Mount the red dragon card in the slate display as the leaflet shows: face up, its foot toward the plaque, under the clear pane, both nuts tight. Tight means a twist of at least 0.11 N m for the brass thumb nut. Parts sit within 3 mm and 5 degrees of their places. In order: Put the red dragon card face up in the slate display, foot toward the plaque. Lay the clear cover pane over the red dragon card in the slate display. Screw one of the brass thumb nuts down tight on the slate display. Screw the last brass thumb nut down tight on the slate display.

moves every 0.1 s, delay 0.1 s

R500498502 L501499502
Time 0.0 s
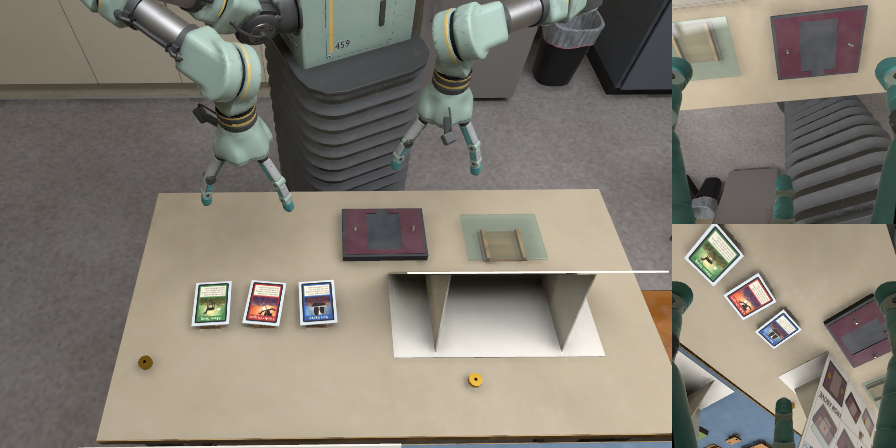C554 R465668390500600500590500543142t500418647i571541647m429541647e410587430 L548667411500600500409500458142t500582647i571459647m429459647e603611455

B499500503
B498499511
R501499502 B495498521
B492497532
B490496543
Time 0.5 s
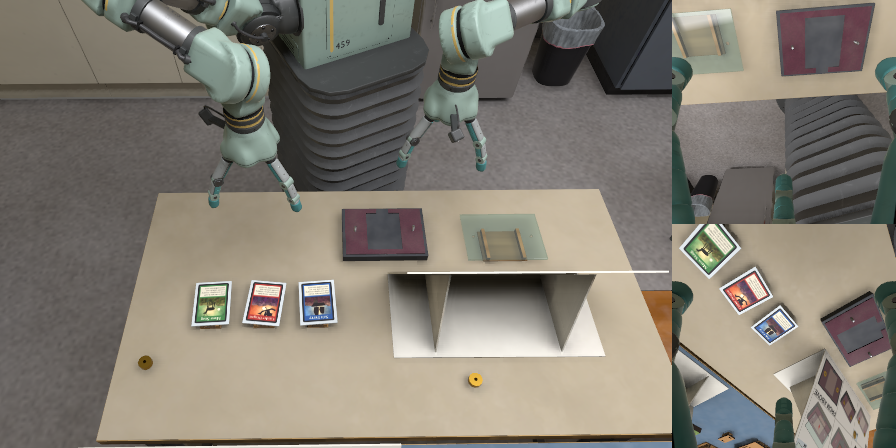C554 R469668389500600500589500546142t500418647i571541647m429541647e412587428 L551667413500600500411500454142t500582647i571459647m429459647e604611459

B488495553
B486494561
B485493568
B484492573
B482492578
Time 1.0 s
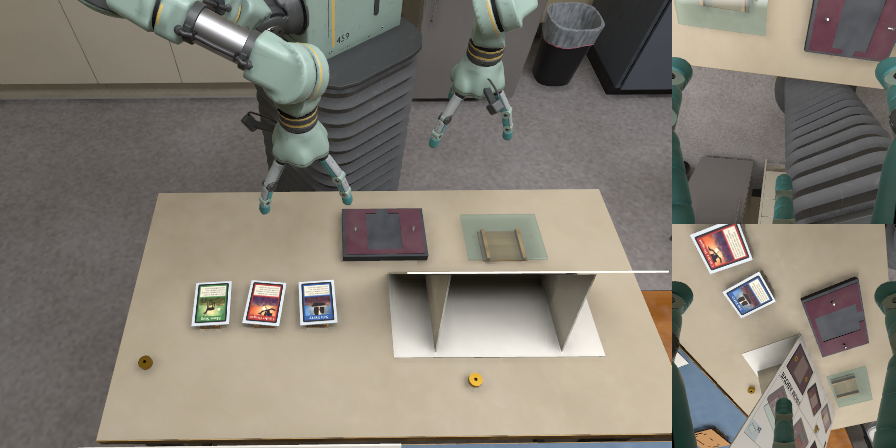C554 R491668390500600500577500564142t500418647i571541647m429541647e426587415 L566667431500600500423500436142t500582647i571459647m429459647e608611484

L499499501 B482492581
B482491583
B481491582
B481492580
B483492577
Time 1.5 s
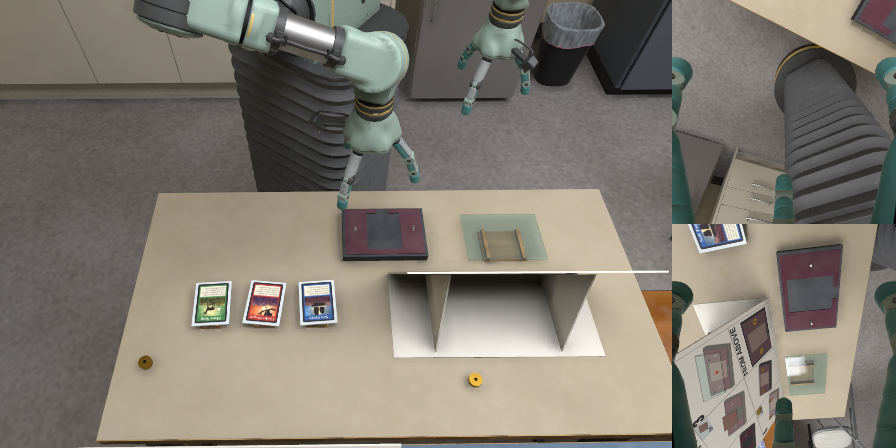C554 R517668396500600500557500582142t500418647i571541647m429541647e450587403 L579667455500600500442500418142t500582647i571459647m429459647e604611521

B484492572
B485493566
B487495558
B489495550
B491496540
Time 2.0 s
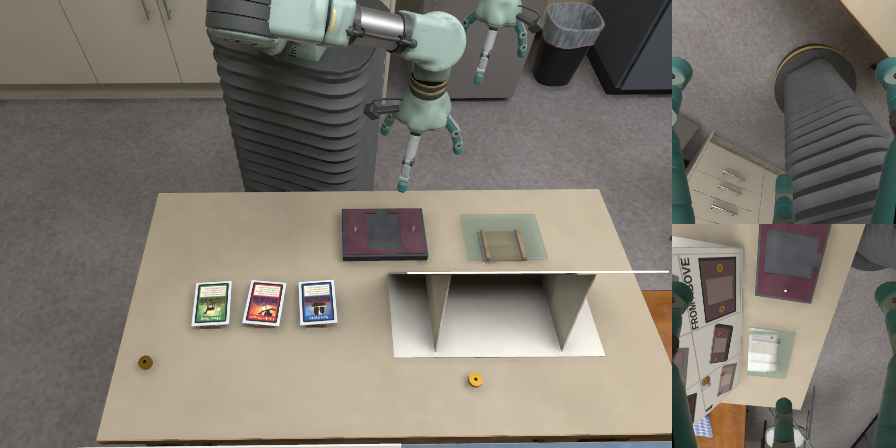C554 R541668410500600500533500595142t500418647i571541647m429541647e473587398 L584667483500600500467500406142t500582647i571459647m429459647e592612551

B493497530
B496499518
B498499508
hold
hold
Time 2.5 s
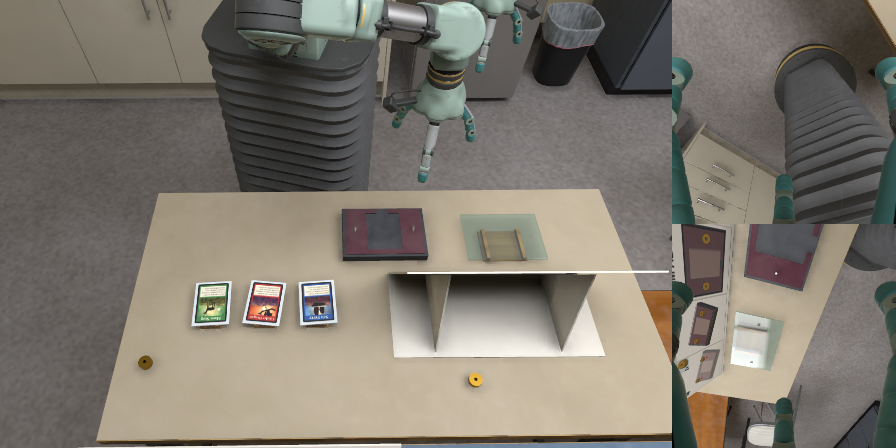C554 R547668415500600500525500597142t500418647i571541647m429541647e482587398 L584667492500600500474500403142t500582647i571459647m429459647e585612562

hold
hold
hold
R486508493t500508500i493496500m507496500
R472519484500499500500t500512500i490494500m510494500
R455530473500498500500t500511500i490494500m510494500
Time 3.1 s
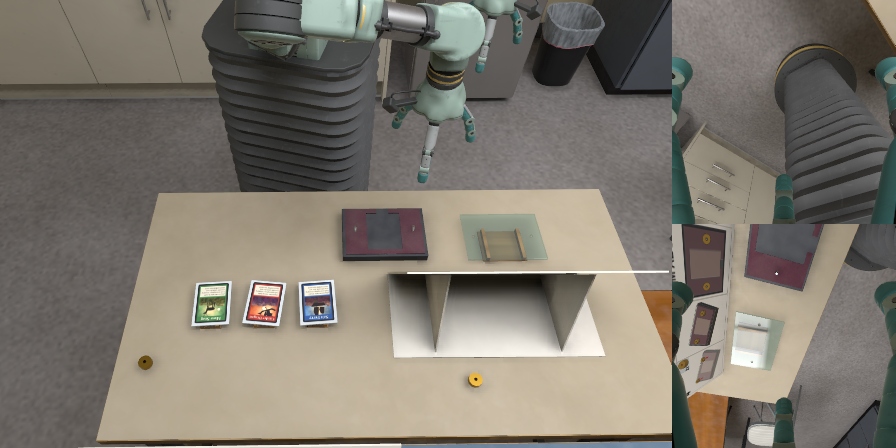C554 R546669414500600500525500597142t500420647i569540647m430540647e481588397 L584667491500600500474500403142t500582647i571459647m429459647e585611562

R445533468500497500500t500509499i491495499m509495499
R441533467500497500500t500506500i491495500m509495500
R442531468499497500500t500505500i490495500m510495500
R444529470499497501500t500505500i496498500m504498500
R445528470499496501500t500507500i496498500m504498500e456507508
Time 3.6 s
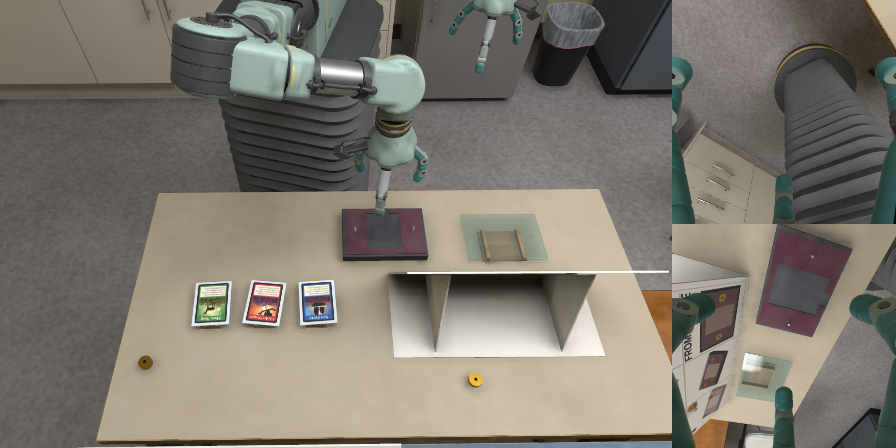C554 R524683400501600501522499598110t500435647i554531647m446531647e457602389 L584667491500600500474500403142t500582647i571459647m429459647e585612562

R444529469499496501500t500503500i497498500m503498500e461497514
R440532467499496501500t500509501i482489499m518489499
R438533465499496501500t500502500i499499500m501499500
R438531463499496501500t500503500i497498500m503498500
R439530463499497500500t500499499i508505500m492505500
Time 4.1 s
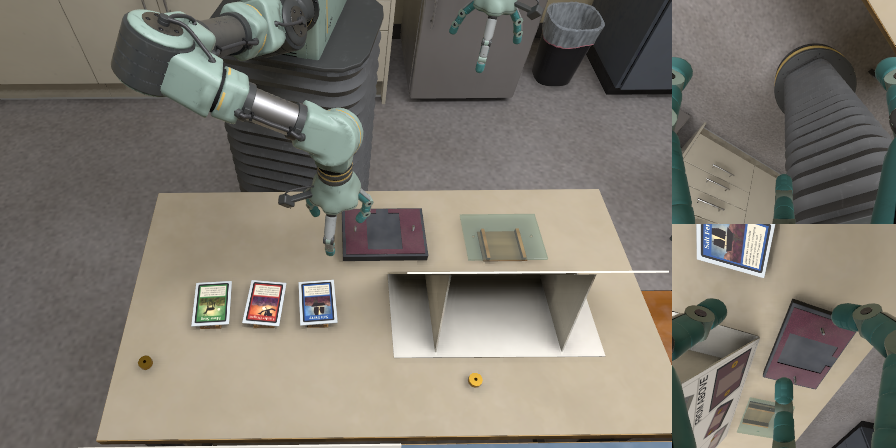C554 R502696388500600501516499599089t500443647i543525647m457525647e438603395 L584667492500600500474500403142t500582647i571459647m429459647e585612562

R439532464499497500500
R440533466499497500500
R443534466499497501500
R453533471499497501500
R467532478
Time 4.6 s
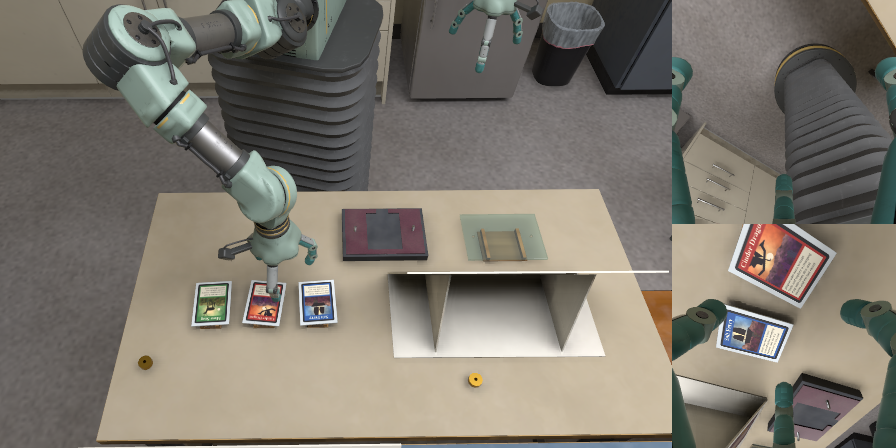C554 R474712370501600501510499599098t500443646i549528647m451528647e429605398 L584667491500600500474500403142t500582647i571459647m429459647e585612562

R481526487
R491515494
hold
hold
hold
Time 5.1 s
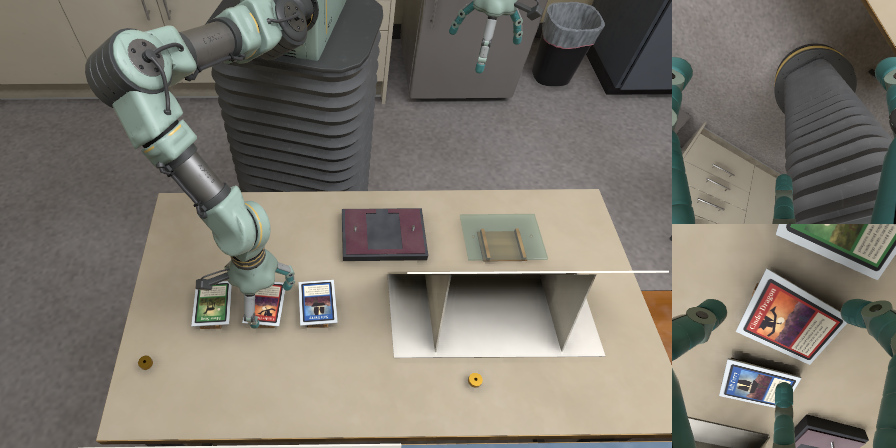C554 R465722363500600500508500600098t500443646i549529647m451529647e429611396 L584667491500600500474500403142t500582647i571459647m429459647e585612562

R499498502
hold
hold
R499498502
R499497503
hold
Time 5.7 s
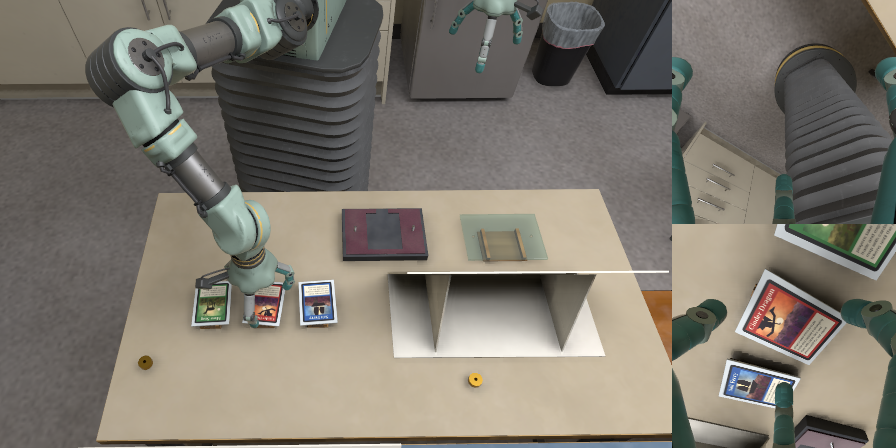C554 R465722363500600500509500600098t500443646i549529647m451529647e429611396 L584667491500600500474500403142t500582647i571459647m429459647e585612562

hold
hold
R501508502
R502517503
R503522504
R502521503
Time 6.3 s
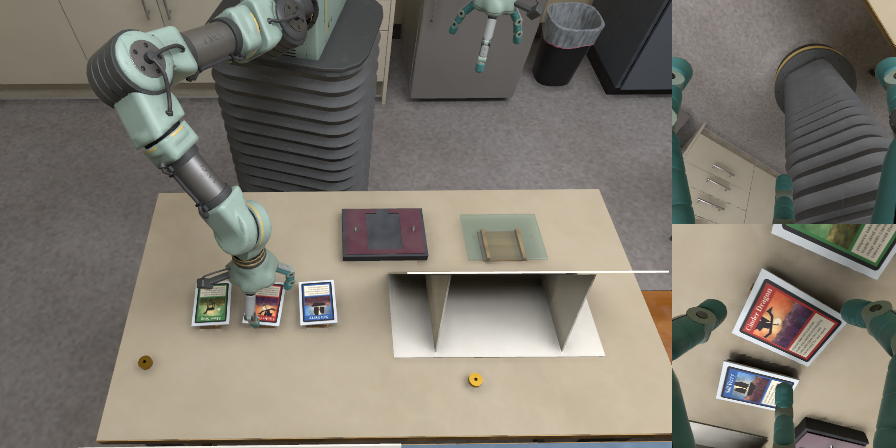C554 R465725364500600500509500600098t500443646i549529647m451529647e430612395 L584667491500600500474500403142t500582647i571459647m429459647e585612562

R500516503
R499512503
R499506502
hold
hold
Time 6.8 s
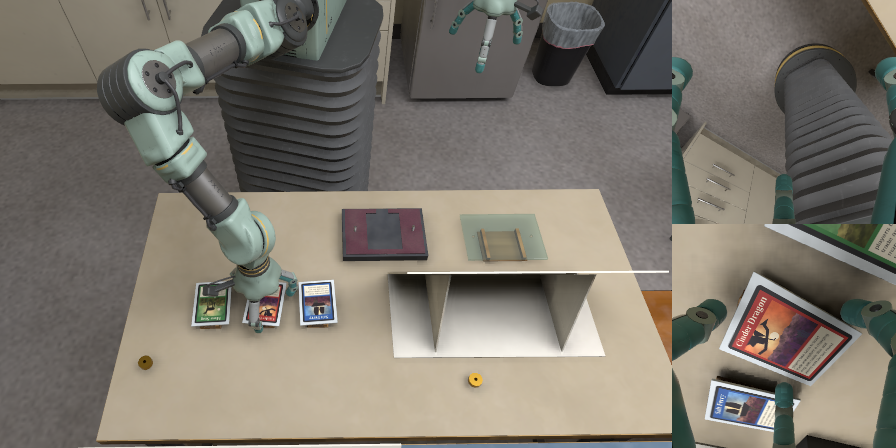C554 R465732365500600500509500600098t500443646i549529647m451529647e432616392 L584667491500600500474500403142t500582647i571459647m429459647e585612562

hold
Rt500506500i497498500m503498500
Rt500514500i490494500m510494500
Ri490494500m510494500
Rt500511500i490494500m510494500
Rt500499500i499499500m501499500
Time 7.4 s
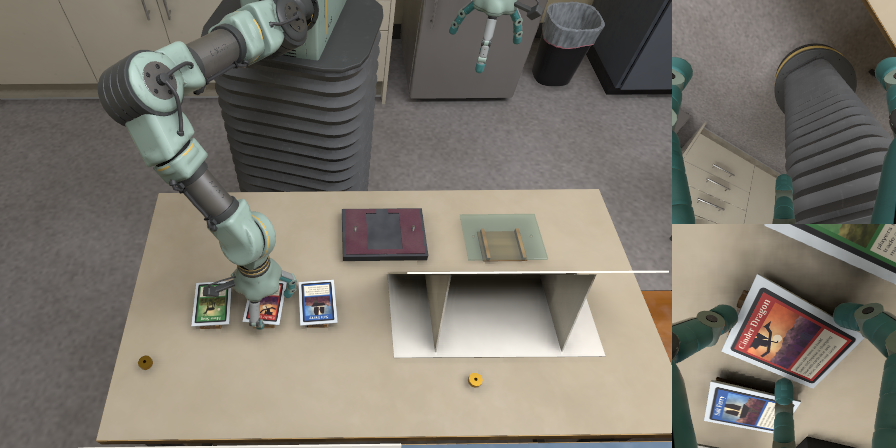C554 R465732365500600500509500600081t500454647i543525647m457525647e432616392 L584667491500600500474500403142t500582647i571459647m429459647e585612562

Rt500502499i495497499m505498499
Rt500507499i490495499m510495499
R499499501i490495498
R499498501m509495499
Ri491496499 L499499501
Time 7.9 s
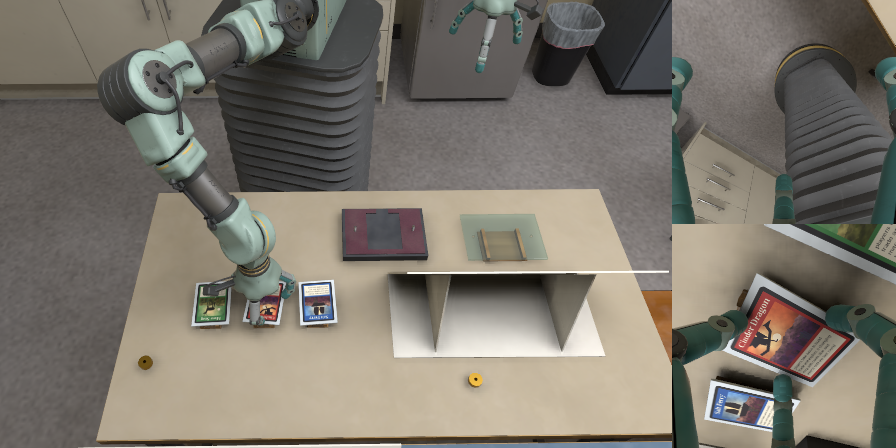C554 R465732365500600500509500600071t500460646i540521646m460521647e432616392 L584667491500600500474500403142t500582647i571459647m429459647e585612562

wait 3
R499491502
R501482503
R506468506500499500500e492485510
R515459512
R533462523500498499500
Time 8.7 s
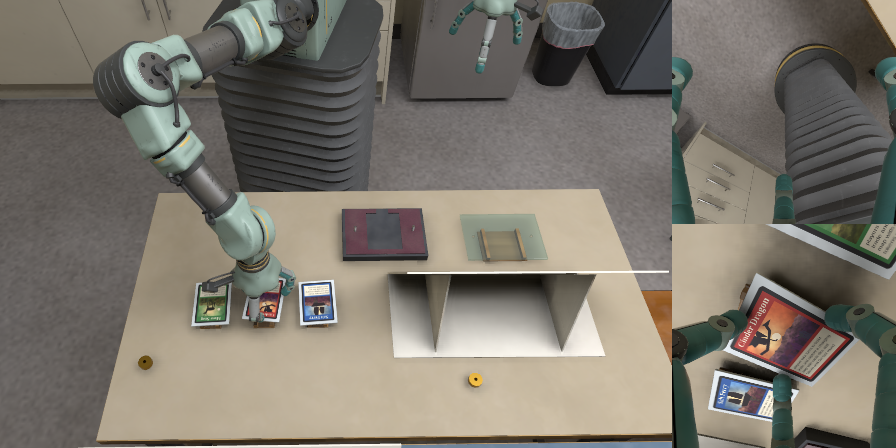C554 R466727365500600500508500600071t500459646i540521647m460521647e431613394 L584667491500600500474500403142t500582647i571459647m429459647e585612562

R549471534500498500500
R561485542500497500500
R566493545500497500500
R567498548500496499500
R565500549500496499500
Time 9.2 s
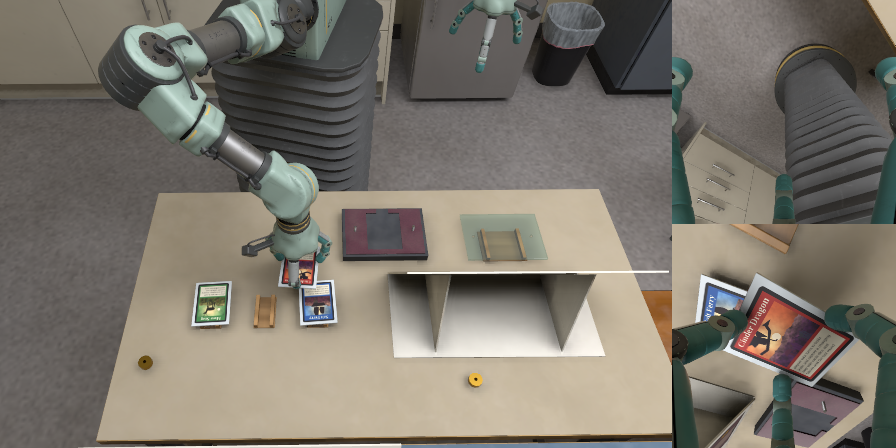C554 R487716379500600500505500600071t500460646i540521647m460521647e436610393 L584667491500600500474500403142t500582647i571459647m429459647e585612562

R565500549500496499500
R566500547500497500500
R566504546500497500500
R561509544e553609487
R545516535501499499500e546588498
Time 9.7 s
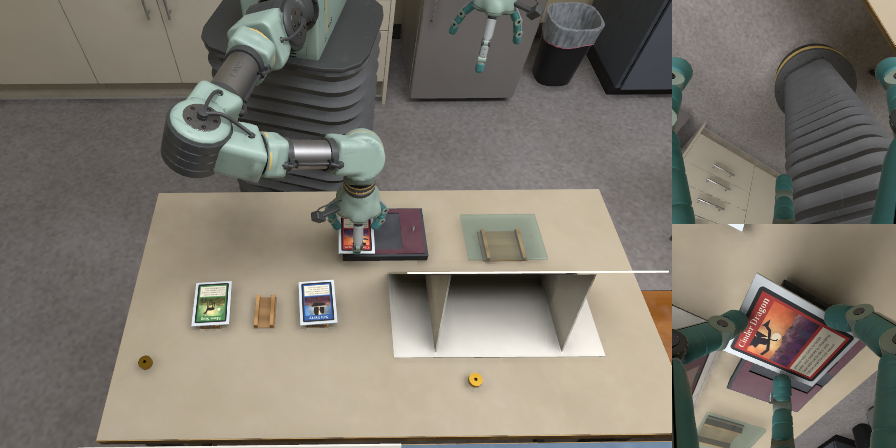C554 R516717399500600499498501600071t500460646i540521647m460521647e452636381 L584667491500600500474500403142t500582647i571459647m429459647e585612562

R529518524500499499500
R512515513
hold
hold
hold
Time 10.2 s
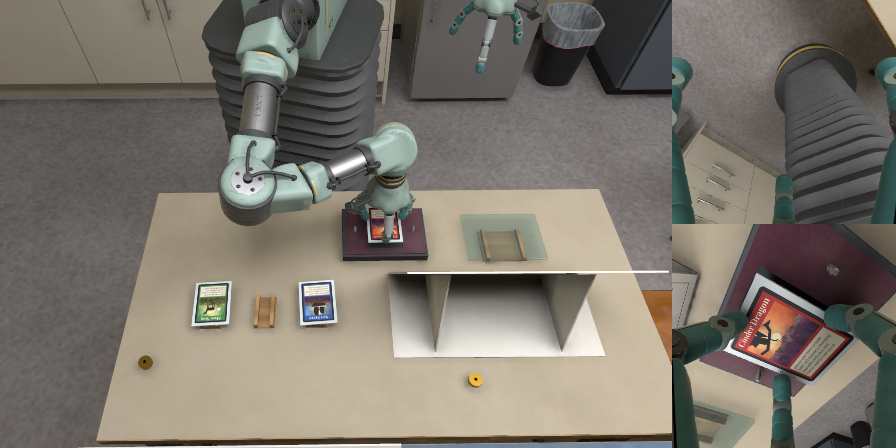C554 R530724409500600500497500600071t500460646i540520647m460521647e465661381 L584667491500600500474500403142t500582647i571459647m429459647e585611562

hold
hold
hold
R501505499
R501511498
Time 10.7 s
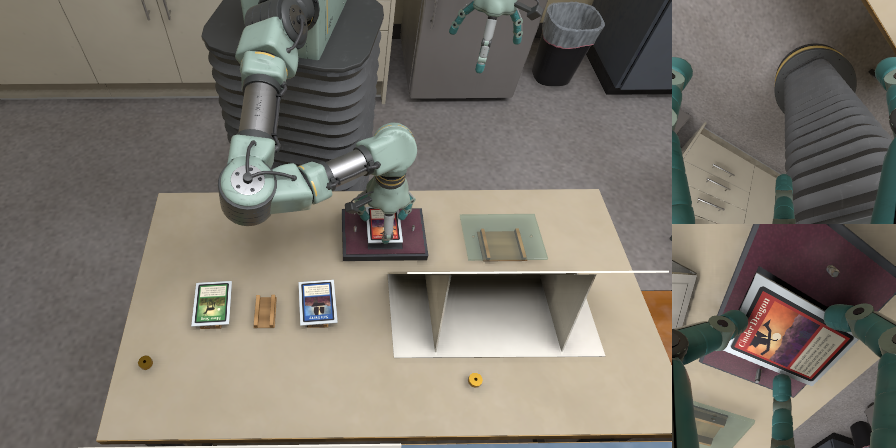C554 R529724409500600500497500600071t500460646i540520647m460521647e465661381 L584667491500600500474500403142t500582647i571459647m429459647e585612562

R501515498
R500513499
hold
R499503501500501500500
hold
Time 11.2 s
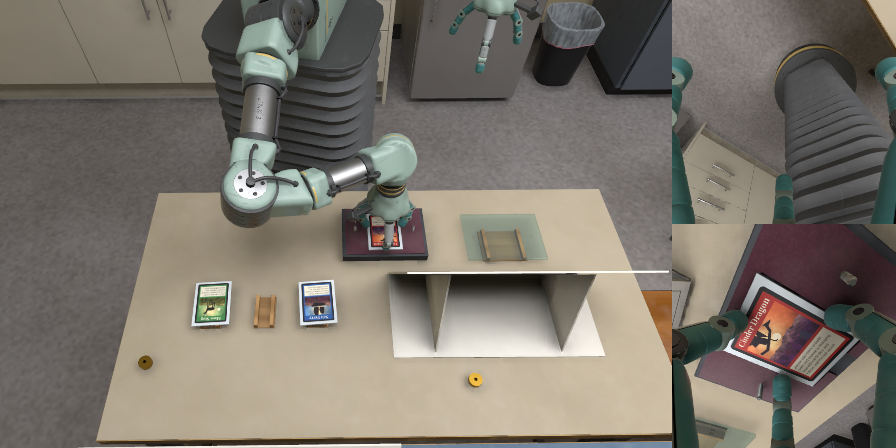C554 R530729408500600500497500600071t500460646i540520647m460521647e465663381 L584667491500600500474500403142t500582647i571459647m429459647e585612562

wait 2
Ri492498499m508497499
Rt500498500i496500499m504500499
Rt500494500i500503500m500502500
Rt500492501i502504500m498503500
Rt500492501m498504500
Rt500494500
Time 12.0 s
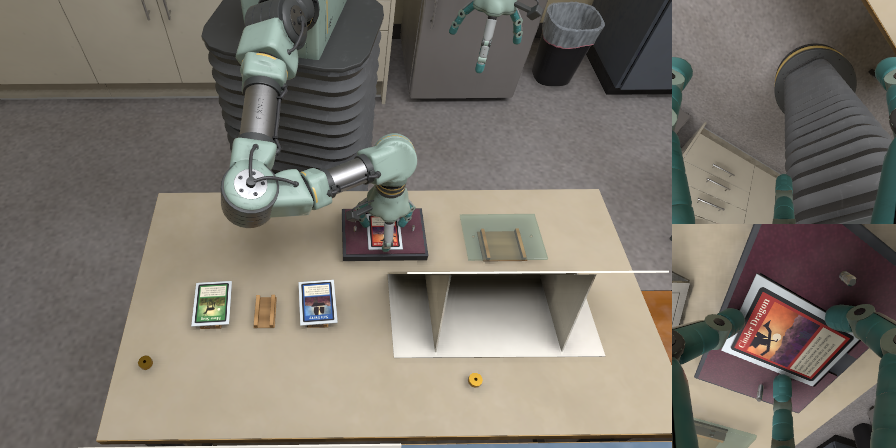C554 R530730408500600500498500600075t500456646i540522646m460522647e465663381 L584667491500600500474500403142t500582647i571459647m429459647e585612562

Rt500497500m499501500
Rt500500499
R499498503t500502500
R499498506
R500499509
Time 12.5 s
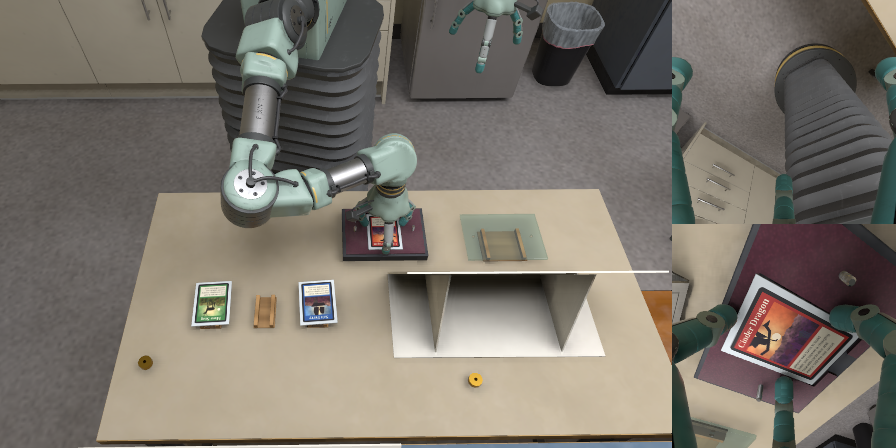C554 R530730408500600500498500600081t500451646i541524647m458524647e465663381 L584667491500600500474500403142t500582647i571459647m429459647e585612562

R500500510
R499500509
hold
hold
hold
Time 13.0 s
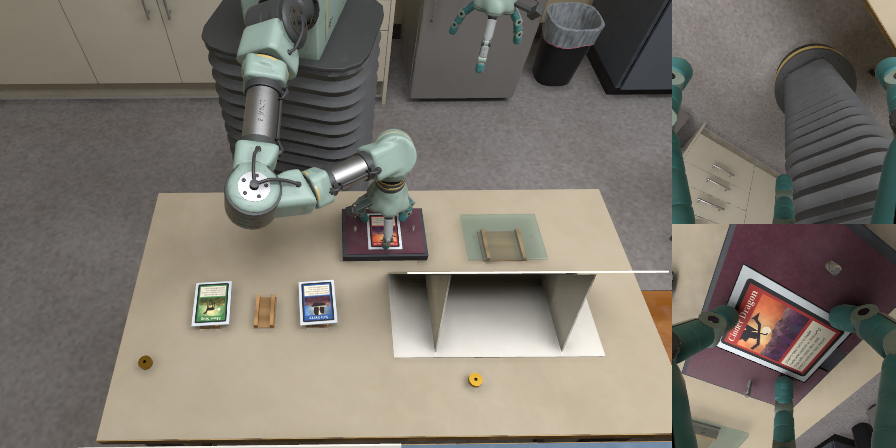C554 R530730411500600500498500600080t500452647i541524646m458524647e466665382 L584667491500600500474500403142t500582647i571459647m429459647e585612562

hold
R500485502
R501472502
R501463501
R500466502
R500477502
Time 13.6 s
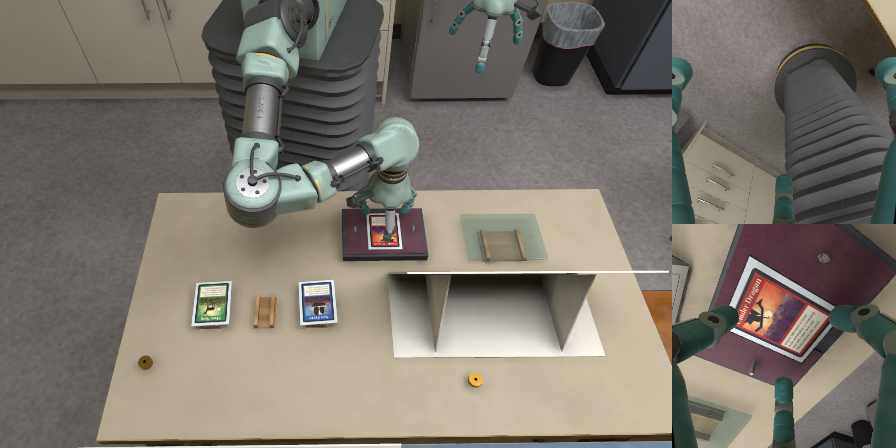C554 R530721412500600500498500600080t500452647i541524647m458524647e467662381 L584667491500600500474500403142t500582647i571459647m429459647e585612562

R499488502
R499496501
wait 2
Rt500499500
Rt500490501i509505501m492505501
Rt500469498i527515498m474515498
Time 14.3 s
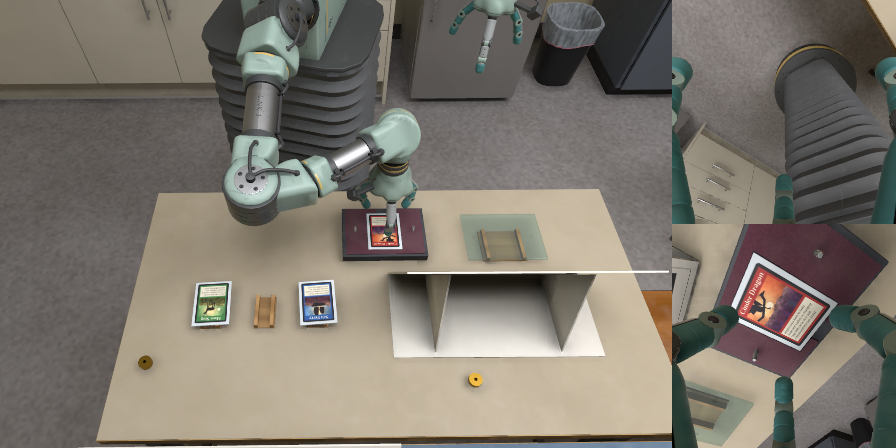C554 R530717412500600500498500600080t500452647i541524647m458524647e467660380 L584667491500600500474500403142t500582647i571459647m429459647e585612562

Rt500451489i542524490m457525489
Rt500451481i545526482m455526482
Rt500469483i532518482m468518482
Rt500484489
Rt500490492
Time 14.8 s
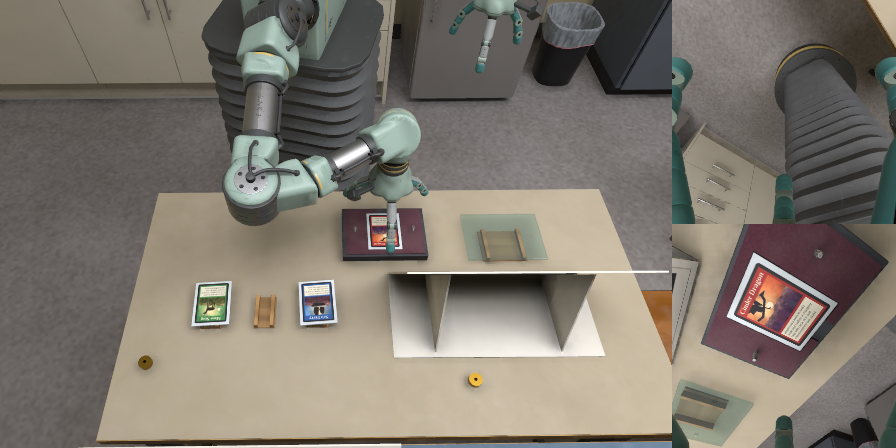C554 R530717412500600500498500600142t500401635i590552634m410552634e467660380 L584667491500600500474500403142t500582647i571459647m429459647e585612562

Rt500492493
Ri501501499
R502498501500499500500t500504503i496498503m504498503
R514498501500493500500t500512510i488494509m512494509
R530499501500485500500m512494508
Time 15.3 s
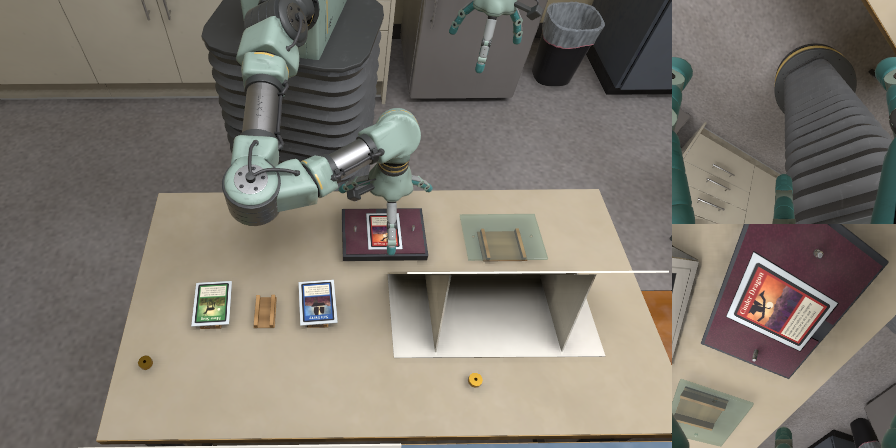C554 R531717412500600500498500600142t500392628i594554630m406554630e467660380 L584667491500600500474500403142t500582647i571459647m429459647e585612562

R548499500499474500500t500512509i490494507m510494507
R561499500499465500500i493496505m507495505
R567498499499457500500t500506504m504497504
R569496499500452500500m503498503
R568497497500450500500t500506503i492495505m507496504
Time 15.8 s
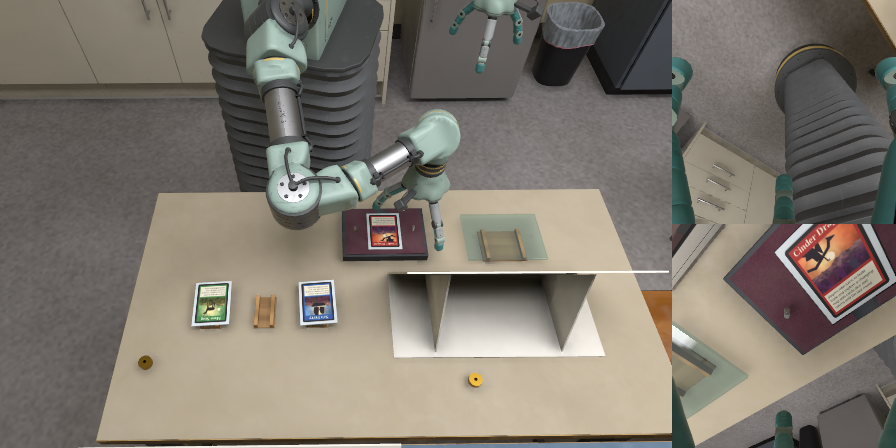C554 R551718411500600500459500591142t500407640i580546640m419546640e487667383 L584667491500600500474500403142t500582647i571459647m429459647e585612562

R568498496500449499500t500501501i499499501m501500501
R568499496499450499500t500504502i493496504m508496504
R569498497499451499500t500498500i503502499m498502499
R568499498499455499500m498501499
R563501498500461499500t500498499i504502498
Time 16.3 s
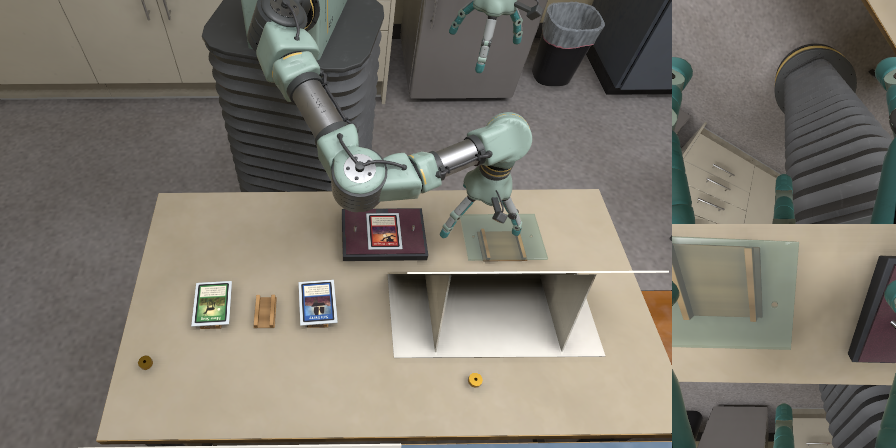C554 R582717410499600500408499538142t500411642i575543644m425543644e514663391 L584667491500600500474500403142t500582647i571459647m429459647e585611562

R547507499500472498500
R530512500500483498500
R514511501499492499500
R504506501499497499500
hold
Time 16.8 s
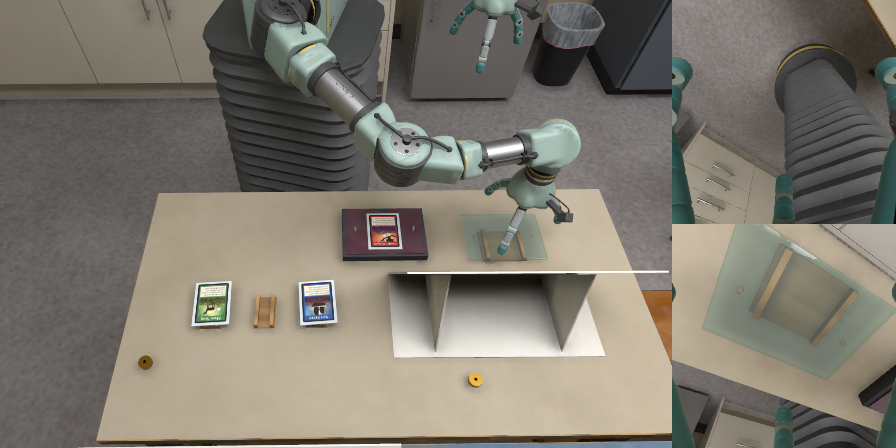C554 R602721409499600500400499499142t500409642i579545642m421545642e531660402 L584667491500600500474500403142t500582647i571459647m429459647e585611562

hold
hold
R500510499
R500520497
R500527498501499500500
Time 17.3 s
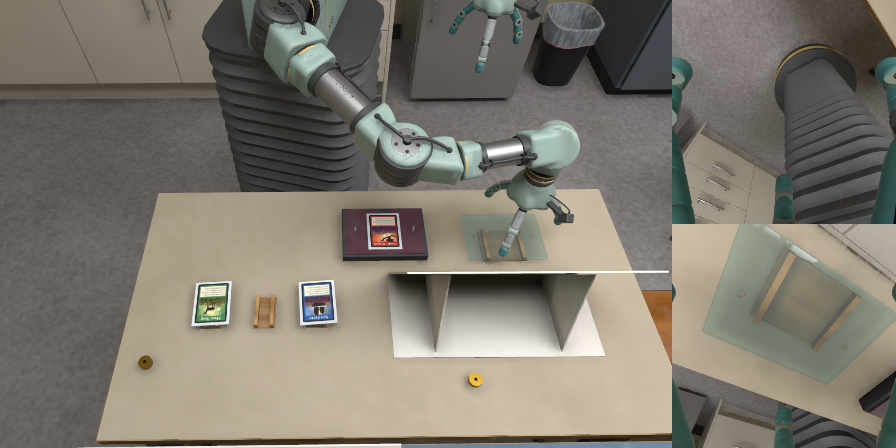C554 R602722409500600499400500498142t500409642i579545642m421545642e531661402 L584667491500600500474500403142t500582647i571459647m429459647e585611562

R499524499
R499519501
R499514502
hold
R499503502
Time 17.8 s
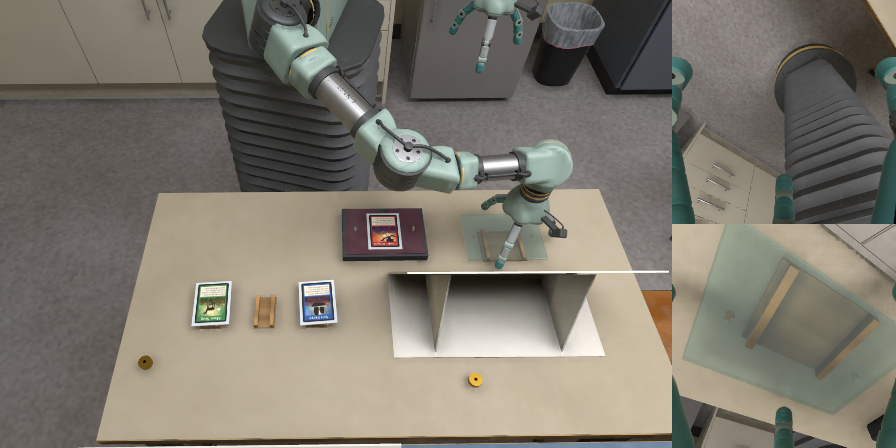C554 R602733408500600500400500497142t500409642i579545642m421545642e531667404 L584667491500600500474500403142t500582647i571459647m429459647e585611562

hold
hold
hold
Rt500507504i494497503m505497503
Rt500515505i487493505m511494505
Rm511494505
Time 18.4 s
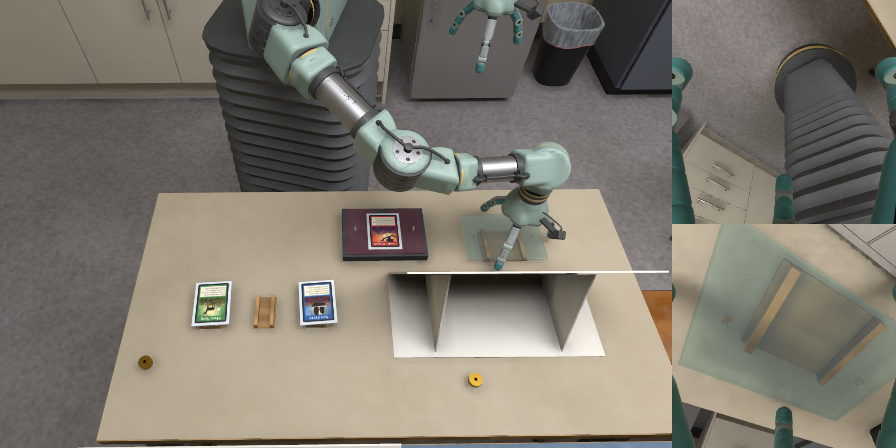C554 R602734408500600500400500497142t500410642i578545642m422545642e531667405 L584667491500600500474500403142t500582647i571459647m429459647e585611562

Rm509495503
Rt500501501i494496501m502499501
Rt500492498i497498501m503498501
Rt500493498i492496502m508495503
Rt500499500i488494504m514492505
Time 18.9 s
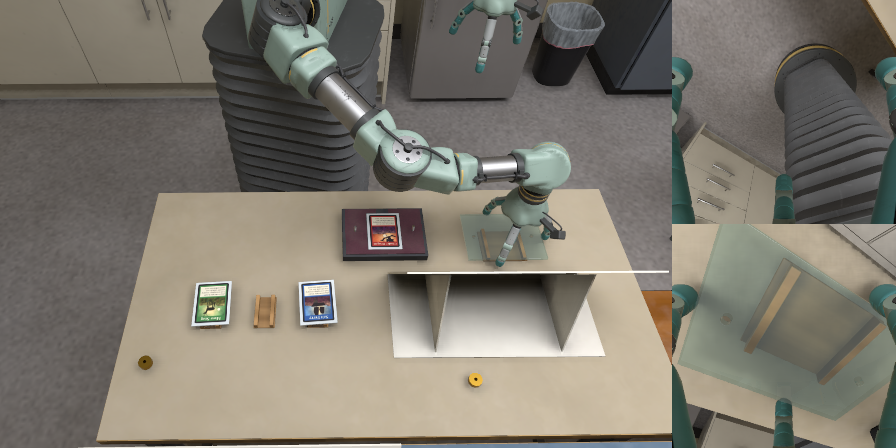C554 R602734408500600500400500497142t500421646i567538646m430540646e531667405 L584667491500600500474500403142t500582647i571459647m429459647e585611562

Rt500504501i486493504m516492505
hold
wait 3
Ri486496503
hold
R498487502
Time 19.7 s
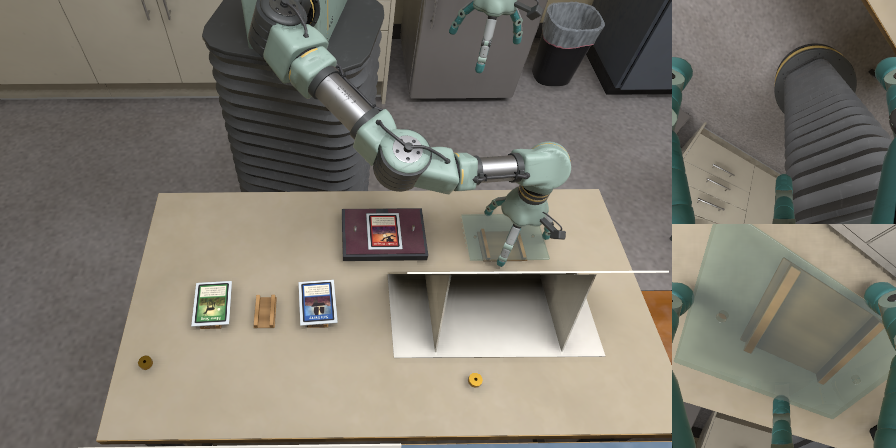C554 R602734408500600500400500497140t500419646i567535647m431536647e531667405 L584667491500600500474500403142t500582647i571459647m429459647e585611562

R496472502
R486458503
R471454503
R455463503
R443477503m514496503
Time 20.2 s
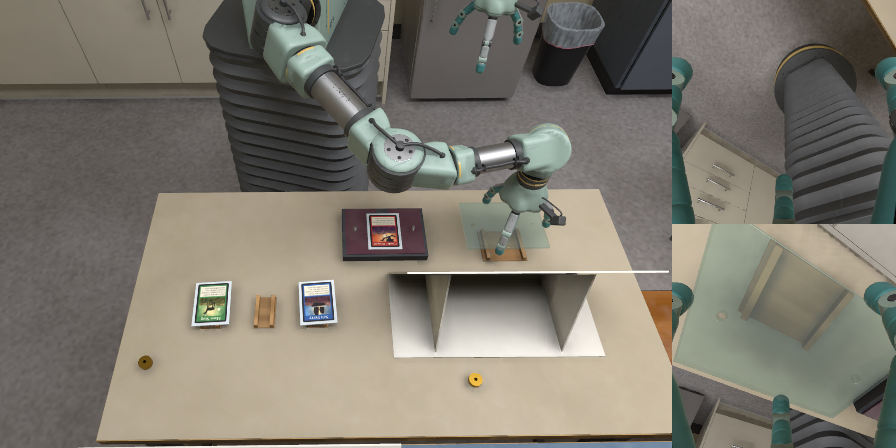C554 R596721409501600500400501497140t500419646i567535647m432536647e527661399 L584667491500600500474500403142t500582647i571459647m429459647e585611562

R436490503
R433497503
R433499502t500502501
R433499502
R432499502
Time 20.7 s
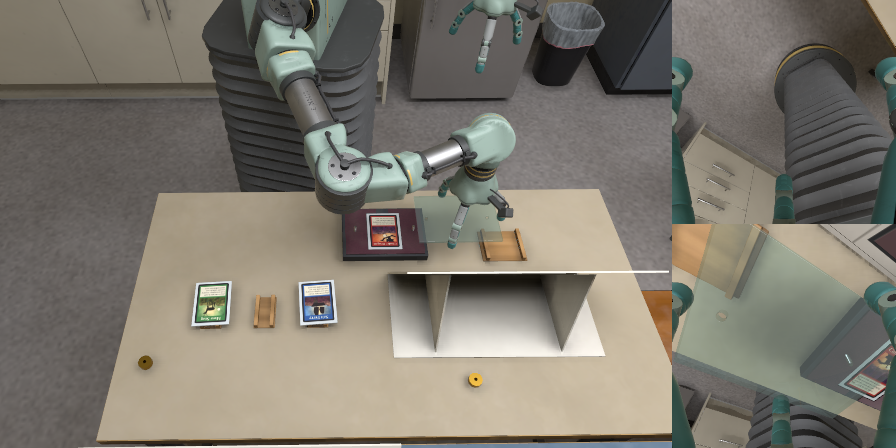C554 R569717409501600500400501497140t500419646i567535647m432536647e504659386 L584667491500600500474500403142t500582647i571459647m429459647e585611562

R432498502m514497503
R432501503i485497503
R434505504
R446512505
R463517504
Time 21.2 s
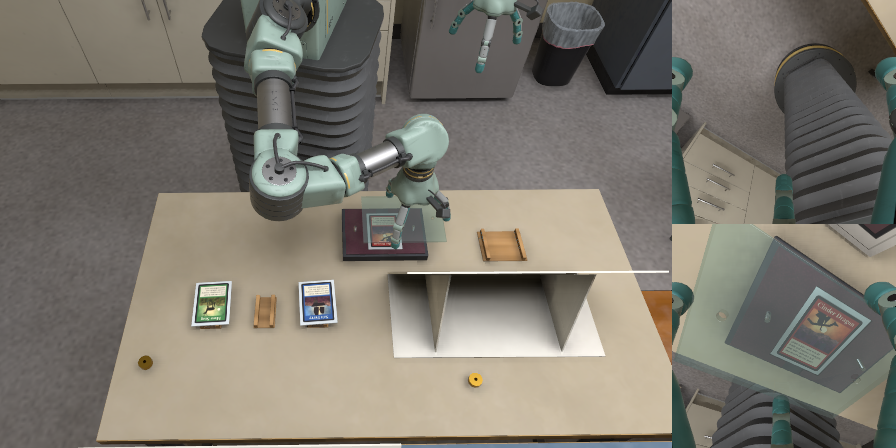C554 R540719410501600500400501497140t500419646i567535647m432536647e478655380 L584667491500600500474500403142t500582647i571459647m429459647e585611562

R481515503
R492509502
hold
hold
hold
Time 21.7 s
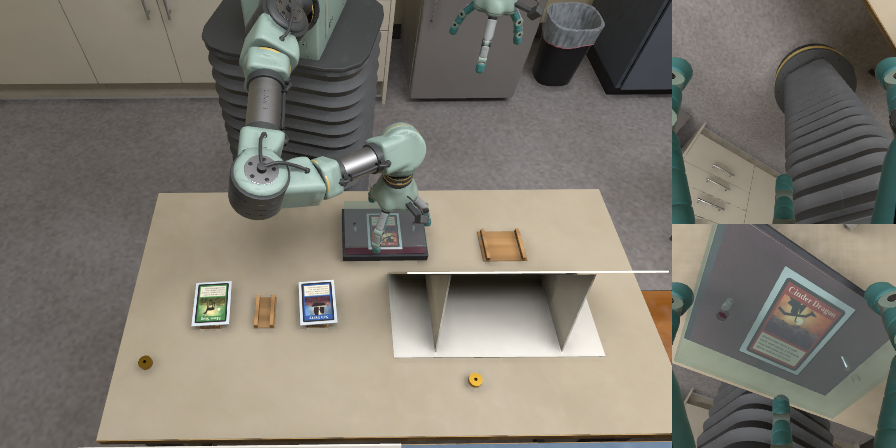C554 R533724411500600500400500497140t500419646i567535647m432536647e470654379 L584667491500600500474500403142t500582647i571459647m429459647e585612562

R500501503
R502504504
R502505504
hold
hold
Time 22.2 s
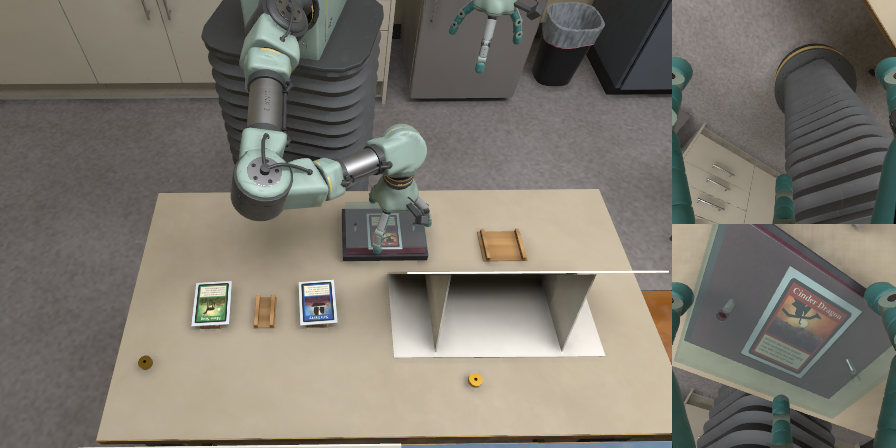C554 R534726411500600500400500497140t500419646i567535647m432536647e471655379 L584667491500600500474500403142t500582647i571459647m429459647e585611562

hold
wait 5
R499500501
R499502501
R499504500
R499505501i485498503
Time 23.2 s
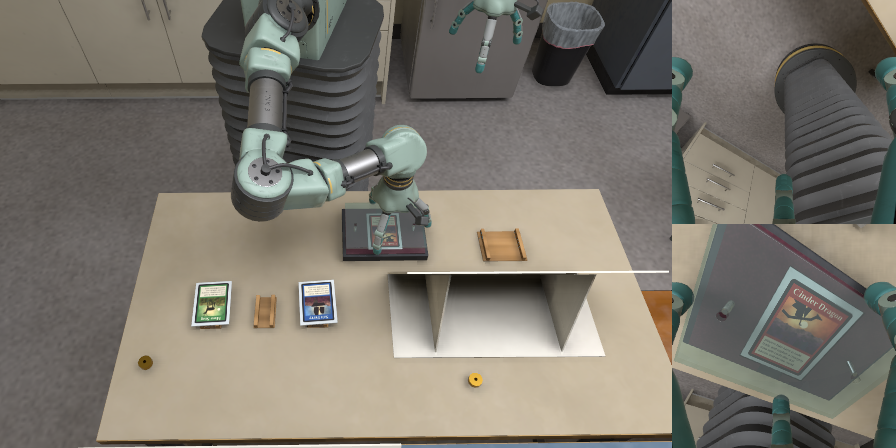C554 R534727411500600500400500497140t500419646i567535647m432536647e471655379 L584667491500600500474500403142t500582647i571459647m429459647e585611562

R499505501
R499505501m515497504
R499505501
R499504501i486497503
hold
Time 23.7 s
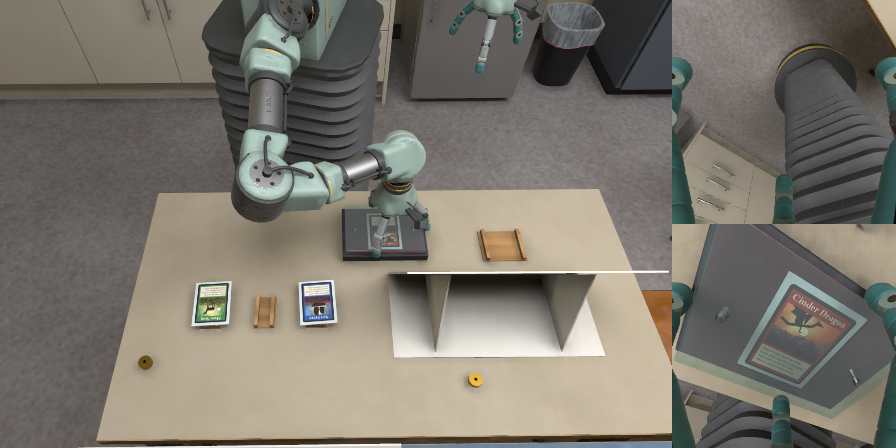C554 R533730411500600500400500497140t500419646i566536647m431536647e471656380 L584667491500600500474500403142t500582647i571459647m429459647e585612562

R499500501
Rm515498503
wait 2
Ri490498503m510498503
Rt500501500i497499501m503499501
Rt500499500i501500500m499500500
Rt500497500i502501500m498501500
Rt500496499i503502500m497502499
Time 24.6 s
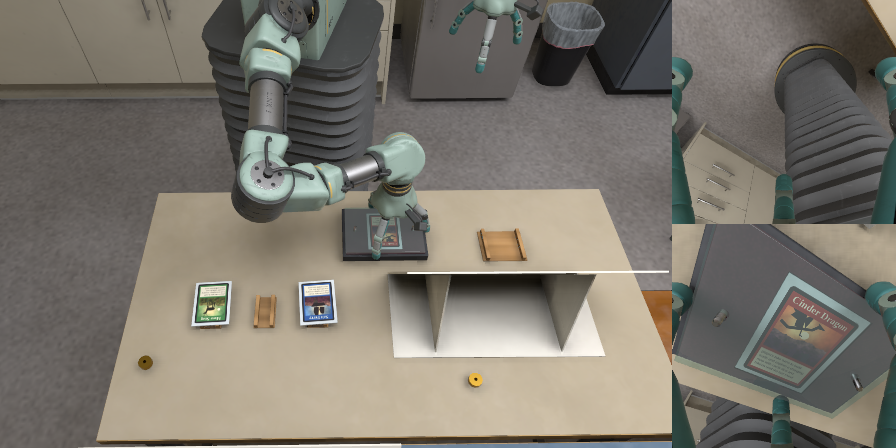C554 R533731411500600500400500497141t500419646i568535647m430536647e471657380 L584667491500600500474500403142t500582647i571459647m429459647e585611562

Rt500496499i504503500m497503499
Rt500492496i509507496m493506496
Rt500494497i507507496m494506496
Ri505506495m495505496
Ri502503497m498503498
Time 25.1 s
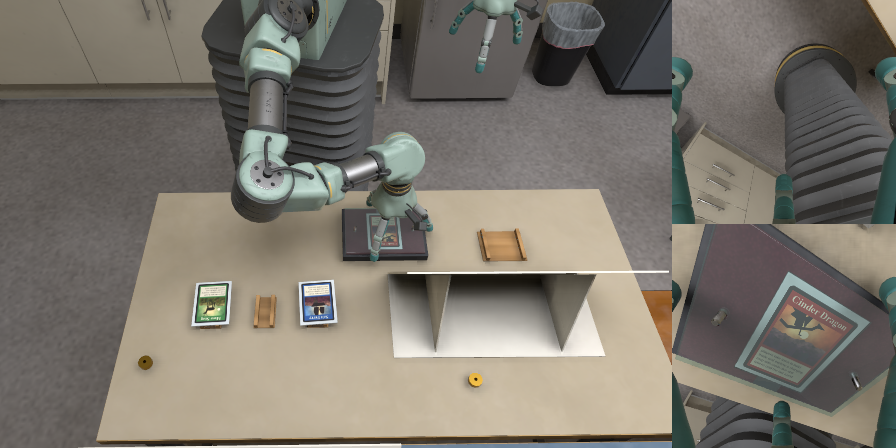C554 R533731411500600500400500497142t500412644i574540645m425540645e471657380 L584667491500600500474500403142t500582647i571459647m429459647e585611562

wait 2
Rt500501500
Rm500501500
R500497501
R500490501
R500480501
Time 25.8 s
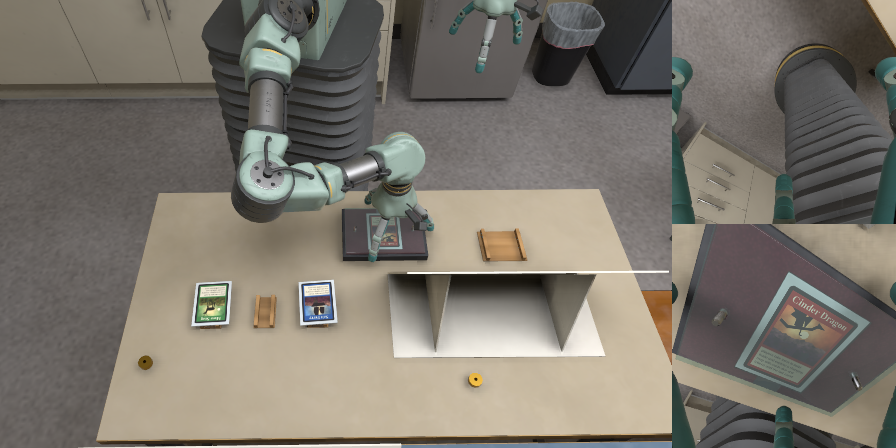C554 R533730411500600500400500497142t500410642i578545642m422545642e471657380 L584667491500600500474500403142t500582647i571459647m429459647e585612562

R499464501
R499451501
R498439500499500500500
R498432501
R499429503
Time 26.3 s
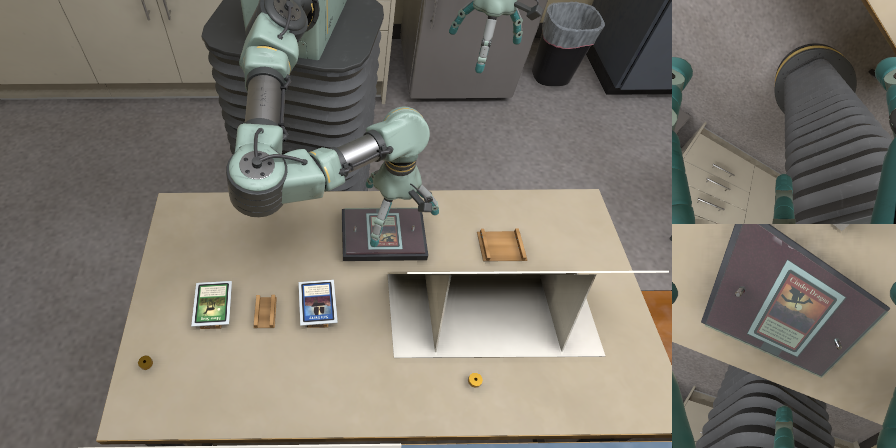C554 R533712411500600500400500497142t500410642i578545642m422545642e470652379 L584667491500600500474500403142t500582647i571459647m429459647e585611562

R501429504
R502429503
R502429502
R500429502
R498433502
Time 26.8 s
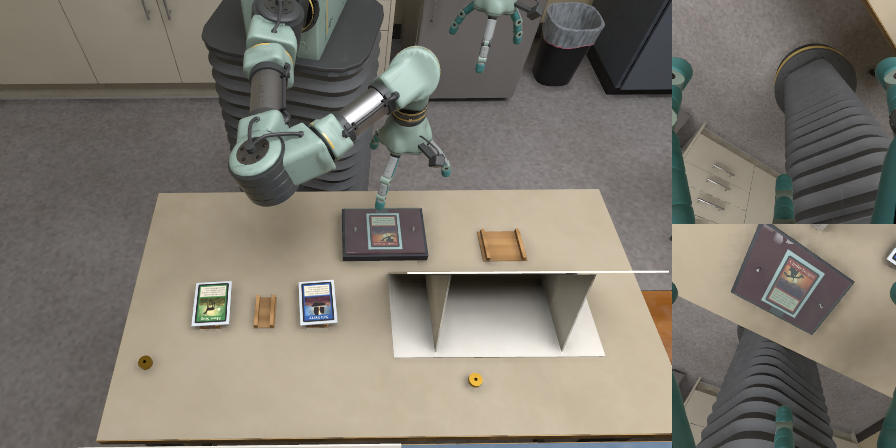C554 R534681411501600500400501497142t500410642i578545642m422545642e474644379 L584667491500600500474500403142t500582647i571459647m429459647e585611562

R497445503
R498460502e509477502
R499477502
hold
hold
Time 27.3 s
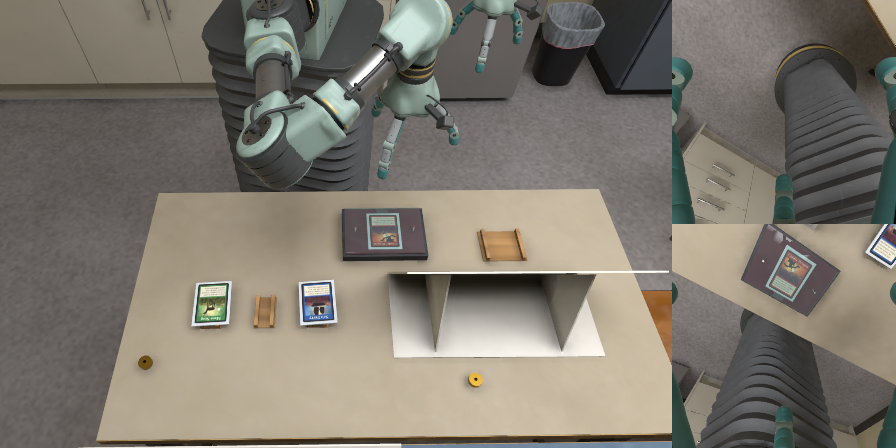C554 R534662411500600500400500497142t500410642i578545642m422545642e479634379 L584667491500600500474500403142t500582647i571459647m429459647e585612562

hold
hold
hold
B500496506
B502486520
B503472538
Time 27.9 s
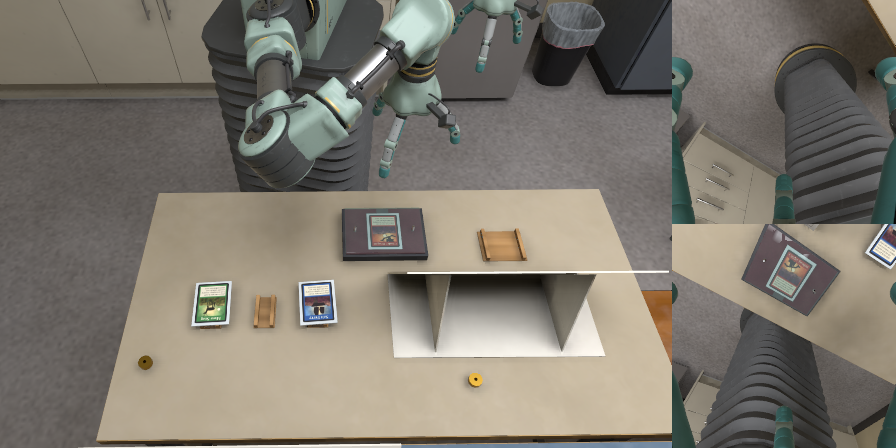C554 R535662412500600499400500496142t500410642i578545642m422545642e480634379 L584667492500600500475500403142t500582647i571459647m429459647e585612562

B505461553
B506455561
B507454563
B506458557
B504467545
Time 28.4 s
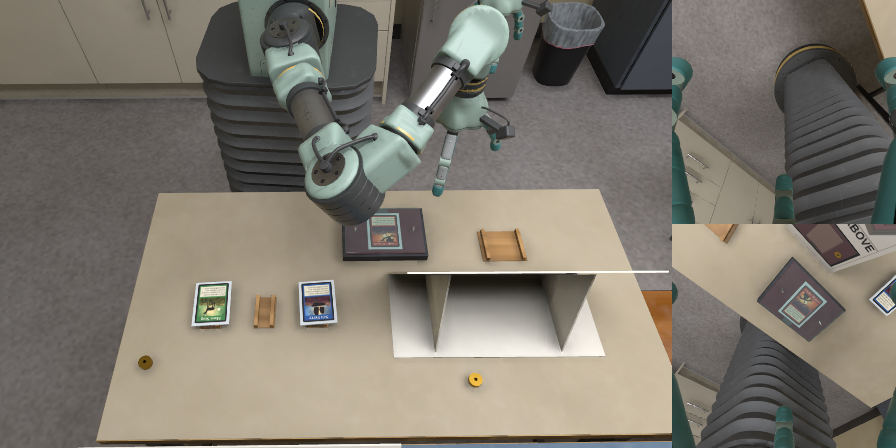C554 R555663403500600500403500476142t500410642i578545642m422545642e505634362 L587667491500600501495501400142t500582647i571459647m429459647e575612562

B502481527
hold
hold
hold
hold
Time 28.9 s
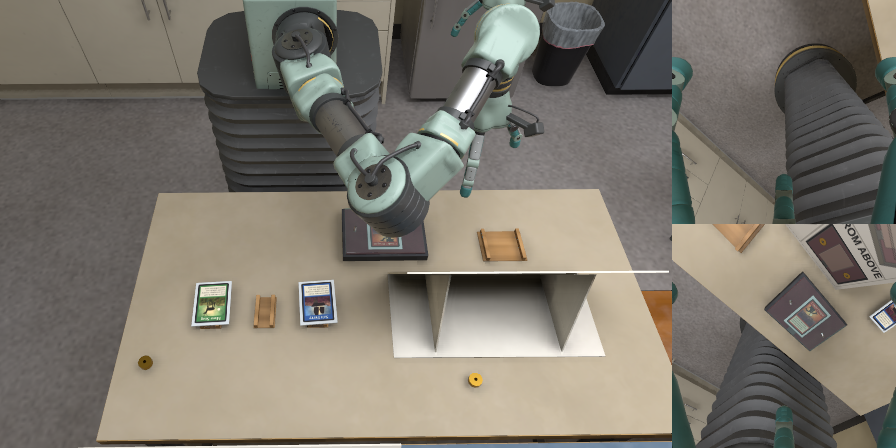C554 R562662404500600499405500470142t500410642i578545642m422545642e519633357 L588667494500600500502500400142t500582647i571459647m429459647e570612563

hold
hold
hold
hold
hold
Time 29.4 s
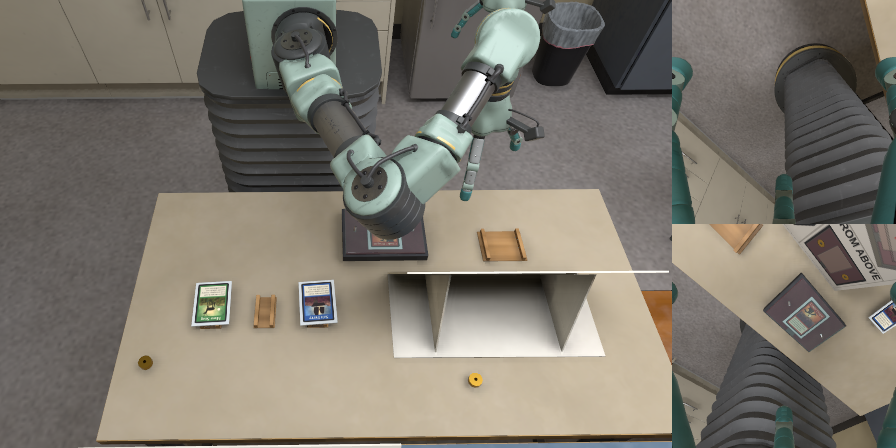C554 R562662402500600500405500470142t500410642i578545642m422545642e518634356 L588667492500600500502500400142t500582647i571459647m429459647e570611561

R498498502 L498499502
Rt500502501i498499501m502499501
Rt500505503i496498503m504497503
Rt500507504i494497504m506496504
Ri495497504
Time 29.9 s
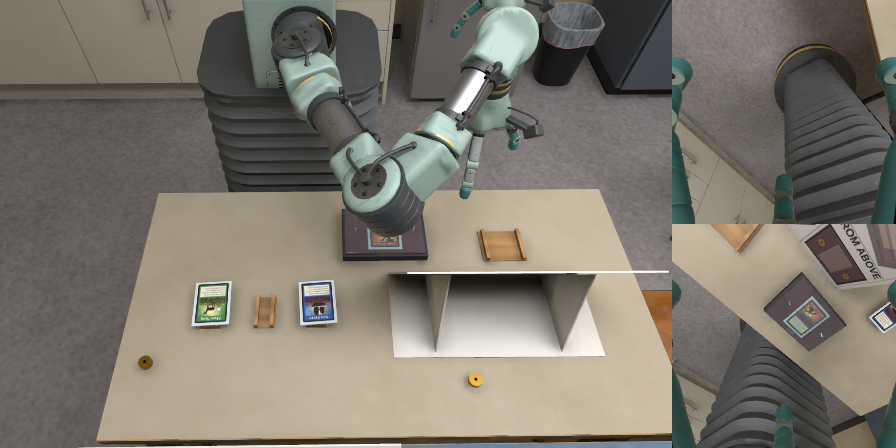C554 R562662402500600500405500470142t500413644i576544643m424544644e518634356 L588667493500600500502500400142t500582647i571459647m429459647e570612561

Ri496498503m504498502
hold
hold
hold
R501498484500499500500t500508500i493496500m507496500
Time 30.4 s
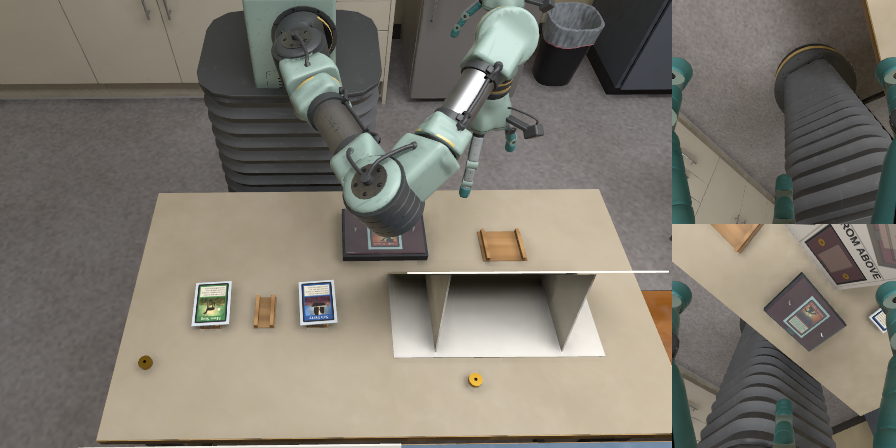C554 R562662402500600500405500470142t500418646i571541647m429541646e518634356 L588667493500600500502500400142t500582647i571459647m429459647e570612561

R503498466500498500500t500512500i490494500m511493500
R505497447500497500500t500511500i490494500m511494500e470497491
R505496437500496500500t500509500i491495499m510494500e470497492
R505496430500495500500t500507500i491495500m510494500e473496494
R505496427499494500500t500506500i490495500m510494500e479497496
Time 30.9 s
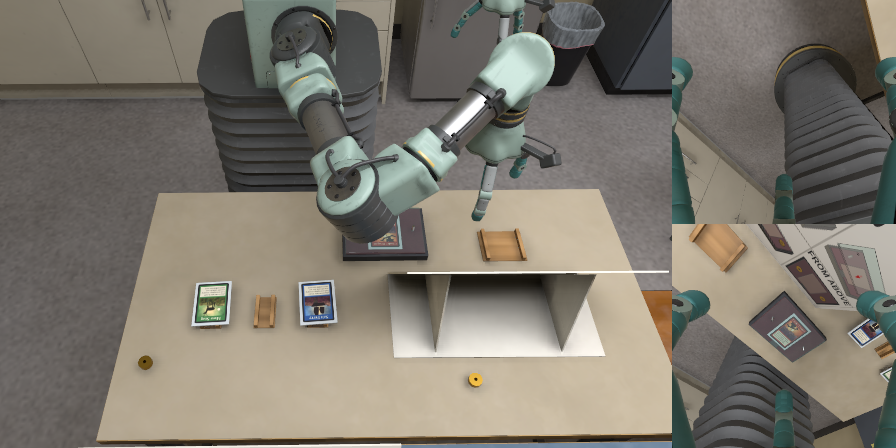C554 R564662384500600500406500466119t500432647i558533647m442533647e509633354 L588667493500600500502500400142t500582647i571459647m429459647e570612561

R507496425499493499500t500505500i490494500m510494500e486494498
R508496423499493499500t500506500i490494500m510494500e494491500
R507495423499493499500t500508500i490494500m511494500e501492501
R505497425498493500500t500509500i490494500m511494500e507491503
R504508429498493500500t500509500i490494500m510494500
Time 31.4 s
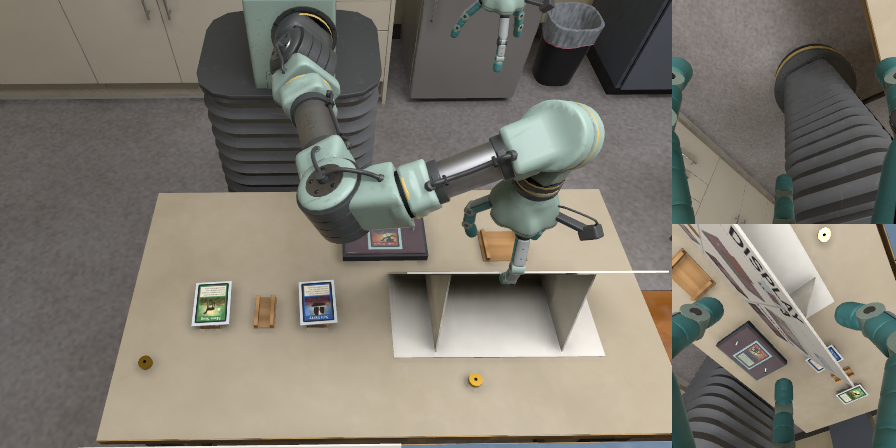C554 R567661354500600501409501458092t500440647i545526647m456525647e502631352 L588667493500600500502500400142t500582647i571459647m429459647e570612561

R504523435498493500500t500509500i490494500m510494500
R503544454498492500500t500508500i489494500m510494500
R502559475498492499500t500511500i489494500m509495500
R500569492499493499500t500512500i495497500m505498500
R499572500499493499500t500512500i496497500m504498500
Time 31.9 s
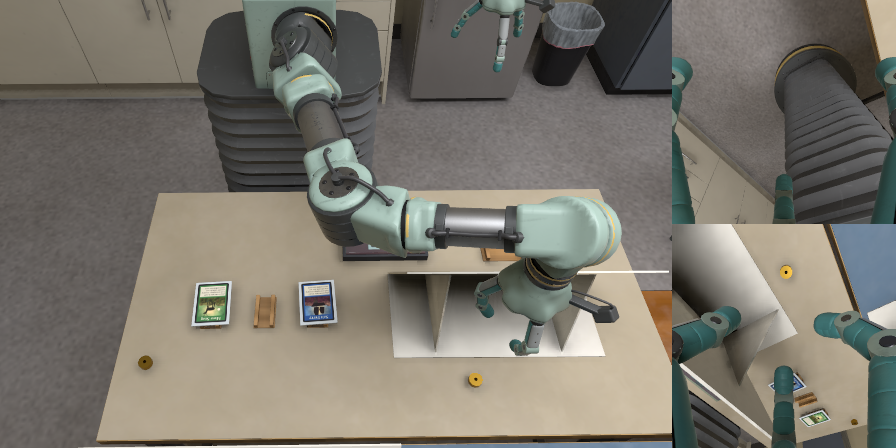C554 R569677328499600500415499447057t500456647i529517647m472516647e505633353 L588667493500600500502500400142t500582647i571459647m429459647e570612561

R498573502500494499500t500512500m502499500
R497574502500494499500t500507498i488493496m512493496
R498573502500495499500t500503500i499500500m500499500
R500570503500495499500t500506499i493496498m506496498
R501559503t500501501i505503502m495503502
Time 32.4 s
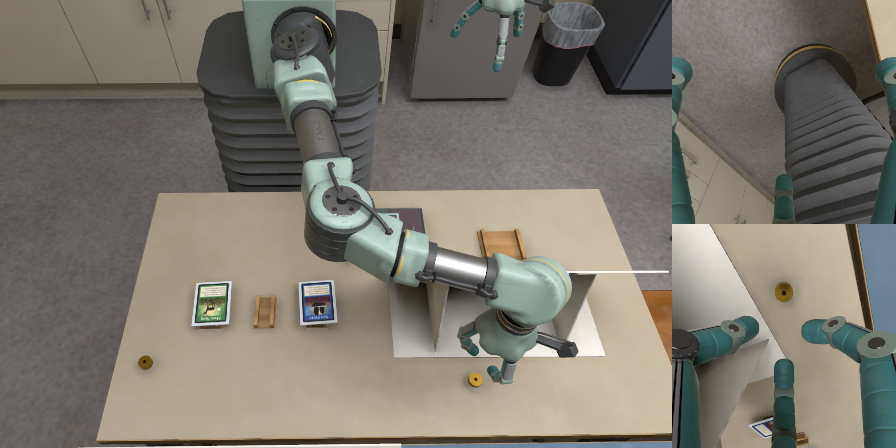C554 R568710328499600500421499439038t500469646i522513645m478512645e502641352 L588667493500600500502500400142t500582647i571459647m429459647e570612562

R501546502500498499500
R501527502
Ri502501500
hold
R499498502
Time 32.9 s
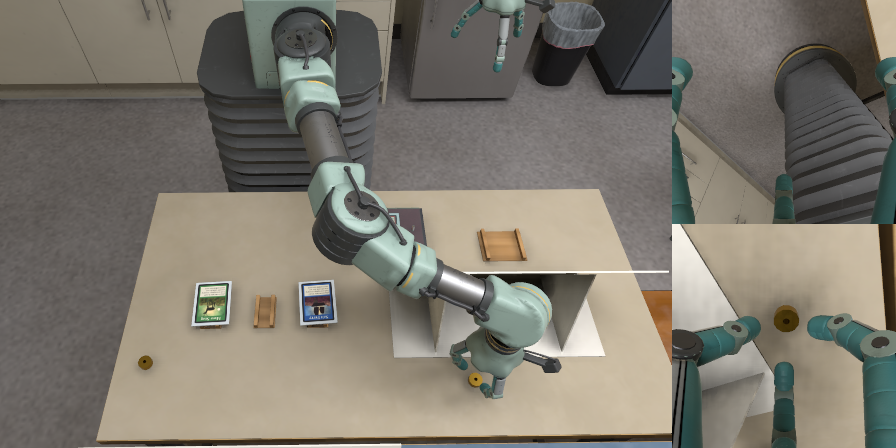C554 R569726328500600500422500437043t500470647i526515647m475515647e506644353 L588667493500600500502500400142t500582647i571459647m429459647e570612561

hold
R499500501
R499507499
R500514498500500499500e511501502
R499519497
R499518498
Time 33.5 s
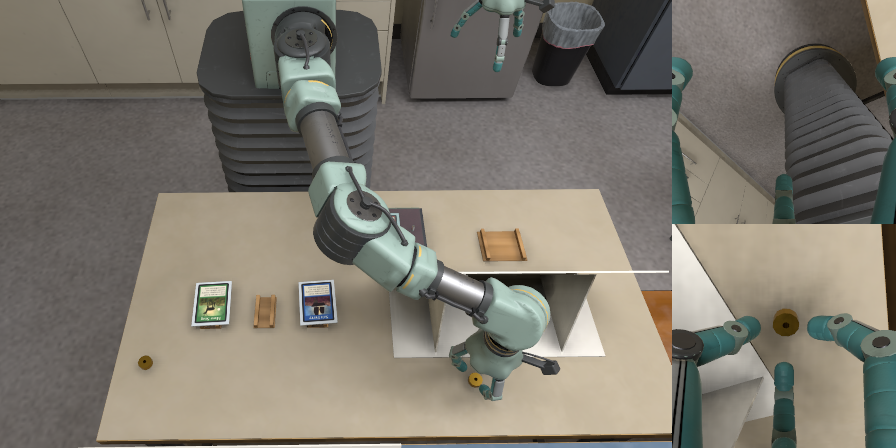C554 R569728327500600500422500437043t500470647i526515646m474515647e507645353 L588667493500600500502500400142t500582647i571459647m429459647e570612561

R499515499
R499512501
R499507501
hold
hold
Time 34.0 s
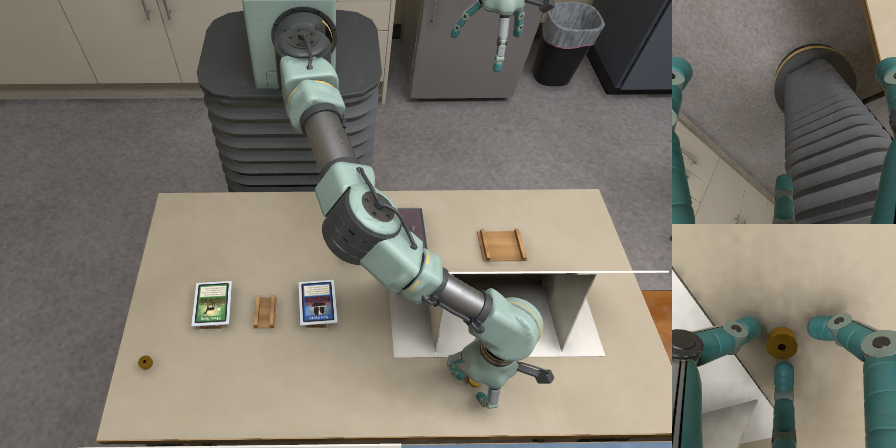C554 R569736327500600500422500437043t500470647i526515646m474515647e511646354 L588667493500600500502500400142t500582647i571459647m429459647e570612561

hold
hold
hold
R499497501
R498497501
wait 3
Rt500504500i497498500m504498500
Rt500512500i490494500m511494500
Rt500512500i490494500m511494500
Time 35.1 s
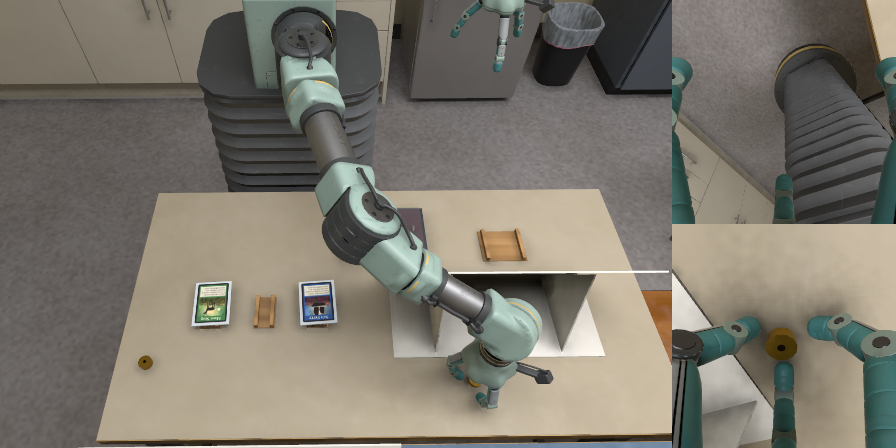C554 R569736326501600500422500437043t500471647i526515646m475515647e510646354 L588667493500600500502500400142t500582647i571459647m429459647e570612561

Rt500508500i492496500m507496500
Rt500503499i495498498m505497498
Rt500505497i493496496m508495495
Ri495497497m507495496
Ri495497497m507495496
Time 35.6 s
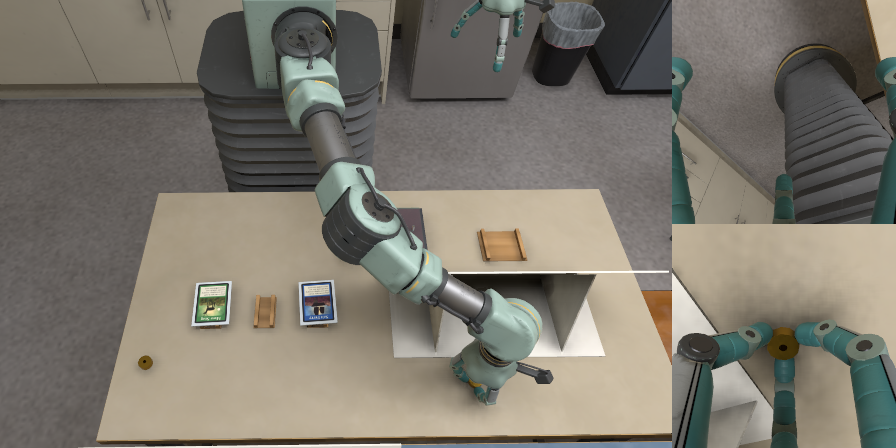C554 R569736326501600500422500437021t500481647i516509646m484510647e510646354 L588667493500600500502500400142t500582647i571459647m429459647e570612561

hold
hold
R500479501t500505498m506495497
R501459501500499500500
R501435502500497500500
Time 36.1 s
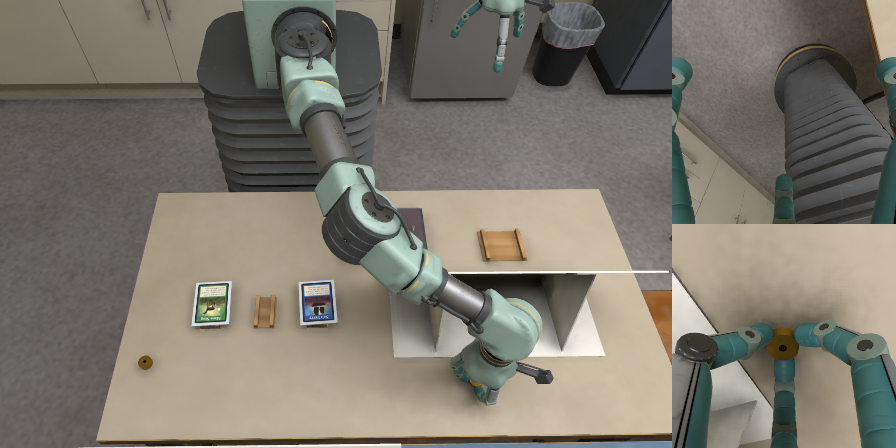C554 R569735326500600500422500437021t500481646i516509645m485509646e510646354 L588667493500600500502500400142t500582647i571459647m429459647e570612561

R500423503500495500500
R498417502499494500500t500506497i494497497m507495496
R498416501500493500500t500507497i493496497m508494496
R498416501500491501500t500508496i492495496m510493494
R500415503500491501500
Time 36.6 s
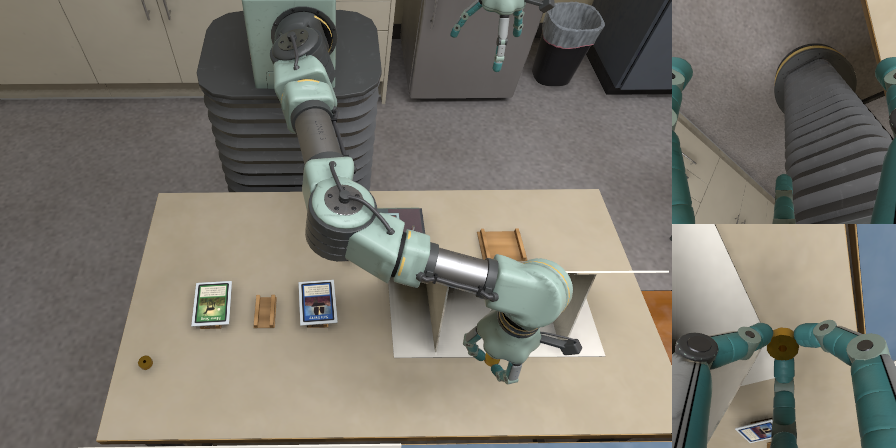C554 R570703326501600499427501432020t500481646i515509645m484509646e503640352 L588667493500600500502500400142t500582647i571459647m429459647e570612562

R501416506500490501500
R500419512500490501500m509493495e517468506
R497431531500489501500
R494446552500489501500
R493468569500489501500
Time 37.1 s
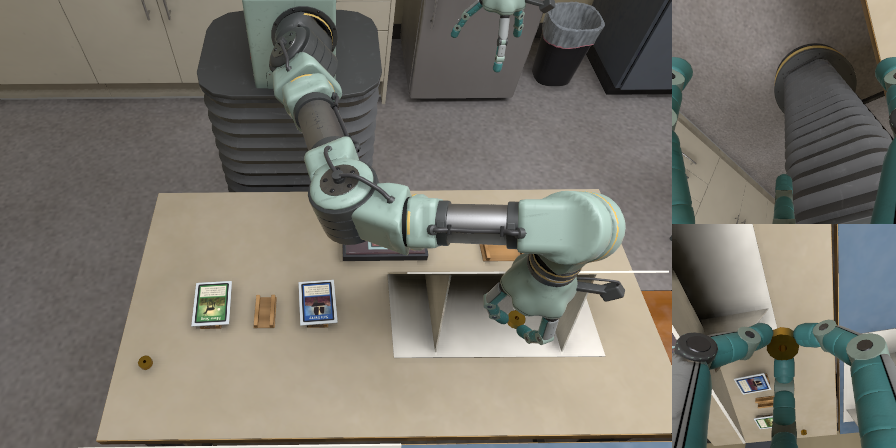C554 R570669330501600500438501422020t500481646i516508645m485509645e505630353 L588667493500600500502500400142t500582647i571459647m429459647e570611561

R494485577500490501500
R495496582500490501500
R494499585500490501500
R494500584501490501500
R493499583501491501500
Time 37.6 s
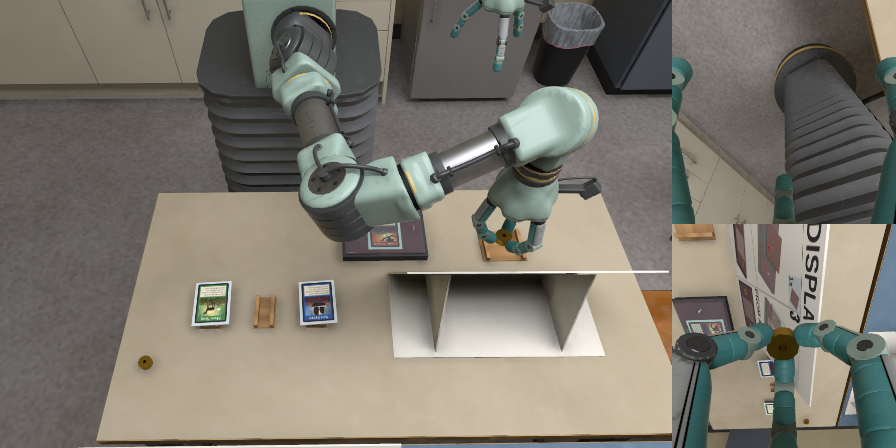C554 R568661362501600499451499413020t500481646i515509645m485509645e503630353 L588667493500600500502500400142t500582647i571459647m429459647e570612561

R492499581501492501500
R492499579501493501500t500509496i493494496m508493495
R494500567501494501500e527487510
R496500552
R498500532502498500500
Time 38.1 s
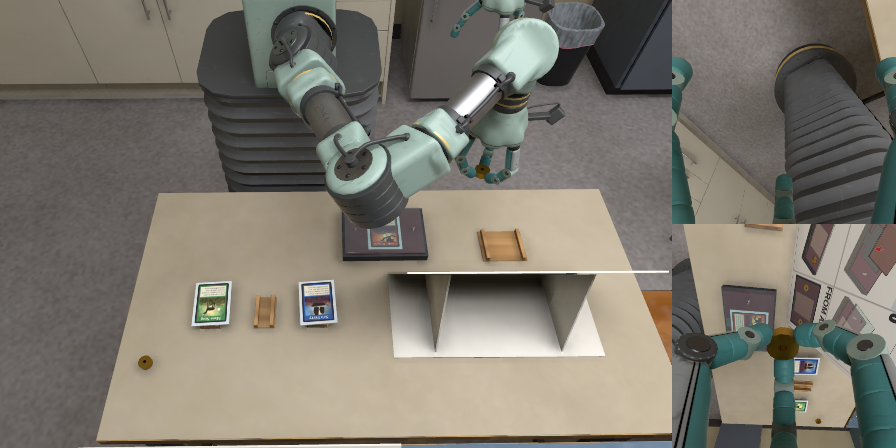C554 R565661396500600498461498408020t500481646i516508645m485509645e513626356 L588667493500600500502500400142t500582647i571459647m429459647e570611561

hold
Rt500506498i497496499m504495498
hold
hold
Ri496496498 B500501499
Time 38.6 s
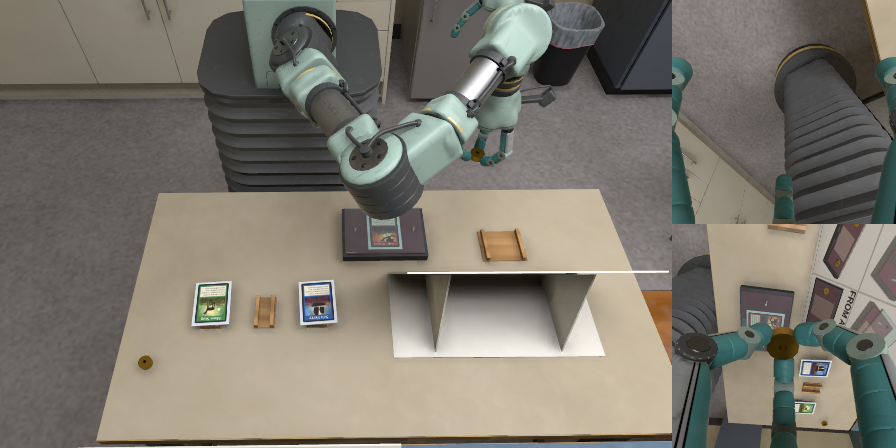C554 R565662403500600500463500407021t500481646i516508646m485509646e516624357 L588667493500600500502500400142t500582647i571459647m429459647e570612561

B499508489
B498521473
B498536455
B497546443
B497549439
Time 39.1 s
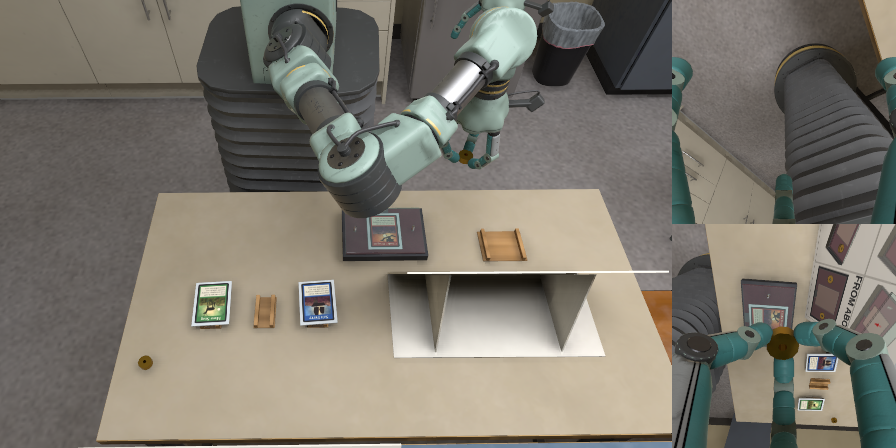C554 R558662404500600501456501410021t500481646i516508646m485509646e506624363 L587667491500600501494501400142t500582647i571459647m429459647e574612563

B497546442
B498538452
B498525469
hold
hold
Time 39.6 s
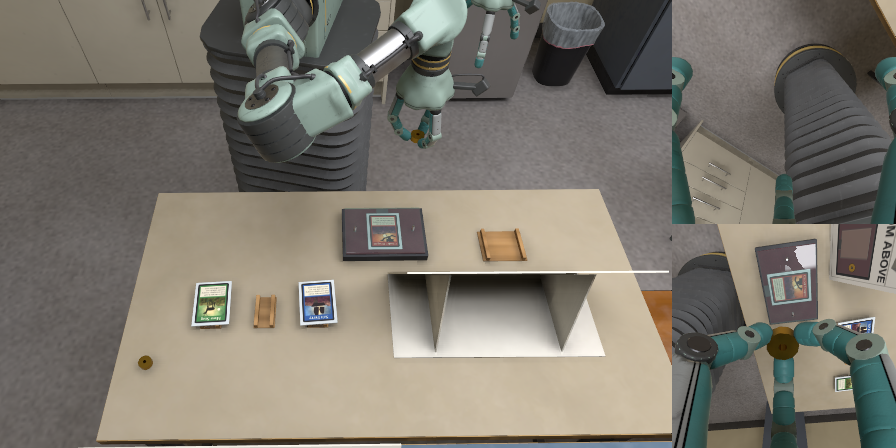C554 R539661415500600499441500420021t500481646i516508646m485509646e480624381 L584667495500600500476500403142t500582647i571459647m429459647e583612564

hold
hold
Rt500507497m503495498
hold
hold
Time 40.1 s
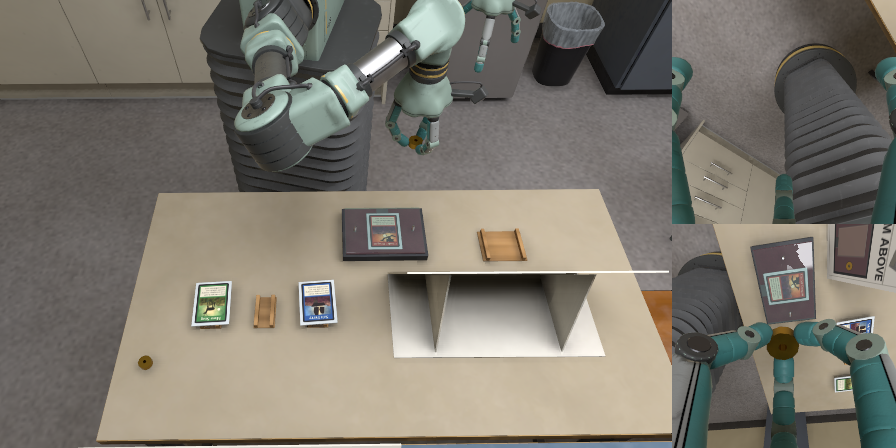C554 R538662412500600500440500420021t500481646i516508646m485509646e480624381 L583667493500600500476500403142t500582647i571459647m429459647e583612564

hold
hold
hold
hold
hold
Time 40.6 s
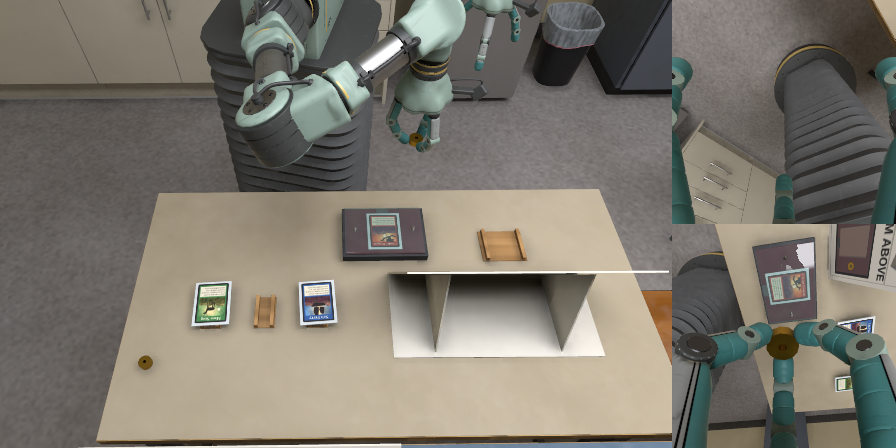C554 R539662413500600500441500420021t500481646i516508646m484508646e480624381 L584667493500600500476500403142t500582647i571459647m429459647e583612564

R502514502500487500500
R504531501500473500500 L499499502
R506546499500458500500
R506551498500449500500
R505551498500443500500t500509496i495494496m505495497
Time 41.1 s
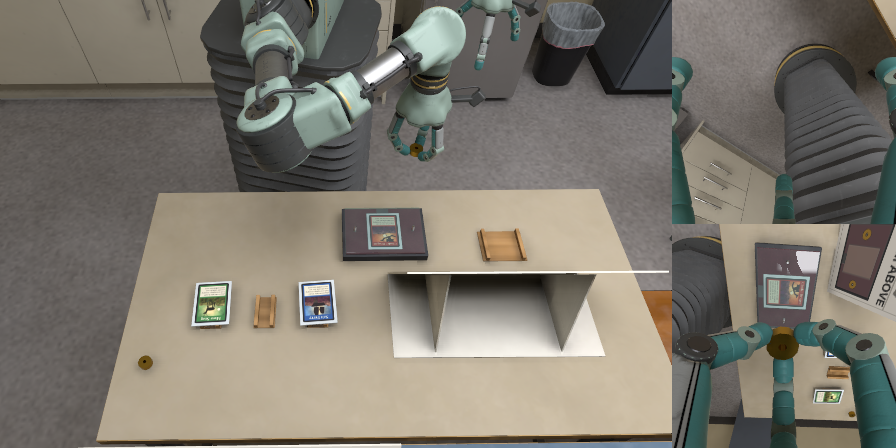C554 R540671413500600500464500407021t500481646i516508646m484508646e480627380 L584667494500600500476500403142t500582647i571459647m429459647e583612564

R504549498500442499500i493494496m507494497
R504546500500441499500t500510495i493493495m507493496
R504545501500442499500i493494496
R506546502500442500500
R506547502500442500500e513508501
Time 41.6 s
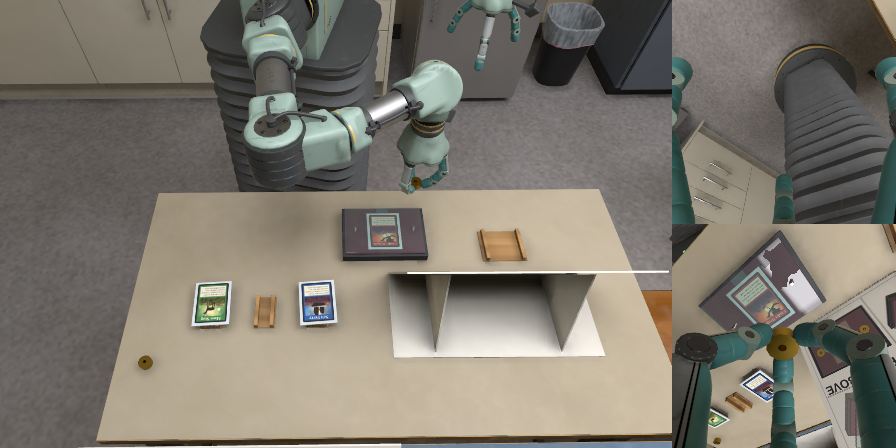C554 R542693411500600500548500412020t500481646i516508645m484508646e480634379 L584667494500600500476500403142t500582647i571459647m429459647e583612564

R507550502500442500500
R507550502500444499500
R506546502500456499500
R504539501500470499500
R502524500500484500500
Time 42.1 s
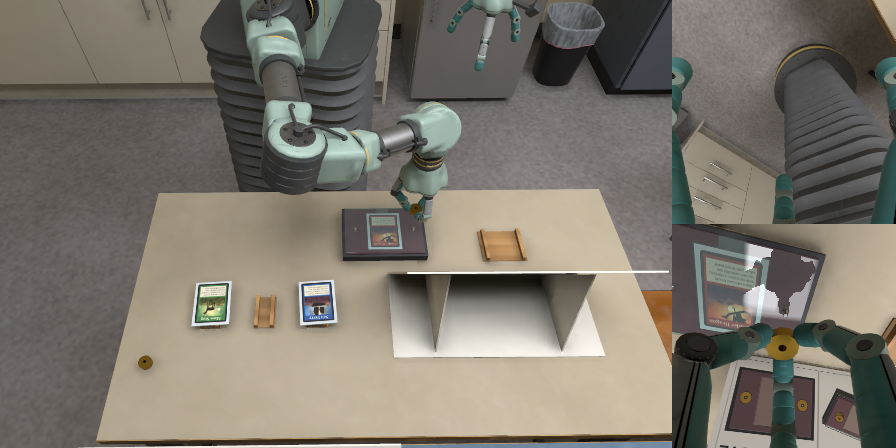C554 R546715411500600500597500477020t500481646i515508645m484508646e486639380 L584667494500600500476500403142t500582647i571459647m429459647e583612564

hold
hold
Rt500507497i498496498m503496498
R499498502
hold
R499501502i497495498m504496498
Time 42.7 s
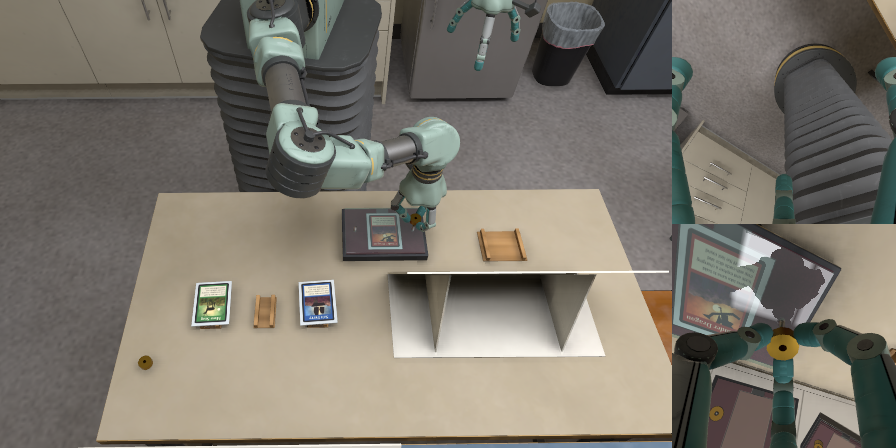C554 R546722411499600500600501491021t500481646i516508645m484508646e488641380 L584667494500600500476500403142t500582647i571459647m429459647e583612564

R498504502
R497506502
R498506502
R499504501
hold
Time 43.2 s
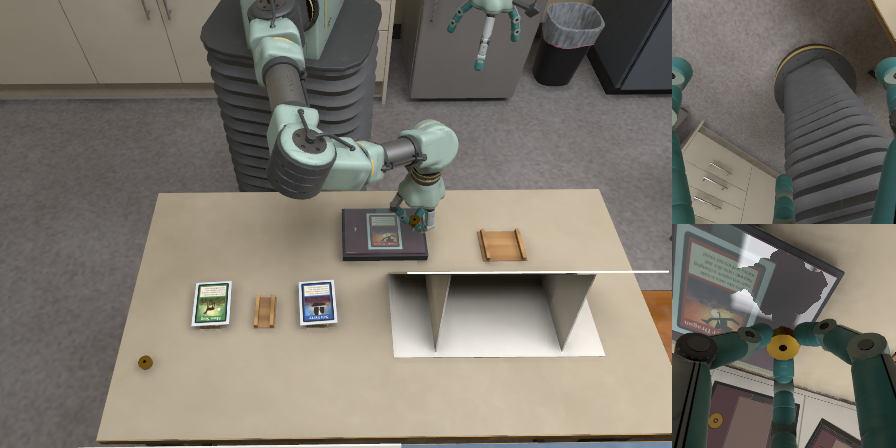C554 R546724411499600500600501491021t500481646i516508645m484509646e488641380 L584667494500600500476500403142t500582647i571459647m429459647e583612564

R499499501
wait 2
R499498501
R499498500
R499500499
R499503500
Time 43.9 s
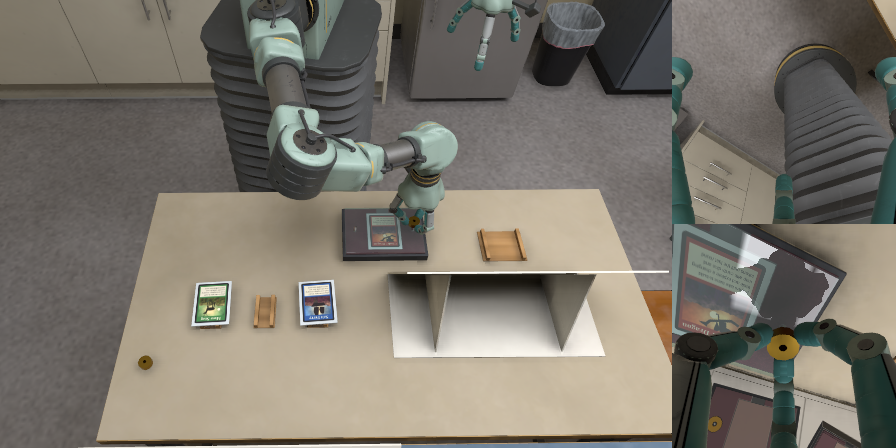C554 R546725411499600500600501491021t500481646i516508645m484509646e488642380 L584667494500600500476500403142t500582647i571459647m429459647e583612564

R499505500
R500506501
R500505501
hold
hold
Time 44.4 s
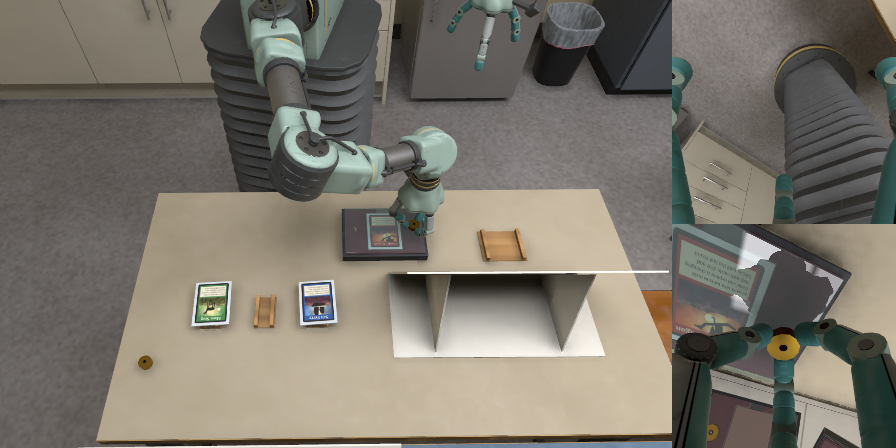C554 R546727411499600500600501491021t500481646i517508645m484509646e489643380 L584667494500600500476500403142t500582647i571459647m429459647e583612564

Rt500508496i496495498m505495497
Rm505494497
hold
Ri495495498
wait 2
R499499501500506500500t500510496i493493496m507493496
R499499500500514500500t500514494i487490493m513489492
R498499500499534500500t500512494i489491494m511490493
R498499500499552500500t500510496i492493496m508492496
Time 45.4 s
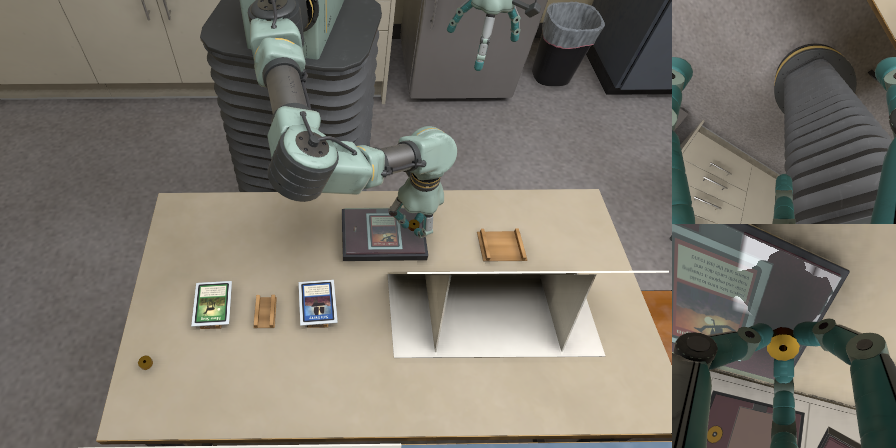C554 R546727411500600500599501484020t500482645i516508645m485509646e488643380 L584667494500600500476500403142t500582647i571459647m429459647e583612564

R498499500499565499500t500511495i491493495m508492495
R498499500500570499500t500512494i489492494m510490494
R498499501500571499500t500514493i487491492m512489492
R498499501500572500500t500515493i486491492
R497499502500571500500m512489492
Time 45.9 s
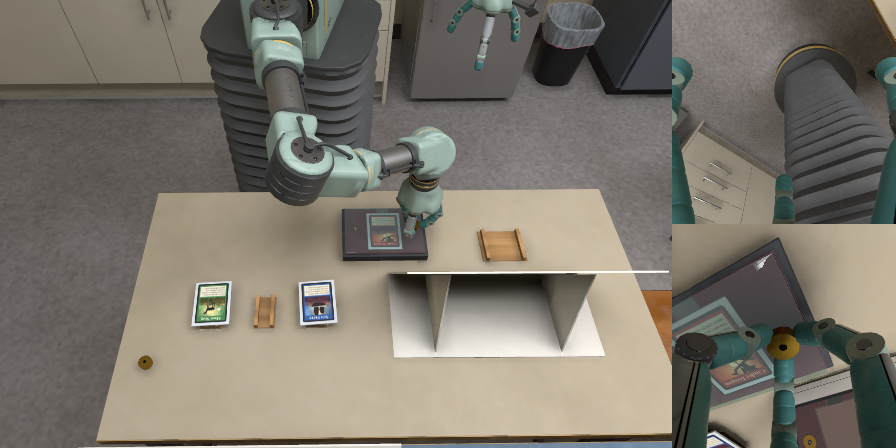C554 R546727411500600500548500412019t500481645i516507645m486508646e487646380 L584667494500600500476500403142t500582647i571459647m429459647e583612564

R497499502500571500500e500503500
R498499502500571500500
R498499502500571500500
R498499502500572500500
R499499502499571500500
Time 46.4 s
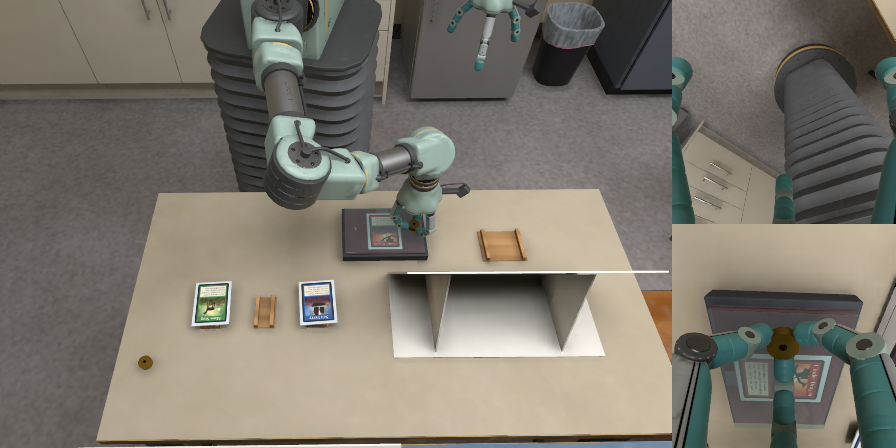C554 R546727411500600500446500416019t500482645i516507645m486508645e486648380 L584667494500600500476500403142t500582647i571459647m429459647e583612564

R499499502499571500500
R499499502500571500500
R499499502500572500500
R499499502500572500500
R500499502500571500500
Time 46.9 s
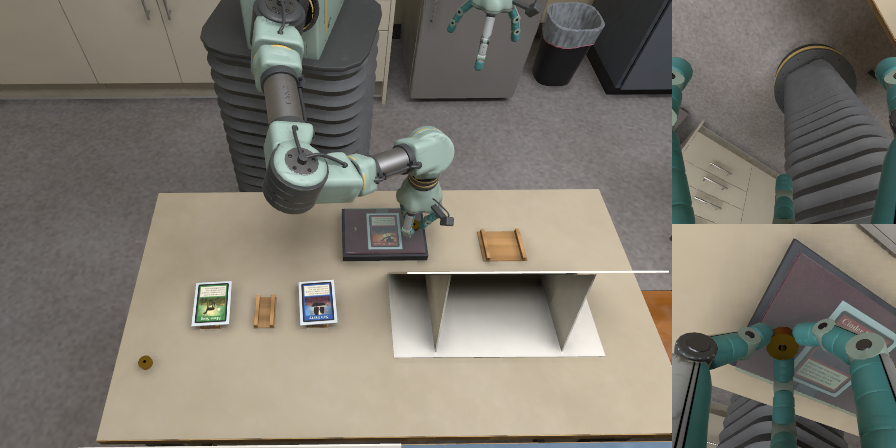C554 R546728412500600500400500508019t500481646i516507645m485508645e485651380 L584667494500600500476500403142t500582647i571459647m429459647e583612564

R500498501500571500500e502505501
R500498501500571500500
R500498500500571500500
R500499501499571500500
R500499501499572500500
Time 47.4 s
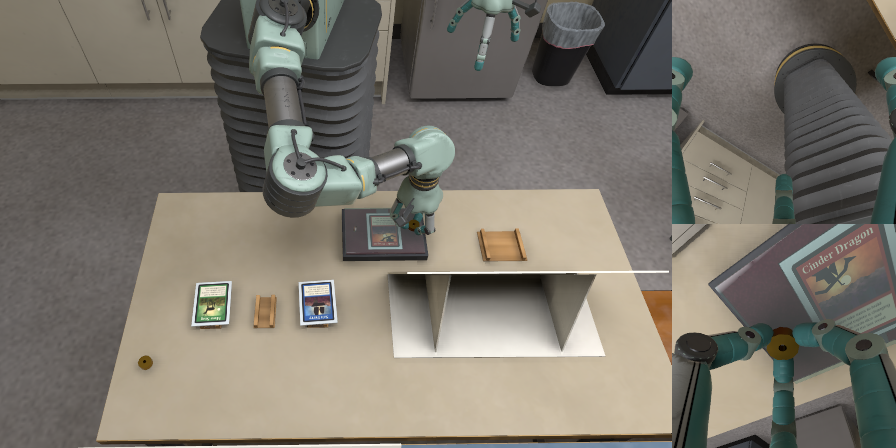C554 R547727411500600500451500587019t500482646i516508645m485508645e484654380 L584667494500600500476500403142t500582647i571459647m429459647e583612564

R500499501500572500500
R500499501500571500500e502506501
R500499501500571500500
R500499501500568500500
R500499501500554499500
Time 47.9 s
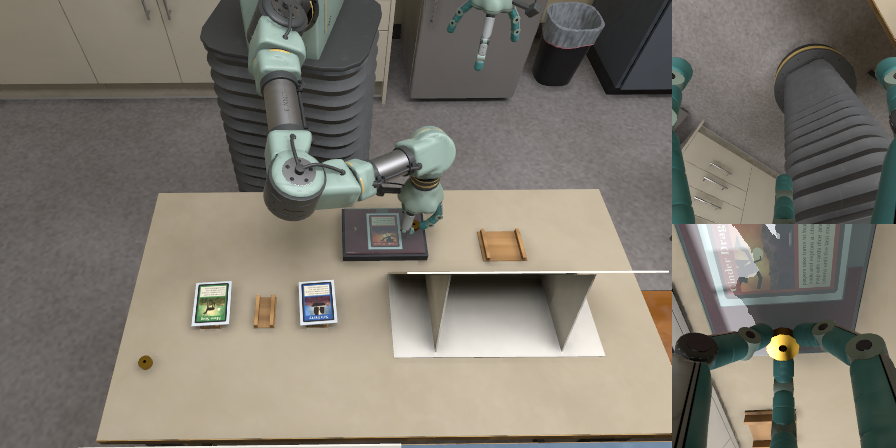C554 R546728411499600500562500578019t500482645i515508645m485508646e484657381 L584667494500600500476500403142t500582647i571459647m429459647e583612564

R500499501500538499500
R500499501500526500500
R499499501500521500500
R500499501500520500500t500510495i493494496m506492496
R500499501500519500500e500513503
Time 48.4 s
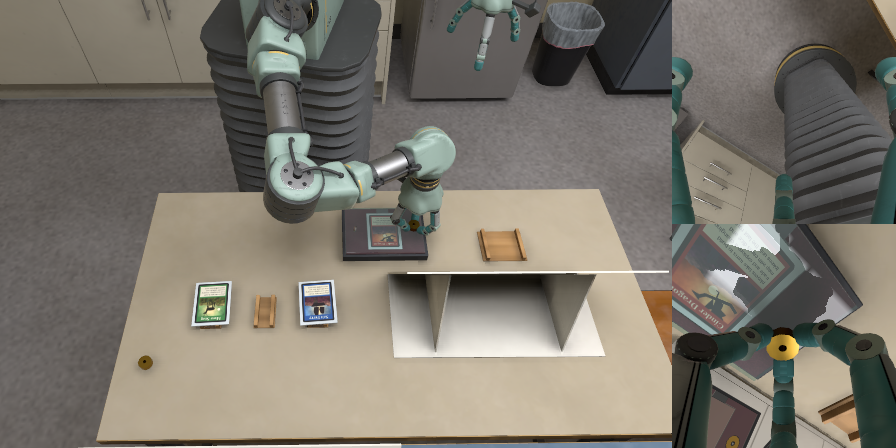C554 R546728411500600500596500528019t500482645i515508645m485508645e484659381 L584667494500600500476500403142t500582647i571459647m429459647e583612564

R500499501500519500500t500511495e498526506
R499499501500514500500t500513494i491493495m509491495e497526506
Rt500515493i489491494m511490494
Rt500516492i488490492m513489492
Rt500514493i490492494m510491494
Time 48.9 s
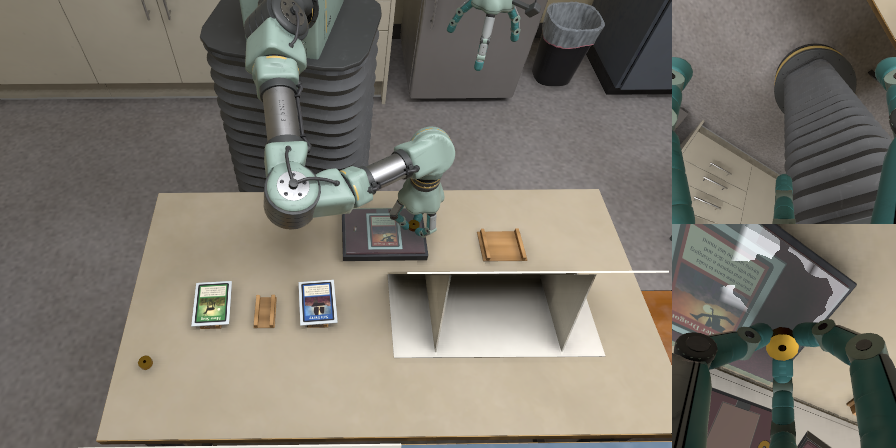C554 R546728411500600501600500505020t500481646i516508645m485508646e482666382 L584667494500600500476500403142t500582647i571459647m429459647e583612564

Rt500513494i492493495m508492495
R499499501t500509496i495495497m505494497
R499499501499499500500t500503499i498498499m502498499
R499499501499495500500t500499500i501500500m499500500
R499499501500476500500t500498500i501501500m498501500
R498499501500453500500t500498500i502500500
R498499501500436500500i501500500
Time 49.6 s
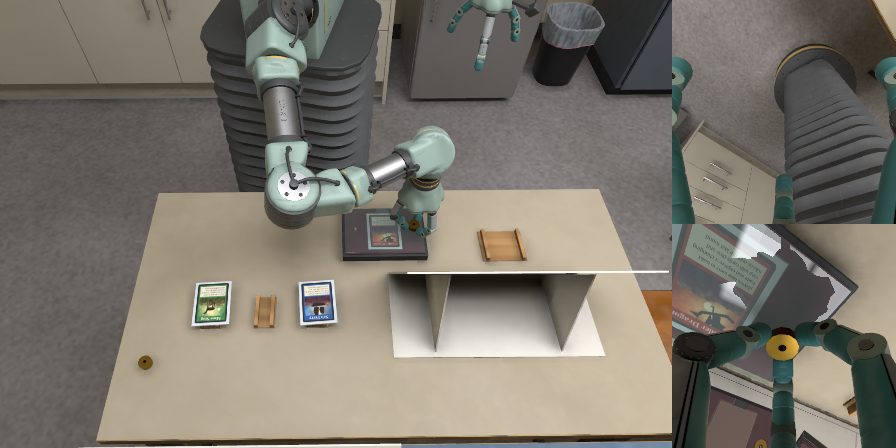C554 R546728411500600500599500513023t500479646i517509645m483508646e483666382 L584667494500600500476500403142t500582647i571459647m429459647e583612564

R499498501500429500500
R499498501500427500500t500501500
R499498501500427500500
R498499501500427500500
R499499501500427500500
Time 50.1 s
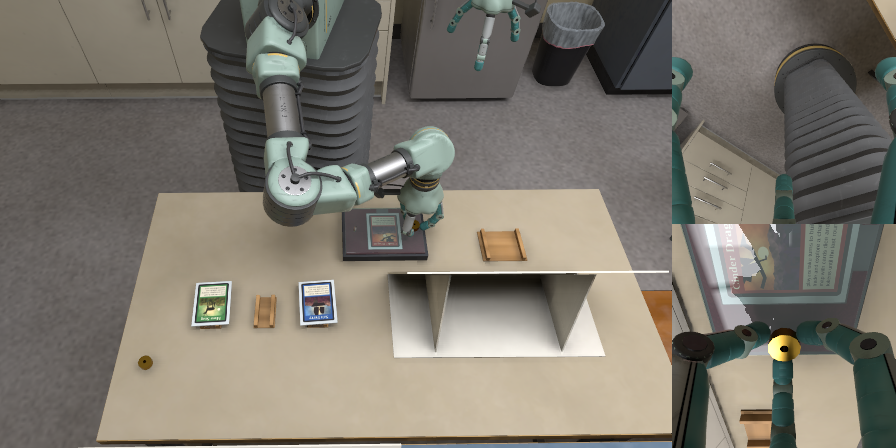C554 R546728411500600500540500592025t500479646i518509646m482509646e483662381 L584667494500600500476500403142t500582647i571459647m429459647e583612564

R499499501500427500500t500499500i501501500m498501500
R499498501500427500500m498502500
R499498501500427500500m499502500
R499498501500427500500t500499500m499501500
R499498501500427500500t500498501i501501501m499501501
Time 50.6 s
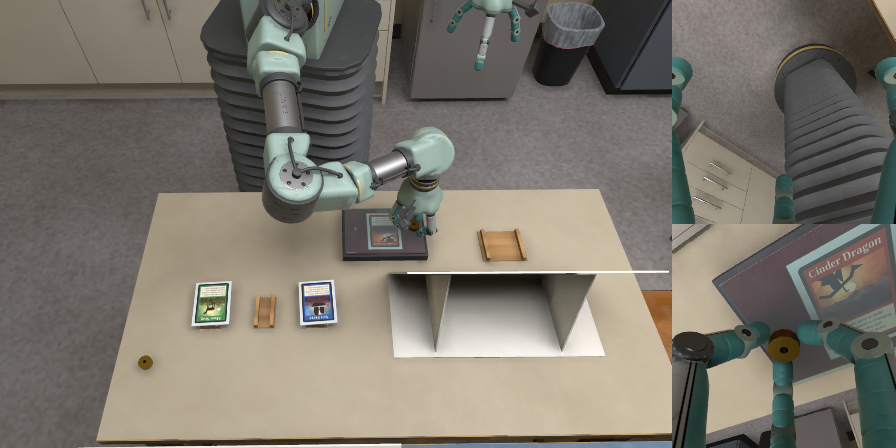C554 R547728411500600500436500577027t500479646i519510646m480510646e483658381 L584667494500600500476500403142t500582647i571459647m429459647e583612564

R499498501500427500500
R499498501500427500500i501501501
R499499501500427500500
R499498501500427500500
R500498502500427500500e505490499
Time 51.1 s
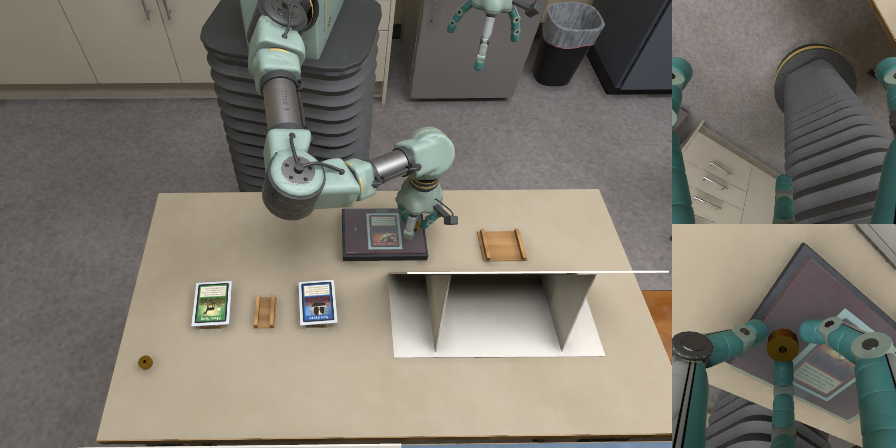C554 R546728411500600500401500488030t500477647i520511647m479511647e484656380 L584667494500600500476500403142t500582647i571459647m429459647e583612564

R500498502500428500500
R500498502500427500500
R499498501500427500500
R499498501500427500500
R499498501500427500500
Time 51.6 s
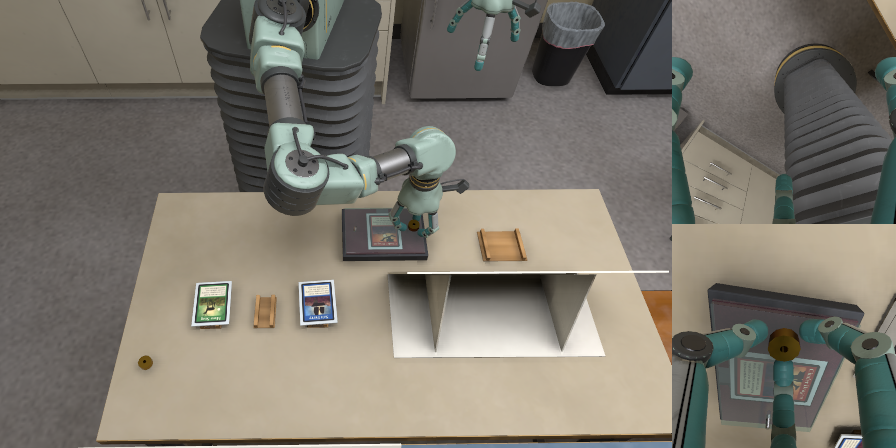C554 R546728412500600500477500403031t500477647i520511647m479511647e485652380 L584667494500600500476500403142t500582647i571459647m429459647e583612564

R499499502500427500500
R499499502500427500500
R499499501500427500500
R499499501500427500500
R499499501500430500500
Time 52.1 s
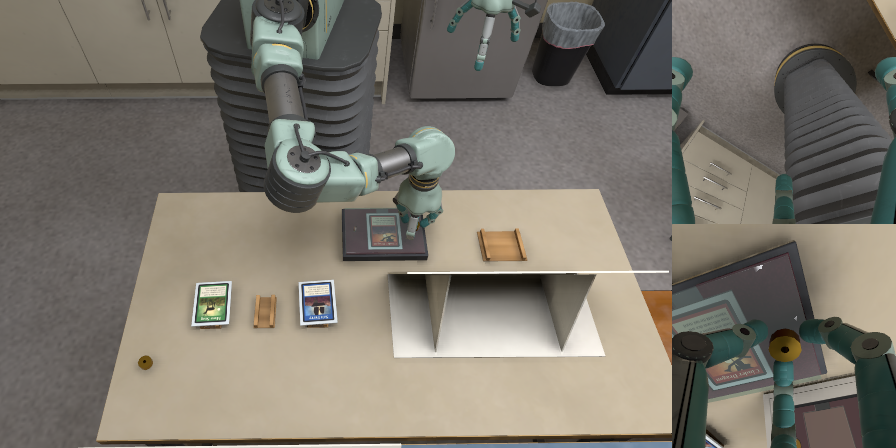C554 R546728411500600500577500436031t500477647i520511647m479511647e486650380 L584667494500600500476500403142t500582647i571459647m429459647e583612564

R499499501500450500500
R499498502500473500500
hold
hold
hold
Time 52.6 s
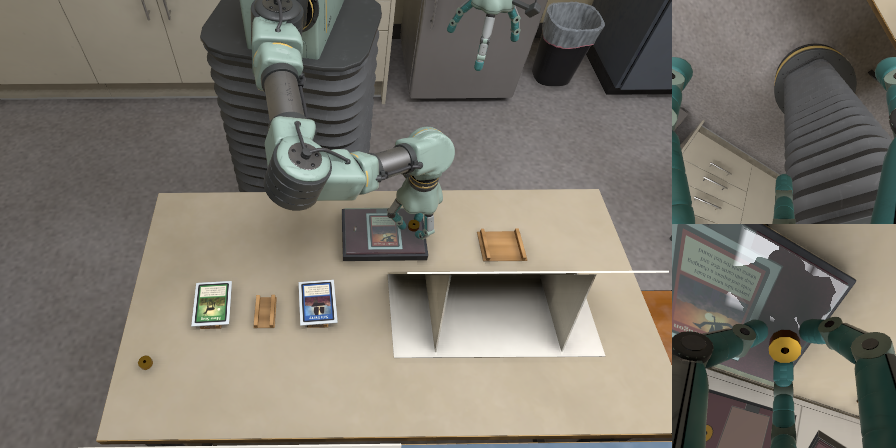C554 R546728411500600500600500497031t500477647i520511647m479511647e486648380 L584667494500600500476500403142t500582647i571459647m429459647e583612564

R500498501500506500500t500504500i497499500m504498500
R500498501500514500500t500505500i495498500m505498500
R499499501500534500500t500506500m505497500
R499499501499552500500t500506500i495497500m506497500
R499499501500566500500t500501500i495497500m501500500e503503501
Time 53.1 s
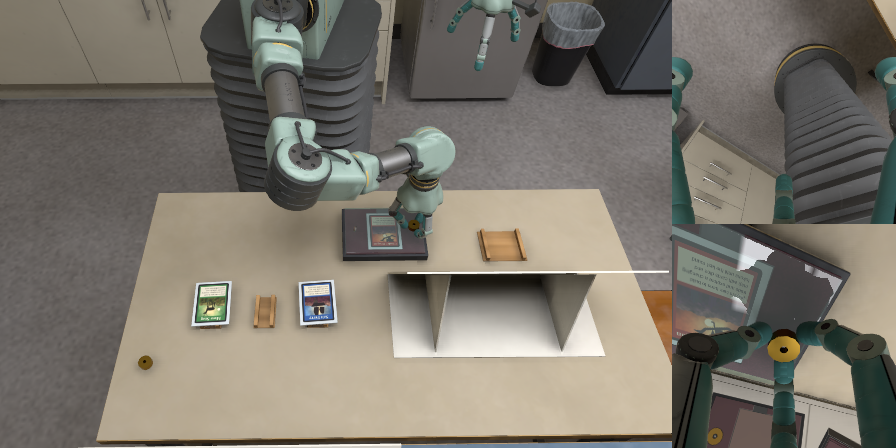C554 R546728411500600500599500487024t500480647i517510647m482510647e486649380 L584667494500600500476500403142t500582647i571459647m429459647e583612564

R499499501500570500500t500506497i492496496m508495496
R500499501500571500500t500511494i485492491m514491491
R499499501500571500500t500516491i480489487m520488487
R499499501499571500500t500515492m519488488
R499498501499571500500i481490489
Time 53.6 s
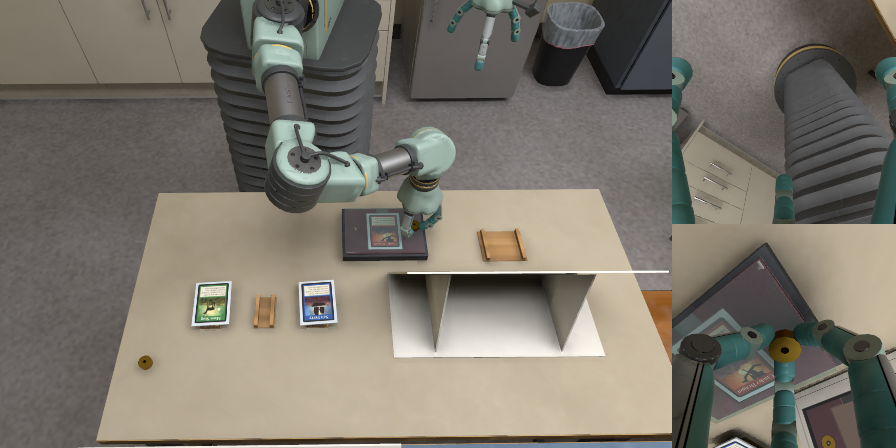C554 R546728412500600500535500406019t500483646i515508646m485509647e486651380 L584667494500600500476500403142t500582647i571459647m429459647e583612564

R499498501499571500500m518489489
R499498501500572499500i480491489
R498498501500572499500
R498498501500572500500
R498498501500571500500
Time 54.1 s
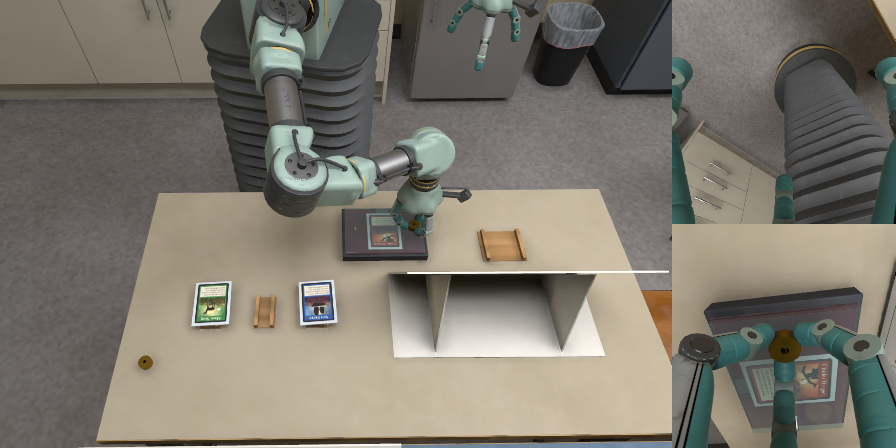C554 R546728412500600500434500425019t500483646i516508646m485509646e485654380 L584667494500600500476500403142t500582647i571459647m429459647e583612564

R498498501500571500500
R498498501500571500500
R498498501500571500500
R498498501500571500500e501505501
R498498501500571500500
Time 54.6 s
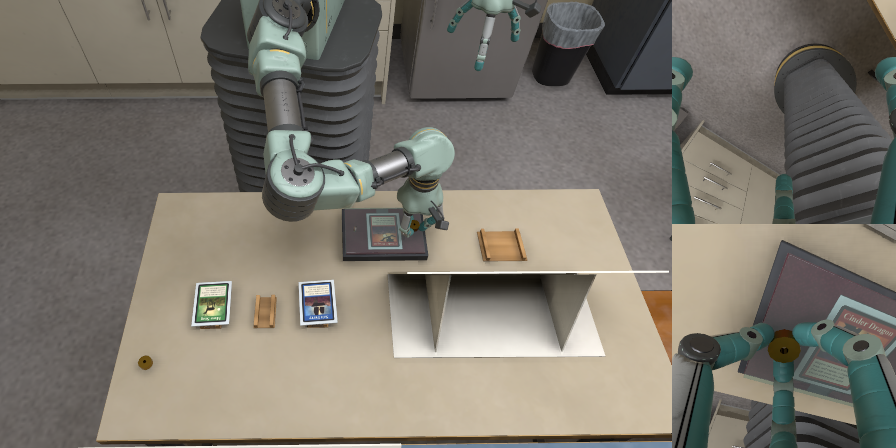C554 R547728411500600500403500523019t500482646i515508646m485508646e483657381 L584667494500600500476500403142t500582647i571459647m429459647e583612564

R498497501500571500500
R499497501500572500500
R499497501500572500500
R499498501500571500500
R499498501500571500500
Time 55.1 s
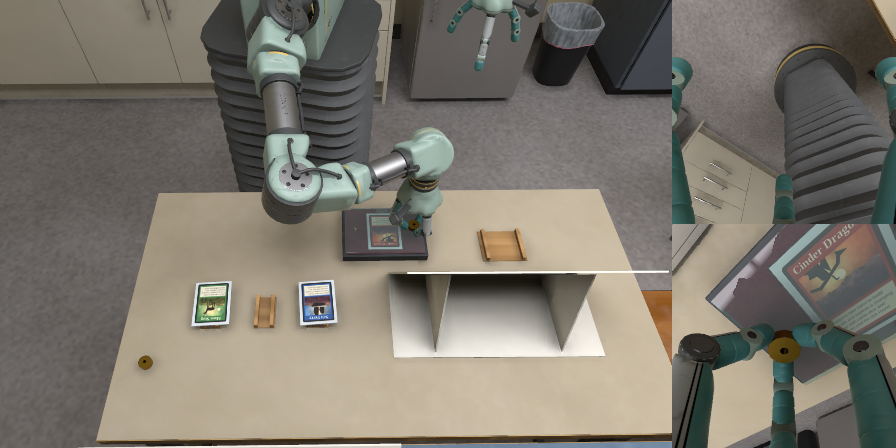C554 R546728411500600500475500597019t500483646i515508646m484509646e483660381 L584667494500600500476500403142t500582647i571459647m429459647e583612564

R499498501500571500500
R499498501500571500500
R499498502500571500500
R499498502500571500500e503508503
R500498501500568500500
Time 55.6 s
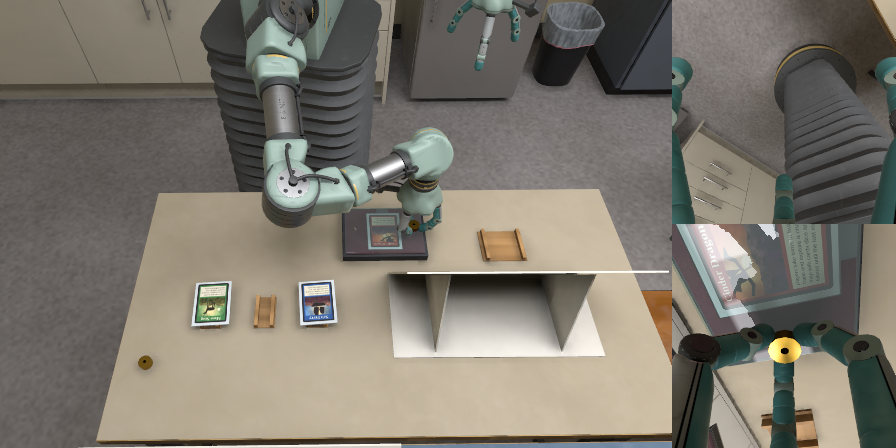C554 R546728411500600500573500568019t500483646i515508646m484509646e482664382 L584667494500600500476500403142t500582647i571459647m429459647e583612564

R500498501500548500500
hold
Rt500512495i483493491m516491492
Rt500510496i486495493m513493494
hold
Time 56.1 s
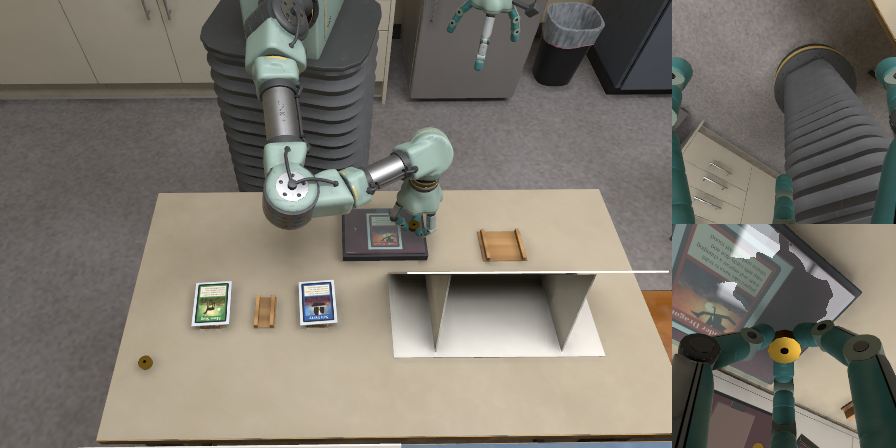C554 R546728411500600500599500512019t500483646i515508646m484509646e482666382 L584667494500600500476500403142t500582647i571459647m429459647e583612564

R499498501t500508496i489496494m510494495
R499498501499499500500t500503499i496498499m504498499
R499497501499494500500t500499500i501500500m499500500
R499498501500474500500t500498500i501501500m498501500
R499498502500452500500t500497499i502501499m497502499
R498499501500436500500t500497499i503501499m497502499
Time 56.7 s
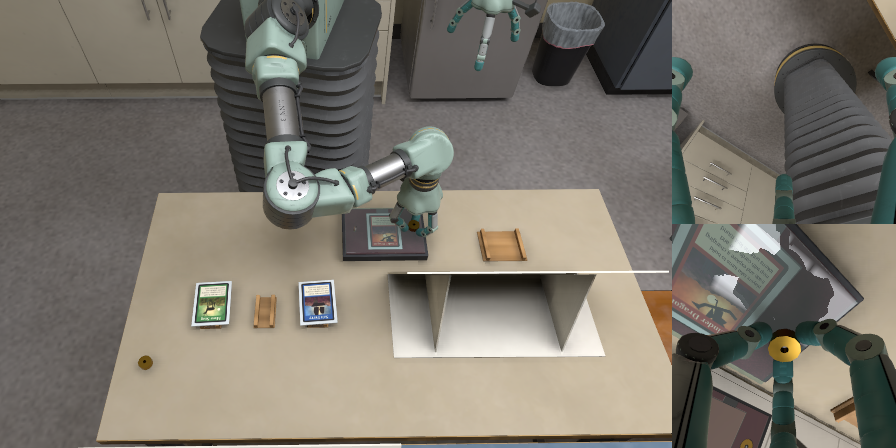C554 R546728411500600500598500521023t500480647i517509647m483509647e482666382 L584667494500600500476500403142t500582647i571459647m429459647e583612564

R498499502500430500500i503501500
R498499501500429500500i502501500
R499498501500429500500
R499498501500429500500i501501500
R499498501500428501500t500499500m500501500
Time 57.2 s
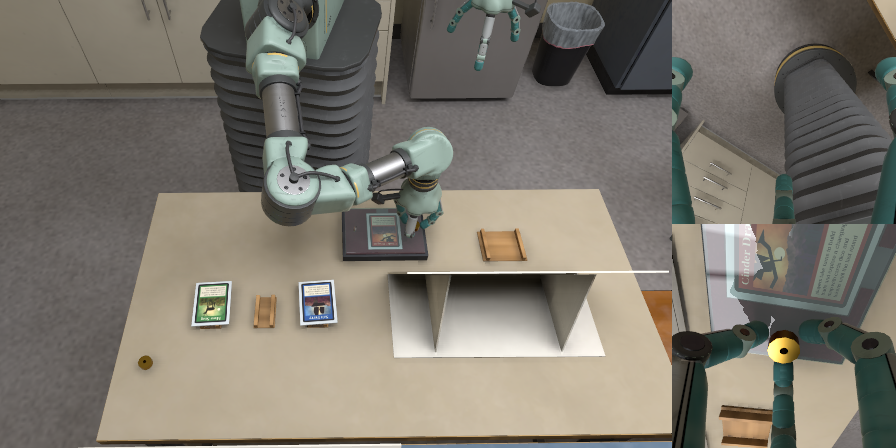C554 R546728411500600500523500597030t500478646i520511646m480511646e482662381 L584667494500600500476500403142t500582647i571459647m429459647e583612564

R500498501500428500500t500499500
R500498501500428500500t500499501
R499498501500429500500
R499498501500429500500
R499498501500429500500
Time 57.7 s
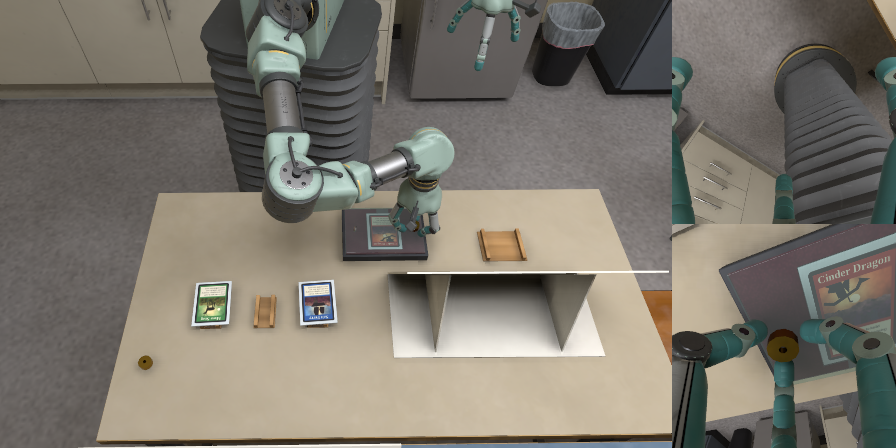C554 R546728411500600500425500566031t500476647i521511646m480512646e483658381 L584667494500600500476500403142t500582647i571459647m429459647e583612564

R499498501500428500500
R499499501500428500500
R499499501500429500500e504491499
R500499501500429500500
R500498501500429500500
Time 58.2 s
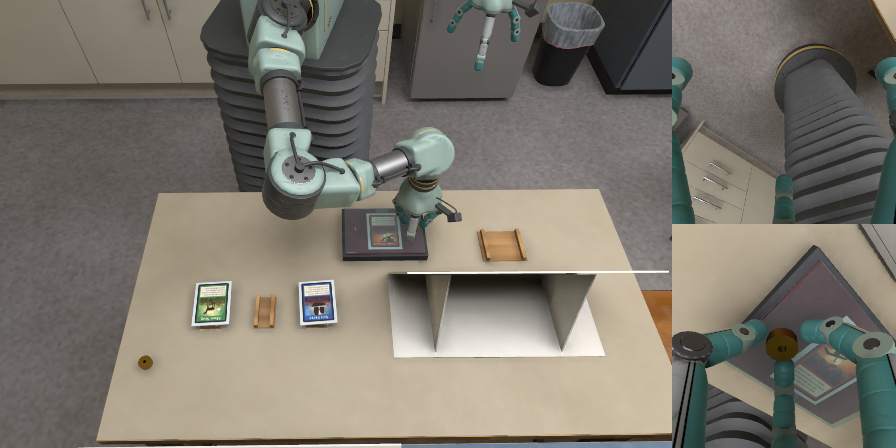C554 R546728411500600500407500464031t500476647i521511646m480512646e484655380 L584667494500600500476500403142t500582647i571459647m429459647e583612564

R500498502500428500500
R499498502500428500500
R499498502500428500500
R499499501500429500500
R499499501500429500500
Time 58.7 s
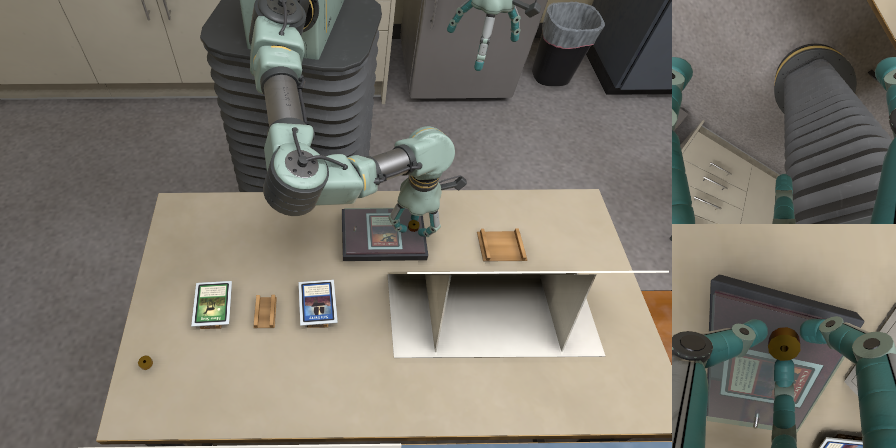C554 R546728412500600500488500401031t500476647i521511646m480512646e485652380 L584667494500600500476500403142t500582647i571459647m429459647e583612564

R499499501500429500500
R499498501500428500500
R499498501500428500500
R499499501500429501500
R500499501500433500500e505492500
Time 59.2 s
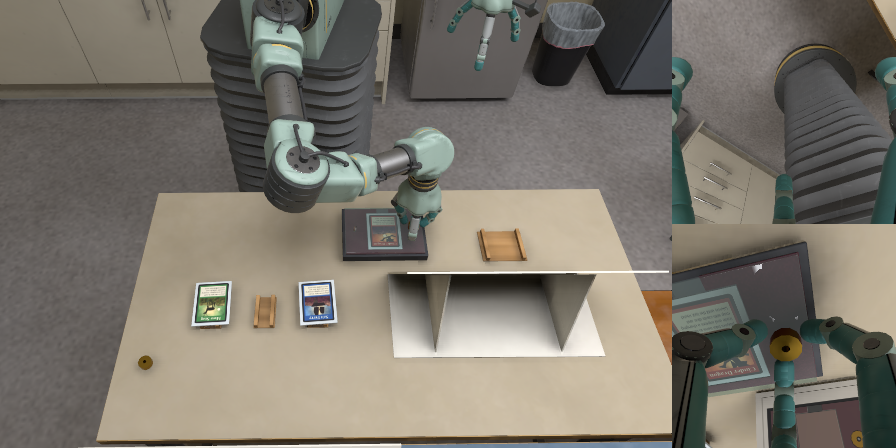C554 R545728411500600500575500434031t500476647i521511646m480512646e485650380 L584667494500600500476500403142t500582647i571459647m429459647e583612564

R500499501500453500500
R499498501500475500500
hold
hold
hold
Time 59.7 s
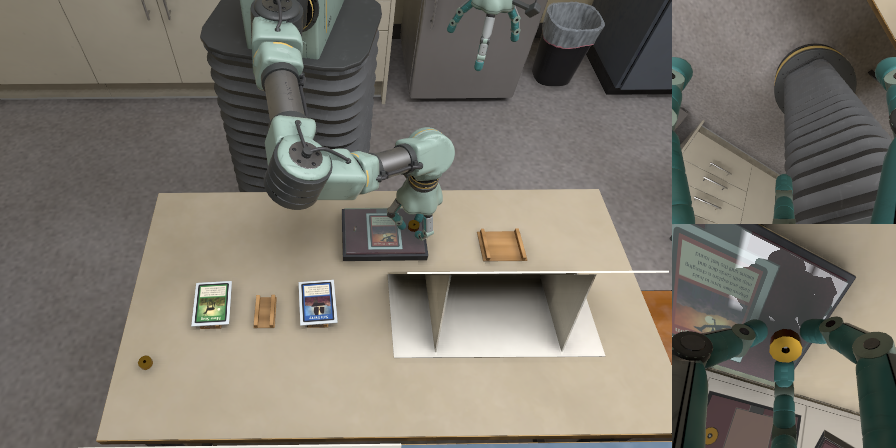C554 R545728411500600500600500492031t500476647i521511646m480512646e486648380 L584667494500600500476500403142t500582647i571459647m429459647e583612564

R500498501500506500500t500505500i497498500m503498500
R500498501500515500500i496498500
R500498501500534500500t500505500i496498500m503498500
R500498501499551500500t500505500i496498500m504498500
R499498501499564500500t500505500i500501500m504498500
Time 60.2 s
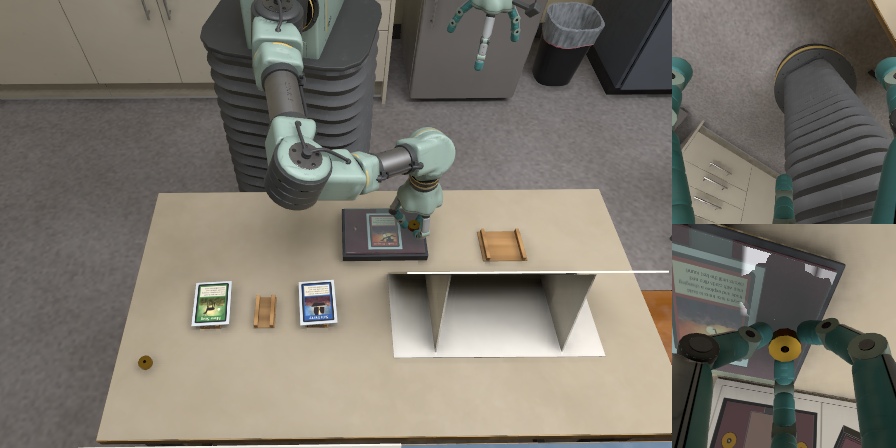C554 R546728411500600500595500468024t500481647i518510647m483510646e486648380 L584667494500600500476500403142t500582647i571459647m429459647e583612564

R499498501500568500500t500501500
R499499501500570499500t500504498i495497498m503498498
R500499501500570499500t500510495i487493494m510493494
R500499502499570500500t500516492i481489490m516490490
R500498502500570500500t500517491i481489489m517490490
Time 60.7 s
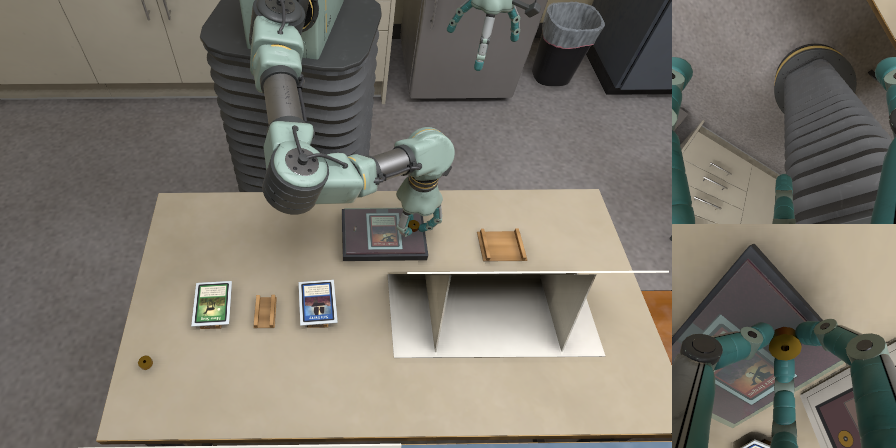C554 R545728411500600500521500402020t500482647i517509646m485509646e485651380 L584667494500600500476500403142t500582647i571459647m429459647e583612564

R500498501500570500500
R499497500499570499500t500516492
R499497500499570500500e500503500
R499497500499570500500
R499497500500570500500
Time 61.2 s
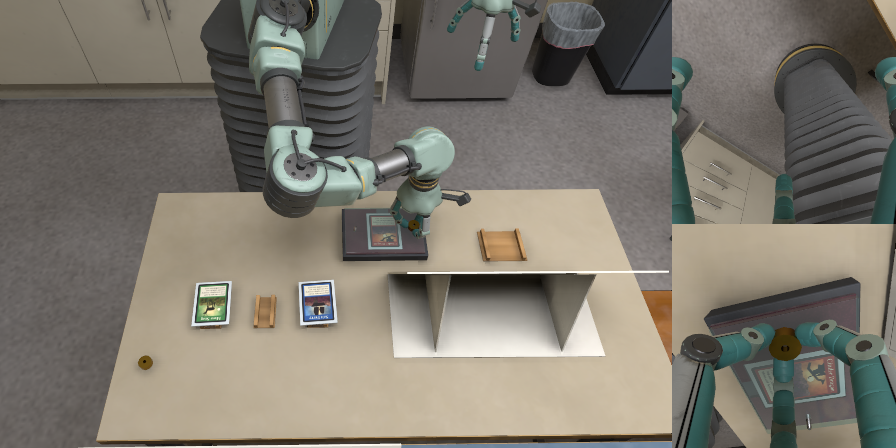C554 R546728412500600500425500433019t500483647i516509646m485508646e485654380 L584667494500600500476500403142t500582647i571459647m429459647e583612564

R499497500500570500500
R499497500499570500500
R499497500499570500500
R499497500499570500500
R498498500500570500500
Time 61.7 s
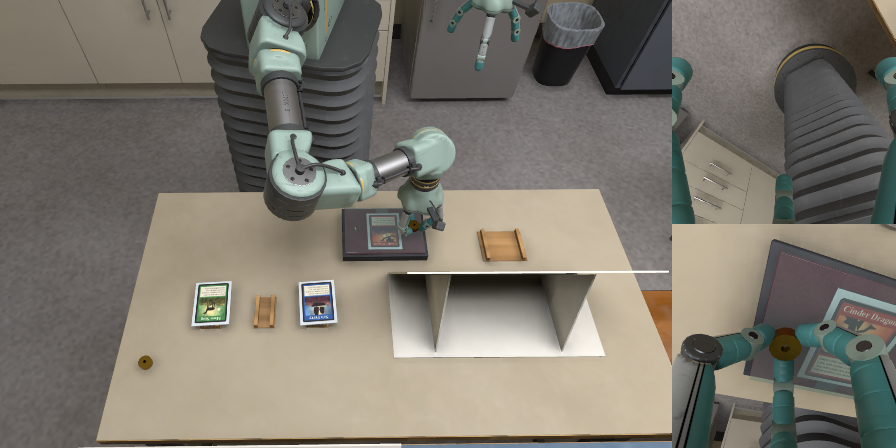C554 R547728412500600500405500532019t500483646i516510646m485508646e484657381 L584667494500600500476500403142t500582647i571459647m429459647e583612564

R498498500500570500500i483487489
R497497501500570500500
R497497501499570500500
R497497501499570500500e501505501
R497497502500570500500
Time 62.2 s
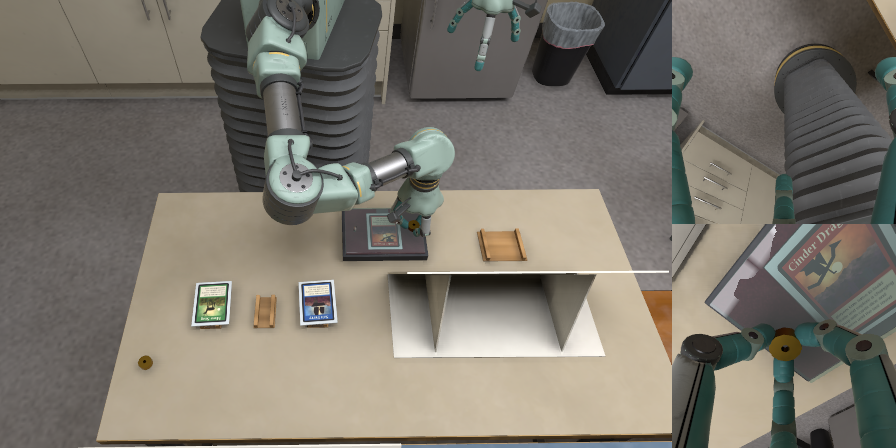C554 R547728411500600500482500598019t500483646i516509646m485508646e483660381 L584667493500600500476500403142t500582647i571459647m429459647e583612564

R497497502500570500500
R498497502500570500500
R498497502500570500500
R498497502500570500500
R498497502500566500500
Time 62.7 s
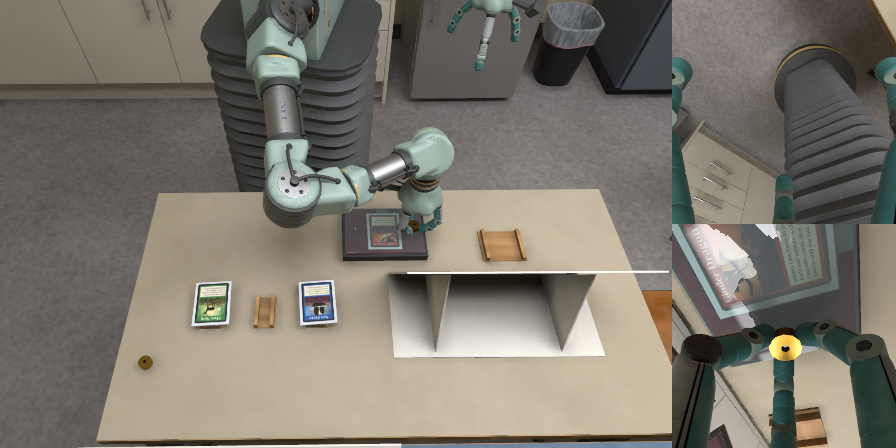C554 R546728410500600499577500564019t500483646i516509646m486508646e482663382 L584667493500600500476500403142t500582647i571459647m429459647e583612564

R498497502500546500500
R499497502
R499497502500507500500
hold
hold
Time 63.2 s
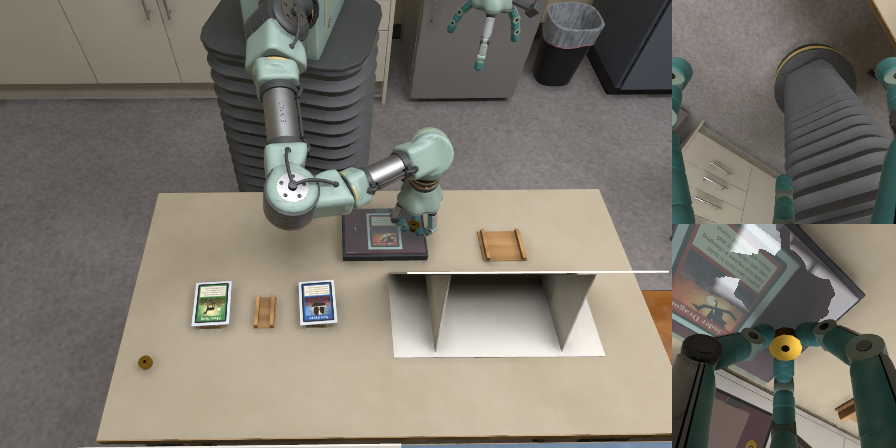C554 R546728410500600500598500518019t500483646i516509646m486508646e482666382 L584667493500600500476500403142t500582647i571459647m429459647e583612564

R499497502500499500500t500512494i487490492m512493493
R499497502500494500500t500504498i495497498m504497498
R498497502500474500500t500499500i501500500m499500500
R498497502500452500500t500498500i502501500m498501500
R498498502500436500500t500497500i503501500m498502500
R499499502500431500500t500496500i504501500m499502500
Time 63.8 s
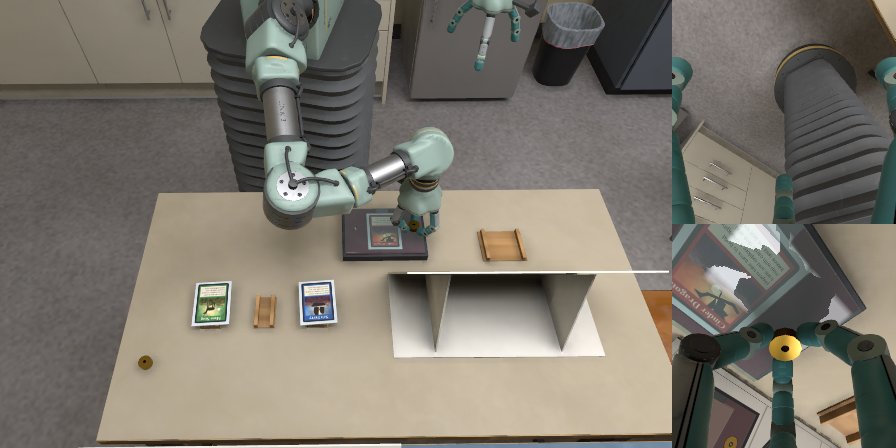C554 R546728411500600500591500542023t500482647i517511647m482508646e482665382 L584667494500600500476500403142t500582647i571459647m429459647e583612564

R499499502500429500500t500497500m499502499
R499499501500429500500i501500500
R499499501500429500500
R499499501500429500500t500499500
R499498501500429500500m500501501
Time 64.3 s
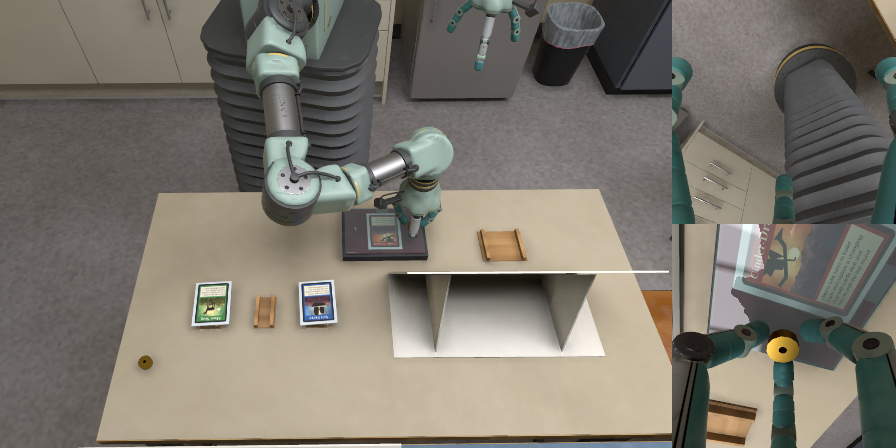C554 R546728411500600500507500600029t500478647i520511647m481511645e483661381 L584667494500600500476500403142t500582647i571459647m429459647e583612564

R499498501500430500500e505490499
R499498501500430500500t500499500i500501500m499501501
R499498501500429500500
R499498501500429500500
R500498501500429500500
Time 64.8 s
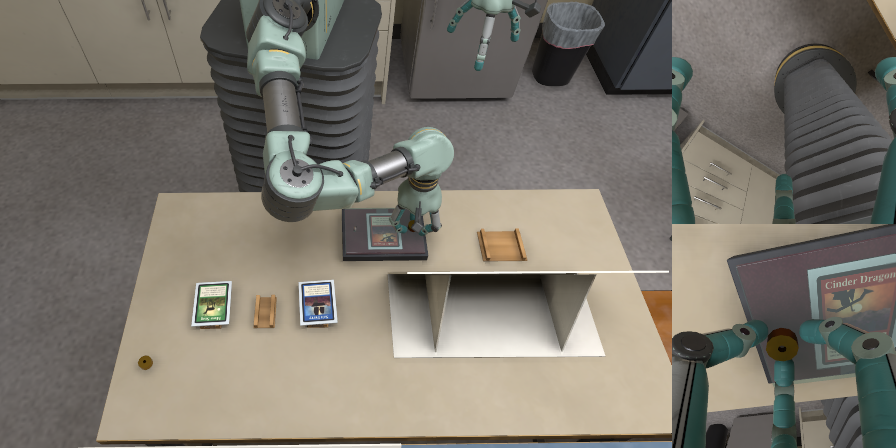C554 R546728411500600500416500554030t500477647i520512647m480512646e483657381 L584667494500600500476500403142t500582647i571459647m429459647e583612564

R500498501500429500500
R500498501500429500500
R500498501500429500500
R499498501500430500500
R499498501500430500500
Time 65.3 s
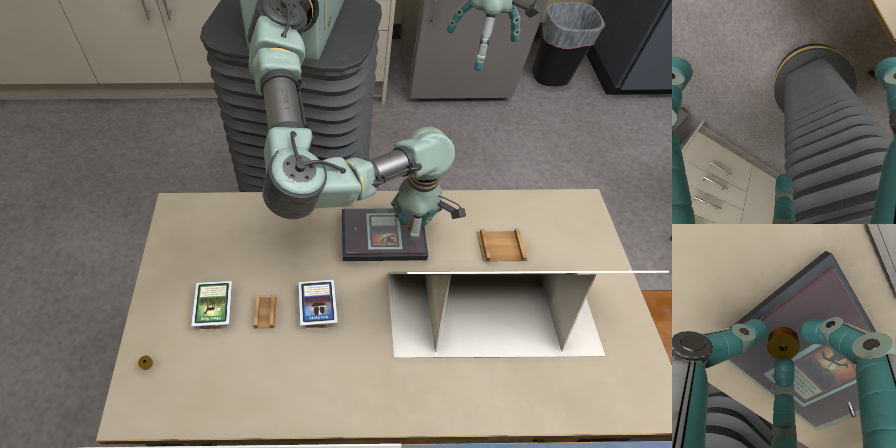C554 R546728412500600500408500461031t500476647i520512647m480512646e484655380 L584667494500600500476500403142t500582647i571459647m429459647e583612564

R499499501500429500500
R499499502500429500500
R499498501500429500500e505492500
R499498501500429500500
R499498501500429500500
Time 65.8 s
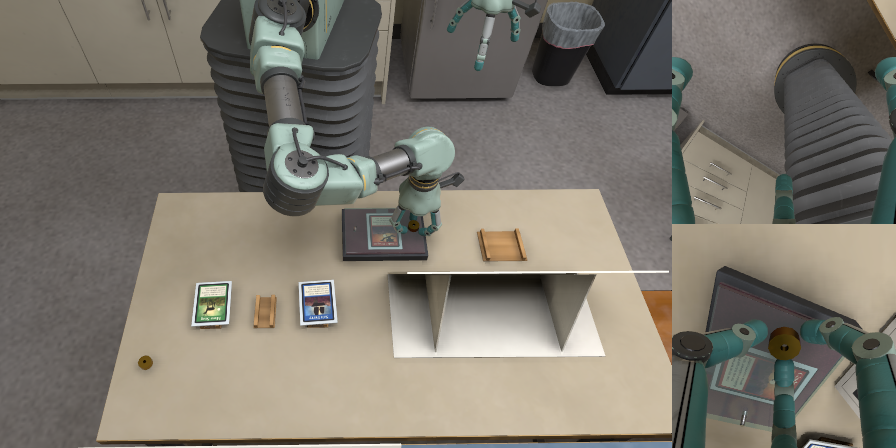C554 R546728412500600500500500400031t500476647i520512647m480512646e485652380 L584667494500600500476500403142t500582647i571459647m429459647e583612564

R499498501500429500500
R499498501500430500500
R500499501500430500500
R500499501500433500500
R500499501500453501500
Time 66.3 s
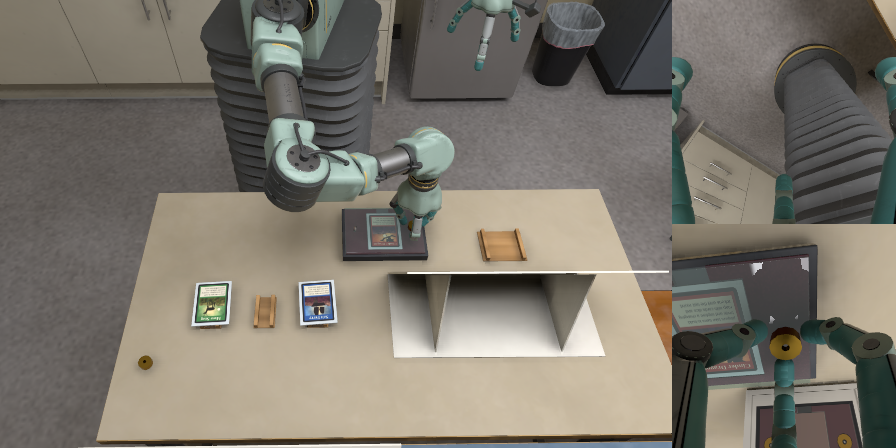C554 R545728411500600500588500452031t500476647i520512647m480512646e486649380 L584667494500600500476500403142t500582647i571459647m429459647e583612564

R499498501500476500500
hold
hold
R499499501500500500500
hold
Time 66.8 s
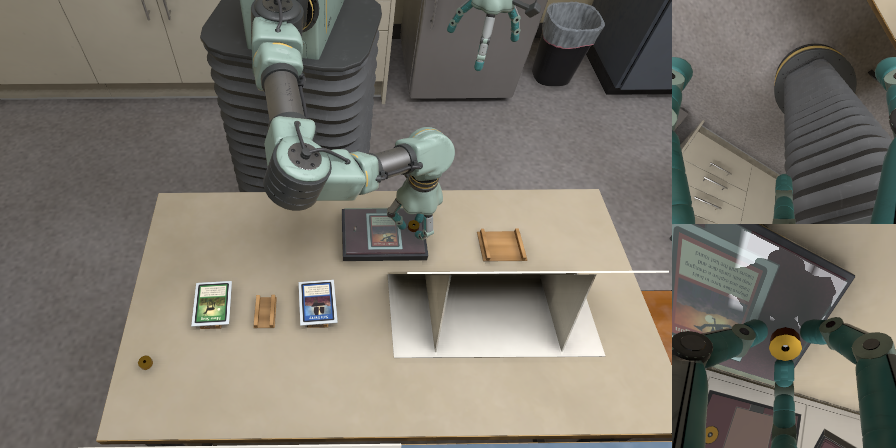C554 R545728411500600500600500492031t500476647i520512647m480512646e486648380 L584667494500600500476500403142t500582647i571459647m429459647e583612564

hold
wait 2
R500498501500506500500t500505500i496497500m504497500
R500498501500514500500
R499498501500533500500t500505500i496497500
R499499501499551500500t500505500i499500500m504498500
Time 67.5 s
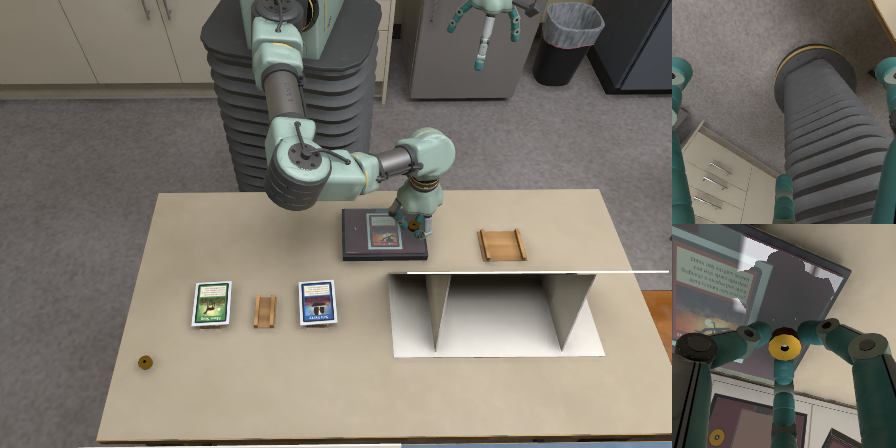C554 R546728411500600500598500482024t500481647i518510647m483510647e486649380 L584667494500600500476500403142t500582647i571459647m429459647e583612564

R498499501499564500500t500501500i499500500m501500500
R499498501500569500500t500506497i491496496m507496496e500503500
R500498501500570499500t500511494i484491491m513492492
R500498501500570500500t500515492i479488488m518489489
R500498501499570500500
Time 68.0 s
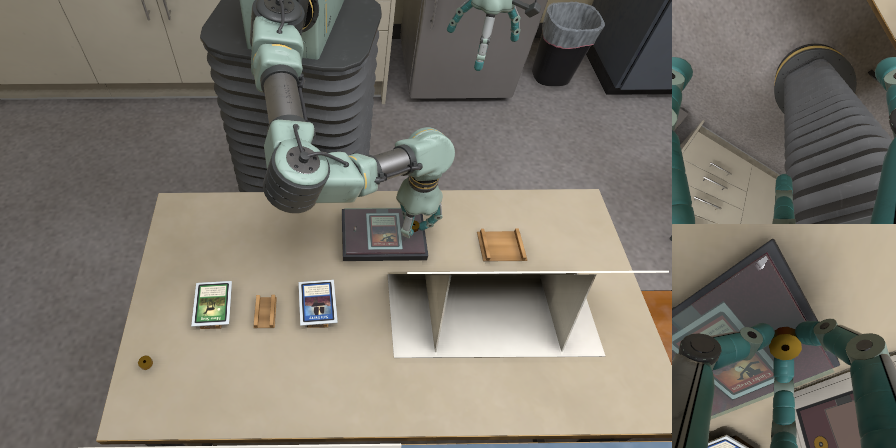C554 R545728411500600500551500414020t500483646i517509647m485508646e485650380 L584667494500600500476500403142t500582647i571459647m429459647e583612564

R500498501499570500500i481490489m517492491
R500497501499570499500m516493491
R500497500500570499500
R500497500500570499500
R500498500500570500500
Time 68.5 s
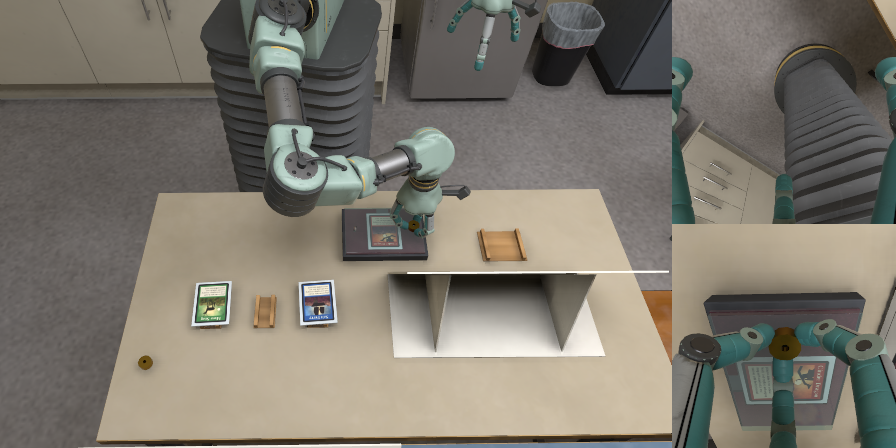C554 R546728412500600500441500419019t500483646i516509646m485507645e485653380 L584667494500600500476500403142t500582647i571459647m429459647e583612564

R500498500499570500500
R499497500499570500500
R499497500499570500500e502504501
R498497500500571500500
R498497500500571500500i482488489m517493491
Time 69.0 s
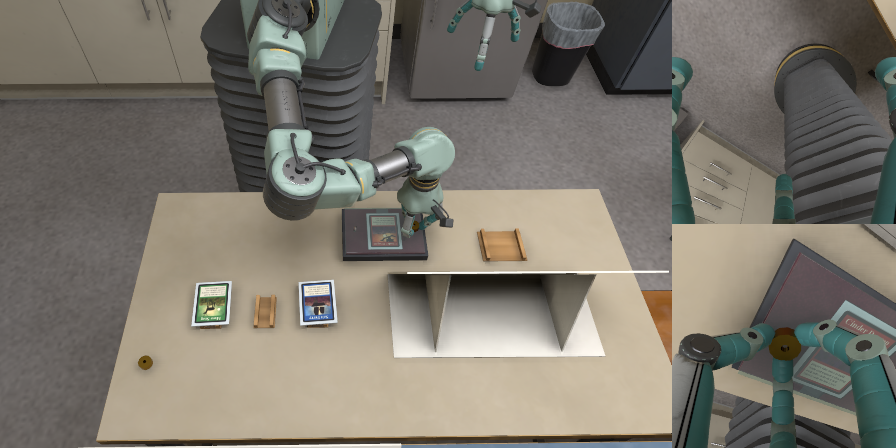C554 R547728412500600500401500512019t500483646i516509646m485507645e484656381 L584667494500600500476500403142t500582647i571459647m429459647e583612564

R498497500499570500500
R498497501499570500500
R498497501499570500500
R497497501500570500500
R497497501500570500500
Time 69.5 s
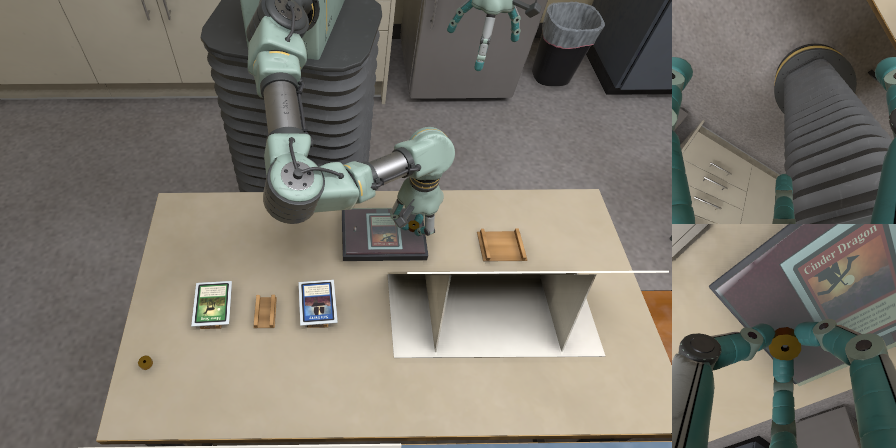C554 R547728411500600500452500588019t500483646i516509646m485508645e483659381 L584667494500600500476500403142t500582647i571459647m429459647e583612564

R497497502500570500500
R498497502500571500500
R498497502500570500500
R498497502500570500500e501507502
R498497502500570500500
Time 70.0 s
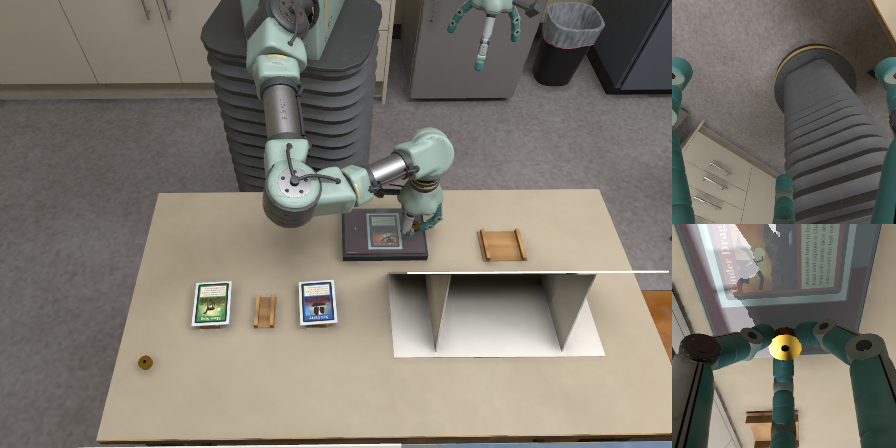C554 R546728410500600500554500584019t500483646i516509646m485508645e482663382 L584667493500600500476500403142t500582647i571459647m429459647e583612564

R498497502500566500500
R498497502500547500500
hold
hold
hold
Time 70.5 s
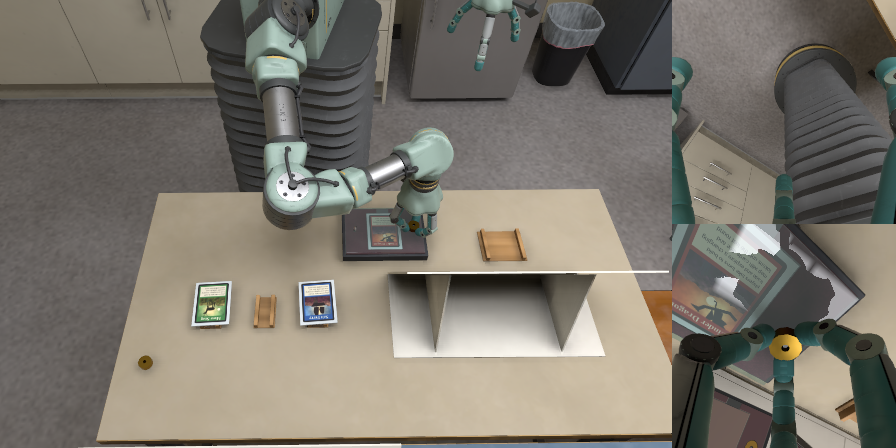C554 R546728410500600500599500517019t500483646i516509646m486508645e482666382 L584667494500600500476500403142t500582647i571459647m429459647e583612564

hold
R499497503500499500500t500507497i490494495m509497496
R498497502500494500500t500499500i499500500m501500500
R498497502500474500500t500498500i501501500m499501500
R498497502500452500500t500497500i503501500m498501500
R499498502500436500500t500497499i503501499m498502499
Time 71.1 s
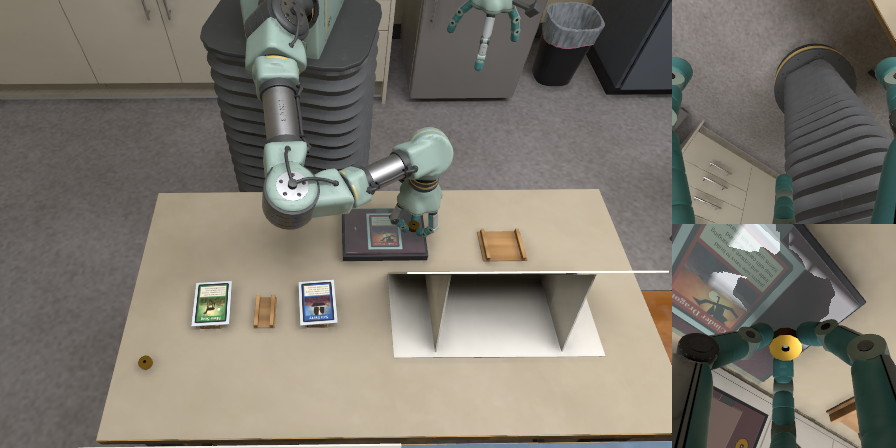C554 R546728411500600500594500533023t500481646i517510647m483509646e482665382 L584667494500600500476500403142t500582647i571459647m429459647e583612564

R499498501500430500500t500498500
R499499501500429501500i501500500
R500498500500429500500
R500499501500429500500
R499499501500429500500
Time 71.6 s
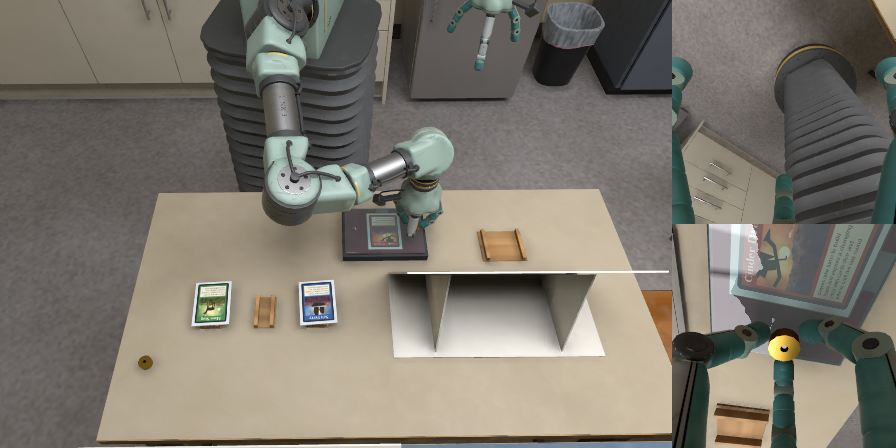C554 R546728411500600500519500598027t500479646i520511646m481511645e483662381 L584667494500600500476500403142t500582647i571459647m429459647e583612564

R499499501500429500500t500499500
R499498501500430500500t500498500i500501500m499501501
R499498501500430500500
R499498501500429500500
R499498502500429500500m499500500
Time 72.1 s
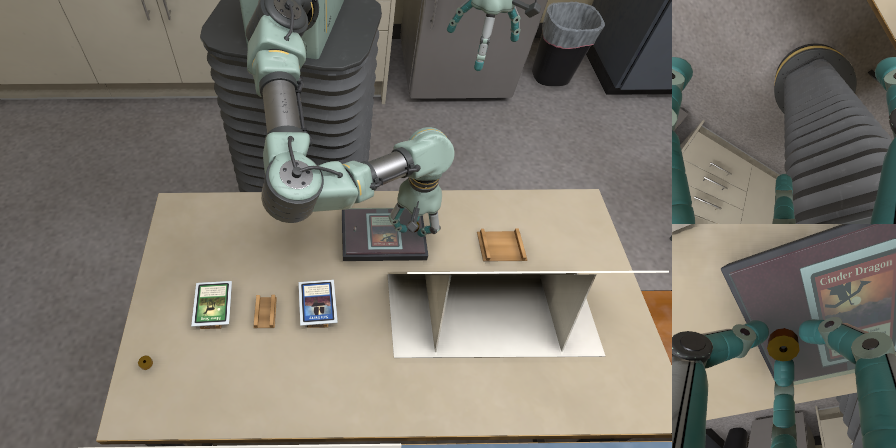C554 R546728411500600500430500571029t500477646i520511646m481511646e483658381 L584667494500600500476500403142t500582647i571459647m429459647e583612564

R500498502500429500500m499500500
R499499502500429500500e505491499
R499499501500429500500
R499499501500429500500
R499498501500429500500
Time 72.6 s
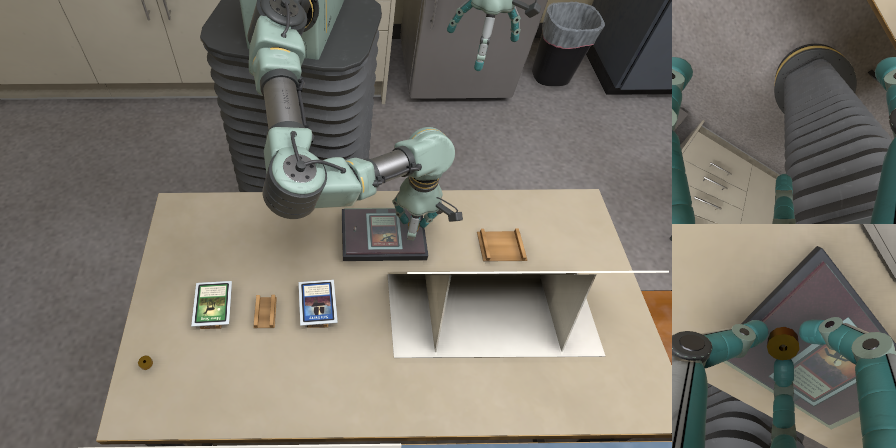C554 R546728412500600500404500472030t500477646i520511646m480511646e484655380 L584667494500600500476500403142t500582647i571459647m429459647e583612564

R499498502500429500500
R499498502500430500500
R500499501500430500500
R500499501500429500500
R500498501500429500500
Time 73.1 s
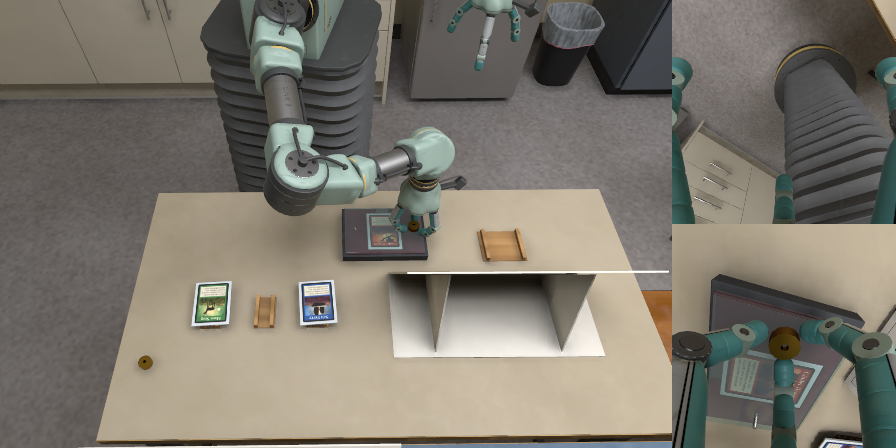C554 R546728412500600500489500401030t500477646i520511646m480511646e485652380 L584667494500600500476500403142t500582647i571459647m429459647e583612564

R499498501500429500500
R499498502500429500500
R499498502500429500500
R499498501500429500500e507492501
R500498501500433500500
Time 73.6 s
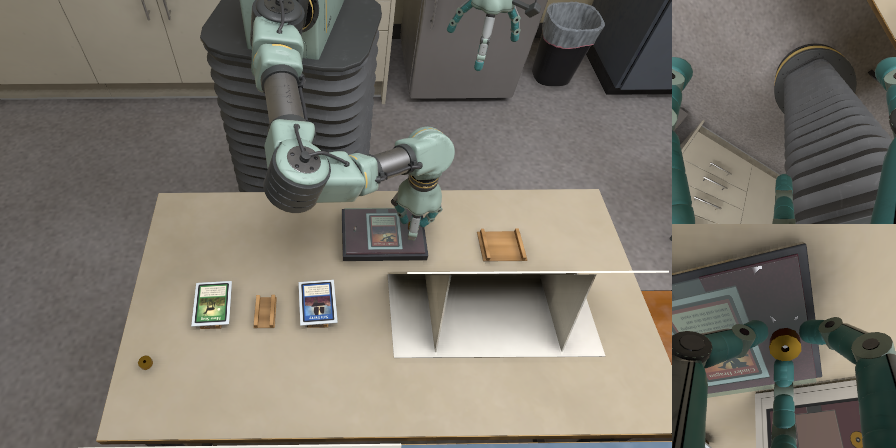C554 R545728411500600500582500443030t500477646i520511646m480511646e486650380 L584667494500600500476500403142t500582647i571459647m429459647e583612564

R500498500500453500500
hold
R499499501500493500500
hold
hold
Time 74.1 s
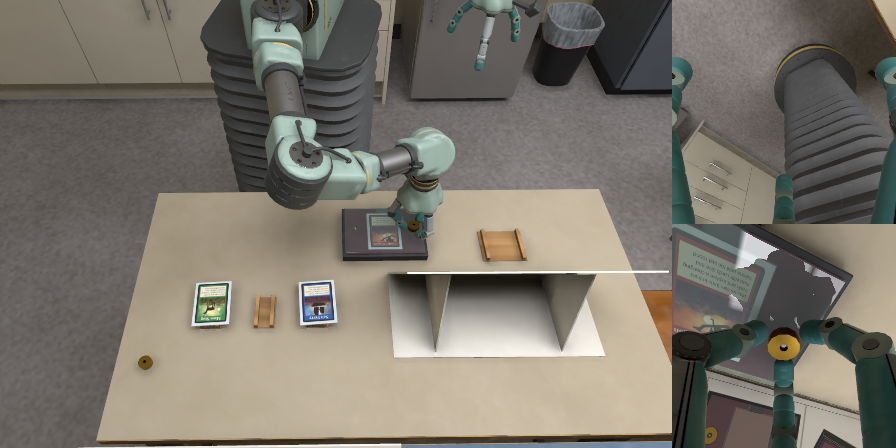C554 R546728411500600500600500492030t500477646i520511646m480511646e486648380 L584667494500600500476500403142t500582647i571459647m429459647e583612564

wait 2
R499498501500506500500t500504500i496498500m504498500
R499498501500514500500
R499498501500534500500
R499498501499554500500t500504500i499499500m504498500
R499499501500567500500t500504500i501500500m499500500
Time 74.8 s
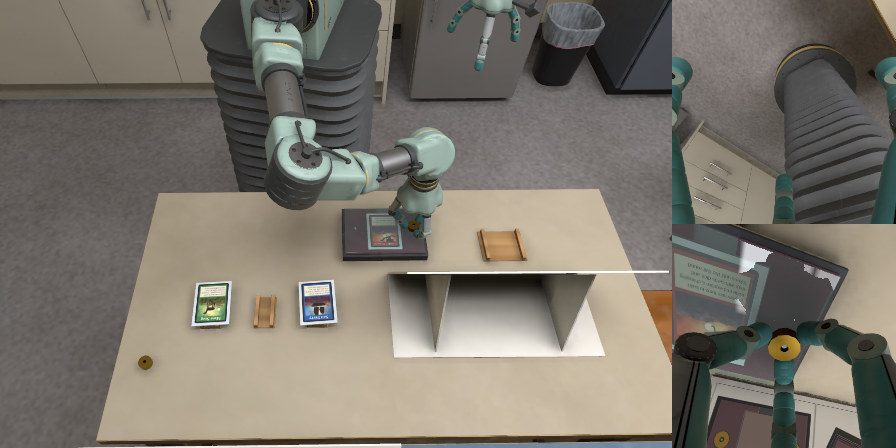C554 R546728411500600500597500476024t500481646i517510647m483510647e486648380 L584667494500600500476500403142t500582647i571459647m429459647e583612564

R499499501500572500500t500500499i498499499m501499499
R500499501500573500500t500505497i490495496m508495496
R500498501499574500500t500510495i483491492m515491492
R500498501499574500500t500514494i480490489m518490490
R499498501500574499500
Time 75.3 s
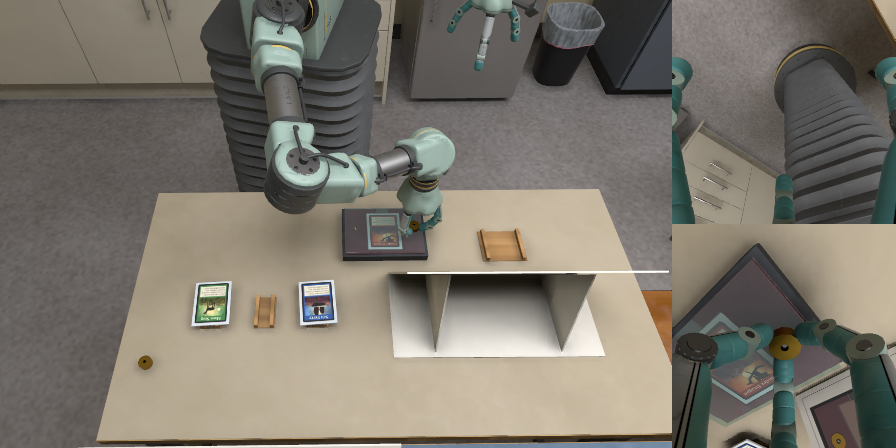C554 R546728411500600500526500403020t500482646i516509646m485508646e485651380 L584667494500600500476500403142t500582647i571459647m429459647e583612564

R499498501500573499500
R499498501500573499500t500513494e500505501
R499497501500573500500
R499497501500574500500m517493491
R499497501500574500500
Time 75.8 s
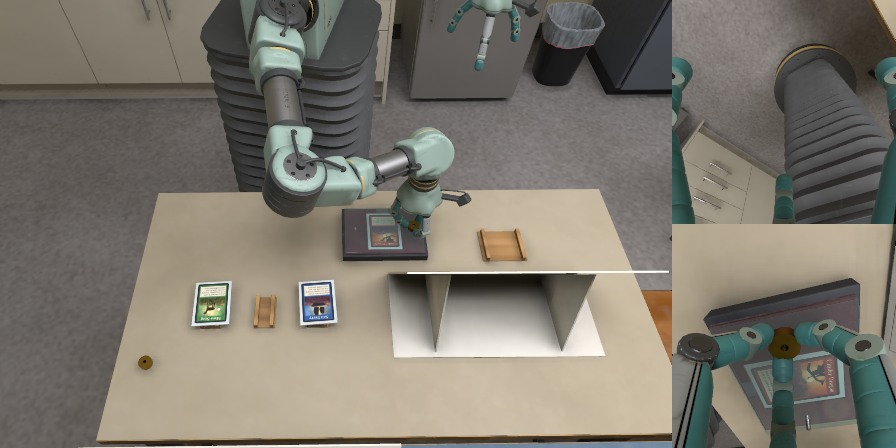C554 R546728412500600500425500434019t500482646i516509646m485507645e484654380 L584667494500600500476500403142t500582647i571459647m429459647e583612564

R499497500499572500500
R499497500499561500500
R498498500500548500500
R498498500500539500500
R498497500500536500500
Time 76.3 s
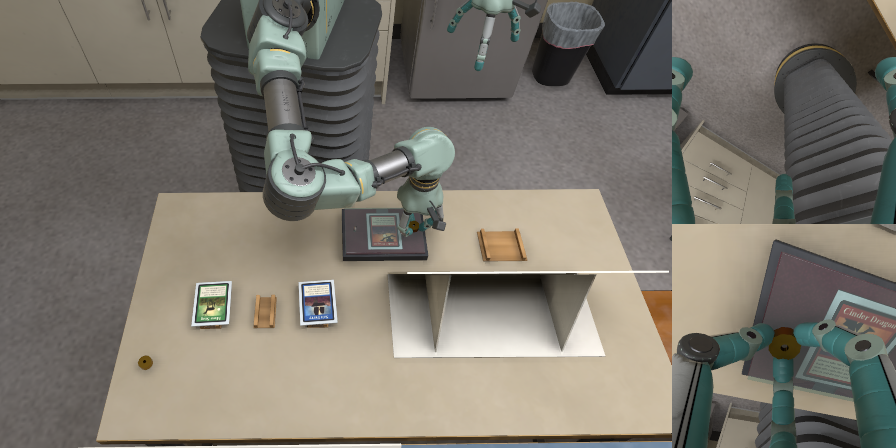C554 R547728412500600500403500526019t500482646i516509646m485508646e484657381 L584667494500600500476500403142t500582647i571459647m429459647e583612564

R498497500499536500500
R498497501500536500500
R497498501500536500500e503501501
R497498501500536500500
R497498501500535501500i480493489m516489490
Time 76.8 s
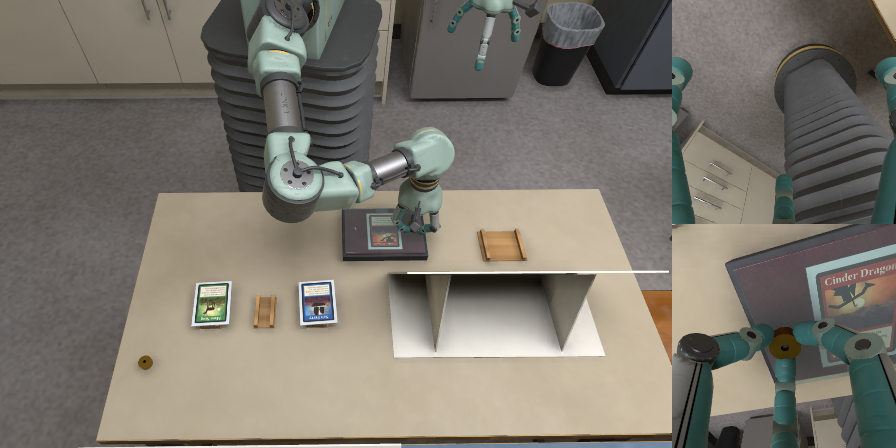C554 R547728411500600500431500572019t500482646i517507646m486510646e483658381 L584667494500600500476500403142t500582647i571459647m429459647e583612564

R498498501500535500500i480496490m515487490
R498498501500535500500
R498498501500536500500i479499491m514484490
R498498501500536501500
R499498502500534501500i479500491m513482490
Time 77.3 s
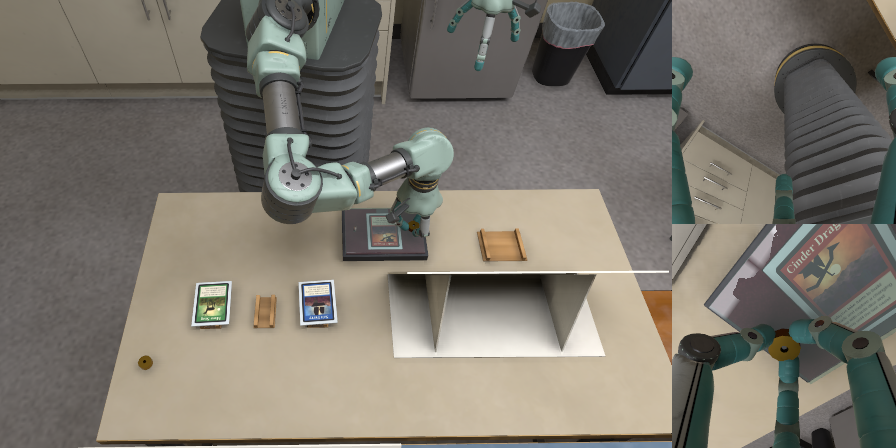C554 R546728411500600500477500597018t500483646i517504645m487513646e483659381 L584667494500600500476500403142t500582647i571459647m429459647e583612564

R499498502500528500500i479501491m512481490
R499498501500499500500i478503491
Rm511480490
Ri477505490m511479489
hold
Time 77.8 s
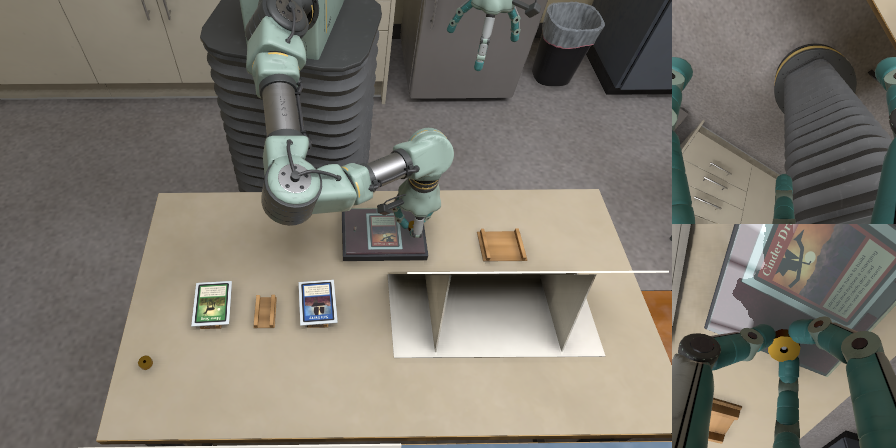C554 R546728411500600500499500600018t500483646i516504646m486512646e483660381 L584667494500600500476500403142t500582647i571459647m429459647e583612564

hold
Rt500511495i481500492m514483490
Rt500505498i491501497m506493497
Rt500499500i501500500m499500500
R500497501t500498500i501501500m498500500
Rt500497500i502502500m497500500
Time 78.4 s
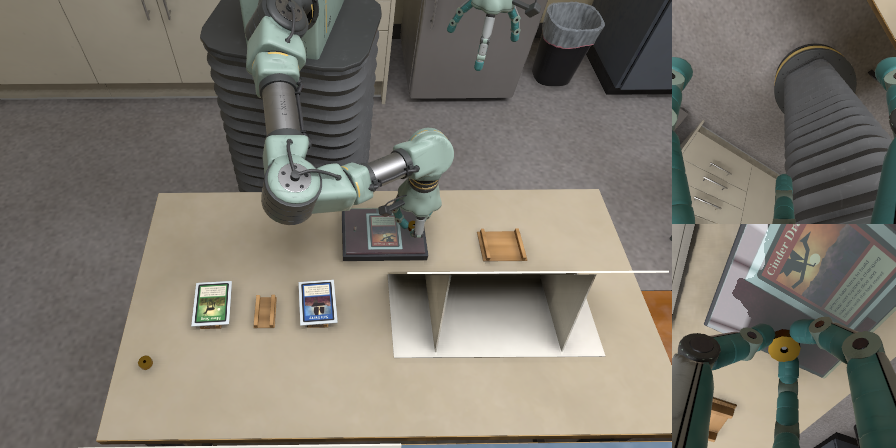C554 R546728411500600500497500600021t500482646i517505646m485514646e483660381 L584667494500600500476500403142t500582647i571459647m429459647e583612564

Rt500496500i502503500m496501500
Rt500491500i508508500m491504500
Rt500491500i509510500m492502500
Ri506507500m493501500
Rt500496500
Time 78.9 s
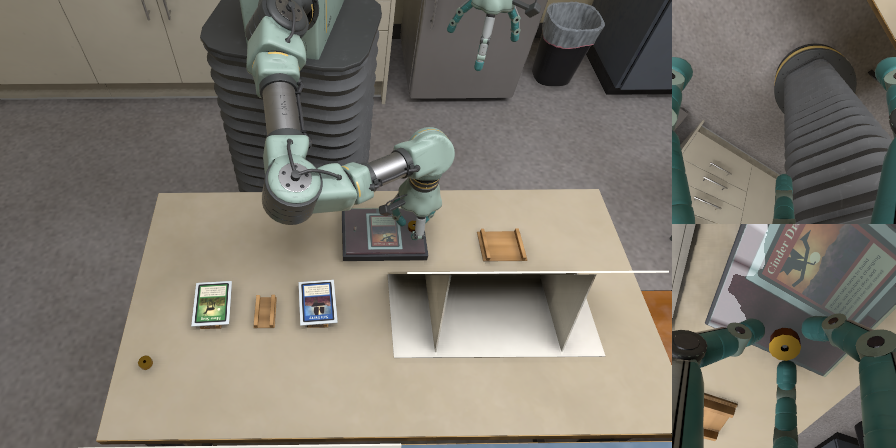C554 R546728411500600500497500600040t500473646i525513646m477516646e483660381 L584667494500600500476500403142t500582647i571459647m429459647e583612564

hold
R499493502t500499501
R498485502
R488476496
R474470488
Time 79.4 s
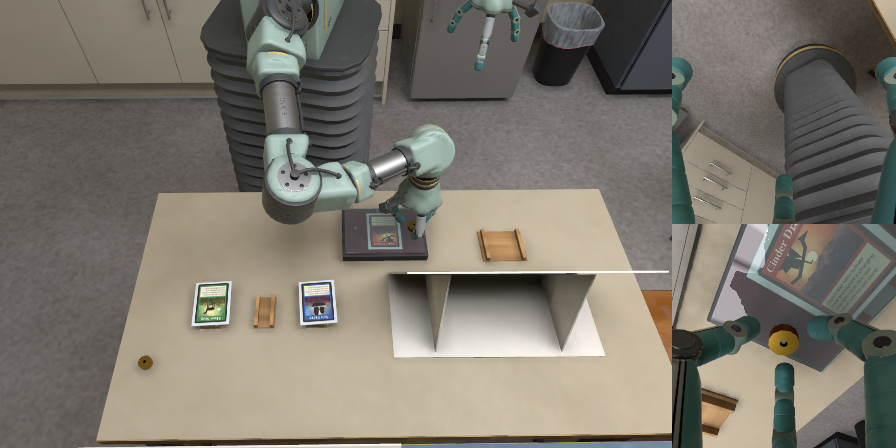C554 R546725411500600500497500600044t500470647i526515646m474515646e483660381 L584667494500600500476500403142t500582647i571459647m429459647e583612564

R455474478
R441483471
R432493466
R430497465
R431498465500499500500
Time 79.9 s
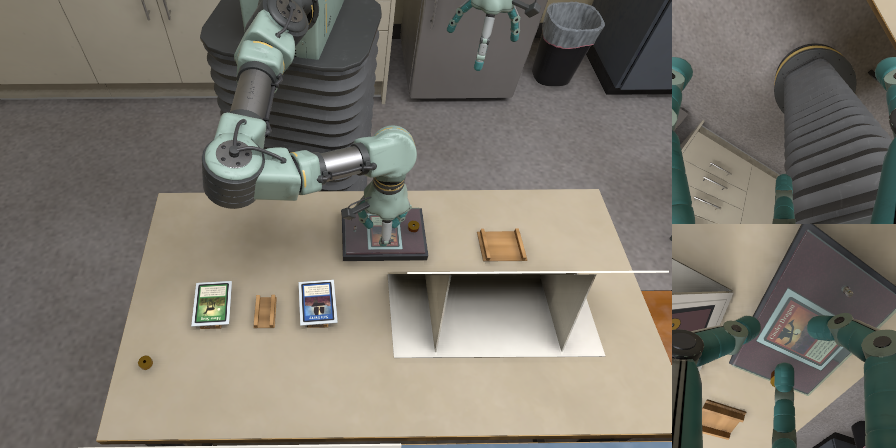C554 R524718399500600500497500600044t500470647i526515646m474515646e461646379 L583667493500600500476500403142t500582647i571459647m429459647e583612564

R434498466e443458519
R436498465e448463522
R437497463e453468524
R435497463
R434498463
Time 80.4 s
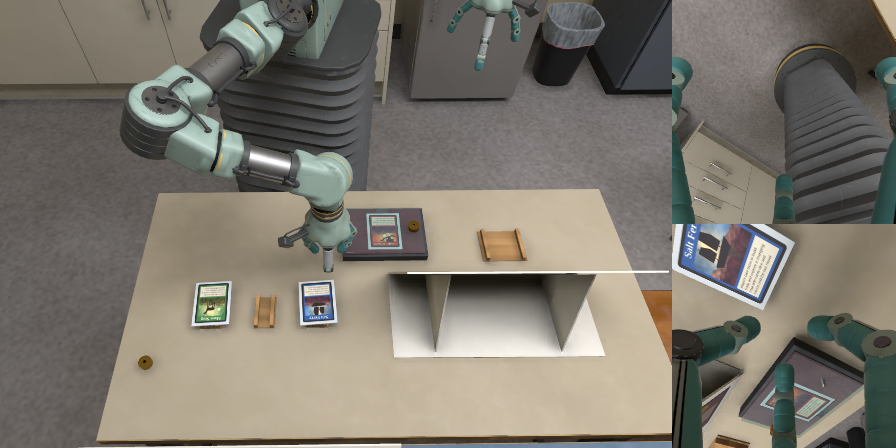C554 R496718383500600500496500600044t500470647i526515646m474515646e435628388 L584667494500600500476500403142t500582647i571459647m429459647e583612564

R433498463
R432498462
R432497463e473490522
R432498466499499500500e476495520
R432497468e479499517
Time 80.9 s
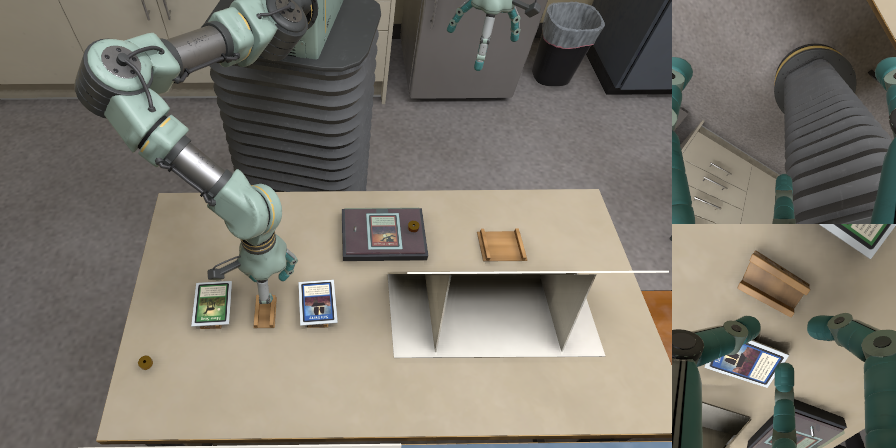C554 R467717366500600500497500600044t500470647i526515646m474515646e420618399 L584667494500600500476500403142t500582647i571459647m429459647e583612564

R432496467e484502513
R433495465e487506509
R433497465e491511504
R433498464e494516500
R433499463
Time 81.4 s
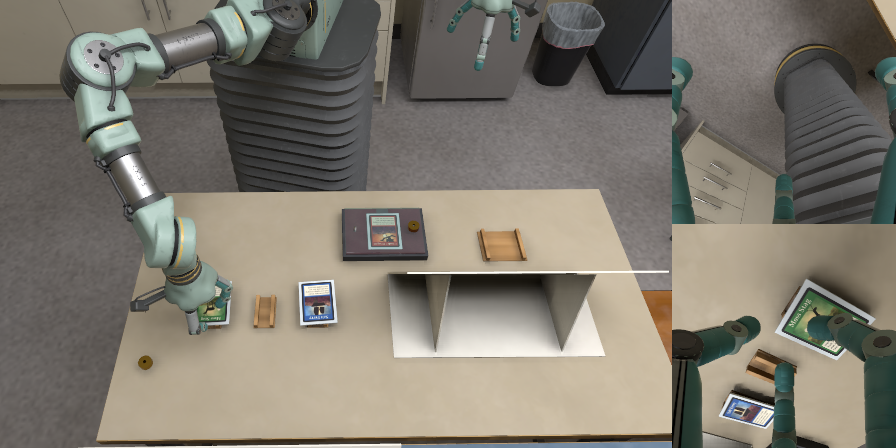C554 R437717351500600500496500600044t500470647i526515646m474515646e412619405 L584667494500600500476500403142t500582647i571459647m429459647e583612564

R436503463
R438508465
R452516473
R469523484499499501500
R485520493
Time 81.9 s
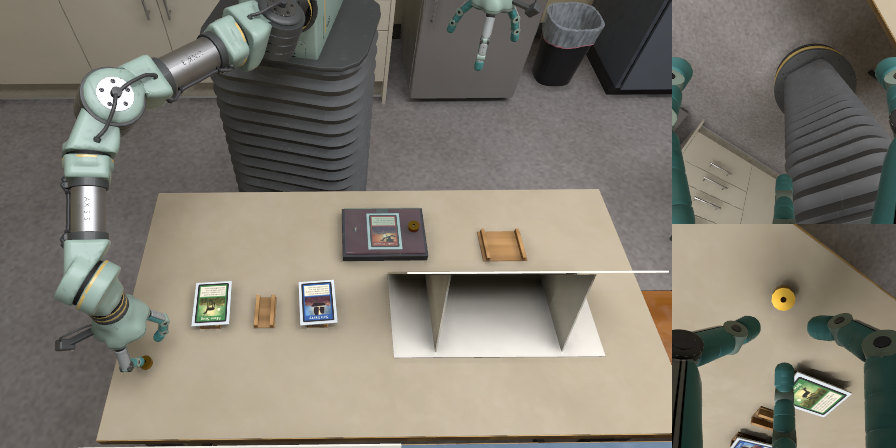C554 R412721336501600500496500600044t500470647i526515646m474515646e413631401 L584667493500600500476500403142t500582647i571459647m429459647e583612564

R494511499
hold
hold
hold
R499499501
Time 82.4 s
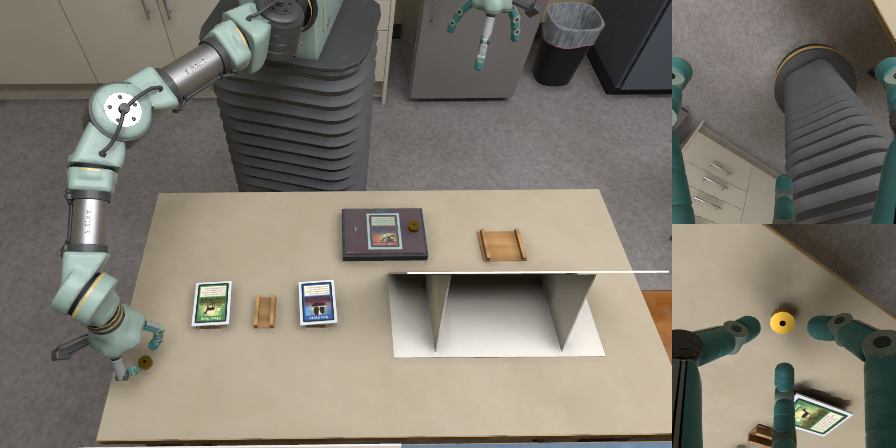C554 R409725334500600500495500600044t500470647i526515646m474515646e415636399 L584667494500600500476500403142t500582647i571459647m429459647e583612565

hold
R500502501
R500510501
R501518501
R501522500
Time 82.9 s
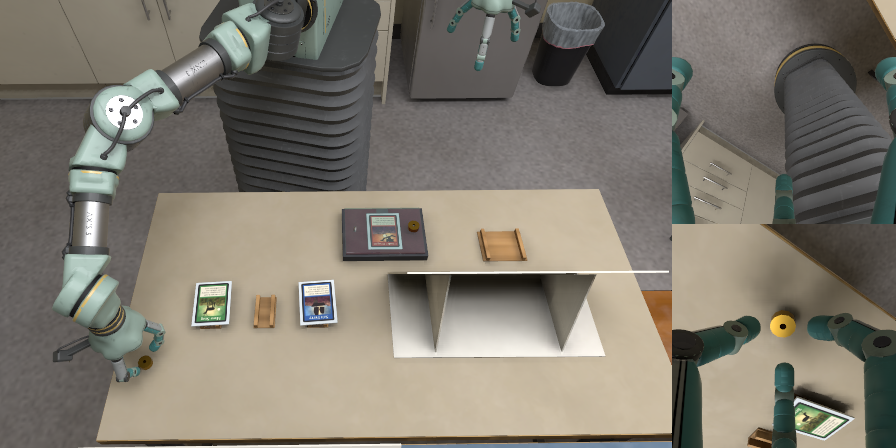C554 R409728334500600500495500600044t500470647i526515646m474515646e415637399 L584667494500600500476500403142t500582647i571459647m429459647e583612564

R501521500
R500517501500500500500
R499512502
hold
R499501502
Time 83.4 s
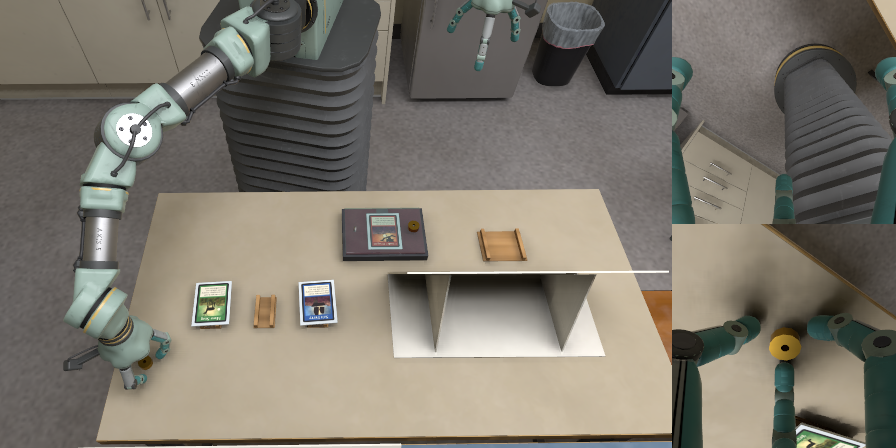C554 R409736334500600500495500600044t500470647i526515646m474515646e417644397 L584667493500600500476500403142t500582647i571459647m429459647e583612564

hold
hold
R500499502t500502500i499500501m501499501
Rt500510500i492496501m508495501
Rt500512500i490495500m510494500
Rt500512500i489494500m511493500
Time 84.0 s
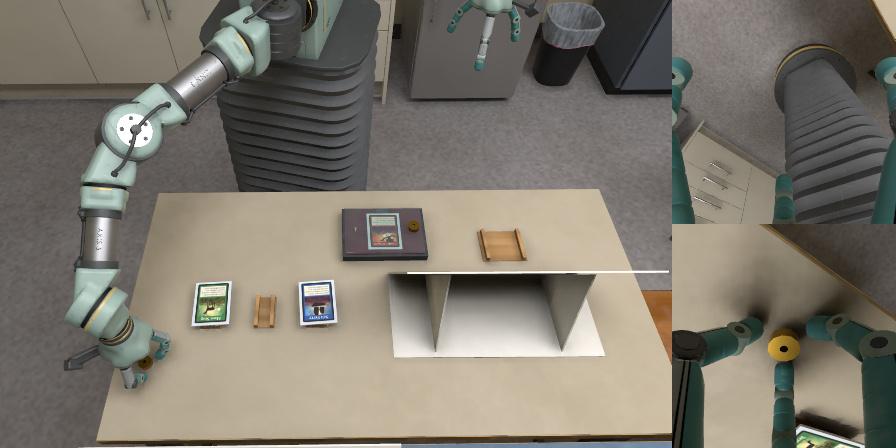C554 R410736334500600500495500600037t500475647i523513647m477514647e417645397 L584667494500600500476500403142t500582647i571459647m429459647e583612564

Rt500503499i495497498m505497498
Rt500507497i491495496m509495496
Rt500510495i488493493m512493493
Rm512493494
Ri489494495
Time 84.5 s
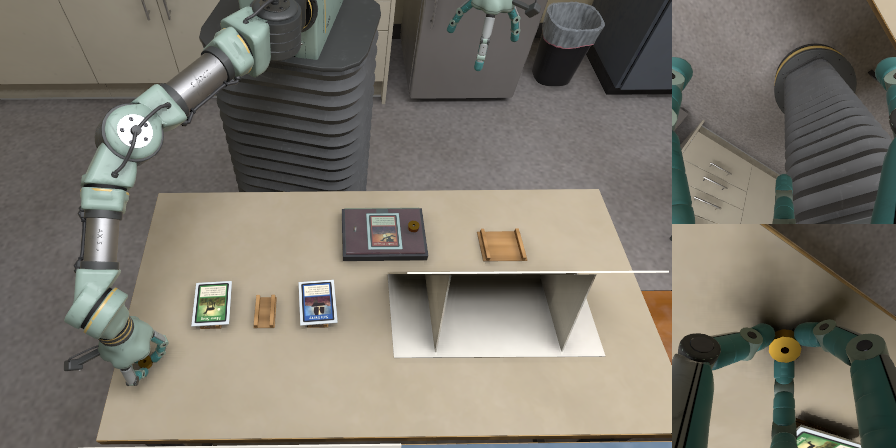C554 R410736334500600500495500600020t500483646i516509646m484510646e417645397 L584667493500600500476500403142t500582647i571459647m429459647e583612564

R500487503500499500500
R501470504500497500500
R510454511500484500500e487463511
R524446520500466500500e483453518
R539455530500451500500
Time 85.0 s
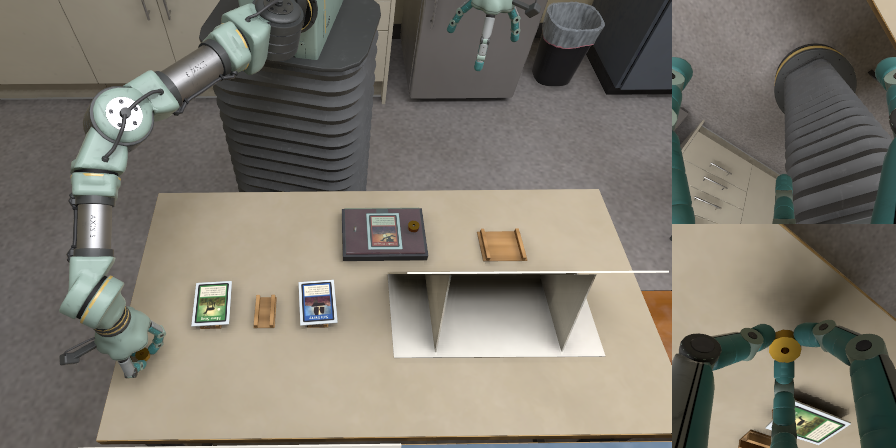C554 R411726336500600500485500599020t500483646i516509646m484510646e415638399 L584667493500600500476500403142t500582647i571459647m429459647e583612564

R549472537500443500500
R552488540500440499500
R550496539501440499500e495484510
R546499537501440499500
R544500536501440499500
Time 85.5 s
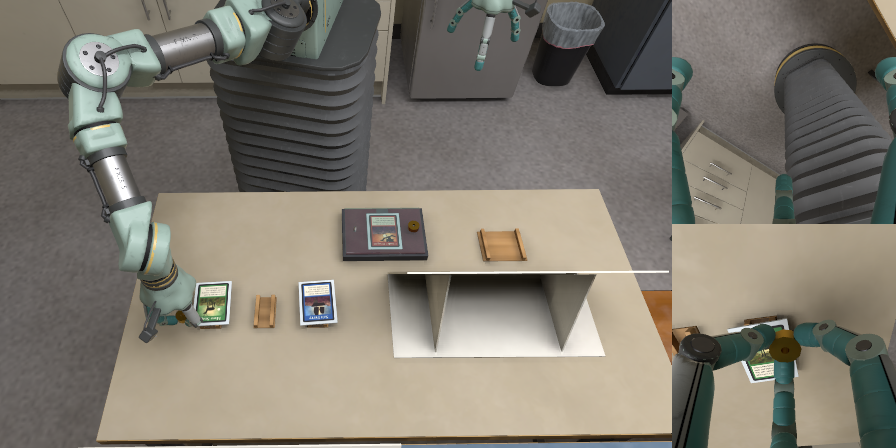C554 R432717352499600500415500552020t500483646i516509646m484510646e409621407 L584667494500600500476500403142t500582647i571459647m429459647e583612564

R543499534500440499500
R543498533500440499500e507493496
R544498533500441500500e510493493
R543498533500441500500e512495491
R543498533501440500500e515495488
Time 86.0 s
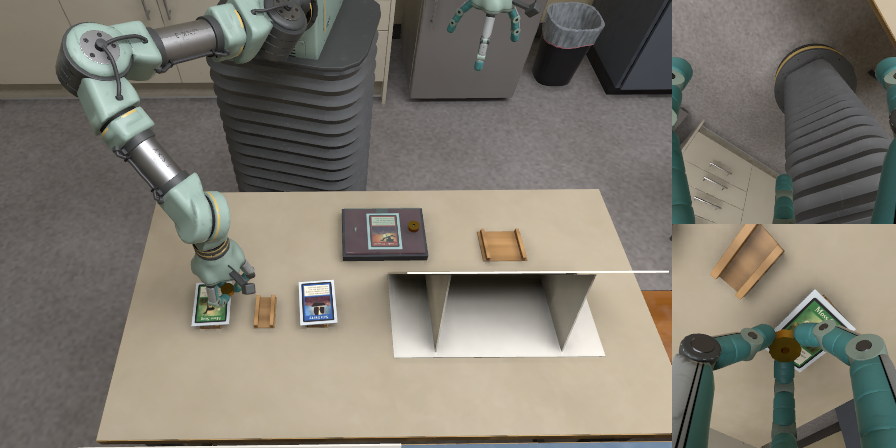C554 R452717366500600499407500464020t500483646i516509646m484510646e411617407 L584667494500600500476500403142t500582647i571459647m429459647e583612564

R543498532501440499500e518496486
R544498532501440499500e520497484
R543499533500441499500i488495495m511492495e522498483
R543500534500440500500e525503480
R542501534500440500500
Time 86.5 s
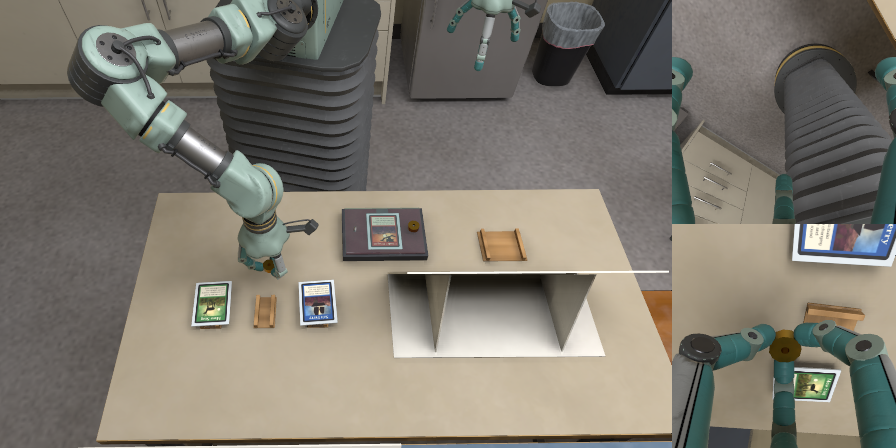C554 R470717380500600500472500404020t500483646i515509646m483509646e418614402 L584667494500600500476500403142t500582647i571459647m429459647e583612564

R543500535500440499500i489495495m513493494
R543498535500441499500
R546496536500441499500e533515477
R548496538500440500500
R553498540500441500500
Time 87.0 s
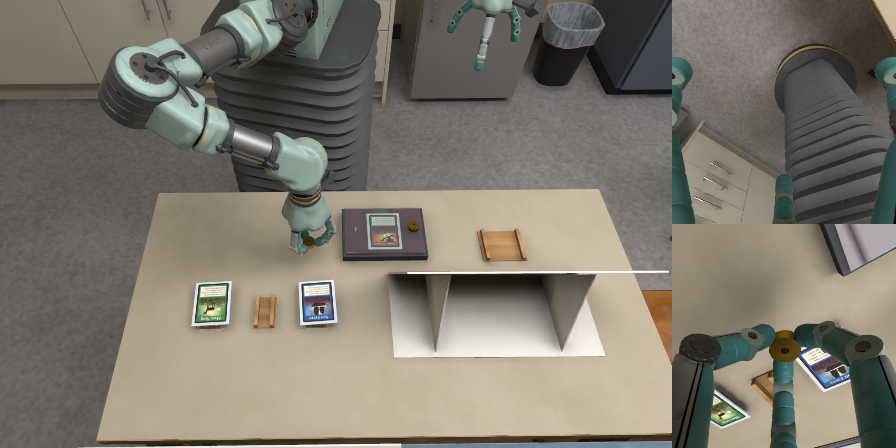C554 R490717395500600500559500419019t500483646i515509646m483509646e431616393 L584667494500600500476500403142t500582647i571459647m429459647e583612564

R557501541500443500500
R551507536501454499500
R537513528501467499500
R520513517500482499500
hold
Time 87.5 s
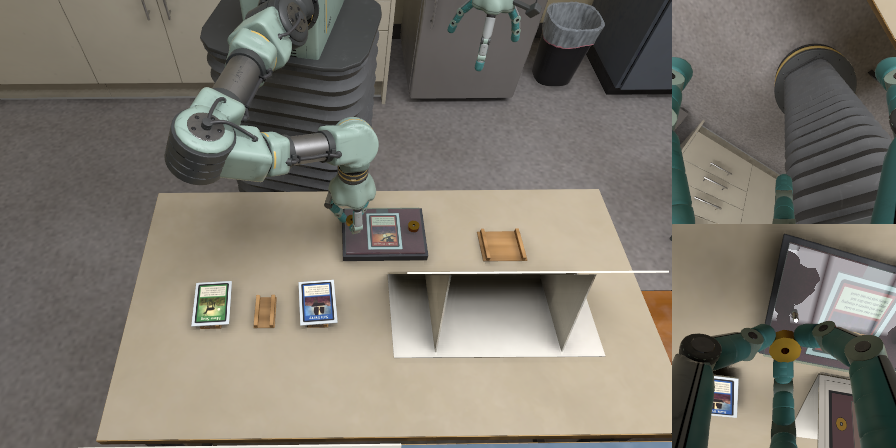C554 R511720409500600501597500478019t500484646i515509646m483509646e450635382 L584667493500600500476500403142t500582647i571459647m429459647e583612564

hold
R499499502
R499499502500500500500
Rt500508497i490494495m514494493
hold
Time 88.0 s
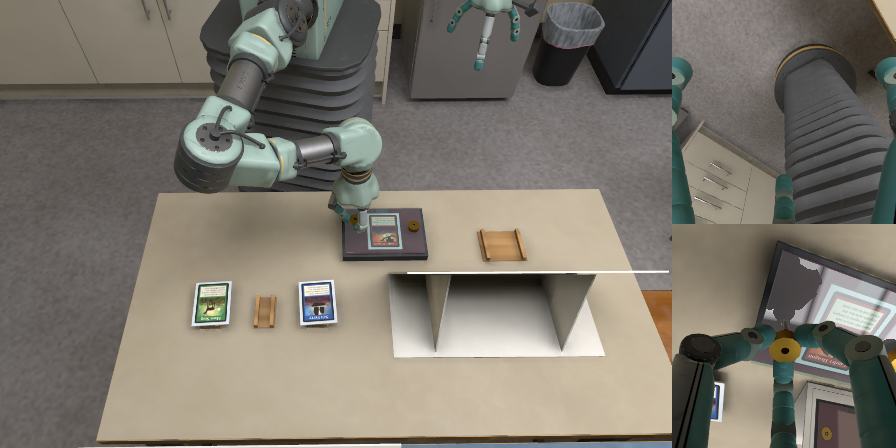C554 R512722411501600501598499481019t500484646i515509646m483509646e453639381 L584667494500600500476500403142t500582647i571459647m429459647e583612564

R499500501
R499503502
R498506502
R498507502
R498505501
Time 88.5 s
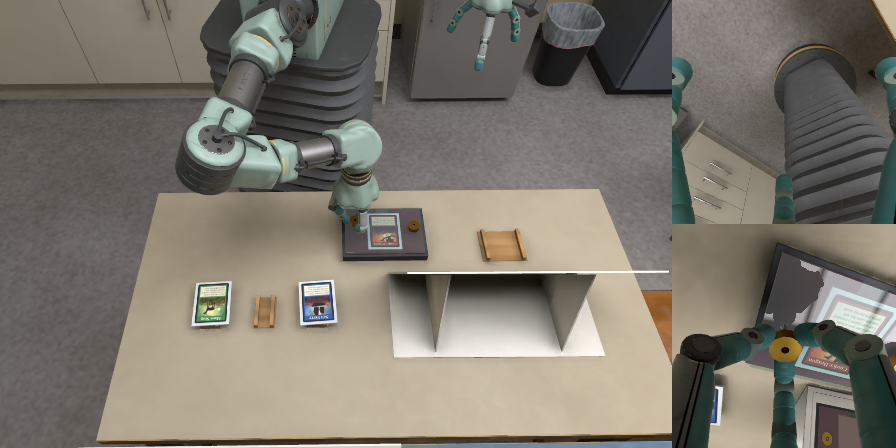C554 R512723411501600501598500481019t500483646i515509646m484510646e453640381 L584667494500600500476500403142t500582647i571459647m429459647e583612564

hold
R499500501
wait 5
R499499501
hold
hold
hold
R500499502
R501499502t499508496i489496494m513492493
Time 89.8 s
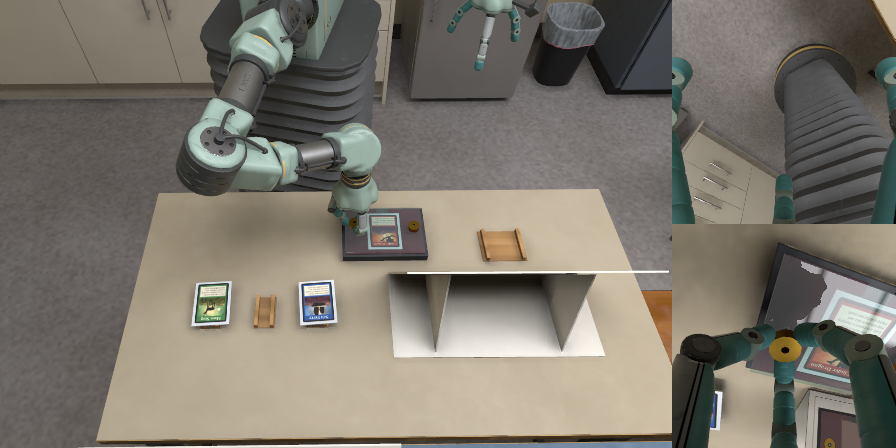C554 R512725411501600501598500481019t500483646i515509646m484510646e454640381 L584667494500600500476500403142t500582647i571459647m429459647e583612564

hold
hold
hold
R499499501
R499501502
R499504502
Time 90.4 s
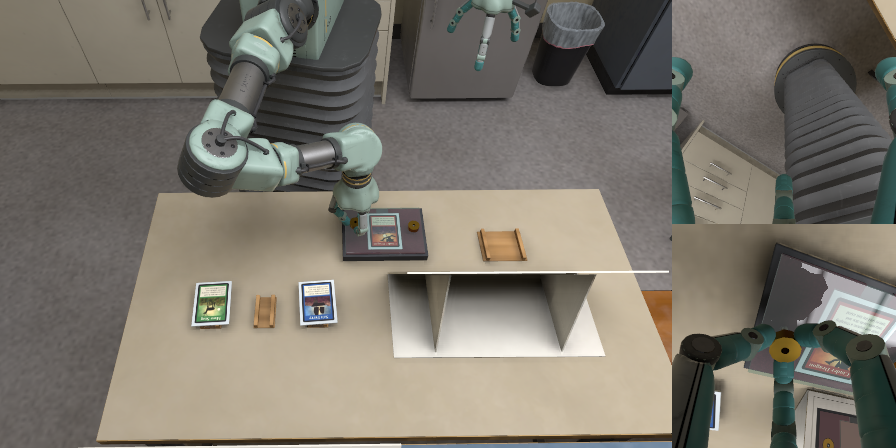C554 R512725411501600501598499481019t500484646i515509646m484509646e454641380 L584667494500600500476500403142t500582647i571459647m429459647e583612564

R499506502
R499498501
hold
hold
hold
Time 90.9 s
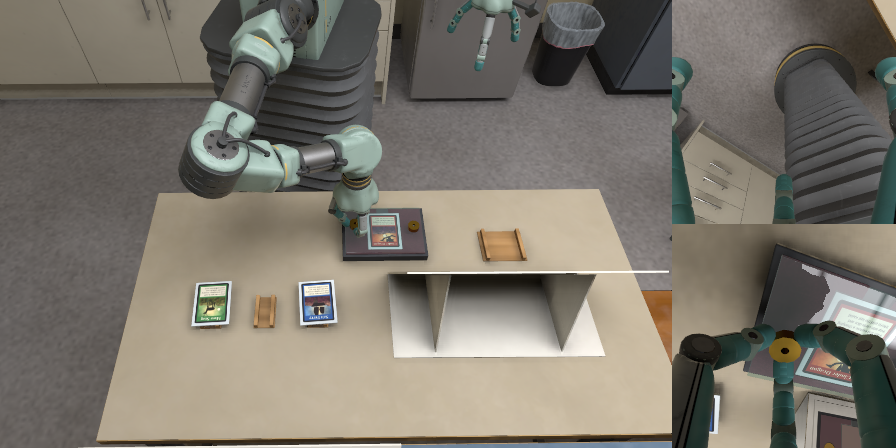C554 R512726411501600501598500481019t500484646i515509645m483509646e454641380 L584667493500600500476500403142t500582647i571459647m429459647e583612564

hold
Rt499507497i490495496m513494494
hold
hold
R500497502t499507497m513493493
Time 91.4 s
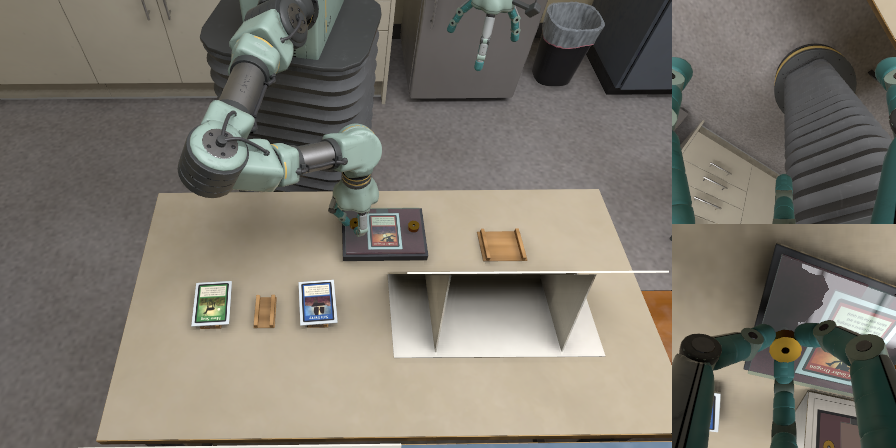C554 R512726411501600501598500481020t500484646i516509646m484509646e454641380 L584667494500600500476500403142t500582647i571459647m429459647e583612564

hold
hold
R499501501
R499504500
R499506500
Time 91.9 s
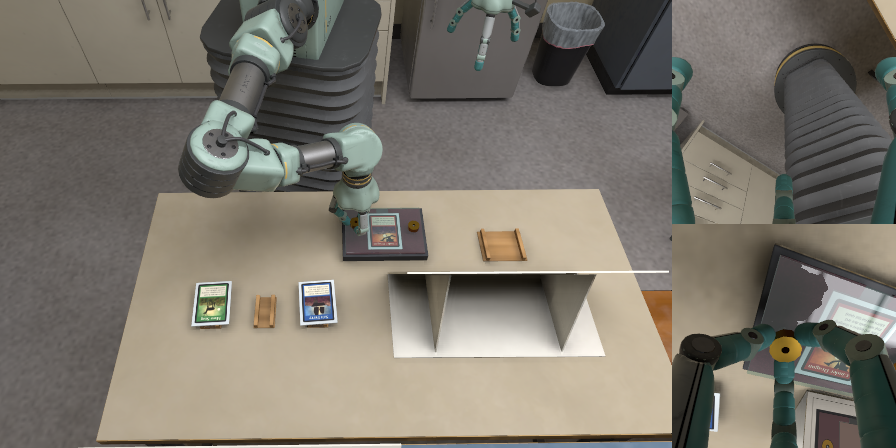C554 R513726411501600501598499481019t500483646i516509646m484509646e454641380 L584667494500600500476500403142t500582647i571459647m429459647e583612564

R499498501
hold
hold
hold
hold
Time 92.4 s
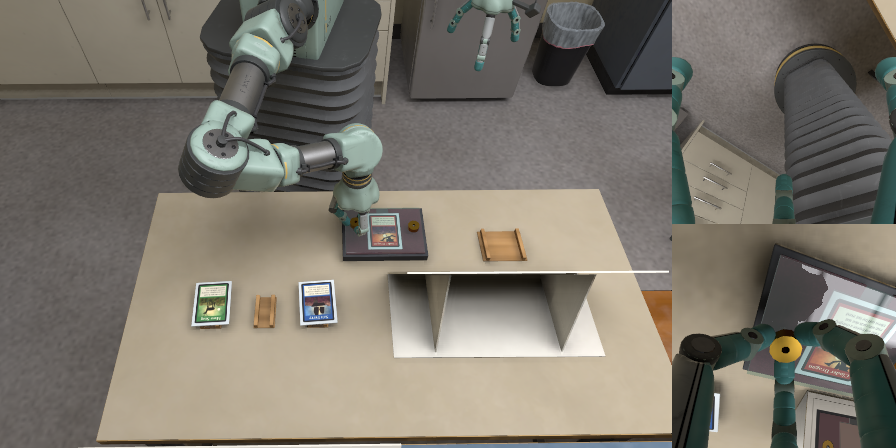C554 R513726411501600501598500481019t500483646i516509646m484509645e454641380 L584667493500600500476500403142t500582647i571459647m429459647e583612564

hold
hold
R499498501
R499497500
R499497499
R498498499t499508497i488496495m512493495
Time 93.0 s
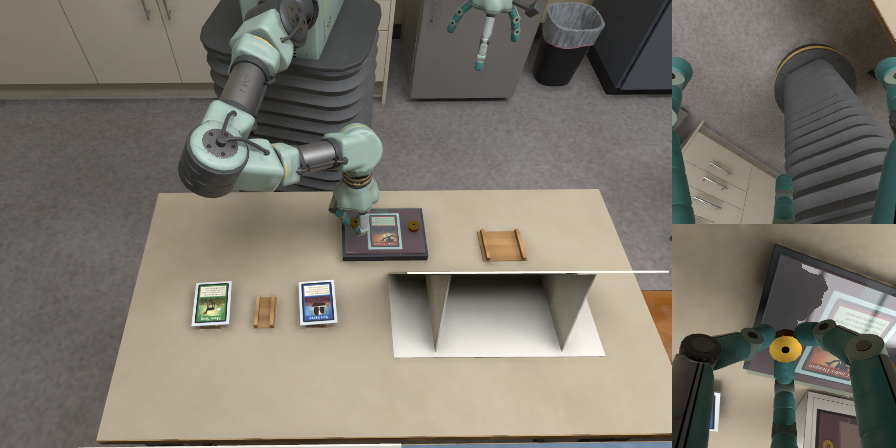C554 R512725411501600501598500481020t500483646i516509646m484509645e454641380 L584667494500600500476500403142t500582647i571459647m429459647e583612564

R498501500
R498504501
R498505501t499507497m513492493
R499498501
hold
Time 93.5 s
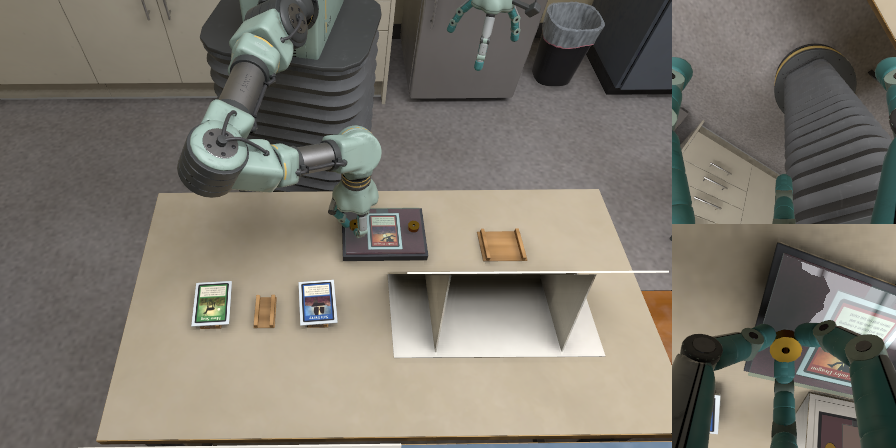C554 R512726411501600501598500481020t500484646i516509646m484510646e454641380 L584667494500600500476500403142t500582647i571459647m429459647e583612564

hold
hold
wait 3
R499497501
R499496501
hold
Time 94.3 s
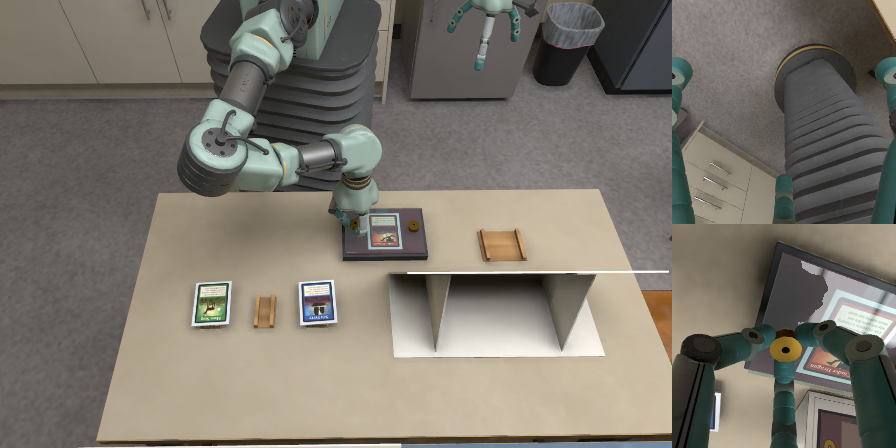C554 R512725410501600501598500481020t500484646i516509646m484509646e454641380 L584667494500600500476500403142t500582647i571459647m429459647e583612564

R499497502t499507496i488495494m512493493
R499500502
R499502502
R499504502
R499505501
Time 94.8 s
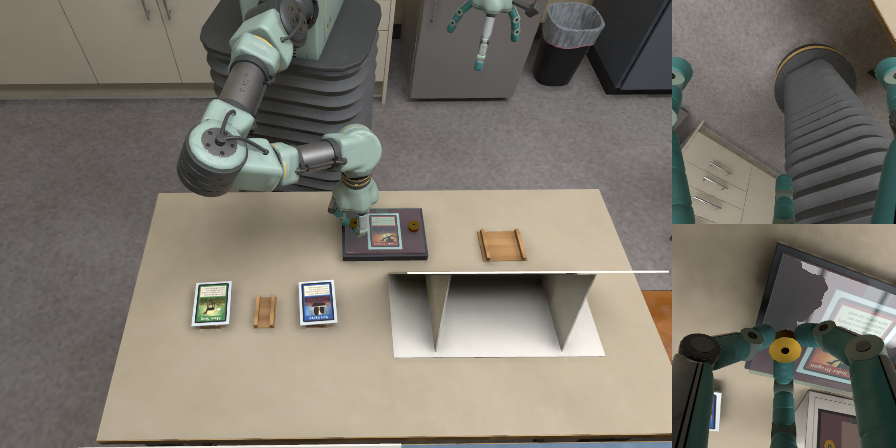C554 R512726411501600501598499481019t500483646i515509646m484509646e454641380 L584667494500600500476500403142t500582647i571459647m429459647e583612564

R499504501
R499502501
R499500501
hold
R499498501
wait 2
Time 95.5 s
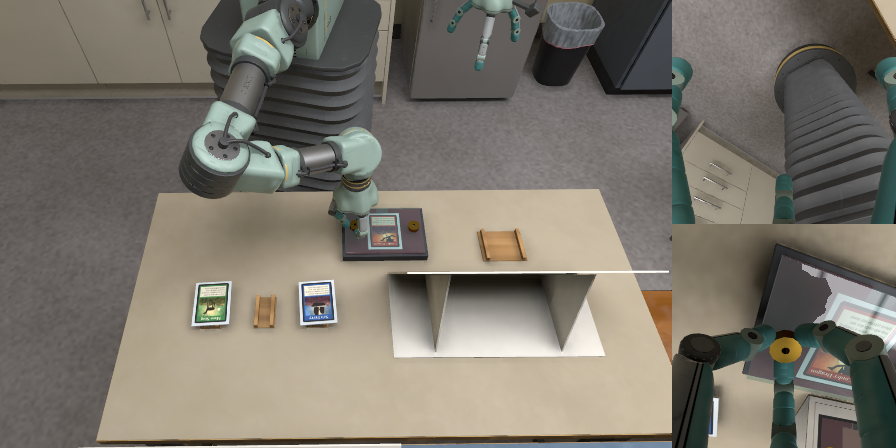C554 R512727411501600501598500481020t500484646i515509646m484509646e455642380 L584667494500600500476500403142t500582647i571459647m429459647e583612564

hold
Rt499507498i489495495m513494494
hold
R499498501500503500500t499511495i483492491m519490490
R499498501500508501500t499512494i482492490m519489489
R499498501500522501500t499512494m520489489
R499498501500542500500t499512495
R499498502499559500500t499511495
R499498502499567500500t499512494
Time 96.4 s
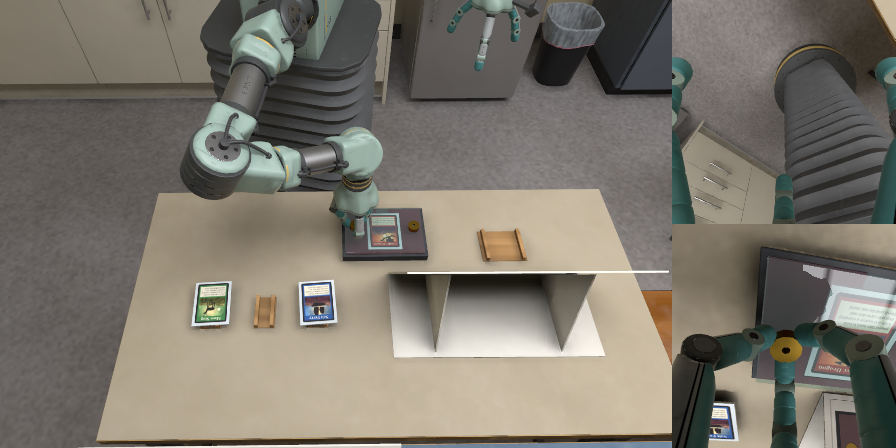C554 R512727411500600501591500459019t500484646i516509646m484510646e455642380 L584667494500600500476500403142t500582647i571459647m429459647e583612564

R499498502500570500500
R499499501500570500500
R499499501500570500500
R499499501500570500500
R499499501500570500500
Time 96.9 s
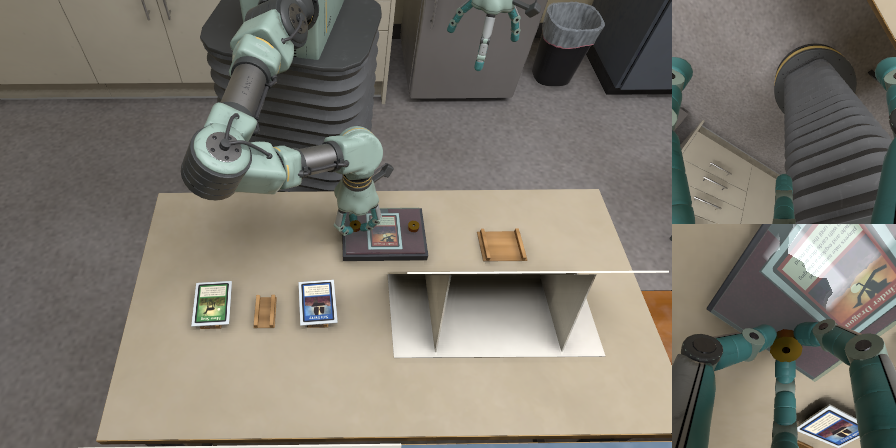C554 R513727412500600500511500401019t500484646i516508646m485510646e455643380 L584667494500600500476500403142t500582647i571459647m429459647e583612564

R499499500500571500500t499511494i480494489m518487488
R499499501500571500500
R498499501500570500500
R498498502501570500500t499512494i481494490m518489489
R498498501501570500500
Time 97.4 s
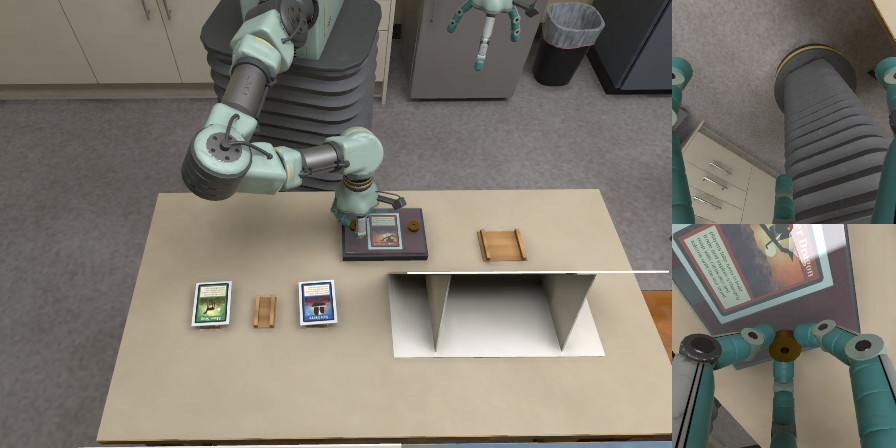C554 R514728411501600500425500434019t500483646i515508645m484509646e455643380 L584667494500600500476500403142t500582647i571459647m429459647e583612564

R498499501501570501500
R498499501500570501500
R498499501500570501500
R498498501500570500500
R498498501500570500500
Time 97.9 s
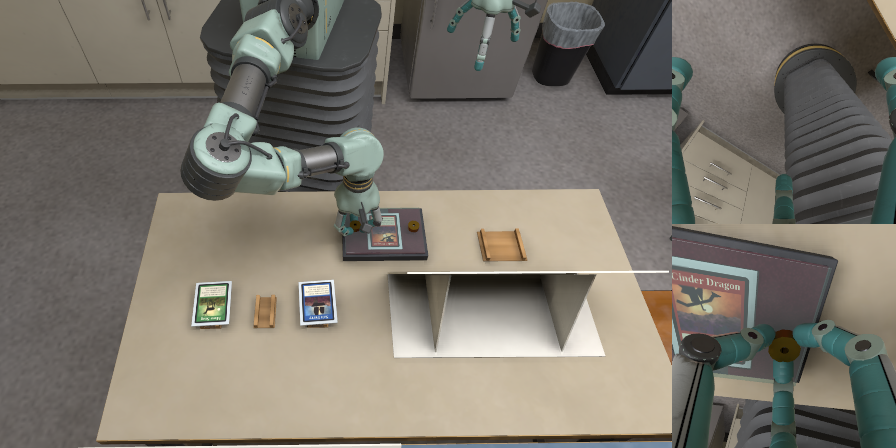C554 R514728411500600500406500533019t500483646i515508645m484508646e455643380 L584667494500600500476500403142t500582647i571459647m429459647e583612564

R498499502500570500500
R498499502500571501500
R498499502500571500500
R498499502500570500500
R498499502500570500500
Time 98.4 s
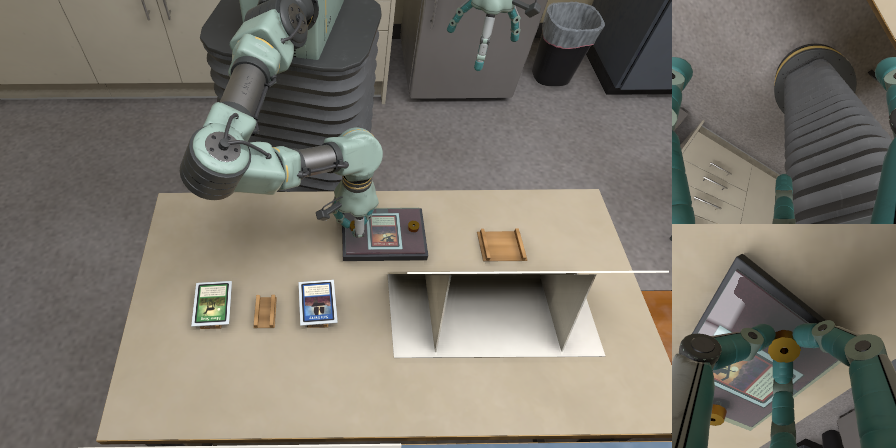C554 R513728410500600500494500600019t500483646i515508645m484508646e455642380 L584667494500600500476500403142t500582647i571459647m429459647e583612564

R499499501501570500500
R499499501501570500500t499512494i483494491m519491489
R498498501500559500500
R499498501500538500500
R499499501500519500500t499512495
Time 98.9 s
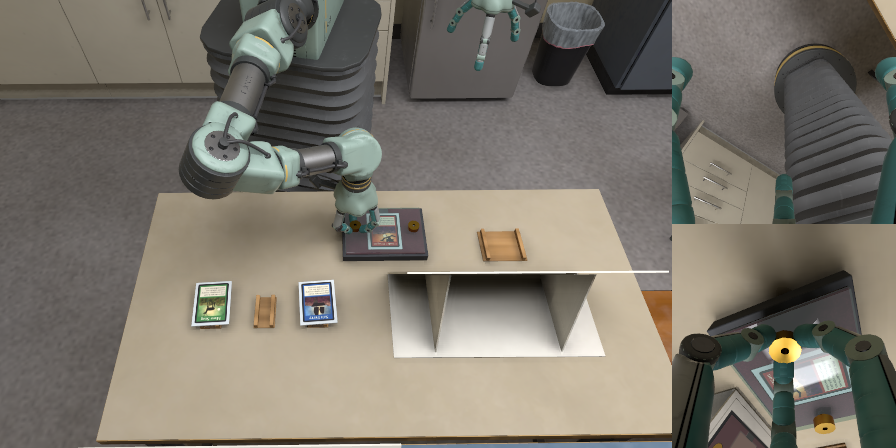C554 R512728410500600501582499557019t500484645i515509645m484509646e455642380 L584667494500600500476500403142t500582647i571459647m429459647e583612564

R499499501500509500500t499511495m519489489
R499498501500506500500t499512495
R499498501500505500500t499511495
R499499501500505500500t499511495
R499499501500506500500t499511494
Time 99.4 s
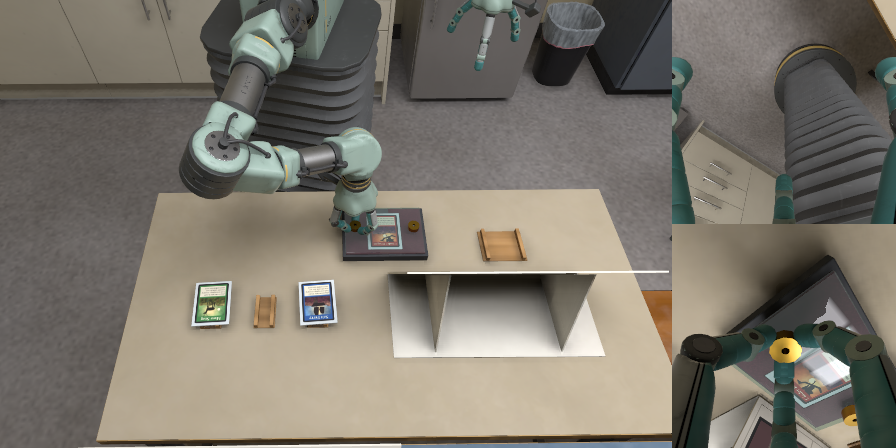C554 R512728410500600501592500539019t500484646i515509645m484510646e455642380 L584667494500600500476500403142t500582647i571459647m429459647e583612564

R499499501500506500500t499511494e499506500 Le500500498
R499499501500506500500t499511494
R499498501500505500500t499511495
R499498501500504500500t499511495e499507500 Le501501498
Rt499511495e500506500
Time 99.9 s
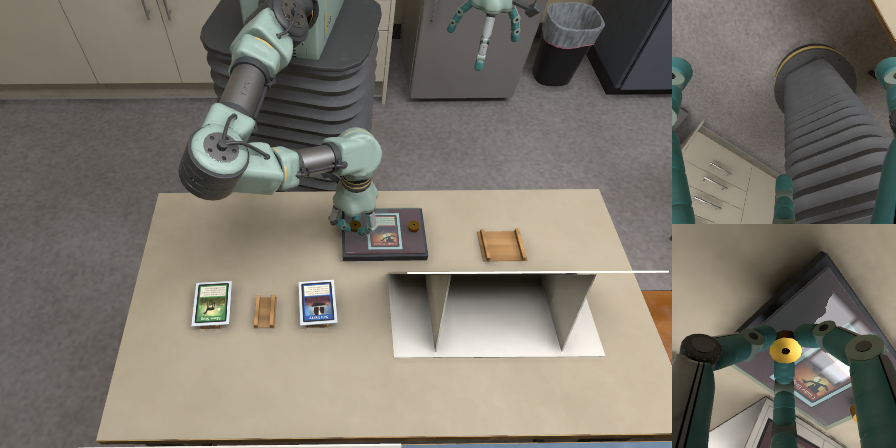C554 R512728410500600501595500531019t500484645i515509646m484510646e454643380 L584667494500600500476500403142t500582647i571459647m429459647e583612564

Rt499511495
R499499501500501500500t499511495
Rt499511495
Rt499511495
Rt499511495
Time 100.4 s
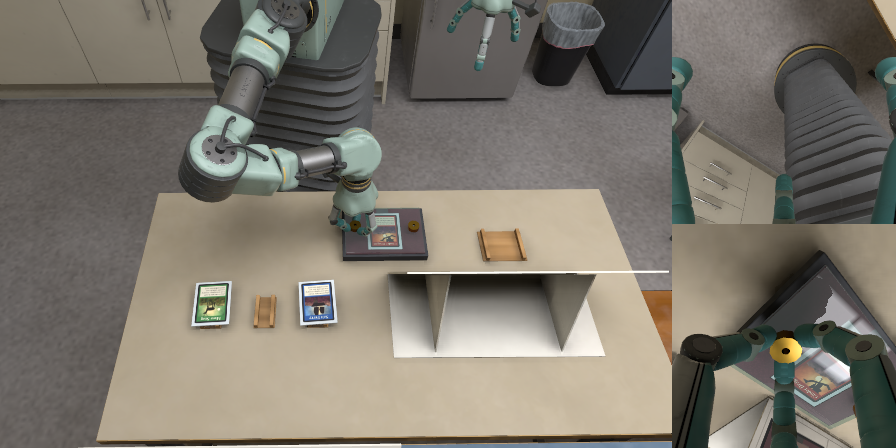C554 R512728410500600501596500528019t500484646i515509646m484510646e453644381 L584667494500600500476500403142t500582647i571459647m429459647e583612564

Rt499511495
Rt499511495
Rt499511495
Rt499511495
Rt499511495
Rt499511495
Rt499511495
Rt499511495
Rt499511495
Rt499511495
Rt498511495
Rt498511495
Rt499508496i487495494m515492492
R499499501500499500500t500503499i495498498m505497498
R499499501500494500500t500499500i501500500m499500500
R500499501500473500500t500498500i502501500m498501500
R500499501500451500500t500497500i503501500m498501500
R500498501500435500500t500497500i502501500m498501500
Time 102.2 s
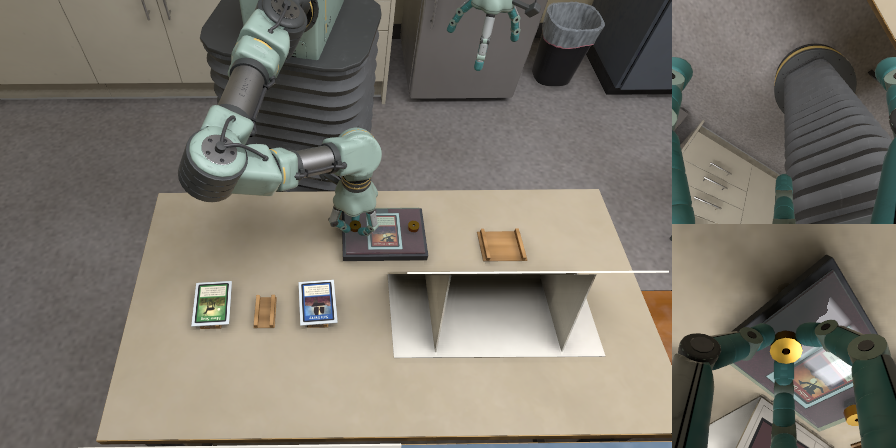C554 R512728410500600501593500538022t500483646i517510646m482510646e453644381 L584667494500600500476500403142t500582647i571459647m429459647e583612564

R500498502500429499500m499501500
R499498502500427499500
R499499501499427499500t500498500
R499499501499427499500t500497500i501500500
R499499501499427500500
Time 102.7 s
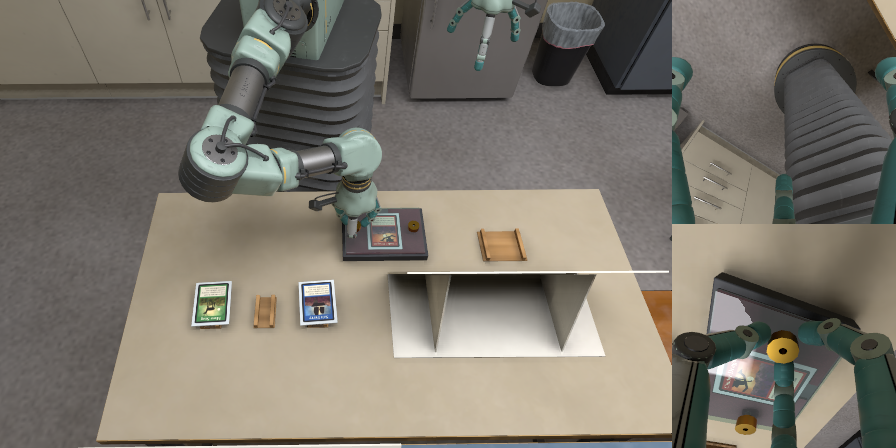C554 R513728410500600501504499600028t500479646i518511646m480512646e454644381 L584667494500600500476500403142t500582647i571459647m429459647e583612564

R500498501500427500500
R500498501500427500500i501501500
R500498502500427499500
R499499502500427499500
R499499502500427499500
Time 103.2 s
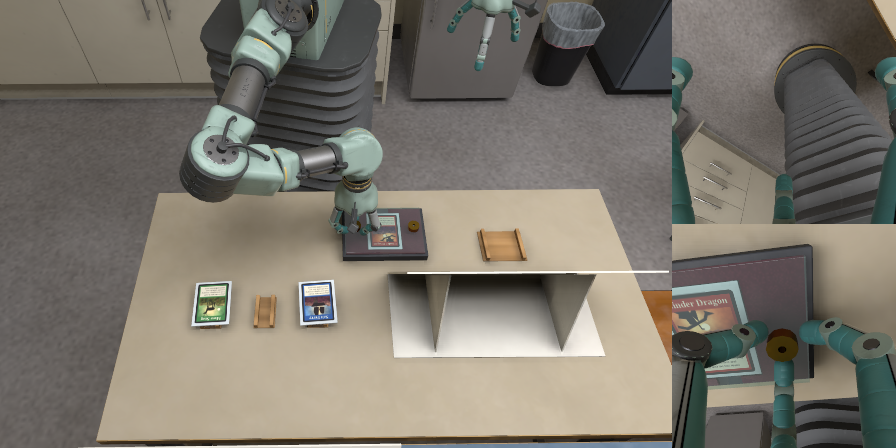C554 R513728411500600500412500548030t500477646i520512646m480512646e454644380 L584667494500600500476500403142t500582647i571459647m429459647e583612564

R499499501500427500500
R499498501500427500500
R500498501500427500500
R500498502500427499500
R500498502500427499500
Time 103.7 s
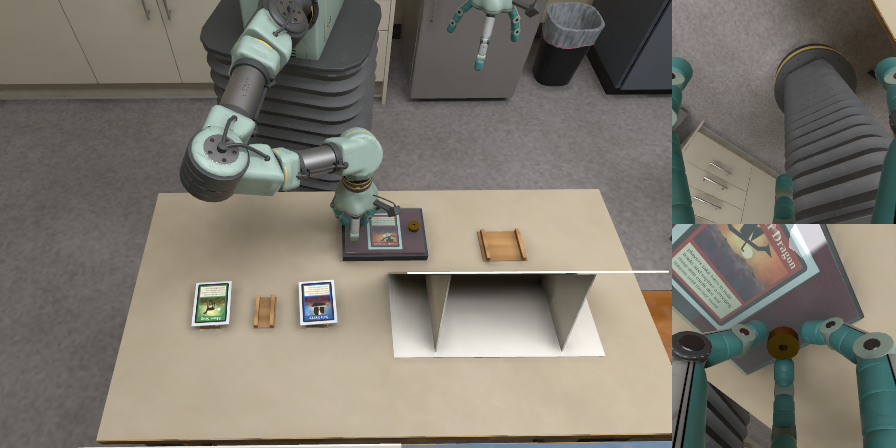C554 R513728411500600501418500443030t500477646i520512646m480512646e454644380 L584667494500600500476500403142t500582647i571459647m429459647e583612564

R499498502500427499500
R499499501500427499500
R499499501500427499500
R500499500499427500500
R499499500499427500500e502503500
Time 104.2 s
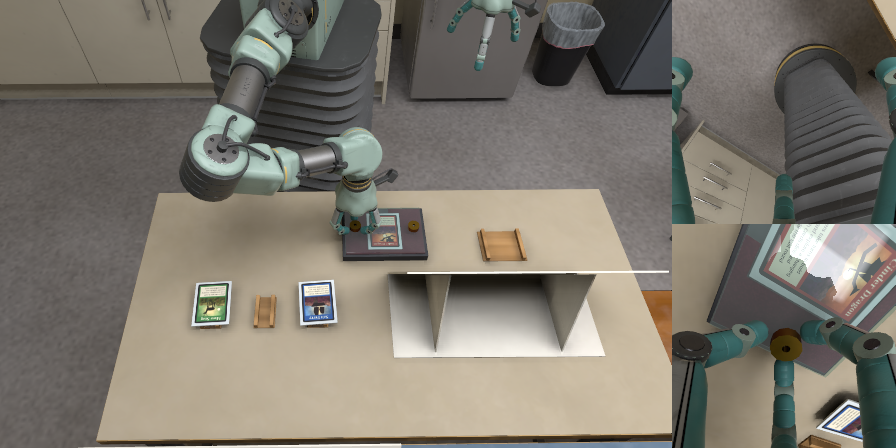C554 R512728411500600501514501401030t500477646i520512646m480512646e454644380 L584667494500600500476500403142t500582647i571459647m429459647e583612564

R499499501500427500500
R499498501500427500500
R499498501500431499500
R499498501500448499500
R499498501500468500500
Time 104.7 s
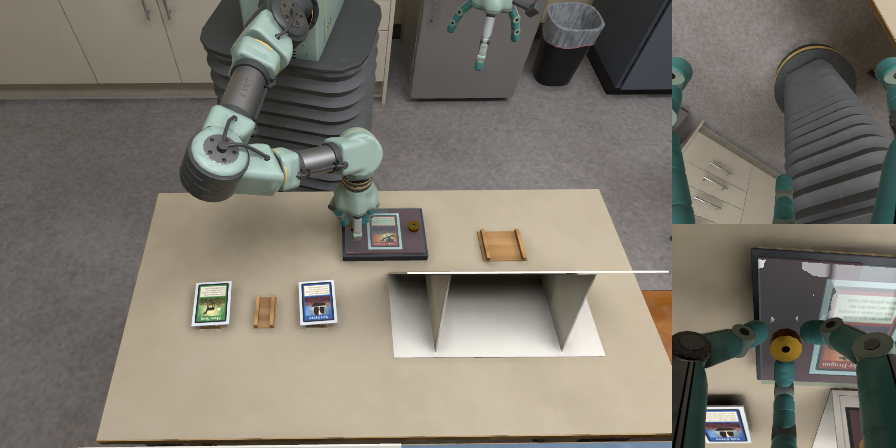C554 R512728411500600501594500465030t500477646i520512646m480512646e454644380 L584667494500600500476500403142t500582647i571459647m429459647e583612564

R499498501500482500500
R500499501500487500500
R500499501500488500500
R500499501500489500500
R499498501499489500500
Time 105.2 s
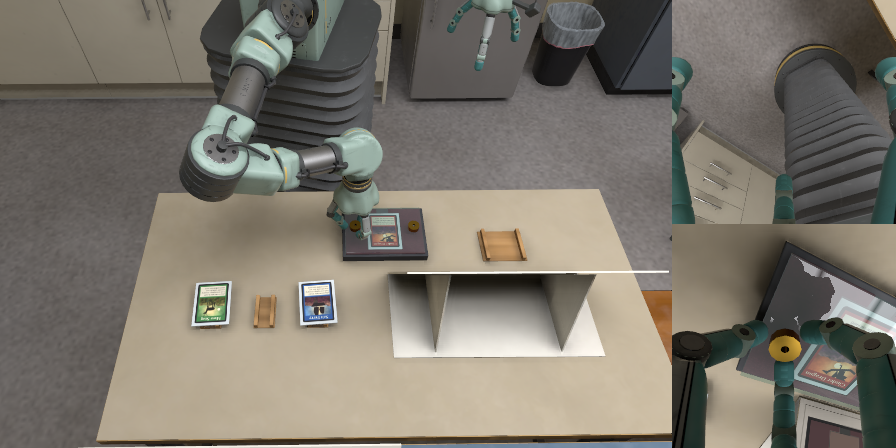C554 R512728410500600501600500492030t500477646i520512646m480512646e454644380 L584667494500600500476500403142t500582647i571459647m429459647e583612564

R499498501499491500500
R499498502500494500500
hold
hold
hold
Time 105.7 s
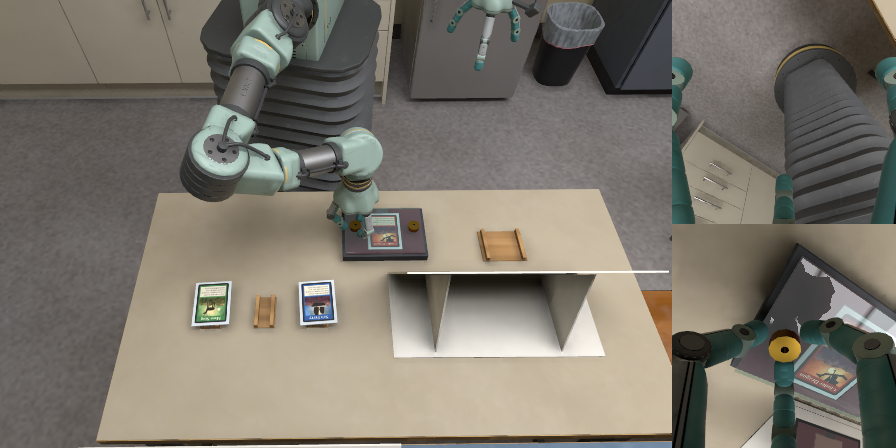C554 R512728411500600501600500504030t500477646i520512646m480512646e454644380 L584667494500600500476500403142t500582647i571459647m429459647e583612564

hold
R499499501
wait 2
R499499501499505500500t500504500i497498500m504498500
R499499501499514500500
R500499501500534500500
R500498502500553500500t500504500i497498500m499500500
R499498502500566500500t500504501i497498501m499500500
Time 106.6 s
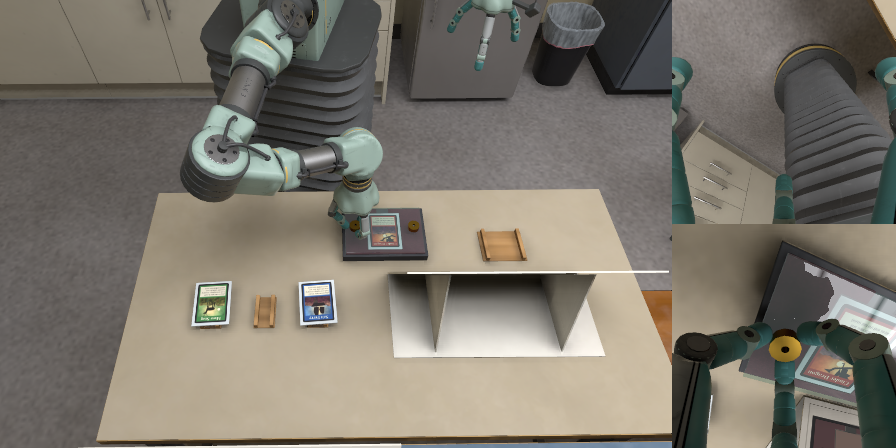C554 R512728410500600500599500487024t500481646i518510646m483511647e454644380 L584667494500600500476500403142t500582647i571459647m429459647e583612564

R499498502500570500500t500499500i499499500
R499499501500571500500t500504498i493497497m508495497
R499499500500572500500t500509495i485494492m515491493
R499499500500572500500t500514493i481491489m520488489
R498499501500572500500
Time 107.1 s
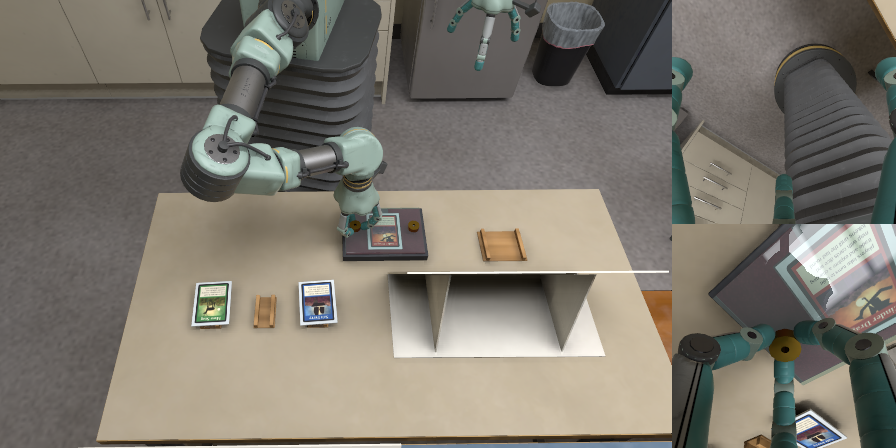C554 R513728411500600501530500405020t500483646i517508646m484509646e454644380 L584667494500600500476500403142t500582647i571459647m429459647e583612564

R498499501500572500500m518490490
R498499501500572500500m517490490
R498499501500572501500
R498499501500572501500i481494490
R498498501500572501500
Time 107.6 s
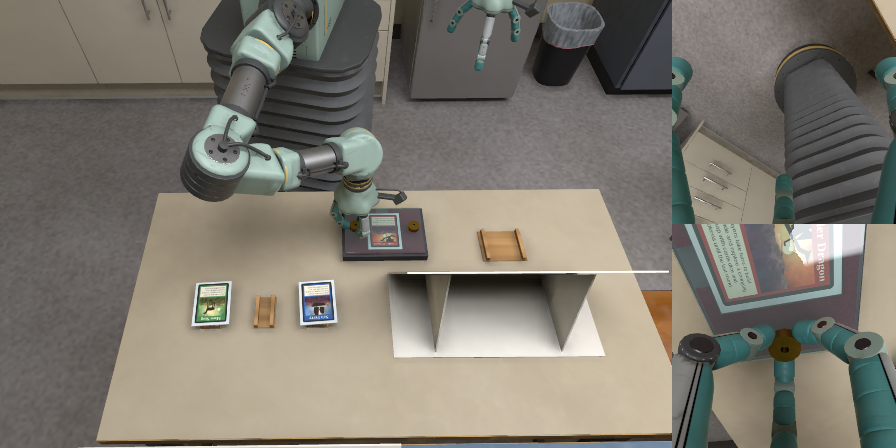C554 R513728411500600500429501429019t500483645i517506646m485509646e454644380 L584667494500600500476500403142t500582647i571459647m429459647e583612564

R498498501500572500500
R498498501500572500500
R498498502500572500500
R498498502500572501500
R498497502500572501500
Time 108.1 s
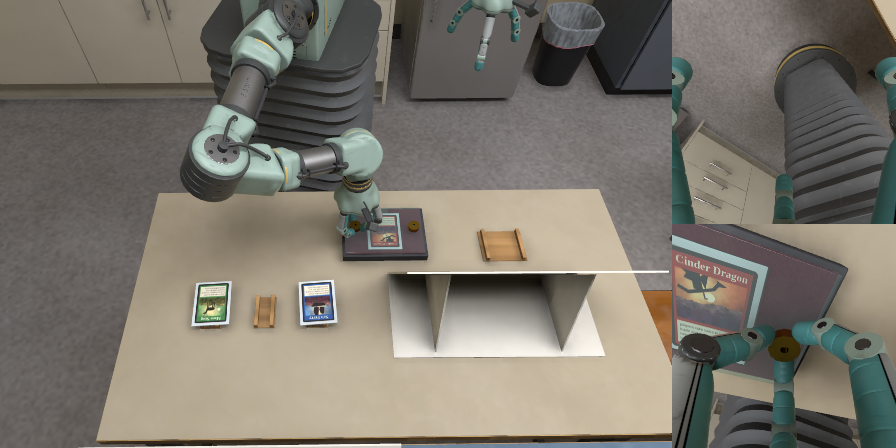C554 R514728411501600500402501519019t500483646i516507646m485509646e454644380 L584667494500600500476500403142t500582647i571459647m429459647e583612564

R498497502500572501500
R498497502500572500500
R498498502500571500500
R498498502500571500500
R498497502500572500500
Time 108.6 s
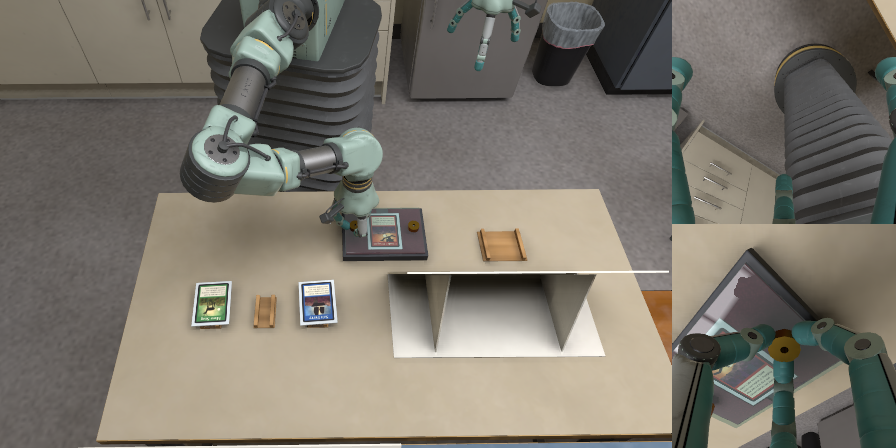C554 R513728410500600500482500598019t500483646i516507646m484509646e454644380 L584667493500600500476500403142t500582647i571459647m429459647e583612564

R499497502500572500500
R499498502501572500500
R499498502501569500500
R499498502500553500500
R499498502500536501500i483494491m519490489
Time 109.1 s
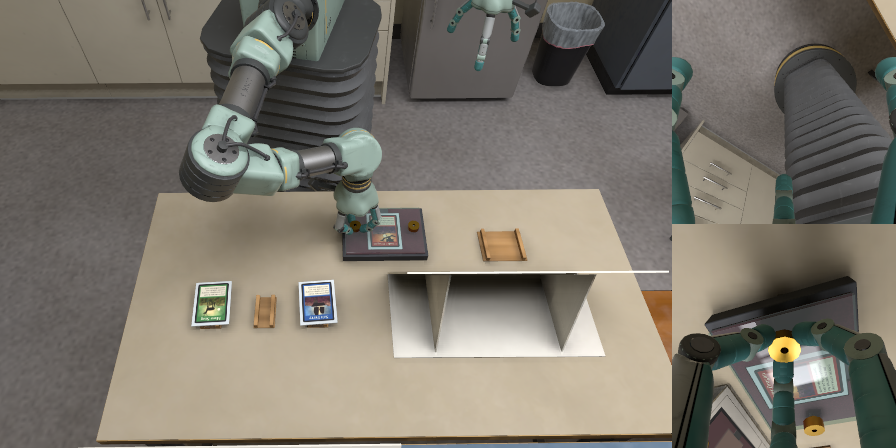C554 R513728410500600501577499564019t500484645i516507646m484509646e454643380 L584667494500600500476500403142t500582647i571459647m429459647e583612564

R500498502500522500500
R499498501500518500500t500511495i485494493m517491491
R499498501500516500500t500509496i487495494m515492492
R499498501500513500500t500508496i489497495m513493493
R500498501500508500500i488496494
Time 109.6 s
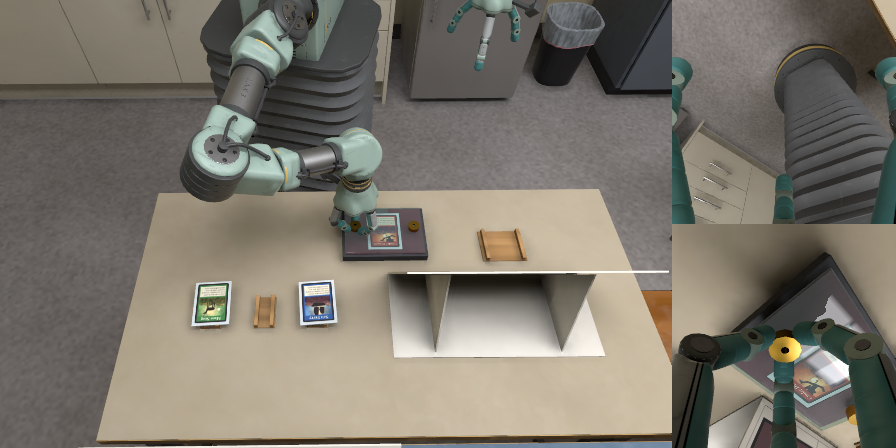C554 R513728410500600500594500533019t500484645i516507646m484509646e454644380 L584667494500600500476500403142t500582647i571459647m429459647e583612564

hold
hold
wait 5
R500497501500499500500t500504498i493498497m508496496
R500497501500494500500t500501500i499500500m501500500
R500497501500474500500t500499500i501501500m499501500
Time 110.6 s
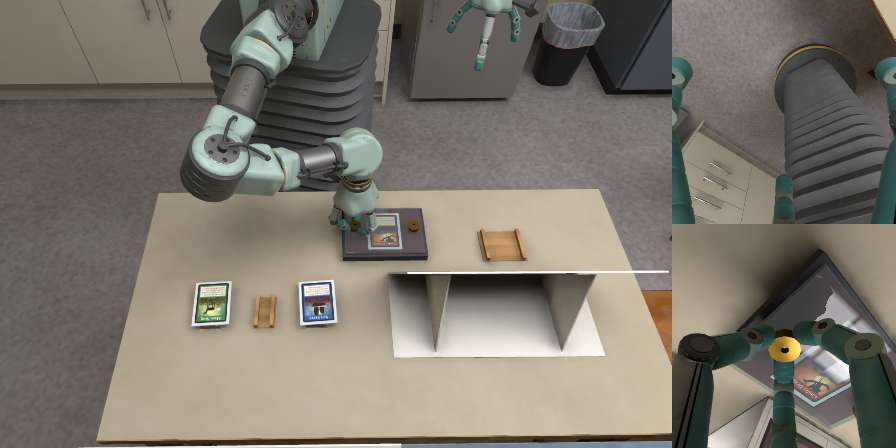C554 R513728410500600501596500529020t500483645i517507646m484509646e454644380 L584667494500600500476500403142t500582647i571459647m429459647e583612564

R500498501500452500500t500498500i502501500m498502500
R500498501500436499500t500497500i502501500m498502500
R500499501500430499500m498501500
R499499502500429500500t500499499i501501500
R499499502500429500500i501501500
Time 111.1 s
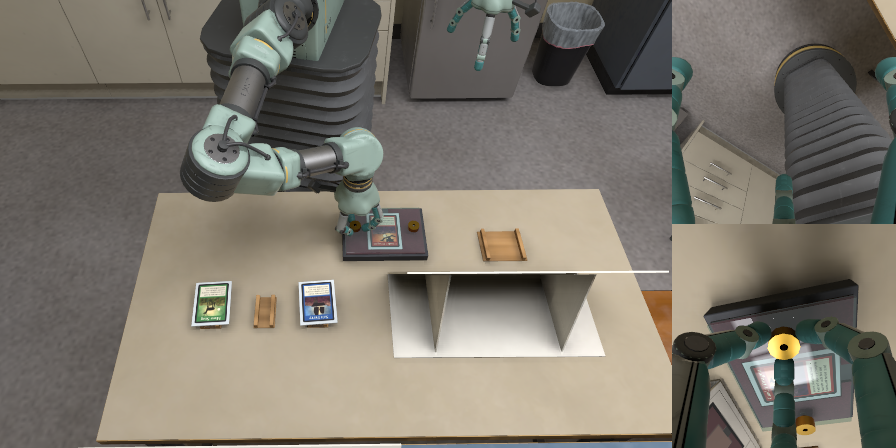C554 R513728410500600501556499583026t500479646i519509646m481511646e454643380 L584667494500600500476500403142t500582647i571459647m429459647e583612564

R499499502500429500500t500499500i501501500
R499499501500428499500i501501500
R499498501500428499500t500499501i500501500
R499498501499428499500t500499501i500502500m499501500e500502500
R499498501499429499500
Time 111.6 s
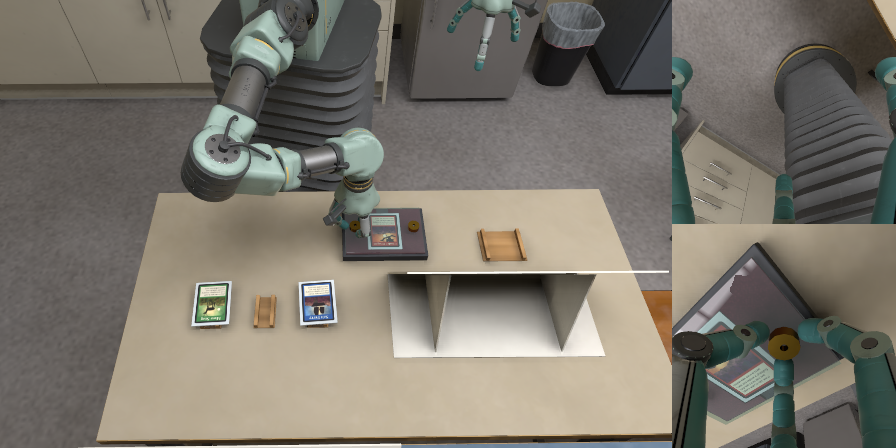C554 R514728411500600501463499593028t500478646i520510646m481511646e455644380 L584667494500600500476500403142t500582647i571459647m429459647e583612564

R499499501500429500500t500499500
R499498501500429500500
R499498501500428500500
R499499501500428499500
R499499501500428499500
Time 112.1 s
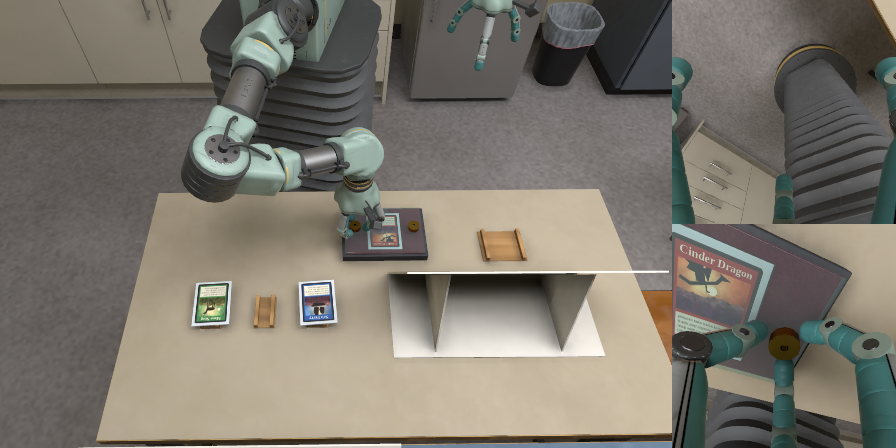C554 R514727411500600501400500501031t500477646i520512646m480512646e455644380 L584667494500600500476500403142t500582647i571459647m429459647e583612564

R499499501500429499500
R499498501500429499500
R498498501500429500500
R499498501500428500500e499505500 Le501501498
R499499502500428499500
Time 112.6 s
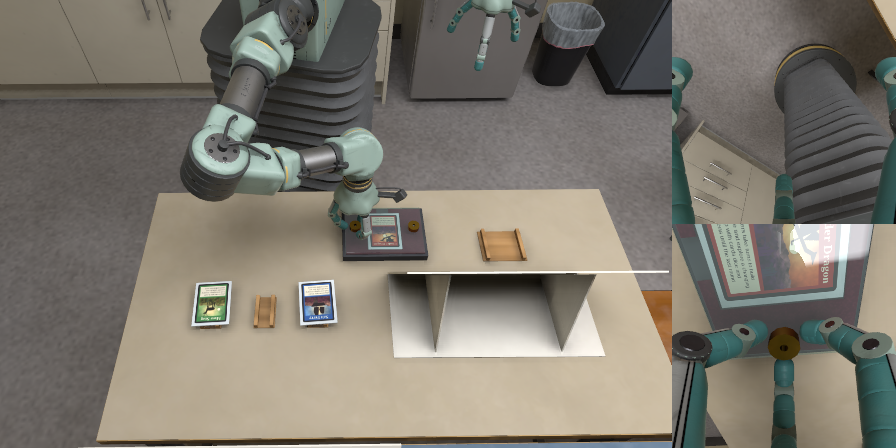C554 R513728411500600501453501412031t500477646i520512646m480512646e455643380 L584667494500600500476500403142t500582647i571459647m429459647e583612564

R500499502500426499500
R499499502500423499500
R499499501500427500500
R500498501500428500500
R500499501500432500500
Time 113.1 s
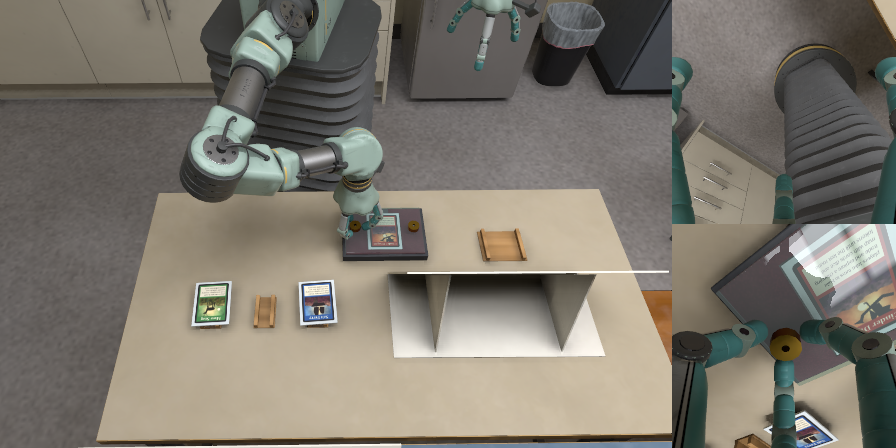C554 R512728411500600501556501417031t500477646i520512646m480512646e454644380 L584667494500600500476500403142t500582647i571459647m429459647e583612564

R499499501500449499500
R499499501500469499500
R499498501500483500500
R499498501499488500500
R499499501499490500500
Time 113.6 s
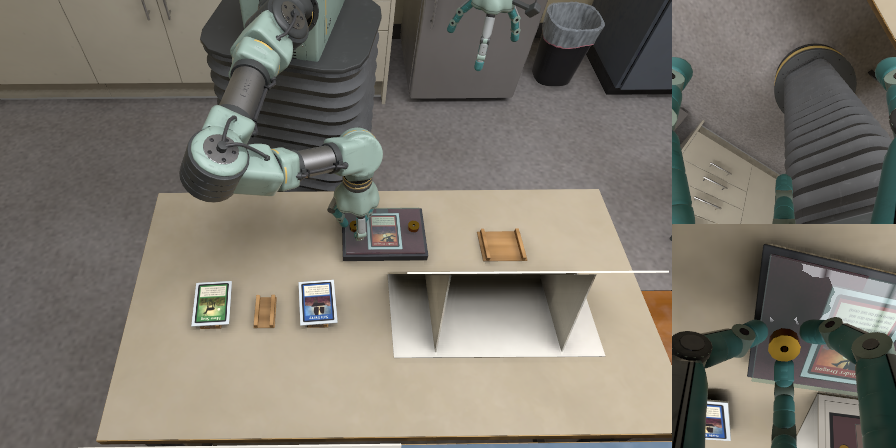C554 R513728411500600501596500473031t500477646i520512646m480512646e454644380 L584667494500600500476500403142t500582647i571459647m429459647e583612564

R499499501500490500500
R499499501500490500500
R499498501500490500500
R499498501500490500500
R499498501500490500500
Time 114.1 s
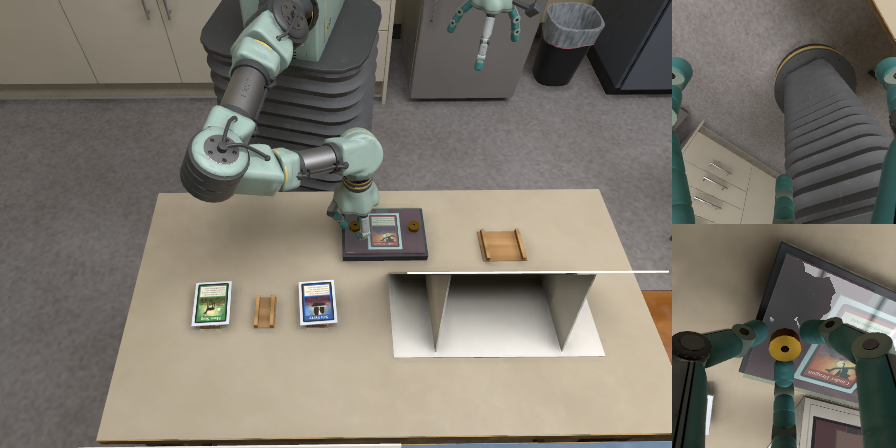C554 R512728410500600501599500488031t500477646i520512646m480512646e454644380 L584667494500600500476500403142t500582647i571459647m429459647e583612564

R499499501500490500500
R500499501500490499500
R500499501500493499500
R499498501500496500500
hold
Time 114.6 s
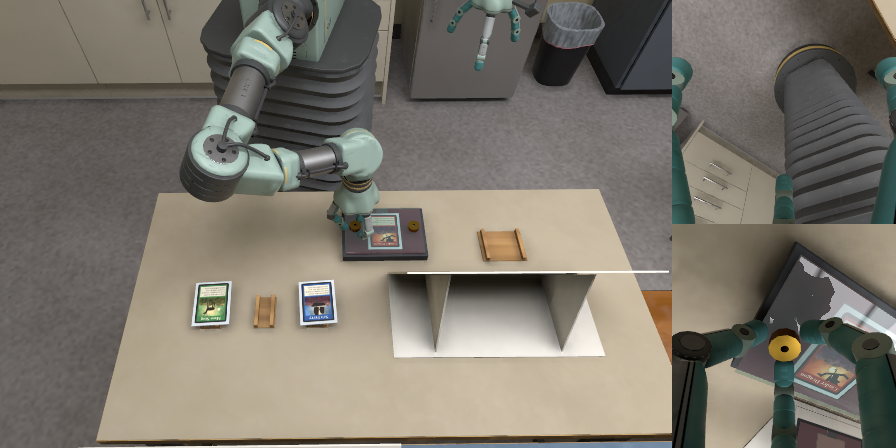C554 R513728410500600501600500503031t500477646i520512646m480512646e454644380 L584667494500600500476500403142t500582647i571459647m429459647e583612564

hold
hold
R499499501500506500500t500504500i496498500m504498500
R499499502500514500500
R499498502500533500500t500504500i496498500m504498500
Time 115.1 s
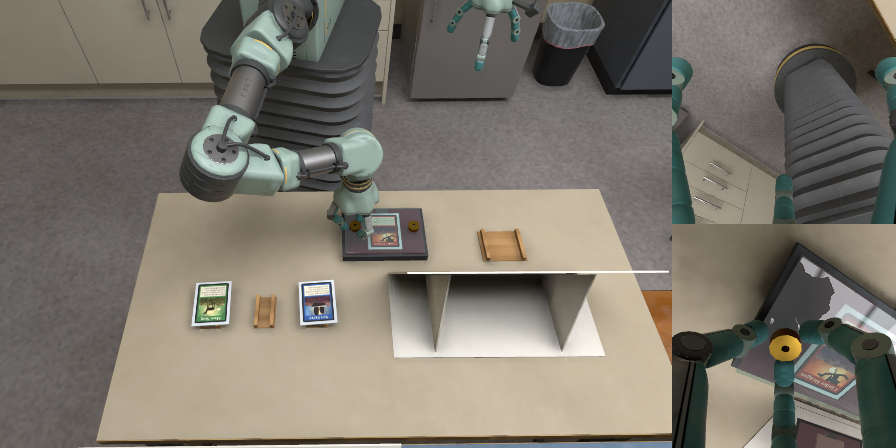C554 R512728410500600501600500501028t500478646i519511647m481511646e454644380 L584667494500600500476500403142t500582647i571459647m429459647e583612564

R499498501500551500500t500504500i496497500m504497500
R500498501500565501500t500504500i496497500m500499500
R500498500500569501500t500505500i499500500
R499499501500570501500t500503498i494498497m505497497
R499499501499570501500t500508496i487494493m513492494
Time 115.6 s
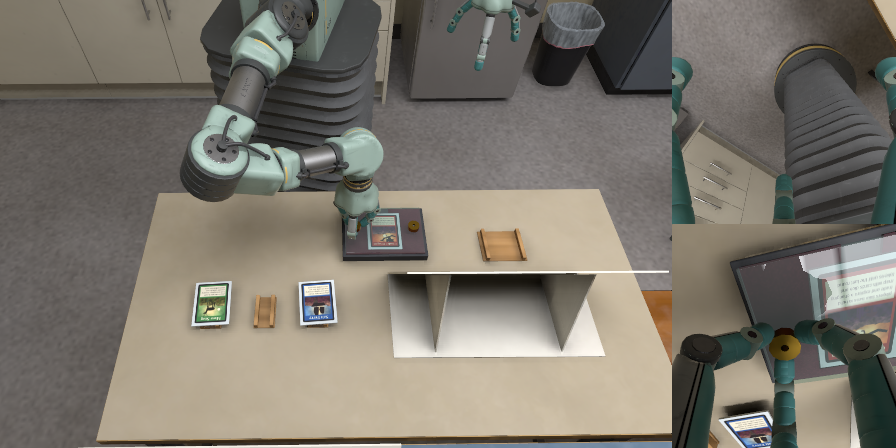C554 R512727411500600502569501427022t500482647i517508648m483510647e454644380 L584667494500600500476500403142t500582647i571459647m429459647e583612564

R499499501499571501500t500513492i480490488m519489489
R499498501499571501500t500514493i479491488m519489490
R499498501500570500500t500514493
R498498502500570500500
R498498501500570500500
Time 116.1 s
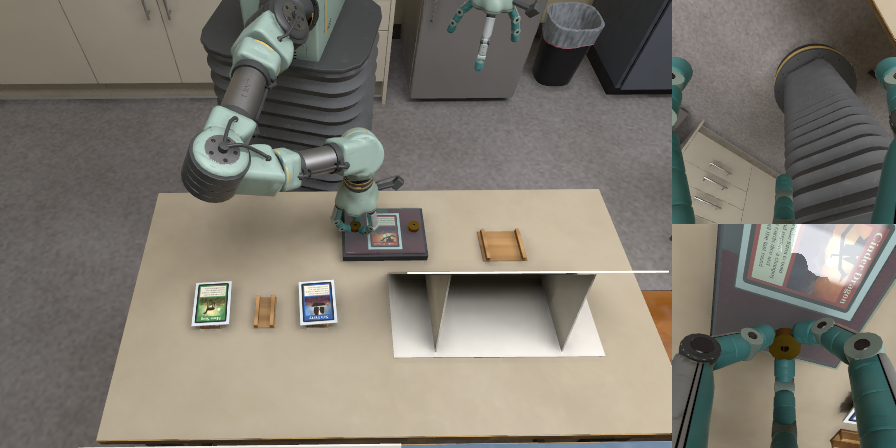C554 R513728411500600501470501405019t500483646i517507646m485509646e454644380 L584667494500600500476500403142t500582647i571459647m429459647e583612564

R498498501499571501500i479493489
R498498501499571501500
R498498501500571501500
R498498501500570501500
R498498501500570501500
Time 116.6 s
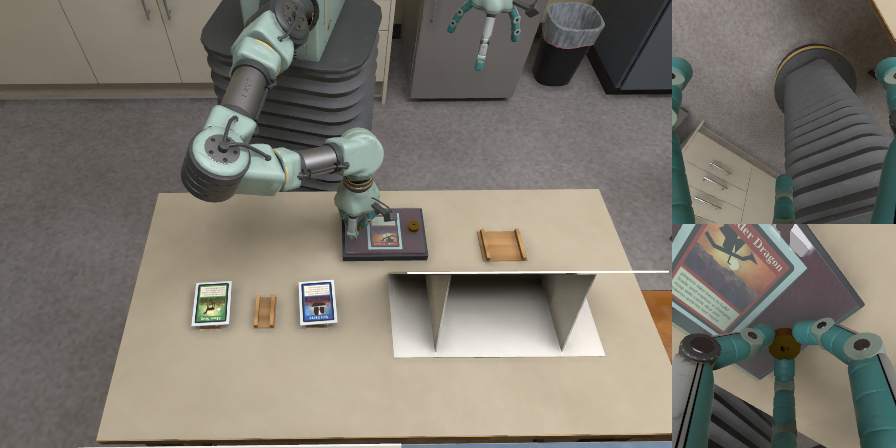C554 R514728411500600501402500481019t500483646i516507646m485509646e454644380 L584667494500600500476500403142t500582647i571459647m429459647e583612564

R498498501500570501500
R498498502499570501500
R498498502499571501500
R497498502500571501500
R498498502500570500500
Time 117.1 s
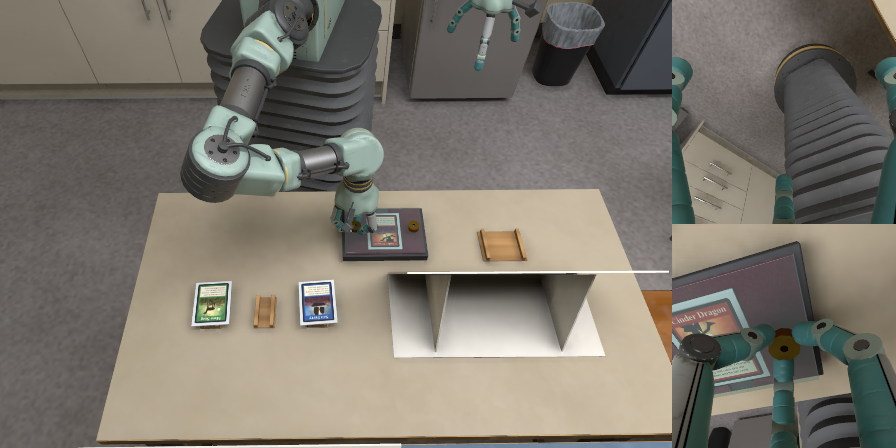C554 R514728410500600501435499576019t500483646i516507646m484509646e454644380 L584667494500600500476500403142t500582647i571459647m429459647e583612564

R498498502500570501500
R498498502500570501500
R498498502500571501500i480494490m519490489
R498498502500570501500
R499498502500567501500
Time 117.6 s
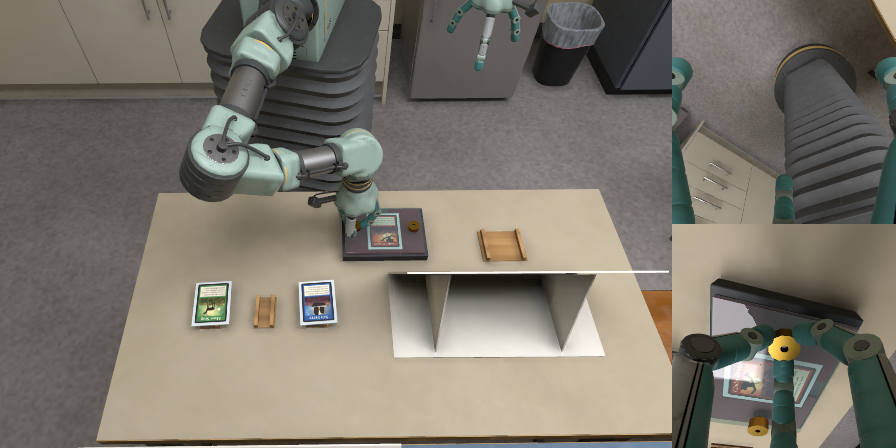C554 R513728410500600501525499597019t500483646i515507646m484509647e454644380 L584667494500600500476500403142t500582647i571459647m429459647e583612564

R499498502500548501500
R499498502500528500500
R499498502500512500500t500511495i483494492m517491491
R499497502500507500500t500509496i486496494m514493493
R499498502500505500500i486496493
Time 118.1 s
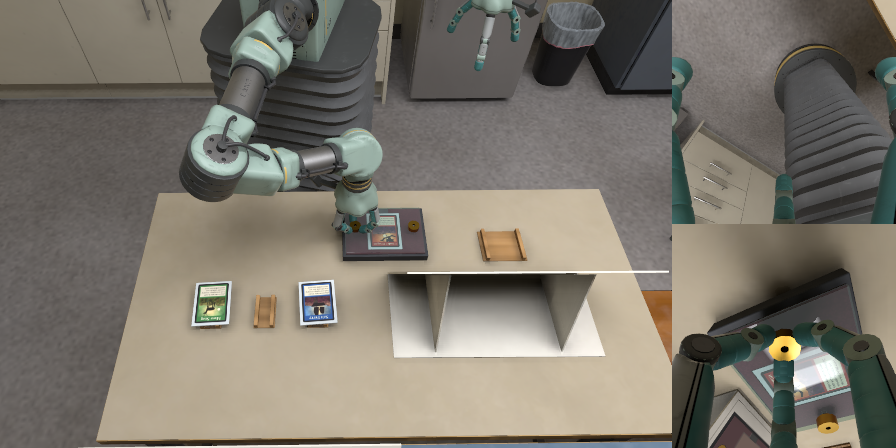C554 R513728410500600501580499560019t500484646i515508646m484509647e454644380 L584667494500600500476500403142t500582647i571459647m429459647e583612564

R499498502500505500500t500510495i484495492m517492491
R499498501500505500500t500512494i482493490m519491489
R499498501500505500500t500514493i480492489m521490488
R500498501500505500500t500513493
R500498501500505500500t500509496i486496493m515493492
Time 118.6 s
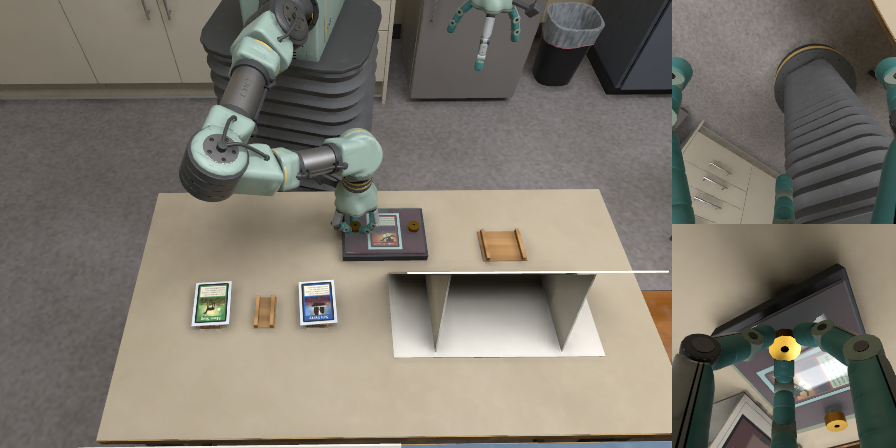C554 R513728410500600501584499554019t500484646i515508646m484509647e454644380 L584667494500600500476500403142t500582647i571459647m429459647e583612564

R500498502500506500500
R500498502500506500500i485496493
R500498501500505500500
R499498501500505500500i484495492m516492491
R499498501499505500500t500511494i482494491m518491490
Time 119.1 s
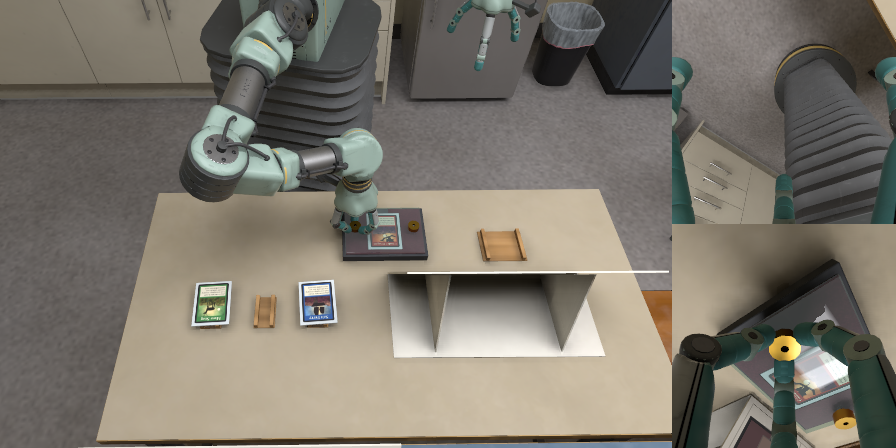C554 R513728410500600502588500547019t500483646i516508647m484509646e454644380 L584667494500600500476500403142t500582647i571459647m429459647e583612564

R499498501499506500500t500509496i485496493m515493493
R500498501500505500500
R500498501500505500500
R500498501500505500500m515493492
R500498501500506500500
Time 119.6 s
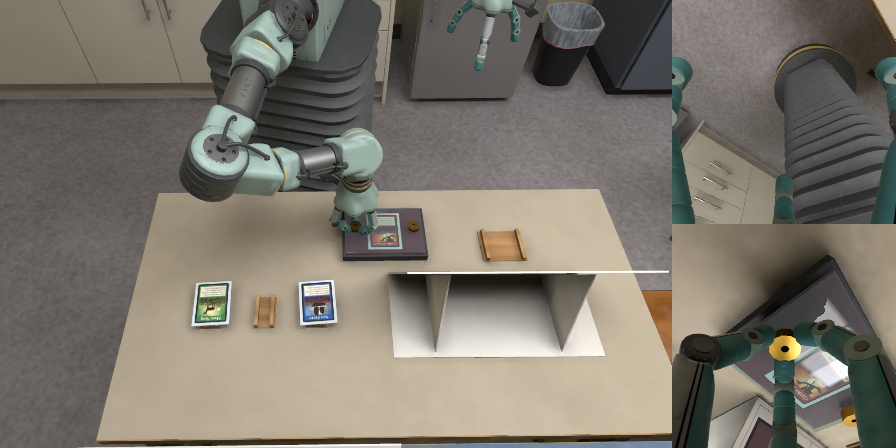C554 R513728410500600501592500539019t500483646i516508647m484510647e454644380 L584667494500600500476500403142t500582647i571459647m429459647e583612564

R500498501500506500500
R500498501500505500500
R499498501500505500500t500510495i484495492m516493492
R499498501500505500500t500511495i482494491m518492491e499506500 Le501501498
R499498501500506500500t500513493i480493489m520491489e499506500
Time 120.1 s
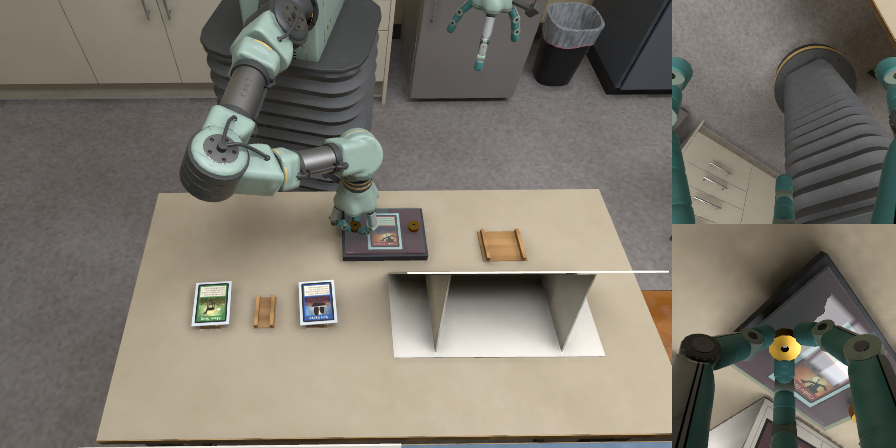C554 R513728410500600501595500533019t500483646i516508647m484510646e454644380 L584667494500600500476500403142t500582647i571459647m429459647e583612564

R500497501500505500500t500508496i485496493m515493492
R500497501500504500500
Rt500509496i484495492m516492492
R500498501t500509496i484496493m515493493
hold
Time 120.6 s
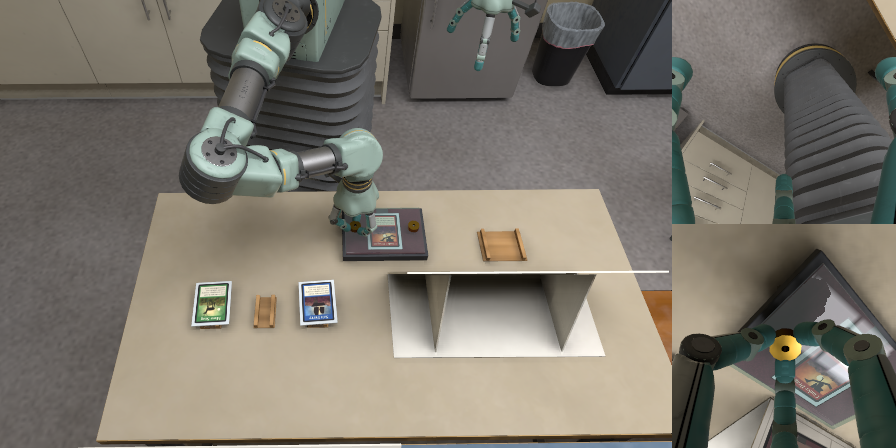C554 R512728410499600502596500526019t500484646i516508647m485510646e453645381 L584667494500600500476500403142t500582647i571459647m429459647e583612564

hold
R500498501499499500500t500505498i491498496m508496496
R500498501499494500500t500501500i499500500m501500500
R500498501500475499500t500499500i501501500m499501500
R500498501500453499500t500497500i502501500m498502500e500502501
R500498501500438499500t500497499i503502499m497502499
R499498501500432500500t500497500m497502500
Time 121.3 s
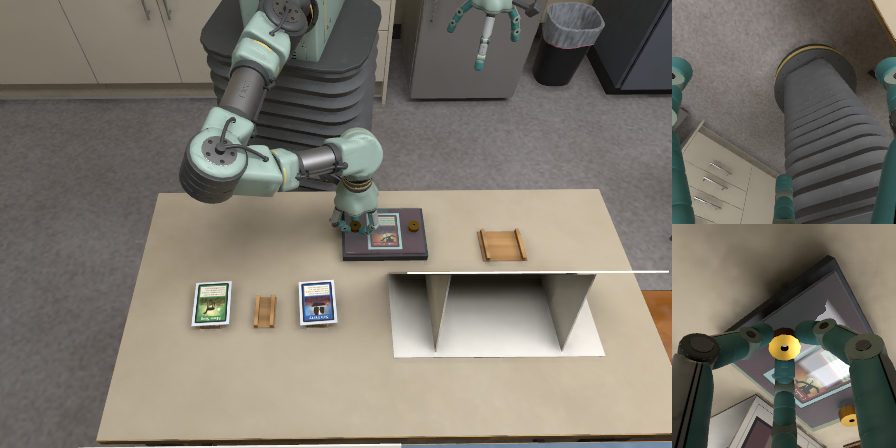C554 R513727410500600501591500542023t500482647i517509647m483511647e453645381 L584667494500600500476500403142t500582647i571459647m429459647e583613564

R499498501500430500500t500498500i502501500m498501500
R498498501500430500500i502501500
R498499502500430499500t500498500i501501500
R498499502500430499500
R498499502500430499500m499499500
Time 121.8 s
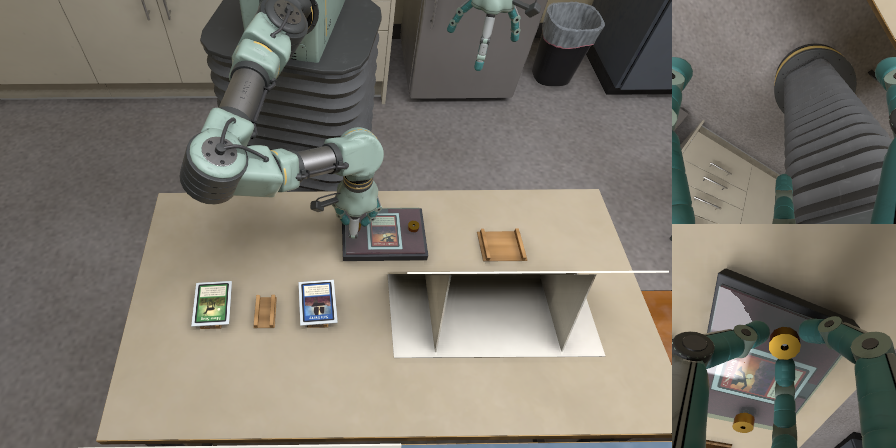C554 R513727410499600501501499600029t500478646i520511646m481512647e453645381 L584667494500600500476500403142t500582647i571459647m429459647e583613564

R499499501500430499500
R499499501500430499500
R500499501500430499500
R500499501500430499500
R500499501500430499500
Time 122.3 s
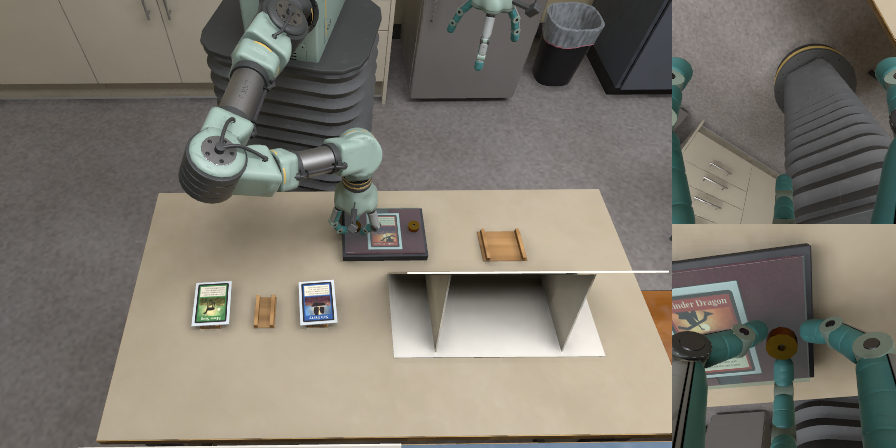C554 R513728411500600501413499549031t500477646i520511646m480511647e453645381 L584667494500600500476500403142t500582647i571459647m429459647e583613564

R499499501500430499500
R499498501500430499500
R499498501500430500500
R499498502500430499500
R500499502500430499500
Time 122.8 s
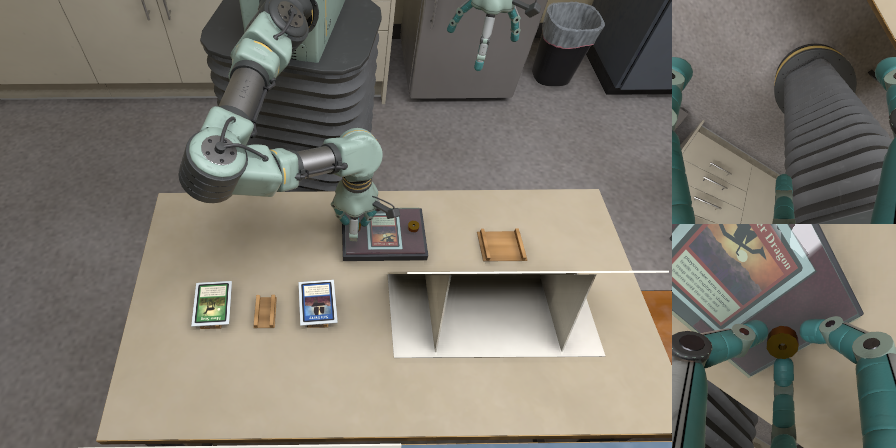C554 R513728411500600501409501458031t500477646i520511646m480511647e453645381 L584667494500600500476500403142t500582647i571459647m429459647e583613564

R499499502500431499500
R500499501500431499500e501505500 Le501501498
R499498501500430499500
R500498501500428499500
R499498501500425499500
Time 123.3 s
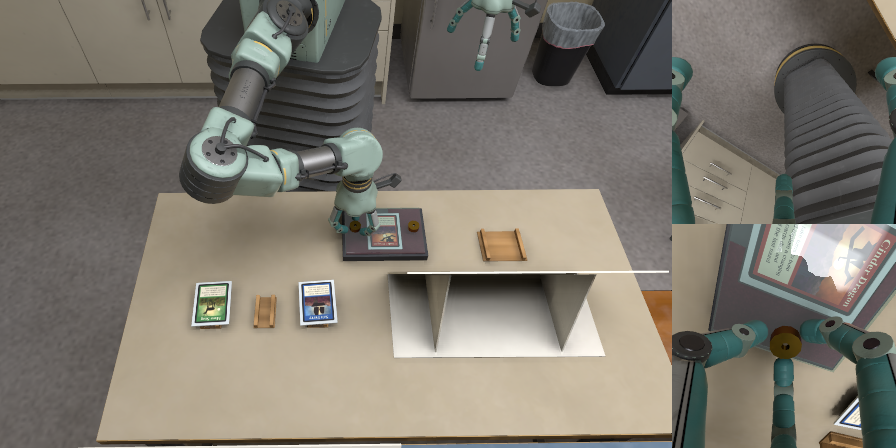C554 R513728411500600501499501400031t500477646i520511646m480511647e453645381 L584667494500600500476500403142t500582647i571459647m429459647e583613564

R499499501500429500500
R499499501500430499500
R499499501500430499500
R499499501500434499500
R499498501500453500500
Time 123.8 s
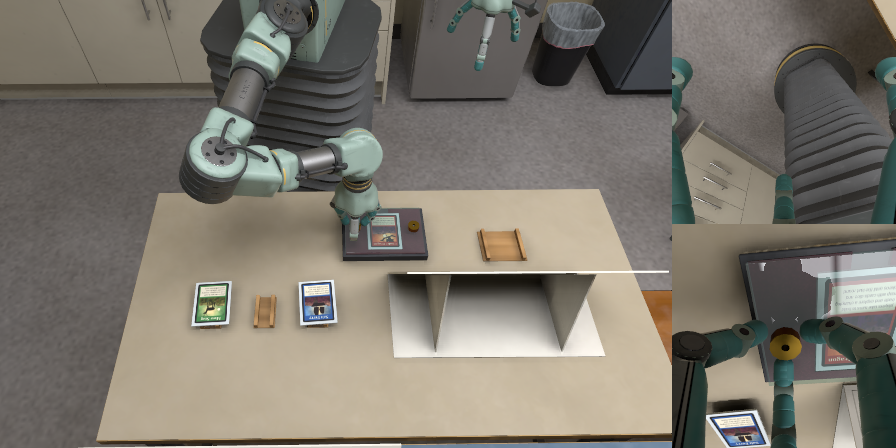C554 R512728411500600501589501454031t500477646i520511646m480511647e453645381 L584667494500600500476500403142t500582647i571459647m429459647e583613564

hold
hold
hold
hold
R500499502499506500500t500503500i497499500m504498500
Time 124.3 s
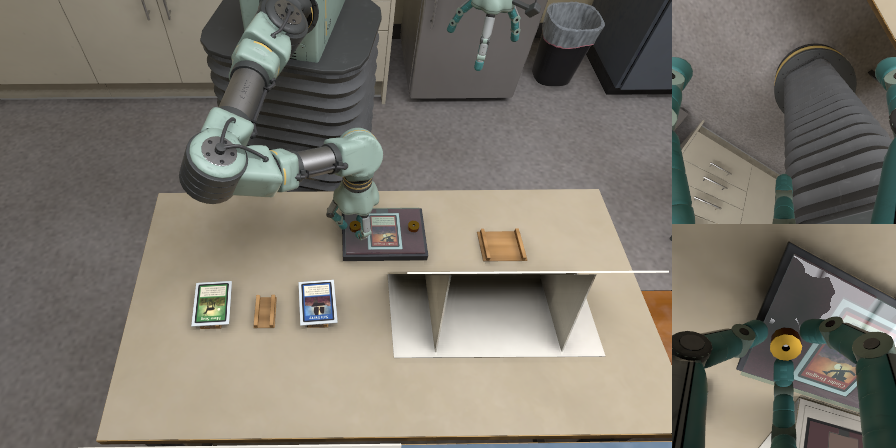C554 R512728410499600501600501493031t500477646i520511646m480511647e453645381 L584667494500600500476500403142t500582647i571459647m429459647e583613564

R500499501499514500500t500504500i496498500
R500499501500534500500t500504500m504498500
R499499501500553500500t500504500i496498500m505498500
R498499501500567500500t500504500i496498500m505497500
R498498501499572501500t500504500i500501500m500499500
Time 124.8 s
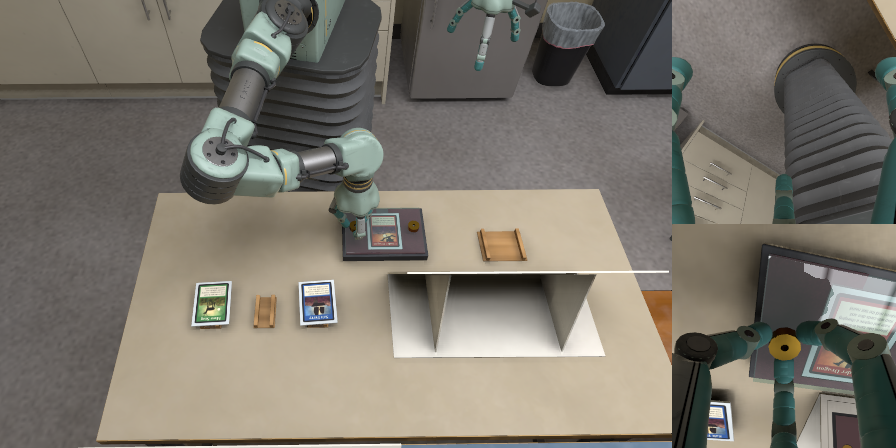C554 R513728411500600501592501460023t500481646i518509647m483510647e454645381 L584667494500600500476500403142t500582647i571459647m429459647e583613564

R499498501500573501500t500503498i494498497m505496497
R499499502500573501500t500508496i486493493m512492493
R500499501500573500500t500513493i479489488m519488488
R499498501499573500500t500514493
R499498501499573501500i480491489
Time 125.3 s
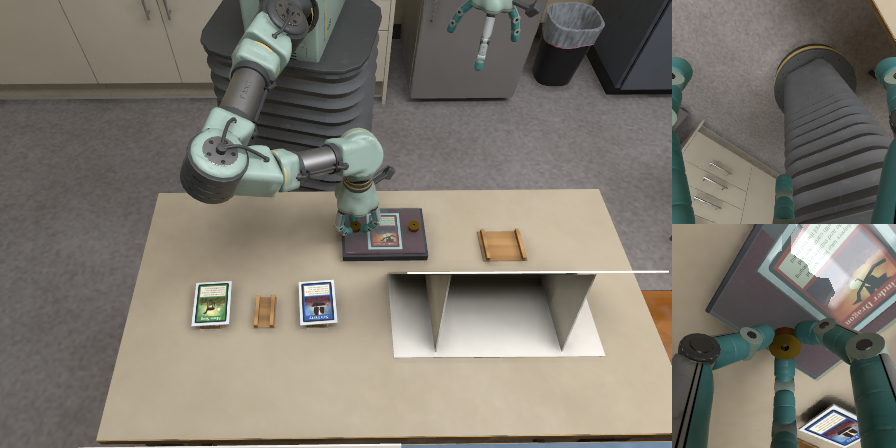C554 R513728411500600501506501400020t500483646i517508646m485509646e454645381 L584667494500600500476500403142t500582647i571459647m429459647e583613564

R498497501499573501500
R498497501500573501500i480493489
R498497500500573500500
R498498500500573500500
R498497501499573501500
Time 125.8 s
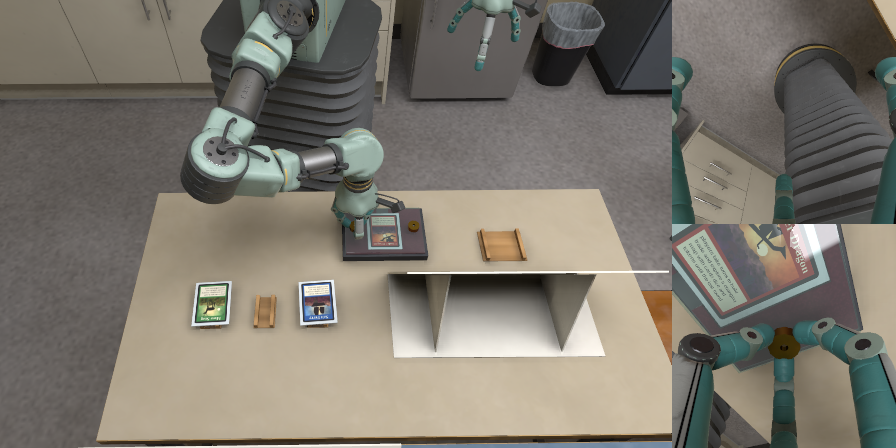C554 R513728411500600501420500440019t500483646i517507646m485509646e454645381 L584667494500600500476500403142t500582647i571459647m429459647e583613564

R498497501499573501500
R498497501500573501500
R498497501500574501500
R498497502500574501500
R498497502500573501500i482493491m520491489
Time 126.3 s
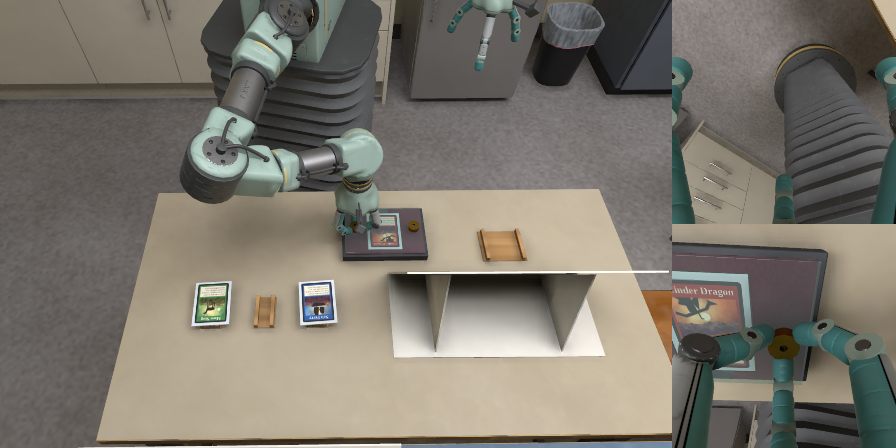C554 R514728411500600501416499554019t500483646i516508646m484508646e454645381 L584667494500600500476500403142t500582647i571459647m429459647e583613564

R498497502500573501500
R498497502500573501500
R498497502500573501500
R498497502500573501500
R499497502500573501500
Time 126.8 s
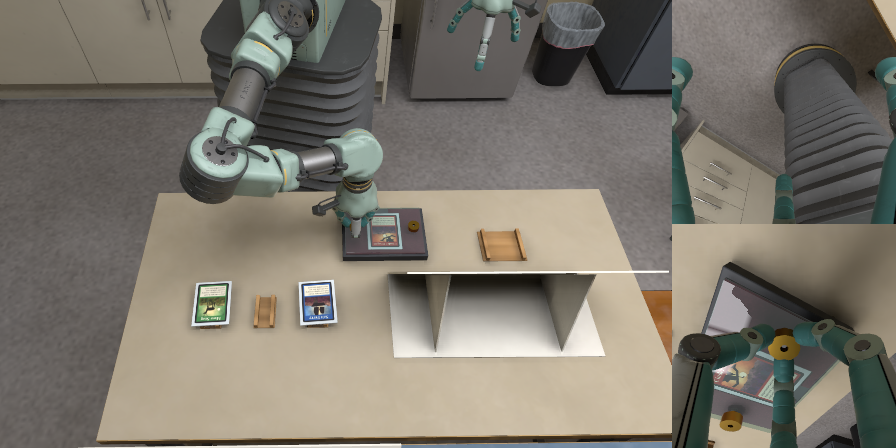C554 R513728410500600501511499599019t500483646i516508646m484509647e454645381 L584667493500600500476500403142t500582647i571459647m429459647e583613564

R499497502500573501500
R499497502500569501500
R499497502500549501500
hold
Ri481492489m520489488
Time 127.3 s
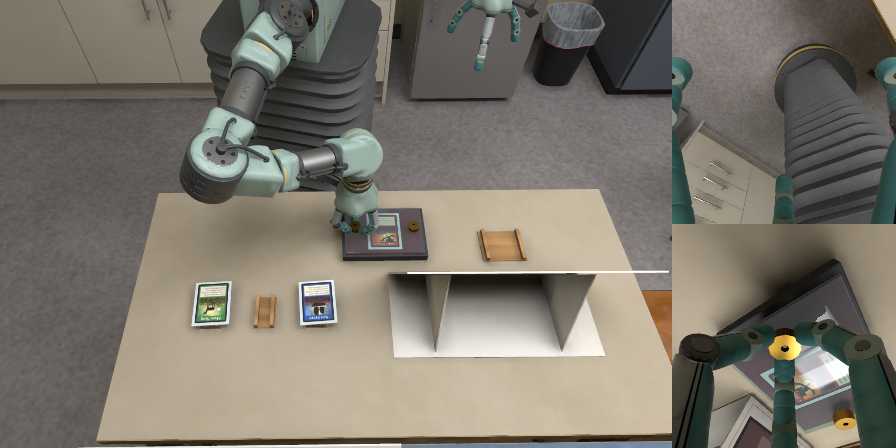C554 R513728410500600501591500542019t500484646i516508646m485509647e454645380 L584667494500600500476500403142t500582647i571459647m429459647e583613564

hold
hold
R499497502499499500500t500506497i490496495m511494495
R499497501499494500500t500501500i500500501m501500500
R499497501500473499500t500498500i501501500m499501500
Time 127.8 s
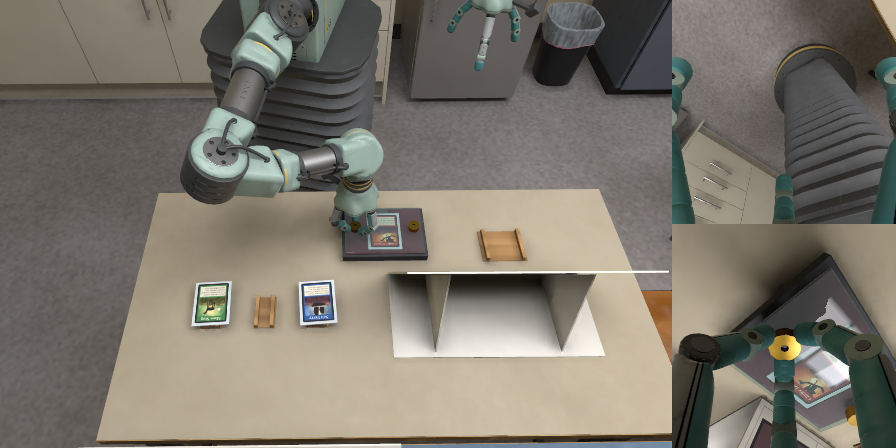C554 R513728410499600501593500536019t500483646i516508646m485509647e454645380 L584667494500600500476500403142t500582647i571459647m429459647e583613564

R499497501500450499500t500497500i502501500m498502500
R499498502500434499500t500497499i503501499m498502499
R499499502500428499500
R499499502500427500500t500499500m499501499
R500499501500426500500t500499500i501501500m498501500
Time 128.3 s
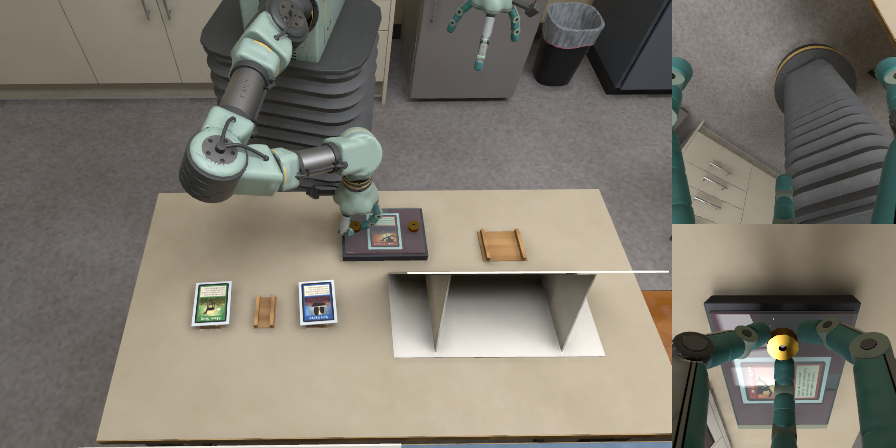C554 R513728411500600501538499593027t500479645i519510646m481511647e454645381 L584667494500600500476500403142t500582647i571459647m429459647e583613564

R500498501500426499500t500498501
R499498501500426499500m499500500
R499497501500426499500
R499498501500426499500i500501500
R499499501500426499500
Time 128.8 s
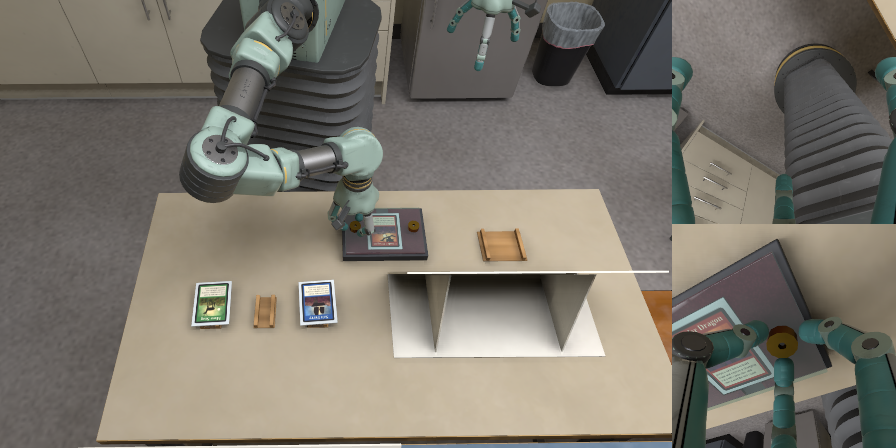C554 R513727411500600501442499582030t500477646i520511646m480512646e454644380 L584667494500600500476500403142t500582647i571459647m429459647e583613564

R499499501500426499500t500499500
R499499501500426499500
R499499501500426499500
R499499501500427499500
R500499501500427499500
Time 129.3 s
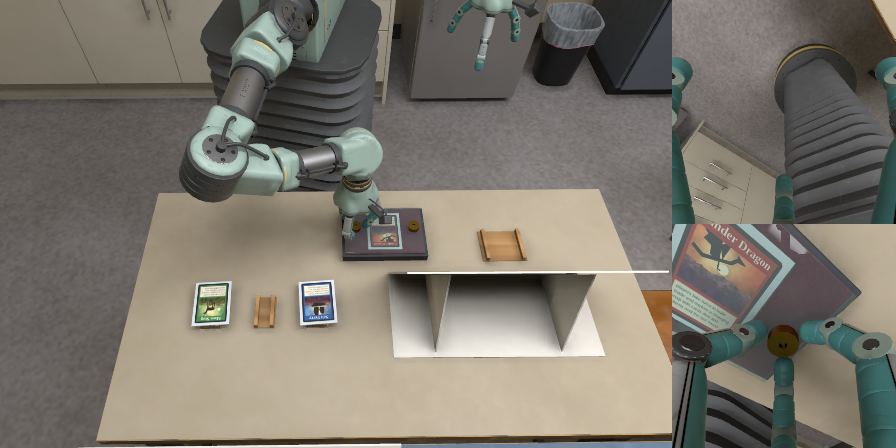C554 R513728411500600501404500472031t500476646i520512646m480512646e454644380 L584667494500600500476500403142t500582647i571459647m429459647e583613564

R500498501500426499500
R499498501500426500500
R499498501500426499500
R499499501500426499500
R499499501500426499500
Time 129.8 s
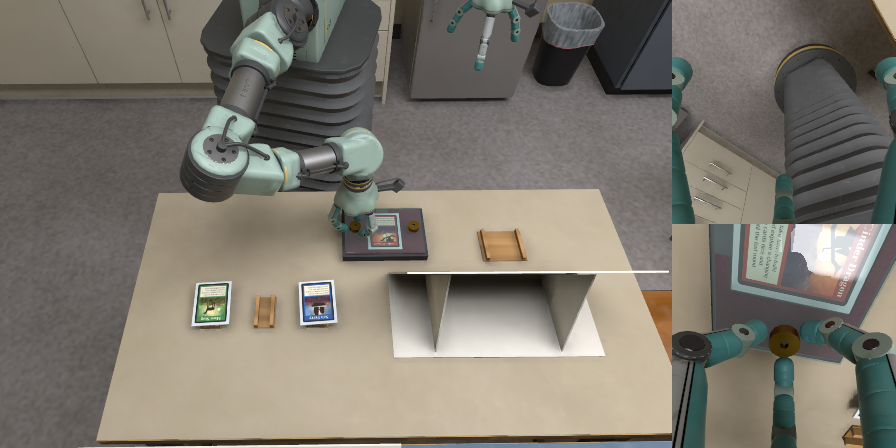C554 R513727411500600501482501402031t500476646i520512646m480512646e454644380 L584667494500600500476500403142t500582647i571459647m429459647e583613564

R499499502500426499500
R499499502500426499500
R499499502500426499500
R499499501500427499500
R498499501500431500500
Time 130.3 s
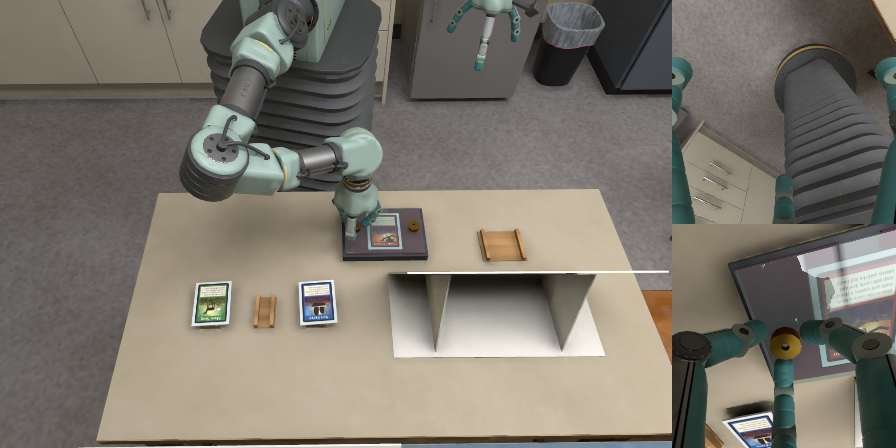C554 R512728411500600501581501441031t500476646i520512646m480512646e454644380 L584667494500600500476500403142t500582647i571459647m429459647e583613564

R499498501500451500500
R499498501
R499499501500492500500
R499499501
hold
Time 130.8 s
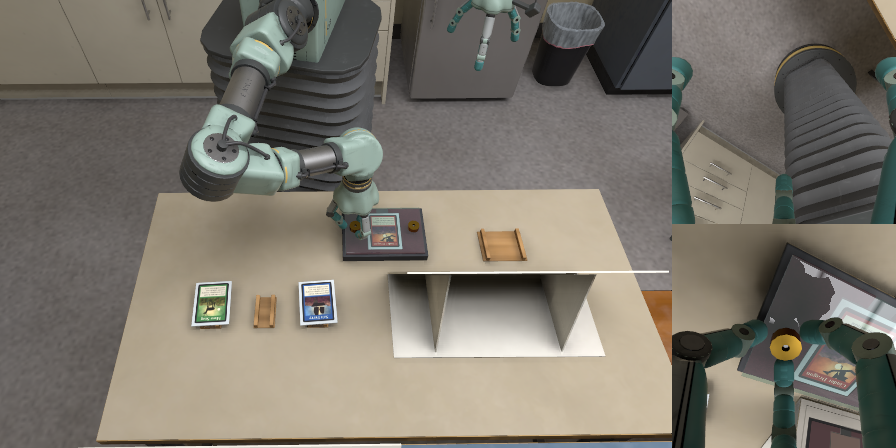C554 R512728411500600501600501492031t500476646i520512646m480512646e454643380 L584667494500600500476500403142t500582647i571459647m429459647e583613564

R499498501500501500500t500504500i497498500m503498500
R500498501500506500500t500505500i496498500m504498500
R500498501499514500500i496498500m504498500
R500499501499532500500t500505500i496498500m504498500
R499499501499549500500t500505500i501500500m504497500
R499499501500561500500t500501500i499500500m501499500
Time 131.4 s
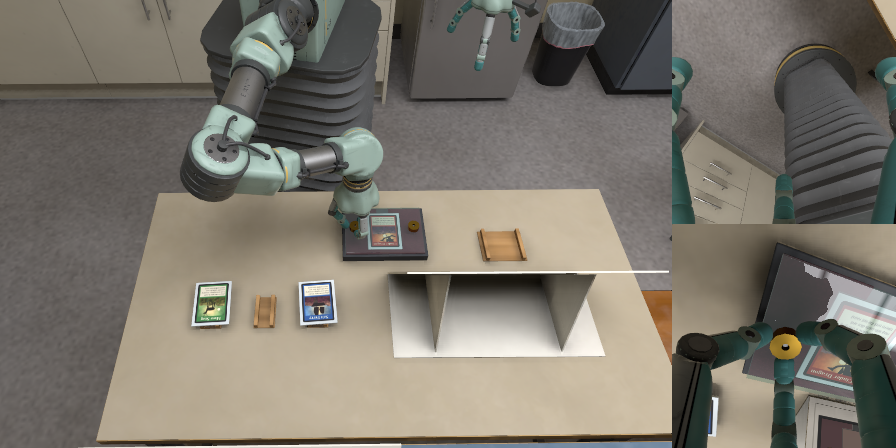C554 R512727411500600501597501476023t500481647i517510647m483510647e454644380 L584667494500600500476500403142t500582647i571459647m429459647e583613564

R499499501500566500500t500505497i491496496m507495496
R499499501500567500500t500510494i483492491m514491491
R499499501500567501500t500515492i479490488m518488488
R499498501500567501500t500514493
R499498501500567501500m517490490
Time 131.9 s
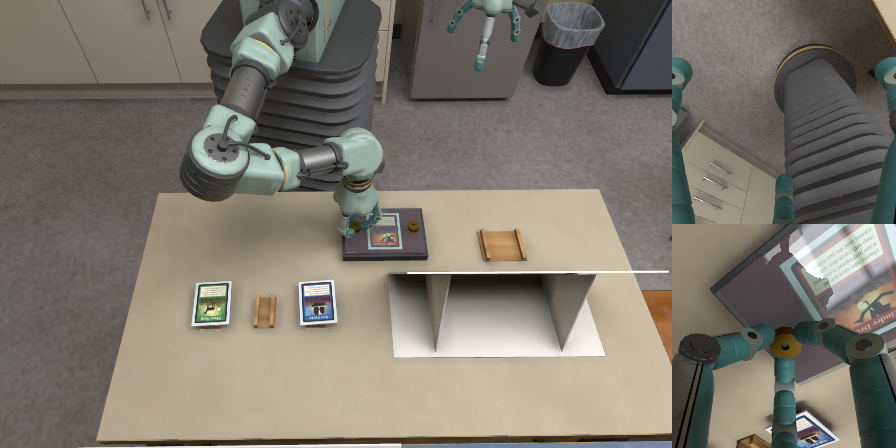C554 R512728411500600501545501411020t500483646i517508646m485509646e454644380 L584667494500600500476500403142t500582647i571459647m429459647e583613564

R498498501499567501500
R498498501499565500500
R499498500499556500500i480493489
R499498500500546500500
R499498500500539501500
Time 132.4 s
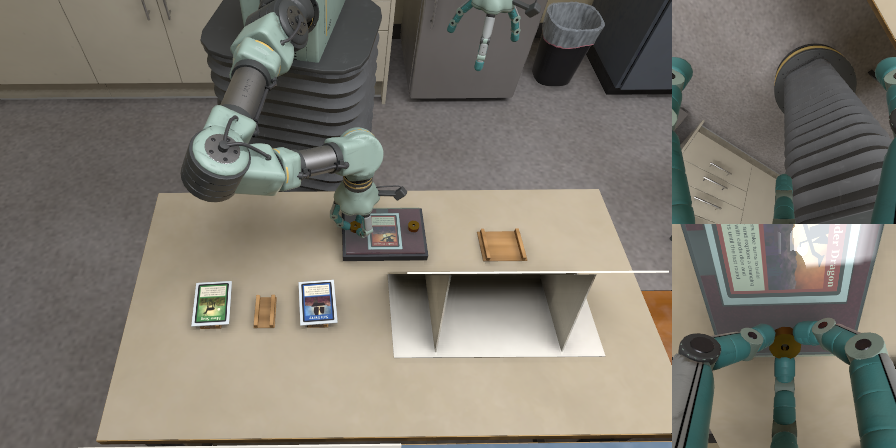C554 R513728411500600501443501418019t500483646i517507646m485509646e454644380 L584667494500600500476500403142t500582647i571459647m429459647e583613564

R498498500500537501500
R498498500500536501500
R498498501500536500500
R498498501499535500500
R497498501499535500500i480494490m517489490
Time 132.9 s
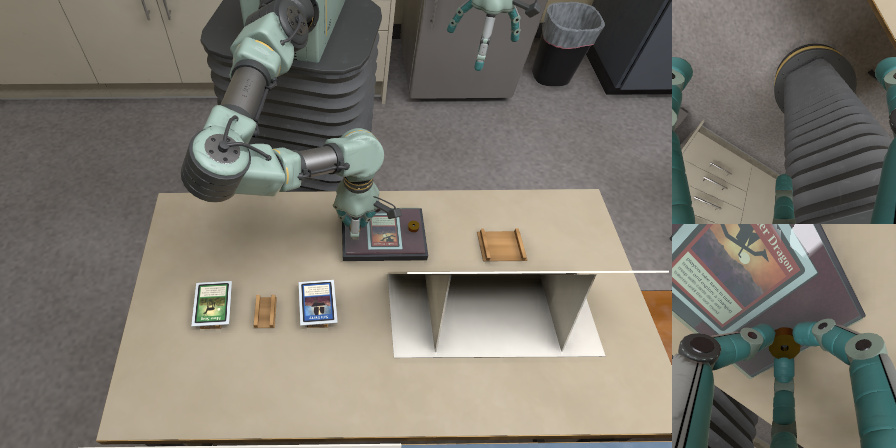C554 R514728411500600501407500462019t500483646i516508645m485509646e454644380 L584667494500600500476500403142t500582647i571459647m429459647e583613564

R498498501500535501500
R498498501500536501500
R498498501500536501500
R498498501500535500500
R498498502500535500500i482493491m519491489
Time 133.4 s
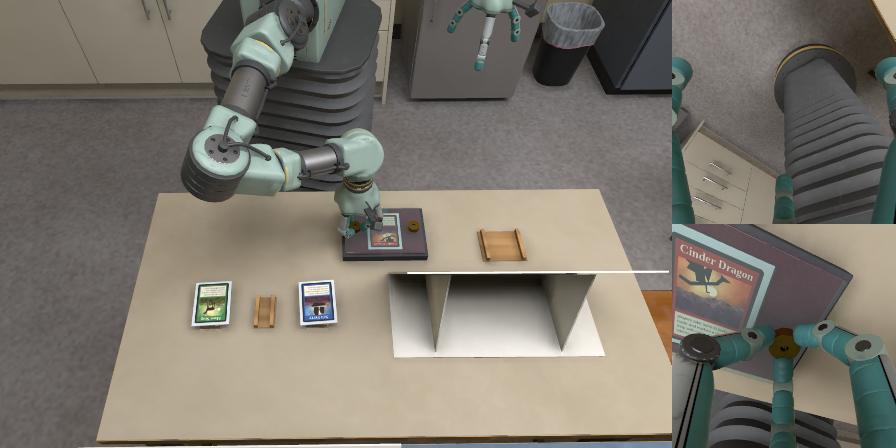C554 R514728411500600501400500510019t500483646i515508645m484508646e454644380 L584667494500600500476500403142t500582647i571459647m429459647e583613564

R498498502500535501500
R498498502500535501500
R497498502500535501500
R497497502500535500500
R497497502500536500500
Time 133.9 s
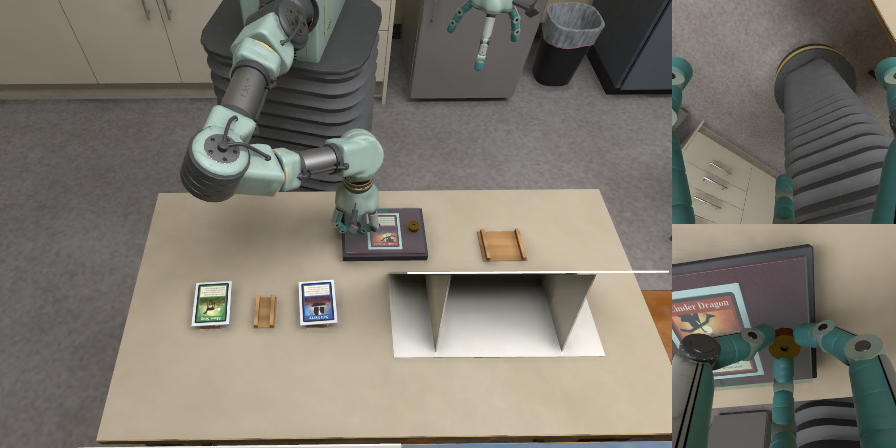C554 R514728410500600501423499563019t500483646i515508646m484509646e454644380 L584667493500600500476500403142t500582647i571459647m429459647e583613564

R497497502500536501500
R498497502500535501500
R498497502500535501500
R498497502500535500500
R498497502500536500500
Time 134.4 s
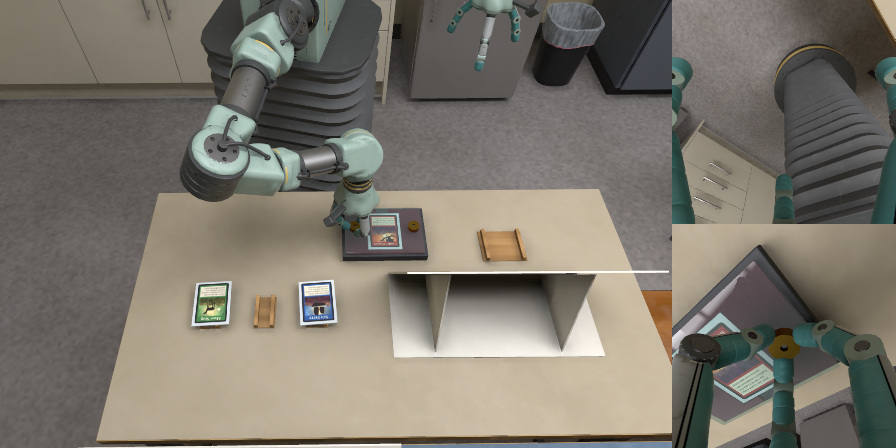C554 R513728410500600501466499594019t500483646i515508646m484509646e454643380 L584667494500600500476500403142t500582647i571459647m429459647e583613564

R499497502500536501500
R499497502500536501500
R499498502500535501500
R498497502500535500500i479497490m517487489
R498497502500534500500
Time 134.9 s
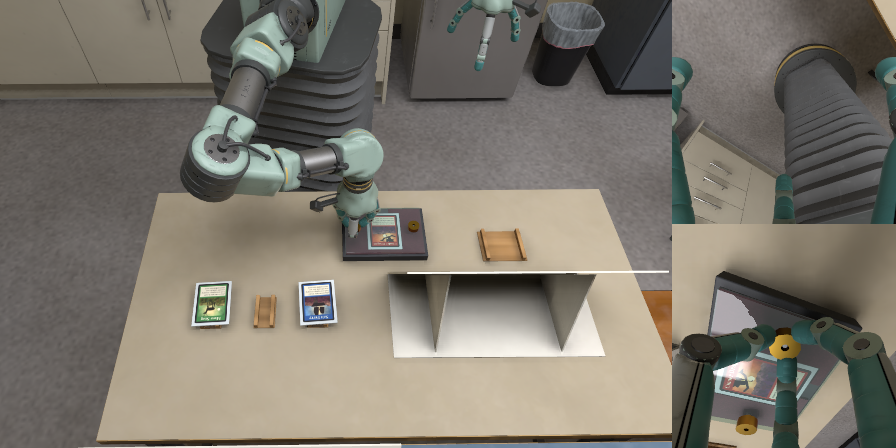C554 R513728410499600501519499598019t500484646i517506646m486512646e454644380 L584667494500600500476500403142t500582647i571459647m429459647e583613564

R499497502500528500500i478499490m516484489
R499497502500520500500
R499498501500500500500i477500490m514482489
hold
Ri476501490m514481489
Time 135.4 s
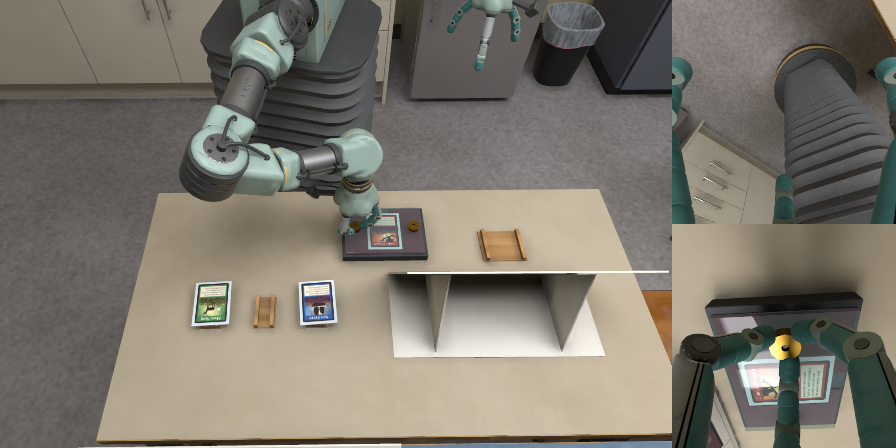C554 R513728410500600501552499586019t500484646i517505646m487513646e454643380 L584667494500600500476500403142t500582647i571459647m429459647e583613564

hold
Ri476501489m514481488
Rt500511495i478499490m515483489
Rt500506498i490498496m508492496
Rt500499500i500499500m501500500
R499498501t500498500i501501500m499501500
Rt500497500i502503500m497501500
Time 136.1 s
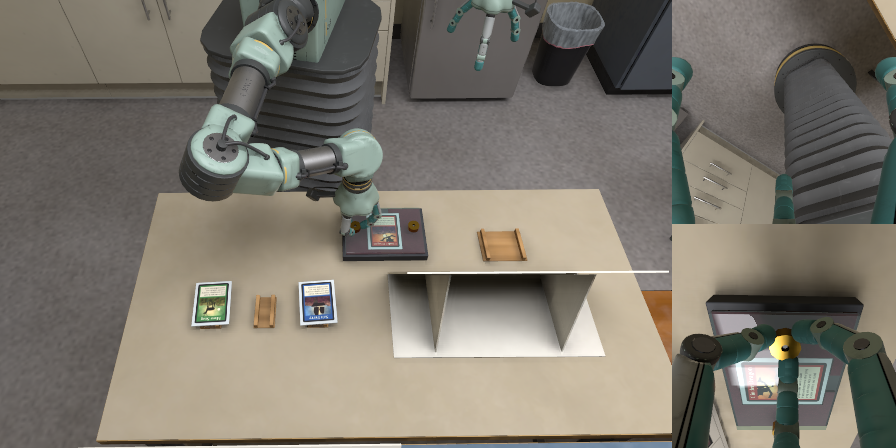C554 R513728410500600501546499589020t500484646i517506646m486513647e454643380 L584667494500600500476500403142t500582647i571459647m429459647e583613564

Rt500496500i502503500m496501500
Rt500491500i507506500m491502500
Rt500489501i508507500m490502500
Rm492501500
hold
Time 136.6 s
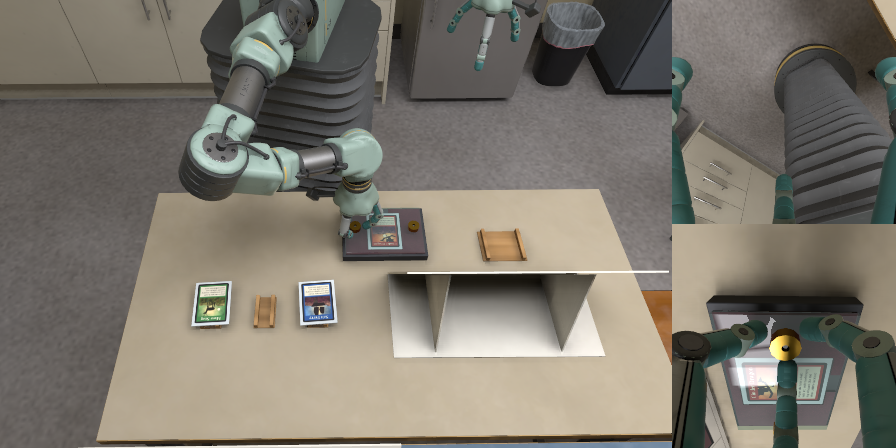C554 R513728410500600501547499588037t500474646i523511647m478516647e454643380 L584667494500600500476500403142t500582647i571459647m429459647e583613564

Rt500498500
hold
Ri500501500
R499494502
R500486502
R501474501
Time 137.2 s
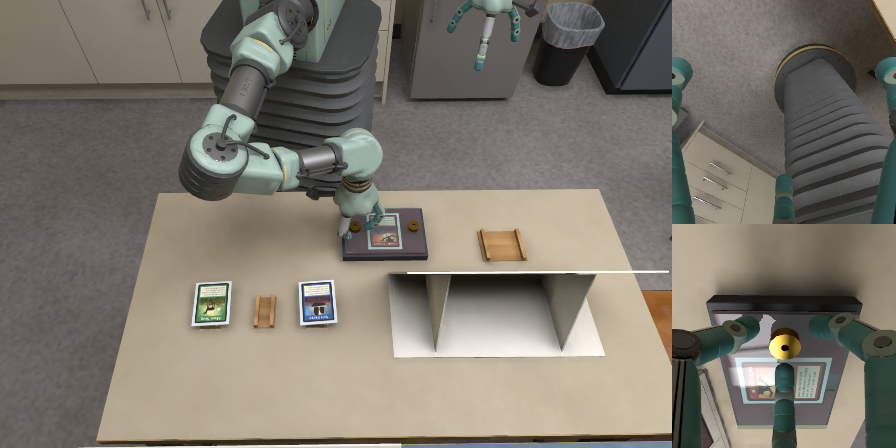C554 R513727410500600501547499588046t500469647i527515647m473516647e454643380 L584667494500600500476500403142t500582647i571459647m429459647e583613564

R503463501
R508454502
R516449503499500500500
R524449505
R530451505499500500500
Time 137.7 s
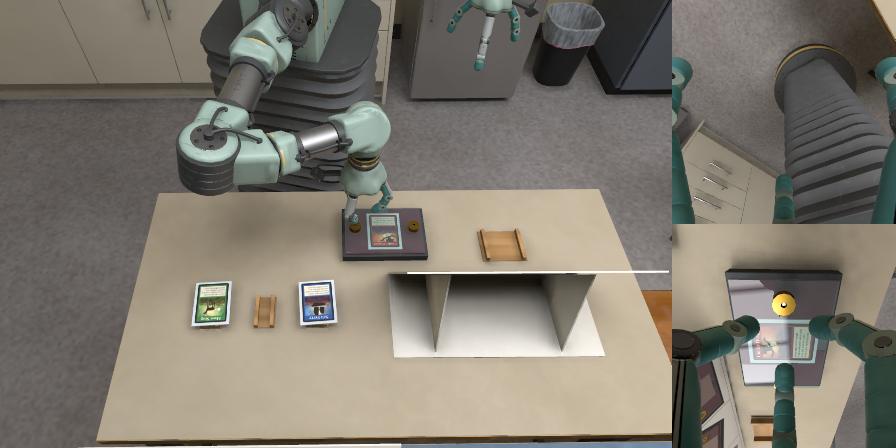C554 R517710410500600500547500588046t500469647i527515647m473516647e453640381 L583667494500600500476500403142t500582647i571459647m429459647e583613564

R530458504
R526466503
R517477502
R508487502
hold
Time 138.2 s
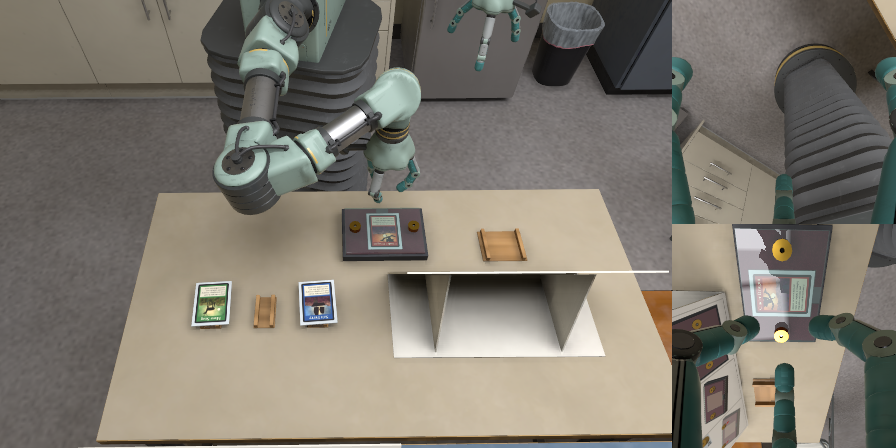C554 R527695411500600500547500588046t500469647i527515647m473516647e467650379 L584667493500600500476500403142t500582647i571459647m429459647e583613564

hold
hold
hold
hold
hold
R499499502
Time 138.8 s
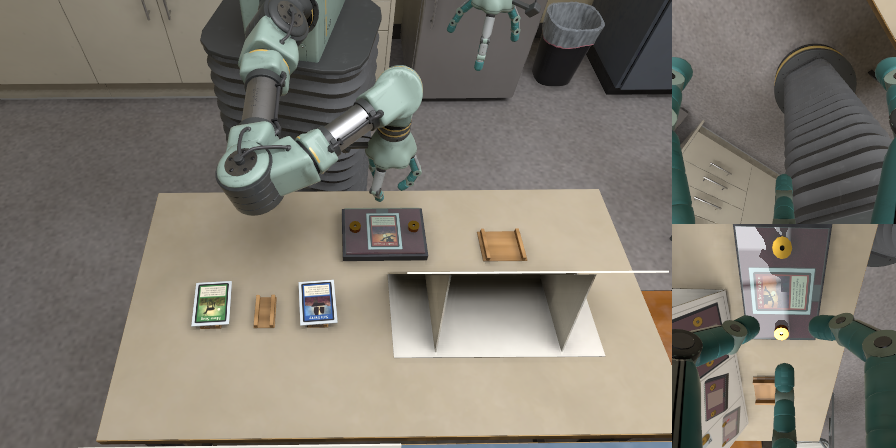C554 R528694411500600500547500588046t500469647i527515647m473516647e468650379 L584667494500600500476500403142t500582647i571459647m429459647e583613564

hold
hold
R499499501
hold
hold
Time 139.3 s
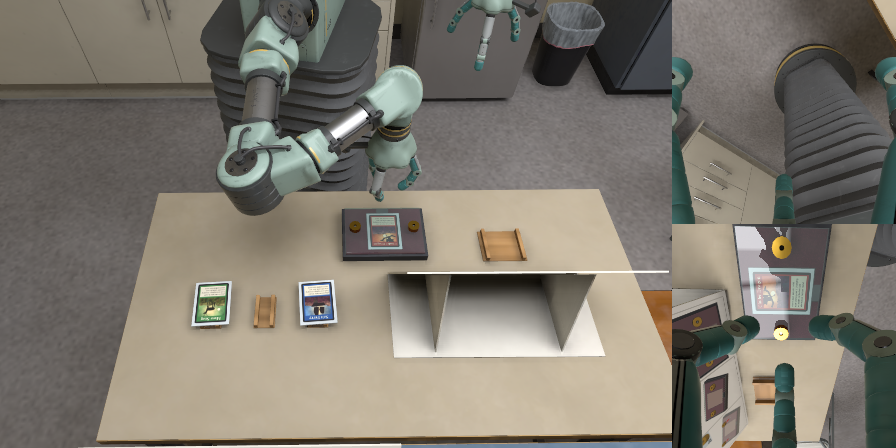C554 R528694411500600500547500588046t500469647i527515647m473516647e468651379 L584667494500600500476500403142t500582647i571459647m429459647e583613564

hold
hold
hold
hold
hold
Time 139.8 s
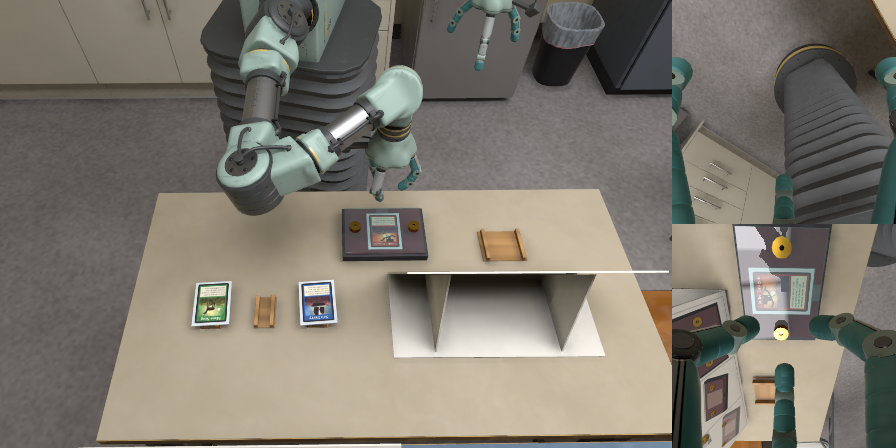C554 R528694411500600500547500588046t500469647i527515647m473516647e468651379 L584667494500600500476500403142t500582647i571459647m429459647e583613564

done
